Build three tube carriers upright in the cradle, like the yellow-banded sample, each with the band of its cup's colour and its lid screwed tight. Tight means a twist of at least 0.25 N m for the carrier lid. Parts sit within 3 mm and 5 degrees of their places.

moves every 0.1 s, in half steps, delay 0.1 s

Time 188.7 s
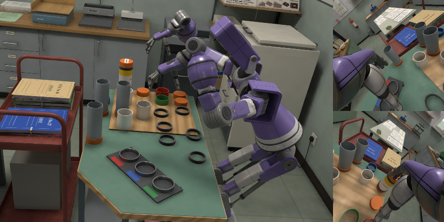C527 R508660724500600500400500499096t515488623i521606624m504606625r487607622e564663769 L517657605500600500600500501096t515512623i521394624m504394625r487393622e571665567

hold
R500496500 L500494500
R502484500e507478504 L502482500e502484501
R502468500e512458505 L502468500e504468501
R502450500500500502500e514442505 L502454501500500502500e506454500
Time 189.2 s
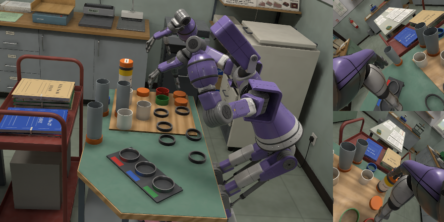C527 R508658724500600500400500499096t515488623i521606624m504606625r487607622e564662769 L517654605500600500600500501096t515512623i521394624m504394625r487393622e571664567

R502446501e511442501 L502448501e501452506
R500436502e510436498 L500438500e498444509
R500450500e508448498 L500448500e500454508
R500462498e506462499 L500462500e501464504
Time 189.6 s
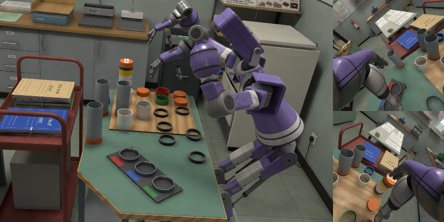C527 R509646724499600500400499499096t515488623i521606624m504606625r487607622e567649769 L517643605499600500600501501096t515512623i521394624m504394625r487393622e572654568

R500468500e504466501 L500468500e501470504
R500462500e506460500 L500462500e503464503
R500456500e508452500 L500456500e503456503
R500456500e508452500 L500456500e503458503
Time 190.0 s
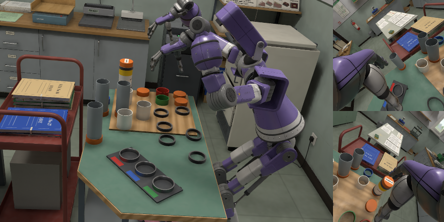C527 R509638724499600500400499499096t515488623i521606624m504606625r487607622e568640769 L517635605499600500600501501096t515512623i521394624m504394625r487393622e572646569

R500458500e511452501 L500458500e503460505
R498462500e511452501 L498462500e505460503
R498472500e511460503 L498472499e507468502
R498490500e507478504 L498490499500500498500e504482501
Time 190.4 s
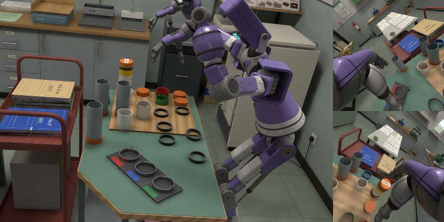C527 R509629724499600500400499499096t515488623i521606624m504606625r487607622e570630769 L517627605500600500600500501096t515512623i521394624m504394625r487393622e573637570

R498498499 L498498500
R498504500500500498500
hold
L500496500
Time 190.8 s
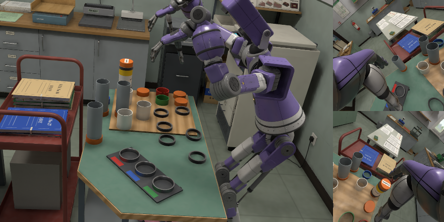C527 R508629724500600500400500499096t515488623i521606624m504606625r487607622e571627769 L517627605500600500600500501096t515512623i521394624m504394625r487393622e573635570

hold
R500500498498500500500
R498504492494500500500
R499508480483500498500
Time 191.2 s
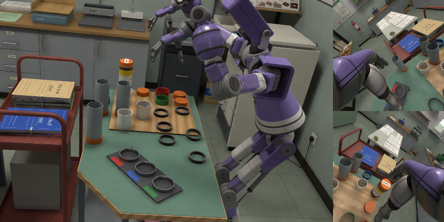C527 R508629723500600499400500499096t515488623i521606624m504606625r487607622e571627769 L517626605500600500600500501096t515512623i521394624m504394625r487393622e573635570

R499512463470498495500e501514506
R500516451457500494500e502520508
R503514437444502489500e505528511
R508508426430502482500e502538510
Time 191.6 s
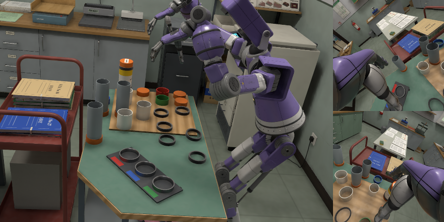C527 R508632714504597476400504499096t515488623i521606624m504606625r487607622e571630770 L517626605500600500600500501096t515512623i521394624m504394625r487393622e573635570

R513496420418504475500e505542511
R518484423409510465500e510550516
R520460431398514455500e512550516
R519442446387516442500e519558520
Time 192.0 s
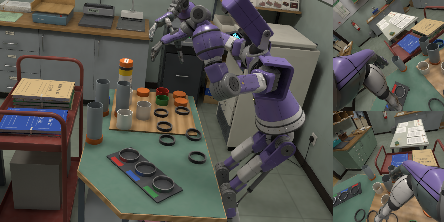C527 R512629696518565426403522496096t515488623i521606624m504606625r487607622e572638772 L517626605500600500600500501096t515512623i521394624m504394625r487393622e573635570

R511422470379516429500e524556521
R497410505376516417500e525558518
R479406540369516403500e529564517
R458414580366514393500e536560520
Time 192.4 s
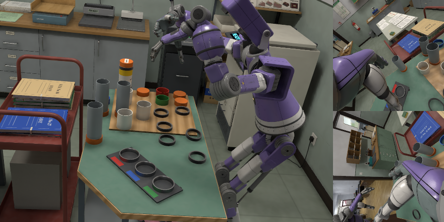C527 R513609691518477404423557472096t515488623i521606624m504606625r487607622e576650776 L517626605500600500600500501096t515512623i521394624m504394625r487393622e573635570

R440436616363508388500e540556521
R425470644362504386500
R414510666359500382500
R413552674358498385500
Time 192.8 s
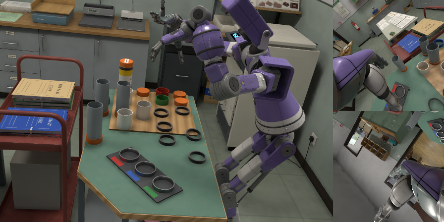C527 R498596718462414465468547418096t515488623i521606624m504606625r487607622e583661780 L517626605500600500600500501096t515512623i521394624m504394625r487393622e573635570

R423594670360500393500
R436632658360502395500
R456656639364504402500
R479668613371508413500
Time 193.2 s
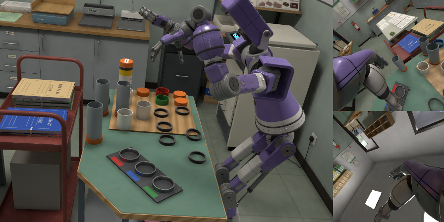C527 R481619754411467531478473406096t515488623i521606624m504606625r487607622e593668784 L517626605500600500600500501096t515512623i521394624m504394625r487393622e573635570

R500674591376514417500e544520512
R518668566389518425500e542512512
R534652545401520434500e538506511
R543640531412522437500
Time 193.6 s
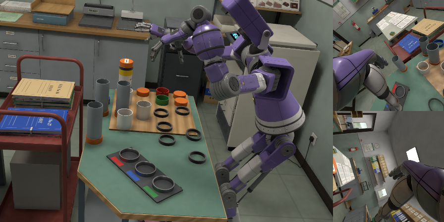C527 R482657771419548532442433454096t515488623i521606624m504606625r487607622e602672787 L517626605500600500600500501096t515512623i521394624m504394625r487393622e573635570

R548616517427522446500
R547596507439522453500
R542574502452518463500
R533554500464514472500
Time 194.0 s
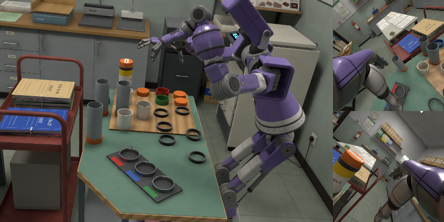C527 R493681773446584508416446498096t515488623i521606624m504606625r487607622e609673788 L517626605500600500600500501096t515512623i521394624m504394625r487393622e573635570

R527538500476510479500
R514520499486506487500
hold
R500500500
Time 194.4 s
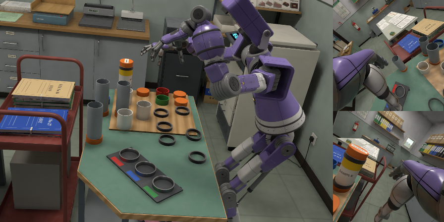C527 R498688773458591497410458511096t515488623i521606624m504606625r487607622e611674789 L517626605500600500600500501096t515512623i521394624m504394625r487393622e573635570

hold
hold
R498490500492502500500t500503501i500497501m500496500r500496500
R498480499484502500500t500504501i500495501m500495500r500495500
R495474497473502500500t500505501m500495500r500495500
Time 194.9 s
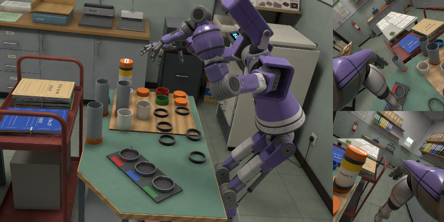C527 R498687773458591494410459513096t515489624i521604625m504604625r488604622e611673789 L517626605500600500600500501096t515512623i521394624m504394625r487393622e573635570

R493472496465504500500t500505501i500496501m500498500
R490472494461504499500t500501500i500499500m500499500r500499500
R492472492460504498500
R492474494462504495500i500501500
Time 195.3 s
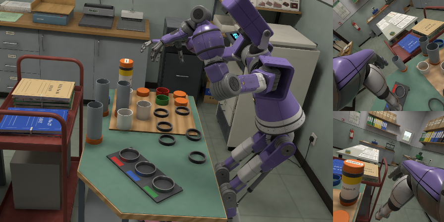C527 R496681771458587473410464524091t515494624i521599626m504601625r488601622e609673788 L517626605500600500600500501096t515512623i521394624m504394625r487393622e573635570

R490472494462506495500i500501500
R490474492461506493500
R490476492463504491500
R490474494465504490500
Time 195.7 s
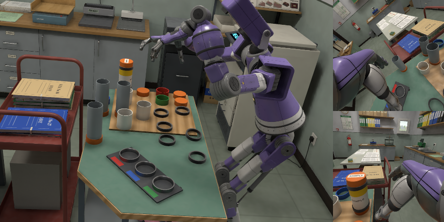C527 R495675768460578452410476536092t515493624i521600626m504601625r488601622e605674787 L517626605500600500600500501096t515512623i521394624m504394625r487393622e573635570

R492480494469504491500
R495490495477502491500
R497500497486502493500
R498502499493500498500
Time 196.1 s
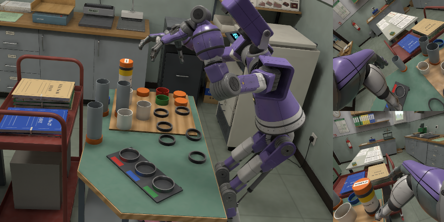C527 R493671767464570438409490541092t515493624i521600626m504601625r488601622e601674785 L517626605500600500600500501096t515512623i521394624m504394625r487393622e573635570

hold
hold
hold
B500501504
B500504515
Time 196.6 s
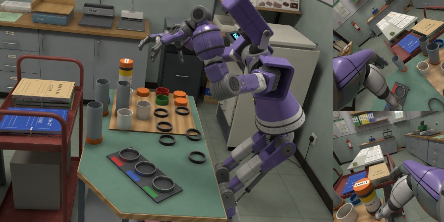C527 R493672767465569436409491541092t515493624i521600626m504601625r488601622e600674785 L517626605500600500600500501096t515512623i521394624m504394625r487393622e573635570

B501508530
B501513546
B501517560
B500519570
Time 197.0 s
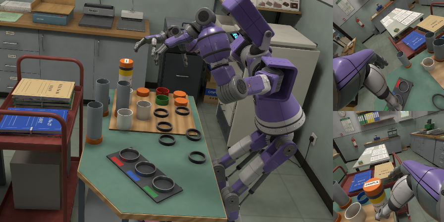C527 R486672753469569434406491534092t515493624i521600626m504601625r488601622e592674778 L522626593500600500600500508096t515512623i521394624m504394625r487393622e581635562

B500520572
B501520574
B501520571
B501517562
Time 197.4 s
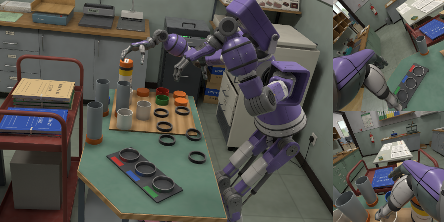C527 R473672709484569429401491514092t515493624i521600626m504601625r488601622e571674756 L541626561500600500596500529096t515512623i521394624m504394625r487393622e605635543

B500514551
B500510538
R501500504 B500505521
hold
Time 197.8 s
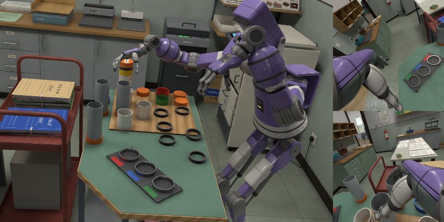C527 R470672676495569428400491499092t515493624i521600626m504601625r488601622e559674738 L559626540500600500590500543096t515512623i521394624m504394625r487393622e625635532

hold
hold
hold
hold
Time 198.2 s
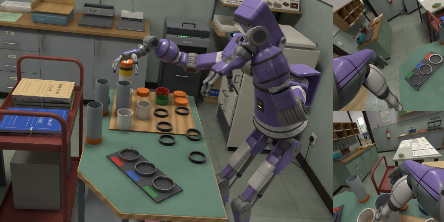C527 R469672674495569427400491498092t515493624i521600626m504601625r488601622e558674737 L560626539500600500590500544096t515512623i521394624m504394625r487393622e627635532

hold
hold
R499534488t500503500i500498500m500497500r500497500
R500570475t500506500i500496500m500495500r500495500
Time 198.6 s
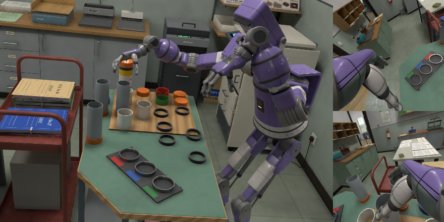C527 R469672674495569427400491498092t515493624i521600626m504601625r488601622e558674737 L561626539500600500590500544096t515512623i521394624m504394625r487393622e627635531

R501594471500500498500i500496500m500495500r500495500
R500590475t500505500i500496500m500495500r500495500
R500570484i500496500m500496500
R500546492t500507500m500498500
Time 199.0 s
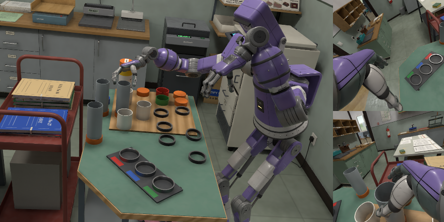C527 R469688669496568427400492498080t515500624i521595626m504595625r488595622e561681734 L561626539500600500590500544096t515512623i521394624m504394625r487393622e627635531

R500518498t499500500i500499500m500499500
R500508500
Rt500497500
Rt500499500
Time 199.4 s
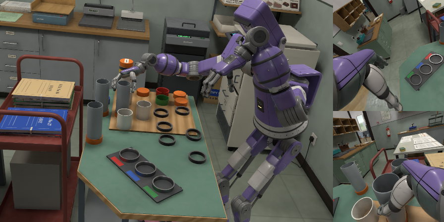C527 R469694668496568427400492498076t515502624i521593626m504593625r488593622e562684733 L561626539500600500590500544096t515512623i521394624m504394625r487393622e627635531

Rt500503500i500499500m500497500r500497500
R500500500t500505500i500493500m500495500r500495500
R500502500i500490500m500495500r500495500
Rt500505500i500496500m500495500r500495500
Rt500504500i500502500m500495500r500495500
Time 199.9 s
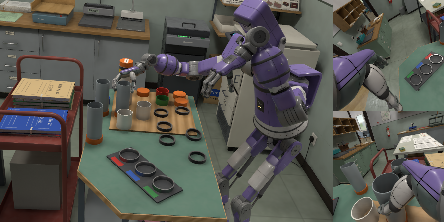C527 R469694668496568427400492498066t515506624i521585626m504588625r488588622e562684733 L561626539500600500590500544096t515512623i521394624m504394625r487393622e627635531

Rt500504500
Rt500506500i500496500m500498500r500496500
Rt501518499i500488499m500495499
R500496500t502529496i500482498m500491498
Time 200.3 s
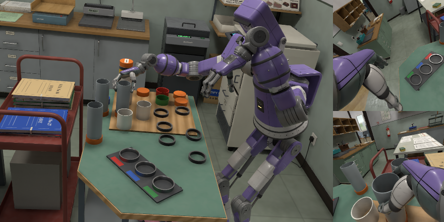C527 R469694668496568427400492498063t515508624i521586626m504586625r488583622e562684733 L561626539500600500590500544096t515512623i521394624m504394625r487393622e627635531

R500472500t502531495m500490498r500495500
R500442500t501529495i499484498m500489498
R500412500498496500500t501526496i499486499m500490499
R500394500498494500500t501522497i500488499m500491499r500497500
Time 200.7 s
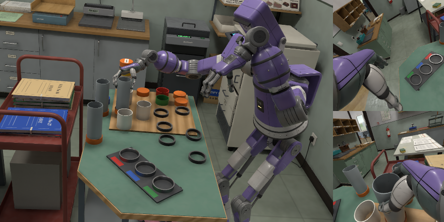C527 R469687668496568427400492498060t515510625i521584625m504585625r487582622e561682733 L561626539500600500590500544096t515512623i521394624m504394625r487393622e627635531

R498388500500494500500t501519498i500490500m501493500
R498388500500494502500t500516499i500492500m501494500
R501386496500494500500t500514499i500493500r501498500
R502386491500494500500t500513499m500494499
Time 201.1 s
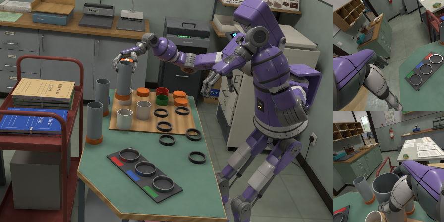C527 R469664668499568427401492493061t515509625i521584626m504585626r487582622e554673732 L561626539500600500590500544096t515512623i521394624m504394625r487393622e627635531

R506392476500494500500t500514499
R512404456500494500500t500515499
R520418433500494502500
R526438415500494502500
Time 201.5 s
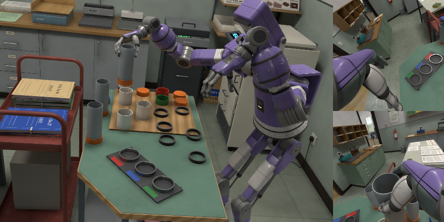C527 R471643661502568427401492489061t515509624i521584626m504585625r488582622e546663726 L561626539500600500590500544096t515512623i521394624m504394625r487393622e627635531

R529458402498494500500
R530474396498494500500
R532490395500494500500
R532496395500494500500
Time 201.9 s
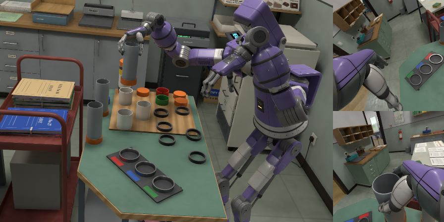C527 R477635641505568427402491485061t514509624i521584626m504585625r488582622e540659715 L561626539500600500590500544096t515512623i521394624m504394625r487393622e627635531

R533500393
R533498391498496500500t501516499
R533500391498494500500
R533498391500492500500e492490434
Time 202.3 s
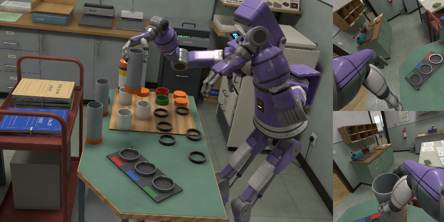C527 R484635619508568427402492481061t515509624i521584626m504585625r488582622e537659702 L561626539500600500590500544096t515512623i521394624m504394625r487393622e627635531

R531500393500494500500e494486434
R532498395500494500500
R533500393500494500500
R533498391498494500500
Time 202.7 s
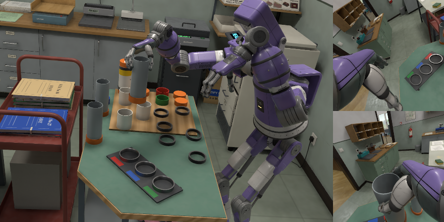C527 R491635597512568428403492477061t515509624i521584626m504585625r488582622e536657688 L561626539500600500590500544096t515512623i521394624m504394625r487393622e627635531

R532502395498496500500
R533508393500496500500
R530520398500494502500
R529536402500494502500
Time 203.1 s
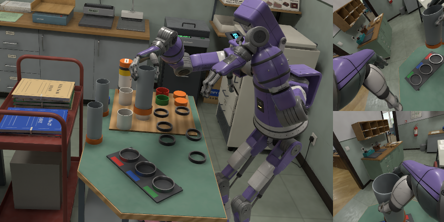C527 R497636574515568428404492473061t515509624i521584626m504585625r488582622e538654672 L561626539500600500590500544096t515512623i521394624m504394625r487393622e627635531

R525560418498496500500
R520580433498496500500e517532469
R512596458500494500500
R505606478500494500500
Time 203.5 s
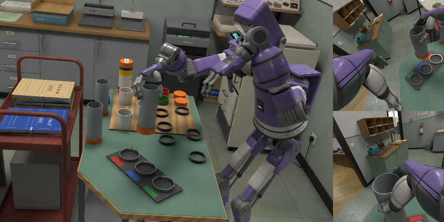C527 R502649558517568429405491469061t515509624i521584626m504585625r488582622e542657661 L561626538500600500590500544096t515512623i521394624m504394625r487393622e627635531

R502612491500494500500
R500606498498494500500
R500592500
R500576502500498500500
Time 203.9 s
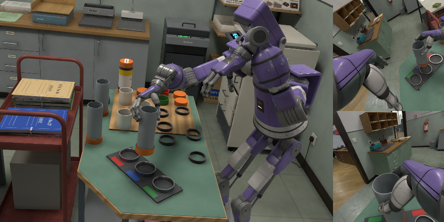C527 R503672556520568430407491465061t515509624i521584626m504585625r488582622e545669662 L561626539500600500590500544096t515512623i521394624m504394625r487393622e627635531

R500552500500498500500
R500538500
R500524500500498500500
R500516502
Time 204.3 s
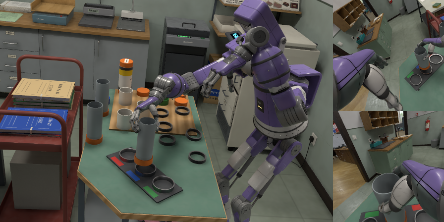C527 R503683556521568430407491464061t515509624i521584626m504585625r488582622e548676663 L561626539500600500590500544096t515512623i521394624m504394625r487393622e627635531

R499508502
R500502500
hold
hold
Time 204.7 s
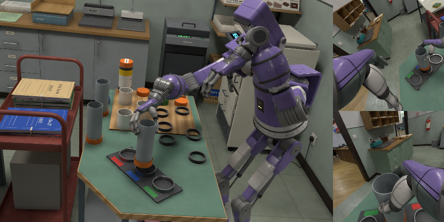C527 R503684556521568430407491463061t515509624i521584626m504585625r488582622e548677664 L561626539500600500590500544096t515512623i521394624m504394625r487393622e627635531

R508500506
R515504509
R516508506t502516499i499492500m501494499r500498499e500508515
R513512501
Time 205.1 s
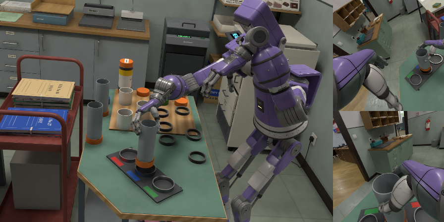C527 R505685557521568430407491463061t515509624i521584626m504585625r488582622e548678665 L561626539500600500590500544096t515512623i521394624m504394625r487393622e627635531

R508516498
R504520499t501517498
R502518500t501518498i500491499m500494499
R500520500502500500500
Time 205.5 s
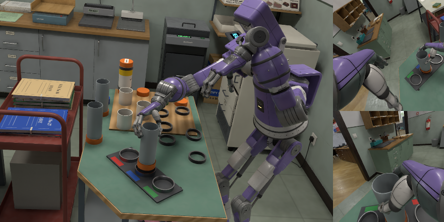C527 R506689557521568430407491463061t516509624i521584626m504585625r488582621e549679666 L561626539500600500590500544096t515512623i521394624m504394625r487393622e627635531

R500524494506500500500
R501528487510500500500t500516499i500492500
R501520489
Rt501514499i499493500
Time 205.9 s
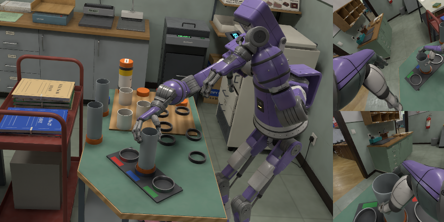C527 R506694556522571433407493463061t515509624i521584626m504585625r488582621e550680664 L561626539500600500590500544096t515512623i521394624m504394625r487393622e627635531

R500500500
Rt501515499
Rt501512500i500494500m500495500r500499500
Rt500504500i500498500m500498500
Rt500499500i500501500m500501500r500501500
R500498500t500499500i500501500m500501500r500502500
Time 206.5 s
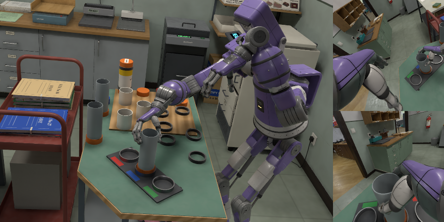C527 R506694555522571433407493463062t515508624i521584626m504585625r488582621e550679663 L561626539500600500590500544096t515512623i521394624m504394625r487393622e627635531

Rt500499500i500502500m500502500r500502500
Rt500498500i500503500m500503500r500503500
R499496504t500494500i500506500m500505500r500507500
R492486525t500490500i500511500m500510500r500513500
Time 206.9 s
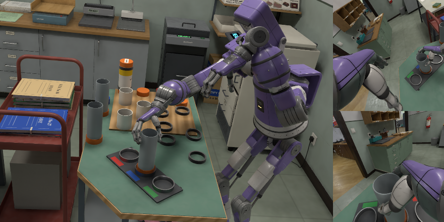C527 R506694555522571433407494463068t515505624i521588626m504589625r487585621e550679663 L561626539500600500590500544096t515512623i521394624m504394625r487393622e627635531

R483474549t500487500i500513500m500514500r500514500
R479462573t501487498i500510499m500514499r500512500
R487458588500498502500i500507498
R522486581500496502500t500496499m500503500r500506500e492518582
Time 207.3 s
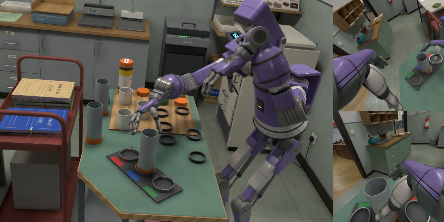C527 R503688567521571433407493463096t515490623i521601626m504605625r487602622e547680671 L561626539500600500590500544096t515512623i521394624m504394625r487393622e627635531

R563522565e512540580
R591546550500496500500r500503500e528554569
R598550537500496500500e535554557
R599554533500496502500e540552552
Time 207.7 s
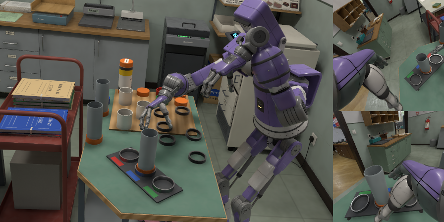C527 R516692580521572434408492461096t515488623i521601626m504606625r487607621e549687687 L561626539500600500590500544096t515512623i521394624m504394625r487393622e627635531

R597556534e543550549
R597556536500496500500
R599554535500496500500
R599554535500496502500
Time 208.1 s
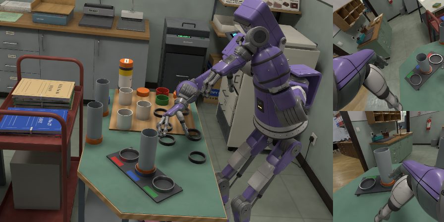C527 R536703587522572434409490460096t515488623i521601626m504606625r487607622e558697697 L561626539500600500590500544096t515512623i521394624m504394625r487393622e627635531

R597554534
R593552533500496500500e556530544
R581546527500496500500
R557538521
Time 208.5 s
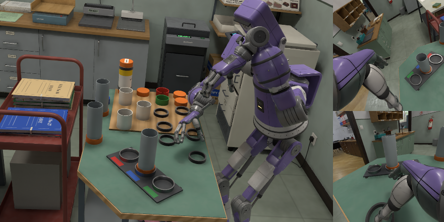C527 R555714594522572434410489458096t515488623i521601626m504606625r487607622e570706707 L561626539500600500590500544096t515512623i521394624m504394625r487393622e627635531

R534530512
R516516504
hold
hold
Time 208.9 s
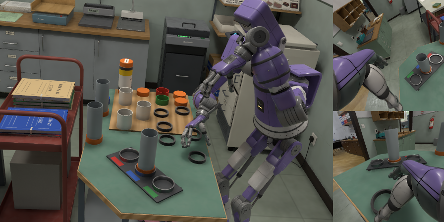C527 R562719596522572435410489457096t515488623i521601626m504606625r487607622e577708711 L561626539500600500590500544096t515512623i521394624m504394625r487393622e627635531

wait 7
R502502500t500503501i500502499m500497500r500497500
R503518489500500502500
R507536478m500498500
R508546473
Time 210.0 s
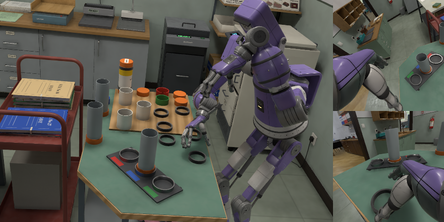C527 R562720595522573435410489457096t515490624i521599626m504604625r487604622e577709710 L561626539500600500590500544096t515512623i521394624m504394625r487393622e627635531

R509546477
R506536484
R502522491
R501510498
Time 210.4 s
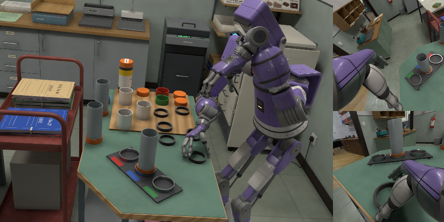C527 R564729591522573435410489457095t515491624i521599626m504603625r487604622e582712707 L561626539500600500590500544096t515512623i521394624m504394625r487393622e627635531

hold
R500502500
hold
Rt502507501m500493500r499498501
Rm500487501
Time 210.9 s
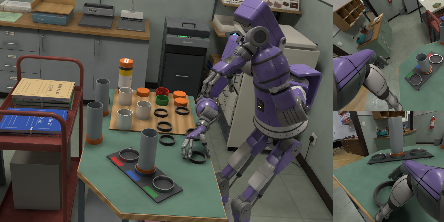C527 R564730590522573435410488457095t515491624i521599626m504603625r488605621e582712706 L561626539500600500590500544096t515512623i521394624m504394625r487393622e627635531

Rt502508500m500487500
Rt501507500m500491500r499499500
Rt501507499m500494499
Rt501511499m500490499
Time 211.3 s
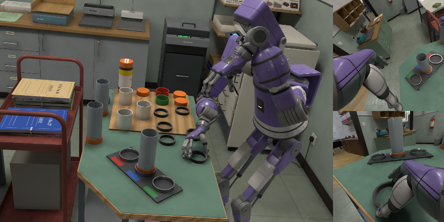C527 R564730590521573435410488457081t517499625i521599626m504591626r488604622e582712706 L561626539500600500590500544096t515512623i521394624m504394625r487393622e627635531

Rt501514498m501488499
Rt500517499m501487499
Rt499516499m501487499
Rt497515500m501487499
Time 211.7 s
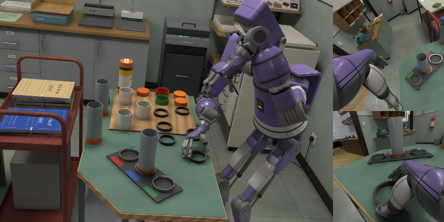C527 R564730590522573435410488457077t520504624i521599626m504593626r488605621e582712706 L561626539500600500590500544096t515512623i521394624m504394625r487393622e627635531

Rt496514501
hold
hold
R500472498e481492497
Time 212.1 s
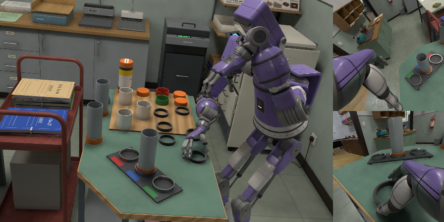C527 R564730590522573435410488457077t518504625i521599626m504594626r488605621e582712706 L561626539500600500590500544096t515512623i521394624m504394625r487393622e627635531

R495442495
R484414485t497500499i500501500
R471402476
R464394470t497501499
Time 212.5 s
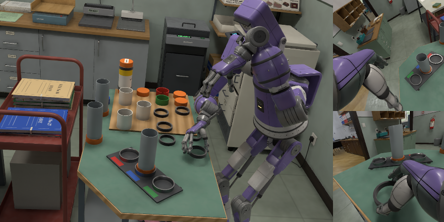C527 R562720589522573435410489457078t517503625i521599626m504593626r487604622e577710704 L561626539500600500590500544096t515512623i521394624m504394625r487393622e627635531

R461394468t498507500e437466437
R461396468t499511500m501489499e437460435
R461398466t499515500e442454434
R456400466e447450435
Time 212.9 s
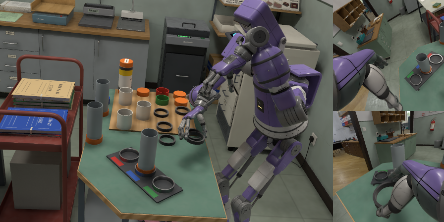C527 R555699583522573435410489457080t516500624i521600626m504590626r487604622e565704691 L561626539500600500590500544096t515512623i521394624m504394625r487393622e627635531

R452402463500502500500e451444434
R446414458e455442437
R441422453e452428448
R429436446e451418459
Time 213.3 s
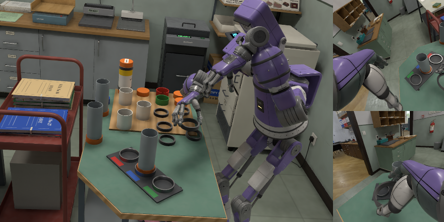C527 R545679575522573435410489458079t516502624i521600626m505592626r487604622e555693678 L561626539500600500590500544096t515512623i521394624m504394625r487393622e627635531

R419454440e453414468
R412478437e469430467
R404492439e486448460
R397502451e494460460
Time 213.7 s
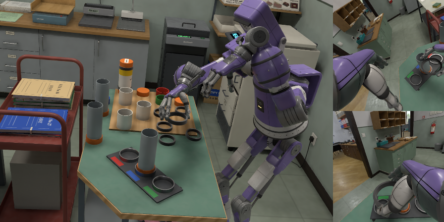C527 R529669563522573435410490458079t516502624i521600626m505592626r487604622e546676669 L561626539500600500590500544096t515512623i521394624m504394625r487393622e627635531

R393504467499504502500e496462468
R399516490
R411528508
R437536512
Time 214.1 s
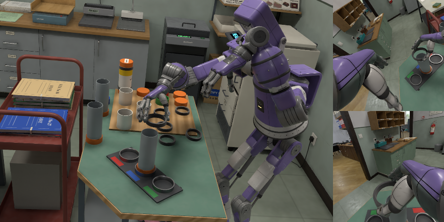C527 R509669556521573435410489458079t516502624i521600626m505592626r487604622e545668662 L561626539500600500590500544096t515512623i521394624m504394625r487393622e627635531

R461530510
R486518503
R495510503
hold
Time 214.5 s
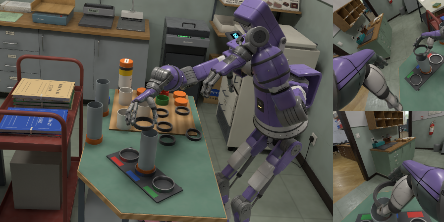C527 R499675557521573435410489459079t516502624i521600626m505592626r487604622e545668663 L561626539500600500590500544096t515512623i521394624m504394625r487393622e627635531

R500502500
R503500497
R515504492505500497500
R528508487509500494500
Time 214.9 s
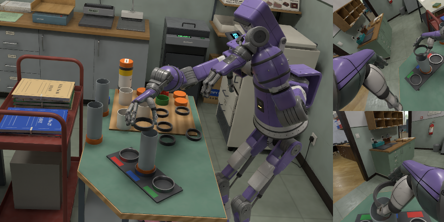C527 R499675557520573435409489459079t516502624i521600626m505592626r487604622e545668663 L561626539500600500590500544096t515512623i521394624m504394625r487393622e627635531

R529512485511500493500
R524516488513500495500
R515518494
R508518498
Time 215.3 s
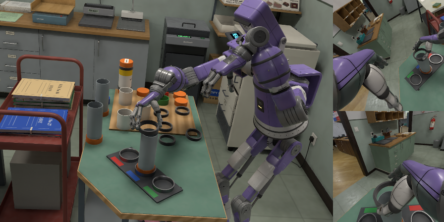C527 R505678555524576440409496459079t516502624i521600626m505592626r487604622e546667659 L561626539500600500590500544096t515512623i521394624m504394625r487393622e627635531

R500518500
R498514500
R501510504496500501500
R504508507493500504500
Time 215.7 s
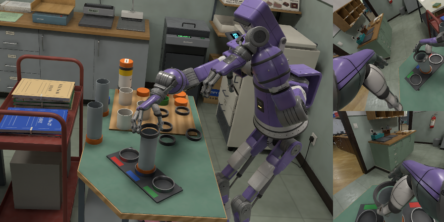C527 R506681555524577441409496458079t516502624i521600626m505592626r487604622e546668659 L561626539500600500590500544096t515512623i521394624m504394625r487393622e627635531

R504508507489500505500
R503512503487500505500
R500510502491500504500
hold
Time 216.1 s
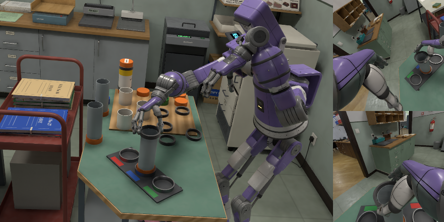C527 R506683556521574436409491459079t516502624i521600626m505592626r487604622e547674663 L561626539500600500590500544096t515512623i521394624m504394625r487393622e627635531

R500498498498500500500
hold
R500500500
R500504500
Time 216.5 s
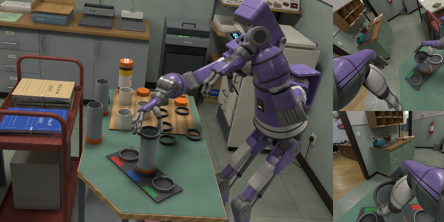C527 R506683556521572434409489459079t516502624i521600626m505592626r487604622e547675663 L561626539500600500590500544096t515512623i521394624m504394625r487393622e627635531

R500524500
R500550500
R500580500e512530507
R500598500e516534506
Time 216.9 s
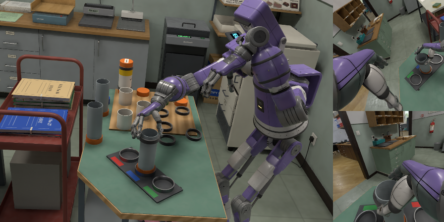C527 R506690556521573434409489459079t516502624i521600626m505592626r487604622e548677664 L561626539500600500590500544096t515512623i521394624m504394625r487393622e627635531

R500612502
R502610500t498503501
R502592500t498504501
R502574500t499508501
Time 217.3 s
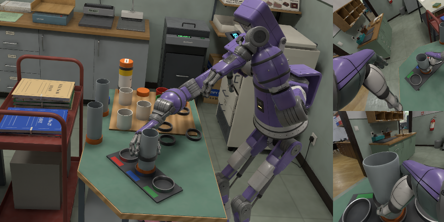C527 R506712556521572434409489459081t515499624i521600626m505590626r487604622e552684664 L561626539500600500590500544096t515512623i521394624m504394625r487393622e627635531

R502550500t500514501
R502532500t501517501m501488499
R500516500t501520500
hold
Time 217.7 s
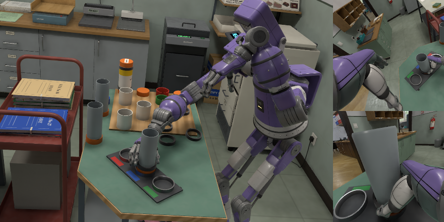C527 R506721556521572434409489459080t516501624i521601626m506591626r487604622e555687663 L561626539500600500590500544096t515512623i521394624m504394625r487393622e627635531

hold
R502500500
hold
Rt499501500m500489499
Rt499500500i500499500m500496500
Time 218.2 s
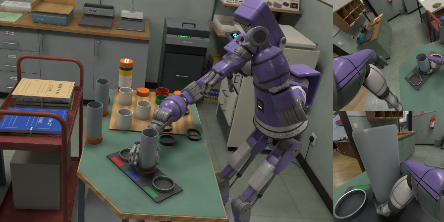C527 R506721556521572434409489459079t516503625i521601626m506593626r487604622e555687663 L561626539500600500590500544096t515512623i521394624m504394625r487393622e627635531

Rt500501500i500501500m500501500r500501500
R500498500t500501500m500503500r500502500
R500498500t501500500i500502499m500503500r500503500
Rt500498500i500501500m500502500
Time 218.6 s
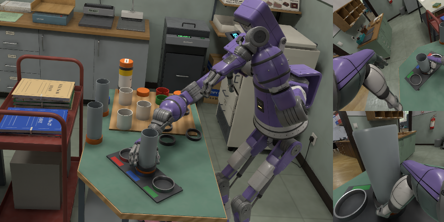C527 R506721556521572434409489459083t516500624i520602625m506594626r487605622e555687663 L561626539500600500590500544096t515512623i521394624m504394625r487393622e627635531

R499496502t500494500m500507500
R493486522t499491500i500502500m499508500
R485472547i500502499
R477460572500508500500m498502499e479508573
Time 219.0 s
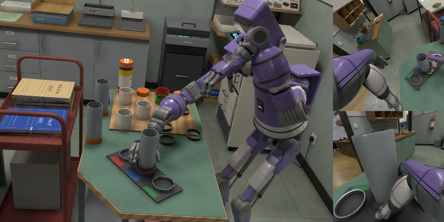C527 R505719559521573434409489459096t516492624i521603625m506602626r487607621e555687664 L561626538500600500590500544096t515512623i521394624m504394625r487393622e627635531

R474450587500516500500
R477448597500524498500i501504499r500498500
R481448599498532499500m500501500r500497500
R484452601498534499500
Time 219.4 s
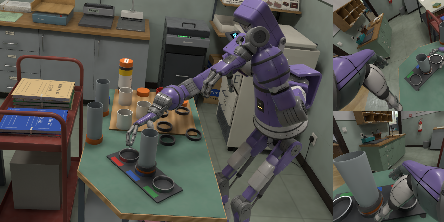C527 R500709577512572432405489472096t515491624i521603625m504603625r487606622e552690680 L561626539500600500590500544096t515512623i521394624m504394625r487393622e627635531

R484454601500534498500i500501500
R482462601500534498500i500499500
R483468605500536498500i500498501e514508565
R483480607500536498500e516506564
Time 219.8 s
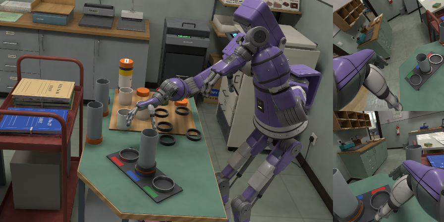C527 R496700598495571430401490496096t515491624i521604625m504603625r487604622e555694695 L561626539500600500590500544096t515512623i521394624m504394625r487393622e627635531

R482484612500536500500e518506566
R482494610500536500500e523508560
R482498610498536500500e525506560
R481500608498536499500e526502555
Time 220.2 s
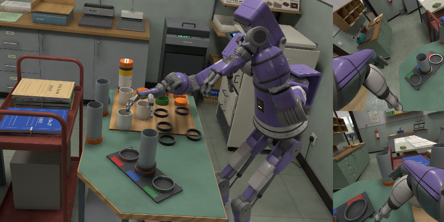C527 R492697620477571433403490522096t515491624i521603625m504603625r487604622e559696708 L561626539500600500590500544096t515512623i521394624m504394625r487393622e627635531

R482502610500536498500e526500553
R480500610500536500500e525498551
R482504610500536500500e525498550
R480502612498536500500e526496547
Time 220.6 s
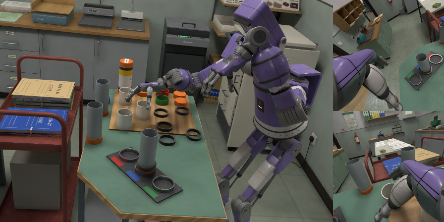C527 R488697643461570440412490546096t515491624i521603625m504603625r487604622e564696719 L561626539500600500590500544096t515512623i521394624m504394625r487393622e627635531

R481502608498536500500e525494543
R482502610500536500500e522492540
R483504607500536500500e521492534
R481506608500536500500e520492532
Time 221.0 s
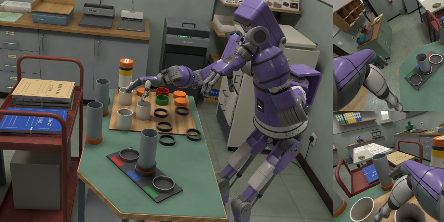C527 R484697666448569451426491566096t515491624i521603625m504603625r487604622e569695729 L561626539500600500590500544096t515512623i521394624m504394625r487393622e627635531

R480506608498538500500e519492528
R481510606498536500500e518494524
R483514605500536500500e517496520
R482518601500534500500e516498517
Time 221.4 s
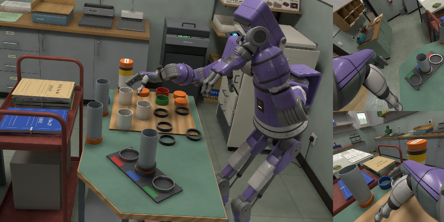C527 R479699689436569465445492583096t515491624i521603625m504603625r487604622e573693735 L561626539500600500590500544096t515512623i521394624m504394625r487393622e627635531

R484518586500530500500e513498509
R489518563500522500500e509502504
R494516541500516500500e504504501
R497510519
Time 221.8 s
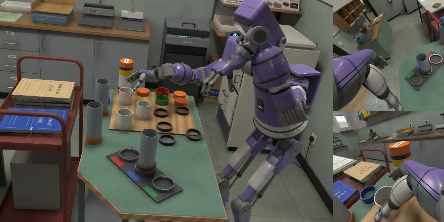C527 R476703705431569477461492592096t515491624i521603625m504603625r487604622e576692738 L561626539500600500590500544096t515512623i521394624m504394625r487393622e627635531

hold
R500500500
hold
R498504499t500504500i500497500m500497500r500497500
R486522495t500506500i500495500m500495500r500495500
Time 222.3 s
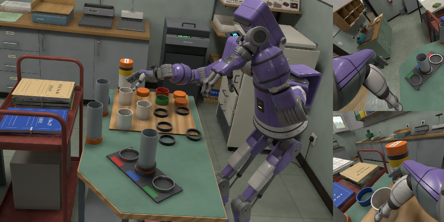C527 R476703707430569479463492593096t515491624i521603625m504603625r487604622e577693738 L561626539500600500590500544096t515512623i521394624m504394625r487393622e627635531

R476540494500502502500t500506500i500495500m500495500r500495500
R471554493t499504500i500496500m500495500r500495500
R475554492t499504500m500499500r500496500
R484542494t500511501i500494501m500497500
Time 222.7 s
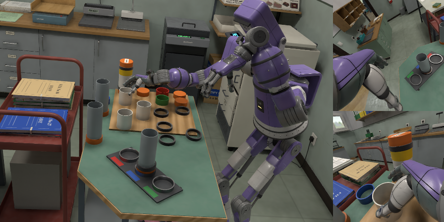C527 R471712706430568479464491593083t515498624i521596625m504597625r487597621e576696734 L561626539500600500590500544096t515512623i521394624m504394625r487393622e627635531

R491526498t500500501i500499500e499502494
R498512499t500497500
hold
hold
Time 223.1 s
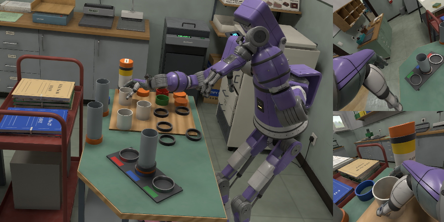C527 R470717705430568479464491593080t515500625i521594626m504595625r487595621e575697732 L561626539500600500590500544096t515512623i521394624m504394625r487393622e627635531

hold
R500500502t500502500i500498500m500497500r500497500
R500502502t500504500i500495500m500495500r500495500
Rt500504500m500495500r500495500
Rt500504500i500495500m500495500r500495500
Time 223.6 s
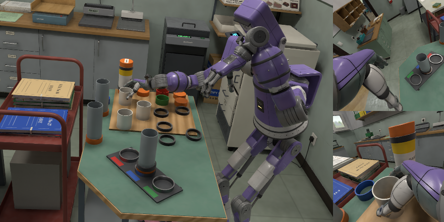C527 R470717705430568479464491593076t515501625i521592625m504592625r488593621e575697732 L561626539500600500590500544096t515512623i521394624m504394625r487393622e627635531

Rt500504500i500495500m500495500r500495500
Rt500501500i500499500m499500500r500495500
Rt500513500i500494500m500498500
R500496498t501526499i499488500m500494500
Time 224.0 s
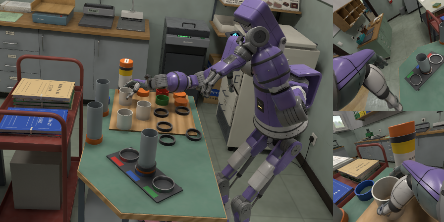C527 R470717705430568479464491593071t515503624i521589625m504588625r488586621e575697732 L561626539500600500590500544096t515512623i521394624m504394625r487393622e627635531

R500474498500498500500t502533496i499482499m500491499
R500448494500494500500t502531497m500490499r500495500
R503422479500488500500t502530496i500481499m501488499
R508410459500482500500t501529496i500482499e477472514
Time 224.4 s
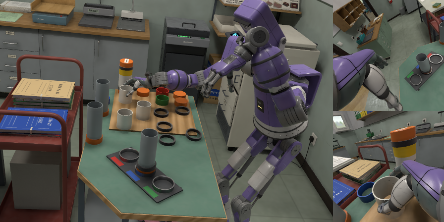C527 R470712705430568478463491592067t515506625i521588625m504589625r487585621e575696733 L561626539500600500590500544096t515512623i521394624m504394625r487393622e627635531

R510406450500480500500t501528496m501490498e471468509
R511408446500478500500t500527497i499484499m500491499e470470503
R511406444500478500500t500526498i499486500m500492499e466472496
R512410441500478498500t500523498i499488500m500493499e462474489
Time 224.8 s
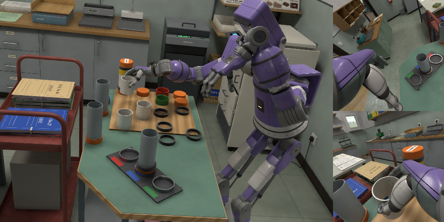C527 R472693695433568469450491586067t515505625i521587625m504587625r487584622e569690734 L561626539500600500590500544096t515512623i521394624m504394625r487393622e627635531

R511408437500478500500t500520499i500489500m500494500r500497500e458472482
R513414435500478500500t500519499i500490500
R515420428500478500500t499519499
R515428420500478500500t499520499i499489500m501494499
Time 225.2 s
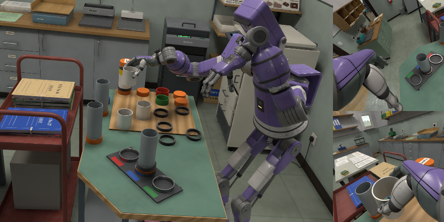C527 R475674682439568459438491578068t515505625i521587625m504588626r487584622e561685731 L561626539500600500590500544096t515512623i521394624m504394625r487393622e627635531

R517438411500476500500t499521499
R518452407500478500500
R519470403500478500500t500523498i500488499m500493499e465488443
R520482396500478500500t501524498e471492443
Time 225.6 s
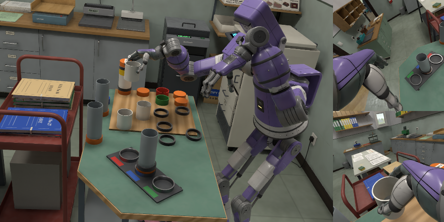C527 R478662664447568450426491567068t514505625i521587625m504587625r487584622e552681720 L561626539500600500590500544096t515512623i521394624m504394625r487393622e627635531

R521492394498478500500i500488500e477498440
R521496394498478500500t501523498e482502436
R521500394500478500500t500521499i499489500e484502436
R521500394500478500500e488498437
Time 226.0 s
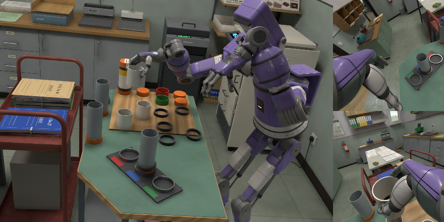C527 R483659642455568443417491555067t515505625i521587625m504587625r487584622e547680707 L561626539500600500590500544096t515512623i521394624m504394625r487393622e627635531

R521500394500478500500e490498436
R520500392498478500500e492496434
R519502394498478500500t501523499e494494435
R519500394500478500500e497492437
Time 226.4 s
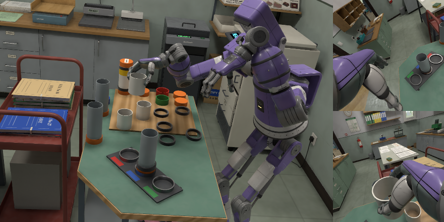C527 R488660619464569436409491541067t514505625i521587625m504587625r487584622e544680693 L561626539500600500590500544096t515512623i521394624m504394625r487393622e627635531

R521500394500478500500e500490434
R522504391500478500500e502490435
R521504394498478500500t500525498i500487500e505488437
R521508394498478500500e506484441
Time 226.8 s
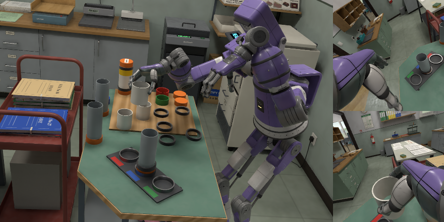C527 R492660597475569432404491527067t515505625i521587625m504587625r487584622e544677680 L561626539500600500590500544096t515512623i521394624m504394625r487393622e627635531

R521510394498478500500e498472451
R521512394500478500500e500470451
R517514403500480500500m501492499e505476447
R516514416500482500500t501526497e512484450
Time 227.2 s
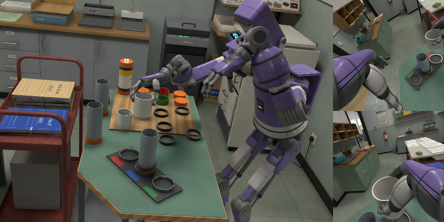C527 R497662574486569429401491511067t514505625i521587626m504587625r487584622e544672668 L561626539500600500590500544096t515512623i521394624m504394625r487393622e627635531

R511516437498486500500e512492464
R507512461498492500500
R502508483t500524498m500493499
Rt500522498i499488499
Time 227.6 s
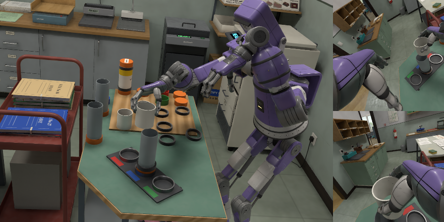C527 R500665560493569427400491501067t515505624i521587626m504587625r487584622e547670660 L561626539500600500590500544096t515512623i521394624m504394625r487393622e627635531

Rt500521499i499489500r501497500
Rt500520499i499490500m501494500
Rt500519500i500491500
Rr500498500
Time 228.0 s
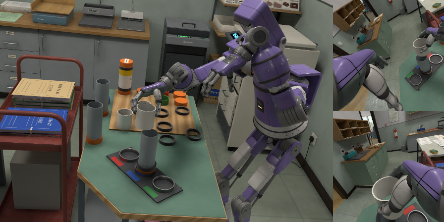C527 R500665560493568427400491501068t514505624i521587626m504588625r488584622e547670659 L561626539500600500590500544096t515512623i521394624m504394625r487393622e627635531

R504502493503500497500t500519499m500494499
R515504478513498493500t501525498i499487500m500493499r500497499
R521506468516498490500t501531496i499484499m500491499r501496499
R521510470514500488500t501530497
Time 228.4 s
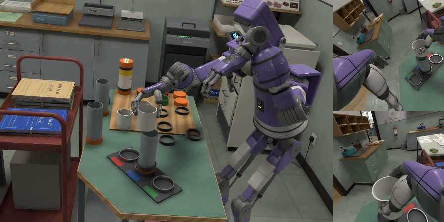C527 R502666557496572431400495500067t515505625i521587626m504587625r487584621e547668657 L561626539500600500590500544096t515512623i521394624m504394625r487393622e627635531

R514514482508502492500t501529497i499485499
R506514492503500497500t501527497r500496500
R501516498
R500518500t501526497i499487499m500492499
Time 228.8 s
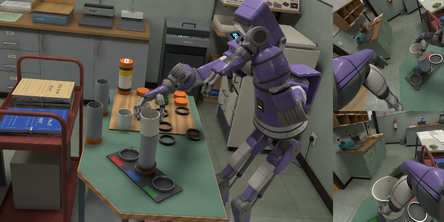C527 R504669554499576435400499500067t515505625i521587625m504587625r488584621e549665651 L561626539500600500590500544096t515512623i521394624m504394625r487393622e627635531

R502512501499500502500t501525498
R505508505497500505500m501493499
R508506508494500508500t501523498i500488500r501497500
R506510509490500509500t500522498i500489500m501494499
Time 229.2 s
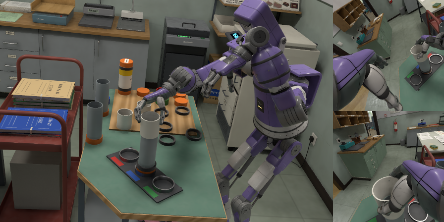C527 R505671554498575434400497500067t515505625i521587625m504587625r487583621e549668653 L561626539500600500590500544096t515512623i521394624m504394625r487393622e627635531

R506510507490500509500t500521499
Ri499489500
Rt500520499i499490500r500498500
hold
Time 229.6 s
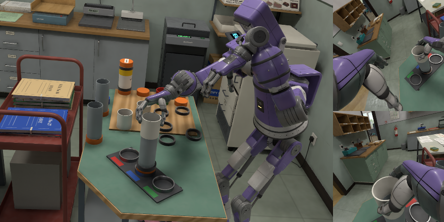C527 R506673555494571430400492500067t515505625i521587625m504587625r488584622e550673656 L561626539500600500590500544096t515512623i521394624m504394625r487393622e627635531

R500500500t500521499
R500512500i499489500
R500536500
R500566500e508530515
R500590500e513538517
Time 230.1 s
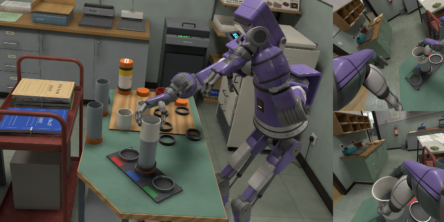C527 R506677555494571430400492500067t515505625i521587625m504587625r488584622e550675657 L561626539500600500590500544096t515512623i521394624m504394625r487393622e627635531

R500606500t500522499i500489500r500497500e518546516
R500612500e524546513
R500596502
R500566500
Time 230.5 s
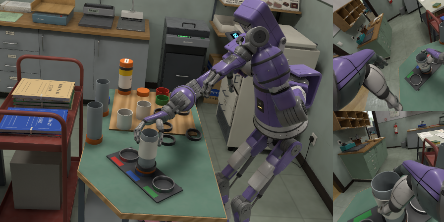C527 R506699555494571430400492500067t515505625i521587625m504587625r487584622e554683660 L561626539500600500590500544096t515512623i521394624m504394625r487393622e627635531

R500538500t500523498
R500522500i499488499m500493499
R500512500
hold
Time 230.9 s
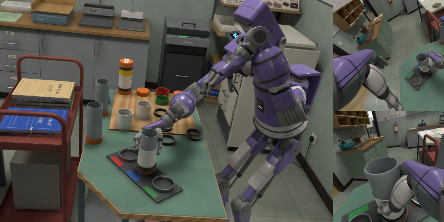C527 R506706555494571430400492500067t515505624i521587625m504587625r487584622e556687660 L561626539500600500590500544096t515512623i521394624m504394625r487393622e627635531

Rt500522499i499489500
Rt500520499i499490500m500494500
Rt500519499
Rt500510500i500495500m500497500r500499500
R500500500t499500500i500499500m500499500r500499500
R500498500t500499500i500501500m500501500r500501500
Rt500499500i500502500m500502500r500502500
Rt500499500i500502500m500503500r500503500
Rt500498500i500503500m500503500r500503500
R501492514t500493500i500509500m500508500r500512500
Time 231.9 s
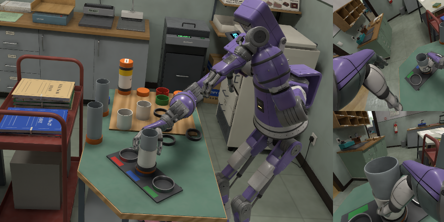C527 R506706555494571430400492500073t515502624i521590625m504590625r487586622e557687660 L561626539500600500590500544096t515512623i521394624m504394625r487393622e627635531

R503480536t500488499i500512500m500513500r500517500
R505466563500502500500t500490499i500508500m500512500r500513500
R506452583500506500500i500504500r500508499e479508571
R500442593500512500500i500503500e479502571
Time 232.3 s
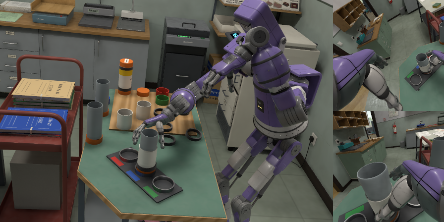C527 R507701564493571430400492501096t515490624i521602625m504604626r487603622e555689666 L561626539500600500590500544096t515512623i521394624m504394625r487393622e627635531

R487436590500516500500e480494559
R476430584500520498500e479486547
R469426582500520498500e477480539
R465428581500520500500e478476536
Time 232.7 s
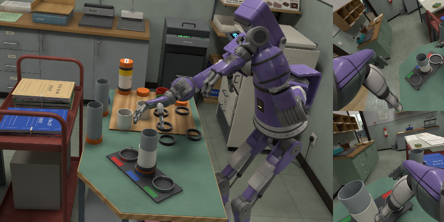C527 R503688583485571431401492514096t515489623i521603625m504605625r487605621e551688679 L561626539500600500590500544096t515512623i521394624m504394625r487393622e627635531

R463432583500520500500e478474536
R459438584500522500500e481474538
R458448587500522500500e483478541
R455460592500520500500
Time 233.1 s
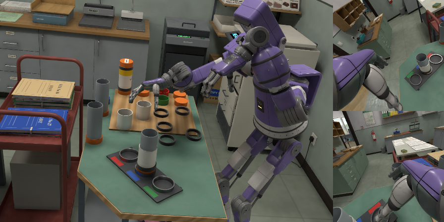C527 R495674600475570433404492528096t515489623i521603625m504605625r487605621e546683687 L561626539500600500590500544096t515512623i521394624m504394625r487393622e627635531

R454472596500520500500
R453482602500520500500
R453490602500520500500e503492563
R451498603500522500500e506490565
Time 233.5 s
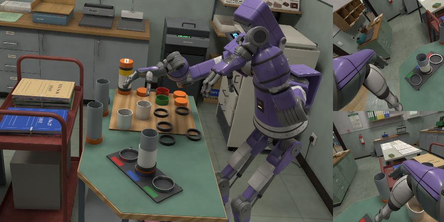C527 R485669620465570437409492541096t515489623i521603625m504605625r487605621e545681697 L561626539500600500590500544096t515512623i521394624m504394625r487393622e627635531

R451500601500522500500e507490560
R451502601500520500500e510494557
R452500598500520502500e511492553
R453500600500522502500e513490550
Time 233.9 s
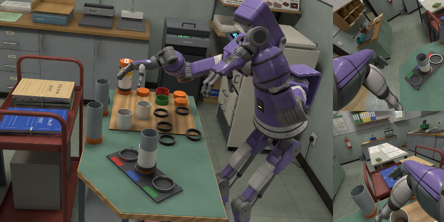C527 R475669641457570443416492554096t515489623i521603625m504605625r487605621e547679710 L561626539500600500590500544096t515512623i521394624m504394625r487393622e627635531

R453500600500522500500e512490547
R452508598500520500500e513492544
R453518600500520500500e517494543
R454530596500522502500e520500538
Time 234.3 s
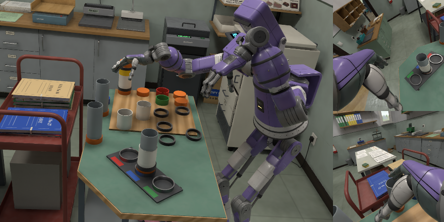C527 R465670662448570450425492566096t515489623i521603625m504605625r487605621e549677720 L561626539500600500590500544096t515512623i521394624m504394625r487393622e627635531

R457546591500522502500e520506532
R461564582500522500500e521512526
R463572575498522500500
R467582568498520500500
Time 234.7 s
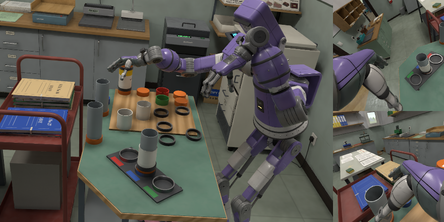C527 R456680681441569458436492576096t515489623i521603625m504605625r487605621e553678727 L561626539500600500590500544096t515512623i521394624m504394625r487393622e627635531

R472588563500520502500
R473594558500522502500
R474594554500522502500
R476590551500520500500e506520482
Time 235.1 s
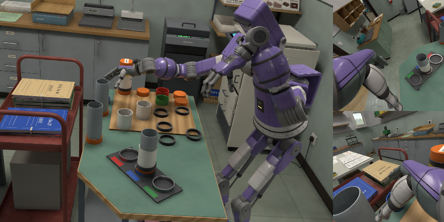C527 R449698694435568467448492585096t515489623i521603625m504605625r487605621e557683727 L561626539500600500590500544096t515512623i521394624m504394625r487393622e627635531

R477584547500518500500e501516479
R481570538500516502500e499514478
R490554525500512500500
R495528514500508500500
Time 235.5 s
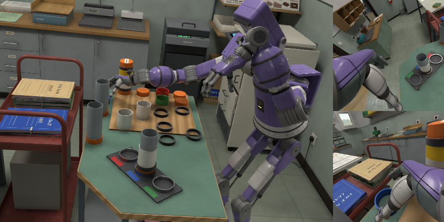C527 R445715703431568475458492591096t515489623i521603625m504605625r487605621e558687723 L561626539500600500590500544096t515512623i521394624m504394625r487393622e627635531

R497510505
hold
R500500500
hold
R495510497t500508501i500497500m500495500r500494500
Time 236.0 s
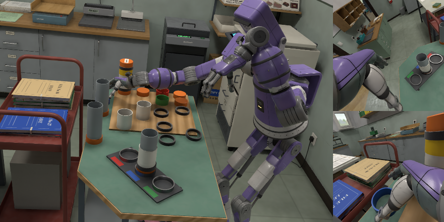C527 R444717705431568476460492591096t515489623i521603625m504605625r487605621e557688721 L561626539500600500590500544096t515512623i521394624m504394625r487393622e627635531

R484524494i500497500
R477540489i500498500m500495500r500494500
R475546490i500502499m500495500r500497500
R482540494
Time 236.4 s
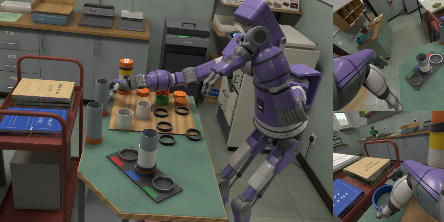C527 R442722704431568476460492591086t515497624i521596627m504600625r487599621e556688717 L561626539500600500590500544096t515512623i521394624m504394625r487393622e627635531

R489528497i500505498
R496514499t500507501
Rt501500500i500507498
Rt501500500r500498500
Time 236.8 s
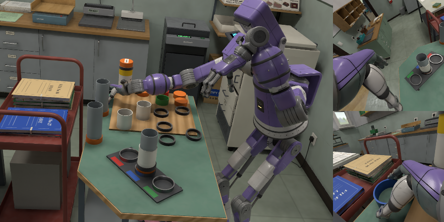C527 R439728703431568476460492591082t515499625i521596627m504596625r487598621e554689712 L561626539500600500590500544096t515512623i521394624m504394625r487393622e627635531

Rt500506501i500502500m500497500r500499500
Rt500515501i500496501m500495500
Rt500502499i500501499r500494500
R500502500t500493499i500496499m501500500
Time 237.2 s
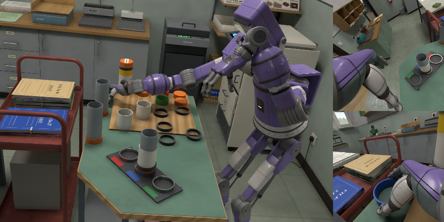C527 R439728703431568476460492591075t515505626i521597627m504594625r487596621e554689712 L561626539500600500590500544096t515512623i521394624m504394625r487393622e627635531

Rt500501500i500502500m500498500r500498500
Rt501519500i500493502m500492500r500500501
Rt501532497i500485502m500489499r500499501
Rt501530496i500484501m500488499r500498500
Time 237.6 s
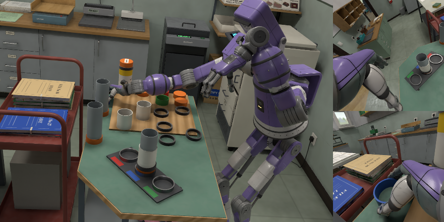C527 R439728703431568476460492591074t516506625i521597627m504593625r487592621e554689712 L561626539500600500590500544096t515512623i521394624m504394625r487393622e627635531

Ri499486501r500499500
Ri499487501
R500486500i499487501
R500460500500498500500i499487501
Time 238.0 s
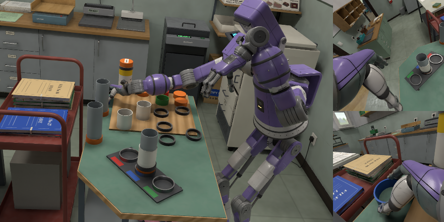C527 R439728703431568476461492591071t515507625i522594627m504591625r487591622e554689712 L561626539500600500590500544096t515512623i521394624m504394625r487393622e627635531

R499428502500494502500
R500404502500490500500e497472546
R499388502500486500500e494462551
R498386500500484500500e492458543
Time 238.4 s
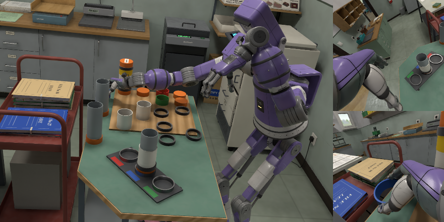C527 R439715703431568474457491590071t515507625i522594627m503591625r487591622e554686717 L561626539500600500590500544096t515512623i521394624m504394625r487393622e627635531

R500382498500484500500t502530496i498488500
R503384495500482500500
R508392484500482500500
R515394468500484500500t502528497i500489501m501487499
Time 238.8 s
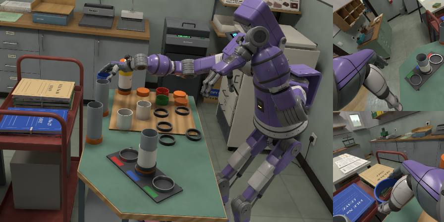C527 R439692702435568467448491585070t515508625i520593627m504592625r487591622e552678725 L561626539500600500590500544096t515512623i521394624m504394625r487393622e627635531

R523410445500484500500e486472501
R531428426500484500500e486480493
R538446412500484500500t500527496i500488501e486490485
R540464404500484498500e488502476
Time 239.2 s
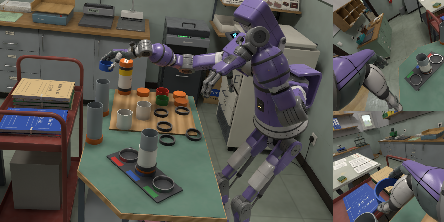C527 R444673692439568460438491578069t517509625i520593627m504593625r487591622e550672726 L561626539500600500590500544096t515512623i521394624m504394625r487393622e627635531

R541478401500484500500e489506472
R544486394500484500500e490510467
R546494396500484500500
R544500396500484498500
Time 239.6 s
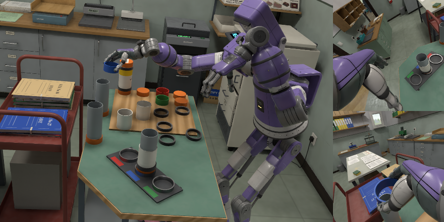C527 R453667671444568453430491571069t516509625i520593627m504593625r487591622e547673720 L561626539500600500590500544096t515512623i521394624m504394625r487393622e627635531

R543500399500484500500
R543502399500484500500t499527496e491510455
R544500396500484500500e490508453
R546500396500482500500e489506449
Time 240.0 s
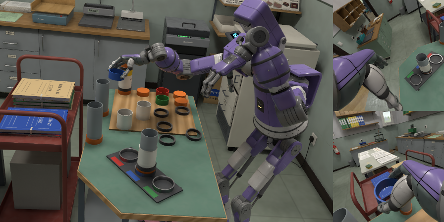C527 R462667650449568447423491563069t516509625i520593627m504593625r487591622e545676711 L561626539500600500590500544096t515512623i521394624m504394625r487393622e627635531

R546500396500482498500e492508444
R546500396500484498500e493506440
R544500394500484500500e495504437
R544502396500484500500e497502437
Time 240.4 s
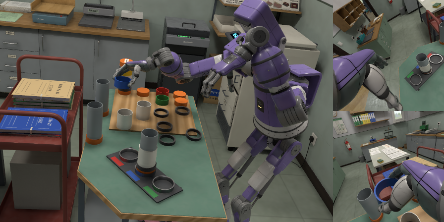C527 R472667628456569442416492553069t515509625i520593627m504593625r487591622e544677700 L561626539500600500590500544096t515512623i521394624m504394625r487393622e627635531

R544500396498484500500e499500436
R546500396498484500500e500498434
R544500396500484500500
R543498399500484500500
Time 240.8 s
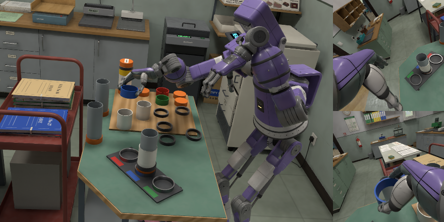C527 R481668606463568437410491544069t515509625i520593627m504593625r487591622e543677686 L561626539500600500590500544096t515512623i521394624m504394625r487393622e627635531

R545500398500484500500
R545502398500484500500e510488434
R544504396500484500500e512484433
R544504396498484500500e516484432
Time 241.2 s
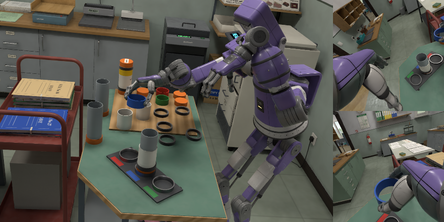C527 R491668585470569434406491533069t515509625i520593627m504593625r487591622e545676672 L561626539500600500590500544096t515512623i521394624m504394625r487393622e627635531

R544510403500484500500e519488436
R538514412500486500500e521492443
R526524438500488500500e517500463
R513532470498492500500e512510489
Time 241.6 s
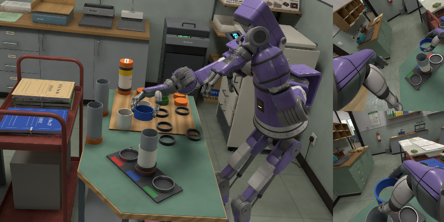C527 R500670565478569431403492523069t515509625i520593627m504593625r487591622e549673659 L561626539500600500590500544096t515512623i521394624m504394625r487393622e627635531

R503528495498496500500e503514505
R500516502
hold
hold
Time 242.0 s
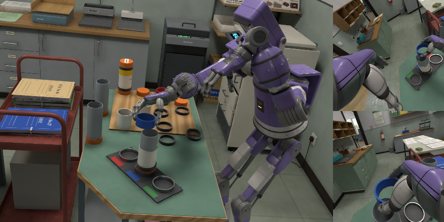C527 R501675561480568430402492519069t515509625i520593627m504593625r487591622e550675658 L561626539500600500590500544096t515512623i521394624m504394625r487393622e627635531

hold
R506502484512500491500
R515504468525500484500e504446450
R521504462523498484500i501489501e501438452
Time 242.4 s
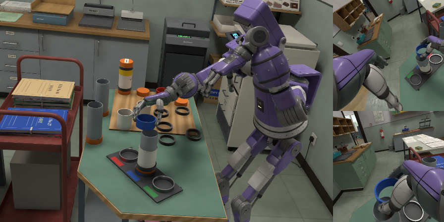C527 R502675559483572433402494519069t515509625i520593627m504593625r487591622e550674656 L560626539500600500590500544096t515512623i521394624m504394625r487393622e627635531

R518510473514500488500e499452471
R509514487506500492500e499476488
R503514497e496490499
R500518500e495498505
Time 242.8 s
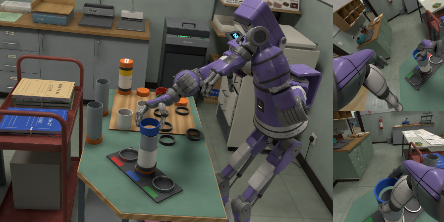C527 R506678554489579440402500518069t515509625i521593627m505593625r487591622e551664649 L561626539500600500590500544096t515512623i521394624m504394625r487393622e627635531

R500512500498500500500e494498508
R502508501497500503500e493500512
R505508505496500507500e492506516
R505508505493500512500e494514518
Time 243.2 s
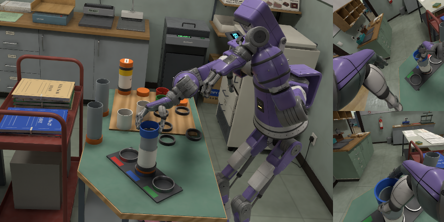C527 R506680554488578439402499518069t515509625i521593627m505593625r487591622e549664650 L561626539500600500590500544096t515512623i521394624m504394625r487393622e627635531

R505512503493500512500e496520517
R504510501494500508500
hold
hold
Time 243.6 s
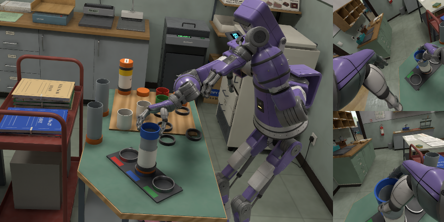C527 R507682555483574436402493518069t515509625i521593627m505593625r487591622e549667654 L561626539500600500590500544096t515512623i521394624m504394625r487393622e627635531

hold
R500522500
R500546500
R500560500
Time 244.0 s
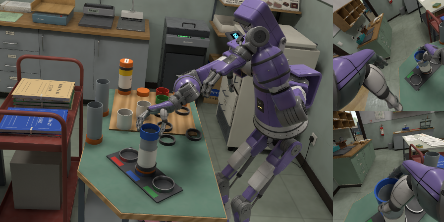C527 R507685555483574435402493518069t515509625i521593627m505593625r487591622e549668654 L561626539500600500590500544096t515512623i521394624m504394625r487393622e627635531

R500554500
R500542500
R500528500
hold
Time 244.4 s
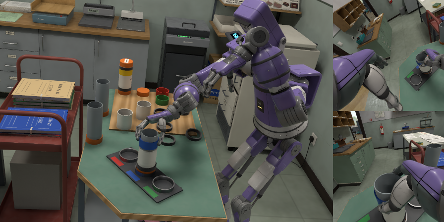C527 R507694555483574435402493518069t515509625i521593627m505593625r487591622e551674655 L561626539500600500590500544096t515512623i521394624m504394625r487393622e627635531

R500506500t501527497m499486499
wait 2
Rt500514500i500495501m500493500
R500500500t499500500i501500500m501500500
Rt500499500i500501500m500501500r500501500
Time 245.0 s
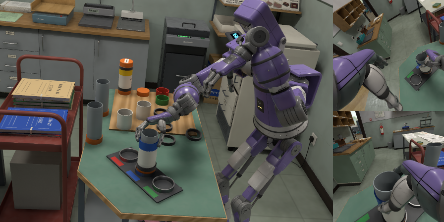C527 R507695555483574435402493518070t515508625i521593627m504593625r487591622e551674655 L561626539500600500590500544096t515512623i521394624m504394625r487393622e627635531

Rt500499500i500501500m500502500r500502500
Rt500499500m500502500r500503500
R503496503t500498500i500500501m500503500r500504500
R507486521t500487499i500505499m500508500r500508500e487496522
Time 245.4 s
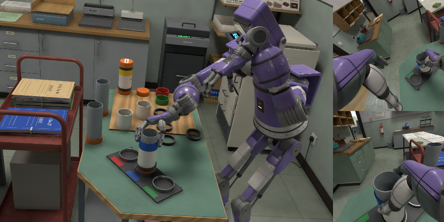C527 R507695555483574435402493518075t515505625i521595627m504595625r487593622e551674655 L561626539500600500590500544096t515512623i521394624m504394625r487393622e627635531

R513474542t501481497i500510497m500510500r500510500
R517460568500498500500t500485497i500510497
R521460585500496500500t500494499i500506498r500506500
R526480595500494502500i500501500e476514595
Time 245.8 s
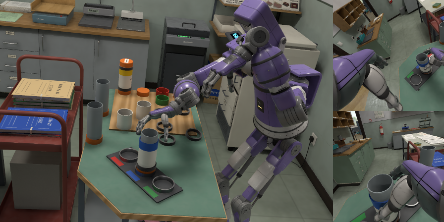C527 R509690563483574435402493518096t515488623i521605624m504605625r487603622e547675663 L561626538500600500590500544096t515512623i521394624m504394625r487393622e627635531

R530508598500492500500
R530534596500490500500
R530548594500490500500
R529556592500490502500e515526610
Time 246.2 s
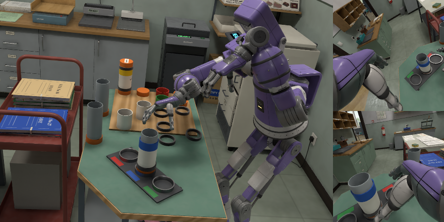C527 R515690582485574434401492513096t515487623i521606624m504606625r487607622e544679683 L561626539500600500590500544096t515512623i521394624m504394625r487393622e627635531

R531556591500490502500e520518613
R530556589500490500500e526512611
R530556589498490500500e531506610
R529556590498490500500e535498609
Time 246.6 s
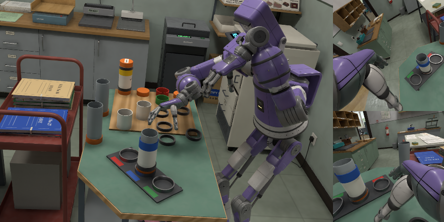C527 R521702601489574433401490506096t515487623i521606624m504606625r487607622e548684706 L561626539500600500590500544096t515512623i521394624m504394625r487393622e627635531

R530556589500492500500e541490605
R527550582500492500500e540484593
R524546570499492502500e538480579
R517540551
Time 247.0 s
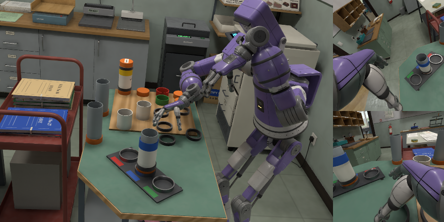C527 R527712619492573432401490500096t515487623i521606624m504606625r487607622e556682727 L561626539500600500590500544096t515512623i521394624m504394625r487393622e627635531

R510526531500496500500
R505516513
R501506504
hold
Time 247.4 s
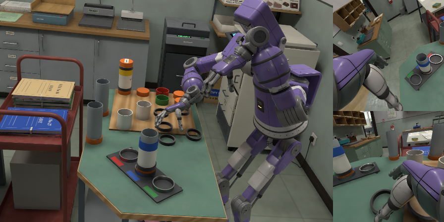C527 R530719627494573432401489497096t515487623i521606624m504606625r487607622e561680735 L561626539500600500590500544096t515512623i521394624m504394625r487393622e627635531

hold
R499518486t500503501i500497501m500497500r500497500
R498536474498500500500t500504501i500498501m500499500
R499548469t500513503i499494502m500496501
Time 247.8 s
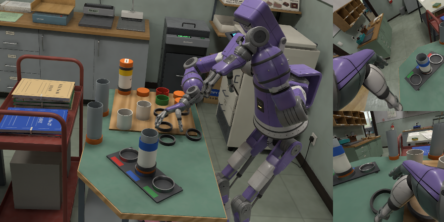C527 R530720626494573432401489497096t515488623i521605624m504605625r487606622e561681734 L561626539500600500590500544096t515512623i521394624m504394625r487393622e627635531

R498546474t500503501i500498501m500498500
R500536482t500497499i500501500m500499500
R500522490
R498508499m500501500
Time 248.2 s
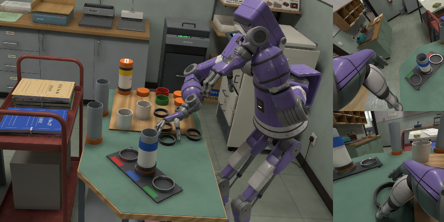C527 R529729620494572431401489497093t515494625i521601626m504602625r487604622e562688729 L561626539500600500590500544096t515512623i521394624m504394625r487393622e627635531

R500504500
R500504500
hold
Rt501508501m500493500
Rt502513501m500487501
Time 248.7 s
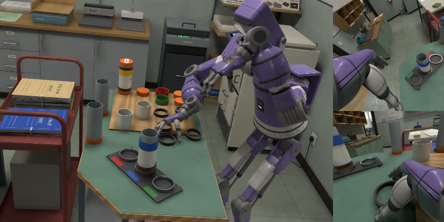C527 R529730620493572431401488497096t515490624i521603625m504603626r489604622e563689728 L561626539500600500590500544096t515512623i521394624m504394625r487393622e627635531

Rm500487500
Rt501506500m500491499
Rt501505500m499491499
Rt501507500m499488499
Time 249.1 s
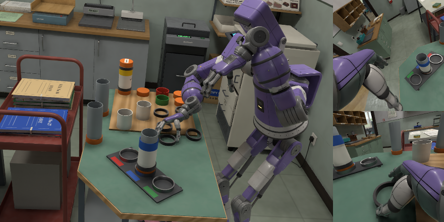C527 R529730620493572431401488497082t517500624i521603625m504592626r489604622e563689728 L561626539500600500590500544096t515512623i521394624m504394625r487393622e627635531

Rt501510500m500487498
Rt500512500m501487498
Rt499516500
Rt498518501m502487499
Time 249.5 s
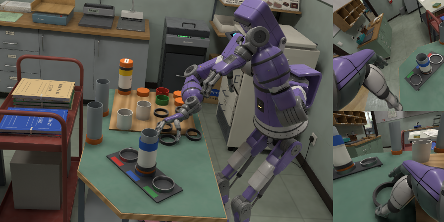C527 R529730620493572431401488497081t520500624i521603625m503589625r489604622e563689728 L561626539500600500590500544096t515512623i521394624m504394625r487393622e627635531

hold
hold
hold
R500476500e486484501
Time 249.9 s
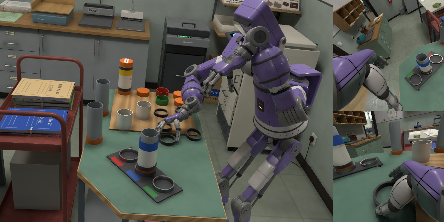C527 R529730620493572431401488497080t519502625i521603625m504591625r489604622e563689728 L561626539500600500590500544096t515512623i521394624m504394625r487393622e627635531

R497448497
R488420484500502500500t496503500m499495500
R481406474500504500500t496504499m499491499
R479400464500506500500t496506499m499488499e459476459
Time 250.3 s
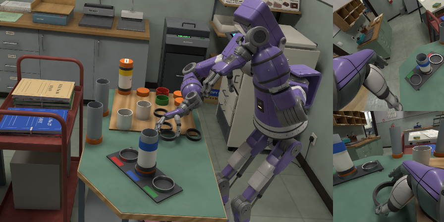C527 R528721619493572431401489498081t519501625i521603625m504591626r487604622e559685728 L561626539500600500590500544096t515512623i521394624m504394625r487393622e627635531

R476402463t498509499m500487498e457474453
R476400461500504500500t498513500e456472447
R476404461500504500500t498515500m502487499e459472442
R473404459500506500500e460470438
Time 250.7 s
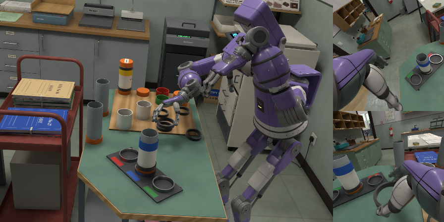C527 R523700611491572432401489502080t517502624i521603625m503591625r487604622e551681719 L561626539500600500590500544096t515512623i521394624m504394625r487393622e627635531

R470406456500506500500e461464434
R467410449500506500500
R463416443500506500500
R459430434
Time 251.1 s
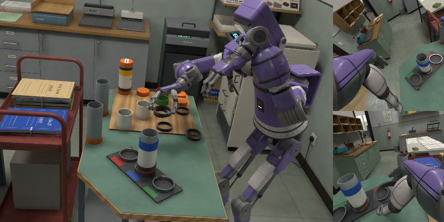C527 R517681602488572432401489506080t516502624i521603625m504591626r487604622e543674705 L561626539500600500590500544096t515512623i521394624m504394625r487393622e627635531

R455444427500504500500
R449466418500506502500e488470412
R447484410500506502500e496474408
R452496405500506502500e505478406
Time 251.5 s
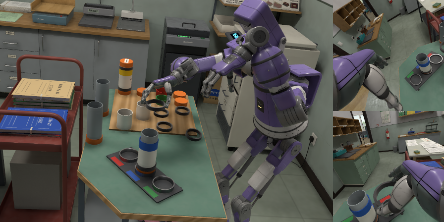C527 R508669587486573433401489509080t516502624i521603625m504591626r487604622e539667687 L561626539500600500590500544096t515512623i521394624m504394625r487393622e627635531

R462502406498506500500e514482406
R482516412498506500500e519488417
R500530424499506502500
R508534451
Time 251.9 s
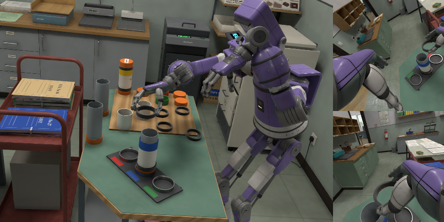C527 R500669568484573433401490512080t516502624i521603625m504592626r487604622e541663668 L561626539500600500590500544096t515512623i521394624m504394625r487393622e627635531

R506530474
R502520491500502500500
hold
hold
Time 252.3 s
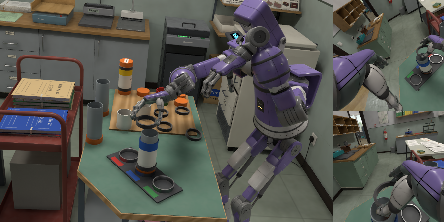C527 R501675561482573434402489514080t516502624i521603625m504591626r487604622e544664662 L561626539500600500590500544096t515512623i521394624m504394625r487393622e627635531

R507504486500500498500
R514510472502500493500
R519514468506500490500
R515514476506500490500
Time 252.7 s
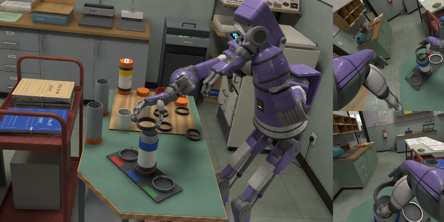C527 R503676558484573434401491515080t516502624i521603625m504592626r487604622e545664659 L561626539500600500590500544096t515512623i521394624m504394625r487393622e627635531

R507516488504500493500
R503518495
R500518500
R502516500
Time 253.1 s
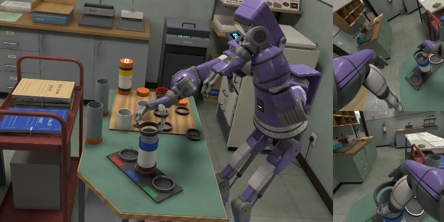C527 R505679555487576437401496514080t516502624i521603625m504592626r487604622e547664654 L561626539500600500590500544096t515512623i521394624m504394625r487393622e627635531

R504510501497500503500
R507506502496500507500
R505508503493500512500
R503512503493500512500e498514515
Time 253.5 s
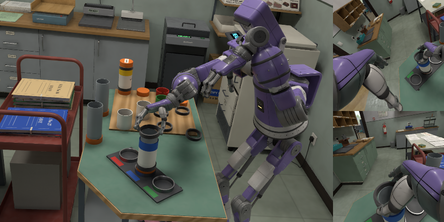C527 R506682555486575435401494514080t516502624i521603625m504592626r487604622e547666656 L561626539500600500590500544096t515512623i521394624m504394625r487393622e627635531

R500510502494500510500
hold
R500502500500500500500
hold
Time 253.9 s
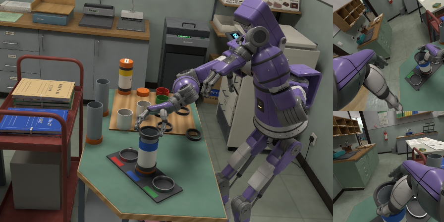C527 R506683555481571432402487515080t516502624i521603625m504591626r487604622e547668658 L561626539500600500590500544096t515512623i521394624m504394625r487393622e627635531

R500502500
R500514500
R500528500
R500530500
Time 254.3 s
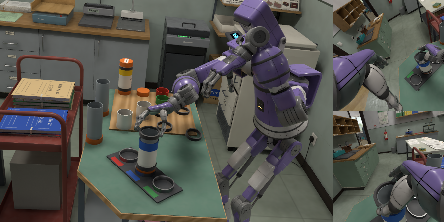C527 R506684555481571433402488515080t516502624i521603625m504592626r487604622e547669658 L561626539500600500590500544096t515512623i521394624m504394625r487393622e627635531

R500520500
hold
hold
hold
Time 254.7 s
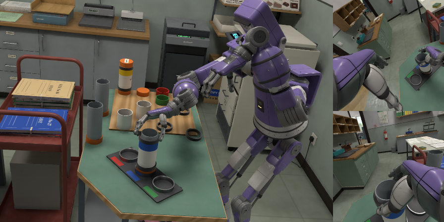C527 R506689555481571433402488515080t516502624i521603625m504592626r487604622e548671658 L561626539500600500590500544096t515512623i521394624m504394625r487393622e627635531

R500500500t499501500m500497500
Rt499500500m500499500
Rt500499500i500501500m500501500r500501500
R500498500t500499500i500502499m500501500r500502500
Rt500499500i500502499m500502500
R501496504t500498500i500503499m500503500
R508486523t500492500m500506500
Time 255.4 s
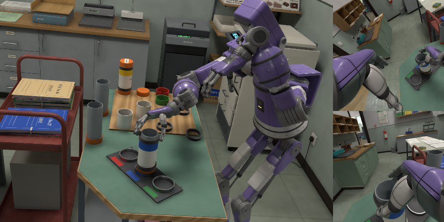C527 R506688556481571433402488515084t516499624i521602625m504594626r487606622e548671658 L561626539500600500590500544096t515512623i521394624m504394625r487393622e627635531

R514472548t499493500r500501500
R516460574502504500500t499496500e473496558
R514454591504510499500t499500500i500499500e473490564
R496462600506516499500i500498501e475488564
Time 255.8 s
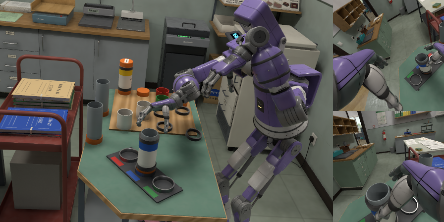C527 R509682567480572433402488517096t515492624i521606624m504600626r487607622e545672666 L561626539500600500590500544096t515512623i521394624m504394625r487393622e627635531

R472478602507520496500i500497501r500498500e481490563
R453492600509522496500i500497501r500497500e484492560
R444496596509522496500i500496501r500496500e487492557
R441498593509520494500r500496500e491492556
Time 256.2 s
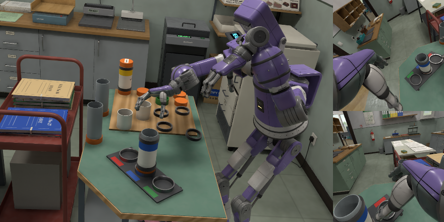C527 R502678588472575440405489530093t515493624i521602625m504600626r487604622e540670679 L561626539500600500590500544096t515512623i521394624m504394625r487393622e627635531

R439498596507520494500i500499500e493490555
R437500596507522496500e495488555
R439502594507522496500e496488550
R439498594507522494500e498486548
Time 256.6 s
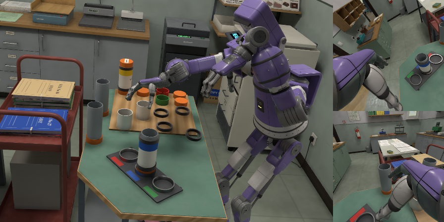C527 R489678608466579449410490543092t515493624i521600626m504600626r487601622e539668691 L561626539500600500590500544096t515512623i521394624m504394625r487393622e627635531

R439498594507522494500e499486546
R439498594507522494500e500486541
R441500593507522494500e501486539
R439500596507522494500e501486537
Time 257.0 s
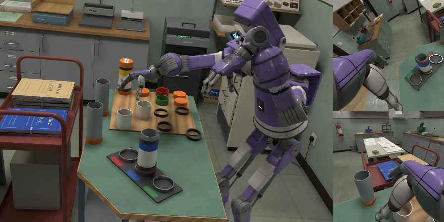C527 R476678628463583458418492556092t515493624i521600626m504600626r487601622e539665700 L561626539500600500590500544096t515512623i521394624m504394625r487393622e627635531

R439500594504522493500e502484533
R439500594504522493500
R439496594505520495500
R441500593505520495500
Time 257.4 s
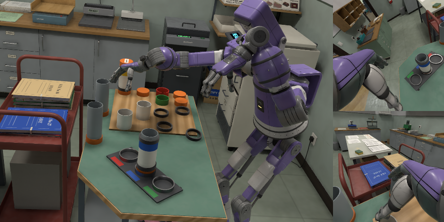C527 R464678648462586467427494568092t515493624i521600626m504600626r487601622e539662707 L561626539500600500590500544096t515512623i521394624m504394625r487393622e627635531

R439500594504522493500
R440502591504522493500e495478505
R448504579502518493500
R461504559503514495500
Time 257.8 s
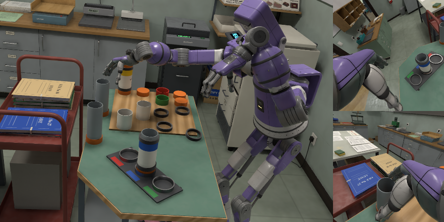C527 R451679667462589475437495578092t515493624i521600626m504600626r487601622e539659709 L561626539500600500590500544096t515512623i521394624m504394625r487393622e627635531

R476506537501510498500
R489506515
hold
hold
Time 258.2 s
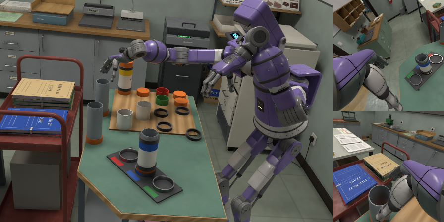C527 R447680674462590478442496581092t515493624i521600626m504600626r487601622e538657709 L561626539500600500590500544096t515512623i521394624m504394625r487393622e627635531

hold
R490522494502500501500t500507501i500495500m500496500r500496500
R481544488
R476560485502500500500i500496500m500496500r500496500
R476558487t500503500i500496500m500496500r500496500
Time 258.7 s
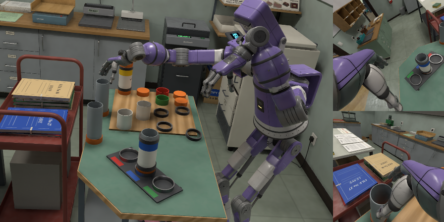C527 R445684673462590479442495581084t515498625i521596626m504597626r487598622e538658707 L561626539500600500590500544096t515512623i521394624m504394625r487393622e627635531

R484546492t500503500i500498500m500499500r500496500
R493528496t501513501i500493501m500497500
R498512499t500499500i500501500m500500499
R500504498t500507500i500495500m500496500
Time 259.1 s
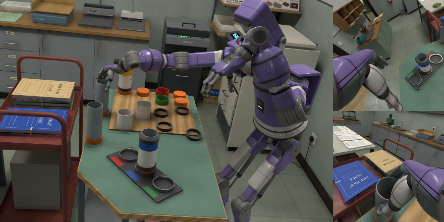C527 R442693671462590479442495581074t515504625i521592626m504594626r487593622e538661702 L561626539500600500590500544096t515512623i521394624m504394625r487393622e627635531

Rt500515499i500490500m500494500
Rt501518499i500489500m500494500
Rt500493499i500503499m500499500r500498500
Rt500499500i500499500m500499500r500493500
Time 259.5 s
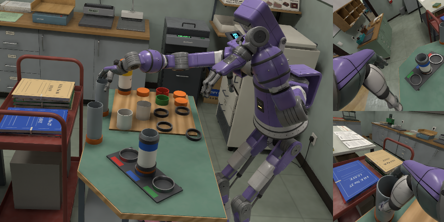C527 R442694671462590479442495581062t515511625i521587626m504589625r487593622e538661702 L561626539500600500590500544096t515512623i521394624m504394625r487393622e627635531

R500500500t501514499i500492500m500495500r500491500
R500502500t502528496i499485499m500491499
Rt502529495i499484499m500490499
Rt502530493i499481498m500488498r500498500
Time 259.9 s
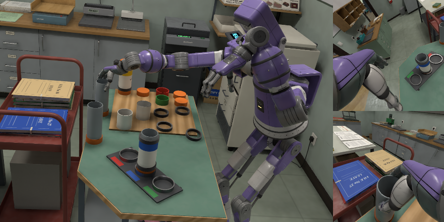C527 R441694671462590479442495581061t515511625i521586626m504588625r487585622e538662702 L561626539500600500590500544096t515512623i521394624m504394625r487393622e627635531

Rt501528494m500487498r500496500
Rt501526495i500483498m500488498
R500498500t500522497i500486499m500490499
R502476500500498500500t500517498i500490500m501493500
R503450495500496500500t499513499i499493500m501494500r500499500
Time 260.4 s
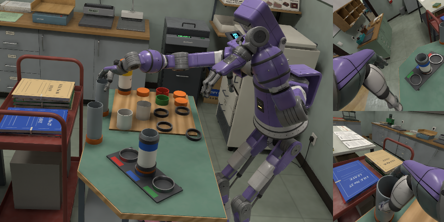C527 R442694671462590479442495581060t516511625i521585625m504587625r487582622e538662702 L561626539500600500590500544096t515512623i521394624m504394625r487393622e627635531

R511424477500490500500t499510499i499494500m500495500e494466508
R520414456500482500500i500495500
R527410442500478500500t501513499i500493500
R530416437500478500500t501517498i500491499m501493499
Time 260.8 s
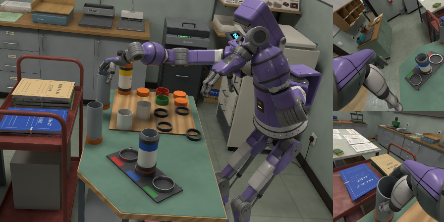C527 R444679665464590476435494575061t515510624i521585625m504587625r487582622e537656703 L561626539500600500590500544096t515512623i521394624m504394625r487393622e627635531

R535430427500478500500t501518498
R539442418500478500500
R541462409500478498500t501516498
R544476404500478498500t501515499i499492500m500494499e498490467
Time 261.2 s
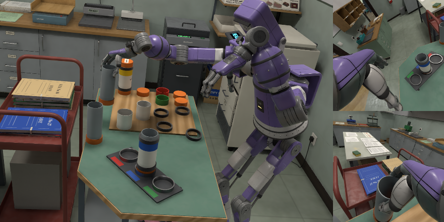C527 R452665649468590470424494564061t515510624i521585625m504587625r487582622e535652699 L561626539500600500590500544096t515512623i521394624m504394625r487393622e627635531

R546490402500478500500i499493500e498494466
R546496402500478500500t501514499e501502463
R547500400500476500500e501506456
R546500404500478500500i500493500e501500456
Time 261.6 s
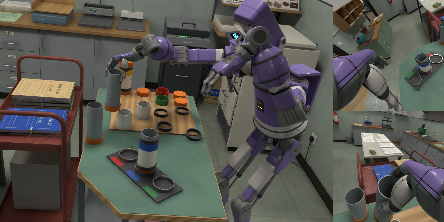C527 R462663628474590466414494551061t515510624i521585625m504587625r487582622e535651691 L561626539500600500590500544096t515512623i521394624m504394625r487393622e627635531

R548502402500478498500e502498452
R546504404500478498500e504500450
R546514402500476500500e508506449
R543528407498478500500e509512454
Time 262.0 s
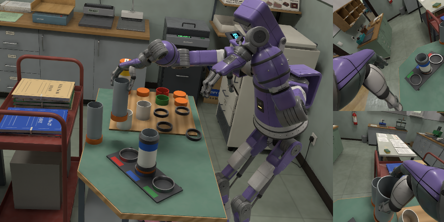C527 R472664608480590462407495537061t515510624i521585625m504587625r487582622e535651681 L561626539500600500590500544096t515512623i521394624m504394625r487393622e627635531

R540544412498478500500
R536558423500478500500t500515499
R530556437500480500500
R523548451500486500500
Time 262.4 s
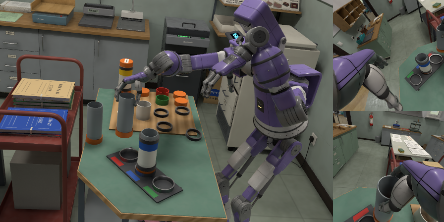C527 R480674590486590459402495522061t515510624i521585625m504587625r487582622e538655672 L561626539500600500590500544096t515512623i521394624m504394625r487393622e627635531

R517536467500490500500
R511526477498492500500
R507520488498494500500
R504514493
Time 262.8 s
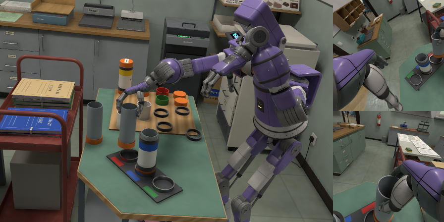C527 R483681584489590458401495515061t515510624i521585625m504587625r487582622e540659669 L561626539500600500590500544096t515512623i521394624m504394625r487393622e627635531

R501506498
hold
hold
Rt500516499i500492500r501499499
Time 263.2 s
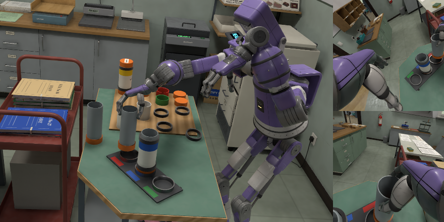C527 R483683583489590458401495514061t515510624i521585625m504587625r487582622e540660668 L561626539500600500590500544096t515512623i521394624m504394625r487393622e627635531

R502500500
R510500491
R518502481r500499500
R521506476t501517498
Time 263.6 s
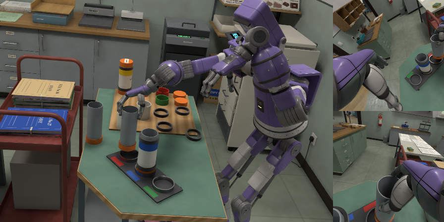C527 R484683582489590458401495514061t515510625i521585625m504587625r488582621e540660668 L561626539500600500590500544096t515512623i521394624m504394625r487393622e627635531

R519510477t501518498i499491499
R511512487
R504514493t501517498e501500498
R500516498
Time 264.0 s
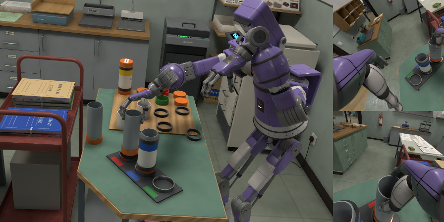C527 R488685578489590458401495514061t515510625i521585625m504587625r488583621e542661665 L561626539500600500590500544096t515512623i521394624m504394625r487393622e627635531

R500518500t501516498i500492500
R501526496504500499500
R500528492506500500500t501515499i500493500
R500520492506500500500t500514499
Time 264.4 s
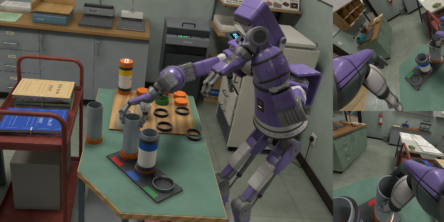C527 R488690577490591459401495514061t515510624i521585625m504587625r488583621e542662664 L561626539500600500590500544096t515512623i521394624m504394625r487393622e627635531

hold
R500500500
hold
Rt500511499i499494500m501495500
Rt500504500i500498500m500498500r500499500
Rt500499500i500501500m500501500r500501500
Rt500499500i500501500m500501500r500502500
R500498500t500499500i500502500m500502500r500503500
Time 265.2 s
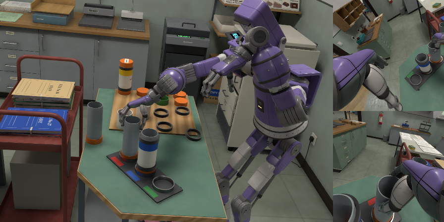C527 R487692577489592461401494514064t515508624i521586625m504588625r487583621e543663662 L561626539500600500590500544096t515512623i521394624m504394625r487393622e627635531

Rt500498500i500502500m500502500r500503500
R500496500t500494500i500505500m500505500r500506500
R500476500t500489500i500509500m500510500r500512500
R500448500t500486500i500513500m500514500r500515500
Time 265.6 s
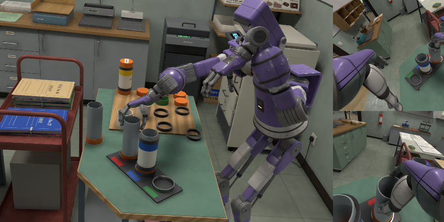C527 R487691577489592461401494514072t515504624i521591625m504592625r487589622e543663662 L561626539500600500590500544096t515512623i521394624m504394625r487393622e627635531

R506424507498502500500t500486499i500511500m500512500r500513500
R514418521494506501500e484468518
R527454549492510502500t500496499i500504499r500505500
R542504576491512504500
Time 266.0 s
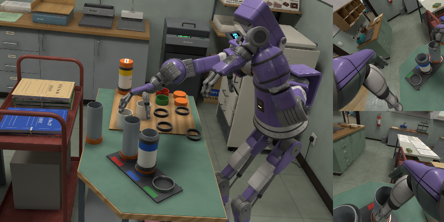C527 R489676579487590459402494517096t515489623i521602625m504606625r487604622e541657664 L561626538500600500590500544096t515512623i521394624m504394625r487393622e627635531

R549542589491514504500r500502500
R549550591491514504500
R550552586491512504500e508552591
R551556590491512504500e513548594
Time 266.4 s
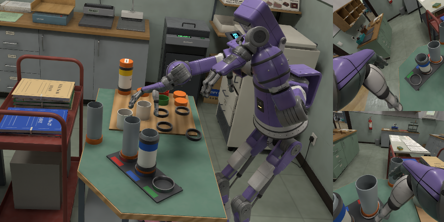C527 R499683597480587454404491527096t515488623i522606624m504606625r487607622e539667681 L561626539500600500590500544096t515512623i521394624m504394625r487393622e627635531

R551554590492514502500e520542588
R551556590492514502500e526540588
R551554588491514504500e530536587
R551558590491514504500e537534590
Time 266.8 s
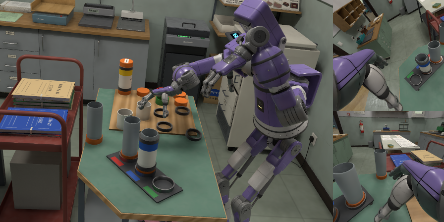C527 R509693615472583451407491536096t515488623i522606624m504606625r487607622e543676700 L561626539500600500590500544096t515512623i521394624m504394625r487393622e627635531

R551554588491514504500e540526587
R551552590493514504500e544518586
R551552588493514506500e546512583
R550552586491514506500e549506581
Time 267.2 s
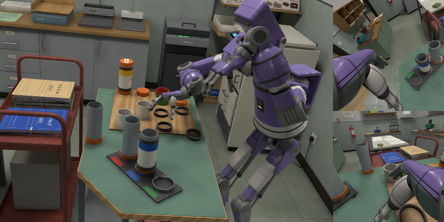C527 R519704634464578449412490546096t515488623i522606624m504606625r487607622e551681718 L561626539500600500590500544096t515512623i521394624m504394625r487393622e627635531

R546552579493512506500
R543548572493512504500
R531538552495508503500
R521530534497506503500
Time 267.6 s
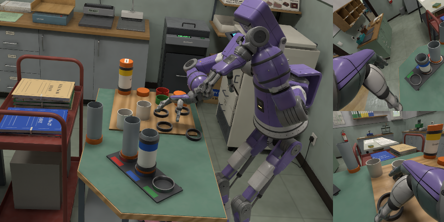C527 R528714649457574448417489554096t515488623i522606624m504606625r487607622e561682733 L561626539500600500590500544096t515512623i521394624m504394625r487393622e627635531

R508516517
hold
hold
hold
R493518489t500501500i499496501r500497500
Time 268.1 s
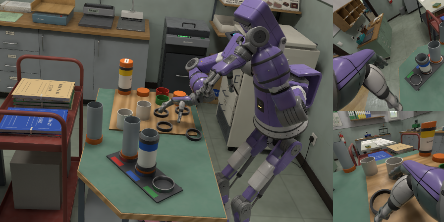C527 R530716653455573448418489555096t515488623i522606624m504606625r487607622e564682737 L561626539500600500590500544096t515512623i521394624m504394625r487393622e627635531

R486536479500502498500t500506502i499493502m500498500
R484548475t500501501i500498501r500499500e496522476
R483548480t500501500m500498500r500499500e497518478
R489534488
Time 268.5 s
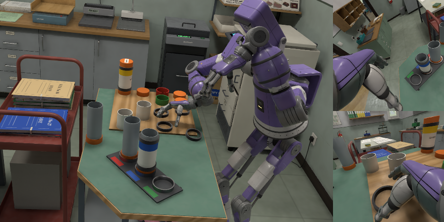C527 R527723649455573448418490556096t515491624i521601626m504605625r487604622e564685734 L561626539500600500590500544096t515512623i521394624m504394625r487393622e627635531

R495522495m500499500
hold
R500506498
Rr499500500
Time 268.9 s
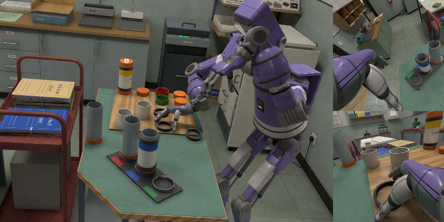C527 R526727648455573448418489556096t515491624i521603625m504604625r489604621e564687732 L561626539500600500590500544096t515512623i521394624m504394625r487393622e627635531

hold
R500502500t499487495m500492500r498499501
Rt500496499m500487501
Rm500487500
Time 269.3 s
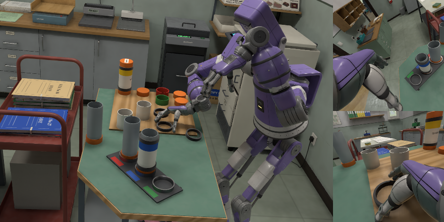C527 R526728647455573449418489556096t515488623i521603625m504601625r489605621e564687731 L561626539500600500590500544096t515512623i521394624m504394625r487393622e627635531

Rt501505502m500491500r498499500
Rt501505501
Rt501504501
Rt500501501
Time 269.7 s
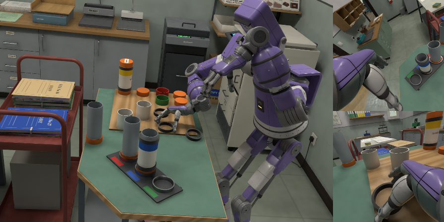C527 R526727647455573449418489556092t515488623i521603625m504588626r488605621e564687731 L561626539500600500590500544096t515512623i521394624m504394625r487393622e627635531

Rt500497500
Rt500498500
Rt500504501
Rt501509501
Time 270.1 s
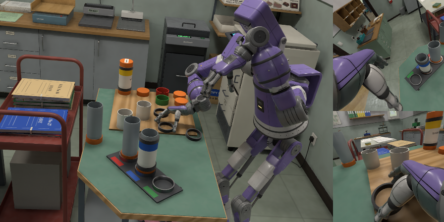C527 R526727647455573449418489556092t516488623i521603625m504587626r488605621e564687731 L561626539500600500590500544096t515512623i521394624m504394625r487393622e627635531

Rt501506501
Rt500505500
Rt499509499m500498499
Rt498511499m500497498
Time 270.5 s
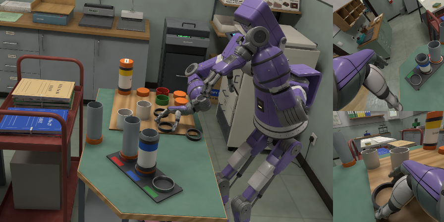C527 R526727647455573449418489556086t517495624i521603625m504588626r488605621e564687731 L561626539500600500590500544096t515512623i521394624m504394625r487393622e627635531

Rt499513499m500495498
Rt499516499m500491499
Rt499517499m501488499
Rt499517500m501488499
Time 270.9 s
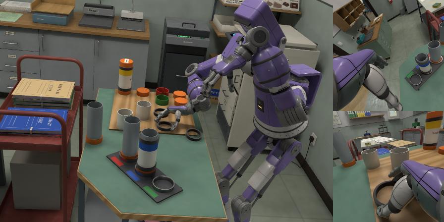C527 R526727647455573449418489556080t517503623i521603625m503593624r488605621e564687731 L561626539500600500590500544096t515512623i521394624m504394625r487393622e627635531

Rt499516501
hold
hold
hold
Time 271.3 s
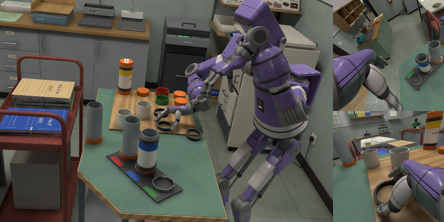C527 R526727647455573449418489556079t517504624i521603625m504595624r488605621e564687731 L561626539500600500590500544096t515512623i521394624m504394625r487393622e627635531

R498474500
R495444497498498499500
R484416483498498500500t497499500e473476492
R474406471500498500500t497499499e461478475
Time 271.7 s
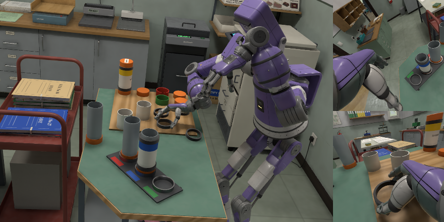C527 R525722647455573448418489556079t517505625i521603625m504595624r487604621e563686732 L561626539500600500590500544096t515512623i521394624m504394625r487393622e627635531

R466396461500498500500t497499499e456478464
R464398462500496500500t499505500e456478457
R464400462t499509501m501490499e457476453
R463404460500498500500t500514501e458476449
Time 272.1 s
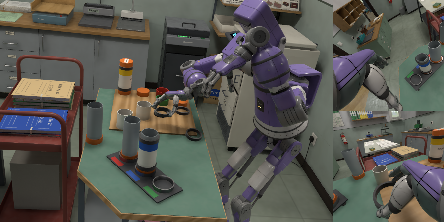C527 R519702640456572447417489554083t515499624i521603625m504590624r487604621e555681725 L561626539500600500590500544096t515512623i521394624m504394625r487393622e627635531

R460402454500498500500e457470443
R457408451500496500500e458468438
R452416446e461468435
R446424439e466468430
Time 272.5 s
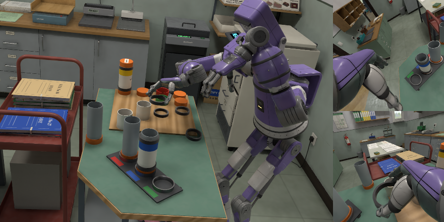C527 R511682631457573446416490553082t516499624i521603625m505590624r487604621e546675714 L561626539500600500590500544096t515512623i521394624m504394625r487393622e627635531

R439442431500498502500e471470427
R434462424500496502500e480476427
R429480415e485480423
R433494414498498500500e491482424
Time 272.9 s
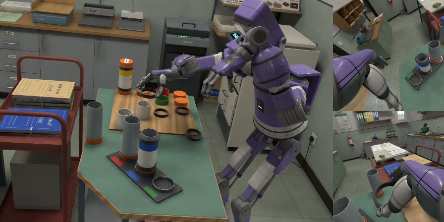C527 R499670617458573446415489551082t516500624i521603625m505590624r487604621e540669698 L561626539500600500590500544096t515512623i521394624m504394625r487393622e627635531

R439502406498498500500e496484417
R451504401499498502500e501484411
R470516404499498502500e508490416
R487528417499498502500
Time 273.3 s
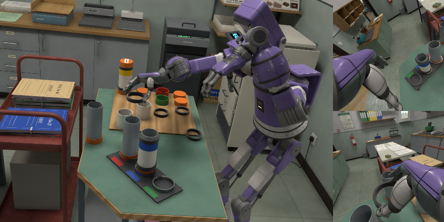C527 R486669598460573445414490550082t516500624i521603625m505590624r487604621e539665681 L561626539500600500590500544096t515512623i521394624m504394625r487393622e627635531

R496532441
R500530467
R501522487
hold
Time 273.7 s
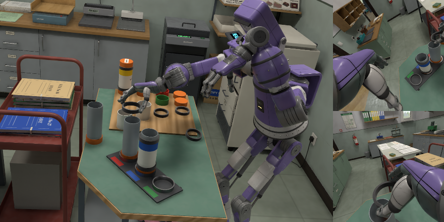C527 R485674585460573444413489549082t516500624i521603625m505590624r487604621e541665670 L561626538500600500590500544096t515512623i521394624m504394625r487393622e627635531

hold
hold
R500504484503498495500
R502510467506498490500
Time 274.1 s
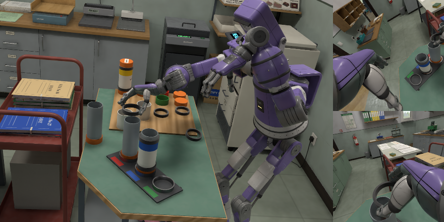C527 R485675584459572444413489549082t516500624i521603625m505590624r487604621e541666669 L561626539500600500590500544096t515512623i521394624m504394625r487393622e627635531

R503512462505500488500
R503516472503500487500
R502516485502500491500
R500518494
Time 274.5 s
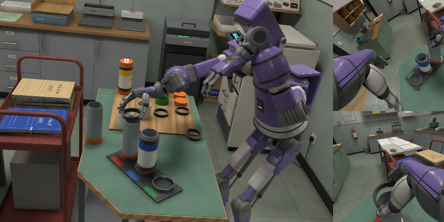C527 R485678578466577446412495548082t516500624i521603625m505590624r487604621e543664662 L561626538500600500590500544096t515512623i521394624m504394625r487393622e627635531

R500518498
R502516500
R504510501499500504500
R507506502498500509500
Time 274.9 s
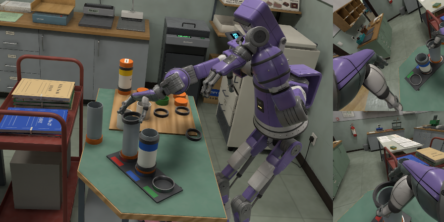C527 R486682577467578447412496548082t516500624i521603625m505590624r487604621e544665661 L561626539500600500590500544096t515512623i521394624m504394625r487393622e627635531

R507510502497500513500
R504512501498500515500e499512513
hold
R500502500499500504500
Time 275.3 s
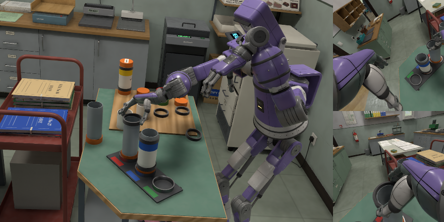C527 R487683578461574446413489548082t516500624i521603625m505590624r487604621e544668663 L561626539500600500590500544096t515512623i521394624m504394625r487393622e627635531

hold
hold
R500524500
R500550500
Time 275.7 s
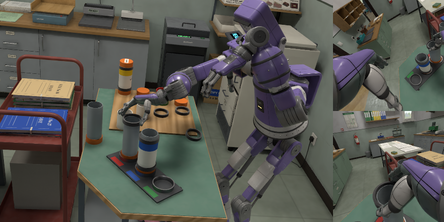C527 R487684578459573445413488548082t516500624i521603625m505590624r487604621e544668664 L561626539500600500590500544096t515512623i521394624m504394625r487393622e627635531

R500582500
R500598500e517538504
R502612500e521542501
R500606500e522538499
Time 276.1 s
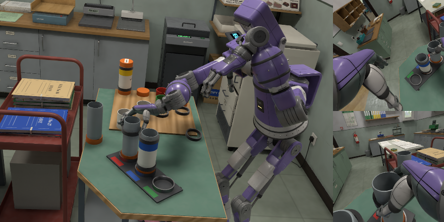C527 R487699578459573445413488548082t516500624i521603625m505590624r487604621e547675664 L561626539500600500590500544096t515512623i521394624m504394625r487393622e627635531

R502594501e521534495
R500572500e519524493
R500550500e513516493
R500532500
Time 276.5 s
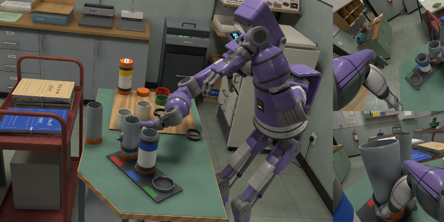C527 R487717578459573445413488548082t516500624i521603625m505590624r487604621e551681663 L561626539500600500590500544096t515512623i521394624m504394625r487393622e627635531

R500514500
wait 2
Rt499504500m500492499
Rt500501500m500497500
Rt500499500m500501500r500501500
R500498500i500502499m500502500r500502500
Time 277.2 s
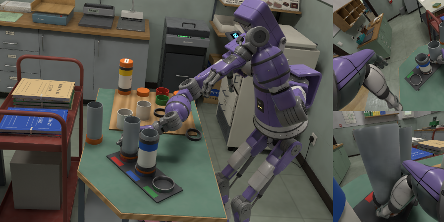C527 R487722578459573445413488548083t516498624i521603625m504590624r487604621e552683662 L561626539500600500590500544096t515512623i521394624m504394625r487393622e627635531

Rt500499500m500502500r500503500
R503496503t500498500i500502499m500502500
R513488517t500494500m500507500
R525476535t500493500i500501500m500511501
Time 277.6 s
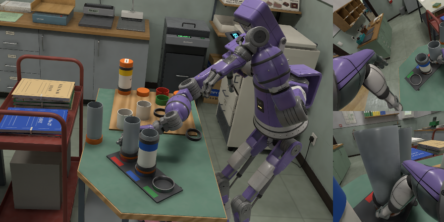C527 R487721578459573445413488548088t516496624i521605624m504593624r487607621e552683663 L561626539500600500590500544096t515512623i521394624m504394625r487393622e627635531

R538464554498502500500t499495500r501500500
R546452567498504500500t499499500e482506577
R534442572498506500500e481496573
R518432572498508500500r500499500e481486564
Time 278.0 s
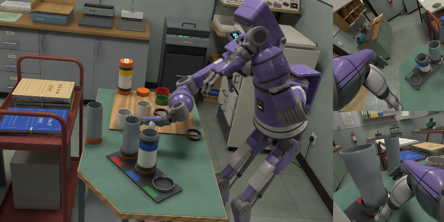C527 R495713590458572445414488550096t515490624i521606624m504604625r487607621e549685676 L561626539500600500590500544096t515512623i521394624m504394625r487393622e627635531

R496432575498510499500i500498500r500497500e482482560
R480438577498510499500i500497501r500497500e484480560
R470456586496510501500e488482567
R464474596496510501500e495486578
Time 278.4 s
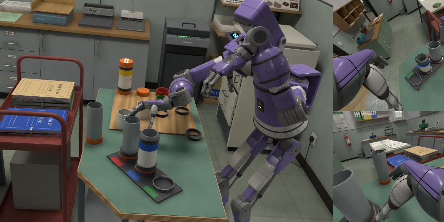C527 R494699605454571447418489556096t515490624i521604625m504604625r488604621e546682688 L561626539500600500590500544096t515512623i521394624m504394625r487393622e627635531

R465492599498510500500e502490582
R463498600498510500500e508490581
R464504597496510501500e512490580
R466508595496510499500e515488577
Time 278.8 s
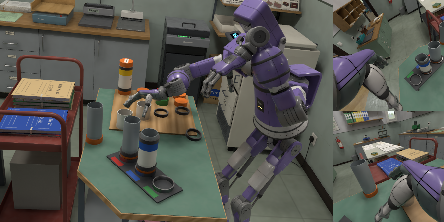C527 R486698626450570449422490562096t515490624i521603625m504604625r488604621e546679705 L561626539500600500590500544096t515512623i521394624m504394625r487393622e627635531

R469516590498510499500e517488568
R474522577498508500500e518490555
R482526554498506500500
R489522532498504500500
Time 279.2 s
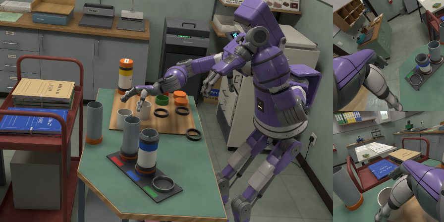C527 R480701643447569450426491567096t515490624i521603625m504604625r488604621e549677719 L561626539500600500590500544096t515512623i521394624m504394625r487393622e627635531

R495512512
hold
hold
hold
R492522492500502500500t500506500i500495500m500495500r500495500
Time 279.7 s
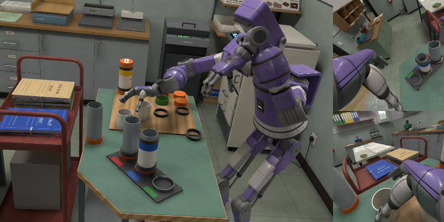C527 R479703646447568450427492568096t515490624i521603625m504604625r488604621e550677722 L561626539500600500590500544096t515512623i521394624m504394625r487393622e627635531

R484542483
R481556480500502502500t500505500i500495500m500495500r500495500
R484554483500502502500i500499500m500499500r500495500
R491544488t500508501i500496500m500497500
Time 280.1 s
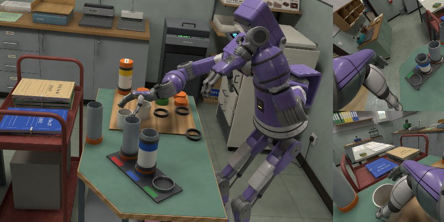C527 R476710643446568451428491568086t515497624i521597625m504599625r488599621e551681718 L561626539500600500590500544096t515512623i521394624m504394625r487393622e627635531

R495524495t500502500i500498500r500498500e500504492
R498510499t500505500i500498500
Rt500498500i500501500m500498500
R500502500
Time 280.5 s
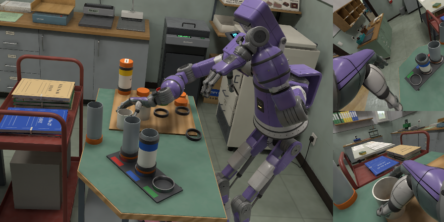C527 R475716641445568451428491569079t515501624i521594626m504596625r488595621e551683715 L561626539500600500590500544096t515512623i521394624m504394625r487393622e627635531

hold
Rt500502500i500498500m500497500r500497500
Rt500504500i500496500m500495500r500495500
R500502500i500496500m500495500r500495500
Rt500504500i500496500m500495500r500495500
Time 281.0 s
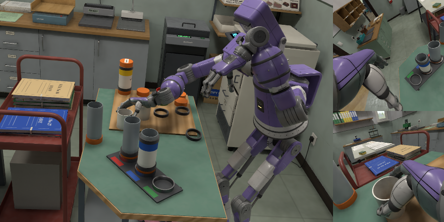C527 R475717641445568451428491569074t515502625i521592626m504591625r488592621e551683715 L561626539500600500590500544096t515512623i521394624m504394625r487393622e627635531

Rt500503500i500495500m500495500r500496500
Rt500500499m499500500r500497500
Rt500511500i500495500m500498500r500497500
Rt501524499i500490500m500494499
R500496500t502533497i499485500m500491499
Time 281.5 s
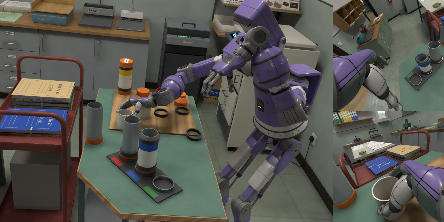C527 R475717641445568451428491569070t515504624i521588625m504589625r488586621e551683715 L561626539500600500590500544096t515512623i521394624m504394625r487393622e627635531

R500472500t501528497
R500444498500498500500i499484499m500489499r500496500
R501414489500496500500t501526497e483468504
R503398481500494500500t501525497i500485499e477462498
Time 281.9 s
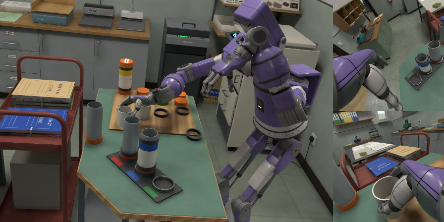C527 R475711641446568451428491568067t515507625i521588625m504588625r488586621e550682716 L561626539500600500590500544096t515512623i521394624m504394625r487393622e627635531

R504390474500494500500t500524498i500487500m501491499e475460490
R503388472502492500500t500523498i500489500m501492499e473462484
R505388470500492500500t500521499i500490500e474460478
R505392470500494500500t500520499m500493500e475460473
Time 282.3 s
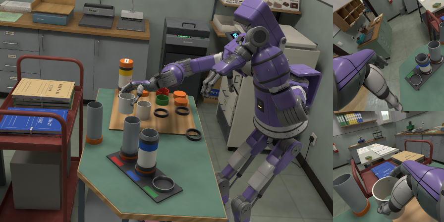C527 R476690637448568449425491565067t515506625i521587625m504588625r488584622e545674714 L561626539500600500590500544096t515512623i521394624m504394625r487393622e627635531

R505392464500494500500t500519499e474458463
R506400457500492500500t500521499e474460455
R510416440500492500500e477466440
R513434420500494500500e479468425
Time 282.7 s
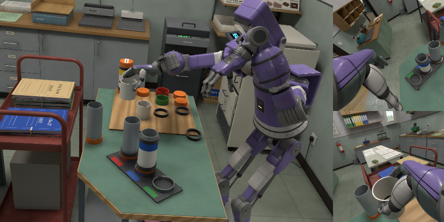C527 R477668629450568446422491561067t515505625i521587625m504588626r488584622e540665707 L561626539500600500590500544096t515512623i521394624m504394625r487393622e627635531

R515464403500494500500e485478413
R517488393500494500500e494488409
R518504388500492500500t500522498i499489500m500492499e501494405
R518506390499492502500e506492410
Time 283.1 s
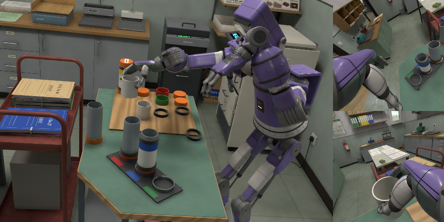C527 R480659610453569444419492558067t515505625i521587625m504588626r488584622e537661690 L561626539500600500590500544096t515512623i521394624m504394625r487393622e627635531

R518516399500494502500e511496419
R515522412500494500500e513498429
R509524438t500520499i500490500m501493499
R507522461498498500500
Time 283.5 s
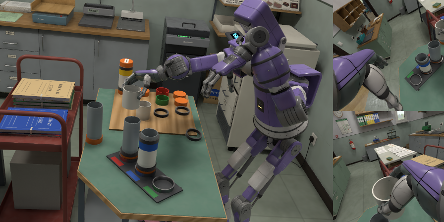C527 R483662589456569442416491554067t515505624i521587625m504588625r487584622e539659673 L561626538500600500590500544096t515512623i521394624m504394625r487393622e627635531

R502514485
R501506496
hold
hold
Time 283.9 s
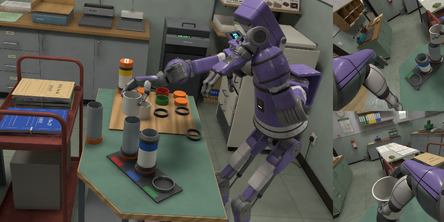C527 R484665584456568441416491553067t515505625i521587625m504588625r487584622e540660669 L561626539500600500590500544096t515512623i521394624m504394625r487393622e627635531

R500502484504500493500
R500506467507500486500
R501508463506498484500
R501512471504500484500
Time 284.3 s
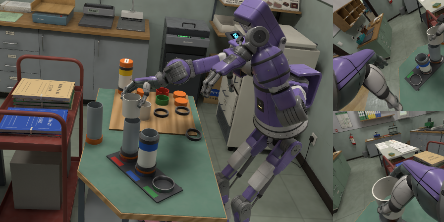C527 R484666580461573443415495553067t515505625i521587625m504588625r488584622e541659664 L561626539500600500590500544096t515512623i521394624m504394625r487393622e627635531

R500514484502500491500
R500514494
R500516500
R500514500
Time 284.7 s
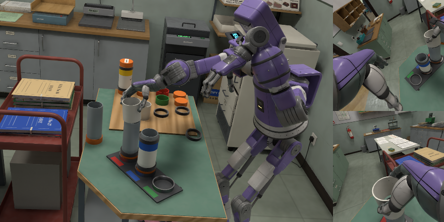C527 R485669577465575444415499552067t515505625i521587625m504588625r488584622e543657659 L561626539500600500590500544096t515512623i521394624m504394625r487393622e627635531

R506510500499500504500
R511508503498500507500
R511510503497500513500
R509510502498500515500
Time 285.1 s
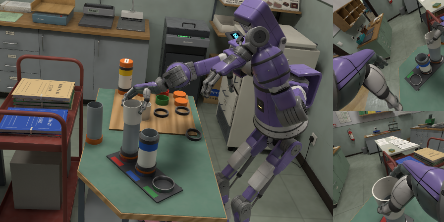C527 R486671577462573444415496553067t515505625i521587625m504588625r488584622e543660660 L561626539500600500590500544096t515512623i521394624m504394625r487393622e627635531

R506508500499500511500e497508511
hold
hold
hold
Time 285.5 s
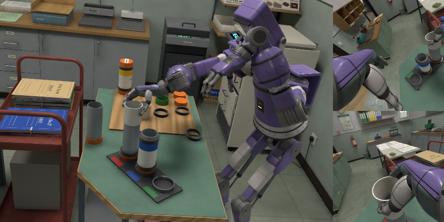C527 R487673577457570443415491553067t515505625i521587625m504588625r488584622e542662663 L561626539500600500590500544096t515512623i521394624m504394625r487393622e627635531

R500524500
R500550500
R500582500
R500598500e515544509
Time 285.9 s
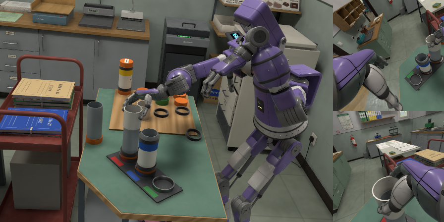C527 R487679577458570443415492553067t515505625i521587625m504588625r488584622e543665663 L561626539500600500590500544096t515512623i521394624m504394625r487393622e627635531

R502612500e516546508
R500606502e518544506
R502582500e515534502
R502548500
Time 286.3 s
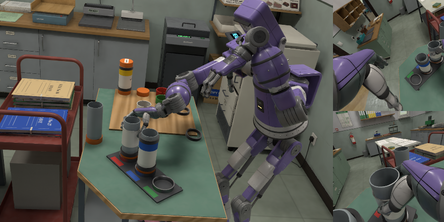C527 R487701578458571443415492553067t515505625i521587625m504588625r488584622e546674664 L561626539500600500590500544096t515512623i521394624m504394625r487393622e627635531

R500526500
R500516502
R500508502
R500502500
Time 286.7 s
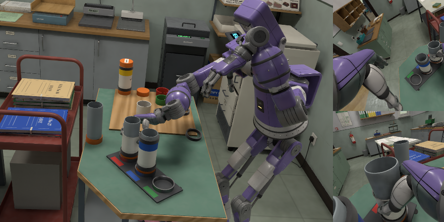C527 R487706577458570443415492553067t515505625i521587625m504588625r488584622e548677664 L561626539500600500590500544096t515512623i521394624m504394625r487393622e627635531

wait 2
Rt500514500i500493500m500495500r501498500
R498498500t500505500i500498500m500498500r500499500
Rt500499500i500501500m500501500r500501500
Rt500499500i500501500m500501500r500502500
Rt500499500i500502500m500502500r500503500
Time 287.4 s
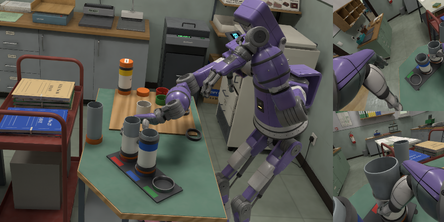C527 R487706578458570443415492553071t515503624i521589625m504589625r488585622e548677664 L561626539500600500590500544096t515512623i521394624m504394625r487393622e627635531

R503496503t500498500i500502500m500503500r500503500
R515484519t500495500i500506500m500506500r500507500
R529474540t500490500i500511500m500510500r500512500
R540462560502504500500t500489499i500512499m500512500r500515500
R542458576505510497500r500511500e483496558
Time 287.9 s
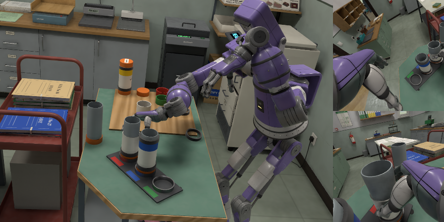C527 R490703581457570443415491553084t515497625i521596626m504596626r488594622e547678669 L561626538500600500590500544096t515512623i521394624m504394625r487393622e627635531

R516468589511516495500e483488556
R483486599515520494500e484488553
R459504599515522492500e487492548
R446510598514522490500e490490544
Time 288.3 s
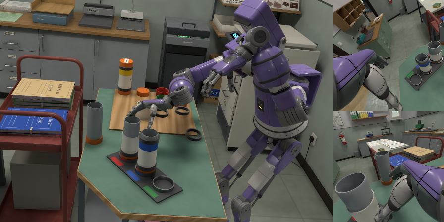C527 R493697599454575452421490560096t515490624i521603625m504604626r488605622e544677680 L561626539500600500590500544096t515512623i521394624m504394625r487393622e627635531

R443512593514522490500e491488539
R440512591514522490500e492486535
R440514591512522491500e493488531
R438512592512522491500e495486528
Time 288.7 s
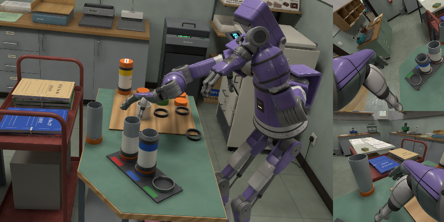C527 R481700619453582467430488571096t515490623i521604625m504604626r488605622e542675689 L561626539500600500590500544096t515512623i521394624m504394625r487393622e627635531

R440514591512522489500e496486524
R443512593509522487500e495484520
R449514595509522487500e496486524
R459514599507522488500e497488528
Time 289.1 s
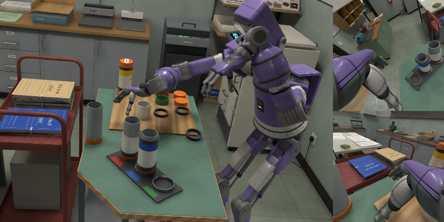C527 R469703639455587481441488580096t515490623i521604625m504604626r488605622e540672694 L561626539500600500590500544096t515512623i521394624m504394625r487393622e627635531

R475514607507522488500
R492512609507522488500
R510514607507522486500
R523512608506522484500
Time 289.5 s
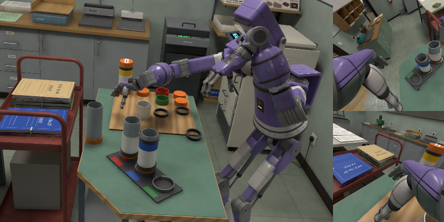C527 R463706661461592491453488588096t515490623i521604625m504604626r488605622e541670702 L561626539500600500590500544096t515512623i521394624m504394625r487393622e627635531

R534510603504522484500e514494563
R540512603504522484500e516492566
R544512600502522485500
R544512602500522484500
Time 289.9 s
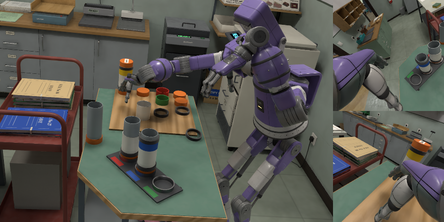C527 R470708683470596500466490594096t515490623i521604625m504604626r488605622e543669715 L561626539500600500590500544096t515512623i521394624m504394625r487393622e627635531

R542510603500522484500
R542512601500522484500
R544512600498522484500
R544512602498522484500
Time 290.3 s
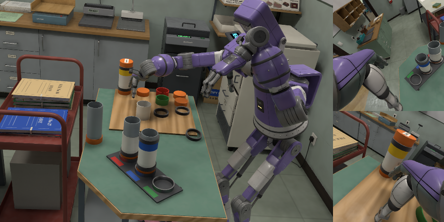C527 R479711704481598504480493598096t515490623i521604625m504604626r488605622e549668728 L561626539500600500590500544096t515512623i521394624m504394625r487393622e627635531

R542510603496522484500e531470558
R542512603496522484500e532468556
R540512595495520487500
R536514586495518487500
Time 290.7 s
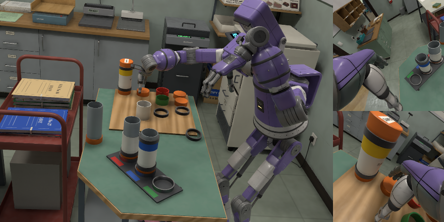C527 R489713725493600503495497600096t515490623i521604625m504604626r488605622e556663740 L561626539500600500590500544096t515512623i521394624m504394625r487393622e627635531

R527512566496514491500
R516512541497508495500
R509508518499504496500
R501502506
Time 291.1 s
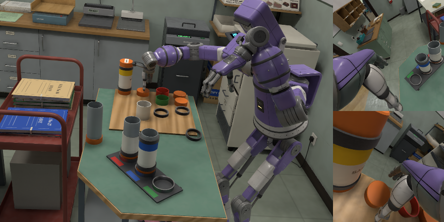C527 R495716739499600500505500600096t515490623i521604625m504604625r488605622e561660747 L561626539500600500590500544096t515512623i521394624m504394625r487393622e627635531

hold
hold
R494516500t500506501i500494501m500498500r500498500
R490532500500502500500t500508501i500492501m500496500r500496500
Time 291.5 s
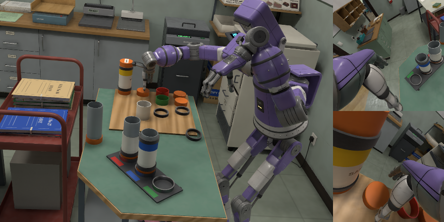C527 R495716740500600500506500600096t515490623i521604625m504604626r488605622e561660747 L561626539500600500590500544096t515512623i521394624m504394625r487393622e627635531

R487546499m500495500r500496500
R488544501m500495500r500496500
R490534500t499500500i499500500m500501500r500495500
R496520501500500502500t500505501i499497500m500499500
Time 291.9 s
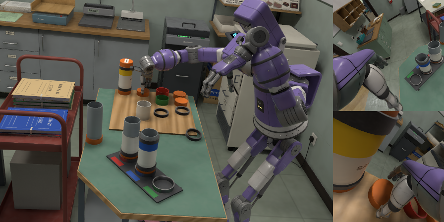C527 R493724740501600500507500600085t515498625i521596626m504599625r488600622e559664744 L561626539500600500590500544096t515512623i521394624m504394625r487393622e627635531

Rt500501500i499500500m500498500r500499500
R500502500t500503500i500499500m500499500r500499500
Rt500508501i500496501m500498500
Rt500498500i501501500
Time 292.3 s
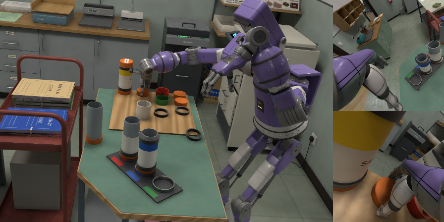C527 R492727740500600500507500600081t515500625i520595626m504598625r488597622e559665743 L561626539500600500590500544096t515512623i521394624m504394625r487393622e627635531

Rt500499500i500499500m500498500r500498500
Rt500504499i500494499m500493500r500492500
R500502500t500508499i500490500m500488500r500489500
Rt500501500i500499500m500499500r500496500
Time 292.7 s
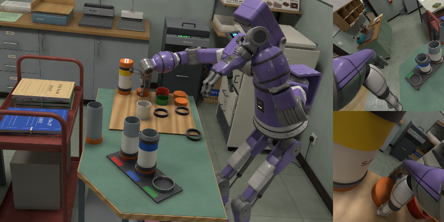C527 R492727740500600500507500600075t515503625i521591626m504594625r488593622e559665743 L561626539500600500590500544096t515512623i521394624m504394625r487393622e627635531

Rt501514501i500494501m500500499
Rt501527499i500488500m500497499
Rt502530498i499484500m500493500
Rt502530496i499480499m500489499r500499500
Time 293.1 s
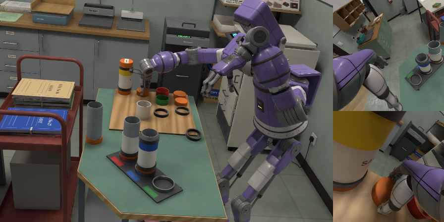C527 R492727740500600500507500600070t515506625i521591626m504592625r488589622e559665743 L561626539500600500590500544096t515512623i521394624m504394625r487393622e627635531

R500496500t502529496i499479499r500497500
R500476498500496500500
R500452490500492500500
R501440461500480500500
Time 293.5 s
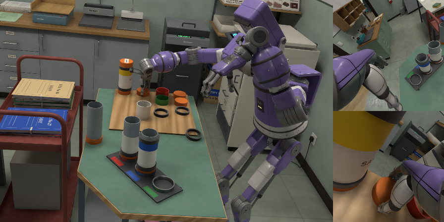C527 R492725740500600500506500600069t515507625i521590626m504591625r488586622e559665743 L561626539500600500590500544096t515512623i521394624m504394625r487393622e627635531

R502442427500468500500
R504450408500462500500
R503454403500462500500
R502456401500462498500e480498478
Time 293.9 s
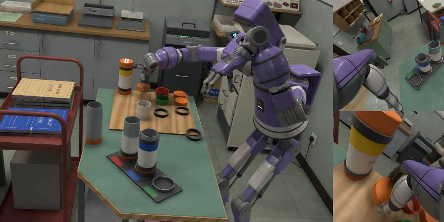C527 R492714727499600500486499599069t515507625i521590626m504591625r488586622e559662744 L561626539500600500590500544096t515512623i521394624m504394625r487393622e627635531

R503456403500462498500
R503458403500462498500
R504458400500460500500
R503458404500462500500e473498467
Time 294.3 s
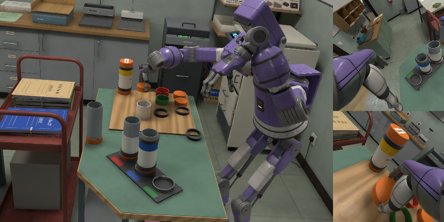C527 R493705707500600501460500591069t515507625i521590626m504591625r488586622e554662739 L561626539500600500590500544096t515512623i521394624m504394625r487393622e627635531

R503458404498462500500e469484465
R503456403498462499500e468478463
R503454403500462500500e469480458
R504456402500462500500e467478450
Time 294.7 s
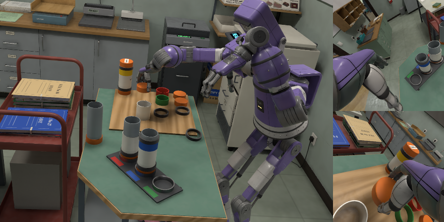C527 R494696687500600500436500577069t515507625i521590626m504591625r488586622e548660731 L561626539500600500590500544096t515512623i521394624m504394625r487393622e627635531

R504458402500462500500e470470456
R503456403498462499500e470454456
R503456403498462499500e472446453
R503458404500462500500e475458450
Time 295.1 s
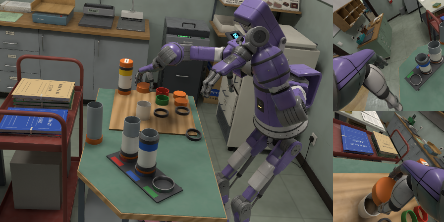C527 R494687666500600500418500557069t515507625i521590626m504591625r488586622e541653721 L561626539500600500590500544096t515512623i521394624m504394625r487393622e627635531

R503456404500462500500e478470446
R503460411498464500500
R502466417498468500500
R503480439500476500500
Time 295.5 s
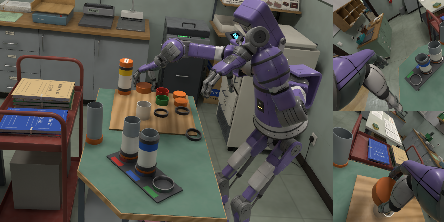C527 R495678647500600501405500532069t515507625i521590626m504591625r488586622e537646710 L561626539500600500590500544096t515512623i521394624m504394625r487393622e626635531

R502490458500484500500
R501496481
R500498494498498500500
hold
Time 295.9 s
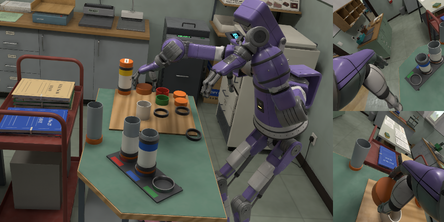C527 R496675637500600501402500521069t515507625i521590626m504591625r488586622e535645704 L561626539500600500590500544096t515512623i521394624m504394625r487393622e626635531

hold
hold
B502503502
B505509507
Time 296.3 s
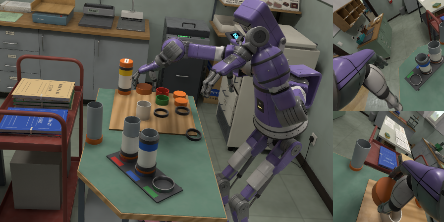C527 R496675637500600500402500520069t515507625i521590626m504591625r488586622e536645704 L561626539500600500590500544096t515512623i521394624m504394625r487393622e626635531

B508516512
B511522517
B514528521
B516532524
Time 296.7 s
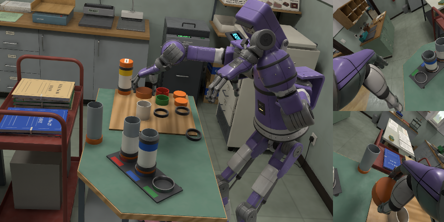C527 R496675624500600500401500517069t515507625i521590626m504591625r488586622e534646694 L565626528500600500588500547096t515512623i521394624m504394625r487393622e630635525

R500500498 B517535525
B518537527
B519537528
Rt501529496m502490500 B518535527
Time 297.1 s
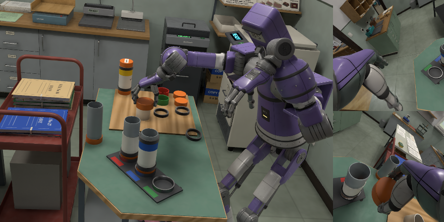C527 R499675596500600500400500509069t515507625i521590626m504591625r488586622e532646670 L575626505500600500584500554096t515512623i521394624m504394625r487393622e640635508

B517533525
B515530522
B513526519
B510520515
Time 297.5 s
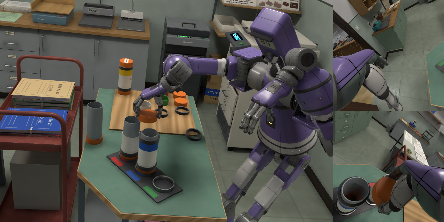C527 R503675570500600500400500502069t515507625i522590626m505591625r488586622e531646646 L585626485500600500580500559096t515512623i521394624m504394625r487393622e650635492

B507513511
B503506505
hold
hold
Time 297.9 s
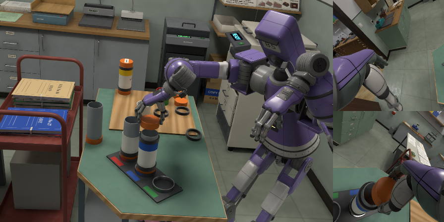C527 R506675561500600500400500500069t515507625i522590626m505591625r488586622e531645635 L590626478500600500579500562096t515512623i521394624m504394625r487393622e656635485

hold
hold
R477500465
R458500438500494500500t503529496i498480499
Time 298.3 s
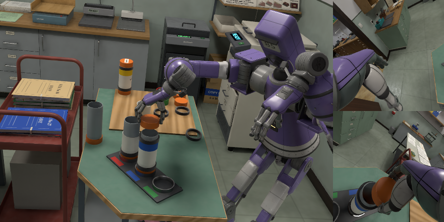C527 R505675561500600500400500500069t515507625i522590626m505591626r488586622e531646635 L590626479500600500579500561096t515512623i521394624m504394625r487393622e655635485

R467500449500460500500
R486500477500422500500
R498500500498404500500e496502573
R499498504498398500500
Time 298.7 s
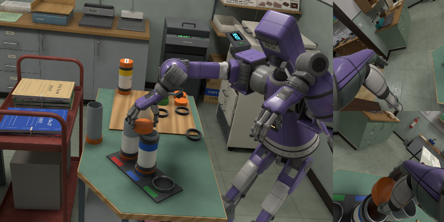C527 R500675552501600501406501465069t516507625i521590626m505591626r488586622e531646632 L590626478500600500579500561096t515512623i521394624m504394625r487393622e656635485

R500498502498400500500
R500498498498398500500
R500500500498398500500
R499500502498398500500
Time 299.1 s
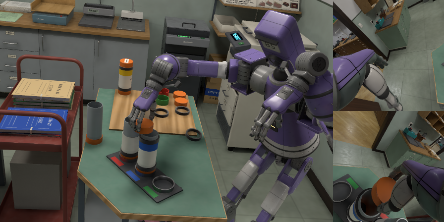C527 R500675553500600501452501412069t516507625i521590626m505591626r488586622e531647643 L590626478500600500579500561096t515512623i521394624m504394625r487393622e655635485

R498500500498396499500
R500498498500404498500
R501498498498438500500
R502498500498474500500
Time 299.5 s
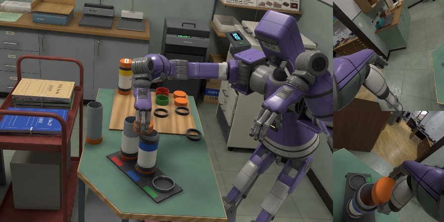C527 R499675553501600500519500402069t516507625i521590626m505591626r488586622e531648636 L590626479500600500579500561096t515512623i521394624m504394625r487393622e655635485

R500500502
hold
R502502501502502501500
R514504507
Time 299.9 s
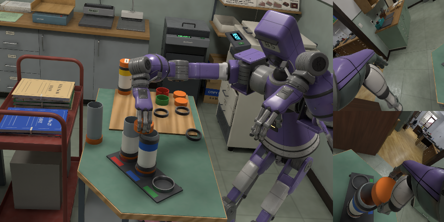C527 R500675553500600499523499403069t516507625i521590626m505591626r488586622e531648633 L590626479500600500579500561096t515512623i521394624m504394625r487393622e655635485

R529508516501500504500
R531510517
R526512514e502506533
R515516509
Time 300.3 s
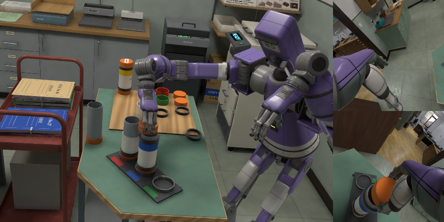C527 R505677556498600500523501403069t516507625i521590626m505591626r488586622e531650638 L590626479500600500579500561096t515512623i521394624m504394625r487393622e655635485

R507516502
R502518501
R500516500
R500516500
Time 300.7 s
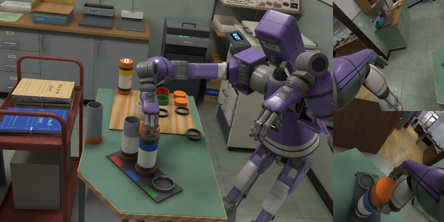C527 R506680556499600500523501403069t516507625i521590626m505591626r488586622e531651641 L590626479500600500579500561096t515512623i521394624m504394625r487393622e656635485

R500514500
R500510500
hold
hold
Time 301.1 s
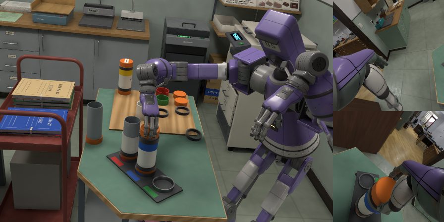C527 R506682556498600500523500403069t516507625i521590626m505591625r488586622e532652642 L590626479500600500579500561096t515512623i521394624m504394625r487393622e656635485

Rt500529496m500490499 L481508507503496505500t500498501i500502501m500503500r500503500e502500500
R500506500503506497500 L461518518505494511500t500497501m500501500r500505500e502502500
R500508500503540497500 L441536529506490517500t500487503i500507502m500504501e506504499
R500508500502576500500 L426552535509486520500t500497501i500503501m500503500e508508498
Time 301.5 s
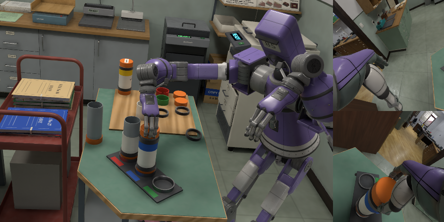C527 R506682556500600500519500402069t515507625i521590626m504590625r488586622e532652642 L585628481495600502577503564096t515509624i521396625m504395625r488397622e656635485

R500508502500596502500 L419560539510484524500t500491502i500505501e496522499
R500508502500600500500 L418560543511486526500t500504499i500499500e480538501
R500508500500602500500 L418566545511486526500e470546505
R500508500502602500500 L420566545512486524500e465548509
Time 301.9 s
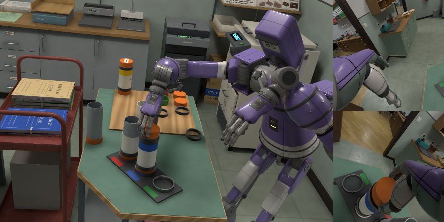C527 R506682556500600500455500411069t514507625i521590625m504591625r488586622e532651649 L568641489478597508569510572090t515504625i521400626m504399625r488398622e654639485

R500508498502602500500t503529496 L421564546512486524500
R500508498502604500500 L423570548512486524500
R500508498502602501500 L428566551511484526500
R500508500502602501500 L431570554511484526500
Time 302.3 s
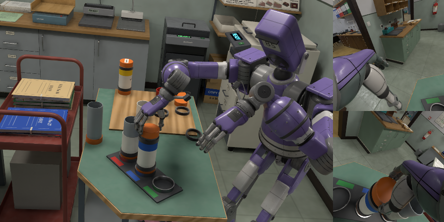C527 R506682556500600500408500462069t514507625i521590625m504591625r488586622e531650641 L551654499461591512559514580094t515507624i521399626m504398625r487398622e647650487

R500508500502602500500e505486412 L439572561510484524500
R502508500502602500500e508460409 L444574565512486524500
R500508500502602501500e514442414 L454574571512486524500
R500508500502602501500e521430412 L463574575512486524500
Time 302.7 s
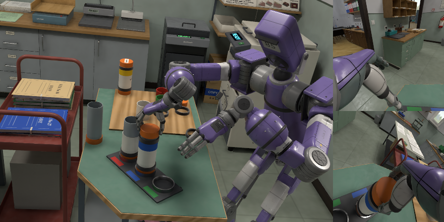C527 R506682555500600500405500531069t515507624i521590625m504591625r488586622e532647624 L538668512445582514547517587094t515508624i521399626m504398625r487398622e638663493

R500508500502602500500e530428414 L470576580512484524500
R498506500500602500500t503529497e538436412 L475578582512484524500
R498508500500602500500e546456410 L480576583512486524500
R498508500500594500500e551474413 L483576582512486524500
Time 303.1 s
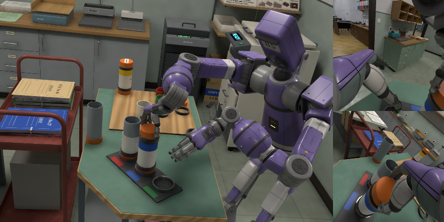C527 R506683555500600500449499586069t515507625i521590625m504591625r488586622e538633607 L532683528431571514535516592094t515508624i521399626m504398625r487398622e632677502

R500506500500562502500e536488439 L486576586512484524500
R500504498500526502500 L486576586512484524500
L480572583512486522500
R502506500 L468562572511488520500e481542579
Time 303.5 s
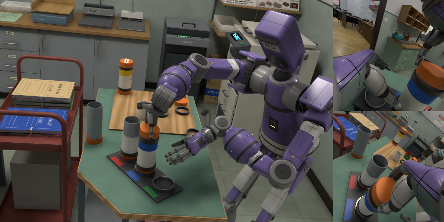C527 R506683555499600501483499599069t516507625i521590625m504591625r488586622e545629595 L528698546418557511522512597094t515508624i521399626m504398625r487398622e629692516

L446546547507492513500e465514564
L426528525e451492551
L422514509e447476534
L431510505500500500500e447462519
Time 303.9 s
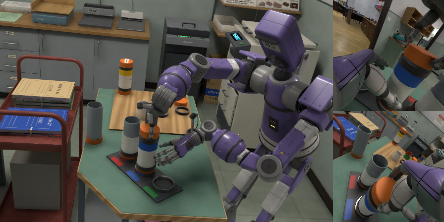C527 R506683555499600501483499599069t516507625i521590625m504590625r488586622e545629595 L516706555414550509516510598094t515508624i521399626m504398625r487398622e622697530

L449506502e457462511
L467502500e472472505
L485502500e486486501
hold
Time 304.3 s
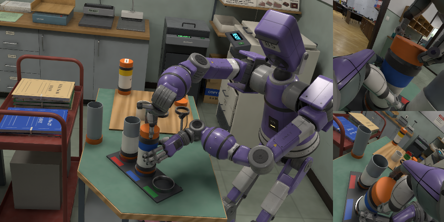C527 R506683556499600501483499599069t516507625i521590625m504590625r488586622e545629595 L507708556414549509516510598094t515508624i521399626m504398625r487398622e614690534

hold
hold
Rt500515499i499490500m501495500 L500498498t500495500i500503500m500506500r500506500
Rt499500500i500499500m500499500 Lt500489500i500509500m500511500r500511500e494490493
R500502500t500499500i500501500m500501500r500501500 Lt500489500i500510499m500512500r500512500
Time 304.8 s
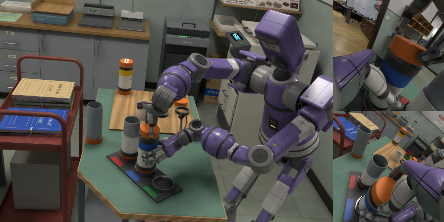C527 R506683555499600501483499599069t516506625i521591625m504591625r488586622e545629595 L507708556414550509516510598087t515504625i521402626m504402625r488402622e613690534

R499498502500494500500t500499500i500501500m500502500r500502500 Lt500490499i500509499m500511500r500511500
R498498500500460500500t500499500i500502500m500502500r500503500 L500500500t500496500i500503500m500505500r500505500
R498498500500422500500t500498500i500503500m500503500r500504500 Lt500499500m500501500r500504500
R500498500500402498500t499491500i500506500m500506500r500510500e472454579 Lt500486500i500507500m500503499
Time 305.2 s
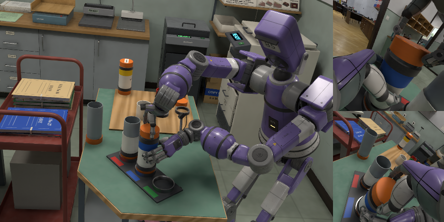C527 R505683555499600501465499594074t516504625i521593625m504593625r488588622e544627598 L506708555414550509516510598071t515497624i521410625m504412625r488414622e612689533

R502500500501396498500i500504500m500504500 Lt501473498i500514500m500506499
R502500500502396500500t500495500 Lt502466496i499518499m500509499
R502500500500396498500e479476590 Li499518499r500505500
R502500500500398498500t500501500 Lt502466495i500520499m500511499
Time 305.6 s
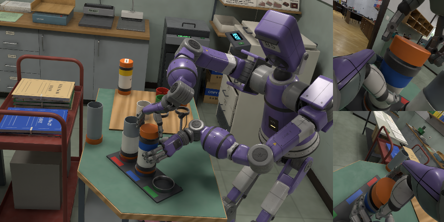C527 R505682555499600501411499545087t515495625i521598625m504598625r488597622e538620614 L506708556414550510517510598067t515494624i521411625m504412625r487415622e612688533

R504500501500398498500
R502500501500398498500e486508594 Lr500505500
R500500502500398498500
R500500502500398498500 Lt502467495i499519499
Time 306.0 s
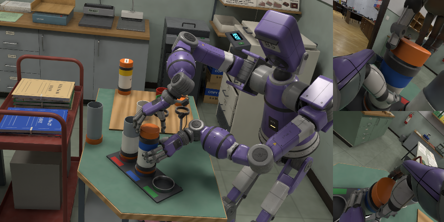C527 R506682555499600501404500474086t515496625i521598625m504598625r488598622e535618634 L506707556414550509517510598067t515494625i521411625m504413625r487416622e612688533

R500502502500398498500e498524573
R500500500500406498500 Lt501468496
R498500500500412498500
R498502500500414498500 Lt501470496i500518499m501510499
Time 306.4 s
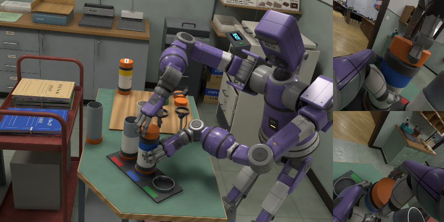C527 R507682556499600502444501417086t515496625i521598625m504598625r488598622e534623648 L506707556414550509516510598067t516494625i521411625m503413625r487416622e612688533

R496500501500414498500e490552500 Lm501509499e500500500
R498500500500412498500e487568483 Lt500470496
R499502502499406496500
R499504502501398498500
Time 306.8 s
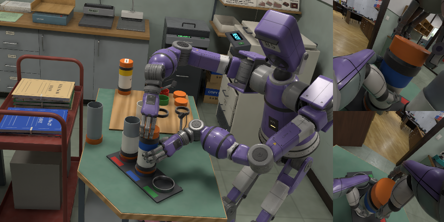C527 R506682556499600501503501400086t515496625i521598625m504598625r488598622e532633648 L506707556414550509516510598067t516494625i521411625m504413625r487416622e612688533

R498500500500396500500
R502500500500408500500
R502500500500444498500e505498437
R500500500502480500500
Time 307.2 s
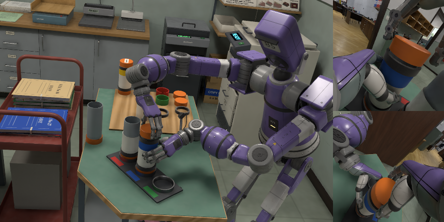C527 R506682556500600500564500423086t515496625i521598625m504598625r488598622e531639633 L506708555414550509516510598067t516494625i521412625m504413625r487416622e612688533

hold
R500502502
Rt500503500i500496500m500496500r500497500
Rt500509500i500490500m500490500r500491500
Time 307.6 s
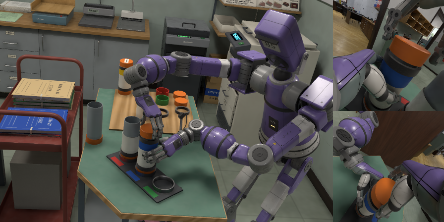C527 R506682556500600500567500426086t515496625i521597625m504597625r488598622e531638629 L506707556414550509516510598067t516494625i521412625m504413625r487416622e612688533

Rt500511500i500488500m500488500r500489500
Rt500509500i500495500m500495500r500496500
Rt500501500i500499500m500500501r500495500
Rt500514500i499492500m500497500
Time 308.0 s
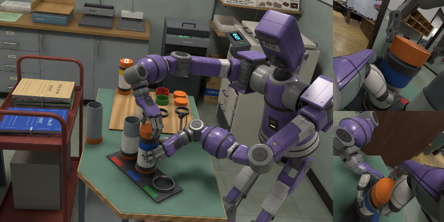C527 R506682556500600501567501426072t515503624i521589625m504589625r488588622e531638629 L506707555414550509516510598067t516494625i521412625m504413625r487416622e612688533

Rt501526499i499485500m500492499
Rt501533496i499481499m500490498
Rt501532497
R500504498t502533496i499480499m501488499r500498500 L500504500
R500508498500514500500 Le497494495
R500508498500552500500 L500504500
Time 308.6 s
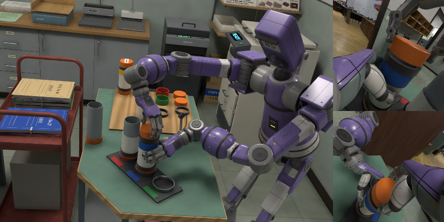C527 R506682556499600501567501426069t515505625i521589625m504589625r488584622e531638629 L506708555414550509516510598067t516494625i521412625m504413625r487416622e612688533

R500508500500586500500
R500508500498600500500e502482592
R500508500498604500500
R500508500498596500500r500495499
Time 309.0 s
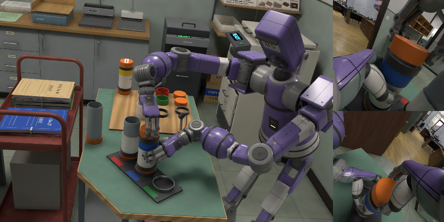C527 R506683556499600501523502403069t515505625i521588625m504589625r488583622e531637643 L507708556414550509517510598067t516494625i521411625m504413625r487416622e612687532

R498508499498594500500
R498508499498592500500 Lt499470496i499517499r501504499
R500508500498592500500e500486492
R498508500500598500500r500498500
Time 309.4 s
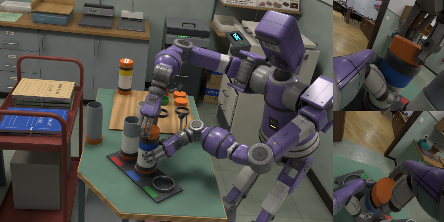C527 R506683556499600501458501409069t515505625i521588625m504589625r487582621e533630650 L507708556414550510517510598067t516494625i521411625m504413625r487416622e612688532

R498508499500602500500
R498508499500606502500
R498508500500610502500
R498508500500608502500e505488406
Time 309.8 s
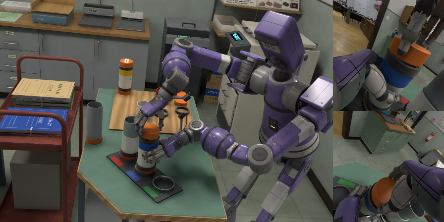C527 R506683555501600501409501458069t515505625i521588625m504589625r487582621e532628641 L507708556414550509517510598067t516494625i521412625m504413625r488416621e612688532

R498508500500608502500e512484400
R498508500501610504500e518492399
R498508500503608503500e522506400
R500510502502610501500e530500398
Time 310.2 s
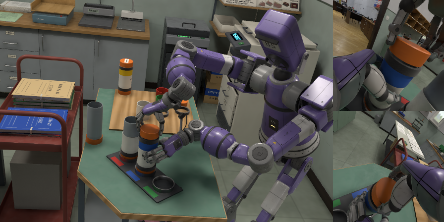C527 R506683555500600500405500532069t515505625i521588625m504589625r487582621e534625622 L507708556414550510517510598067t516494625i521412625m504413625r488416621e612687532

R499508502502608501500e539490402
R499508502502604501500e544498403
R500508500502606501500e547524408
R500506500500590502500e538538422
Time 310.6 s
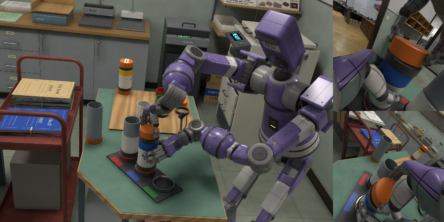C527 R505683556500600500453500588069t516505625i521588625m504589625r487582621e541624603 L507708556414550510516510598067t516494625i521412625m504413625r488416621e612688532

R500506500500550502500
R502506500502518501500 Lt498471496
hold
hold
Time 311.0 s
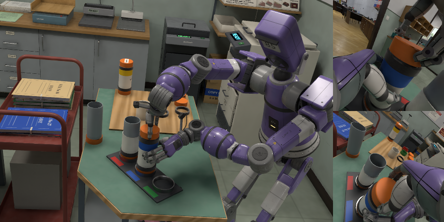C527 R505683556499600500493500600069t516505625i521588625m504589625r487582621e546629593 L507708556414550510517510598067t516494625i521411625m504413625r488416621e612687532

Rt500520499i499488500m500493499 L500502500
R500506500t500503500i500498500m500499500r500499500 L498500500
R500504500t500499500i500501500m500501500r500501500 L498498500t498472497i499516499m500508499
R500500500502494500500t500499500i500501500m500501500r500502500 Lt498473497i499515499
R500498498502462500500t500499500i500502500m500502500r500503500 Lt499473497
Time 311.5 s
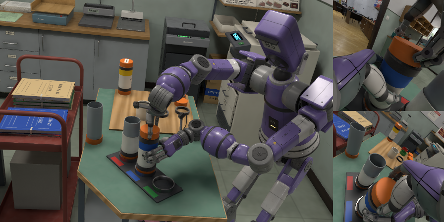C527 R505683556499600501493499600072t516503624i522590625m504590625r487583621e547629593 L507707556414550510517510598067t515495624i521412625m504413625r488416621e612687532

R500498498500428500500t500498500i500502500m500503500r500503500e474452554
R500498500500404498500t499494500i500507500m500507500r500510500 L500500500
R502500500500396498500r500512500e475448580
R502502500501392498500r500510500
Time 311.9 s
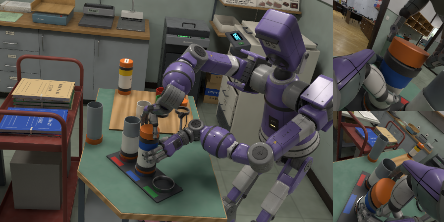C527 R505683556500600501443499582083t515498625i522596625m504596626r487591622e542622602 L506707556414550509516510598067t514495624i521412625m504413625r488416621e612687532

R504500499502394500500 Lt500474498i500514500
R502498500500392498500e480476594
R502502500500390498500
R502500501500390498500 Lt500471497i499516500
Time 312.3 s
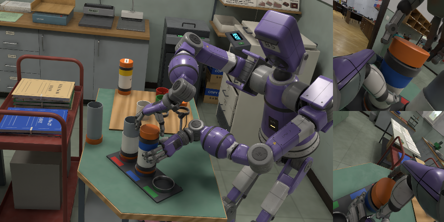C527 R506683555500600501402499518087t515496624i522598625m504598625r487598622e538615620 L506707555414550510516510598068t515495624i521412625m504413625r488416621e612687532

R502502501500392498500e486514602 Lt501468496i499517499m500509499
R502500501500392498500 Lt501466495i499518499
R500500502500394498500 Lm501510499r500505500
R500500502500402498500e497526561
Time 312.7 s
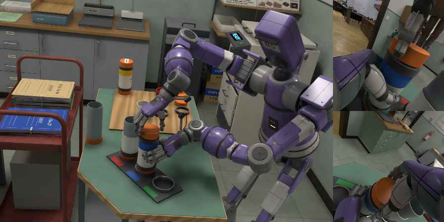C527 R507683555499600502417500444087t515496624i522598625m504598625r487598622e535617640 L506707556414550510516510598067t515495624i521412625m504413625r488416621e612687532

R499502502500412498500
R498502500499416496500 Lt501468496
R498502500499416496500e486564510
R496500501500412498500e485582491
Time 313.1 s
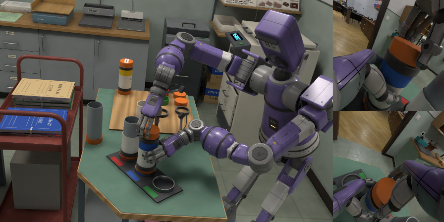C527 R507683556499600501468501405087t515496624i522598625m504598625r487598622e534623649 L506707556414550509516510598067t515495624i521412625m504413625r487416621e612687532

R497502503501408498500
R498502500501400498500
R502502500500418498500
R502502500498454499500
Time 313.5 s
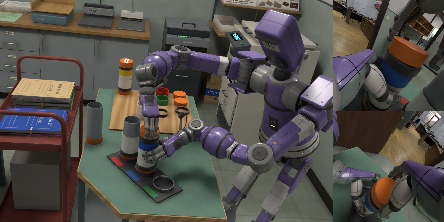C527 R506683556499600501533501406087t515496624i522598625m504598625r487598622e531636643 L506707556414550509516510598067t515495624i521412625m504413625r487416621e612687532

Lt501469496i500517499m500509499
R500500500502498500500
R502500500502500500500
hold
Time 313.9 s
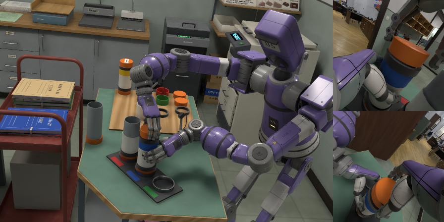C527 R506683556500600501544501410087t515496624i522598625m504598625r487598622e531638638 L506707556414550509516510598067t515495624i521412625m504413625r487416621e612687532

Rt500505500i499494500m500495500r500494500
Rt500511500i499488500m500489500r500489500
Rt500511500i500488500m500488500r500489500
Rt500503500i500498500m500499500r500495500
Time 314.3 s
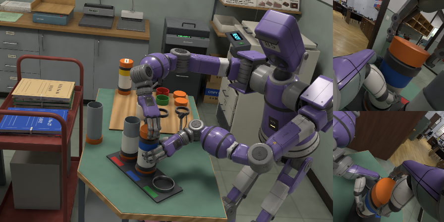C527 R507683556500600501544501410072t515503625i521589625m504590625r487589622e531638638 L506707556414550509516510598067t515495624i521412625m504413625r487416621e612687532

Rt500515501i500494501m501499500
Rt501527498i499487500m501495499
Rt502532497i499483500m500492499
Rt502530497i499482499m500491499
R500502498t502531496i499480499m500489499r500498500 L500502500
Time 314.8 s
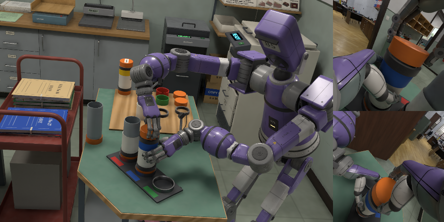C527 R506683556500600501544501410069t515506625i521589626m503590625r487587622e531638638 L506707555414550509516510598067t515495624i521412625m504413625r487416621e612687532

R500506498 L500504500
R500508498500522500500
R500508498500562500500 L500504500
R498508500500590500500
R500508500498594500500
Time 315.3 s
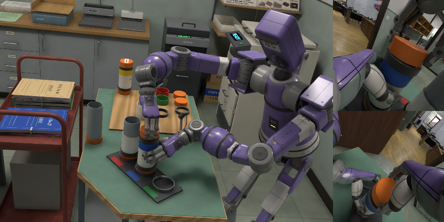C527 R507683556499600501518502402069t515506625i521589626m503590625r487585622e531637643 L507708555414550510517510598067t516495625i521412625m504413625r487416621e612687532

R500508498498592500500e509462537 Lt499470496i499516499
R498508499498590500500
R498508499498590500500e504482499
R498508499500596500500e497498478
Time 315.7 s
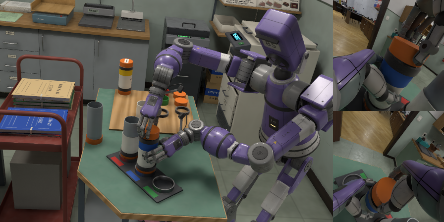C527 R507683556500600501455501411068t515506625i521589626m503590625r487585622e533630650 L507708555414550509516510598067t516495624i521412625m504413625r487416621e612687532

R496508499500602502500e495496456 Le498502499
R496508499500606502500e497488437
R496508501499608502500e499484422 Lt499472496i499516499m500508499r501504500
R496508501500608502500e504490408 Lt499473497i499515499
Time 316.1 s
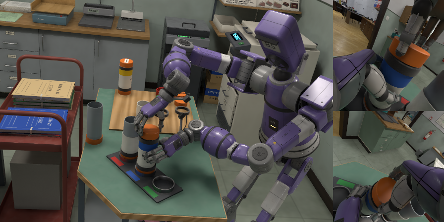C527 R506683555500600501408501461068t515506625i521589626m503590625r487585622e532628642 L506708555414550509516510598067t516495624i521412625m504413625r487416621e612687532

R496508501500608502500e508488401
R496508501500608502500e516492397 Lm500508500
R497506503501610504500e520504398 Lt499474498i500514500
R499508502502608501500e526504399
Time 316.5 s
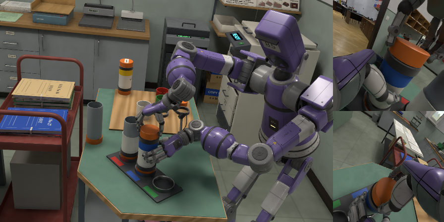C527 R506684555500600500406500535068t515506625i521589626m503590625r487585622e534626624 L507708556414550509516510598067t516495624i521412625m504413625r488416621e612687532

R499508504502608501500e537492400 Lr500503500e500502502
R499508504502608501500e542496405 Lt499472497i499515499r500504500
R499508502502608501500e547514406 Lt499469496i499517499m501509499
R500506502502578501500 Lt499468496
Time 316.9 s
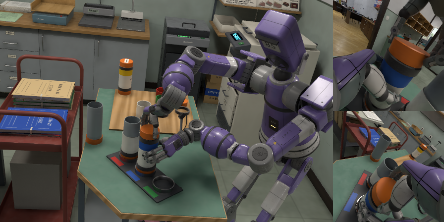C527 R505684556500600500456500590068t515506625i521589626m503590625r487585622e540625605 L507708556414550510517510598067t516495624i521412625m504413625r488416621e612688532

R500506502502536501500
Lt499469496m500509499
R500506502502502500500
hold
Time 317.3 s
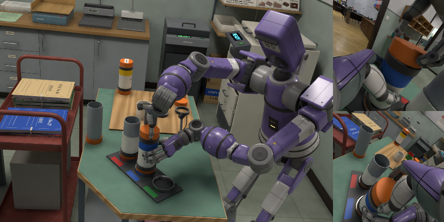C527 R505684556500600500480500598068t515506625i521589626m503590625r487585622e545628596 L507708556414550510517510598067t516495624i521412625m504413625r488416621e612688532

hold
Rt501528497i499482499m501491499 L498500499
Rt500513500i499492500m501496500
R500502500t500499500i500501500m500501500 L498498499
R500500500502494500500i500501500r500501500 L500498500
R500500500502460500500t500499500i500502500m500502500r500502500 Lt499470496i499516499m500508499
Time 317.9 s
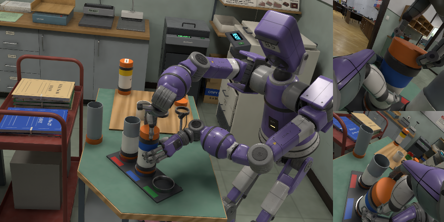C527 R505684556500600500480500598072t515504625i521590626m504591625r487585622e545628596 L506708555414550510517510598067t515495624i521412625m504413625r488416621e612688532

R500498500500424500500t500499500i500502500m500502500r500503500 L500500500
R502498501500404500500t499497500i500503500m500504500r500505500e473452575
R502500501500400500500t499493500i500505500m500505500r500511500
R502500500500400500500t499492500
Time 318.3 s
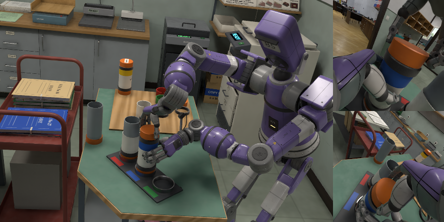C527 R505683556499600501432499574078t516501625i521593626m503595625r487590622e541621606 L506707556414550509516510598067t514495624i521412625m504413625r488416622e612687532

R502502500501400498500t500496500e481476583 Lt501471497i500515499
R502500500500400498500 Lt501472497
R502500500500400498500t500502500
R502500500500400498500e486506594
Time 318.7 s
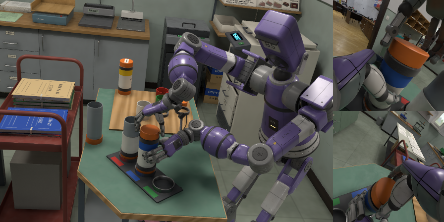C527 R506684555499600501401499511086t515495625i521597626m504597625r487597622e537616623 L507707555414550510516510598067t515495624i521412625m504413625r488416622e612688532

R502500501500400498500
R500500502500400498500i500501500
R500500502500402498500e495526571
R499502502500406498500
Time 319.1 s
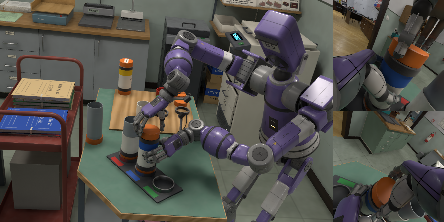C527 R507684556499600502418500443086t515497625i521597626m504597625r487597622e534619641 L507707555414550509516510598067t515495624i521412625m504413625r488416622e612688532

R498500500498412499500 Lt501473497i499514499
R498502500500416498500
R498500500500416498500e489552507
R496500501500416498500e487564489 Le500504500
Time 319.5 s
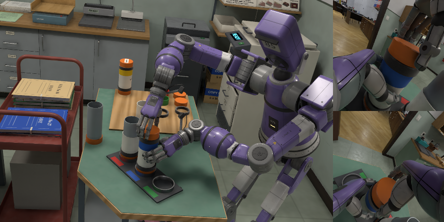C527 R507683556499600501468501405086t515497625i521598626m504597625r487597622e533625649 L506707555414550509516510598067t515495624i521412625m504413625r488416622e612687532

R497502503501410498500 Lt500474498i500514500
R498500500500414498500 Lm500507499
R502502500500446498500 Lr500503500
R502500500500478498500 Lt500473497
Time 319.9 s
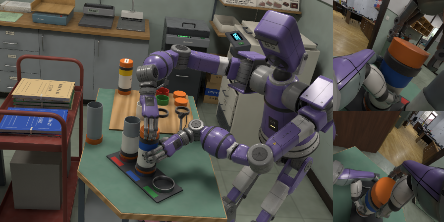C527 R506683556499600501527501404086t515497625i521598626m504597625r487597622e531636644 L506707555414550509516510598067t515495624i521412625m504413625r488416622e612688532

Lt500470496i499516499m501508499r500504500
Lt501469496m501509499
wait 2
R498502500
Lt501471496
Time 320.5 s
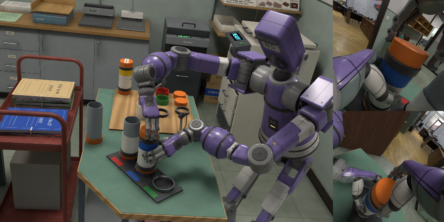C527 R506683556500600501530501405086t515497625i521598626m504597625r487597622e531637642 L506708555414550509516510598067t515495624i521412625m504413625r487416622e612688532

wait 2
Rt500499500 Lt500473497i500515499m500508499
Rt500505500i500494500m500494500r500494500 Lt500474498i500514500
Rt500510500i500489500m500488500r500488500 Lt500475498i500513500m500507500
Rt500510500i500489500m500489500r500489500 Lt500476499r501503500
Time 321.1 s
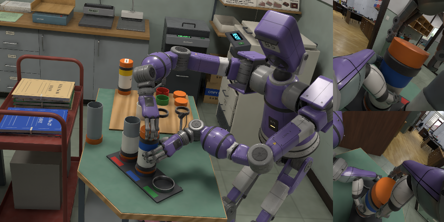C527 R506684556500600501530501405083t515497625i521596626m504596625r487596622e531637642 L506707555414550509516510598067t515495624i521412625m504413625r487416622e612688532

Rt500508500i500496500m500495500r500495500 Lt500476498
Rt500505500m501499499r500498500 Lt500473497i499514499
Rt500518500i499491500m501495499 Lt501468496i499517499m500509499r500504500
Rt501530498i499484500m500491499 Lt501467496i499518499
Rt501531497i499483499m500490499
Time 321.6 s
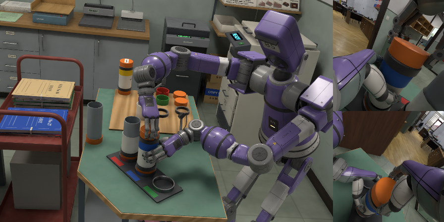C527 R506684556500600501530501405070t515505625i521589625m504590625r487585622e531637642 L506707555414550509516510598067t515495624i521412625m504413626r488416622e612688532

R500504500t502532496i499481499m500488499r500498500 L500506500t501468496
R500510500 L500514500
R500512500500524500500t502531496 L500516500
R500512500500560502500
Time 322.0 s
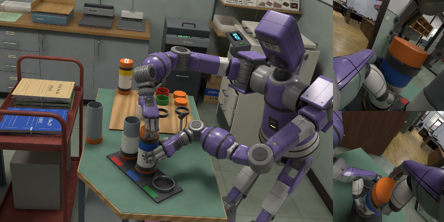C527 R506684556500600501529501404068t515505625i521589625m503589625r487584622e531637642 L507708555413549509516510598067t517494625i521412625m504413625r488416622e612688532

R498512499500584502500e507470546
R498512499498590500500e509462535 Lt498469496i499517499m500509499e498496500
R498512499498590499500
R500512500500588500500 Lt497470496
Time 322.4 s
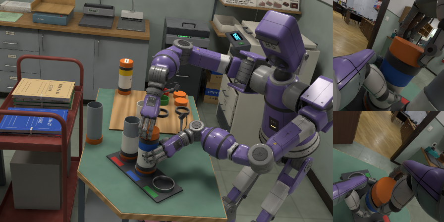C527 R506684556499600501472500404068t515505625i521589625m503589625r487584622e532632649 L507708555413549509517511598067t517494625i521411625m504413625r488416622e612688532

R500512500500590500500e498494482
R498512499500594500500e495498464
R496512499500604500500r500495500e496492443
R496510499500610502500e499486420 Lt496471496
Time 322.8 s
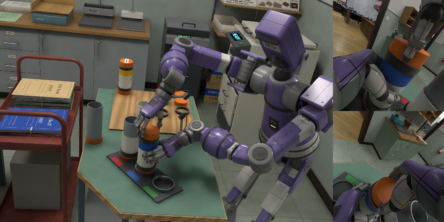C527 R506684556500600501420500440068t515505625i521589625m503589625r487583622e533628647 L507708556413549509516511598067t517494625i522411625m505413625r488416622e612688532

R496510499500612502500r500497500e502492407
R496510501500612502500r501501500e506496400
R496510501502612501500e513494396
R496510501502612501500r500499500e521500394
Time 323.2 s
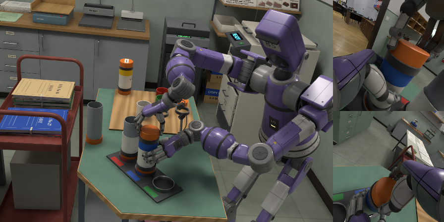C527 R506684555500600500401500513068t514505625i521588625m504589625r487583622e533626630 L507708556413549509516510598067t517494624i522411625m505413625r488416622e612687532

R497510503502614501500t505532496r500496499e527506392 Lt496472497i499516499
R499510504502614501500e534504397 Lt496473497m500508499
R499510504502614501500t511532497e541508401 Li499515499
R500510502502598501500r500498500e539518416
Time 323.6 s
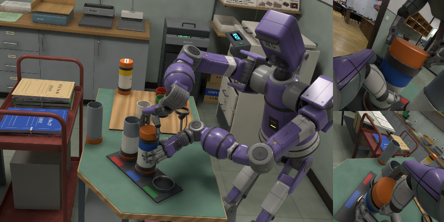C527 R505685556500600500439500580068t511505624i523588625m504589625r487582621e538625609 L506708556413549510517510598067t517494624i522411625m505413625r488416622e612687532

R500508502502558501500e523518451
Rt510532497r500499500e509510477
hold
Rt512533496r500498500 Lt495474497
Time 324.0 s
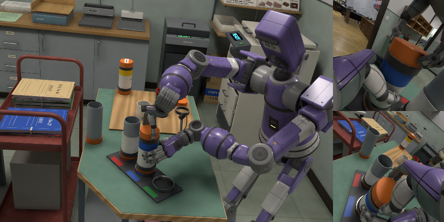C527 R505685556499600500469500595068t512505624i523588625m504589625r487583621e543627599 L507708556413549510517510598067t517494624i522411625m505412625r488416622e612688532

Rt507520500i498489500m500493500r500499500 L500510498t497484499i499509500m500505499r500502500
R498504500t501503500i500498500m500499500r500499500 L500506498t499497500i500502500m500501500r500501500
R498500500t499499500i500501500m500501500r500501500 L498502499t500501500i500499500m500499500r500499500
Rt500499500i500501500m500501500r500502500 L498498500t500501500i500498500m500498500r500498500
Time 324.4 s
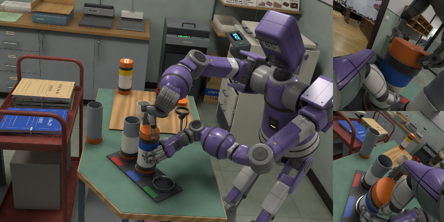C527 R505684556499600500469500595071t511503624i523589625m504590626r487583622e543627599 L507708555414549510517510598069t517496624i522410625m505412625r488415622e612688532

R500496500t500499500i500502500m500502500r500503500 L500496500t500501500i500498500m500498500r500497500
Rt500498500i500503500m500503500r500503500 L500496500t500502500i500498500m500497500r500497500
R500488500t502493500i499508500m500507500r500511500 L510492498t499507500i500494500m500493500r500490500
R500466500t503491500i499508500m500508500r500515500 L530482497t499511500i499489500m499488500r500486500
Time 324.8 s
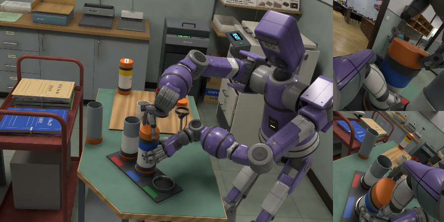C527 R505684556499600501470499596077t511501624i523592626m504593626r487586622e543627598 L507707555414550509516510598075t517498624i522408625m505409625r488412622e612687532

R495442503t503494500i499507500 L556470494t499509500r500488500
R482428517i499503500 L580458490499504496500i499496500e540498445
R465436531 L592462481498506492500e549494432
R447452544t501500500 L596482462497510488500e565494422
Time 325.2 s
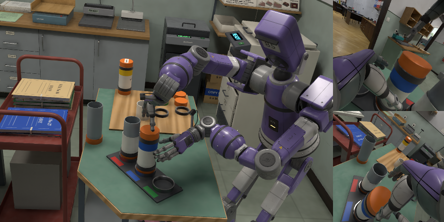C527 R503672558499600501470499596092t514493624i522600626m504600626r487600622e544622599 L519700554415551510518510598096t515509624i521397625m504398625r488398622e617688525

R444472547 L592508446499512486500e581498420
R455482536 L587524435499512486500e592492422
R473490523 L586534431499512486500e599488426
R488498509 L584536432497512486500e603482433
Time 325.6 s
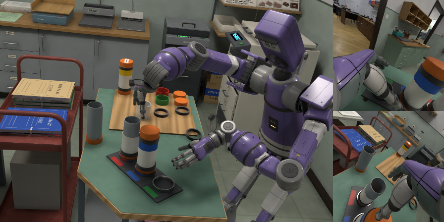C527 R493666566500600501471499596092t515493624i521600626m504600626r487600622e543619603 L538702543421559516526509596096t515509624i521397625m504398625r488398622e633687509

L580534433497512486500e605474441
L577534436497512486500e603468450
L563532447498510490500e585472462
L543526465498508492500
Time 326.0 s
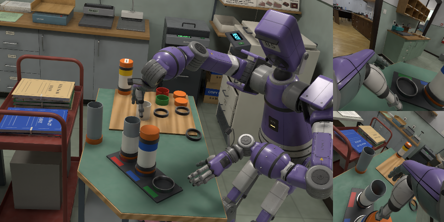C527 R492666567499600501471499596092t515493624i521600626m504600626r487600622e543619603 L555710530428566521535509593096t515509624i521397625m504398625r488398622e654682497

L524520480
R500498500 L508510492500502498500
hold
L500500500
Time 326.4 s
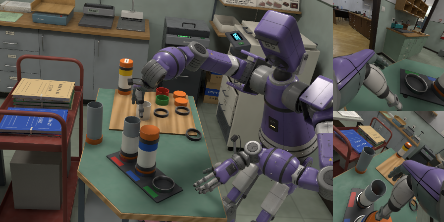C527 R492666567499600501471499596092t515493624i521600626m504600626r487600622e543619603 L559713526430568523538508592096t515509624i521397625m504398625r488398622e662680494

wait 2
R500502498497498497500
R499506494494492493500
R496512491491484488500
R494516485485476483500
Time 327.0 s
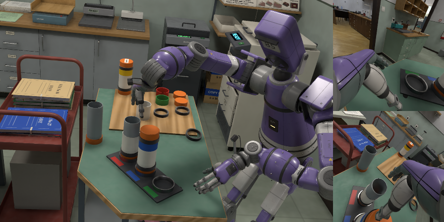C527 R492666566503600498467502594092t515493624i521600626m504600626r487600622e542620604 L560713526430568522538508592096t515509624i521397625m504398625r488398622e662680494

R491516482480470478500e488516517
R487516481475462475500e483524523
R482514484469456477500e477524531
R476512485466452478500e479526538
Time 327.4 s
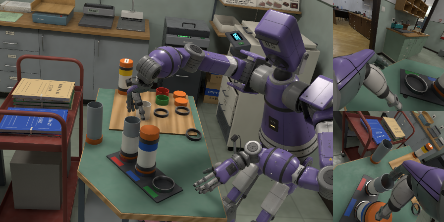C527 R490669562520597486448523582092t515493624i521600626m504600626r487600622e540623607 L560713526430568523538508592096t515509624i521397625m504398625r488398622e663679494

R473504490463450483500e479528538 Le500502500
R465496499460448489500e476530543
R453494512460446496500e480534550
R444492524459446502500e482534554
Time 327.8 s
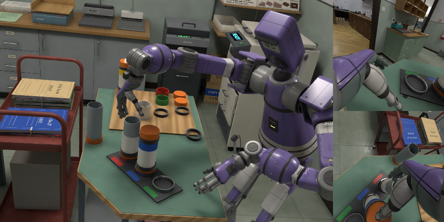C527 R485670560539588473427547549092t515493624i521600626m504600626r487600622e536628614 L560713526430568523538508592096t515509624i521397625m504398625r488398622e662680493

R437484538459450510500e483530558
R433488552463454517500e486534559
R428480565465460525500e488532561
R425484580470466530500e490530560
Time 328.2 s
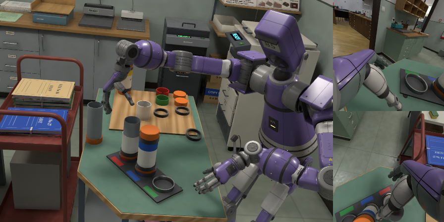C527 R472666568543583464413548506092t515493624i521600626m504600626r487600622e532635625 L559713526430568523538508592096t515509624i521397625m504398625r488398622e663680494

R426484591476470535500e492524560
R430486598481476538500e494526557
R436488598487482538500e497524554
R442492599492486535500e504520549
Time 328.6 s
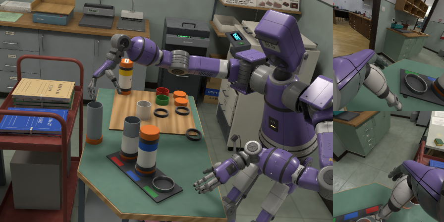C527 R456663587530585457405524482092t515493624i521600626m504600626r487600622e531640637 L559713526430568523538509592096t515509624i521397625m504398625r488398622e663679494

R450492591496490532500e504514540
R459492582497492530500e505514536
R469494567500496525500e501512531
R477496555502498518500e504506524
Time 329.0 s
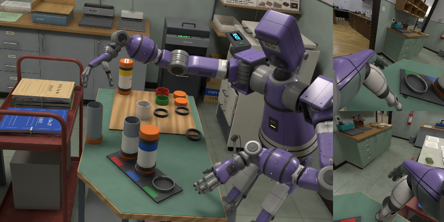C527 R446662605513589456403502474092t515493624i521600626m504600626r487600622e531643646 L559713526430568523538509592096t515509624i521397625m504398625r488398622e663679494

R486498534503498512500e503504514
R494498516
R499500504500500502500
R500500500
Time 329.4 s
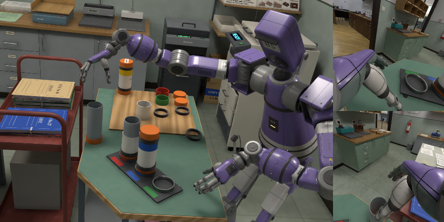C527 R443661612507590457404495473092t515493624i521600626m504600626r487600622e532644649 L560713526430568523538508592096t515509624i521397625m504398625r488398622e663680494

hold
hold
R502520500500506500500
R504540499500514500500
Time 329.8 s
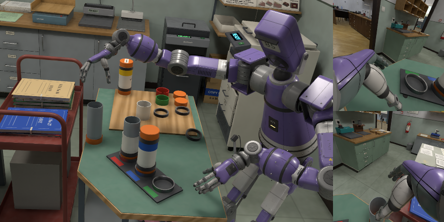C527 R443661612507590457404495474092t515493624i521600626m504600626r487600622e532644649 L559713526430568522538508592096t515509624i521397625m504398625r488398622e663680494

R506568500498522499500
R508576500498524499500
R506572500500520500500
R504546499500512500500
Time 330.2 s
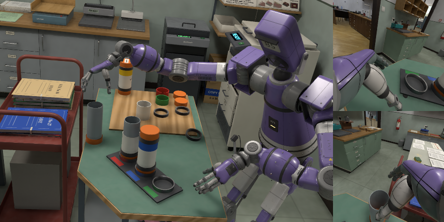C527 R444675612501590457401495488092t515493624i521600626m504600626r487600622e534657657 L559713526430568523538508592096t515509624i521397625m504398625r488398622e663680494

R502520500
R500508500500502500500
hold
hold
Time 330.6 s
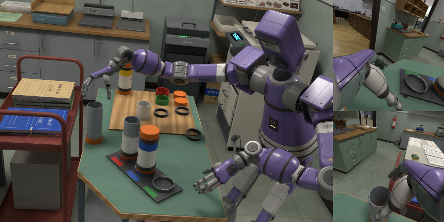C527 R444679612499590456400495492092t515493624i521600626m504600626r487600622e536661659 L559713526430568522538508592096t515509624i521397625m504398625r488398622e663680494

R501524487t500504500i500497500m500498500r500497500
R500546475t500506500i500495500m500496500r500495500
R499562469t500506500m500496500r500495500
R498558476t500504500i500496500m500495500r500495500
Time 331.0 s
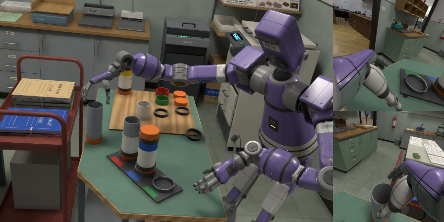C527 R444685609499590457400495492084t515498624i521596626m504597626r487596622e536663658 L560713526430568522538508592096t515509624i521397625m504398625r488398622e663680494

R500550484t500504501i500499500m500499500
R500528492t500512501i499494501m500497500
R501512496t500502500i499500500m500500499
Rt500506500i500497500m500498500
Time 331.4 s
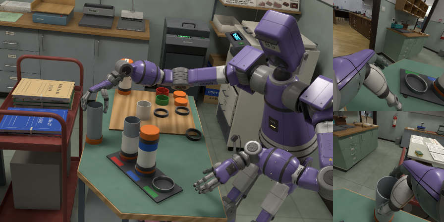C527 R444694606499590457400495492071t515507625i521592626m504594625r487593621e537667656 L559713526430568522538508592096t515509624i521397625m504398625r488398622e663680494

Rt500494499i500501499
R500500500
Rt500501500i500499500m500497500r500497500
R500502500t500505500i500495500m500495500r500495500
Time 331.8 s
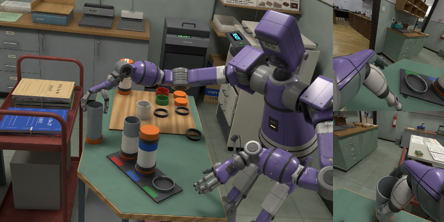C527 R444694605499590457400495492075t515503624i521592625m504592625r487593622e537667656 L559713526430568523538508592096t515509624i521397625m504398625r488398622e663680494

Rm500495500r500495500
R500502500t500504500i500496500m500495500r500495500
Rt500499500i500495500m500495500r500495500
Rt500510500i500494500m500497500r500495500
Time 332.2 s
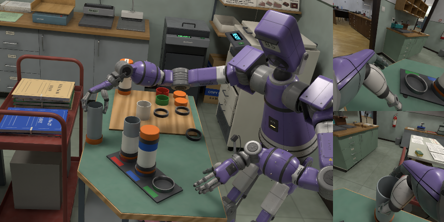C527 R444694605499590457400495492064t515507624i521586625m504587626r487586621e537667656 L559713526430568522538508592096t515509624i521397625m504398625r488398622e663680494

Rt501523498i500489500m500495499
Rt502534494i500485498m500492498
R500496500t501530495i500485499
R500472500i500483498m500488498r501495500
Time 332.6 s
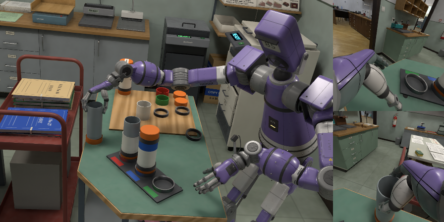C527 R444694605499590457400495492060t516511624i521585625m504587625r487583622e537667656 L560713526430568522538508592096t515509624i521397625m504398625r488398622e663680494

R500442502500496500500t501523497i499486499m500489499r501496500
R503410503498492500500t501519497i499489499m500492499
R508396506500488500500t500516499i499491500m500494500
R512388507500488500500t499513499i500493500r500498500
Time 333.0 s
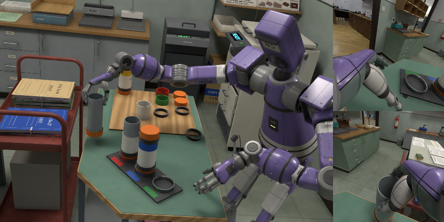C527 R445681606501590456401495489060t516510625i521584625m504586625r487582622e536663656 L559713526430568522538509592096t515509624i521397625m504398625r488398622e663680494

R513384509500486500500t499511499i500494500
R512388507500486500500t500514499i500493500
R512384507500486500500t500516498
R517386504500486500500t501517498i500492499
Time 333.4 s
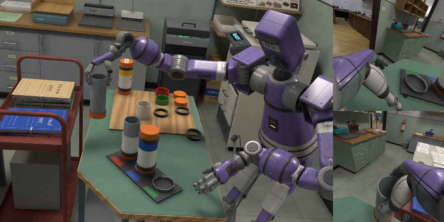C527 R447658607505590456402495479061t515509625i521584626m504586626r487582622e533652653 L559713526430568522538509592096t515509624i521397625m504398625r488398622e663680494

R522390499500486500500m501494499
R533394492500486500500
R545400483500488500500t500515499
R559412471500488500500t500514499i499493500e503466497
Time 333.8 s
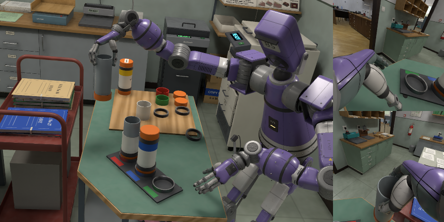C527 R453636607509590457405495469061t515509624i521584625m504586625r487582622e532637648 L559713526430568522538509592096t515509624i521397625m504398625r488398622e663680494

R570430458500486500500t500513499i499494500m500495499
R582448447502486500500
R586470439500486500500
R589486435500486498500
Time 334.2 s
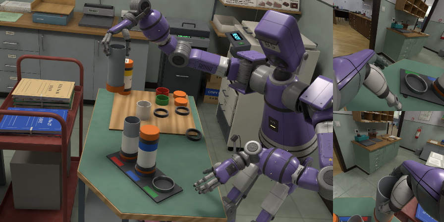C527 R468622598512590459408495461061t515509624i521584625m504586625r487582622e532633648 L559713526430568522538508592096t515509624i521397625m504398625r488398622e663680494

R590496432500486498500
R589498428500486498500
R588500424500484498500
R582500422500484498500e500516473
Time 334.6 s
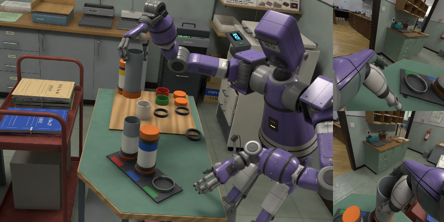C527 R486621584516590460412495453061t515509624i521584625m504586625r487582622e531639646 L559713526430568522538508592096t515509624i521397625m504398625r488398622e663680494

R581500418500484498500e500512465
R574498418498486499500e499502461
R575500413500486498500e500494465
R571500412500486500500e501488463
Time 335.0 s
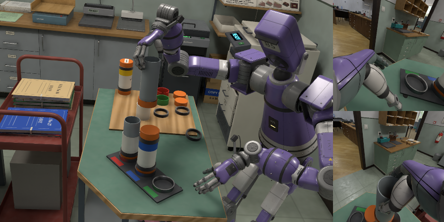C527 R503621567521590462418495444061t515509624i521584625m504586625r487582622e531641639 L559713526430568523538508592096t515509624i521397625m504398625r488398622e663680494

R568502411500486500500
R564516408498486500500
R556536410498486500500
R541560424500486500500
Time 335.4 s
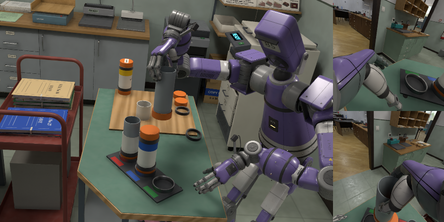C527 R517624548524590464424495436061t515509624i521584625m504586625r487582622e531640629 L560713526430568522538508592096t515509624i521397625m504398625r488398622e663680494

R530580437500488498500
R514594455500488498500
R504604468500486500500
R493610481498486500500
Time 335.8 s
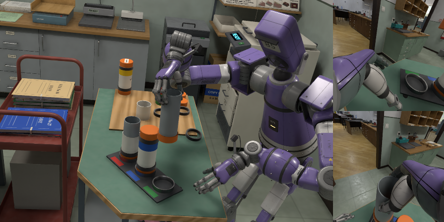C527 R522641536528590467430496429061t515509624i521584625m504586625r487582622e533650623 L559713526430568522538508592096t515509624i521397625m504398625r488398622e663680494

R487610489498486500500
R486610493500486500500
R486608493500488500500
R488592493500490500500
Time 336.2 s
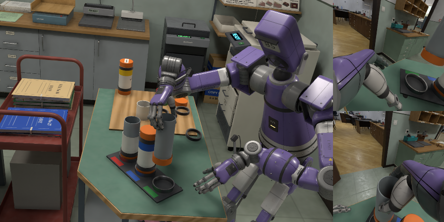C527 R520664534531590469438495422061t515509624i521584625m504586625r487582622e535664627 L559713526430568523538508592096t515509624i521397625m504398625r488398622e663680494

R490578494500490500500
R493552496
R495538497500496500500
R498524499
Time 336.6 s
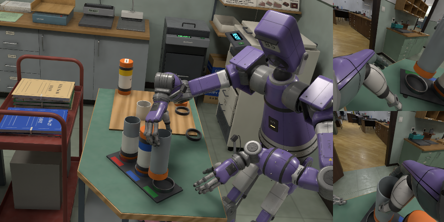C527 R518678533533590471442495419061t515509624i521584625m504586625r487582622e537672629 L559713526430568522538508592096t515509624i521397625m504398625r488398622e663680494

R500518500500498500500
R498508500
hold
hold
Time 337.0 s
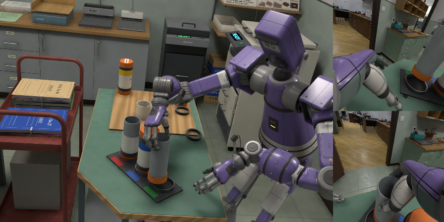C527 R518682533533590472443495418061t515509624i521584625m504586625r487582622e538674629 L559713526430568522538508592096t515509624i521397625m504398625r488398622e663680494

hold
hold
hold
R502498500
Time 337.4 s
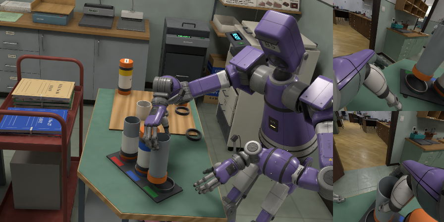C527 R518682533533590471443495418061t515509624i521584625m504586625r487582622e538674629 L559713526430568523538508592096t515509624i521397625m504398625r488398622e663680494

hold
hold
R500498502
hold
hold
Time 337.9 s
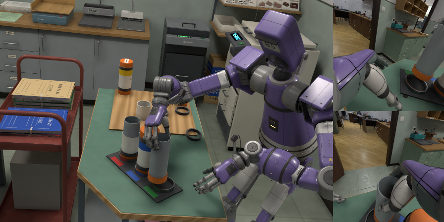C527 R518681533533590471443495418061t515509624i521584625m504586625r487582622e538674629 L559713526430568523538508592096t515509624i521397625m504398625r488398622e663680494

R514502505
R529506509
R533512510
R528516505
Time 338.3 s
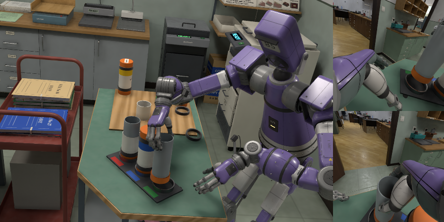C527 R522682534533590471443495418061t515509624i521584625m504586625r487582622e538675631 L559713526430568523538508592096t515509624i521397625m504398625r488398622e663680494

R517518502
R508518500
R502516500
R502518500
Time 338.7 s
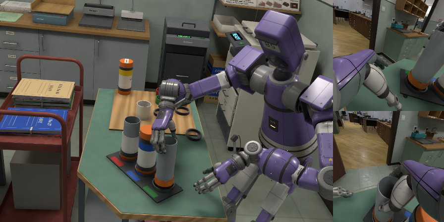C527 R525686534533590471443495418061t515509624i521584625m504586625r487582622e540678633 L559713526430568523538508592096t515509624i521397625m504398625r488398622e663680494

R503526497502500501500
R507530494503500503500
R505520495503500503500
hold
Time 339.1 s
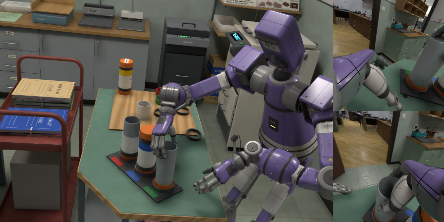C527 R526692534532591473443495418061t515509624i521584625m504586625r487582622e541680633 L559713526430568522538508592096t515509624i521397625m504398625r488398622e663680494

hold
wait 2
Rt500507500i500496500m500497500r500499500 L502496516500506498500t500504499i500497499m500496500r500495500
Rt499500500i500499500m500499500r500499500 L506492533500514498500
Rt500499500i500501500m500501500r500501500 L510496555498524499500
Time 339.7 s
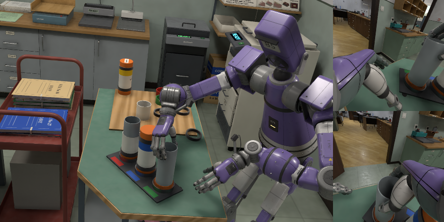C527 R526692534531591473443495418062t515509624i521584625m504586625r487582622e541680633 L560713528431569524541508591096t515511624i521396625m504395625r488394622e662680494

Rt500499500i500502500m500502500r500502500 L512502571498532499500e496498499
R500498500t500499500i500503500m500503500r500503500 L513506583497536497500e490500500
R500494500t500498500i500503500m500503500r500504500 L513506583497536497500e486502503
R500472500t500492500i500508500m500508500r500511500 L513508585498536499500e483504506
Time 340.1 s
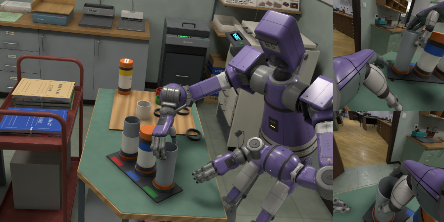C527 R526691534531591473443495418066t515506624i521587625m504589625r487584622e541680633 L562713543439570537560509580096t515512623i521395624m504394625r488393622e661679494

R500450502t500487500i500510500m500513500r500514500 L513508583496534499500e479504505
R499426502495506497500t500488500i500512500m500512500r500512499 L511508576496532499500
R495418505490512492500t500493500m500506500r500509500 L510508565498528499500
R482424517484520487500i500504500 L507510546500522498500
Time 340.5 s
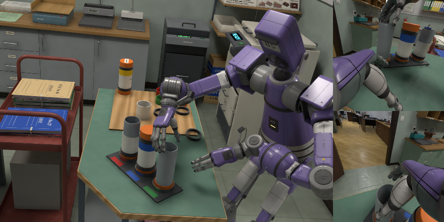C527 R526680534532590470441494420094t515493624i521601625m504602625r487599622e539677632 L565715560450572548577511563096t515512623i521395624m504394625r488393622e657681495

R466442529482524484500t500499500 L505510528500514500500
R452456541477526483500 L501508512
R447470544478526485500 L499504504500502500500
R444476547478526487500
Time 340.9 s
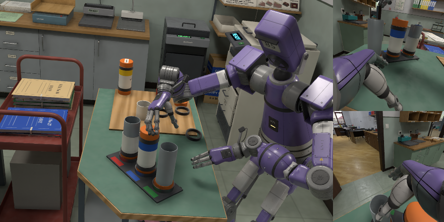C527 R518668540535581452427491432096t515491624i521603625m504603625r487603622e538675636 L566717565454572552582511557096t515512623i521395624m504394625r488393622e656682496

R444476547476526487500
R444476547476526487500
R446478547476526487500
R446478547477526489500
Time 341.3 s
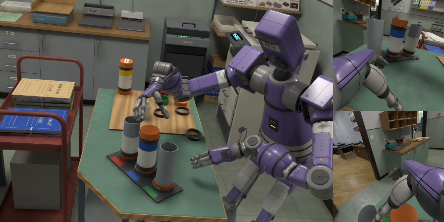C527 R506663549531568434415488449096t515491624i521602625m504603625r487603622e540678646 L566717565455572552582511556096t515512623i521395624m504394625r488393622e656682496

R446478547477526491500
R446476547475526492500
R446476547475528492500
R448478546473528492500
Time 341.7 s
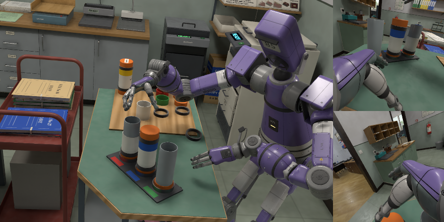C527 R495657558521553418406487468096t515491624i521602625m504603625r487603622e543681653 L566717565455572552582511556096t515512623i521395624m504394625r488393622e656682496

R447478544474526494500
R445478545474526494500
R447478544476526494500
R452480541476524496500
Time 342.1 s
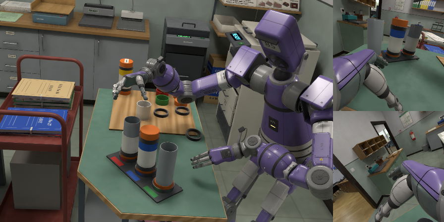C527 R483652567507536407401488488096t515491624i521602625m504603625r487603622e546684656 L566717565455572552582511557096t515512623i521395624m504394625r488393622e656682496

R457484535479522497500
R467492527483518498500
R479500516490512500500
R489504507
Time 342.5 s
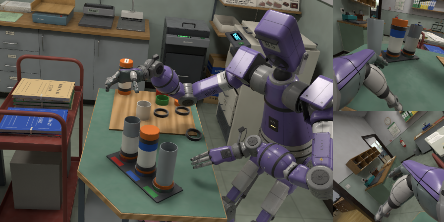C527 R475648573494523403401489504096t515491624i521602625m504603625r487603622e548687656 L566717565455572552582511557096t515512623i521395624m504394625r488393622e656682496

R497502503498502500500
hold
hold
B500499499
B498496494
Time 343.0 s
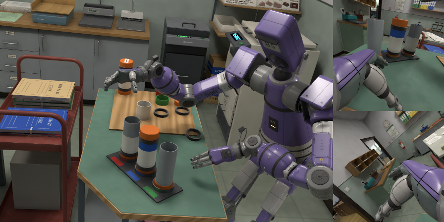C527 R474649574492522403401489505096t515491624i521602625m504603625r487603622e549689656 L566717565455572552582511557096t515512623i521395624m504394625r488393622e656682496

L500500500 B495490486
B491482475
B487475465
B484471458
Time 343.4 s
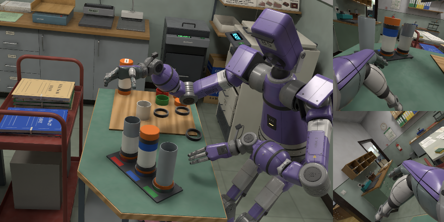C527 R471649588487522403401489510096t515491624i521602625m504603625r487603622e550689664 L563717575457572554585511552096t515512623i521395624m504394625r488393622e650682500

B482467453
B482466451
B482466451
B483468454
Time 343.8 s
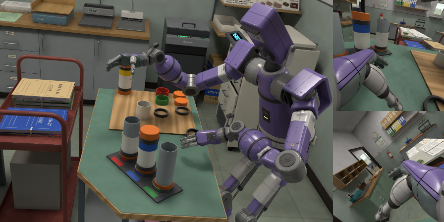C527 R467649628474522406403489524096t515491624i521602625m504603625r487603622e555689691 L557717602465572559591511541096t515512623i521395624m504394625r488393622e634682515

B486473461
B489479469
B492485478
B496492489
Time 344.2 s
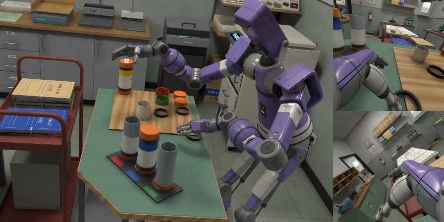C527 R469649660465522409406489534096t515491624i521602625m504603625r487603622e563689715 L555717625471572563595511531096t515512623i521395624m504394625r488393622e621682531

B499496494
B499493490
B498486481
B497478472
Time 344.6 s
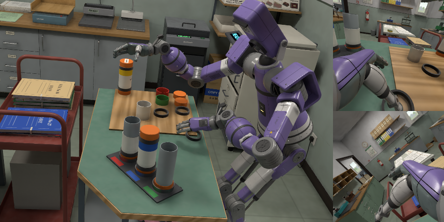C527 R469649666462522410408489536096t515491624i521602625m504603625r487603622e565689720 L554717629473572564595511528096t515512623i521395624m504394625r488393622e618682535

B495472464
B494468459
B493465455
B494465454
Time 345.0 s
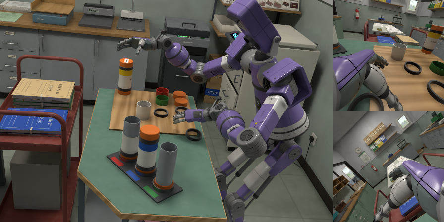C527 R470649698453522415412489546096t515491624i521602625m504603625r487603622e571689739 L551717652480572566598511518096t515512623i521395624m504394625r488393622e606682549

B494466455
B494468458
B495472463
B496477470
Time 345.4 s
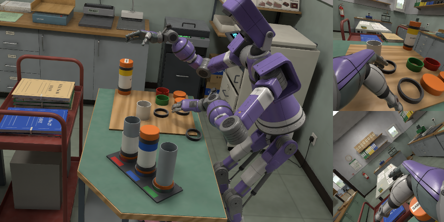C527 R476649734442522421418489557096t515491624i521602625m504603625r487603622e582689762 L550717679489572568599511505096t515512623i521395624m504394625r488393622e592682570

B497484479
B498491488
hold
hold
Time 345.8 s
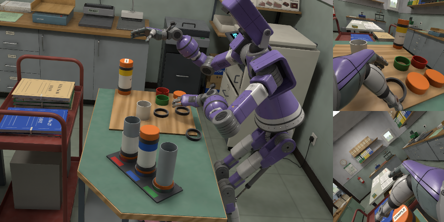C527 R481649750438522424422489561096t515491624i521602625m504603625r487603622e589689774 L552717690492572568599511500096t515512623i521395624m504394625r488393622e585682582

hold
hold
hold
L497518513500502500500t500497501i500502501m500502500r500503500
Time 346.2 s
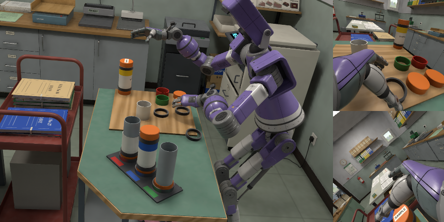C527 R480649749438522424422489561096t515491624i521602625m504603625r487603622e589689774 L551717690492572569599511500096t515512623i521395624m504394625r488393622e585682581

L496534524t500495501m500501500
L495546528500502500500t500489503i500504502m500503501
L496546526t499500500i500501500m500502500
L498536517e499518519
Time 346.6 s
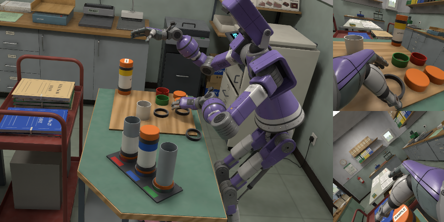C527 R480649749438522425422489561096t515491624i521602625m504603625r487603622e589689774 L550724694493572569599511498093t515505625i521398625m504396626r488396622e585686585

L500520508
L499508502
Lt500501500
Lr499501500
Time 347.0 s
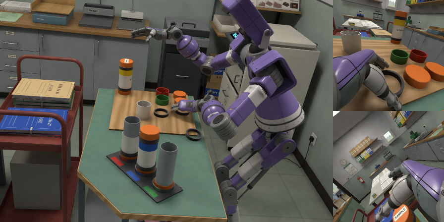C527 R481649749438522425422489561096t515491624i521602625m504603625r487603622e589689774 L550727696493572569599511499095t515509624i521401626m504397625r489395622e585688588

hold
Lt502493501m500507500
Lt502492501m500513501
Lt502491500m500513500
Lt501493500m500509500
Lt501492499m500508499
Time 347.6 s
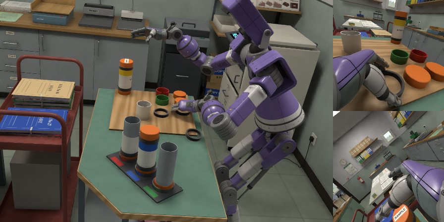C527 R481649749438522425422489561096t515491624i521602625m504603625r487603622e589689774 L550727696493572569599512499082t517502625i521401626m504408626r488395621e585688588

Lt501488499m500511499
Lt501484499m500513499
Lt500482499
Lt498482499m500513499
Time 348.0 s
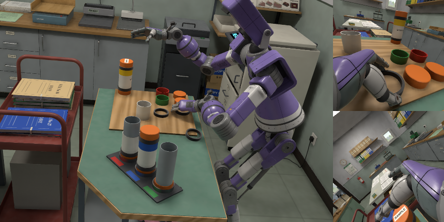C527 R481649749438522425422489561096t515491624i521602625m504603625r487603622e589689774 L550727696493572569599512499078t519498624i521401626m503408626r488395621e585688588

hold
hold
hold
L500474498500496498500
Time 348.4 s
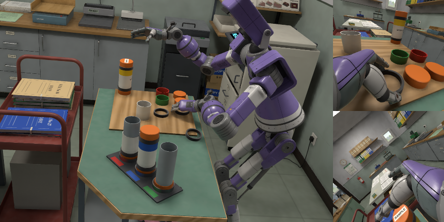C527 R481649749438522425422489561096t515491624i521602625m504603625r487603622e589689774 L550727696493572569599511498076t520495624i521401626m503405626r488395621e585688588

L495442495500492498500
L478414485500484500500t495502501i500499500e475468498
L460406473500476500500t495501501e471462499
L451404467500470500500t495496501e469460501
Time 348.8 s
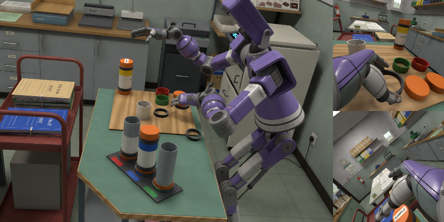C527 R480649749438522425422489561096t515491624i521602625m504603625r487603622e589689774 L547715694487572568599511507080t517500624i521401626m503409626r487396622e583685588

L448404466500468500500t497492501e468460506
L448404466500468500500t498486502m501510499e465458509
L448408466500470500500t500481501m501511499e467456510
L445410460498470500500e469454508
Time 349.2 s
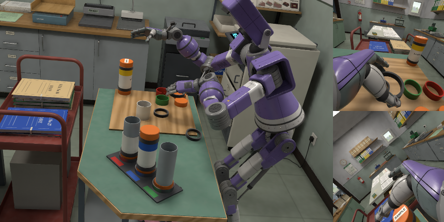C527 R480649749438522425422489561096t515491624i521602625m504603625r487603622e589689774 L536696686473572564595510529081t515502624i521401626m503411626r487396622e576677588

L442412450498468500500e474452504
L442424442500468500500e483456496
L440430434500468500500
L438442427500470500500
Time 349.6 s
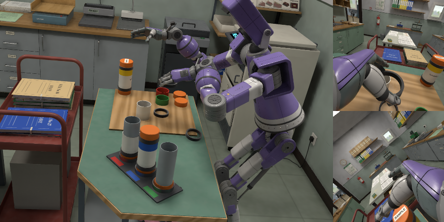C527 R480649749438522425422489561096t515491624i521602625m504603625r487603622e589689774 L524678675460572556586510549079t515499625i521401626m503409626r487396622e571667589

L439452420498470500500
L439462412499468502500e510470473
L442470409499468502500
L444478407500468500500
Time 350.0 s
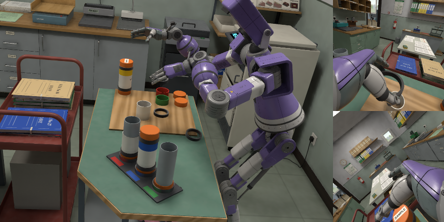C527 R480649749438522425422489561096t515491624i521602625m504603625r487603622e589689774 L511669658448573545574511567079t516499625i521401626m503409626r487396622e572661584

L446488406500470500500
L446494400500468500500e517488475
L451498401500468500500e515488478
L454498396500468502500e516490480
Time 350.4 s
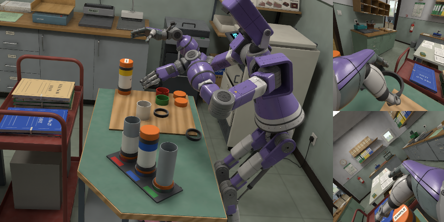C527 R480649749438522425422489561096t515491624i521602625m504603625r487603622e589689774 L500666637440573533557510581079t516499625i521400626m503409626r487396622e575658579

L458500397499468502500e516494482
L465500393498468500500e516494482
L471500392500468500500e516494482
L479500390500470500500e518494481
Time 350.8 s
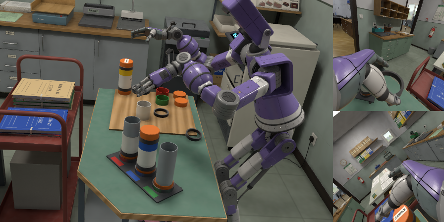C527 R480649749438522425422489561096t515491624i521602625m504603625r487603622e589688774 L491666615434573518537511592079t516499625i521400626m503409626r487396622e579656575

L489500391500470500500e520494481
L500500391500468500500e523494478
L507502389498468500500e523494478
L516498389498468500500e529492474
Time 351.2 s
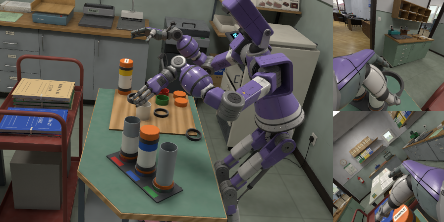C527 R480649749438522425422489561096t515491624i521602625m504603625r487603622e589688774 L489666592431573504516511598079t516499625i521400626m503409626r487396622e583655571

L525500393500470500500
L533500393500468500500
L540502395500468500500
L547502398498468500500
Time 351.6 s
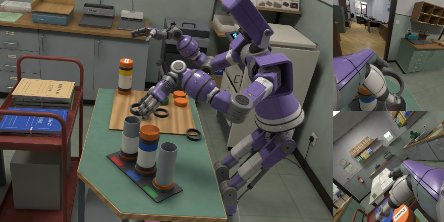C527 R480649749438522424422489561096t515491624i521602625m504603625r487603622e589689774 L495666568432573488494511599079t516499625i521400626m503409626r487396622e589654565

L552506401500470500500e539490474
L557508405500468500500e541490475
L567510411500468500500e544494477
L576516425500470500500e550494475
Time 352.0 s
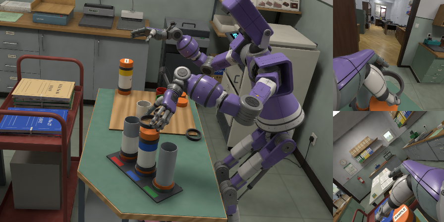C527 R481649749438522424422489561096t515491624i521602625m504603625r487603622e589689774 L506667548436572473472511596079t516499625i521400626m503409626r487396622e597653560

L585522438500470500500e554494476
L590524449500470498500e554492478
L583524463500472498500e551488481
L562526474500480498500e538492486
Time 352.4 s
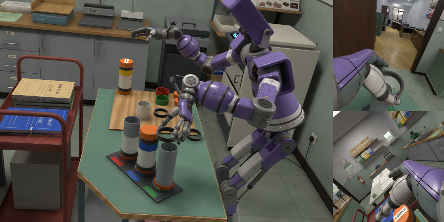C527 R481649749438522424422489561096t515491624i521602625m504603625r487603622e589688774 L524672535443572461453511588079t516499625i521400626m503409626r487396622e608651555

L537520485500486500500e523496492
L517512494e508502498
L506504499
hold
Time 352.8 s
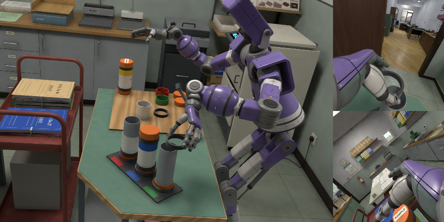C527 R480649749438522425422489561096t515491624i521602625m504603625r487603622e589689774 L531675532447572456446511583079t516499625i521400626m503409626r487396622e614650553

hold
L484504500504500499500
L469506501510500498500
L466510504512500497500
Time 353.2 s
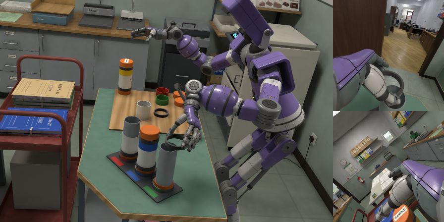C527 R481649749438522425422489561096t515491624i521602625m504603625r487603622e589689774 L529676532447573457446510584079t516499625i521400626m503409626r487396622e613651554

L472512505512500497500
L484516502508500500500
L494516500
L500516500
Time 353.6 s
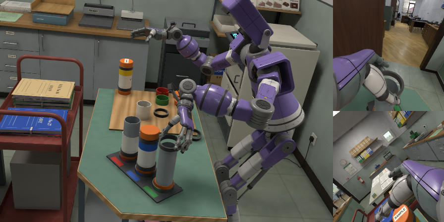C527 R480649749438522425422489561096t515491624i521602625m504603625r487603622e589689774 L525679533448577463446504584079t516499625i521400626m503409626r487396622e608653556

L500514502
L501510504496500501500
L500508508492500500500
L501510506486500501500
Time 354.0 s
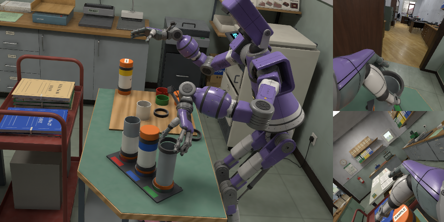C527 R480649749438522425422489561096t515491624i521602625m504603625r487603622e589689774 L525681533448576461446505584079t516499625i521400626m503409626r487396622e608653556

L501512504484500502500
L500508502490500500500
hold
hold
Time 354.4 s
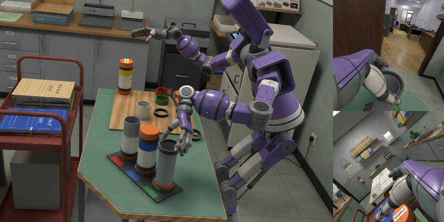C527 R480649749438522425422489561096t515491624i521602625m504603625r487603622e589689774 L525683534447572455446512583079t516499625i521400626m503409626r487396622e608655556

L500524500
L500550500
L500582500
L500598500e496526507
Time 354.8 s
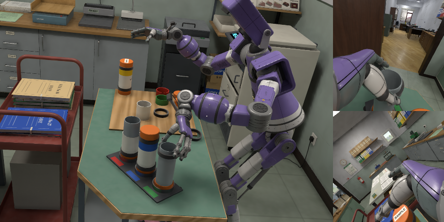C527 R480649749438522425422489561096t515491624i521602625m504603625r487603622e589689774 L525689534447572455446512583079t516499625i521400626m503409626r487396622e608657556

L500612500e492530510
L500606502
L502594501
L500572502
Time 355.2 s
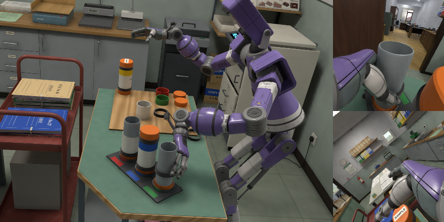C527 R480649749438522425422489561096t515491624i521602625m504603625r487603622e589689774 L525711534447572455446512583080t516499625i521400626m503409626r487396622e606663558

L500548500
L500532500
L500516500
hold
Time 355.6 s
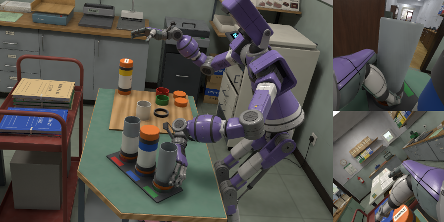C527 R480649749438522425422489561096t515491624i521602625m504603625r487603622e589689774 L525721534447572455446512583080t516499625i521400626m503409626r487396622e605668560

hold
L500500500t499489500m500510499
L500498500t500496500m500504500
Lt500501500i500499500m500499500r500499500
Lt500501500m500499500r500498500
Lt500501500i500498499m500498500r500498500
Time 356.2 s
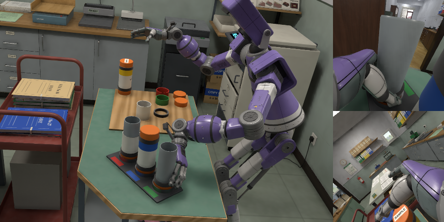C527 R480649749438522425422489561096t515491624i521602625m504603625r487603622e589689774 L525721534447572455446512583083t517501624i521399626m503407626r487395622e605668560

L502496501t500502500m500498500
L516486515t500507500m500493500r500499500
L534474531t499508499i500494498m500491499
L555460548500506500500t499505499i500492497m501493499
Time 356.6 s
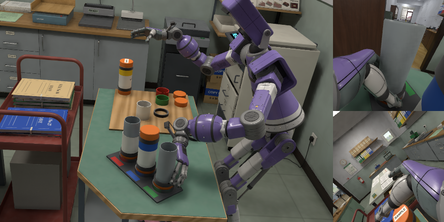C527 R480649749438522425422489561096t515491624i521602625m504603625r487603622e589689774 L527719536447572455446512583090t516507624i521401626m503402626r487393622e606667560

L561454561500516500500i500494498
L543460580500526502500r500501500
L513470594500532502500m500499500r500502500e515482492
L488484600500536502500r500503500e492498502
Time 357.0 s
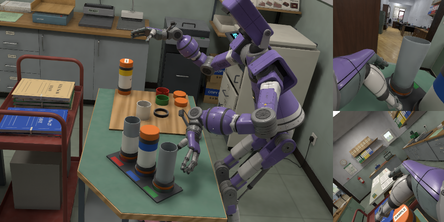C527 R481649749438522424422489561096t515491624i521602625m504603625r487603622e589689774 L537711550441572463457511590096t515510624i521398625m504397625r487394622e615662555

L474488601500536502500i500498499e482512509
L470494602500536500500i500499500e474520513
L467492601500536502500
L467494601502538501500
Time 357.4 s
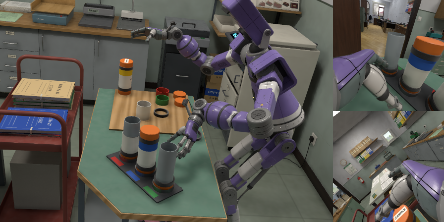C527 R480649749438522425422489561096t515491624i521602625m504603625r487603622e589688774 L531708572433571479482512598096t515510623i521398625m504397625r487396622e611663557

L465494601502538501500
L465492601500538502500
L467492601500536502500e462516522
L467494601502538501500e461512524
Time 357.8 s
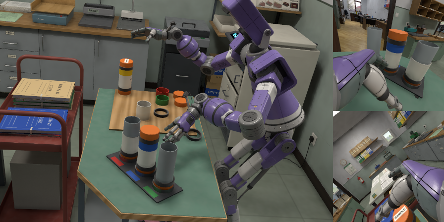C527 R480649749438522425422489561096t515491624i521602625m504603625r487603622e589688774 L524707593429571498508511599096t515510623i521397625m504397625r487396622e605668561

L465494601502538501500e461512524
L465494599502536501500e463514526
L465492599502536501500e462514528
L465492601502538501500e462512530
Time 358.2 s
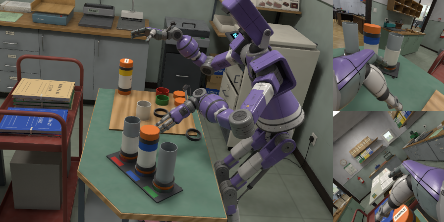C527 R480649749438522425422489561096t515491624i521602625m504603625r487603622e589689774 L517705615431570517533510594096t515510623i521397625m504397625r487396622e597671566

L467492599502538501500e464508530
L465492601502538501500e461506534
L464494597502536501500e462506536
L465494599502536500500e460504537
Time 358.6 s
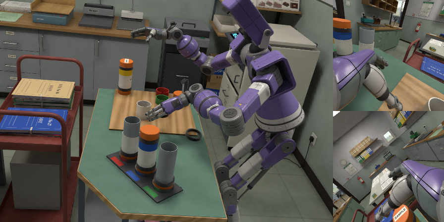C527 R480649749438522425422489561096t515491624i521602625m504603625r487603622e589688774 L510704637437569536557509582096t515510623i521397625m504397625r487396622e589673573

L465492599502536500500e460500539
L466494595502534501500e462500538
L469496582502530501500e467498535
L478504559502522500500
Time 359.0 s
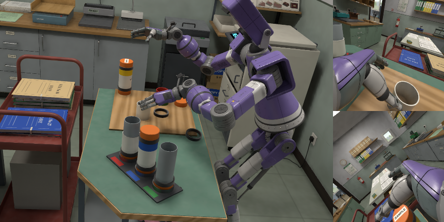C527 R480649749438522425422489561096t515491624i521602625m504603625r487603622e589688774 L503703658448569551575509566096t515510623i521397625m504397625r487396622e580673581

L487506538502516500500
L494506518
hold
L500500500500500500500
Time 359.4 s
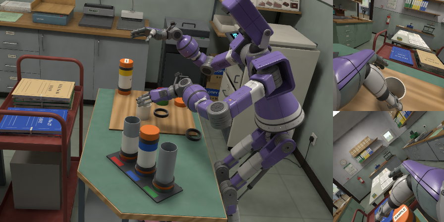C527 R480649749438522425422489561096t515491624i521602625m504603625r487603622e589689774 L500703665453568556581508558096t515510623i521397625m504397625r487396622e577674585

hold
L500504500t500494501i500503500m500503500r500503500
L492522508t500492501i500506500m500505500r500505500
L485542516i500506500m500505500r500505500
L482554519499500502500t499497500i500505500m500505500r500505500e496524526
L483554516t499496500m500502500e496522526
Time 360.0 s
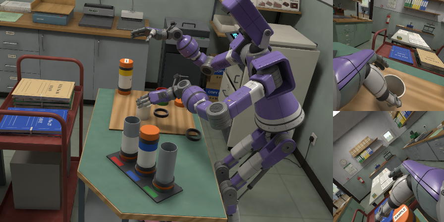C527 R481649749438522425422489561096t515491624i521602625m504603625r487603622e589689774 L499708667453568556581508558085t516502625i521403625m504401625r487401622e576676588

L490542511t500489501i500506501m500503500
L496526507t500501500i501500500r500501500
L499510502t500504500
Lt500505499
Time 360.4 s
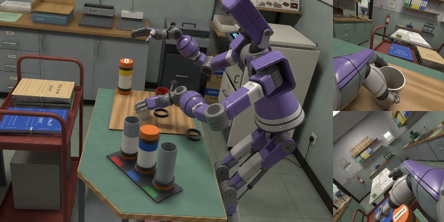C527 R480649749438522425422489561096t515491624i521602625m504603625r487603622e589689774 L497716669453568556581509558075t515496625i521408626m504405625r488404622e576680592

Li500499500
hold
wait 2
L500502500t500494500i500505500m500505500r500505500
hold
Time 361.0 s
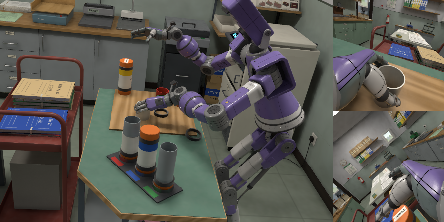C527 R480649749438522425422489561096t515491624i521602625m504603625r487603622e589689774 L497717669453568556581509558080t515501624i521405625m504406625r488405622e576680592

Lt500494500i500505500m500505500r500505500
Lt500496500i500505500m500505500r500505500
Lt500493500i500503500m500501500r500505500
Lt501481500i499509501m500504500
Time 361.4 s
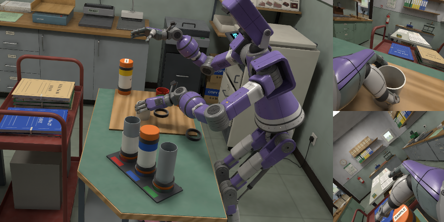C527 R480649749438522425422489561096t515491624i521602625m504603625r487603622e589689774 L497717669453568556581509558070t515496624i521410625m504411625r488412622e576680592

Lt501469497i499515500m500507499
L500496500i499517500m500509499
L500474498500498500500i500518499m500510499r500502500
L499448494500494500500r500504500
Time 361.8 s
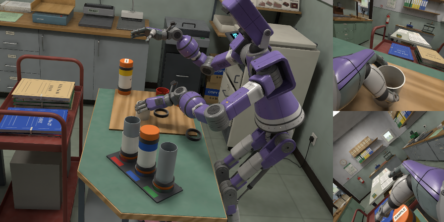C527 R480649749438522425422489561096t515491624i521602625m504603625r487603622e589689774 L497716669453568556581509558067t515492625i521410626m504410625r488414622e576680592

L498424476500486500500t502473496i500517499e488466486
L498412457500480500500t502474497i499515500m500509499e489458480
L497404445500476500500t502475497i499514500m500508499e490456478
L496408443500476498500t501478498i499512500m500507500e493458481
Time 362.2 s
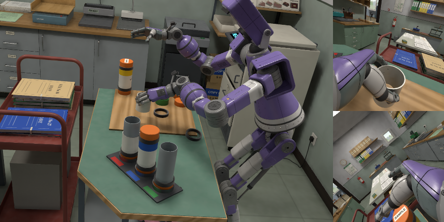C527 R480649749438522424422489561096t515491624i521602625m504603625r487603622e589689774 L496700663447568550574509567067t515493625i521411625m504411625r487415622e574674589

L494408442500476500500t500479498e494458483
L493404440500474500500t500481498i500512500e492456485
L497412437500474500500i500511500m501506499e494458485
L496414433500474500500t500481499e496458484
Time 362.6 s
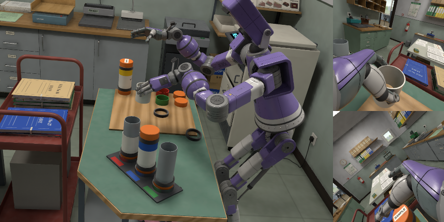C527 R480649749438522425422489561096t515491624i521602625m504603625r487603622e589688774 L495681650439568540561509579067t515494624i521411625m504411625r487416622e573666585

L496422427500476500500e501460481
L495430421500476498500t500482499i500510500e507464478
L494436411500474500500m500505500r500502500e512466474
L494450402500474500500e517472471
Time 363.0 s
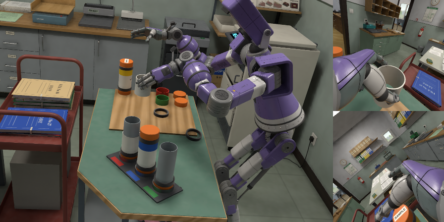C527 R480649749438522424422489561096t515491624i521602625m504603625r487603622e589689774 L494665634433568529546508588068t515494624i521411625m504411625r487416622e573658581

L497468398498474500500e526482465
L498482393498474500500e530488464
L502492392500474500500e534492465
L506498393500476500500e536494464
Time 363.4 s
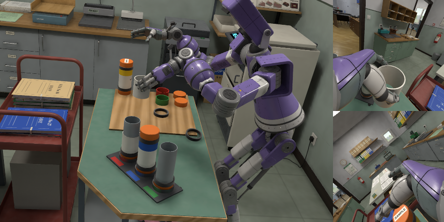C527 R480649749438522424422489561096t515491624i521602625m504603625r487603622e589689774 L493659613429568516529509595068t515494624i521411625m504411625r487416622e578653574

L515498395500476500500e540494463
L523502395500474500500e543496465
L532498397500474500500e545492466
L539500400500474500500e549492465
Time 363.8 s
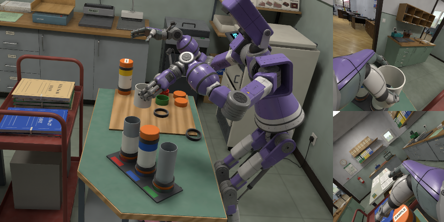C527 R480649749438522424422489561096t515491624i521602625m504603625r487603622e589689774 L497659590427568503512508599068t515494624i521411625m504411625r487416622e587652567

L548500404500474500500e551494467
L553500406500474500500e554492468
L555502406498476500500e558490469
L555504408498476500500e561486470
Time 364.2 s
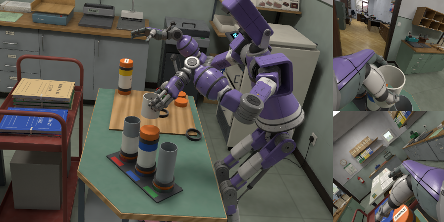C527 R480649749438522424422489561096t515491624i521602625m504603625r487603622e589689774 L507659570427568490494508599068t515494624i521411625m504411625r487416622e598651560

L557506407500474498500
L558508409500474498500
L557510407500474500500
L556512412500476500500
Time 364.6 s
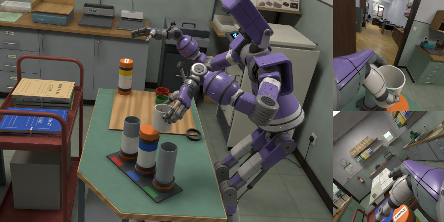C527 R480649749438522424422489561096t515491624i521602625m504603625r487603622e589689774 L519661550430568477477509597068t515494624i521411625m504411625r487416622e610648554

L554514419500476500500
L550514426500478500500
L536514446500484500500
L524514465500490500500
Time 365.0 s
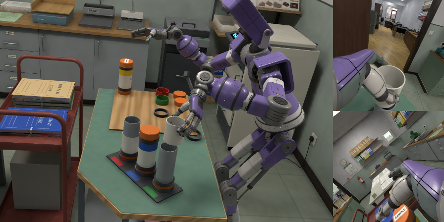C527 R480649749438522424422489561096t515491624i521602625m504603625r487603622e589689774 L529663533435568466462508592068t515494624i521411625m504411625r487416622e620646552

L511508485500494498500
L503502495
hold
hold
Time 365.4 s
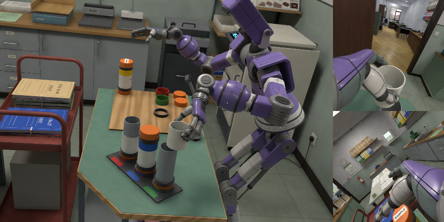C527 R480649749438522425422489561096t515491624i521602625m504603625r487603622e589689774 L532665530436568464458509590068t515494624i521411625m504411625r487416622e623645551

L483504504507500496500
L465506509515500492500
L461510510517500492500
L468512506513500495500
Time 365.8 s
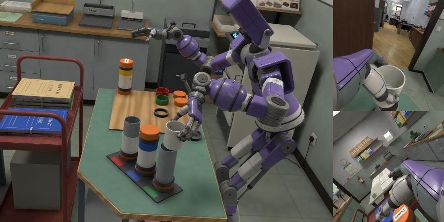C527 R481649749438522425422489561096t515491624i521602625m504603625r487603622e589689774 L527666531439573469458504591068t515494624i521411625m504411625r487416622e619646552

L484516504507500496500
L494518501
L500518500
L500516502
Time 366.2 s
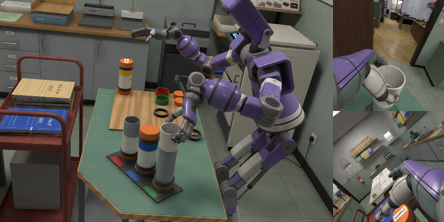C527 R480649749438522425422489561096t515491624i521602625m504603625r487603622e589689774 L524669532441575472458501591068t515494624i521411625m504411625r487416622e614648553

L501510506497500503500
L502506510493500504500
L505506511487500505500
L504510509485500506500
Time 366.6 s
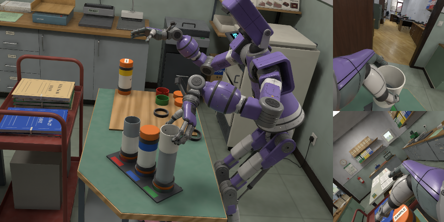C527 R480649749438522425422489561096t515491624i521602625m504603625r487603622e589689774 L524671533439573469458503591068t515494624i521411625m504411625r487416622e614649553

L501508506
L500504502
hold
hold
L500524500
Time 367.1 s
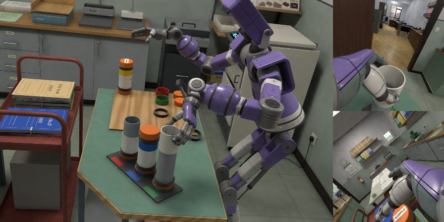C527 R480649749438522425422489561096t515491624i521602625m504603625r487603622e589689774 L525673534438570465458507591068t515494624i521411625m504411625r487416622e615650553

L500550500e504502499
L500580500
L500596500
L500612502
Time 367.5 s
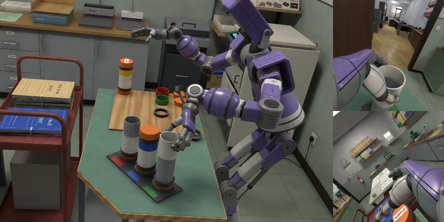C527 R480649749438522425422489561096t515491624i521602625m504603625r487603622e589689774 L525681534437570465458507591068t515494624i521411625m504411625r487416622e616651553

L500606500
L500580500
L500552502
L500526502
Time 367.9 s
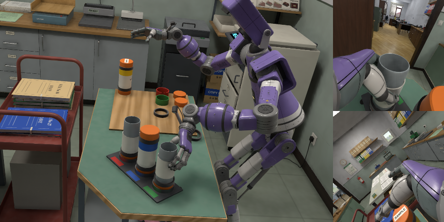C527 R480649749438522425422489561096t515491624i521602625m504603625r487603622e589689774 L525702534438570465458507591068t515494624i521411625m504411625r487416622e614657554

L500518500
L500508500
L500502500
hold
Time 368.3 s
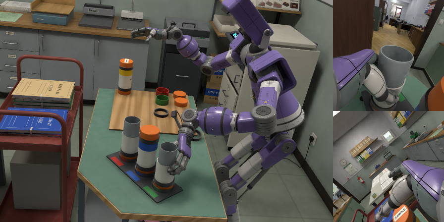C527 R480649749438522425422489561096t515491624i521602625m504603625r487603622e589689774 L525706534438570465458508591068t515494624i521411625m504411625r487416622e613658555

hold
Lt500491500i499505500m500503500r501501500
L500500500t499500500i499500500m500501500r500500501
Lt500501500i500499500m500499500r500499500
Lt500501500i500498500m500498500r500498500
L500498500t500501500i500498500m500497500r500497499
L500494500t500502500i500497500m500497500r500497500
L500470498t500509500i500493500m500492500r500488500
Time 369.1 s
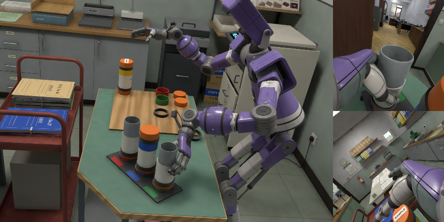C527 R480649749438522425422489561096t515491624i521602625m504603625r487603622e589689774 L525706534438570465458507591073t515497624i521408625m504408625r488413622e613658555

L500442498t500512500i500491500m500488500r500486500
L500412500t500511499m500490500
L500396502500502500500i500497500m500494500r500492500
L500386500500508498500i500497500e516458490
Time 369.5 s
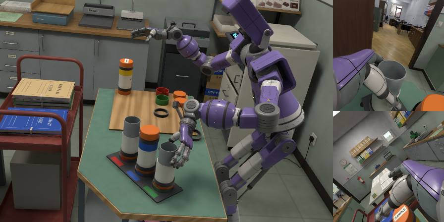C527 R480649749438522425422489561096t515491624i521602625m504603625r487603622e589689774 L525693534438570465458507591096t515509624i521399625m504396625r487399622e615655554

L498390507500514498500
L489412540501522498500
L480442575501530496500i500499500
L473466597501536496500
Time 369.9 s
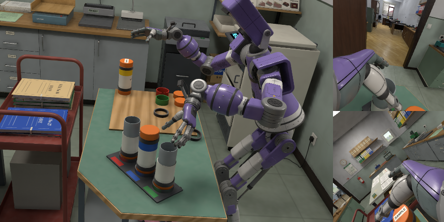C527 R481649749438522425422489561096t515491624i521602625m504603625r487603622e588689774 L524673540435571474469507595096t515511623i521398625m504395625r487394622e617648552

L470482604501536496500
L471492606501536496500
L471496606501536496500
L471496606501534496500
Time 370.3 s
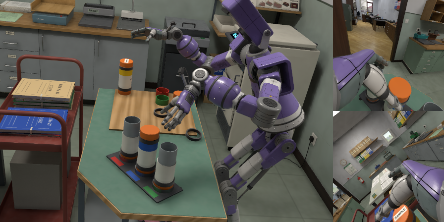C527 R480649749438522425422489561096t515491624i521602625m504603625r487603622e588689774 L517669562433574491495508600096t515511623i521396625m504395625r487394622e612649554

L471496606501534496500e460506514
L473498606499536496500e457506519
L473498608499536496500e454508522
L474500610499536494500e449510525
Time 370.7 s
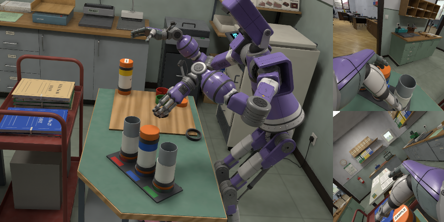C527 R480649749438522425422489561096t515491624i521602625m504603625r487603622e589688774 L512669585435576507520508598096t515511623i521396625m504395625r487394622e604651557

L473498608499536496500e449508527
L474500610499536496500e448508531
L475498607499534496500e449508533
L478498609499536494500e448506538
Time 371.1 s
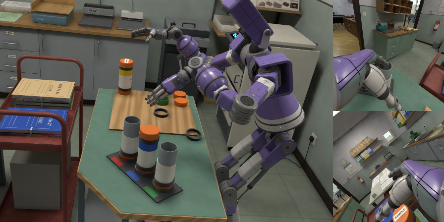C527 R480649749438522425422489561096t515491624i521602625m504603625r487603622e589689774 L506668607441578521544508590096t515511623i521396625m504395625r487394622e593653563

L480500612499536494500e448506540
L484498609499534496500e450504541
L489500612497534497500e451502543
L495498611498536499500e455502544
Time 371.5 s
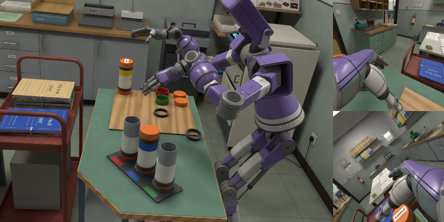C527 R480649749438522425422489561096t515491624i521602625m504603625r487603622e589689774 L503669631451580534565507576096t515511623i521396625m504395625r487394622e582654571

L499498612497536497500e458500546
L503500611497536497500e459500549
L505498612497534497500e460498553
L511502611497534497500e464500552
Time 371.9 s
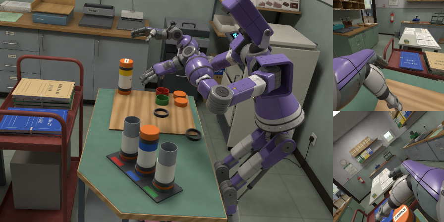C527 R480649749438522425422489561096t515491624i521602625m504603625r487603622e589688774 L503668654463582543582508557096t515511623i521396625m504395625r487394622e573654581

L513502612498536499500e465498556
L517510609496536499500e468502555
L517514609496536499500e469504559
L518524605496534499500e475508558
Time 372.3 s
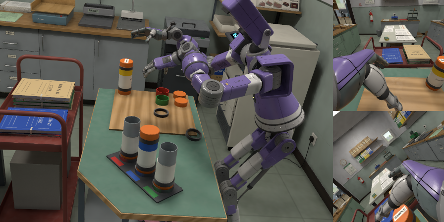C527 R480649749438522425422489561096t515491624i521602625m504603625r487603622e589689774 L507670678476584548594507534096t515511623i521396625m504395625r487394622e565654593

L518534607498534499500e478514559
L517544603498536499500e482518560
L516554597496534499500e487524557
L517560593496534499500e491526556
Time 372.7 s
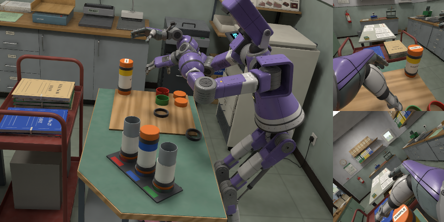C527 R480649749438522425422489561096t515491624i521602625m504603625r487603622e589689774 L511677699489586550599507510096t515511623i521396625m504395625r487394622e560656605

L518568588496534499500e495528555
L514574583496534499500e497530552
L514578583496536501500e499530554
L515580579496534501500e502530557
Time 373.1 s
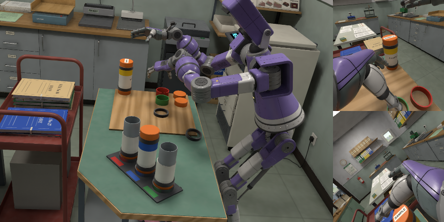C527 R480649749438522425422489561096t515491624i521602625m504603625r487603622e589689774 L515692718502588547599506485096t515511623i521396625m504395625r487394622e559661617

L515578579496534501500e505526561
L514576571496532501500e507522560
L512570563498528500500e508520558
L510556547498522500500
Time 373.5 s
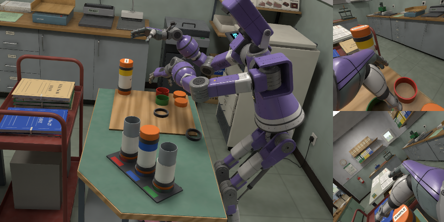C527 R480649749438522425422489561096t515491624i521602625m504603625r487603622e589689774 L518707733513590542592505461096t515511623i521396625m504395625r487394622e559667630

L505538530499514502500
L501518512500506502500
L499508504
hold
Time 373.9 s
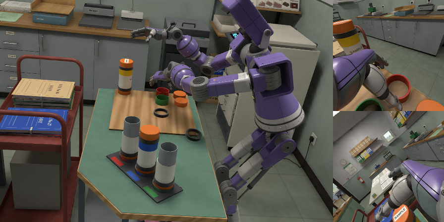C527 R480649749438522425422489561096t515491624i521602625m504603625r487603622e589689774 L519714739516590541588506453096t515511623i521396625m504395625r487394622e561669637

L500500500
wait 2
L500500498
hold
L500500498
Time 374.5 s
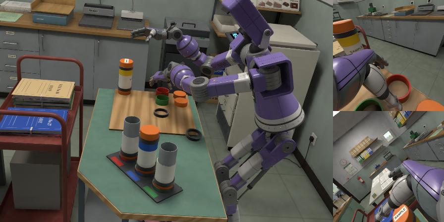C527 R480649749438522425422489561096t515491624i521602625m504603625r487603622e589689774 L519714739516590541588506453096t515511623i521396625m504395625r487394622e561669637

hold
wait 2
L505518511498502499500t500492501i500507501m500504500r500504500
L510534522
L514546530i500505500m500505500r500504500
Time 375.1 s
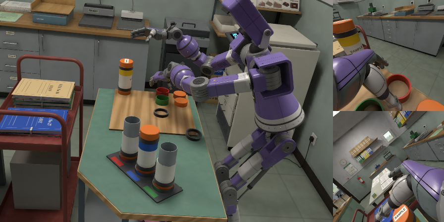C527 R480649749438522425422489561096t515491624i521602625m504603625r487603622e589689774 L519715739516590540588505453096t515509624i521398625m504396625r487396622e561670638

L512544524m500505500r500504500
L508534515i500499500m500499500r500505500
L504522507t500494501i500502501m500501500
L501510504t501500500i500501500m500502500
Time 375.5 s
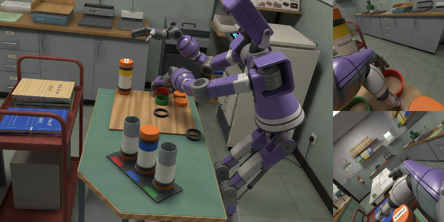C527 R480649749438522425422489561096t515491624i521602625m504603625r487603622e589689774 L522724744517590540588504452085t515503624i521403625m504401625r488402622e564674643

Lt500501500
Lm500502500
hold
Lt500498500i500502500m500502500r500502500
Lt500496500i500505500m500505500r500504500
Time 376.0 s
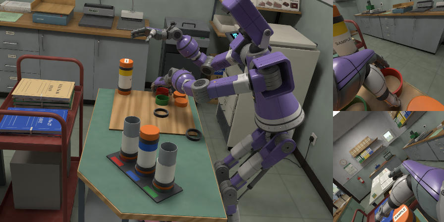C527 R480649749438522425422489561096t515491624i521602625m504603625r487603622e589689774 L522725744517590540588505452083t515502625i521404626m504403625r488403622e564674644

L500502500
Lt500497500i500504500m500505500r500504500
Lt500497500i500505500m500505500r500504500
Lt500497500r500504500
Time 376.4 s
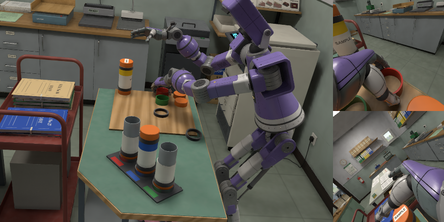C527 R480649749438522425422489561096t515491624i521602625m504603625r487603622e589689774 L522725744517590540588505452074t515498625i521410625m504409625r488408622e564675644

Lt500494500i500502500m500501500r500505500
Lt501481500i499508500m500504499
L500496500t501469498i499515500m500508499
L500474498500498500500t501469497i499517499m500510499
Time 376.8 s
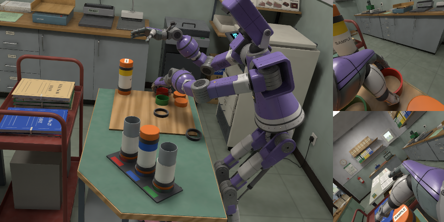C527 R480649749438522425422489561096t515491624i521602625m504603625r487603622e589689774 L522725744517590540588505452070t515495625i521411625m504409625r488413622e564675644

L498446492500496500500i499518499m500512499r500504500e485472483
L493422471500490500500t501473497i500517499e478462462
L487412450500486500500t500475497i500516499m501511499e473452443
L486410437500482500500t500476498i500514500m501509499e476452436
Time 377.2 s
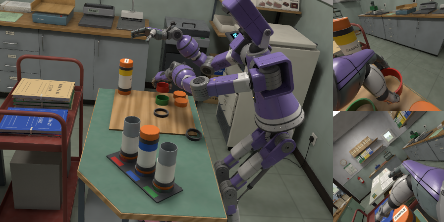C527 R480649749438522424422489561096t515491624i521602625m504603625r487603622e589688774 L521714741515590541590505457068t516495625i521412625m504410625r487414622e562670640

L487408433500482500500t500479499i499512500e482452434
L487410431500482498500t499482499i499510500m500507499e487454439
L487412431500482498500t499483500i499508500m500506500e490454445
L485412430500482500500t499484500r500502499e494456444
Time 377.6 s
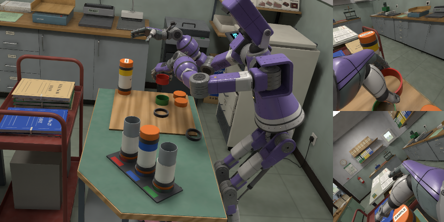C527 R480649749438522424422489561096t515491624i521602625m504603625r487603622e589688774 L518695727509590543595505469069t515496624i521413625m504410625r487414622e558661627

L486418425500484500500t499485500i499507500e498456443
L484424419500482498500t500483500i499508500
L483430416500482498500t500480499i500510500m501507499r501503500
L481438406498482499500t500479499
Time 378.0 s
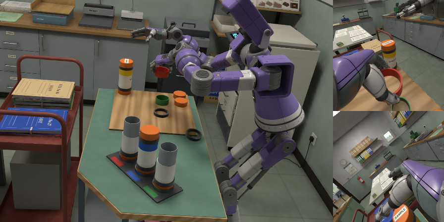C527 R480649749438522424422489561096t515491624i521602625m504603625r487603622e589689774 L515679711504590544598505482069t515496625i521413625m504410625r487414621e557652615

L480450402498482500500
L478460396500482500500t500480499e523478426
L478472394500482500500e527482427
L477484390500482498500t500482499i499509500e533490426
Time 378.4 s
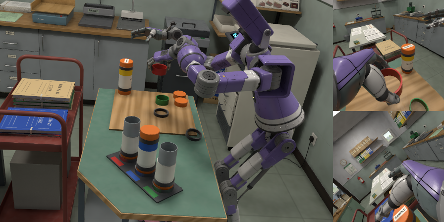C527 R480649749438522424422489561096t515491624i521602625m504603625r487603622e589689774 L511669691498590544600505495069t515496625i522413625m504410625r488414621e560647601

L479494392500484498500e536498429
L479500390500482500500t500483500i499508500m500506500e539502433
L479500392498482500500r500502500e540502438
L476500388498482500500t500484500i499507500e543500442
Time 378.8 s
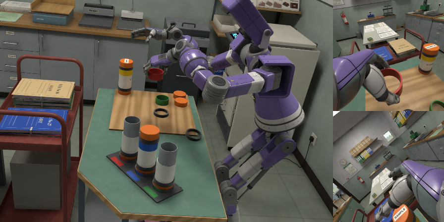C527 R480649749438522424422489561096t515491624i521602625m504603625r487603622e589689774 L506667668492590543600505507069t515496624i522413625m504410625r488414621e568646586

L477500390500482500500e544500446
L476502388500482498500t501482500i499508500e543500450
L479500390500482498500e542498454
L477498392498482500500i499509500e541498459
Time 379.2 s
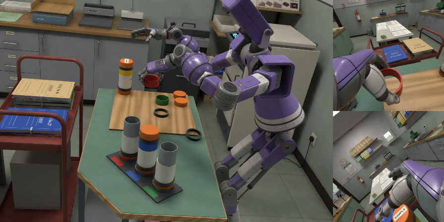C527 R480649749438522424422489561096t515491624i521602625m504603625r487603622e589688774 L501667645488590541598504520069t515496625i521413625m504410625r487414621e577646575

L477498392498482500500t500481499m500507500e539498466
L477500390500480500500t500479499i499510500r500503500e539498468
L479502390500482500500i499511500
L479506390500482500500i499510500
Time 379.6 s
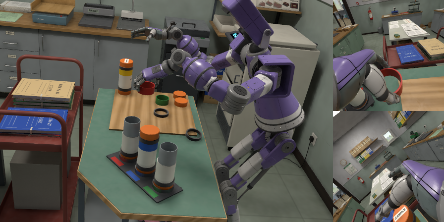C527 R480649749438522425422489561096t515491624i521602625m504603625r487603622e589688774 L496667623482590539594505533069t515496625i521413625m504410625r487414622e585646567

L479502390500482500500t500480499r501503500
L477506390500480500500
L477508390498480500500
L477510392498482500500e518496489
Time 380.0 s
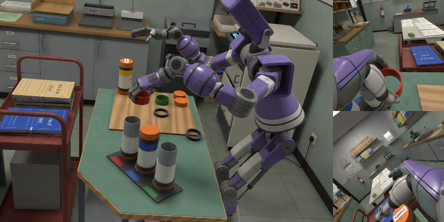C527 R480649749438522425422489561096t515491624i521602625m504603625r487603622e589689774 L492668600477590537589504545069t515496625i521413625m503410625r487414622e591646563

L480512394499482502500t499481499m501507499
L481512400500482502500
L482514410500484500500
L486514434500488500500
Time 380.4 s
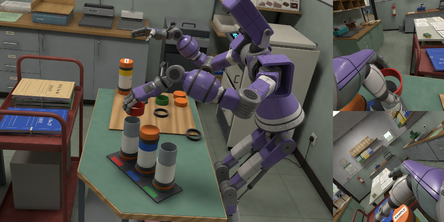C527 R481649749438522425422489561096t515491624i521602625m504603625r487603622e589688774 L487671579472590534583505555069t515496625i521413626m504410625r488414622e594646562

L491514457498492500500
L497508478t500482500i500509500
hold
hold
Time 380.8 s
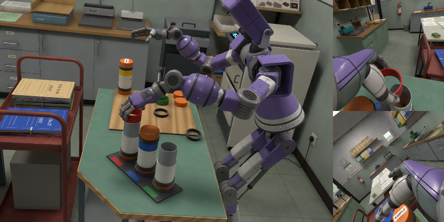C527 R480649749438522425422489561096t515491624i521602625m504603625r487603622e589688774 L486673571471590532581505559069t515496625i521413626m504411625r488414622e593647562

Lt500480499i499510500
Lt500477499i499511500m500507500
hold
L498502509501500496500
L494506524503500487500m501508499
L492510535504500483500
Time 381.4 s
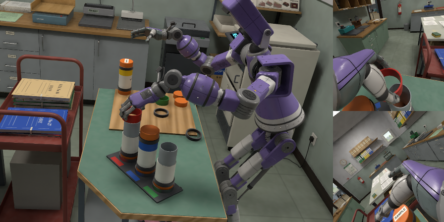C527 R481649749438522425422489561096t515491624i521602625m504603625r487603622e589688774 L486673572473591532581503559069t515496625i522413626m504410625r488414622e593647562

L494514534502500485500t500476498i499512499
L496518524503500489500
L499518511
L501518504t500478499i499511500
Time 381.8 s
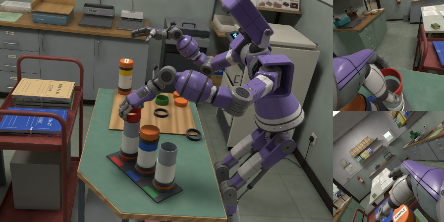C527 R480649749438522425422489561096t515491624i521602625m504603625r487603622e589688774 L485676578482592535580494559069t515495625i522413625m504410625r488414622e587647566

L500516500t500481499i499510500m500507500
L502512500499500502500t500482499i499509500
L507508502497500505500t500483500i499508500
L509506502496500509500r500502500
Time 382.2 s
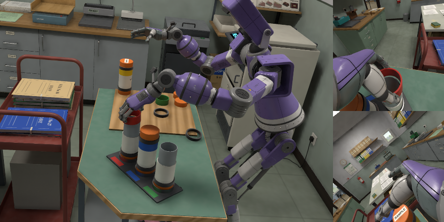C527 R480649749438522425422489561096t515491624i521602625m504603625r487603622e589688774 L485679578481592534580495559069t515496625i522413625m504410625r488414622e587648566

L507508502495500514500t500484500m501506500e525502484
L504508501497500513500t500482499
Lt501480499i499510500m501507499
L500502500t501479499r501503500
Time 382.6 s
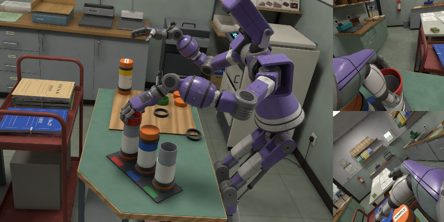C527 R481649749438522425422489561096t515491624i521602625m504603625r487603622e589688774 L486681578474591531581503559069t515496625i521413625m504410626r487414622e592649563

Lt500480499
Lt500481499
L500512502t500483500i499509500
L500534502
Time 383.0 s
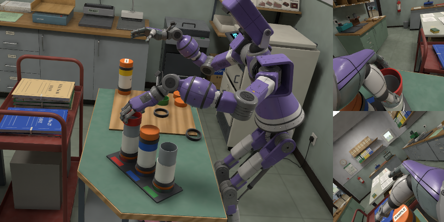C527 R480649749438522425422489561096t515491624i521602625m504603625r487603622e589688774 L486681578474591532581503559069t515496625i521413625m504410625r488414622e592649563

L500552500i499508500m500506500r500502500
L500558500
L500550500t500480499i499510500m500507500
L500536500t500479499r500503500
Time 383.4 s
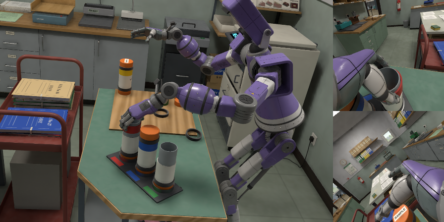C527 R480649749438522425422489561096t515491624i521602625m504603625r487603622e589688774 L486691578474591532581503559069t515496625i521413625m504410625r487414622e593652563

L500520500t500478499
Lt500479499
Lt500480499r501503500
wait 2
Lt500490500i499505500m500504500r500501500
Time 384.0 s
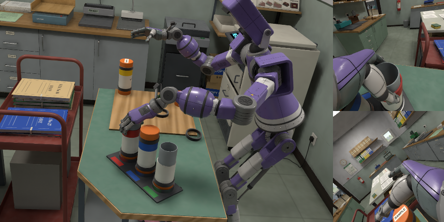C527 R480649749438522425422489561096t515491624i521602625m504603625r487603622e589688774 L486695578473591531581503559069t515496625i521413626m504410625r487414622e593654563

L500500500t499500500i499500500m500501500r499500500
Lt500501500i500499500m500499500r500499500
Lt500501500i500498500m500498500r500498500
L500498500t500501500i500498500m500497500r500497500
L500494500t500502500i500497500m500497500r500497500
L500472500t500508500i500490500m500492500r500489500
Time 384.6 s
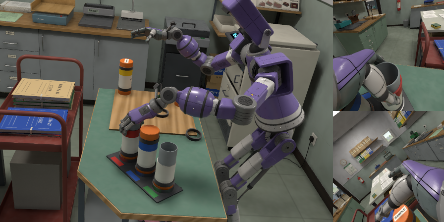C527 R480649749438522425422489561096t515491624i521602625m504603625r487603622e589688774 L486695578474591532581503559074t515498624i521410626m504408625r487412622e593654563

L500444500t500512499i500486499m500488500r501487500
L500414500500504502500
L498402509500508502500r500493500e494464500
L496426540503512503500e490470502
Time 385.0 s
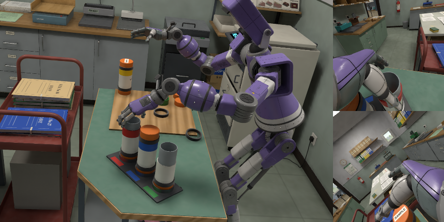C527 R480649749438522425422489561096t515491624i521602625m504603625r487603622e589688774 L486682579473591532582503558096t515510624i521396625m503396626r488398622e593651563

L493464578505518505500
L492502599505520505500
L491520603505520505500
L492532607507520504500
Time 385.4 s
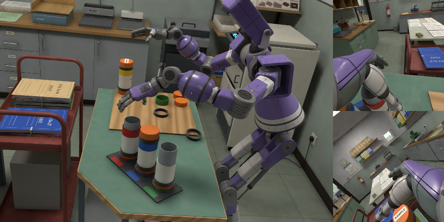C527 R480649749438522425422489561096t515491624i521602625m504603625r487603622e589689774 L485676594475589538588504548096t515511623i521396625m503395625r487395622e590648564

L492532607508522506500
L493532605507520504500
L493534603507520504500e472518528
L491532603509520504500
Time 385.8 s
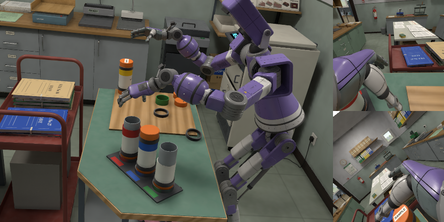C527 R480649749438522425422489561096t515491624i521602625m504603625r487603622e589689774 L483682617478586546594506535096t515511623i521396625m503395625r487395622e585653569

L493532603509520504500
L497534606509520504500
L503534604507520504500
L513532600507520502500e477522532
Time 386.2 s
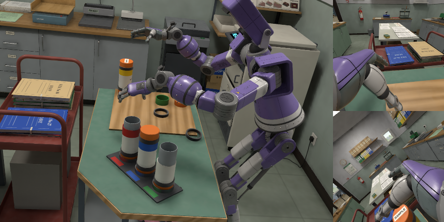C527 R480649749438522425422489561096t515491624i521602625m504603625r487603622e589688774 L482689639483583554598507521096t515511623i521396625m503395625r487395622e578658576

L525534601509520502500e483522529
L535532599509520502500e489524523
L545532596509522502500
L550532593508522500500
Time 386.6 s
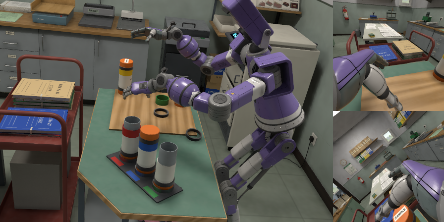C527 R480649749438522425422489561096t515491624i521602625m504603625r487603622e589688774 L488696659490580560599507507096t515511623i521396625m503395625r487395622e574663582

L554530592509520502500
L553530588508520500500
L556532591510520500500
L553530590508520500500e492526533
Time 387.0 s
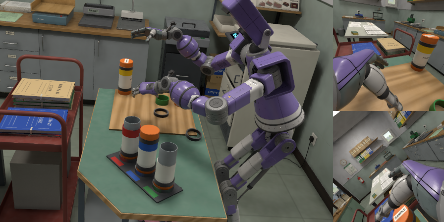C527 R480649749438522425422489561096t515491624i521602625m504603625r487603622e589689774 L499702678499576565599508493096t515511623i521396625m503395625r487395622e573670587

L553532590508520500500
L553530590508520498500
L553532588510520498500
L549530583508520498500
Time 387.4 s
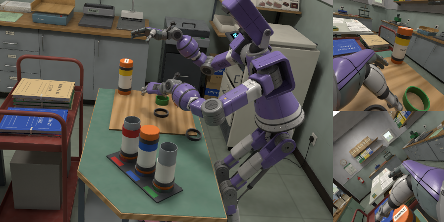C527 R480649749438522425422489561096t515491624i521602625m504603625r487603622e589688774 L511708698509572569597508479096t515511623i521396625m503395625r487395622e572676595

L543528572506518499500
L532524554506512499500
L521520534504508499500e497508519
L510510514
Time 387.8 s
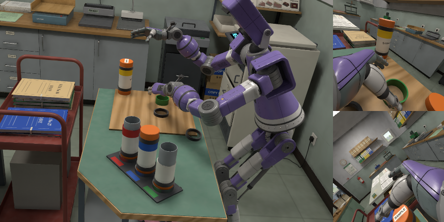C527 R480649749438522425422489561096t515491624i521602625m504603625r487603622e589688774 L519714711518568571595508469096t515511623i521396625m503395625r487395622e571681603

L501502504
hold
hold
L504518509t500495501i500506501m501502500r500502500
L507536521t500492501i500508501m501504500r500504500
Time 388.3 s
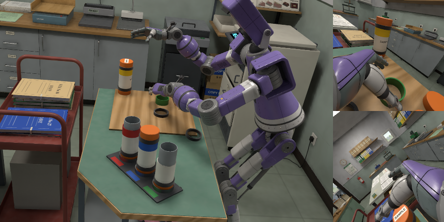C527 R480649749438522425422489561096t515491624i521602625m504603625r487603622e589689774 L520714712518568571594508468096t515511623i521396625m504395625r487395622e570681605

L509548527m500505500
L506546525m500505500r500504500
L506538517m500505500r500504500
L502524508t500495501i500503500m500501500r500504500
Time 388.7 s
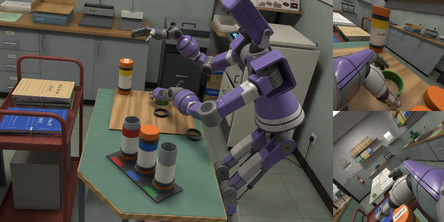C527 R480649749438522425422489561096t515491624i521602625m504603625r487603622e589689774 L521724717519568571594508467085t515503624i521404626m504401625r487400622e572686610

L500510502t500500499i499500500m500501500r500501500
Lt500501500i500499500m500501500r500501500
hold
L500500500t500501500
Lt500497500i500502500m500502500r500502500
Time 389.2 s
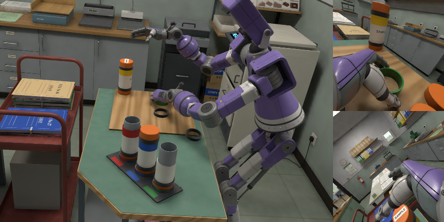C527 R480649749438522425422489561096t515491624i521602625m504603625r487603622e589689774 L521726718518568571594508468084t515503625i521404626m504403625r487403622e573688611

Lt500496500i500504500m500505500r500507500
L500502500t500495500i500504500r500504500
Lt500496500i500504500m500505500r500504500
Lt500496500i500504500m500505500r500504500
Lt500501500i500504500m500501500
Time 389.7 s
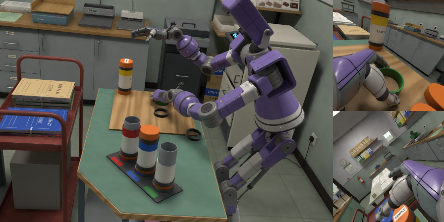C527 R480649749438522425422489561096t515491624i521602625m504603625r487603622e589689774 L521726718518568571594508468073t515497625i521409626m504409625r488409622e573688611

Lt500489500i500505500m500502499r500504500
Lt501475499i500510500m500505499r500502500
L500496500t502465496i499516500m500509499
L500474498500496500500t502470497
L498446490500492500500t501472497i499517500m500512500r500503500
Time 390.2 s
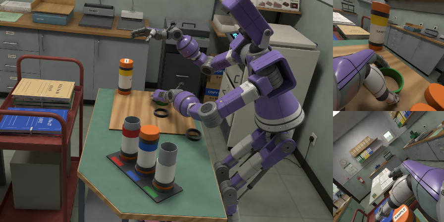C527 R480649749438522425422489561096t515491624i521602625m504603625r487603622e589689774 L522726718518568571594508468069t515494625i521410625m504409625r488411622e573688611

L497426470500482500500t501475498i500516500m500511500e509498469
L493414446500472500500t501477498i500515500e516500457
L489410433500466500500t500478498i500513500m501509499e519502454
L488410429500464500500e515496459
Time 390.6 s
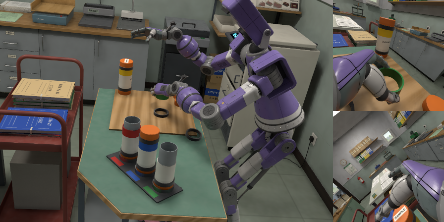C527 R480649749438522424422489561096t515491624i521602625m504603625r487603622e589689774 L520712712509568572597508479069t516494625i521411626m504410625r488412622e575688606

L488414429500464500500t500478498e508488465
L488414429500464500500t500479499i499512500e504482468
L488416427500466500500t500480499i499511500m500508500e499478471
L487420423500466500500t500481499r500501500e497474472
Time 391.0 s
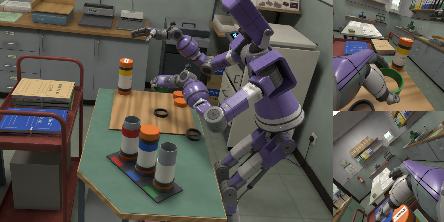C527 R480649749438522424422489561096t515491624i521602625m504603625r487603622e589688774 L517694697490568572599509505069t515495624i521411626m504410625r488412622e577686598

L486426417500464498500m500507499e497472470
L485430415500464498500e499470469
L486440409500464500500e502470467
L484450403500466500500
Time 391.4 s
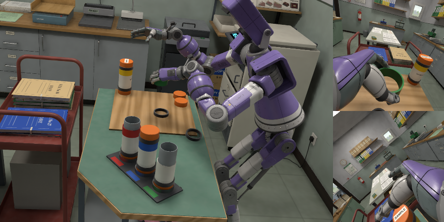C527 R480649749438522424422489561096t515491624i521602625m504603625r487603622e589688774 L514678680473568568595508530070t515495624i521411626m504410625r488412622e577681592

L485460397500466498500
L484468395500464498500
L486482392498464500500e524482457
L486494394498466500500e530484455
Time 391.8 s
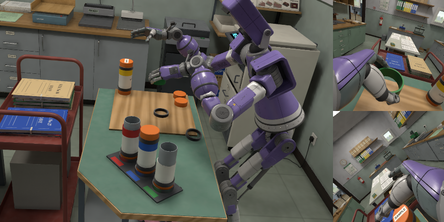C527 R480649749438522424422489561096t515491624i521602625m504603625r487603622e589688774 L510669659457568559585508553070t515495624i521411626m504410625r488412622e580676584

L487498392500466500500e533486459
L491500391500464500500e535488460
L498502391500464498500
L502500390500464498500
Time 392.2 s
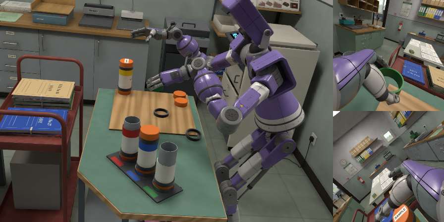C527 R480649749438522424422489561096t515491624i521602625m504603625r487603622e589689774 L507669636443568547569508572070t515495624i521411626m504410625r488412622e587673575

L507500389500464500500
L512500392498464500500e542482463
L518500390498464500500e544478462
L523500393500464500500e545478466
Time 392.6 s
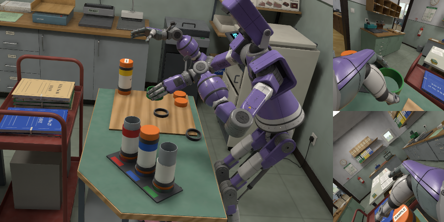C527 R480649749438522424422489561096t515491624i521602625m504603625r487603622e589689774 L508669613433568531549508587070t515495624i521411626m504410625r488412622e595671567

L526502397500464500500e544482470
L529500394500464498500e546476470
L530504396500464498500e545476472
L530502396500464500500e545474474
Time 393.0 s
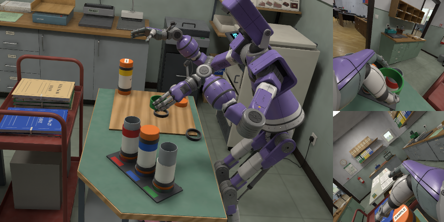C527 R480649749438522424422489561096t515491624i521602625m504603625r487603622e589689774 L513669590428568513525508597070t515495624i521411626m504410625r488412622e605666560

L530504398498464500500e544474477
L532504397498466500500
L532508397500464498500
L532510395500464498500
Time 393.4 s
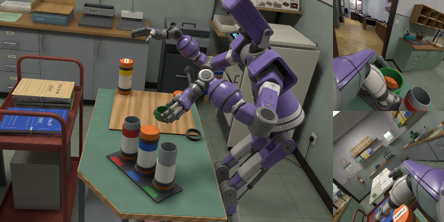C527 R480649749438522424422489561096t515491624i521602625m504603625r487603622e589689774 L520669568427568494500508600070t515495624i521411626m504410625r488412622e614660555

L532510397500464500500
L533510399500466500500
L532512405500466500500
L528512415500470500500
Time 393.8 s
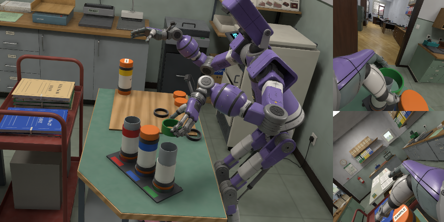C527 R480649749438522424422489561096t515491624i521602625m504603625r487603622e589689774 L527672546431568477475508597070t515495624i521411626m504410625r488412622e621655553

L521514435500476498500
L513512460500486498500
L506508482498492500500
hold
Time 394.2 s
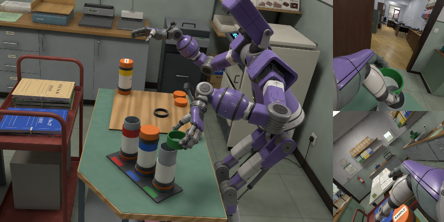C527 R480649749438522425422489561096t515491624i521602625m504603625r487603622e589689774 L531674531436569466460508591070t515495624i521411626m504410625r488412622e623654552

hold
L500500500
L498500500501500498500e494498501
L482502502507500496500e479514505
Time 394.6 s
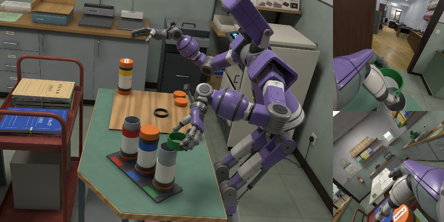C527 R480649749438522425422489561096t515491624i521602625m504603625r487603622e589689774 L532674530436568464458508590070t515495624i521411626m504410625r488412622e623654552

L465506509513500495500e458530513
L461510510515500492500
L467508510513500495500
L483514506
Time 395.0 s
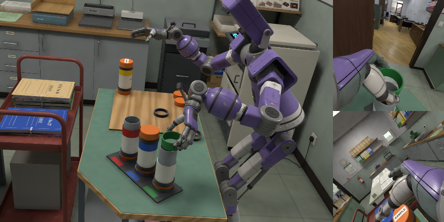C527 R480649749438522425422489561096t515491624i521602625m504603625r487603622e589689774 L525676532439574470458502591070t515495624i521411626m504410625r488412622e616658554

L494516501
L500516500
L500514500
L501510504496500501500
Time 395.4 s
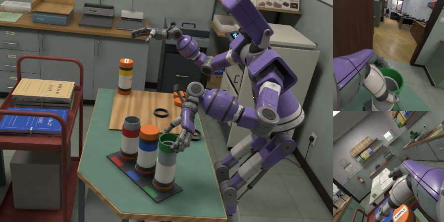C527 R480649749438522425422489561096t515491624i521602625m504603625r487603622e589689774 L524679533440574472458501591070t515495624i521411626m504410625r488412622e614661555

L502508508493500504500
L502510508489500505500
L501510506487500505500
L500508502490500502500
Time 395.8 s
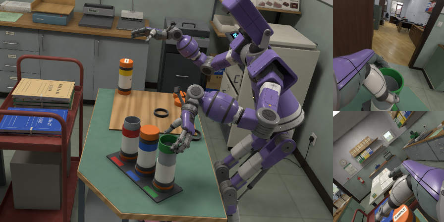C527 R480649749438522425422489561096t515491624i521602625m504603625r487603622e589689774 L524681534438571467458505591070t515495624i521411626m504410625r488412622e615662555

hold
L500500500
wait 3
L500524500
L500546500
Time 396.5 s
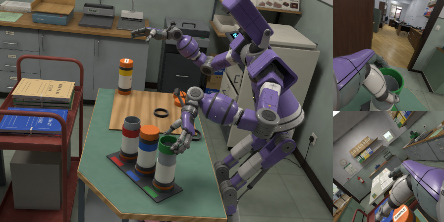C527 R480649749438522425422489561096t515491624i521602625m504603625r487603622e589689774 L524682534437570465458507591070t515495624i521411626m504410625r488412622e615662555

L502560501
L502554500
L500542500
L500526500
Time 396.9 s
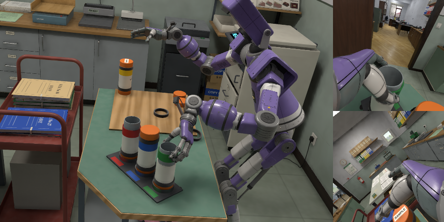C527 R480649749438522425422489561096t515491624i521602625m504603625r487603622e589689774 L524692534437570465458507591070t515495624i521411626m504410625r488412622e616665556

L500514500
hold
hold
Lt500486500i500508500m501505500r499501500
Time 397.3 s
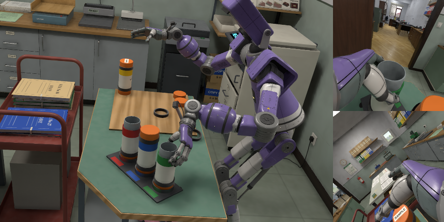C527 R480649749438522425422489561096t515491624i521602625m504603625r487603622e589689774 L524695534437570465458508591070t515495624i521411625m504410625r487412622e616667556

L500500500t500495500i500503500m500502500
Lt500501500i500499500m500499500r500499500
Lt500501500i500499500m500499500r501498500
Lt500501500i500498500m500498500r501497500
L500494500t500502500i500498500m500497500r500497500
L500472500t500506500i500495500m500495500r500493500
L500444500t500510500i499493501m500490500r500488500e498476492
L500416500500506498500t500512499i500488499m500488500r500486500
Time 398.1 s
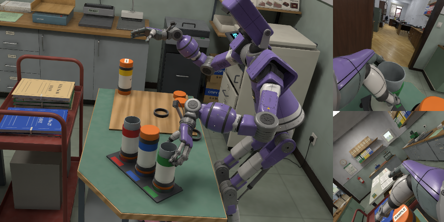C527 R480649749438522425422489561096t515491624i521602625m504603625r487603622e589689774 L524693534437570465458508591079t515500624i521407625m504405625r488407622e616666556

L497402503499512496500
L488408526500522492500
L478430553501530489500
L468456578501534487500i500499500
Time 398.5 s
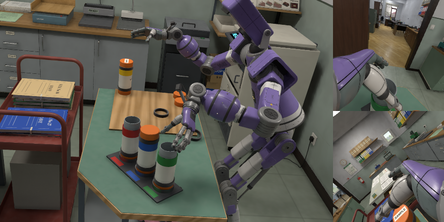C527 R481649749438522425422489561096t515491624i521602625m504603625r487603622e589689774 L524675536437572470466509594096t515511623i521395625m504394625r488394622e616660555

L463478590500536485500
L460490596499536486500e457510517
L461494598499538486500
L464496597499536488500
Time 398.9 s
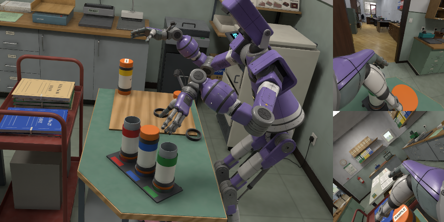C527 R480649749438522425422489561096t515491624i521602625m504603625r487603622e589689774 L516669554439578486491511599096t515512623i521396625m504394625r488394622e608661557

L464498597499536488500
L464498597497536486500
L466496597497536486500e448504530
L469498600497536486500e450502531
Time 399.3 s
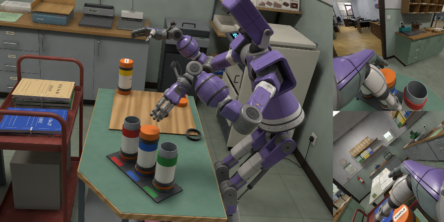C527 R480649749438522425422489561096t515491624i521602625m504603625r487603622e589689774 L509669575445583500518512598096t515512623i521396625m504394625r488394622e598664563

L474498601497536488500e450500533
L480498602495536489500e453502534
L485500605495536487500e453500536
L493498603495536489500
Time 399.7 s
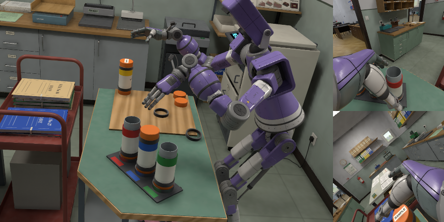C527 R480649749438522425422489561096t515491624i521602625m504603625r487603622e589689774 L504669596454588510543512589096t515512623i521396625m504394625r488394622e587664569

L501498605493536489500
L510500605493536489500
L514500606493536487500
L518506605493536487500e465496540
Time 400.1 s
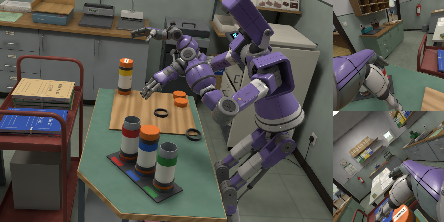C527 R480649749438522425422489561096t515491624i521602625m504603625r487603622e589689774 L504668618465592516565512575096t515512623i521396625m504394625r488394622e579664577

L521514600491536490500e470498536
L523528599491536490500e474506537
L524540595491536490500
L523550591491536490500
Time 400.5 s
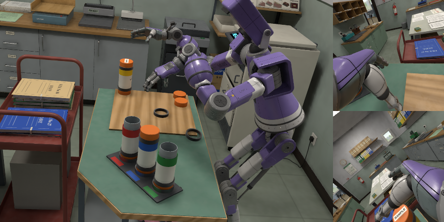C527 R480649749438522425422489561096t515491624i521602625m504603625r487603622e589689774 L509672639477596517583510555096t515512623i521396625m504394625r488394622e572664586

L521560583492536492500
L519570578490536492500
L518576572490536492500
L517580568490536492500e498524525
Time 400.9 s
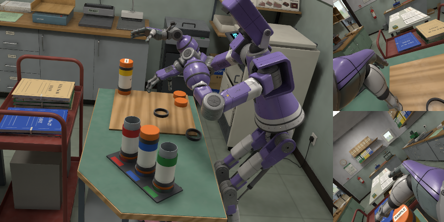C527 R480649749438522425422489561096t515491624i521602625m504603625r487603622e589689774 L514684657487598515595507532096t515512623i521396625m504394625r488394622e569669593

L518582564488536493500
L517584562488536493500
L518588564488536495500
L514580558491532496500
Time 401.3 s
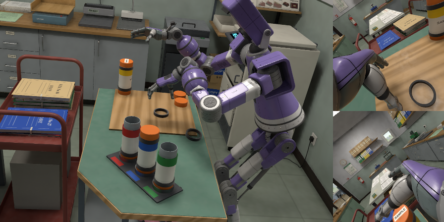C527 R480649749438522425422489561096t515491624i521602625m504603625r487603622e589689774 L518701670496600508600503506096t515512623i521396625m504394625r488394622e569675599

L515572550491530496500
L511554536493522498500e499510519
L508536523496514499500
L502518510
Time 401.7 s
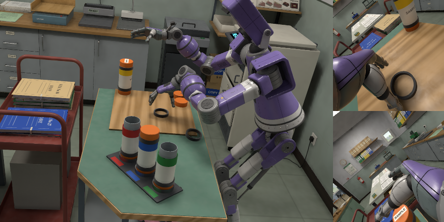C527 R480649749438522425422489561096t515491624i521602625m504603625r487603622e589689774 L521715680500600501599500485096t515512623i521396625m504394625r488394622e569679605

hold
L500500500500500500500
hold
hold
hold
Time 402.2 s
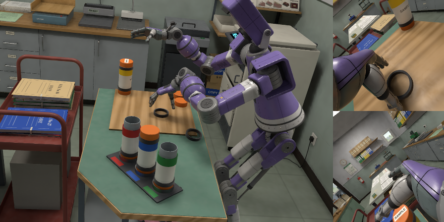C527 R480649749438522425422489561096t515491624i521602625m504603625r487603622e589689774 L521718681500600500598500482096t515512623i521396625m504394625r488394622e569680605

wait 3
L500516506t500495501i500501500m500501500r500501500
L499534513t500493501i500505500m500505500r500505500
L500544516t500495501i500504500
L500542515i500500499m500505500r500504499
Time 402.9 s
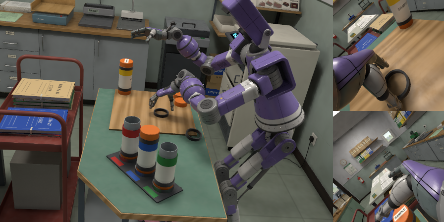C527 R480649749438522425422489561096t515491624i521602625m504603625r487603622e589689774 L521722683500600500598500482091t515506624i521402627m504397625r488397622e570681607

L500534510m500503500r500503500
L499522504i500496498
Lt500499500i500493498r500501500
Lt500494501i500494498m500502500
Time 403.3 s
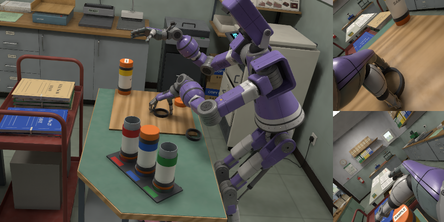C527 R480649749438522425422489561096t515491624i521602625m504603625r487603622e589689774 L521728685500600500598500482088t515506624i521405627m504400625r488401622e571684609

Lt500488502i500499500m500503501
Lt500485502i500503501m500505501
L500500500t500503499i500498499m500502500r500502500
L500502500t500508498i500493498m500499499r500503500
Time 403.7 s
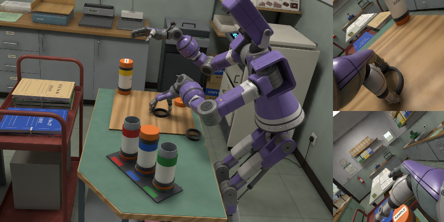C527 R480649749438522425422489561096t515491624i521602625m504603625r487603622e589689774 L521728685500600500598500482077t515496626i521403627m504403626r488401622e571685609

Lt500495500i501500500m500503500r500503500
Lt501476500i500511502m500508500r500503500
Lt501467498i499519503m500511500r500503500
Lt499505499i500496499m500501500
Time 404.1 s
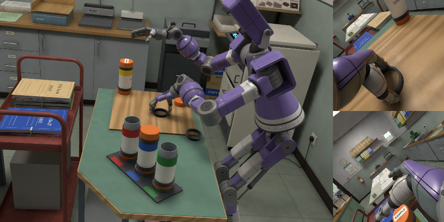C527 R480649749438522425422489561096t515491624i521602625m504603625r487603622e589689774 L521729685500600500598500482075t516494626i521405627m504404625r488405622e571685609

Lt500494500i500501500m500505500
Lt500480499i500508501m500508500
L500496500t501469497i499515502m500510500
L500474498t501471497m500511500
L499448494t501471496i499515501m501513499r500502500
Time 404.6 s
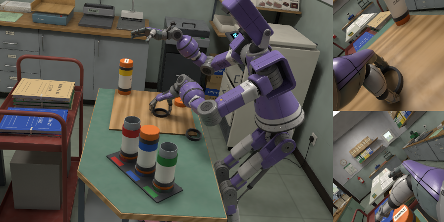C527 R480649749438522425422489561096t515491624i521602625m504603625r487603622e589689774 L521728685500600500598500482074t515494625i521405627m504404625r488406622e571685609

L494422483500498500500r500505500e482462484
L490408467e482452476
L487400458500496500500i500514501r500505500e483450471
L486400454500496500500t501474498i500512501m501511500r500504500e486452470
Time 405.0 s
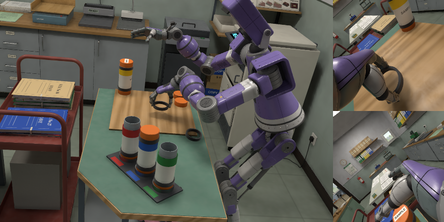C527 R480649749438522424422489561096t515491624i521602625m504603625r487603622e589688774 L520714682500600500599500483073t516494625i521406627m504404625r487408621e568678606

L486402454500496498500t500476498i500510501r500503500e487450474
L484400452500496498500t500478499i499509501m500510500r500501500e489448474
L483406449498494499500t500479499i499508501m500509500e492450475
L482408445498494500500e495450472
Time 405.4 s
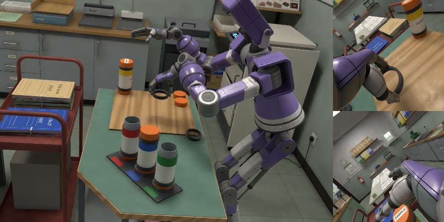C527 R480649749438522424422489561096t515491624i521602625m504603625r487603622e589688774 L517694672500600501599500486074t516494625i521406627m504405625r487408621e566668600

L480414437500496500500t500475498i500510501m501510500r500502500
L478420427500496500500t500472497i500512501m501511500
L475436418500496500500t500471497i499513501m501512500r501505500
L471450410500496500500
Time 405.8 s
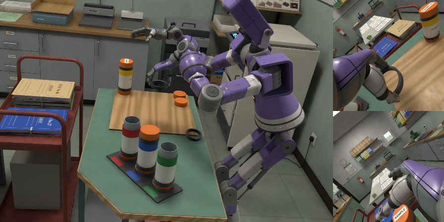C527 R480649749438522424422489561096t515491624i521602625m504603625r487603622e589688774 L513676659500600500599500489074t516494625i521406627m504404625r487408621e566659593

L470472404500496500500
L468486397500494500500t500472497r500504501
L467498393500494500500
L468500395500496500500e534492454
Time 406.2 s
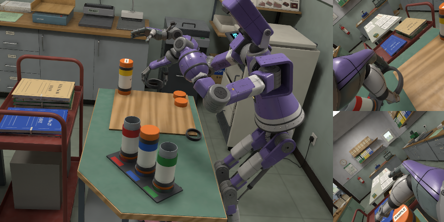C527 R480649749438522424422489561096t515491624i521602625m504603625r487603622e589688774 L507669639500600500600500492073t516494625i521406627m504405625r488408621e571655583

L468502395498496500500e530490462
L468500397498494500500e529492466
L468500397
L468502395500496500500i499512501r501503500
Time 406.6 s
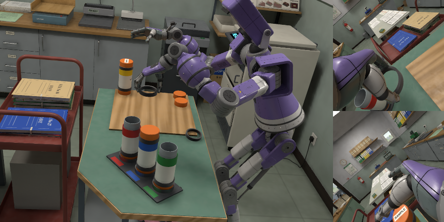C527 R480649749438522425422489561096t515491624i521602625m504603625r487603622e589689774 L500669618500600500600500496073t516494625i521406627m504405625r487409622e578654575

L468506397500494500500
L468510395
L469516399499496502500
L471520400499494502500
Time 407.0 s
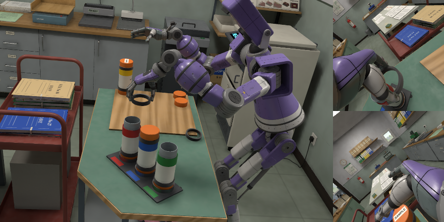C527 R480649749438522425422489561096t515491624i521602625m504603625r487603622e589689774 L493670596501600500600499499073t516494625i521406627m504405625r488408622e581653572

L472524406
L475524418500496500500
L481522441
L487518464498498500500
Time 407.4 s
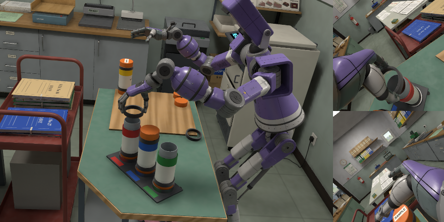C527 R480649749438522425422489561096t515491624i521602625m504603625r487603622e589689774 L488674576501600501600499502073t516494625i521406627m504405625r488408622e581652572

L494510485
hold
L500500500
hold
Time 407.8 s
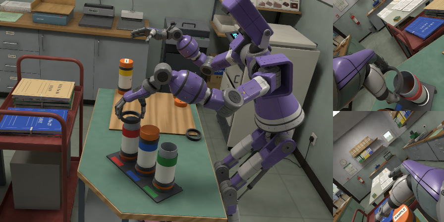C527 R480649749438522425422489561096t515491624i521602625m504603625r487603622e589689774 L486677571501600500600499503073t516494625i521406627m504405625r488408622e580652572

L499500502
L500504518499500496500
L500508533500500490500
L501510537503500487500
L501512529505500486500e485492516
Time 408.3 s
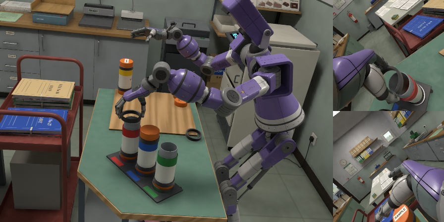C527 R481649749438522425422489561096t515491624i521602625m504603625r487603622e589689774 L486678576505600500600495503073t516494625i521406627m504405625r488408622e579652574

L502516516e491494506
L500516506
L500516502
L500514500
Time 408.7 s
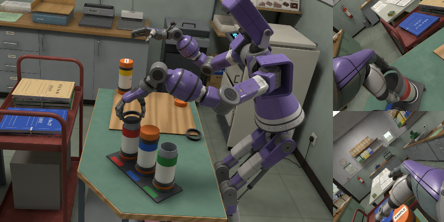C527 R480649749438522425422489561096t515491624i521602625m504603625r487603622e589689774 L487681579510600502600490502073t516494625i521406627m504405625r488408622e577652576

L504510501499500502500
L507508502498500507500
L506508500495500512500
L504510501493500514500t499473497i500511501
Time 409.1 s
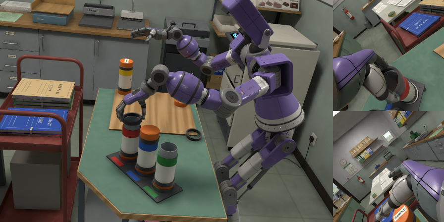C527 R480649749438522424422489561096t515491624i521602625m504603625r487603622e589689774 L487683579506600500600494502073t516494625i521406627m504405625r488408622e579654574

L502508501
hold
hold
hold
L500516500
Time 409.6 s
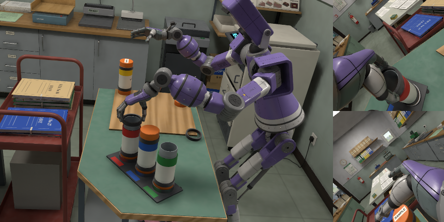C527 R480649749438522425422489561096t515491624i521602625m504603625r487603622e589689774 L488684579501600498600499503073t515494625i521406627m504404625r488408622e582656571

L500530500
L500530500t500474498i499511501r500503500
L500520500500500502500
Li499510501
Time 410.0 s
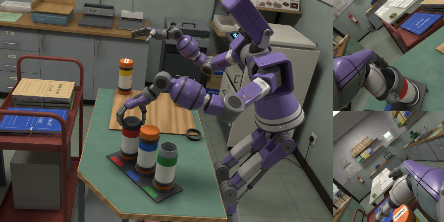C527 R480649749438522425422489561096t515491624i521602625m504603625r487603622e589689774 L488689579501600498600499503074t515494625i521406627m504405625r488408622e583658571

Lt501473497i499511500
hold
L500502500
hold
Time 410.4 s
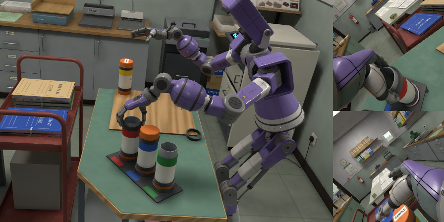C527 R480649749438522425422489561096t515491624i521602625m504603625r487603622e589689774 L488690579501600498600500503073t515494625i521406626m504404625r487408622e583659571

Lt500477498i499509501m501511499
Lt500480499i499508501m501510500r501502500
Lt500482499i499506501m501509500
Lt500483499
Lt500484499i499506501r500502500
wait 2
Lt500491500i500503500m500504500r500501500
L500500500t500499500i500500499m500500501r501500500
Lt500501500i500499500m500499500r500499500
Lt500501500i500498501m500499500r500498500
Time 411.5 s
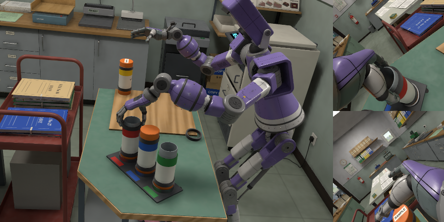C527 R480649749438522425422489561096t515491624i521602625m504603625r487603622e589689774 L488690579501600498600500503076t515495625i521405626m504404625r488408621e583659571

L500498500t500502500i500498501m500498500r500497500
L500494500t500502500i500498500m500497500r500497500
L500472500t500511500i500494499m500492500r500491500
L501448504t500512499i500493498r500491500
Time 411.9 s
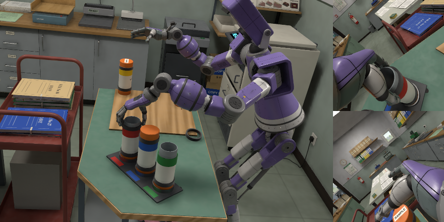C527 R480649749438522425422489561096t515491624i521602625m504603625r487603622e589689774 L488689579501600498600499503081t515498625i521402627m504401626r488404622e583659571

L510434522500504500500t500509499m500497500
L519442545500506500500t500504499i500497499
L531470568500508500500i500499500r500499500
L538502587500510500500
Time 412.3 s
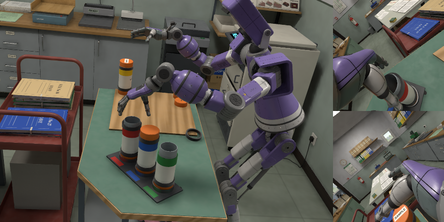C527 R480649749438522425422489561096t515491624i521602625m504603625r487603622e589689774 L489678584500600498600500500096t515510624i521396625m504395626r488396622e582655571

L543524599500512498500i500501500e515516492
L543530599501512498500
L543530599502512500500
L541532599502512500500
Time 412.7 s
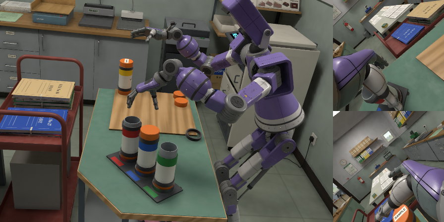C527 R480649749438522424422489561096t515491624i521602625m504603625r487603622e589688774 L498680602500600497600500493096t515510624i521397625m504395626r488395622e585658570

L541530599502510500500
L543532599501510498500
L543530599502512500500
L543530599502512500500
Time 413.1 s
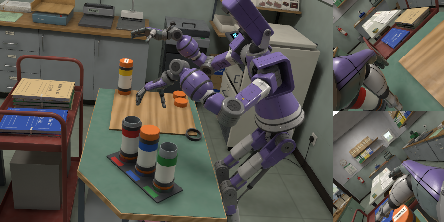C527 R480649749438522425422489561096t515491624i521602625m504603625r487603622e589689774 L506687623500600498599500486096t515510624i521396625m504395626r488395622e584663572

L544530600502512500500
L541530597500510498500e476520535
L541530597500510498500e473520540
L541528599500512500500e472522546
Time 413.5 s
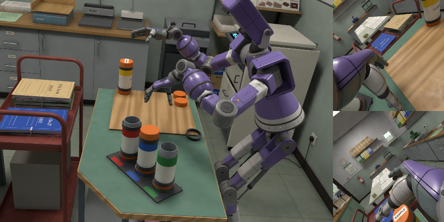C527 R480649749438522425422489561096t515491624i521602625m504603625r487603622e589688774 L515693643500600499597500478096t515510624i521396625m504395626r488395622e579668579

L543530597502512500500
L543528599502512500500
L543530597502510500500
L543530599500510500500
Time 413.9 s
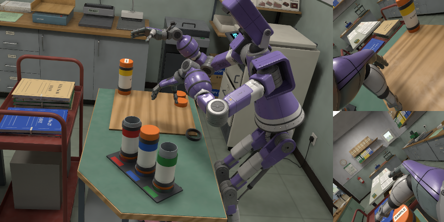C527 R480649749438522425422489561096t515491624i521602625m504603625r487603622e589688774 L524699663500600499595500470096t515510624i521396625m504395626r488395622e574673589

L541530597500510500500
L544530600500512500500e479522571
L543530597502512500500e482518570
L541528597502512500500
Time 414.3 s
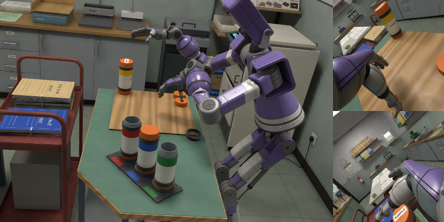C527 R480649749438522425422489561096t515491624i521602625m504603625r487603622e589689774 L533705684500600499593500463096t515510624i521396625m504395626r488395622e569679604

L540528595502510500500
L542530595500510502500
L541530591500510502500
L537528582502510500500
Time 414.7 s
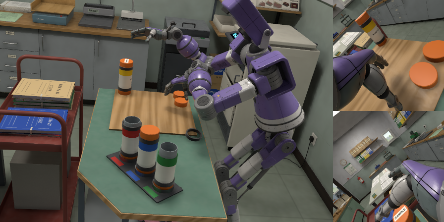C527 R480649749438522425422489561096t515491624i521602625m504603625r487603622e589689774 L541711704500600500590500456096t515511624i521396625m504395626r488395622e567683620

L525524560502508500500e503506547
L515518535
L506510517
hold
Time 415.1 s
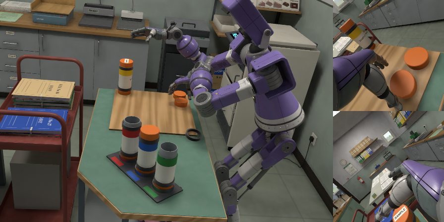C527 R480649749438522425422489561096t515491624i521602625m504603625r487603622e589689774 L546716717500600500587500451096t515511624i521396625m504395626r488395622e568685630

hold
hold
hold
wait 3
L503514505500502500500t500496501i500508501m500504500r500505500
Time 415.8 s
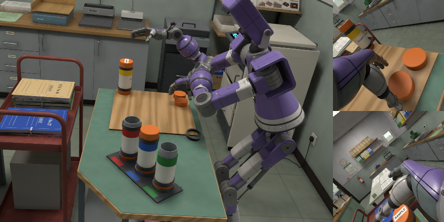C527 R480649749438522425422489561096t515491624i521602625m504603625r487603622e589689774 L547717717500600500587500451096t515511624i521396625m504395626r488395622e568685631

L509530510
L511542512t500494501m500504500r500505500
L509542510t500495500m500504500r500505500
L504532507m500504500
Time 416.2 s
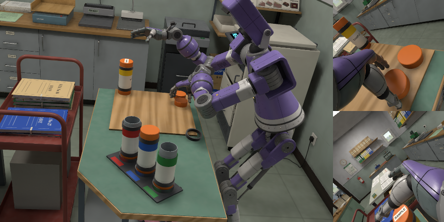C527 R480649749438522425422489561096t515491624i521602625m504603625r487603622e589689774 L548723719500600500587500450087t515505625i521404626m504400626r488401622e570688632

L503520505t500498500i500502500m500501500r500502500
Lt500489501i500507501m500503500
Lt500498500i500501500m500501500
L500500500t500503500i500497500m500501500
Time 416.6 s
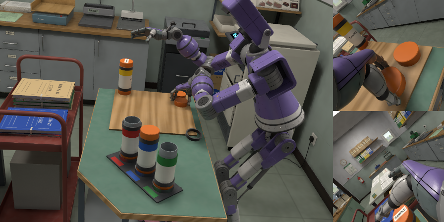C527 R480649749438522425422489561096t515491624i521602625m504603625r487603622e589689774 L549727720500600500587500450076t515497625i521409626m504404625r488404622e572690632

Lt500506499
Lt500500499i500501500m500502500r500503500
Lt500492500i500508500m500508500r500508500
L500502500t500489500i500510500m500511500r500511500
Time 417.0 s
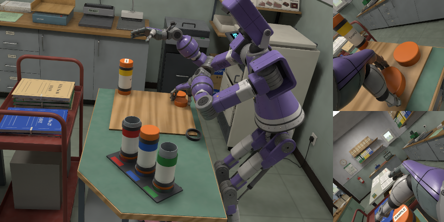C527 R480649749438522425422489561096t515491624i521602625m504603625r487603622e589689774 L549727720500600500587500450079t515500624i521406626m504405625r488406622e572690632

Lt500495500m500505500r500505500
Lt500496500i499500500m500501500r500502500
Lt500482500i499506500m500503499
Lt501470498i500513500m500507499r500501500
Lt502467496i500517499m500510499
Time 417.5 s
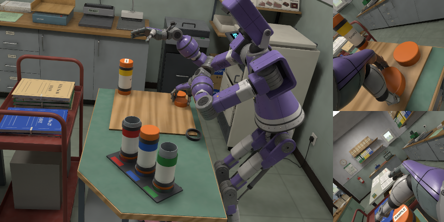C527 R481649749438522425422489561096t515491624i521602625m504603625r487603622e589689774 L549727720500600500587500450070t515495625i521410626m504410625r488413622e572690632

L498496500i500519499m500512499r500502500
L497476497500498498500m500513499
L494450491500494500500i499520499e484478500
L477440465498488500500
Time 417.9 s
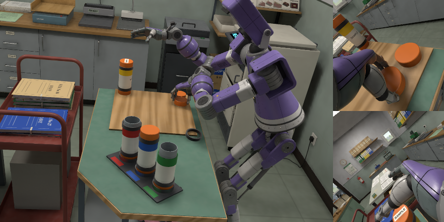C527 R480649749438522425422489561096t515491624i521602625m504603625r487603622e589689774 L549724719500600500587500451068t515493625i521410626m504410625r488415622e571689632

L457444434498480500500
L444450415500474500500
L444454415500474500500
L441456414500474500500e490474445
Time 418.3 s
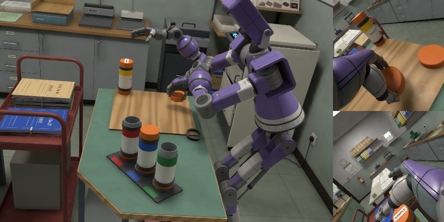C527 R480649749438522424422489561096t515491624i521602625m504603625r487603622e589689774 L540713706500600500593500464068t516493625i521410626m503410625r488415622e568685626

L441456414500474498500
L443456413498474499500
L444456415498474500500
L443456413498474500500t500469495
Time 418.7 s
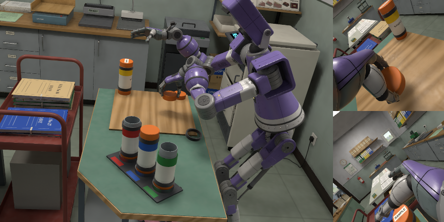C527 R480649749438522424422489561096t515491624i521602625m504603625r487603622e589688774 L528703688500600500598500482068t516493625i521410626m503410625r488415622e567680615

L443458413500474500500
L443456413500474500500e498468457
L441456414500474500500m501513499r500505500e496464460
L442456416498474500500
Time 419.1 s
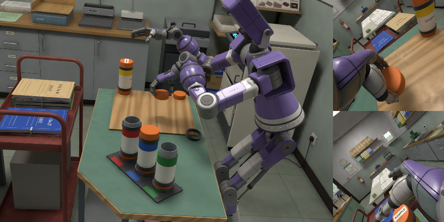C527 R480649749438522424422489561096t515491624i521602625m504603625r487603622e589688774 L516694670500600500600500501068t515493624i521410626m503410625r488415622e566675605

L444458415498474500500
L444456415499474502500r500502500
L443456413500474502500
L444456415500476500500
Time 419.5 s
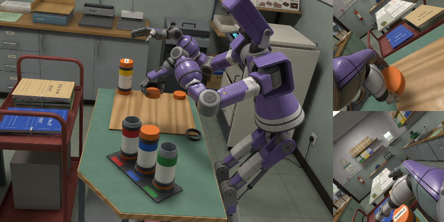C527 R480649749438522425422489561096t515491624i521602625m504603625r487603622e589689774 L505685652500600500598500520068t515494624i521411626m504410625r487416622e566668599

L444456415498476500500
L448462422498476500500
L453466427500478502500e495466489
L466478447500484502500
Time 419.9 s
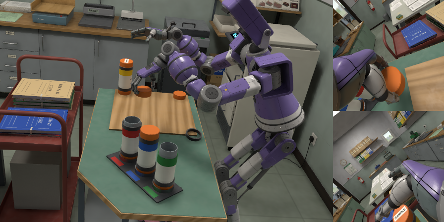C527 R480649749438522425422489561096t515491624i521602625m504603625r487603622e589689774 L493677636501600500593499536068t515494624i521411626m504410626r487416622e565661596

L476490463498490500500
L490498484498494500500
hold
L500500500
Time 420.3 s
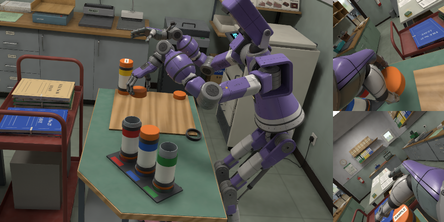C527 R480649749438522425422489561096t515491624i521602625m504603625r487603622e589689774 L489675629500600500590500543068t515494624i521411626m504410626r487416622e565658595

hold
hold
hold
B500501500
B500504499
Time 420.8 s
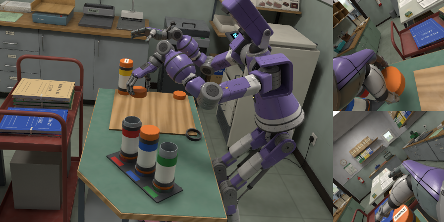C527 R480649749438522425422489561096t515491624i521602625m504603625r487603622e589689774 L489675629500600500590500543068t515494624i521411626m504410626r487416622e565658595

B499507498
B499511497
B499515496
B499518494
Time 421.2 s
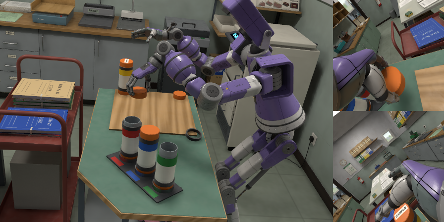C527 R481649747438522425422489561096t515491624i521602625m504603625r487603622e589689772 L489675627500600499591500542068t515494624i521411626m504410626r487416622e565658593

B498521493
B497524492
B497527491
B497530490
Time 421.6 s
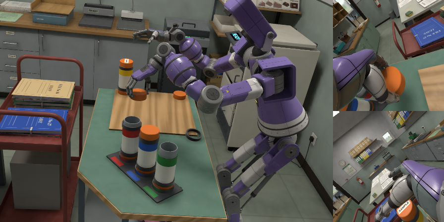C527 R484649742436522426423489563096t515491624i521602625m504603625r487603622e592689764 L490675621500600499592500540068t515494624i521411626m504410626r487416622e564658586

B498533490
B497536489
Lt502468495 B497537488
B497539488
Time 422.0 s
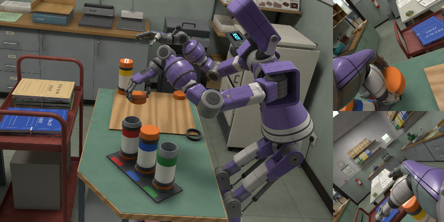C527 R488649733434522428425489565096t515491624i521602625m504603625r487603622e597689753 L490675612500600499593500537068t515494624i521411626m504410626r487416622e563658576

B497539488
B497540488
Lt501469496i499519499m501512498 B496541487
B496540487
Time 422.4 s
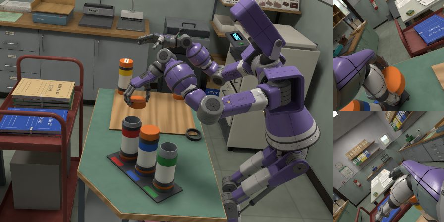C527 R492649722431522431428489568096t515491624i521602625m504603625r487603622e602689738 L490675601500600499594500534068t515494624i521411626m504410625r487416622e562658562

B497541487
Lt501470497i500518500 B497541487
B497539488
B497538488
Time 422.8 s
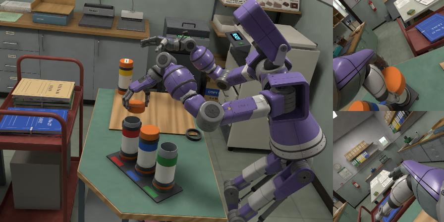C527 R496649711429522433430489571096t515491624i521602625m504603625r487603622e606689723 L489675590500600500595500531068t515494625i521411626m504410625r487416622e560658549

Lt502468496i499519499 B497537488
B497535488
B497532490
B497530491
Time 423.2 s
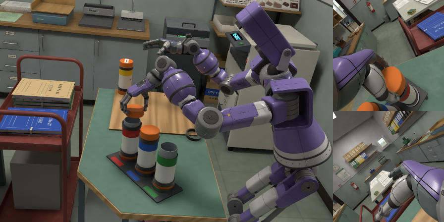C527 R499649701427522436433489573096t515491624i521602625m504603625r487603622e610689709 L488675581500600500596500527068t515494625i521411626m504410625r487416622e558658537

B497528491
B498525492
B498521493
B499518495
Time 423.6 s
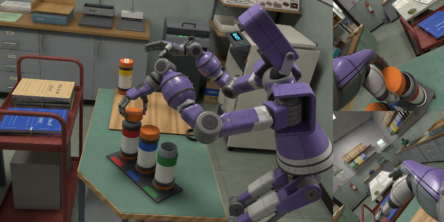C527 R502649693425522437434489575096t515491624i521602625m504603625r487603622e612689699 L488675573500600500597500525068t515494625i521411626m504410625r487416622e556658528

B499514496
B499510497
B499507498
hold
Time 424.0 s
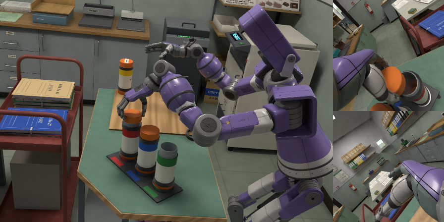C527 R502649690424522438435489575096t515491624i521602625m504603625r487603622e613689693 L487675570500600500597500524068t515494625i521411626m504410625r487416622e554658523

hold
hold
hold
hold
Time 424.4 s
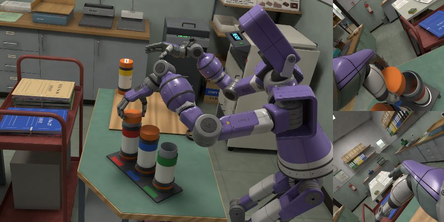C527 R502649690424522438435489575096t515491624i521602625m504603625r487603622e613689692 L487675570500600500597500524068t515494625i521411626m504410625r487416622e554658522

hold
L500504518
L499506535502500501500
L500510541
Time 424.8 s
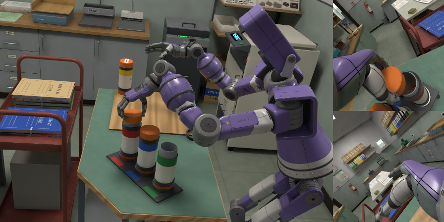C527 R502649690424522438435489575096t515491624i521602625m504603625r487603622e613689692 L487675572500600500597500524068t515494625i521411626m504410625r487416622e554658523

L499512531
L500516518
L500516508
L499516502
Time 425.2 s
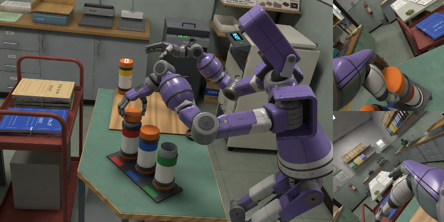C527 R502649690424522438435489575096t515491624i521602625m504603625r487603622e613689692 L487678578499600501597501524068t515494625i521411626m504410625r487416622e553659527

L500516500
L500518500
L500516500
hold
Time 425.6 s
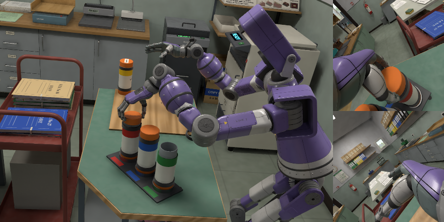C527 R502649690424522438435489575096t515491624i521602625m504603625r487603622e613689692 L487682578499600501597501524068t515494625i521411626m504411625r487417622e554661527

L500506498t502467495m500511499r501501499
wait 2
R497508480501498498500t500502501i500501500r501499500 L500506500
R497518455503494497500t500507502i500498501m500498500
R494534427505492495500t500501500i500501500m500500499
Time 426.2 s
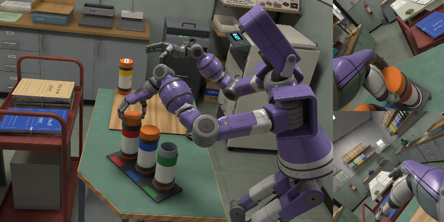C527 R503649689425522438435489575096t515492624i521603625m504603625r487603622e613689692 L487682578499600501597501524068t515494625i521411626m504410625r488416621e554661527

R493548413505490495500t500506501i500497501m500498500
R492556403505488495500t500497499i500499500m500499500
R492560403505486495500
R492558403507488494500i500502499
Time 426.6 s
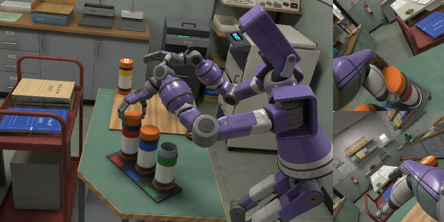C527 R502658672430527434430489570088t515497625i521599626m504601625r488602622e613694687 L487682578499600501597501524068t515494625i521411626m504410625r488416621e554661527

R492560403506488492500m500501500
R493556405507488494500t500499500
R493558405507488494500
R492560403507488494500
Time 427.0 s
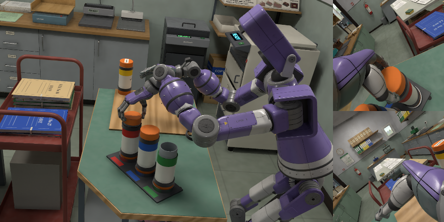C527 R501670652437533430423489563092t515492624i521597627m504601625r488602622e611701678 L487682578499600501597501524068t515494625i521411626m504410625r488416621e554661527

R492560401507488494500
R493558405507488494500
R492560403507488494500
R492558403507488494500e489514457
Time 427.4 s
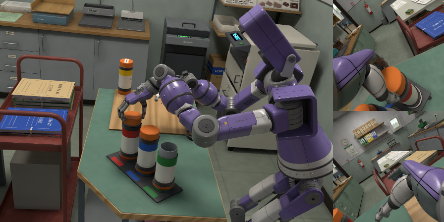C527 R500683632445539426418489556092t515492624i521597627m504602625r488602622e610706669 L487682578499600501597501524068t515494625i521411626m504410625r488416621e554661527

R492560403507488494500
R493556407507488496500
R492558403509488496500
R488552404509488494500e474494471
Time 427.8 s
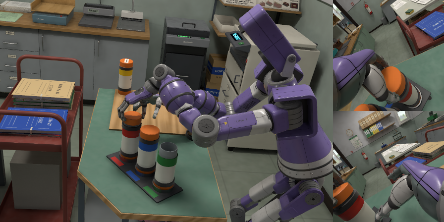C527 R498695611453545424413490548092t515492624i521597627m504602625r488602622e607708659 L487682578499600501597501524068t515494625i521411626m504410625r488416621e554661527

R483548405507490494500e462482487
R472536412503494497500e458482473
R464522420e462488446
R462512429e466488436
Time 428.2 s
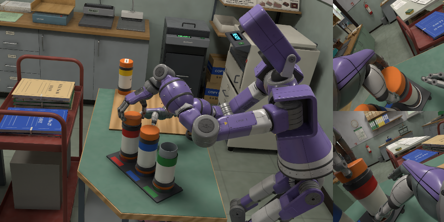C527 R495705592459550423410490542092t515492624i521597627m504602625r488602622e601706653 L487682578499600501597501524068t515494625i521411626m504410625r488416621e554661527

R466510436e471486441
R476508454
R485504473
R493504487i501505498
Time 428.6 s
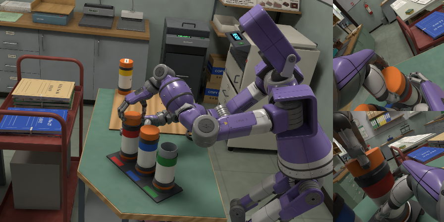C527 R488707579459550423409490541092t515492624i521598627m504602625r488602622e595704641 L487682578499600501597501524068t515494625i521411626m504410625r488416621e554661527

Ri501505498
Ri501505498 L500506500500500498500
Ri501505498 L500506500500506498500
Ri501505498 L500508500498540499500
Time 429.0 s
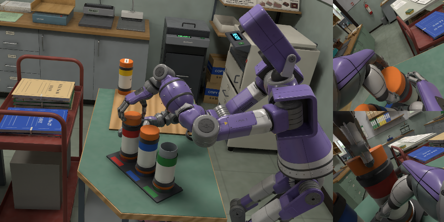C527 R487708578459549423410490542094t515492624i521600626m504602625r488602622e594703640 L487682578499600501597501524068t515494625i521411626m504410625r488416621e554661527

Ri501504498 L502508500498578499500
Ri500504497 L502508500500598498500
Ri500505497 L501508498500600498500
Ri500501498 L501508498500600498500
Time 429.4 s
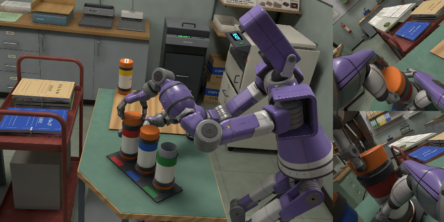C527 R488708578459549423410490542095t515492624i521603625m504602625r488602622e594703639 L487682578499600500598500479068t516494625i521411626m504410625r488416621e556662519

Ri500498501 L501508498500602498500
Ri500496502 L500508498501602498500
Ri500497502 L500508498501602498500t500468495m501512499
L500506498500594500500
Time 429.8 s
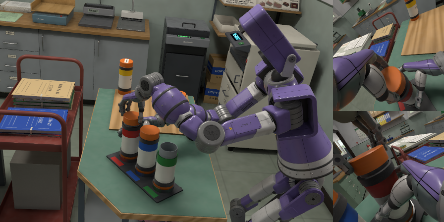C527 R488708578459550423410490542095t515492624i521603624m504602625r488602622e594703639 L488682577500600500560500420068t516494625i521411626m504410625r488416621e556661518

L500506498498590500500
L500506500498566500500
L500506502500534498500
L500506500
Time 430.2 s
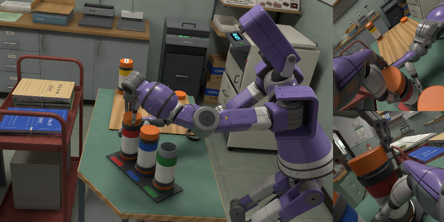C527 R488708578459549423410490542094t515492624i521602625m504602625r488602622e594703639 L487682577499600500505500400068t516494624i521411626m504410625r488416621e552652530

hold
hold
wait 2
R498502500
hold
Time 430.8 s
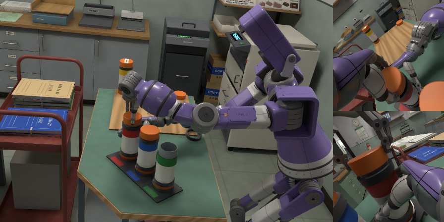C527 R488708578459549423410490542094t515492624i521602625m504602625r488602622e594703639 L488682577500600501502501400068t516494624i521411626m504410625r488416621e551651531

hold
R498500500i500499500m500499500r500501500 Lt499470496i499518499m500511499
Rt500506500i500494500m500494500r500495500 Lt499485499i499509500m500505500r500501500
R498498500t500511500i500488500m500488500r500489500 Lt501500500i500499500m501500500r500499500
Rt500511500i500489500m500488500r500489500 L500502500t500501500m500499500
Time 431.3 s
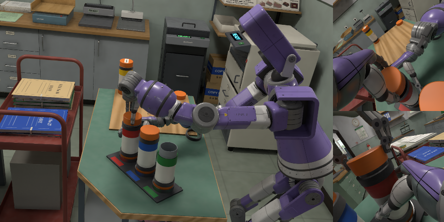C527 R487708578459550423410490542086t515496625i521597626m504598625r488599622e594703640 L488682577500600500502500400069t516495624i521411626m504410625r488416621e551651531

Rt500510500i500490500m500489500r500489500 L500498500498496500500t500501500i500498500m500498500r500498500
Rt500504500i500501500m500495500r500496500 L499498502498466500500t500501500i500498500m500498500r500497500
Rt500505500i500498500m500499500r500495500 L499500502500432500500t500502500i500497500m500497500r500496500e519542429
Rt500518500i500491500m500497500r500496500 L502500501500408500500t500509500i500492500m500493500r500488500
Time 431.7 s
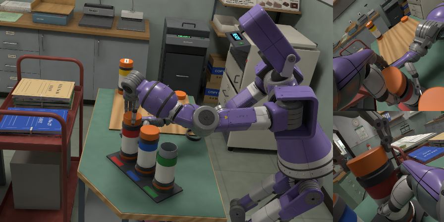C527 R487708578459549423410490542070t515503625i521590626m504588625r488588622e594703640 L487682577500600499517499402075t516498624i521408626m504408625r488414621e552653529

Rt501530497i499483499m500492499 L502500501500398500500t500509500i500494500m500495500
Rt502533496i499481499m500490499r500496499 L501500504502392500500t500504500i500498500r500493500
Ri499480499m500489499 L499500504502388501500
Rt501533495r500495500 L499498502502388501500t500498500i500501500
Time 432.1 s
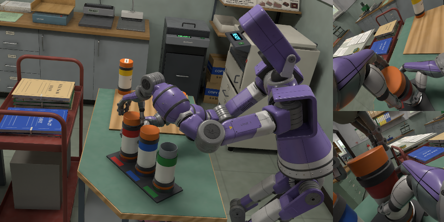C527 R487708578459550423410490542067t516506625i521588625m504588625r488586622e594703640 L487682577500600499579499438088t516506624i521402626m504402625r488403621e557660516

Rr500495500 L499500502502386500500
L497500503500388500500
L496500501500386500500
L498500500498386499500
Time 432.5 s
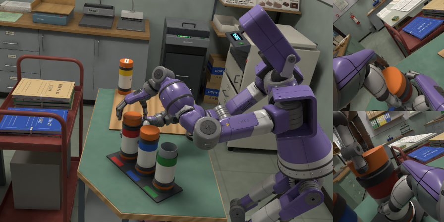C527 R487708578459550423410490542067t515506625i521588625m503587625r487585622e594703640 L487682578500600501599500514086t516504624i521403626m504402625r488402621e555660522

L500500500498390499500e484472601
L500502502498390499500e486446600
Rt501532496i500482499 L500502500500394498500e490414591
L501500498500408498500e497414585
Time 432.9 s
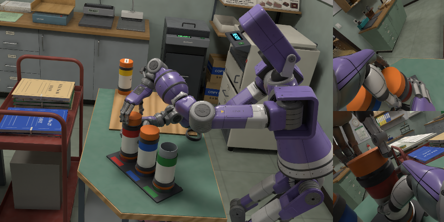C527 R487708578459550423410490542067t515506625i521588625m503587625r487585622e594703639 L486682578500600500561500579087t516504624i521403626m504402625r488402621e551655541

L501494496498446500500
hold
hold
hold
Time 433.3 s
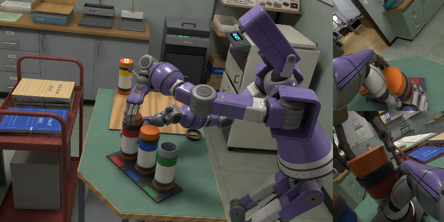C527 R487708578459550423410490542067t516506625i521588625m503587625r487585622e594703639 L487682577500600500532500595087t516504624i521403626m504402625r488402621e551644553

hold
Rt500531496m501490499
R502500500 L500500502
hold
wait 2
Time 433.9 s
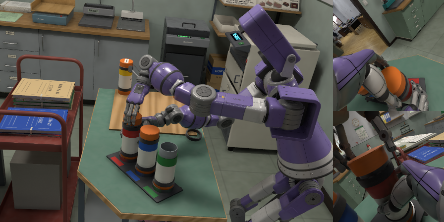C527 R487708578459550423410490542067t515506625i521588625m504587625r487585622e594703640 L487682578500600500532500595087t516504624i521403626m504402625r488402621e551644553

Lt499495500i500503500m500505500r500505500
Lt499489500i500509500m500510500r500511500
Lt500488500i500511500m500512500r500512500
L500502500t500495500i500509500m500505500r500506500
Lt500496500i500499500m500501500
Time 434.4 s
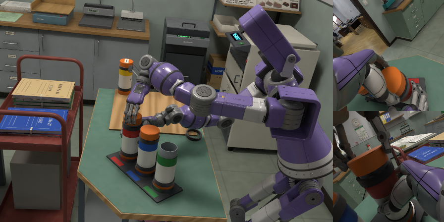C527 R487708578459550423410490542067t515506625i521588625m504587625r487585622e594703640 L487682578500600500532500595071t515496624i521410626m504410625r488412621e551644553

Lt501483500i499505501m500503500
Lt501470498i499513500m500507499
Lt502467496i499518500m500511499
L500502500i500519499m500512499
R500502500 L500506500m501513499r500501500
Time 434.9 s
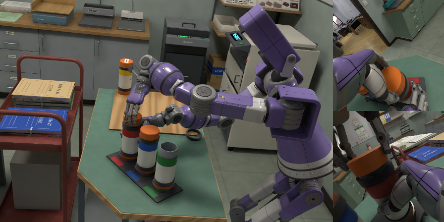C527 R487708578459550423410490542067t515506625i521588625m504587625r487585622e594703640 L487682578500600500532500595068t515493625i521410626m504409625r488414621e551644553

R500504500 L498508500500514500500e499498478
L498506500500552500500e494488425
L500508500500588500500e494488386
Rt498531496 L502510500501606498500e504496373
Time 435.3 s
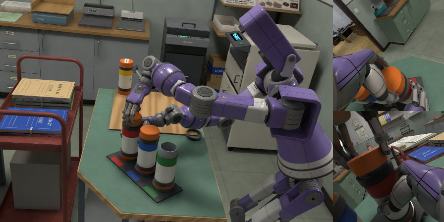C527 R487708578459549423410490542067t516506625i521588625m504587625r488585622e594703639 L487682578499600499553501585068t515493625i521410626m504410625r488414621e551643547

L502508500501612498500
L502508501501614498500
L502508501502614500500
L502508500502614500500
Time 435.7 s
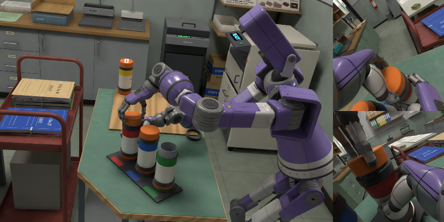C527 R487708578459549423410490542067t516506625i521588625m504587625r488585622e594703639 L487682578500600500597500523068t515494625i521411626m504410625r488414621e552643523

L502508500500612500500
L500508500500608500500
L500508500502606500500
L500508500501604498500
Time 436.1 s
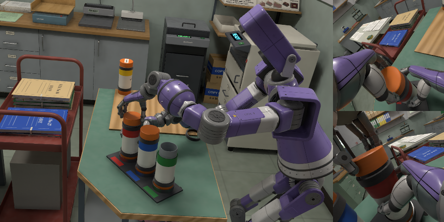C527 R487708578459549423410490542067t516506625i521588625m504587625r488585622e594703640 L488682578500600499586500448068t515494625i521411626m504410625r488415621e557646510

L500508500501604498500
L500508502502598500500t501467495m500511499
L498508500500596500500
L499508502500582500500
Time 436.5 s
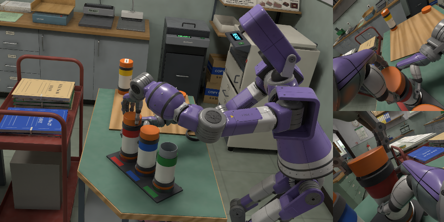C527 R487708578459550423410490542067t516506625i521588625m504587625r488585622e594703640 L488682577500600500531500405068t516494625i521411626m504410625r488415621e555649516

L501506504500550500500
hold
hold
hold
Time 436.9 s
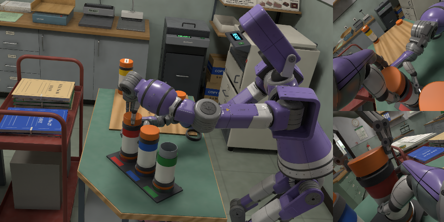C527 R487708578459549423410490542067t515506625i521588625m504587625r488585622e594703640 L488682577499600500501500400068t516494625i521411626m504410625r488415621e552646527

R500502498 Lt500478498i499512500m500507499
R500500498 Lt500495500i500503500m500502500
L499504502t500501500i500499500m500499500r500499500
L499500502500494498500t500501500i500498500m500498500r500498500
L499498502500464498500i500497500m500497500r500497500e511504454
L500498502500432500500t500501500i500497500m500497500r500497500
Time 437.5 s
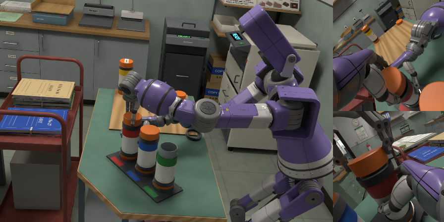C527 R487708578459550423410490542067t515506625i521588625m504587625r488585622e594703640 L488683578500600500503500400073t516498624i521410626m504410625r488414621e552646528

L502500500500412500500t500506500i500493500m500493500r500491500
R500500500 L502500501502404501500t500508500m500495500r500490500
L501500504502398500500t500505500i500498500
L501500504502398500500t500501500e508498482
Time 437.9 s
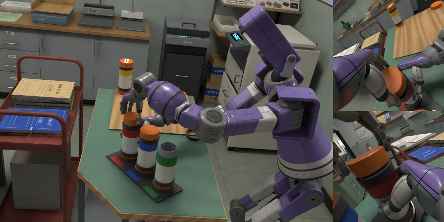C527 R487708578460550423410490542067t515506625i521588625m504587625r487585622e594703640 L487683578500600499555499417086t515503624i521402626m504403625r488405621e556647512

L499500502502398500500t500499500
L496500501500394500500
R500500500 L496500501500388500500t500499500
L497500503500386500500
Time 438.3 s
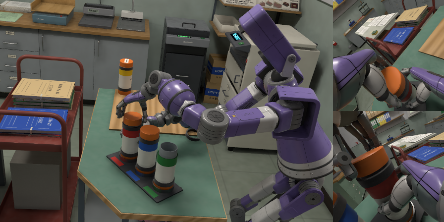C527 R487708578459550423410490542067t515506625i521588625m504587625r487585622e594703640 L487683578501600500597499475086t515504624i521403626m504403625r488402621e556646512

Rr502495500 L498500500498386500500e475484591
L498500499498386500500
L498498499498388499500e485482613
L500500500498396499500
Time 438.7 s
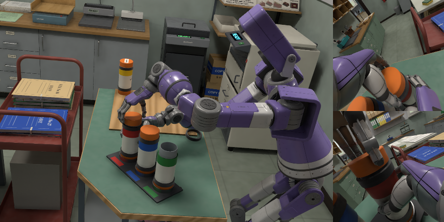C527 R487707578459550423410490542067t515506625i521588625m504587625r489586622e594703639 L487682578499600501585500553085t515504624i521403626m504403625r488402621e551644529

L502500500498402499500
L502500500500432498500
L504502499500468498500
hold
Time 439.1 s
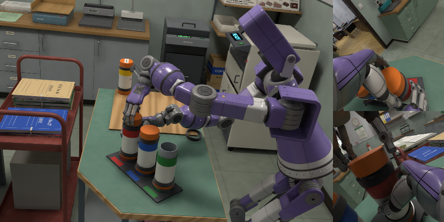C527 R487707578459550423410490542067t515506625i521588625m504587625r489586622e594704639 L486682578500600501535500594085t515504624i521403626m504403625r488402621e551642551

hold
hold
Lt500496500i500503500m500504500r500505500
Lt500490500i500508500m500510500r500510500
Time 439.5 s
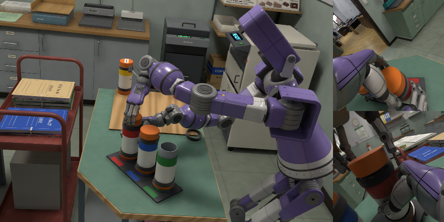C527 R487707578459550423410490542067t515506625i521588625m504587625r489586622e594704640 L487682578500600500532500595085t515504624i521403626m504403625r488402621e551642552

Rt500532496r500496500 Lt499488500i500511500m500512500r500512500
Lt500497500i499500500m500501500r500505500
Lt500489501i500503501m500501500
Lt501476499i500511500m500505499
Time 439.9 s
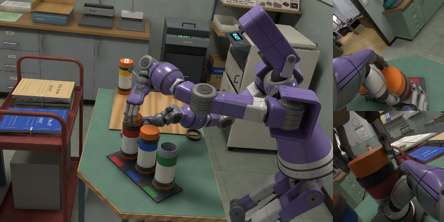C527 R487707578459550423410490542067t515506625i521588625m504587625r488586622e594704640 L487682578500600500532500595072t515496624i521409626m504409625r488413621e551642552

Lt501469497i500518500m501510499
hold
Lt501469496i499519499m501512499r500502500
R500504500t501532496 L500504500m500512499
L498508500500512500500
R500504500 L498508500500548500500
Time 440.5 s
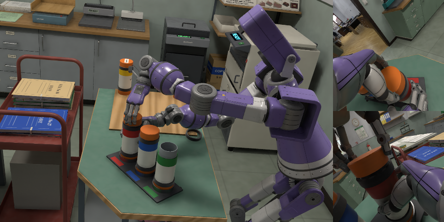C527 R487708578459549423410490542067t515506625i521588625m504587625r488586622e594704639 L487682578500600500532500595068t515493625i521410626m504410625r488414621e551642552

L500508500500584500500e495508396
L502508500500606500500e502504376
L502508500500612500500
L502508500500612500500
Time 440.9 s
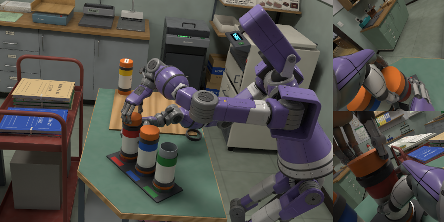C527 R488708578459549423410490542067t516506625i521588625m504587625r488586622e594704640 L487683578500600500573500568068t515494625i521410626m503410625r488414621e551643535

L500508500500614500500
L500508500500614500500e525512418
L502508500500614500500e524510432
L500508500502610500500e519512454
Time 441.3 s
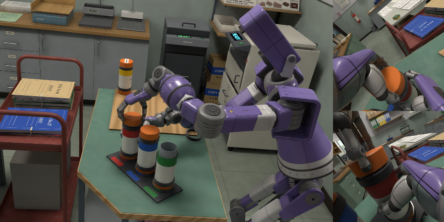C527 R488708578459550423410490542067t516506625i521588625m504588625r488586622e594704639 L487683578501600499600499496068t515494625i521411626m503410625r488414621e555645516

L500508500502606500500
L500508498502606501500
L498506499502604501500
L498506500502602500500
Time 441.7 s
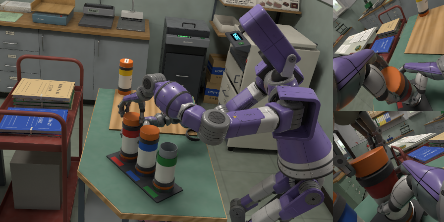C527 R487708578459550423410490542067t516506625i521588625m504587625r488586622e594703639 L488683578500600499570499428068t515494625i521411626m503410625r488414621e557647511

L498508500500596500500
L498506500502584500500
L499506502502554500500
hold
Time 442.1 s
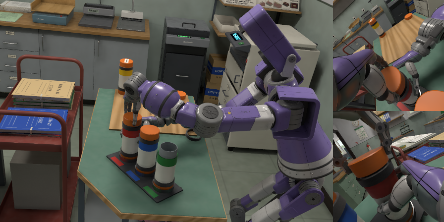C527 R487708578459550423410490542067t516506625i521588625m504587625r488586622e594703639 L488683577500600499510499401068t516494625i521411626m503411625r488414621e552647524

hold
Lt500469496i499516500m501509500
R500500498 Lt500485499i500508500m500504500
R500498498 Lt500501500i501500500m500501500
L499502502i500499500m500499500r500499500
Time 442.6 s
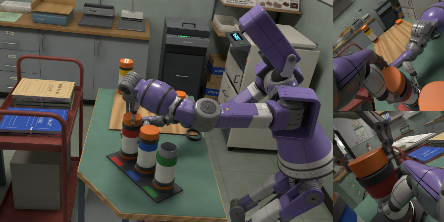C527 R487708578459550423410490542067t516506625i521588625m504587625r488586622e594703639 L488683577500600499502499400069t516495625i521411626m504410625r488414621e552646528

L500498502500494500500t500501500i500498500m500498500r500498500
L498498500500464502500i499497500m500497500r500497500
L500498500500432502500t500501500i500496500m500496500r500496500e520514417
L502500500502412500500t499506500i500495500m500494500r500490500
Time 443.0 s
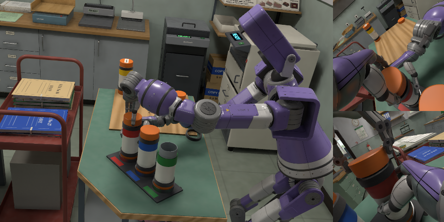C527 R487708578459550423410491542067t516506625i521588625m504587625r488586622e594703639 L487683578500600499511499401074t517498624i521409626m503409625r488412621e552647525

L502498501502404500500t499507500i500496500r500491500
L501502504502400500500t499504500
L499500504502398500500e508498482
L499500502502398500500t500499500
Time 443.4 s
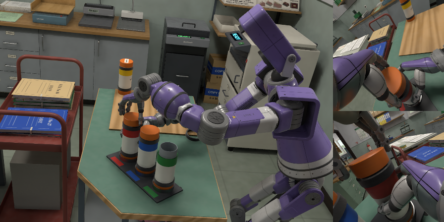C527 R487707578459550423410490542067t515506625i521588625m504587625r488586622e594703639 L488683578500600499570499428086t515505624i521403626m503403625r488403621e557647510

L499500502500392500500
L499500502500390500500
L498500500500388500500
L496500499498386500500e475482591
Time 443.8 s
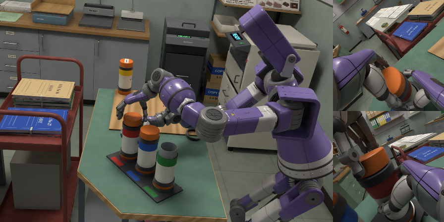C527 R487707578459550423410490542067t515506625i521588625m504587625r488586622e594703639 L487683578500600500600500495086t515504624i521403626m503403625r488402621e555646515

L498500499498388499500
L498500500498386499500e485482615
L500502500498394499500
L500500500498402499500
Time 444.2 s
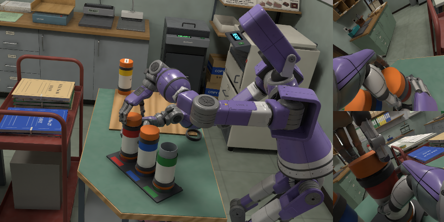C527 R487708578459550423410490542067t515506625i521588625m504587625r488586622e594703639 L486683578500600501573499568086t515504624i521403626m503403625r488402621e551644535

L504500499500432498500
L504500499500470498500
hold
hold
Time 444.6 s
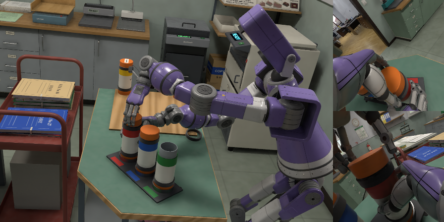C527 R487707578459550423410490542067t515506625i521588625m504587625r488586622e594703639 L486683578500600501532500595086t515504624i521403626m503403625r488402621e551642552

Lt500499500i500501500m501502500r500502500
Lt500493500i500506500m501507500r500508500
Lt500488500i500511500m500512500r500512500
Lt499489500i500510500m500506500r500506500
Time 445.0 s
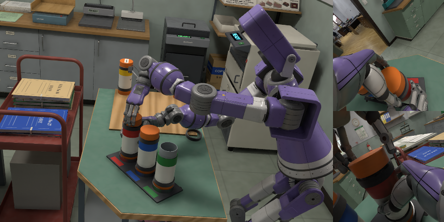C527 R487707578459550423410490542067t515506625i521588625m504587625r488586622e594703639 L487683578500600500532500595081t516501625i521405626m504406625r488406621e551642552

Lt500495500i500501500m500501500r500502500
Lt500483501i500506501m500504500
Lt501471498i499514500m500508499
Lt501470497i499516500m500510499
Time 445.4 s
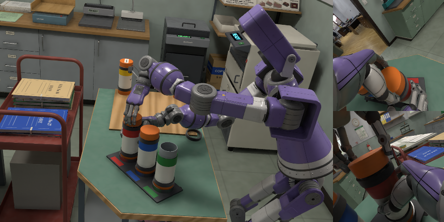C527 R487707578459550423410490542067t515506625i521588625m504587625r488586622e594703639 L487683578500600500532500595070t515494625i521410626m504409625r488412621e551642552

L500502500t501470496i499519499m500512499r500502500
R500502500 L500504500
R500504500 L500508500498502500500
L500508500500532500500m501512499
R500504500 L500508500500572500500e493510407
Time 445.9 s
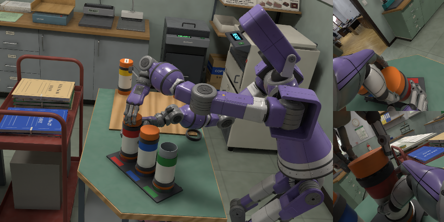C527 R487708578459549423410490542067t515506625i521588625m504587625r488586622e594703639 L487683578500600500534500594069t515493625i521410626m503409625r488414621e551642552

L502508500500598500500e499508381
L502508500500610498500e507510381
L502508500500614498500e515510385
L502508500500614500500e521510396
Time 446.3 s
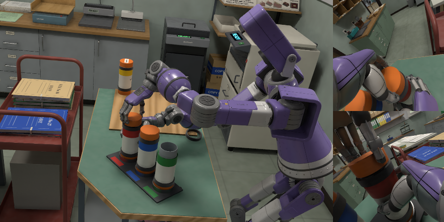C527 R488708578459549423410490542067t516506625i521588625m504587625r488586622e594703639 L487683578500600500586500550069t515494625i521411626m503410625r488414621e551644532

L502508500502614500500e526512407
L502508500502612500500e525514426
L501508498502610500500e521516445
L500508498502608500500e515516468
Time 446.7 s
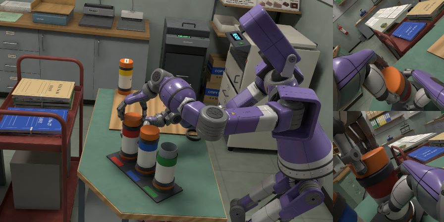C527 R488708578459549423410490542067t516506625i521588625m504587625r488586622e594703639 L488683578500600499596500473069t515494625i521411626m503410625r488414621e555645514

L500508498502604500500
L500508498500604500500
L498508499500604500500
L498508500502598500500
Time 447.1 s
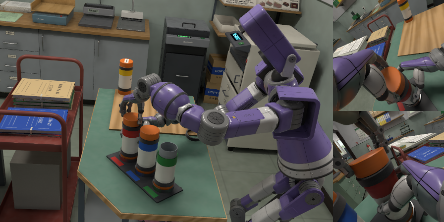C527 R487708578459550423410490542067t516506625i521588625m504587625r488586622e594703639 L488683578500600499554499416069t516494625i521411626m504410625r488414621e556648511

L498508500502592500500
L498508500500568500500
L499506502500532500500
L499506502500508500500t498469496i499517500m501510499
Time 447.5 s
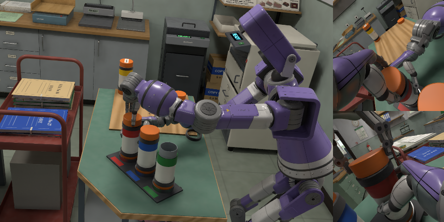C527 R487708578459550423410490542067t516506625i521588625m504587625r488585622e594703639 L488683577500600500502500400069t517495625i521411626m504411625r488414621e552647526

hold
Lt498472497i500515500m501509499
R500502498 Lt499487500i500507500m500504500
R500498498 Lt501500500i500500499m499500500
L500504502t500501500i500499500m500499500r500499500
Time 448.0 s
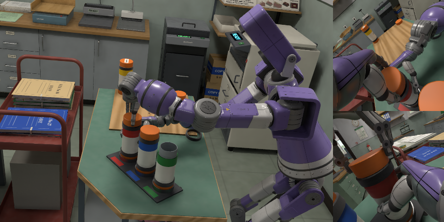C527 R487708578459550423410490542067t516506625i521588625m504587625r488585622e594703639 L488683577500600500501500400069t517495625i521411626m504411625r488414621e552646528

L500500500t500501500i500498500m500498500r500498500
L498498500500474500500i499497500m500497500r500497500
L498498500500440500500t500502500i499496500m500496500r500495500e519512425
L500500500500416500500t499506500i500494500m500494500r500490500
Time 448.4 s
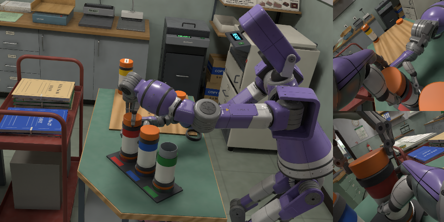C527 R487708578459550423410490542067t516506625i521588625m504587625r488585622e594703639 L487683578500600499507499400075t517499625i521409626m504409625r488412621e552647526

L502498501502406500500t498506500
L501500504502400501500t498503500
L501500504502400501500t499500500e510498475
L500500502502396500500
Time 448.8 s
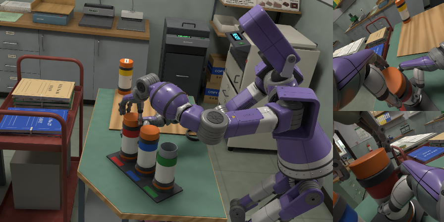C527 R487708578459550423410490542067t515506625i521588625m504587625r488586622e594704639 L487683578500600499565499424086t515505624i521403626m504403625r488403621e557647511

L498500500500394500500
L496502501500390500500
L497500503500388500500
L498500500500388500500e474484585
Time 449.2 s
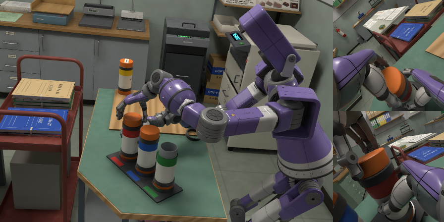C527 R487707578459550423410490542067t515506625i521588625m504587625r488586622e594703639 L487683578500600500599500490086t515504625i521403626m504403625r488402621e555647514

L498500500498386499500
L498500499498388499500
L500500500498390499500e491490620
L500500498498396499500
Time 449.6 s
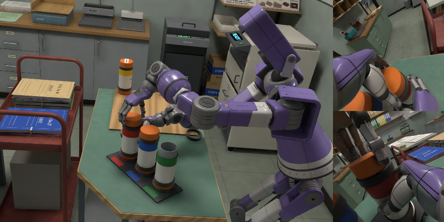C527 R487707578459550423410490542067t515506625i521588625m504587625r488586622e594703639 L486683578500600501577500564086t515504625i521403626m504403625r488402621e551644533

L502500500498422499500
L504502501500460498500
hold
hold
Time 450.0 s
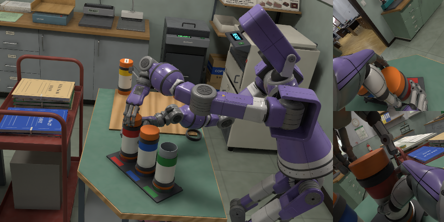C527 R487707578459549423410490542067t515506625i521588625m504587625r488586622e594703639 L486683578500600500533500595086t515504625i521403626m504403625r488402621e551643552

hold
Lt500495500i500505500m500505500r500506500
Lt500489500i500511500m500511500r500512500
Rm501489498r499496500 Lt500489500i500511500m500512500r500511500
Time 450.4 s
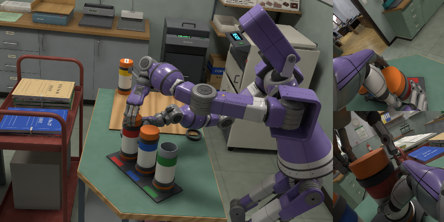C527 R487707578459550423410490542067t515506625i521588625m504587625r488586622e594703639 L487683578500600500532500595083t515502625i521404626m504404625r488404621e551643552

Lt500499500i499500500m501500500r500503500
Lt500488501i500504501m501501500
Lt501475499i500511500m500504499
Lt501470498i500517500m500509499
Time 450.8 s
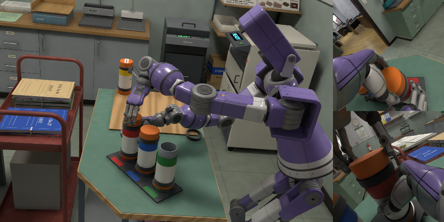C527 R487708578459550423410490542067t515506625i521588625m504587625r487585622e594703639 L487683578500600500532500595071t515496625i521410626m504409625r488412621e551643552

Lt501473497
R500504500 L500504500t502471496i499520499m500512499r500503500
R500512500 L500510500
R500516500 L500514500498522500500
L500512500498560500500e493510421
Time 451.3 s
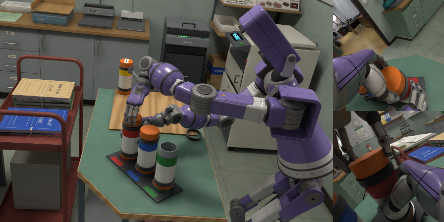C527 R487708578459549423410490542067t516506625i521588625m505587625r487585622e594703639 L487683578500600500532500595068t515493625i521410626m503409625r488414621e551643552

L500512500500592500500e496508386
L500512500500608498500
L500512500500612498500
Rt497531496i498481499r501496500 L500512500500614498500
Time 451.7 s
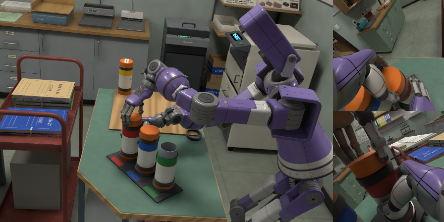C527 R487708578459549423410490542067t517506625i522588625m505587625r487585622e594704639 L487684578500600500577500564068t516494625i521411626m503410625r488415621e551644533

L502512500500612500500e524510405
L502512500500614500500e525508420
L502512500502612500500
L500512500502608500500
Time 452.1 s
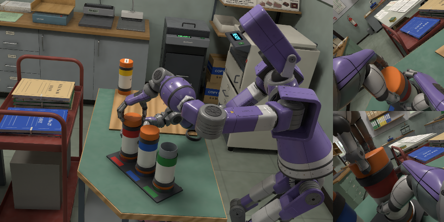C527 R487708578459549423410490542067t517506625i521588625m505587625r488585622e594704639 L487684578500600499599500489068t515494625i521411626m503410625r488415621e555645514

L500510500502606500500t501469496i500518499m502510499
L500510500500604500500
Rt496532495m500490499 L498510499500604500500
L498510500500598500500
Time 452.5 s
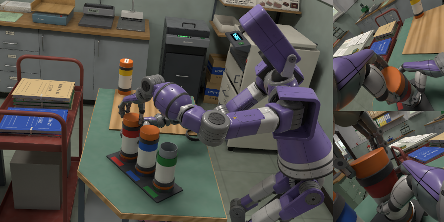C527 R487708578459549423410490542067t517506625i521588625m505587625r488585622e594704639 L488684578500600499565499424068t516495625i521411625m504410625r488415621e557648511

L498510500502594500500
L500510502502576500500t495469496
Rt495531496i499482499m500490499 L500510502500544500500
hold
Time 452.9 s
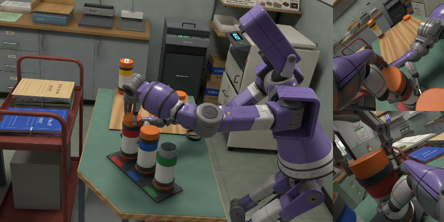C527 R487708578459549423410490542067t517506625i521588625m505587625r488585622e594704639 L488684578500600500508500400068t520494625i520411625m504411625r488415621e552648525

Rt495529496i499483499 L500510502500506498500t493469496
hold
hold
Rm500491499
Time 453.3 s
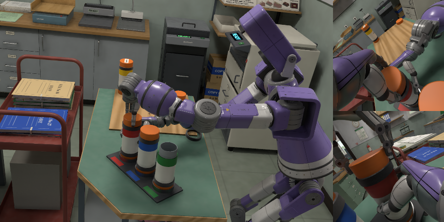C527 R487708578459549423410490542067t517506625i521588625m505587625r488585622e594704639 L488684578500600500502500400068t519495625i520411625m504411625r488415621e552647528

R501510498t494528496 Lt495483499i501510500m501505500
R501502498 Lt500498500i500501500m500501500
R501498498 L500506500t500501500i500499500m500499500r500499500
R500498498 L502500500500502500500t500501500i500498500m500498500r500498500
L500494500500484500500t499501500i500498500m500497500r500497500
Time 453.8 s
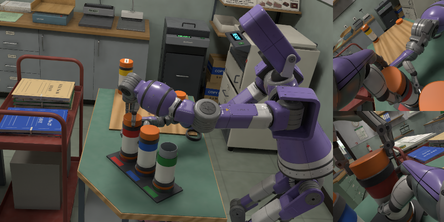C527 R487708578459549423410490542067t514506624i521588625m504588625r488585622e594704639 L487684578500600500502500400071t520497624i520410625m503411625r488415621e552647528

Rt498528497i500485499r501496500 L500496500500450500500t499501500i500497500m500497500r500496500e515508435
L500498500500422500500t498507500i500493500m500493500r500489500
Rt499527497 L502500501502408500500t497507500i500495500
L501500504502406501500t497504500
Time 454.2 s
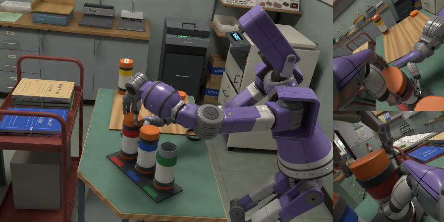C527 R487707578460549423410491542067t513505624i522587625m504587625r488586622e594704639 L487684578500600499532499405079t518501624i520406625m503406625r488408622e554648518

Rt499526497i499486499m500492499r501496500 L501502504502406500500t498500500
L500500502502406500500
Rt500526498i499487500r501497500 L498500500500402500500e496480509
L496500501500404500500
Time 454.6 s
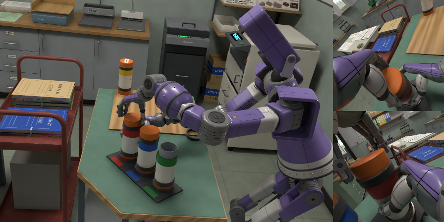C527 R487707578460550423410491542067t513505624i521587625m504587625r488586622e594704639 L488684578500600500584499446086t515504624i520403625m503402625r488402621e557646510

L497500503500404500500
L498502500500404500500e478488561
Rt500528497i499484499m500491499 L498500500500404500500
Rt501530496r500496500 L500502500500416500500
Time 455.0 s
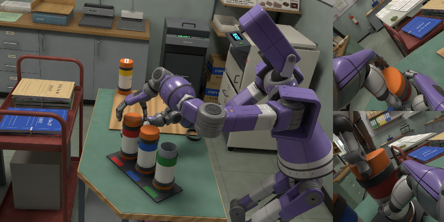C527 R487707578459550423410491542067t514505624i521588625m504587625r488586622e594703639 L487683578500600500599500511086t515504624i520403625m503402625r488402621e554643518

L500500500498452500500
hold
Rt500528497
L500502500500500498500
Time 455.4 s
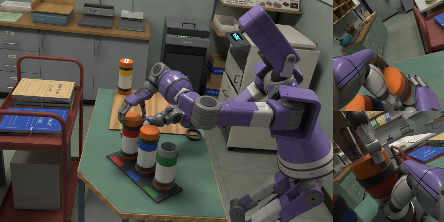C527 R487708578459550423410490542067t514506624i521587625m504587625r488586622e594704639 L487683578499600500588501547086t515504624i520403625m503402625r488402621e552643527

Rt500526497i499485499
Rm500492499 L500500502
Rt501526498i499486500 Lt500496500i501504500m501505500r500505500
Rt501525498 Lt500490500i501510500m501511500r500510500
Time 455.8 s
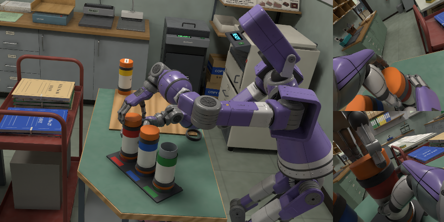C527 R487707578459550423410490542067t514505624i521587625m504587625r488585622e594704639 L487684578500600500588500547086t515504624i520403625m503402625r488402621e552643527

Ri500487500 Lt500489500i500511500m500512500r500512500
Rt501526497i500485499 Lt500498500i500501500m500501500r500506500
Rt501528497 Lt500488501i500505501m500501500
Lt501475499i500512500m500505499
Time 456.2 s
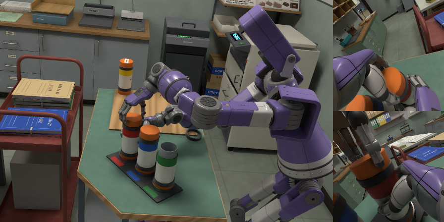C527 R487708578459550423410490542067t515505624i521587625m504587625r488585622e594704639 L487683578500600500588500547073t515498624i521410625m504410625r488414621e552643527

Lt501468497i499518499m500509499
Rt500526498 Lm500510499
R500502500 L500504498t502469496i499520499m501512499r500502500
R500510500 L500510498
R500516500 L500514500500516500500
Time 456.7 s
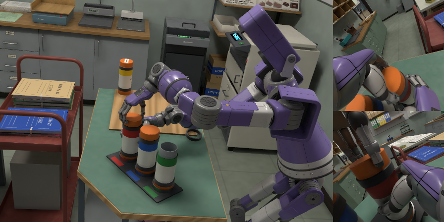C527 R487708578459549423410490542067t515505624i521587625m504587625r488585622e594704639 L487684578500600500588500547069t515494625i521411626m504410625r488415621e552643527

L500514500500556498500e512504450
L500514500500592498500e520506423
Rt497527497m500491500 L502514500500610498500t497470496e525514420
L502514501501612498500e523518435
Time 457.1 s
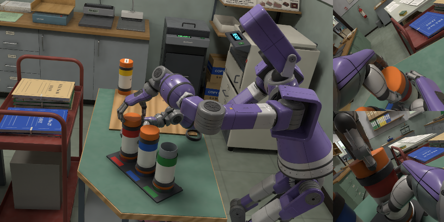C527 R487708578459549423410489542067t517506625i521588625m504588625r488585622e594704639 L487684578500600500600500506068t520494625i520411625m503411625r488415621e554643519

L502512501501610498500t494469496m502510499e519516454
L502512500502608500500
L502512500500608500500t493469496i501520499
L500512498500604500500
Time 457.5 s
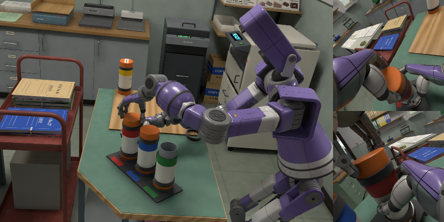C527 R487708578459549423410489542067t517506625i521588625m504588625r488585622e594704639 L487684578500600500577500436068t518494625i520411625m503411625r488415621e557645510

L500512500500606498500
Rt495527497i499483500m501491499 L500512500500602498500
L500512502500574500500
Lt494469496
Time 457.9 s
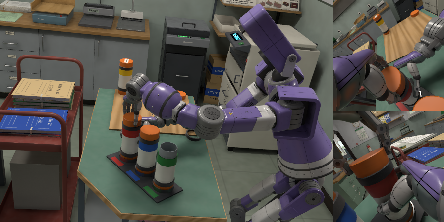C527 R487708578458549423410489542067t517506625i521588625m504588625r488586622e594704639 L488684578500600500518500402068t517494625i521411625m503411625r488415621e554648519

R501512498t495529496i499482499m500490499
Rt495530496i499481499 L500512502500504498500
Rm500489499
Rr501496499 Lt493468495i500519499
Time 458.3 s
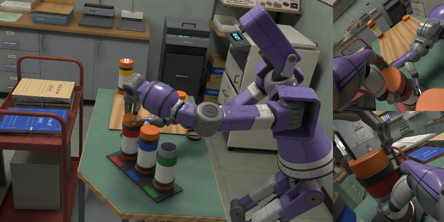C527 R487708578459549423410490542067t516506625i522588625m504588625r488586622e594704639 L488684578500600500513500401068t517495625i521412625m503411625r488415621e553647523

Rt496524497i499485499m500491499 Lt496475498i500515500m502508500
R501508498t498509500i500494500m500497500r500499500 L500508502t498490500i500506500m501503500
R501504498t500499500i500501500m500501500r500500501 L498504500t501500500i500499500m500499500
R500500498t500499500i500501500m500501500r500501501 L500502500t500501500i500499500r500498500
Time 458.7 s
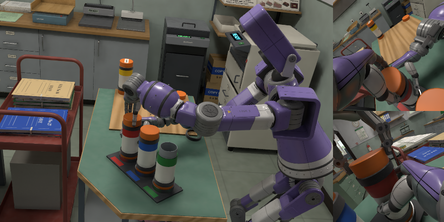C527 R487708578459549423410490542068t517506625i522589625m504589625r488586622e594704639 L488684578500600500512500401070t517496625i521411625m504411625r488415621e553647523

R500498498t500498500i500501500m500501500r500502500 L500500500t500501500i500498500m500498500r500497500
R501496498t499498500i500502500m500502500r500502500 L500498500t499501500i500498500m500497500r500497500
R502494501t499495500i500505500m500505500r500506500 L500494500t499504500i500495500m500495500r500494500
R511486518t499490500i499511500m500510500r499512500 L500476500t499510500i500490500m500490500r500488500
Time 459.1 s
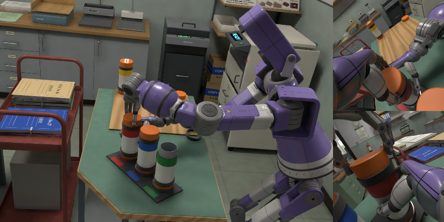C527 R487708578459550423410490542074t516503624i522592625m504591625r488589622e594703639 L488684578500600500511500401075t517499625i521409625m503408625r488412621e553647524

R521474542502500500500t499490500i499509500m500510500r499512499e509506545 L502452501t499513499i500490500m500487501r500482500
R533460566506502499500i499504500r499508499e512502573 L516432513t499509498m500490500e500464494
R540454579511504495500i500501500e514496579 L533430527i500495499
R537454592517508492500e510488574 L548444537
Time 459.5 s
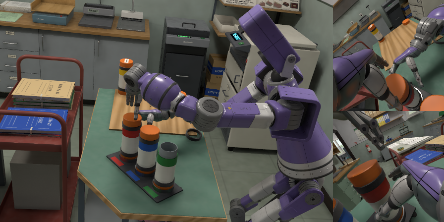C527 R492701588459552425410490543095t515492624i521602625m504602625r487602622e596704647 L490673579500600500511500401096t516511623i521397625m503394625r487394622e552643523

R529462600522510490500e505480571 L559464545m501500500
R518470607524512488500e500474568 L551480541
R513476608523512486500e498468565 L536488528
R509478611523512484500e495464563 L518496514
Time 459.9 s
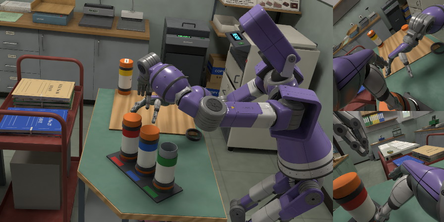C527 R498694608458565437413489548096t515492624i521603625m504602625r487602622e597701662 L500666587500600500511500401096t515512623i521396625m504394625r488393622e554639519

R508478607523512484500
R509478609523512484500 L500500500
R508478607522512482500
R508478607522512482500
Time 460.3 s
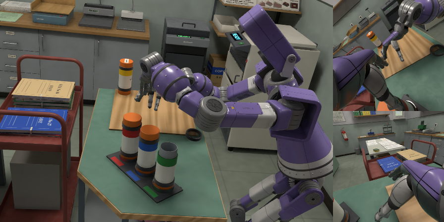C527 R500690631461578452416491554096t515492624i521603625m504602625r487602622e597694674 L501665589500600500511500401096t515512623i521396625m504394625r488393622e554639519

R509478609520512481500
R509482603518512481500e499454544
R507484593516510482500
R505492571513508486500
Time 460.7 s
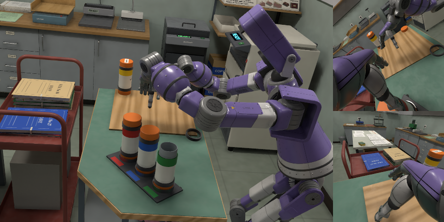C527 R502687654468589467420494560096t515492624i521603625m504602625r487602622e596685683 L501665589500600500511500401096t515512623i521396625m504394625r488393622e554639519

R503502545508506490500
R501506522
hold
R500500500
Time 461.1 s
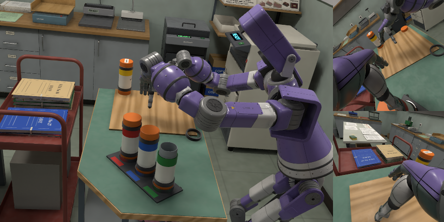C527 R503687662473592472422496562096t515492624i521603625m504602625r487602622e596681686 L501665589500600500511500401096t515512623i521396625m504394625r488393622e554639519

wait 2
L506512509498506500500
L523546533494522501500
L549594566488546503500e487550548
L584634597484570504500e489578571
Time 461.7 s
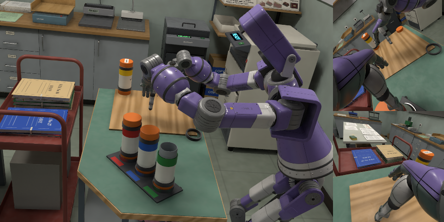C527 R503686662473592472422496562096t515492624i521603625m504602625r487602622e596681686 L504672593499600497501497400096t515512623i521396625m504394625r488393622e553641520

L621658620489592505500e496598592
L654660631497604505500e509610601
L674644628507606504500e526612603
L674614611515598502500e538602594
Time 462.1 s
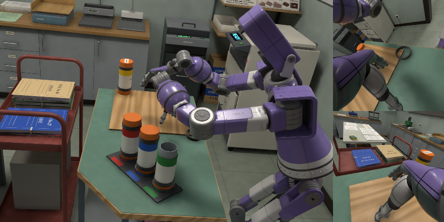C527 R503687662473592472422496562096t515492624i521603625m504602625r487602622e596681686 L530703617492600494440491421096t515512623i521396625m504394625r488393622e552660538

L661582594520584499500e543586580
L624550568520562499500e537562559
L578526540514538499500e525538535
L531508515
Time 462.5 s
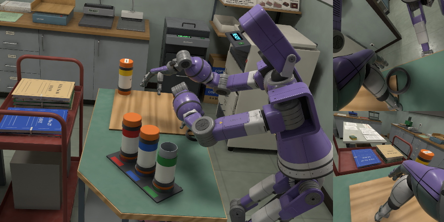C527 R503687662473592472422496562096t515492624i521603625m504602625r487602622e596681686 L560718635493599512407498463096t515512623i521396625m504394625r488393622e560678554

hold
L498500500
hold
hold
hold
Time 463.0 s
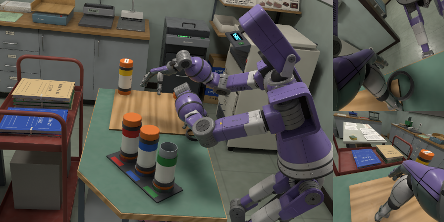C527 R503687662473592472422496562096t515492624i521603625m504602625r487602622e596681686 L562719636494599513406499465096t515512623i521396625m504394625r488393622e561679556

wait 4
L500502498t500498501i500501500m500501500r500501500
L501516496502502500500t500493502i500505501m500505500r500505500
L502532491i500504500m500505500
L502544491m500505500r500505500
L502546493
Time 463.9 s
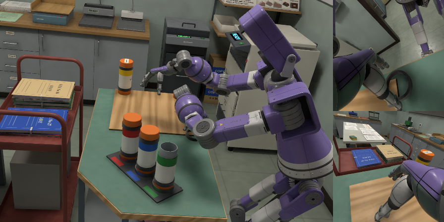C527 R503687662473592472422496562096t515492624i521603625m504602625r487602622e596681686 L562722636494599514406499466091t515507624i521404627m504398625r488398622e562681555

L501534496
L501520498t500501500i500494498
L500508500t500495501i500495499m500502500
Lt500500499i501493498m500501500
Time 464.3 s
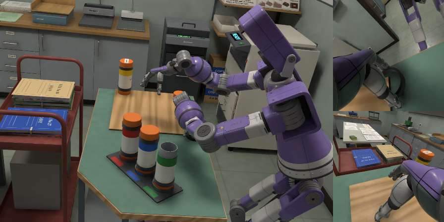C527 R503687662473592472422496562096t515492624i521603625m504602625r487602622e596681686 L562729635494599514406499466088t515506625i520405627m504401625r488400622e564684554

Li501498498
Lt499502499i500499499
Lt499498500i500502499m500502500r500503500
L500500500t500494500i500504498m500505500r500505500
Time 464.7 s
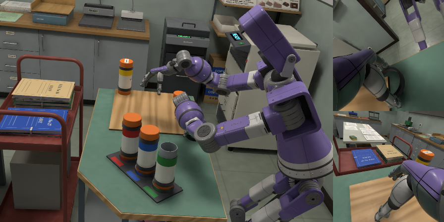C527 R503687662473592472422496562096t515492624i521603625m504602625r487602622e596681686 L562729635494599514406499466087t515505624i521404627m504402625r488400622e564684554

L500502500t500494500m500505500r500505500
Lt500498500i500494498m500501500
Lt500489501i500496501m500503500r500503500
Lt501477500i500505502m500507500r500502500
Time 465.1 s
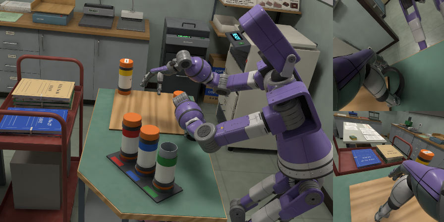C527 R503687662473592472422496562096t515492624i521603625m504602625r487602622e596681686 L562730635494599514406499466079t515500624i521406626m504406625r488406622e564684554

Lt502467497i500517501m500512499r500503500
Lt501469497i500516501m500515499
L500496500500498500500t501471497i499514501m500516499
L500474498500496500500t500474497i499511501m500515499
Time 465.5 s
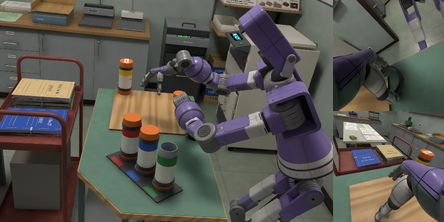C527 R503687662473592472422496562096t515492624i521603625m504602625r487602622e596681686 L562730635494599514406499466073t516494625i521406627m504405625r488408622e564684554

L499446494500494500500t500477498i499509501m500514499
L492420483498486499500t499479499m501513500
L486404470497478497500t499481499i500507501
L482398461497474497500t499482499m501512500
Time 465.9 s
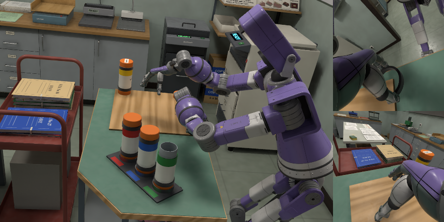C527 R503687662473592472422496562096t515492624i521603625m504602625r487602622e596681686 L562720633493599513408499461074t516494625i521406627m504405625r488409622e562682552

L481396457497472497500t499482499i500506501e474458455
L482398459497472497500
L481398457497472497500
L478402454497474497500
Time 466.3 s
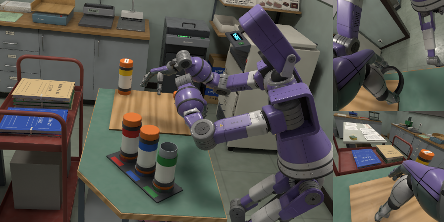C527 R503687662473592472422496562096t515492624i521603625m504602625r487602622e596681686 L558698625493599510417500444074t515495625i521406627m504405625r488409622e557674543

L477406448497474497500
L473410441497472497500
L469420434497472497500
L463436418497472497500
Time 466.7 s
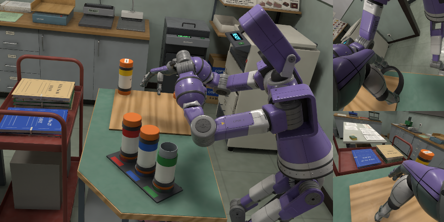C527 R503687662473592472422496562096t515492624i521603625m504602625r487602622e596681686 L554679614493600507430500429074t515495625i521406627m504405625r488409622e554665534

L459458409497474497500
L455480404497474497500e517486418
L455494402497474497500e524492416
L454500398497474497500
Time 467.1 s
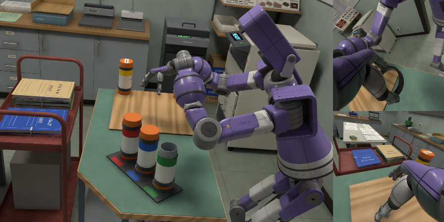C527 R503687662473592472422496562096t515492624i521603625m504602625r487602622e596681686 L545669596494600504445501416074t515495625i521406627m504405625r488409622e556660519

L454502398497474497500
L454502398499472496500
L454502398499472496500
L454504396498472499500t499481499i499508501
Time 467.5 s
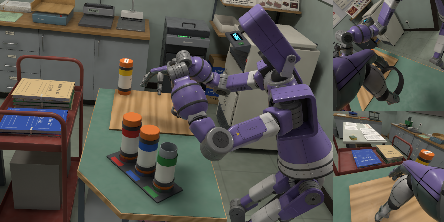C527 R503687662473592472422496562096t515492624i521603625m504602625r487602622e596681686 L536669575496600503463501407074t515495625i521406627m504405625r488409622e562660503

L454508398498472499500
L454514400497472497500
L454520400499472496500e534490456
L458526405499474496500e534492461
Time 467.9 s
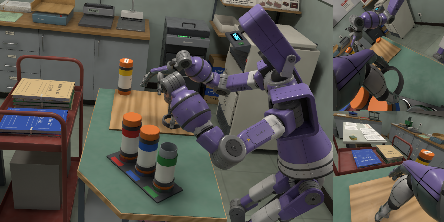C527 R503687662473592472422496562096t515492624i521603625m504602625r487602622e596681686 L527670554498600501482501402074t515495625i521406627m504405625r488409622e570659492

L463526418498478499500
L473524441498484499500
L483518463500488500500
L492512485500494500500
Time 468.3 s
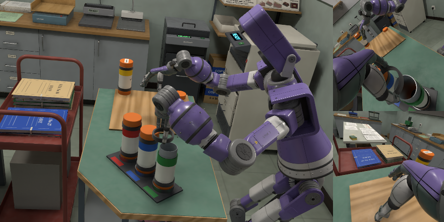C527 R503687662473592472422496562096t515492624i521603625m504602625r487602622e596681686 L519676537500600501498501400074t515495625i521406627m504405625r488409622e575658486

hold
L500500500
L500500500
L504500499498500500500
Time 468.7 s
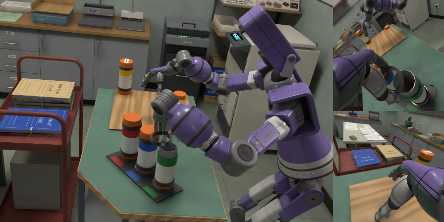C527 R503687662473592472422496562096t515492624i521603625m504602625r487602622e596681686 L518677535500600501500501400074t515495625i521406627m504405625r488409622e576659485

L519504501489500499500
L532506502483500498500
L536508503483500496500
L531510501486500495500
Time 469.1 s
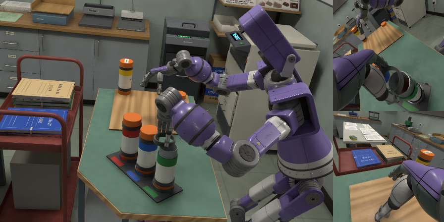C527 R503687662473592472422496562096t515492624i521603625m504602625r487602622e596681686 L522678534501600493500493400074t515495625i521406627m504405625r488409622e577658484

L518514500491500496500
L508518498
L502518500
L500514500502500500500
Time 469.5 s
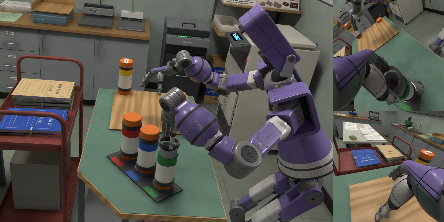C527 R503687662473592472422496562096t515492624i521603625m504602625r487602622e596681686 L526681534503599487500487401074t515495625i521406627m504405625r488409622e579658483

L501510498504500501500
L502506493507500502500
L502508493512500505500
L501510496516500506500
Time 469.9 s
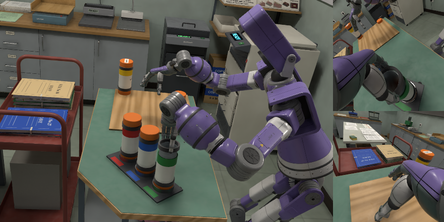C527 R503687662473592472422496562096t515492624i521603625m504602625r487602622e596681686 L526683534502600490500490400074t515495625i521406627m504405625r488409622e581659482

L501508498
hold
hold
L500516500
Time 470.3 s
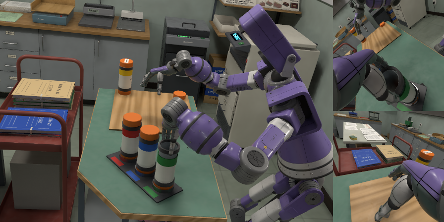C527 R503687662473592472422496562096t515492624i521603625m504602625r487602622e596681686 L526684533499600497501497400074t515495625i521406627m504405625r488409622e584660479

L500530500
L500530500
L500518500t498481499r500503500
hold
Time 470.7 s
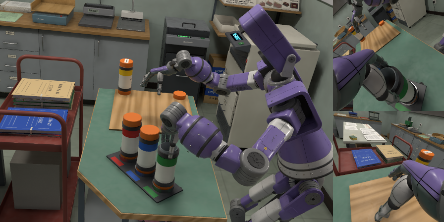C527 R503687662473592472422496562096t515492624i521603625m504602625r487602622e596681686 L526689533500600497501497400074t515495625i521406627m504405625r488409622e585661479

L500504500
hold
Lt500479499r500503500
R502500501502500500500t500498499i500501499m500502500r500503500 Lt500484500i499506501m501509500r500502500
R511502518504502499500 L500500500t500495500i500502500m500503500r500501500
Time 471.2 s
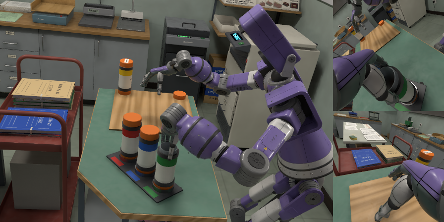C527 R503687662473592472422496562096t515492624i521603625m504602625r487603622e596681686 L526690533500600497500497400074t514495625i521406627m504405625r487409621e585662479

R522506540505506497500m500502500 L500498500t500501500i500499500m500499500r500499500
R537516565507512494500 Lt500501500r500498500
R547526581509514494500 Lt500501500i500499500m500498500r500497500
R553530590510516491500 Lt500502500i500498500m500498500r500497500
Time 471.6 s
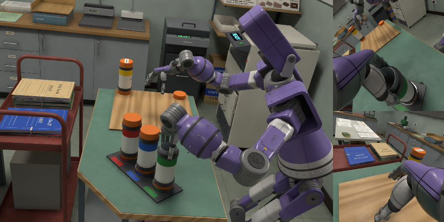C527 R508689672474594477425495566096t515490623i521600626m504604625r487605622e601681690 L526690533500600497500497400078t514497625i521405627m504404625r487408622e585662479

R553532590510516491500e560490543 L500494500t500507500i500495499m500494500r500493500
R553532590510516491500 L500472500t500510500i500493498r500492500
R552534592510516489500 L499446502500498500500i500493498r500493500
R552534592507516488500 L498424515501488498500t501504500i500496499e479474507
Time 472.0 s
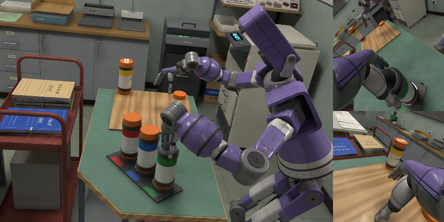C527 R519695691477596487433494574096t515490623i521600626m504604625r487605622e613680699 L526686533499600497501497400093t514507625i521399625m504398625r487400622e585661479

R552534592507516488500 L494418532504478493500i500499500
R554534594507516488500 L490434560506470490500i500502501
R552534592507516488500 L486458586507466488500
R552534592505514488500 L486478600507464488500
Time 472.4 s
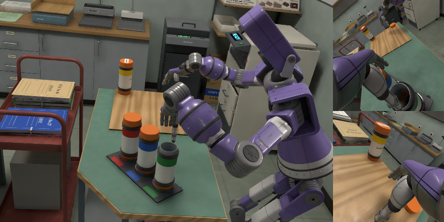C527 R531702710484599494441496581096t515490623i521600626m504604625r487605622e624677704 L525672542505600500517499401096t515508624i521397625m504398625r487397622e579657482

R552532592505514488500 L485486605508464490500
R551532590505516488500e535474516 L484492603508464492500
R551534590505516486500 L484498603508464490500
R546532585503514487500 L486500600508464492500
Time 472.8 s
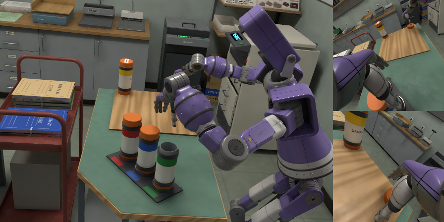C527 R541709729492600499450497586096t515490623i521600626m504604625r487605622e633672708 L522669564512599507542502409096t515508624i521398625m504398625r487397622e570658491

R542532576501514489500 L485502605510464491500
R530524554502510493500 L486502602510464491500
R518520533503506495500 L486504600510464491500
R510510516501504498500 L486512600511464493500e473506556
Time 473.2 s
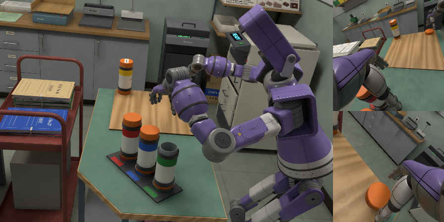C527 R549715743499600500457499590096t515490623i521600626m504604625r487605622e636670709 L519669586516597517564503423096t515508624i521398625m504398625r487397622e563660503

R503504503 L487526598511464493500
R500500500 L488542592511464493500
L489556587511462493500
L491562572511466495500
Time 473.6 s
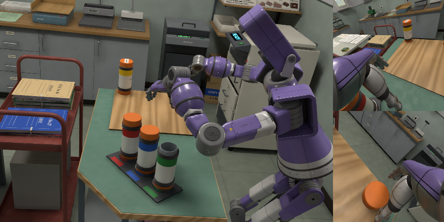C527 R550716744500600500458499591096t515490623i521600626m504604625r487605622e636670709 L516675606515595528581504442096t515508624i521398625m504398625r487397622e558662515

L493560562509470496500
L494552543507476496500
L496534524506484499500
L499520511
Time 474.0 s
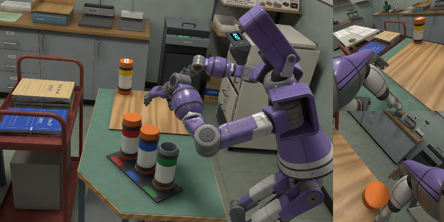C527 R550716744500600501458499591096t515490623i521600626m504604625r487605622e636670709 L515686618512593536591504459096t515508624i521398625m504398625r487397622e557670524

hold
hold
hold
R493516498t500508501i500500499m500495500r500495500
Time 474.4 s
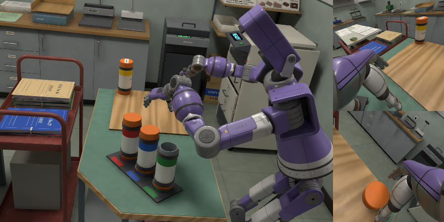C527 R550716744500600501458499591096t515490623i521600626m504604625r487605622e636670709 L515687619511592537592504461096t515508624i521398625m504398625r487397622e558671525

R488534495500498498500i500500499
R485544491i500500499m500494500r500495500
R488544493500500500500m500495500r500495500
R491534496i500504498m500497500
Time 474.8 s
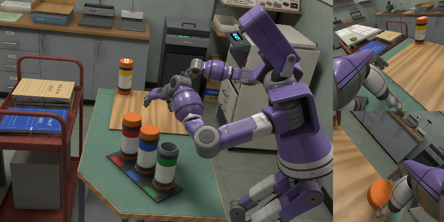C527 R548723743501600500457500590084t515498624i521595627m504598625r487599622e634673708 L515687619511592537592504461096t515508624i521398625m504398625r487397622e558671525

R496522499i500506498
R498508500500500500500t500505501m500499501
Rt499500500i500507498m500499500
Rt500499500i500503498
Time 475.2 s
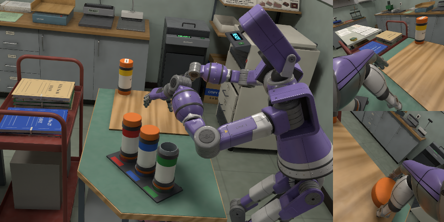C527 R547727743500600500458500591081t515500625i521596627m504596626r487596622e632676706 L515687619511592537592504461096t515508624i521398625m504398625r487397622e558671525

hold
Rt500502500i500499499m500498500r500497500
R500502500t500508500i501496498m500492500r500492500
Rt500511500m500490500r500489500
Rt500504500i500507498m500495500r500495500
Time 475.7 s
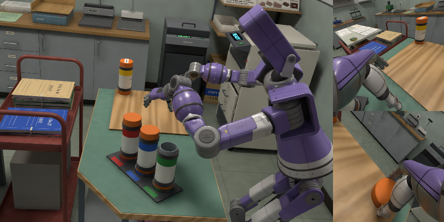C527 R547727743500600500458500591076t515501625i521594628m504592625r487593622e632676706 L515687619511592537592504461096t515508624i521398625m504398625r487397622e558671525

Rt500505500i500505500m500498500r500501500
Rt500518500i499495502m500495500
Rt501530497i499484502m500491499
Rt501530497i500485502m500488499
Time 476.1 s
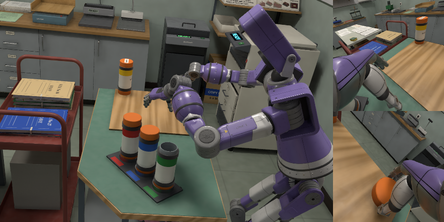C527 R547727743500600500458500591073t516506625i521595627m504591625r487589622e632676706 L515687619511592537592504461096t515508624i521398625m504398625r487397622e558671525

R500498500t501529496i500485500m500484498r500499500
R500478500500496500500m501483498
R497456497500492500500
R485448481500480500500t500530495m501484498r500499500
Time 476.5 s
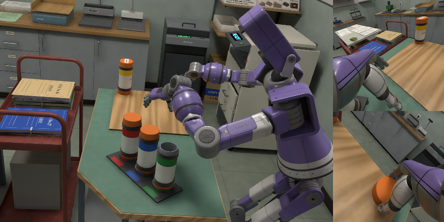C527 R547726743500600500457500590069t516508625i521592627m504591625r487589622e632676706 L515687619511592537592504461096t515508624i521398625m504398625r487397622e558671525

R470454462500468500500
R459464452500464500500
R456468449500462500500
R456472447498462500500
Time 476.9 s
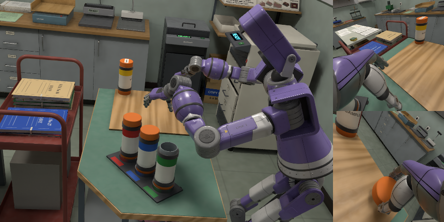C527 R542716737500600501441500581069t516508625i521592627m504592625r487588622e632673708 L515687619511592537592504461096t515508624i521398625m504398625r487397622e558671525

R456474447498462500500
R455474445498462500500
R456472447500460500500
R458472447500462500500
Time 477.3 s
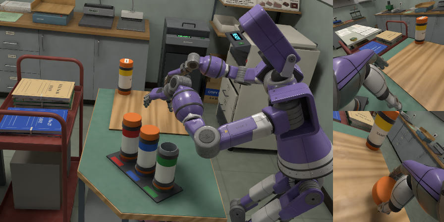C527 R533711726500600500421500562069t515508625i521592627m504592625r487588622e627673707 L515687619511592537592504461096t515508624i521398625m504398625r487397622e558671525

R461472444500462500500
R470474439498462500500e479494497
R480474437498462500500e487492499
R492474434500462502500
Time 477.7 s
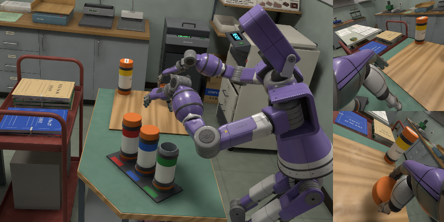C527 R525705714501600500407501538069t515508625i521592627m504592625r487588622e621673705 L515687619511592537592504461096t515508624i521398625m504398625r487397622e558671525

R502476432500462502500
R509480430498462500500
R514480433498462499500
R516480432500462498500
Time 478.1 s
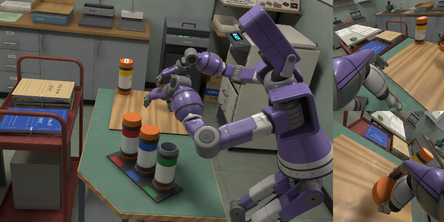C527 R525700700500600500401500511069t515508625i521592627m504592625r487588622e620672705 L515687619511592537592504461096t515508624i521398625m504398625r487397622e558671525

R516480432500462500500
R516480430498462500500
R516480430498462500500
R516480432500462500500
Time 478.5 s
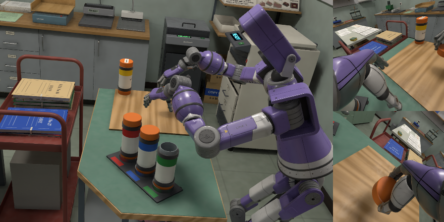C527 R528696686500600500401500484069t515508625i521592627m504592625r487588622e620672705 L515687619511592537592504461096t515508624i521398625m504398625r487397622e558671525

R516480432500462498500
R514480433498464499500
R516482432498464500500
R515484436500464500500
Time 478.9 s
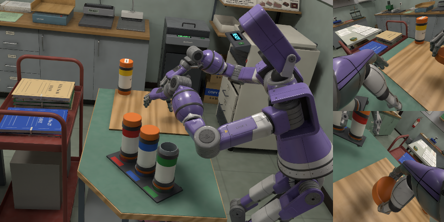C527 R531692671500600500409500458069t515508625i521592627m504592625r487588622e617672704 L515687619511592537592504461096t515508624i521398625m504398625r487397622e558671525

R513486443500468500500
R510494456500476498500
R507500471498486499500
R503502487498492500500
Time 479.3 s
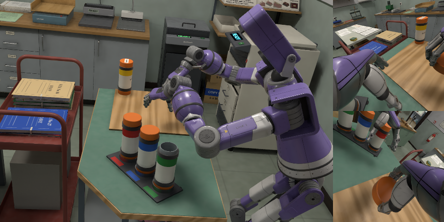C527 R534690660500600500421500439069t515508625i521592627m504592625r487588622e613673702 L515687619511592537592504461096t515508624i521398625m504398625r487397622e558671525

hold
R500500500500500500500
hold
hold
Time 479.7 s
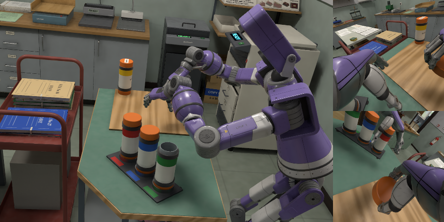C527 R534690658500600500423500436069t515508625i521592627m504592625r487588622e612673702 L515687619511592537592504461096t515508624i521398625m504398625r487397622e558671525

R500498500 L500498500
R500486500e500488500 L500486500e504500507
R500466500500500502500e501472498 L500466500500500502500e513494517
R500448502e502456493 L500446500e518484524
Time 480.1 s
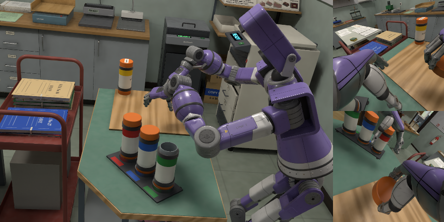C527 R534688658500600500423500436069t515508625i521592627m504592625r487588622e612673702 L515685619511592537592505461096t515508624i521398625m504398625r487397622e558671526

R500440500500500502500e502450491 L500438500e521474526
R500442500e500450490 L502444500e521470526
R500450500e503452489 L500452500499500502500e524468521
R500462500e507456488 L500464500e527468518
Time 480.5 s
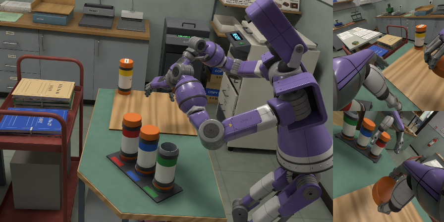C527 R534676658499600500423499436069t515508625i521592627m504592625r487588622e612663700 L515673619510592537592505461096t515508624i521398625m504398625r487397622e562666531

R500480500500500498500e511462485 L500480500500500498500e532474519
R500498500e509478487 L500500500e529492517
R500508500500500498500 L500512500499500496500e516506513
Rt499529496
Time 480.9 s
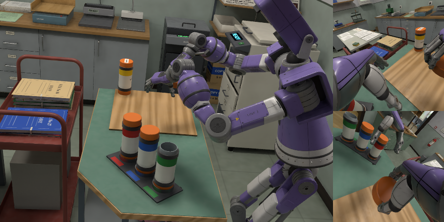C527 R534673658500600500423500436069t515508625i521592627m504592625r487588622e614655697 L515670619511592537592505461096t515508624i521398625m504398625r487397622e568661535

hold
hold
hold
B500504508
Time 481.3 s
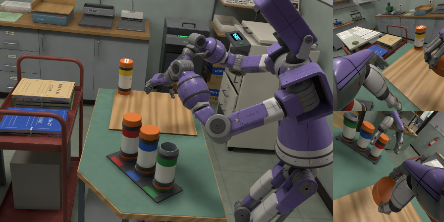C527 R534673658500600500423500436069t514508625i521592627m504592625r487588622e614656697 L515670619512592537592504461096t515508624i521398625m504398625r487397622e568662535

B499511521
B498519538
R500498492502500500500t502530495i499487500m501484498 B497526551
B496531560
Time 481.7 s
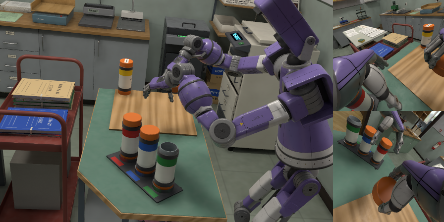C527 R529673645500600499428500431069t514508625i521592627m504592625r487588622e608656691 L513670604509592537595504468096t515508624i521398625m504398625r487397622e571662527

B496532562
B496531560
B497526551
B498520539
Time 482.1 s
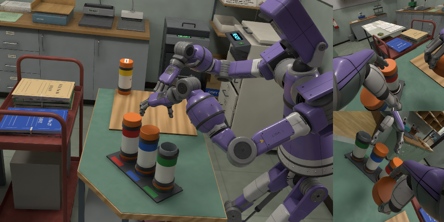C527 R521673609500600500441500419069t515508624i521592626m504592625r487588622e591656669 L512670566502592539599504484096t515508624i521398625m504398625r487397622e582662501

B499511523
B500505511
B501507514
B503515529
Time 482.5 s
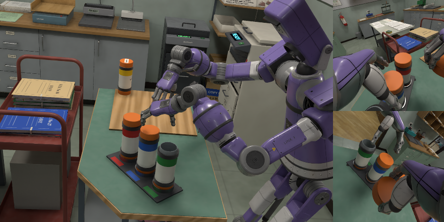C527 R520673596500600500446500416069t515508624i521592626m504592625r487588622e584656658 L513670553500592539599504491096t515508624i521398625m504398625r487397622e589662490

B504523546
B505529556
B506532561
B506532561
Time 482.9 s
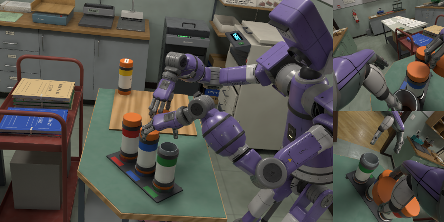C527 R517673568500600500458500409069t515508624i521592626m504592625r487588622e574656641 L516670524495592538600504504096t515508624i521398625m504398625r487397622e598662475

B505529556
B504522544
R500498502 B503514528
hold
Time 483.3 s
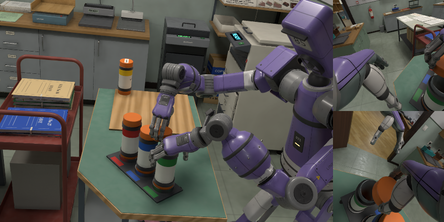C527 R518673536500600501472501404069t515508624i521592626m504592625r487588622e563656615 L524670492489592537598504519096t515508624i521398625m504398625r487397622e613662455

hold
hold
hold
hold
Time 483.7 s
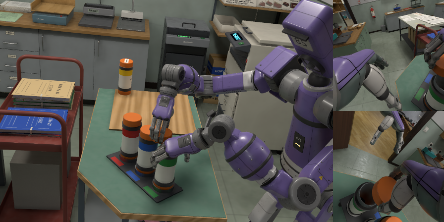C527 R518673536500600500472500404069t515508624i521592626m504592625r487588622e562656612 L524670492489592537598504519096t515508624i521398625m504398625r487397622e615662453

hold
hold
hold
R516508500497500505500t502529496
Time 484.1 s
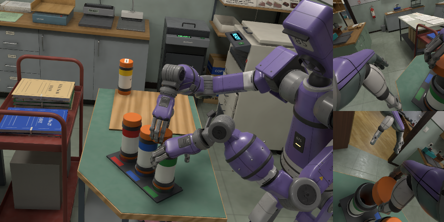C527 R518673535500600500472500404069t515508624i521592626m504592625r487588622e562656612 L524670491489592537598504519096t515508624i521398625m504398625r487397622e615662453

R534516498496500509500
R539522499
R529524499
R516526498500500500500
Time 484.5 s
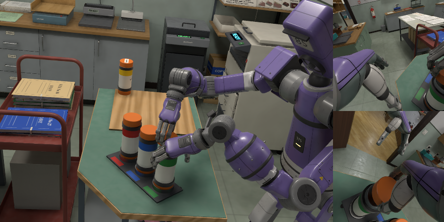C527 R524676535496600498473497404069t516508624i521592626m504591625r487588622e565658616 L524670491489592537598504519096t515508624i521398625m504398625r487397622e615662453

R506522499
R502518500
R500516500
R500516500
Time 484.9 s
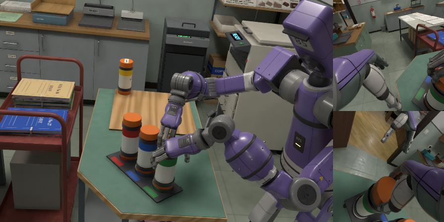C527 R525681534496600499473497404069t516508624i521592626m504591625r487588622e567659618 L524670491489592537598504519096t515508624i521398625m504398625r487397622e615662453

R500516500
hold
R500508498
hold
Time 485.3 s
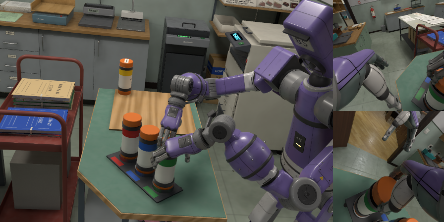C527 R525682535496600499472498404069t516508624i521592626m504591625r487588622e567660618 L524670491489592537598504519096t515508624i521398625m504398625r487397622e615662453

hold
L502508508505500503500t500499500i500501500m500501500r500501500
L506518515512498505500
L513540526521496509500
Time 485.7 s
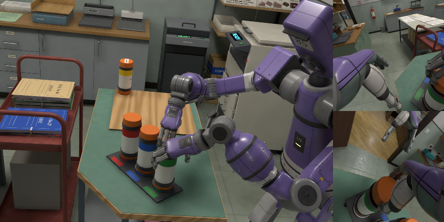C527 R525682534496600499472498404069t516508624i521592626m504591625r487588622e567660618 L525671492488591539598505520094t515508624i521399625m504398625r487398622e616663453

L516558533528496512500
L520570538532496513500
L518570539532496513500
L518570539532496513500
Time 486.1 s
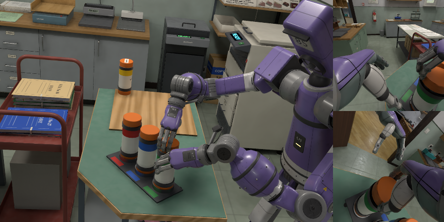C527 R525682534496600499472498404069t516508624i521592626m504591625r487588622e567660618 L528682500480581555597508524094t515507624i521399625m504398625r487398622e625675456

L518570539532496513500
Rt500530496 L518570539532496511500
L516570539532494511500
L511566545533494510500
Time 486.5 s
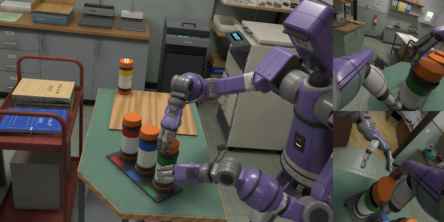C527 R525682534496600499472498404069t516508624i521592626m504591625r487588622e567660618 L531696509472564571595510528094t515507624i521399625m504398625r487398622e637687462

L502554549529496509500
L487540565520498505500
L473522575
L469514576
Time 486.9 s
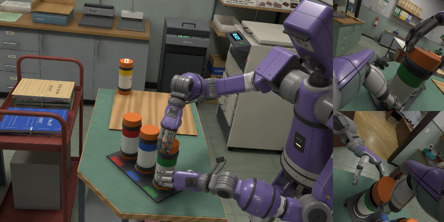C527 R525682534496600499472498404069t515508624i521592626m504591625r487588622e567660618 L530705521467549580594510533094t515507624i521399625m504398625r487398622e643693472

L473512564
L481508546
L487506530
hold
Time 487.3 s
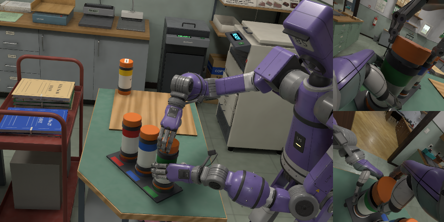C527 R525682534496600499472498404069t515508624i521592626m504591625r487588622e567660618 L526707533467549580594510533094t515507624i521399625m504398625r487398622e637694482

L497502503
R498508500499500496500
R496508499500506492500
R498508499500540492500
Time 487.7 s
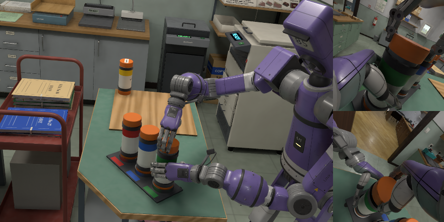C527 R525682534497600500472499404069t515508624i521592626m504591625r487588622e567660618 L525708534467550580594510533094t515507624i521399625m504398625r487398622e636694484

R498510500501580496500
R500510500500602498500 L500500500
R500510500500606500500
R500510498500608500500
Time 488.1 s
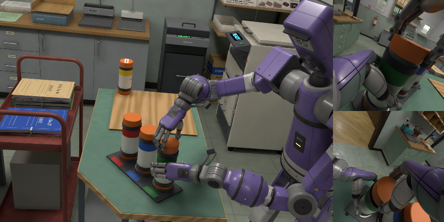C527 R525682534500600500427500432069t515508624i521591626m505591625r487588622e567662616 L525708534467550580594510533094t515507624i521399625m504398625r487398622e636694484

R500510498500604500500
R500508500500586500500
R500508502502566500500
R499508502502554500500e490506453
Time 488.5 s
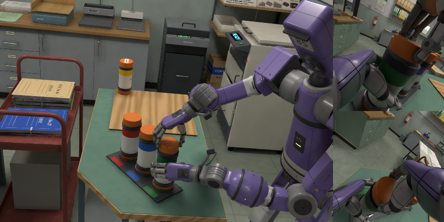C527 R525682534500600499400500491069t515508624i521591626m505591625r487588622e566668604 L525708534467550580594510533094t515507624i521399625m504398625r487398622e636694484

R500508498502552500500e463454483
R501508496502554500500e435392504
R499508502502558500500e431362503
R500508506500560498500e445368487
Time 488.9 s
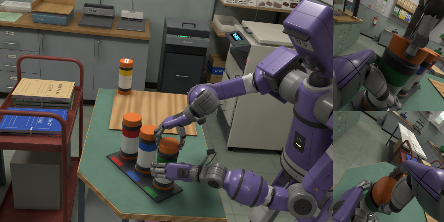C527 R525683533500600500404500528069t513508624i521592626m505592625r487588622e558659598 L525708534467550580594510533094t515507624i521399625m504398625r487398622e636694484

R499510504500564498500e461386466
R499510504501582498500e467392442
R499508504501600498500e477400423
R499508504502606500500t503530496i498486501e487426423
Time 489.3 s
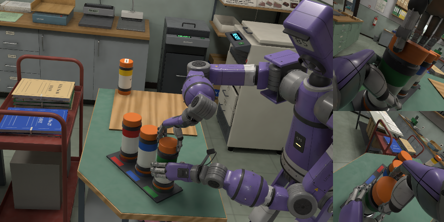C527 R525683533500600499430501572069t514508624i521591626m505591625r487588622e549634592 L525708534467550580594510533094t515507624i521399625m504398625r487398622e636694484

R499508504502596500500e496452435
R501508504502566500500e500476457
R501508504502534500500e501492479
R501508504501520498500e499500488
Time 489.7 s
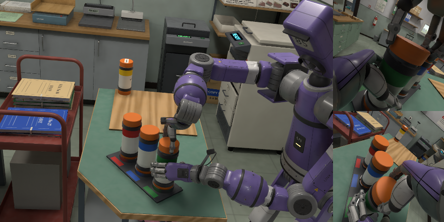C527 R525683533499600499479500598069t516508624i520591627m504591625r487588622e547622580 L525708534467550580594510533094t515507624i521399625m504398625r487398622e636694484

R500508502501516498500e500500490
R500508502502516500500e500500492
R502508501500516500500e500500492
R502508501500516500500e500502492
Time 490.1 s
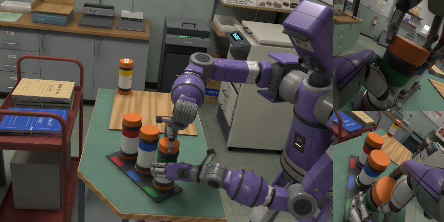C527 R524683534500600500490500600069t516507624i520591627m504591625r487588622e547621578 L525708534467550580594510533094t515507624i521399625m504398625r487398622e636694484

R502508501502516500500e502502491
R500508502502516500500e501502489
R500508502501516498500e500498492
R504510499501516498500e501488487
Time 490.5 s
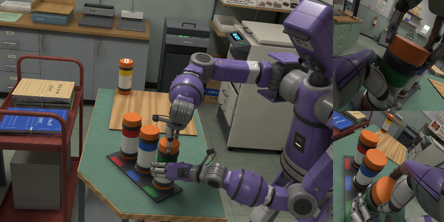C527 R524683534500600500501500600069t516508624i520591627m504591625r487588622e547621576 L525708534467550580594510533094t515507624i521399625m504398625r487398622e636693484

R511514493501512496500e506448466
R506510499501514498500e518400450
R498508507500514502500e518416458
R494508508e512462481
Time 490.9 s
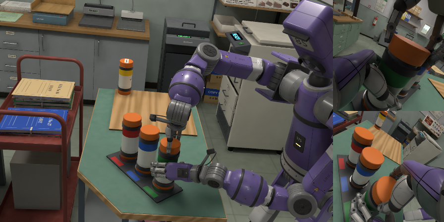C527 R525683533500600500511500599069t516508624i520591627m504591625r487588622e549610570 L525708534467550580594510533094t515507624i521399625m504398625r487398622e636694484

Re503494495
Rt500530496
R502508501
hold
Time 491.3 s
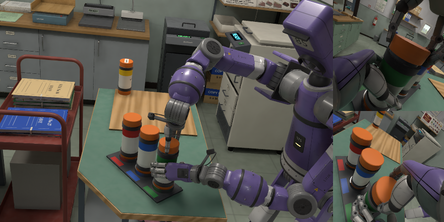C527 R524683534499600500513501599069t516508624i520591627m504591625r487588622e551604568 L525708534467550580594510533094t515507624i521399625m504398625r487398622e636694484

hold
L500498498
hold
hold
hold
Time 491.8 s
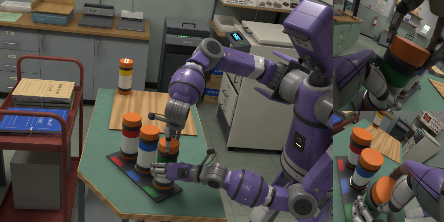C527 R524683534499600500513501599069t516508624i520591627m504591625r487588622e551604568 L525707533467550580594510533094t515507624i521399625m504398625r487398622e636694484

Rt499518499i500492501m500491500 Lt500494500i500505500m500505500r500504500
Rt500503500i500499500m500498500 L498500500t500488500i500511500m500510500r500510500
R501504504t500499500i500501500m500501500r500501500 Lt500487500i500511500m500512500r500512500
R499500504501494498500t500499500i500502500m500502500r500502500 Lt500494500i500511500m500512500r500512500
R499498502500458500500t500499500i500502500m500502500r500503500 Li501500500m500505500r500505500
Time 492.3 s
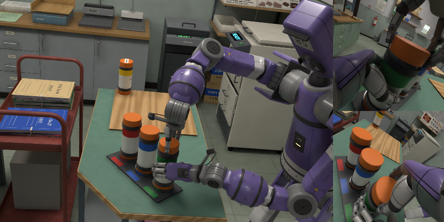C527 R524683534500600500513500599073t516505624i521593627m504592625r487588622e551604568 L525707533467550580594510533071t515496624i521409625m504410625r487410622e636693484

R500500500500420500500t500499500i500503500m500503500r500503500 Lt500496500i501500500m500499500r500504500
R502500500500398500500t499492500i500505500m500506500r500508500 L502500501t500482500i500505500m500501500
R502500500502394500500t499490499i500506499m500504500e498488560 Lt501471498i499514500m500506500
R500500498500390500500t499493500i500505499e495506580 Lt502465495i499520499m500510499r501505500
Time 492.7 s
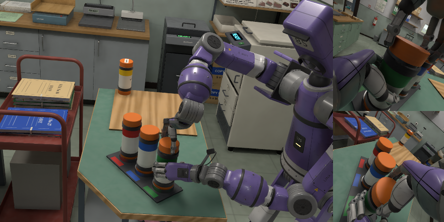C527 R524683534500600500458500591084t516499624i521598626m504597625r487595622e551601573 L525707533467550580594510533069t515494624i521410625m504411625r487414622e636694484

R501502498500392500500t499498500i500501499e495522594 Lm500511499
R502500500498396500500t500501500i500501499
R502502500500394500500t500502500i500498499e509524609
R502500500500392500500i500498499 Lr500505500
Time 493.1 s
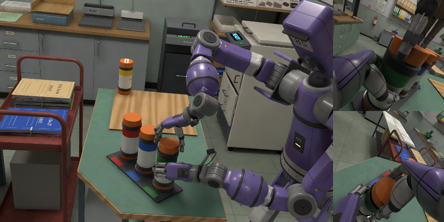C527 R525683534500600500407500536088t515495624i521599626m504598625r487598622e550603591 L525707533467550580594510533067t515493625i521410625m503411625r488414622e636694484

R502502501500392498500i500498500e526536613 Lt501468495i499518499
R500500502498394499500 Lt501470496m501510499
R499502504498396499500 Li500517500m501509499
R501502504498404500500 Lt501471496
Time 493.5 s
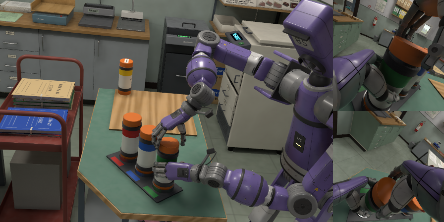C527 R525683534500600501408501460086t515496624i521597625m504598625r487598622e555609612 L525707533467550580594510533067t515493625i521410625m504412625r487415622e636693484

R499500502498414499500 L500500500
R499502502500422498500e513488519
R496500501498430499500
R496498501498434500500e500522506
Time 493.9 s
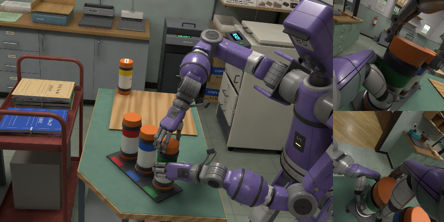C527 R526683534500600501448501415086t515496624i521597625m504598625r487598622e560609621 L525707533467550580594510533067t515493625i522410625m504412625r487415622e636693484

R496500501500432500500
R499502502500426500500
R498498500498422500500
R500502500500414498500
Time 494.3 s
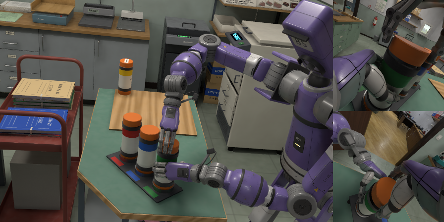C527 R525683534499600500495500400086t515496624i521597625m504598625r487598622e559614621 L525707534467550580594510533067t515493625i522410626m504412625r487415622e636694484

R500502500500404498500
R500500500500396500500e464518422
R500500500500392500500
R498500500500390500500
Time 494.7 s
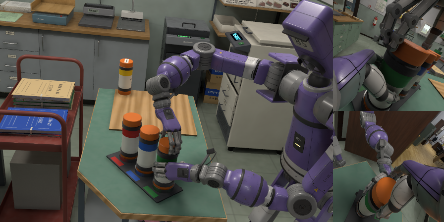C527 R525683535500600500560500420086t515496624i521597625m504598625r487598622e553620611 L525707534467550580594510533067t515493625i522410626m504412625r487415622e636694484

R498502500502392500500e478506394
R498502500502390501500
R498500500503390503500
R498502500502412501500e495496423
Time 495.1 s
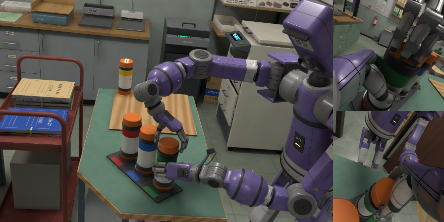C527 R525683534501600499599499484086t515496624i521597625m504598625r487598622e548622590 L525707533467550580594510533067t515493625i522410626m504412625r487415622e636694484

R498500500502450501500
hold
hold
hold
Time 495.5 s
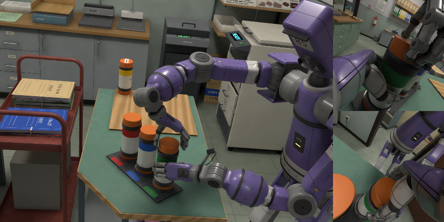C527 R525683535500600499599500515086t515496624i521597625m504598625r487598622e547622580 L525707534467550580594510533067t515493625i522410626m504412625r487415622e636694484

Rt500506500i500495500m500494500r500495500
Rt500512500i500490500m500488500r500490500
Rt500512500i500489500m500488500r500489500
Ri500498500m500499500r500495500
Rt501519500i500493501m500498500
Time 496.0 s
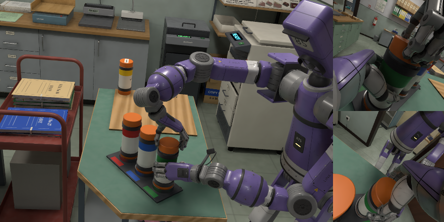C527 R525683535500600500599500515071t515503624i521589625m504589625r487588622e547622580 L525707533467550580594510533067t515493625i522410626m504412625r487415622e636694484

Rt501531498i500486501m500494500 Lt500470496
R500502500t501531497i500483500m500491500
R500506500t502532496i499480499m500488499r500499500 L500504500
R500508500500518500500i499479499r500498500
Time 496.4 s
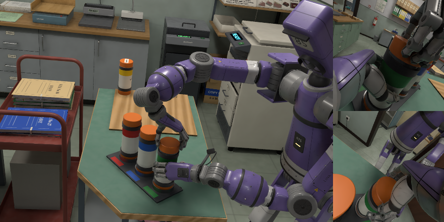C527 R525683535500600500599500515069t515507625i521591626m504591625r487587622e547622580 L525707534467550580594510533067t515494625i522411626m504412625r487415622e636694484

R502508501500558500500
R502508501500594500500i499481499e503502580 L498504500
R500508502500608500500e510498598
R502508500500610500500e518496605
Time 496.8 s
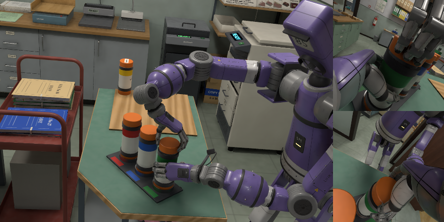C527 R525683535500600500598500480069t515506625i521589626m504590625r487585622e547622588 L525707533467550580594510533067t515493625i522411626m504412625r487415622e636694484

R502508500500610500500e527496607
R502508500500612500500e534488605
R500508500500608500500e538486594
R502508500498606500500e536482580
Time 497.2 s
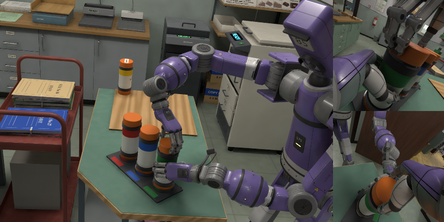C527 R525683534500600501557501418069t515506625i521589626m504590625r487585622e552620608 L525707533467550580594510533067t516493625i522411626m504412625r487415622e636693484

R500508500498592500500e531472556
R500508500500586500500e523464535
R500508498500578500500e515464517
R502508500500572500500e512476514
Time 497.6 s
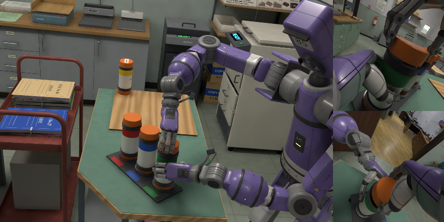C527 R525683534500600500491500400069t515506625i521589626m504590625r487585622e558614620 L525707533467550580594510533067t516493625i522411626m504412625r487415622e636693484

R502508500500568498500e504506507
R501508498501570498500e500528506
R500508498502582500500e493534496
R498506499500592502500e484520477
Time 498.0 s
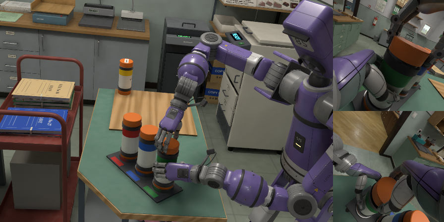C527 R525683534501600500445501417069t514506625i520589626m504590625r487585622e560614623 L525708533467550580594510533067t516493625i522411626m504412625r487415622e636694484

R498508499500600500500
R498508499500604500500
R496506499502608500500e460498415
R496506499502612500500
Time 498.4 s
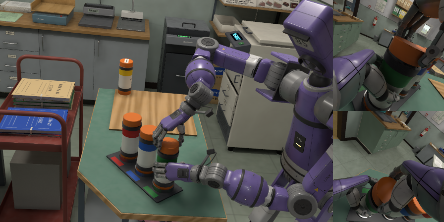C527 R525684534500600499405500469069t515506625i521589626m504590625r487585622e555617615 L525708533467550580594510533067t516493625i522410626m504412625r487415622e636694484

R496506501502612500500e468502397
R498506500502610500500
R499506502502608500500e483512407
R499508502502610500500e490494410
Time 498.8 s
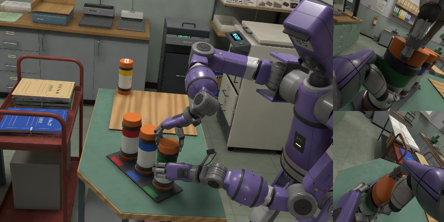C527 R524684534500600499411500545069t515506625i521589626m504590625r487585622e549617596 L525708533467550580594510533067t516493625i522410626m504412625r487415622e636693484

R499508502501610498500e498466410
R499506502501612498500e504460417
R499506504502610500500e507472428 Lt499469495i499518499
R501506504500600500500e509470436
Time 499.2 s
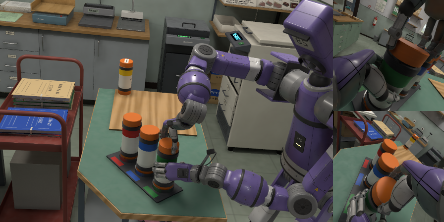C527 R524684534500600500467500594069t515506625i521589626m504590625r487585622e548613578 L525708533467550580594510533067t516493625i522411626m504412625r487415622e636693484

R500506502500562500500
hold
Lt498471496i499516500
hold
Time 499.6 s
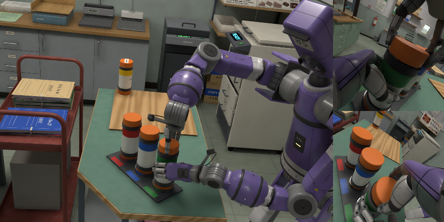C527 R524684534500600500513500599069t516506625i521589626m504590625r487585622e549609570 L525708533467550580594510533067t516493624i522411625m504412625r487415622e636694484

Rt501523498i499487500m501493500 Lt498474497i499515500m500508499r501504500
Rt500507500i500496500m500498500 L500500500
R500504502t500499500i500501500m500501500r500501500 L500498500t498473497
R500502502t500499500i500501500m500501500r500502500
R500498502500492500500t500499500i500502500m500502500r500503500e502488501 Lt499472496i499516499
R498498500500454500500t500499500i500502500m500503500r500503500e503478514 Lt499470496
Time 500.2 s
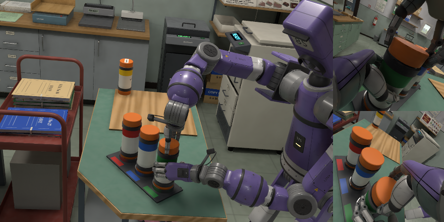C527 R524684534500600500513500599073t516503625i521591625m504591625r487586622e549609570 L525707533467550580594510533067t515494624i522411626m504412625r488415622e636694484

R500498498500416500500t500494500i500506500m500506500r500508500
R502500500500396500500t499493500i500505500r500510500e504466540
R502500500500392500500 Lt500471496i499516500
R502500500500392498500t500499500e501488572
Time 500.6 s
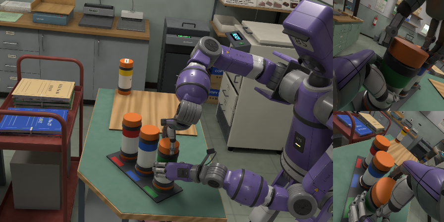C527 R524684534500600500465500594084t515497625i521596625m504596625r487595622e550604575 L525707533467550580594510533067t514494624i522411625m504412625r488415622e636694484

R501500498500394498500e499514587 Lt500473497i499515500
R500500500498394500500
R502502500498394500500e510526607
R502500500498392500500 Lt501472496r500504500
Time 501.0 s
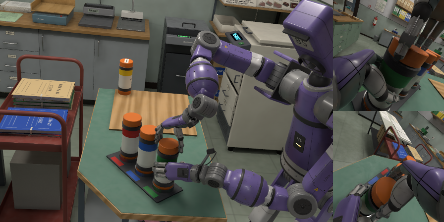C527 R525684534500600500409500542086t515496625i521597625m504597625r487598622e550603591 L525707533467550580594510533067t515494624i521411625m504412625r488415622e636693484

R502502501500394498500
R500500502500394500500e532536605
R500502502498398500500
R499504504498406499500
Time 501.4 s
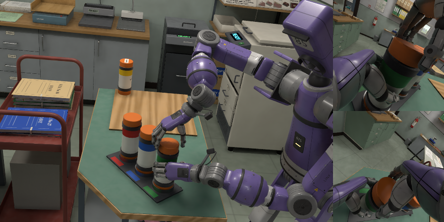C527 R525683533500600501406500467086t515496625i521597625m504597625r487598622e555609612 L525707533467550580594510533067t515494624i521411625m504412625r487414622e636694484

R499500502498414499500e521496534 Lt501474497
R498500500500422498500 Lt501476498i499514500m501507499
R496500501498430499500 Li499513500
R495500503498436499500e499524504 Lt501477498
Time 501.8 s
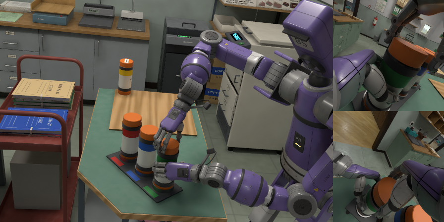C527 R526684534500600501444501417086t515496625i521597625m504597625r487598622e559610621 L525707533467550580594510533067t515494624i521411625m504412625r487415622e636694484

R497500503500434500500 Lt501475498
R499502502500430500500 Lt501473497i500515500
R500500500500422500500 Lt501472497m500508500
R500500500500414498500 Lt501470496i499516499m500508499
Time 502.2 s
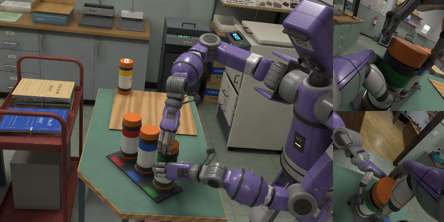C527 R525684534500600501487501401086t515496625i521597625m504597625r487598622e559615621 L525707533467550580594510533067t515494624i521411625m504412625r487415622e636694484

R500500500500404498500
R498502500500396500500e467520426
R498500500498392500500
R498500500500392500500e471508402 Lt501472497i500515500
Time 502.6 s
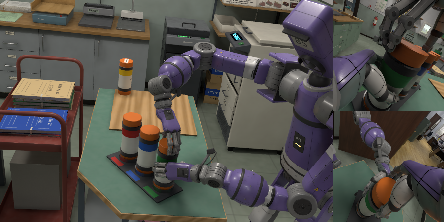C527 R525684535500600500552500415086t515496625i521597625m504597625r487598622e553621610 L525707533467550580594510533067t515494624i521411625m504412625r487415622e636694484

R498500500502390500500
R498500500502392501500 Lt501474497i499514500
R498502500502392501500e492498401
R498502500502412501500
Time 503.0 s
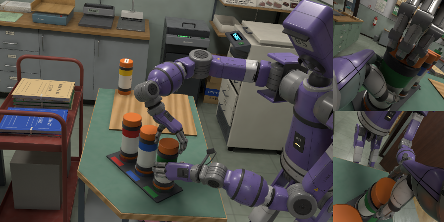C527 R525683534501600499597499475086t515496625i521597625m504597625r487598622e548623590 L525707533467550580594510533067t515494624i522411625m504412625r487415622e636694484

R498500500502450501500
hold
R499500502
R498500500502500501500
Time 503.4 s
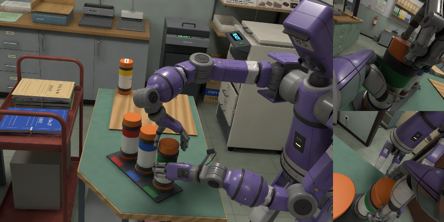C527 R525684535501600499599499515086t515496625i521597625m504597625r487598622e547623580 L525707533467550580594510533067t515494624i521411625m504412625r487415622e636694484

hold
R500500500
Rt500504500i500495500m500494500r500495500
Rt500510500i500490500m500489500r500490500
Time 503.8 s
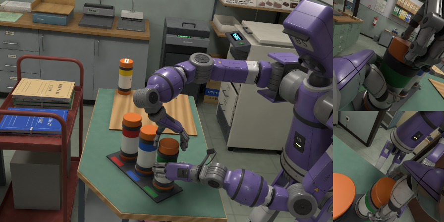C527 R525684535501600500599499515086t515496625i521597625m504597625r487598622e547622580 L525707533467550580594510533067t515494624i521411625m504412625r487415622e636694484

Rt500511500i500489500m500489500r500488500
Rt499504500i500496500m500495500r500495500
Rt500504500m500499500r500496500
Rt500517500i500492500m500496500
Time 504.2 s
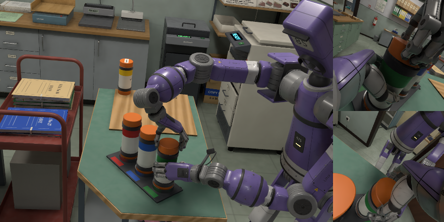C527 R525684535500600500599500515072t515502624i521589625m504589625r487587622e547622580 L525707533467550580594510533067t515494624i521411625m504412625r487415622e636694484

Rt501530498i500485500m500492499
Rt502533497i499482499m500490499
R500502500t502533496i499480499m500488499r500499500 L500504500
R500508500r500498500 L500512500
R500512500500518500500 L500516500
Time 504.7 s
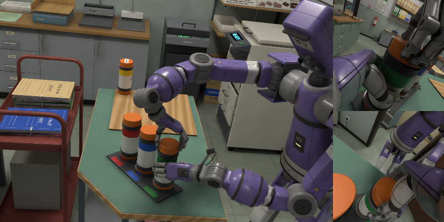C527 R525684535500600500599500515069t515505625i521589625m504589625r487584622e547622580 L525707533467550580594510533067t515494624i521411625m504412625r487415622e636694484

R502512500500558502500
R502512500500592502500e503502580
R500512500500608500500e510498598
R500512500500610498500e518496607
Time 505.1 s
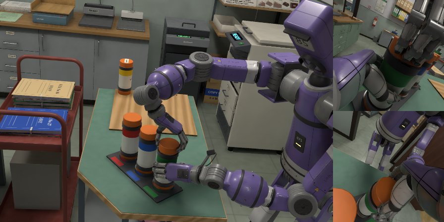C527 R525684535499600500598501480068t516505625i521588625m504588625r487583622e548623588 L525708533466549580594511533067t517494624i522411625m504412625r488415622e636693484

R502512500498612500500e525496609
R500512500500608500500e534492605 Lt497474497m500507500
R500512500500610500500e535488592
R500512500500604500500e536480578
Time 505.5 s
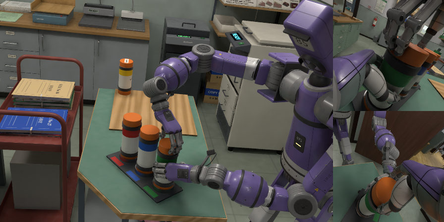C527 R525684534500600501556501417068t515505625i521588625m504588625r487583622e552621608 L525708533466549580594511533067t517494624i522411625m504412625r488415622e636693483

R500512500498592500500e528474553
R500512500500582500500e520466532
R500512500500576500500r500495499e515464519
R500512500500570500500e512474514
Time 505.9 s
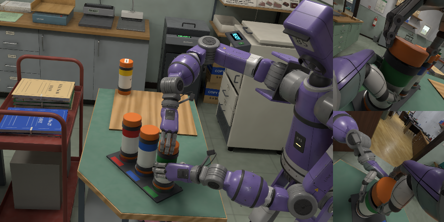C527 R525684534500600500492500400068t515505625i521588625m503588625r487583622e558615620 L525708533466549580594511533067t517493624i522410625m504411625r488415622e636694484

R500512500500566498500e507500513
R502512500501570498500r501498500e502528510
R500512500501578498500e496544501
R498512500500588500500 Lt496474497i499515500
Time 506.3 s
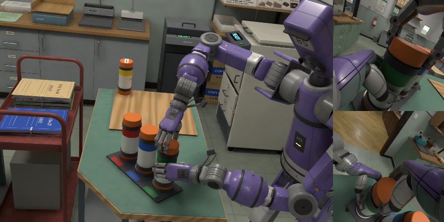C527 R525684534500600500447500415068t514505625i521588625m503588625r487582621e560614622 L525708533466549580594511533067t517494624i522410625m504412625r488415622e636693484

R498512500500598500500m501488499r500496500
R498512500502606500500
R498512500502610500500e459504417
R498512500502608500500r501498500e462502404
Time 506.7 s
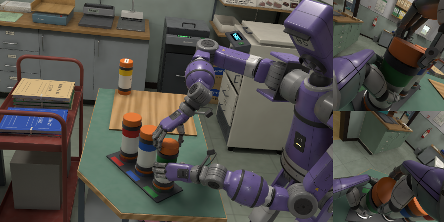C527 R525684534500600499406500467068t515505625i521588625m504588625r487582622e555619616 L525708533466549580594511533067t517494624i522410625m504412625r488415622e636693484

R498512500502612500500e466498395
R498512500502608500500e475502399
R499510502502608500500e481512406 Lt495473497m500508499
R500512502501610498500e488504410
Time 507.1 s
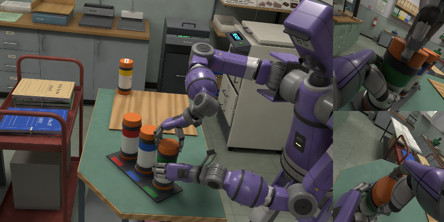C527 R524685534499600499409500542068t515505625i521588625m504588625r487582622e549618597 L525708533466549580594511533067t517494624i522410625m504412625r488415622e636693484

R500512502501608498500e495476413
R500512502501606498500e503454413
R500510502501600498500e505470431
R500510502500594498500t505533496r500496500e506482443 Lt496472496i499516499
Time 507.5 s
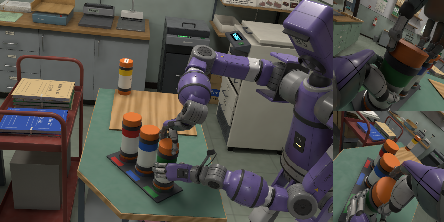C527 R524685534500600500463500593068t514505625i522588625m504589625r488583622e548614579 L525708533466549580594511533067t516494624i522411625m505412625r488415622e636694484

R500510502500574498500e507478455
R500510502500542500500t509533496e506480468
R502510500e503494487
Rt512533496i497481499 Lt496473497i499515500
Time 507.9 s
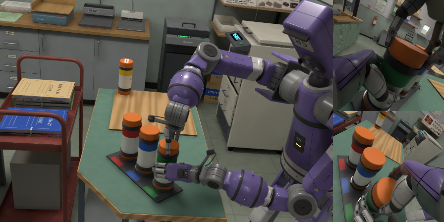C527 R524685534499600500511500599068t511505624i523588625m505589625r487583622e549609570 L525708533467549581594510532067t516494624i522411625m505412625r488415622e636694483

Lt496475497i499514500
R500508500500504498500t506519500i498489500m500493500r500498500 L500510500t497486499i499508500m500504500r500502500
R500504500t499502500i500499500m500499500r500501500 L500506500t500499500i500501500m500501500r500501500
R500502500t499499500i500501500m500501500 L500502500t500501500i500499500m500499500r500499500
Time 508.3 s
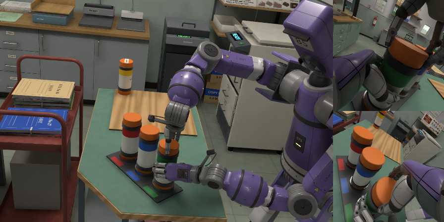C527 R524685534500600500512500599069t513505625i522588625m505589625r487582622e549608570 L525708533467549580594510532068t516494624i523410625m505412625r488415622e636693483

R500500500t499499500i500501500m500502500r500502500 L500498502t500501500i500499500m500498500r500498500
R500498500t500499500i500502500m500502500r500502500 L500496502t499501500i500498500m500498500r500497500
R500496500t500498500i500502500m500502500r500503500 Lt500502500i500498500m500497500r500497500
R500486500t501492500i500508500m500507500r500512500 L504492491t500508500i499493500m500493500r500491500
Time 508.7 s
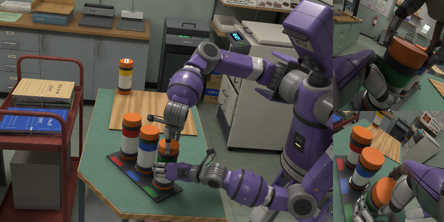C527 R524684534500600500513500599074t512502624i523590625m505591625r487584622e549608570 L525707534467550580594510533072t516496624i523408625m505409625r488413622e636694484

R500466500t502488499i499513499m499512500r500516500 L513482470t500512500i499490500m500488500r500488500
R500438502m499511500 L523470445t499511500i499492500m499488500r500487500e520498450
R498414507t502495500i499505500r500509499 L532456422t499506499m499494500e524488414
R494402516e516434517 L531454408i499498500r500496500e525478401
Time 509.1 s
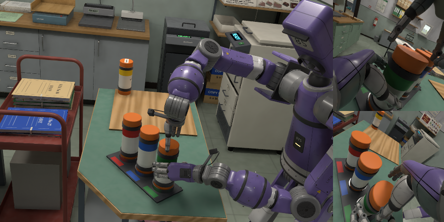C527 R524677535500600500514500599096t513491624i522603625m504603626r487600622e550605571 L527704528467550580594510533096t515509624i522398625m504398626r488400622e639694479

R488398526i499500500e520434522 L524462397
R485404531e518446524 L516472397
R485416531e519452520 L509482405
R486426528e523448511 L503486415
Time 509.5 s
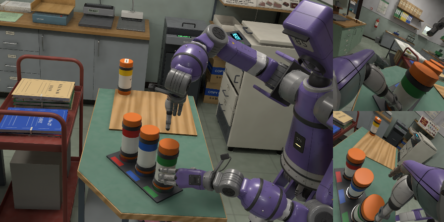C527 R522657539500600500514500599096t515490624i521604625m504605626r487604621e553593576 L533696508467550580594510533096t515511623i521397625m504396626r487396622e643689461

R492452518 L502494440
R494472510 L501498463
R497490505
L499500496
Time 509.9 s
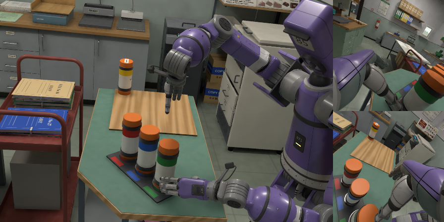C527 R520645543500600500514500599096t515490623i521604625m504605626r487604621e557585578 L533693495467550580594510533096t515510623i521398625m504396626r487396622e645684452

hold
hold
hold
hold
R500502498 L500502502
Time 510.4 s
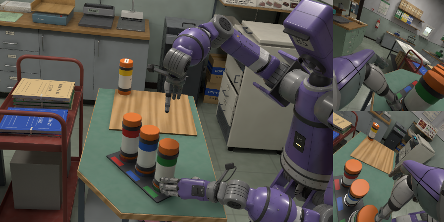C527 R520645543500600500514500599096t515490623i521604625m504605626r487604621e557585578 L533693494467550580594510533096t515510623i521398625m504396626r487396622e645684452

hold
L500502502
hold
hold
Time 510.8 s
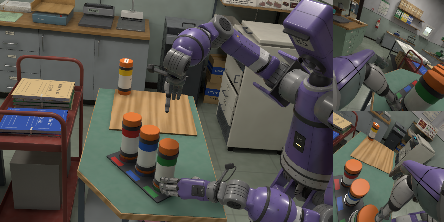C527 R520645543500600500514500599096t515490623i521604625m504605626r487604621e557585578 L533694494467550580594510533096t515510623i521398625m504396626r487396622e645684452

hold
hold
hold
hold
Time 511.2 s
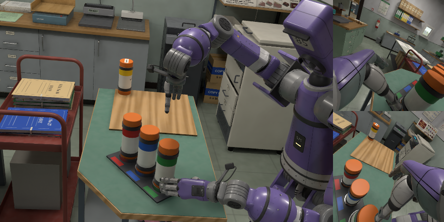C527 R520645543500600500514500599096t515490623i521604625m504605626r487604621e557585578 L533694494467550580594510533096t515510623i521398625m504396626r487396622e645684452

hold
hold
hold
hold
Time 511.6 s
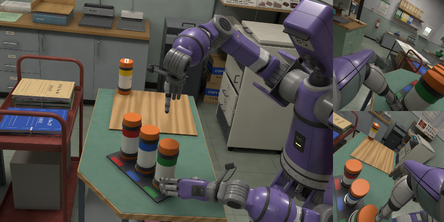C527 R520645543500600500514500599096t515490623i521604625m504605626r487604621e557585578 L533694494467550580594510533096t515510623i521398625m504396626r487396622e645684452

done
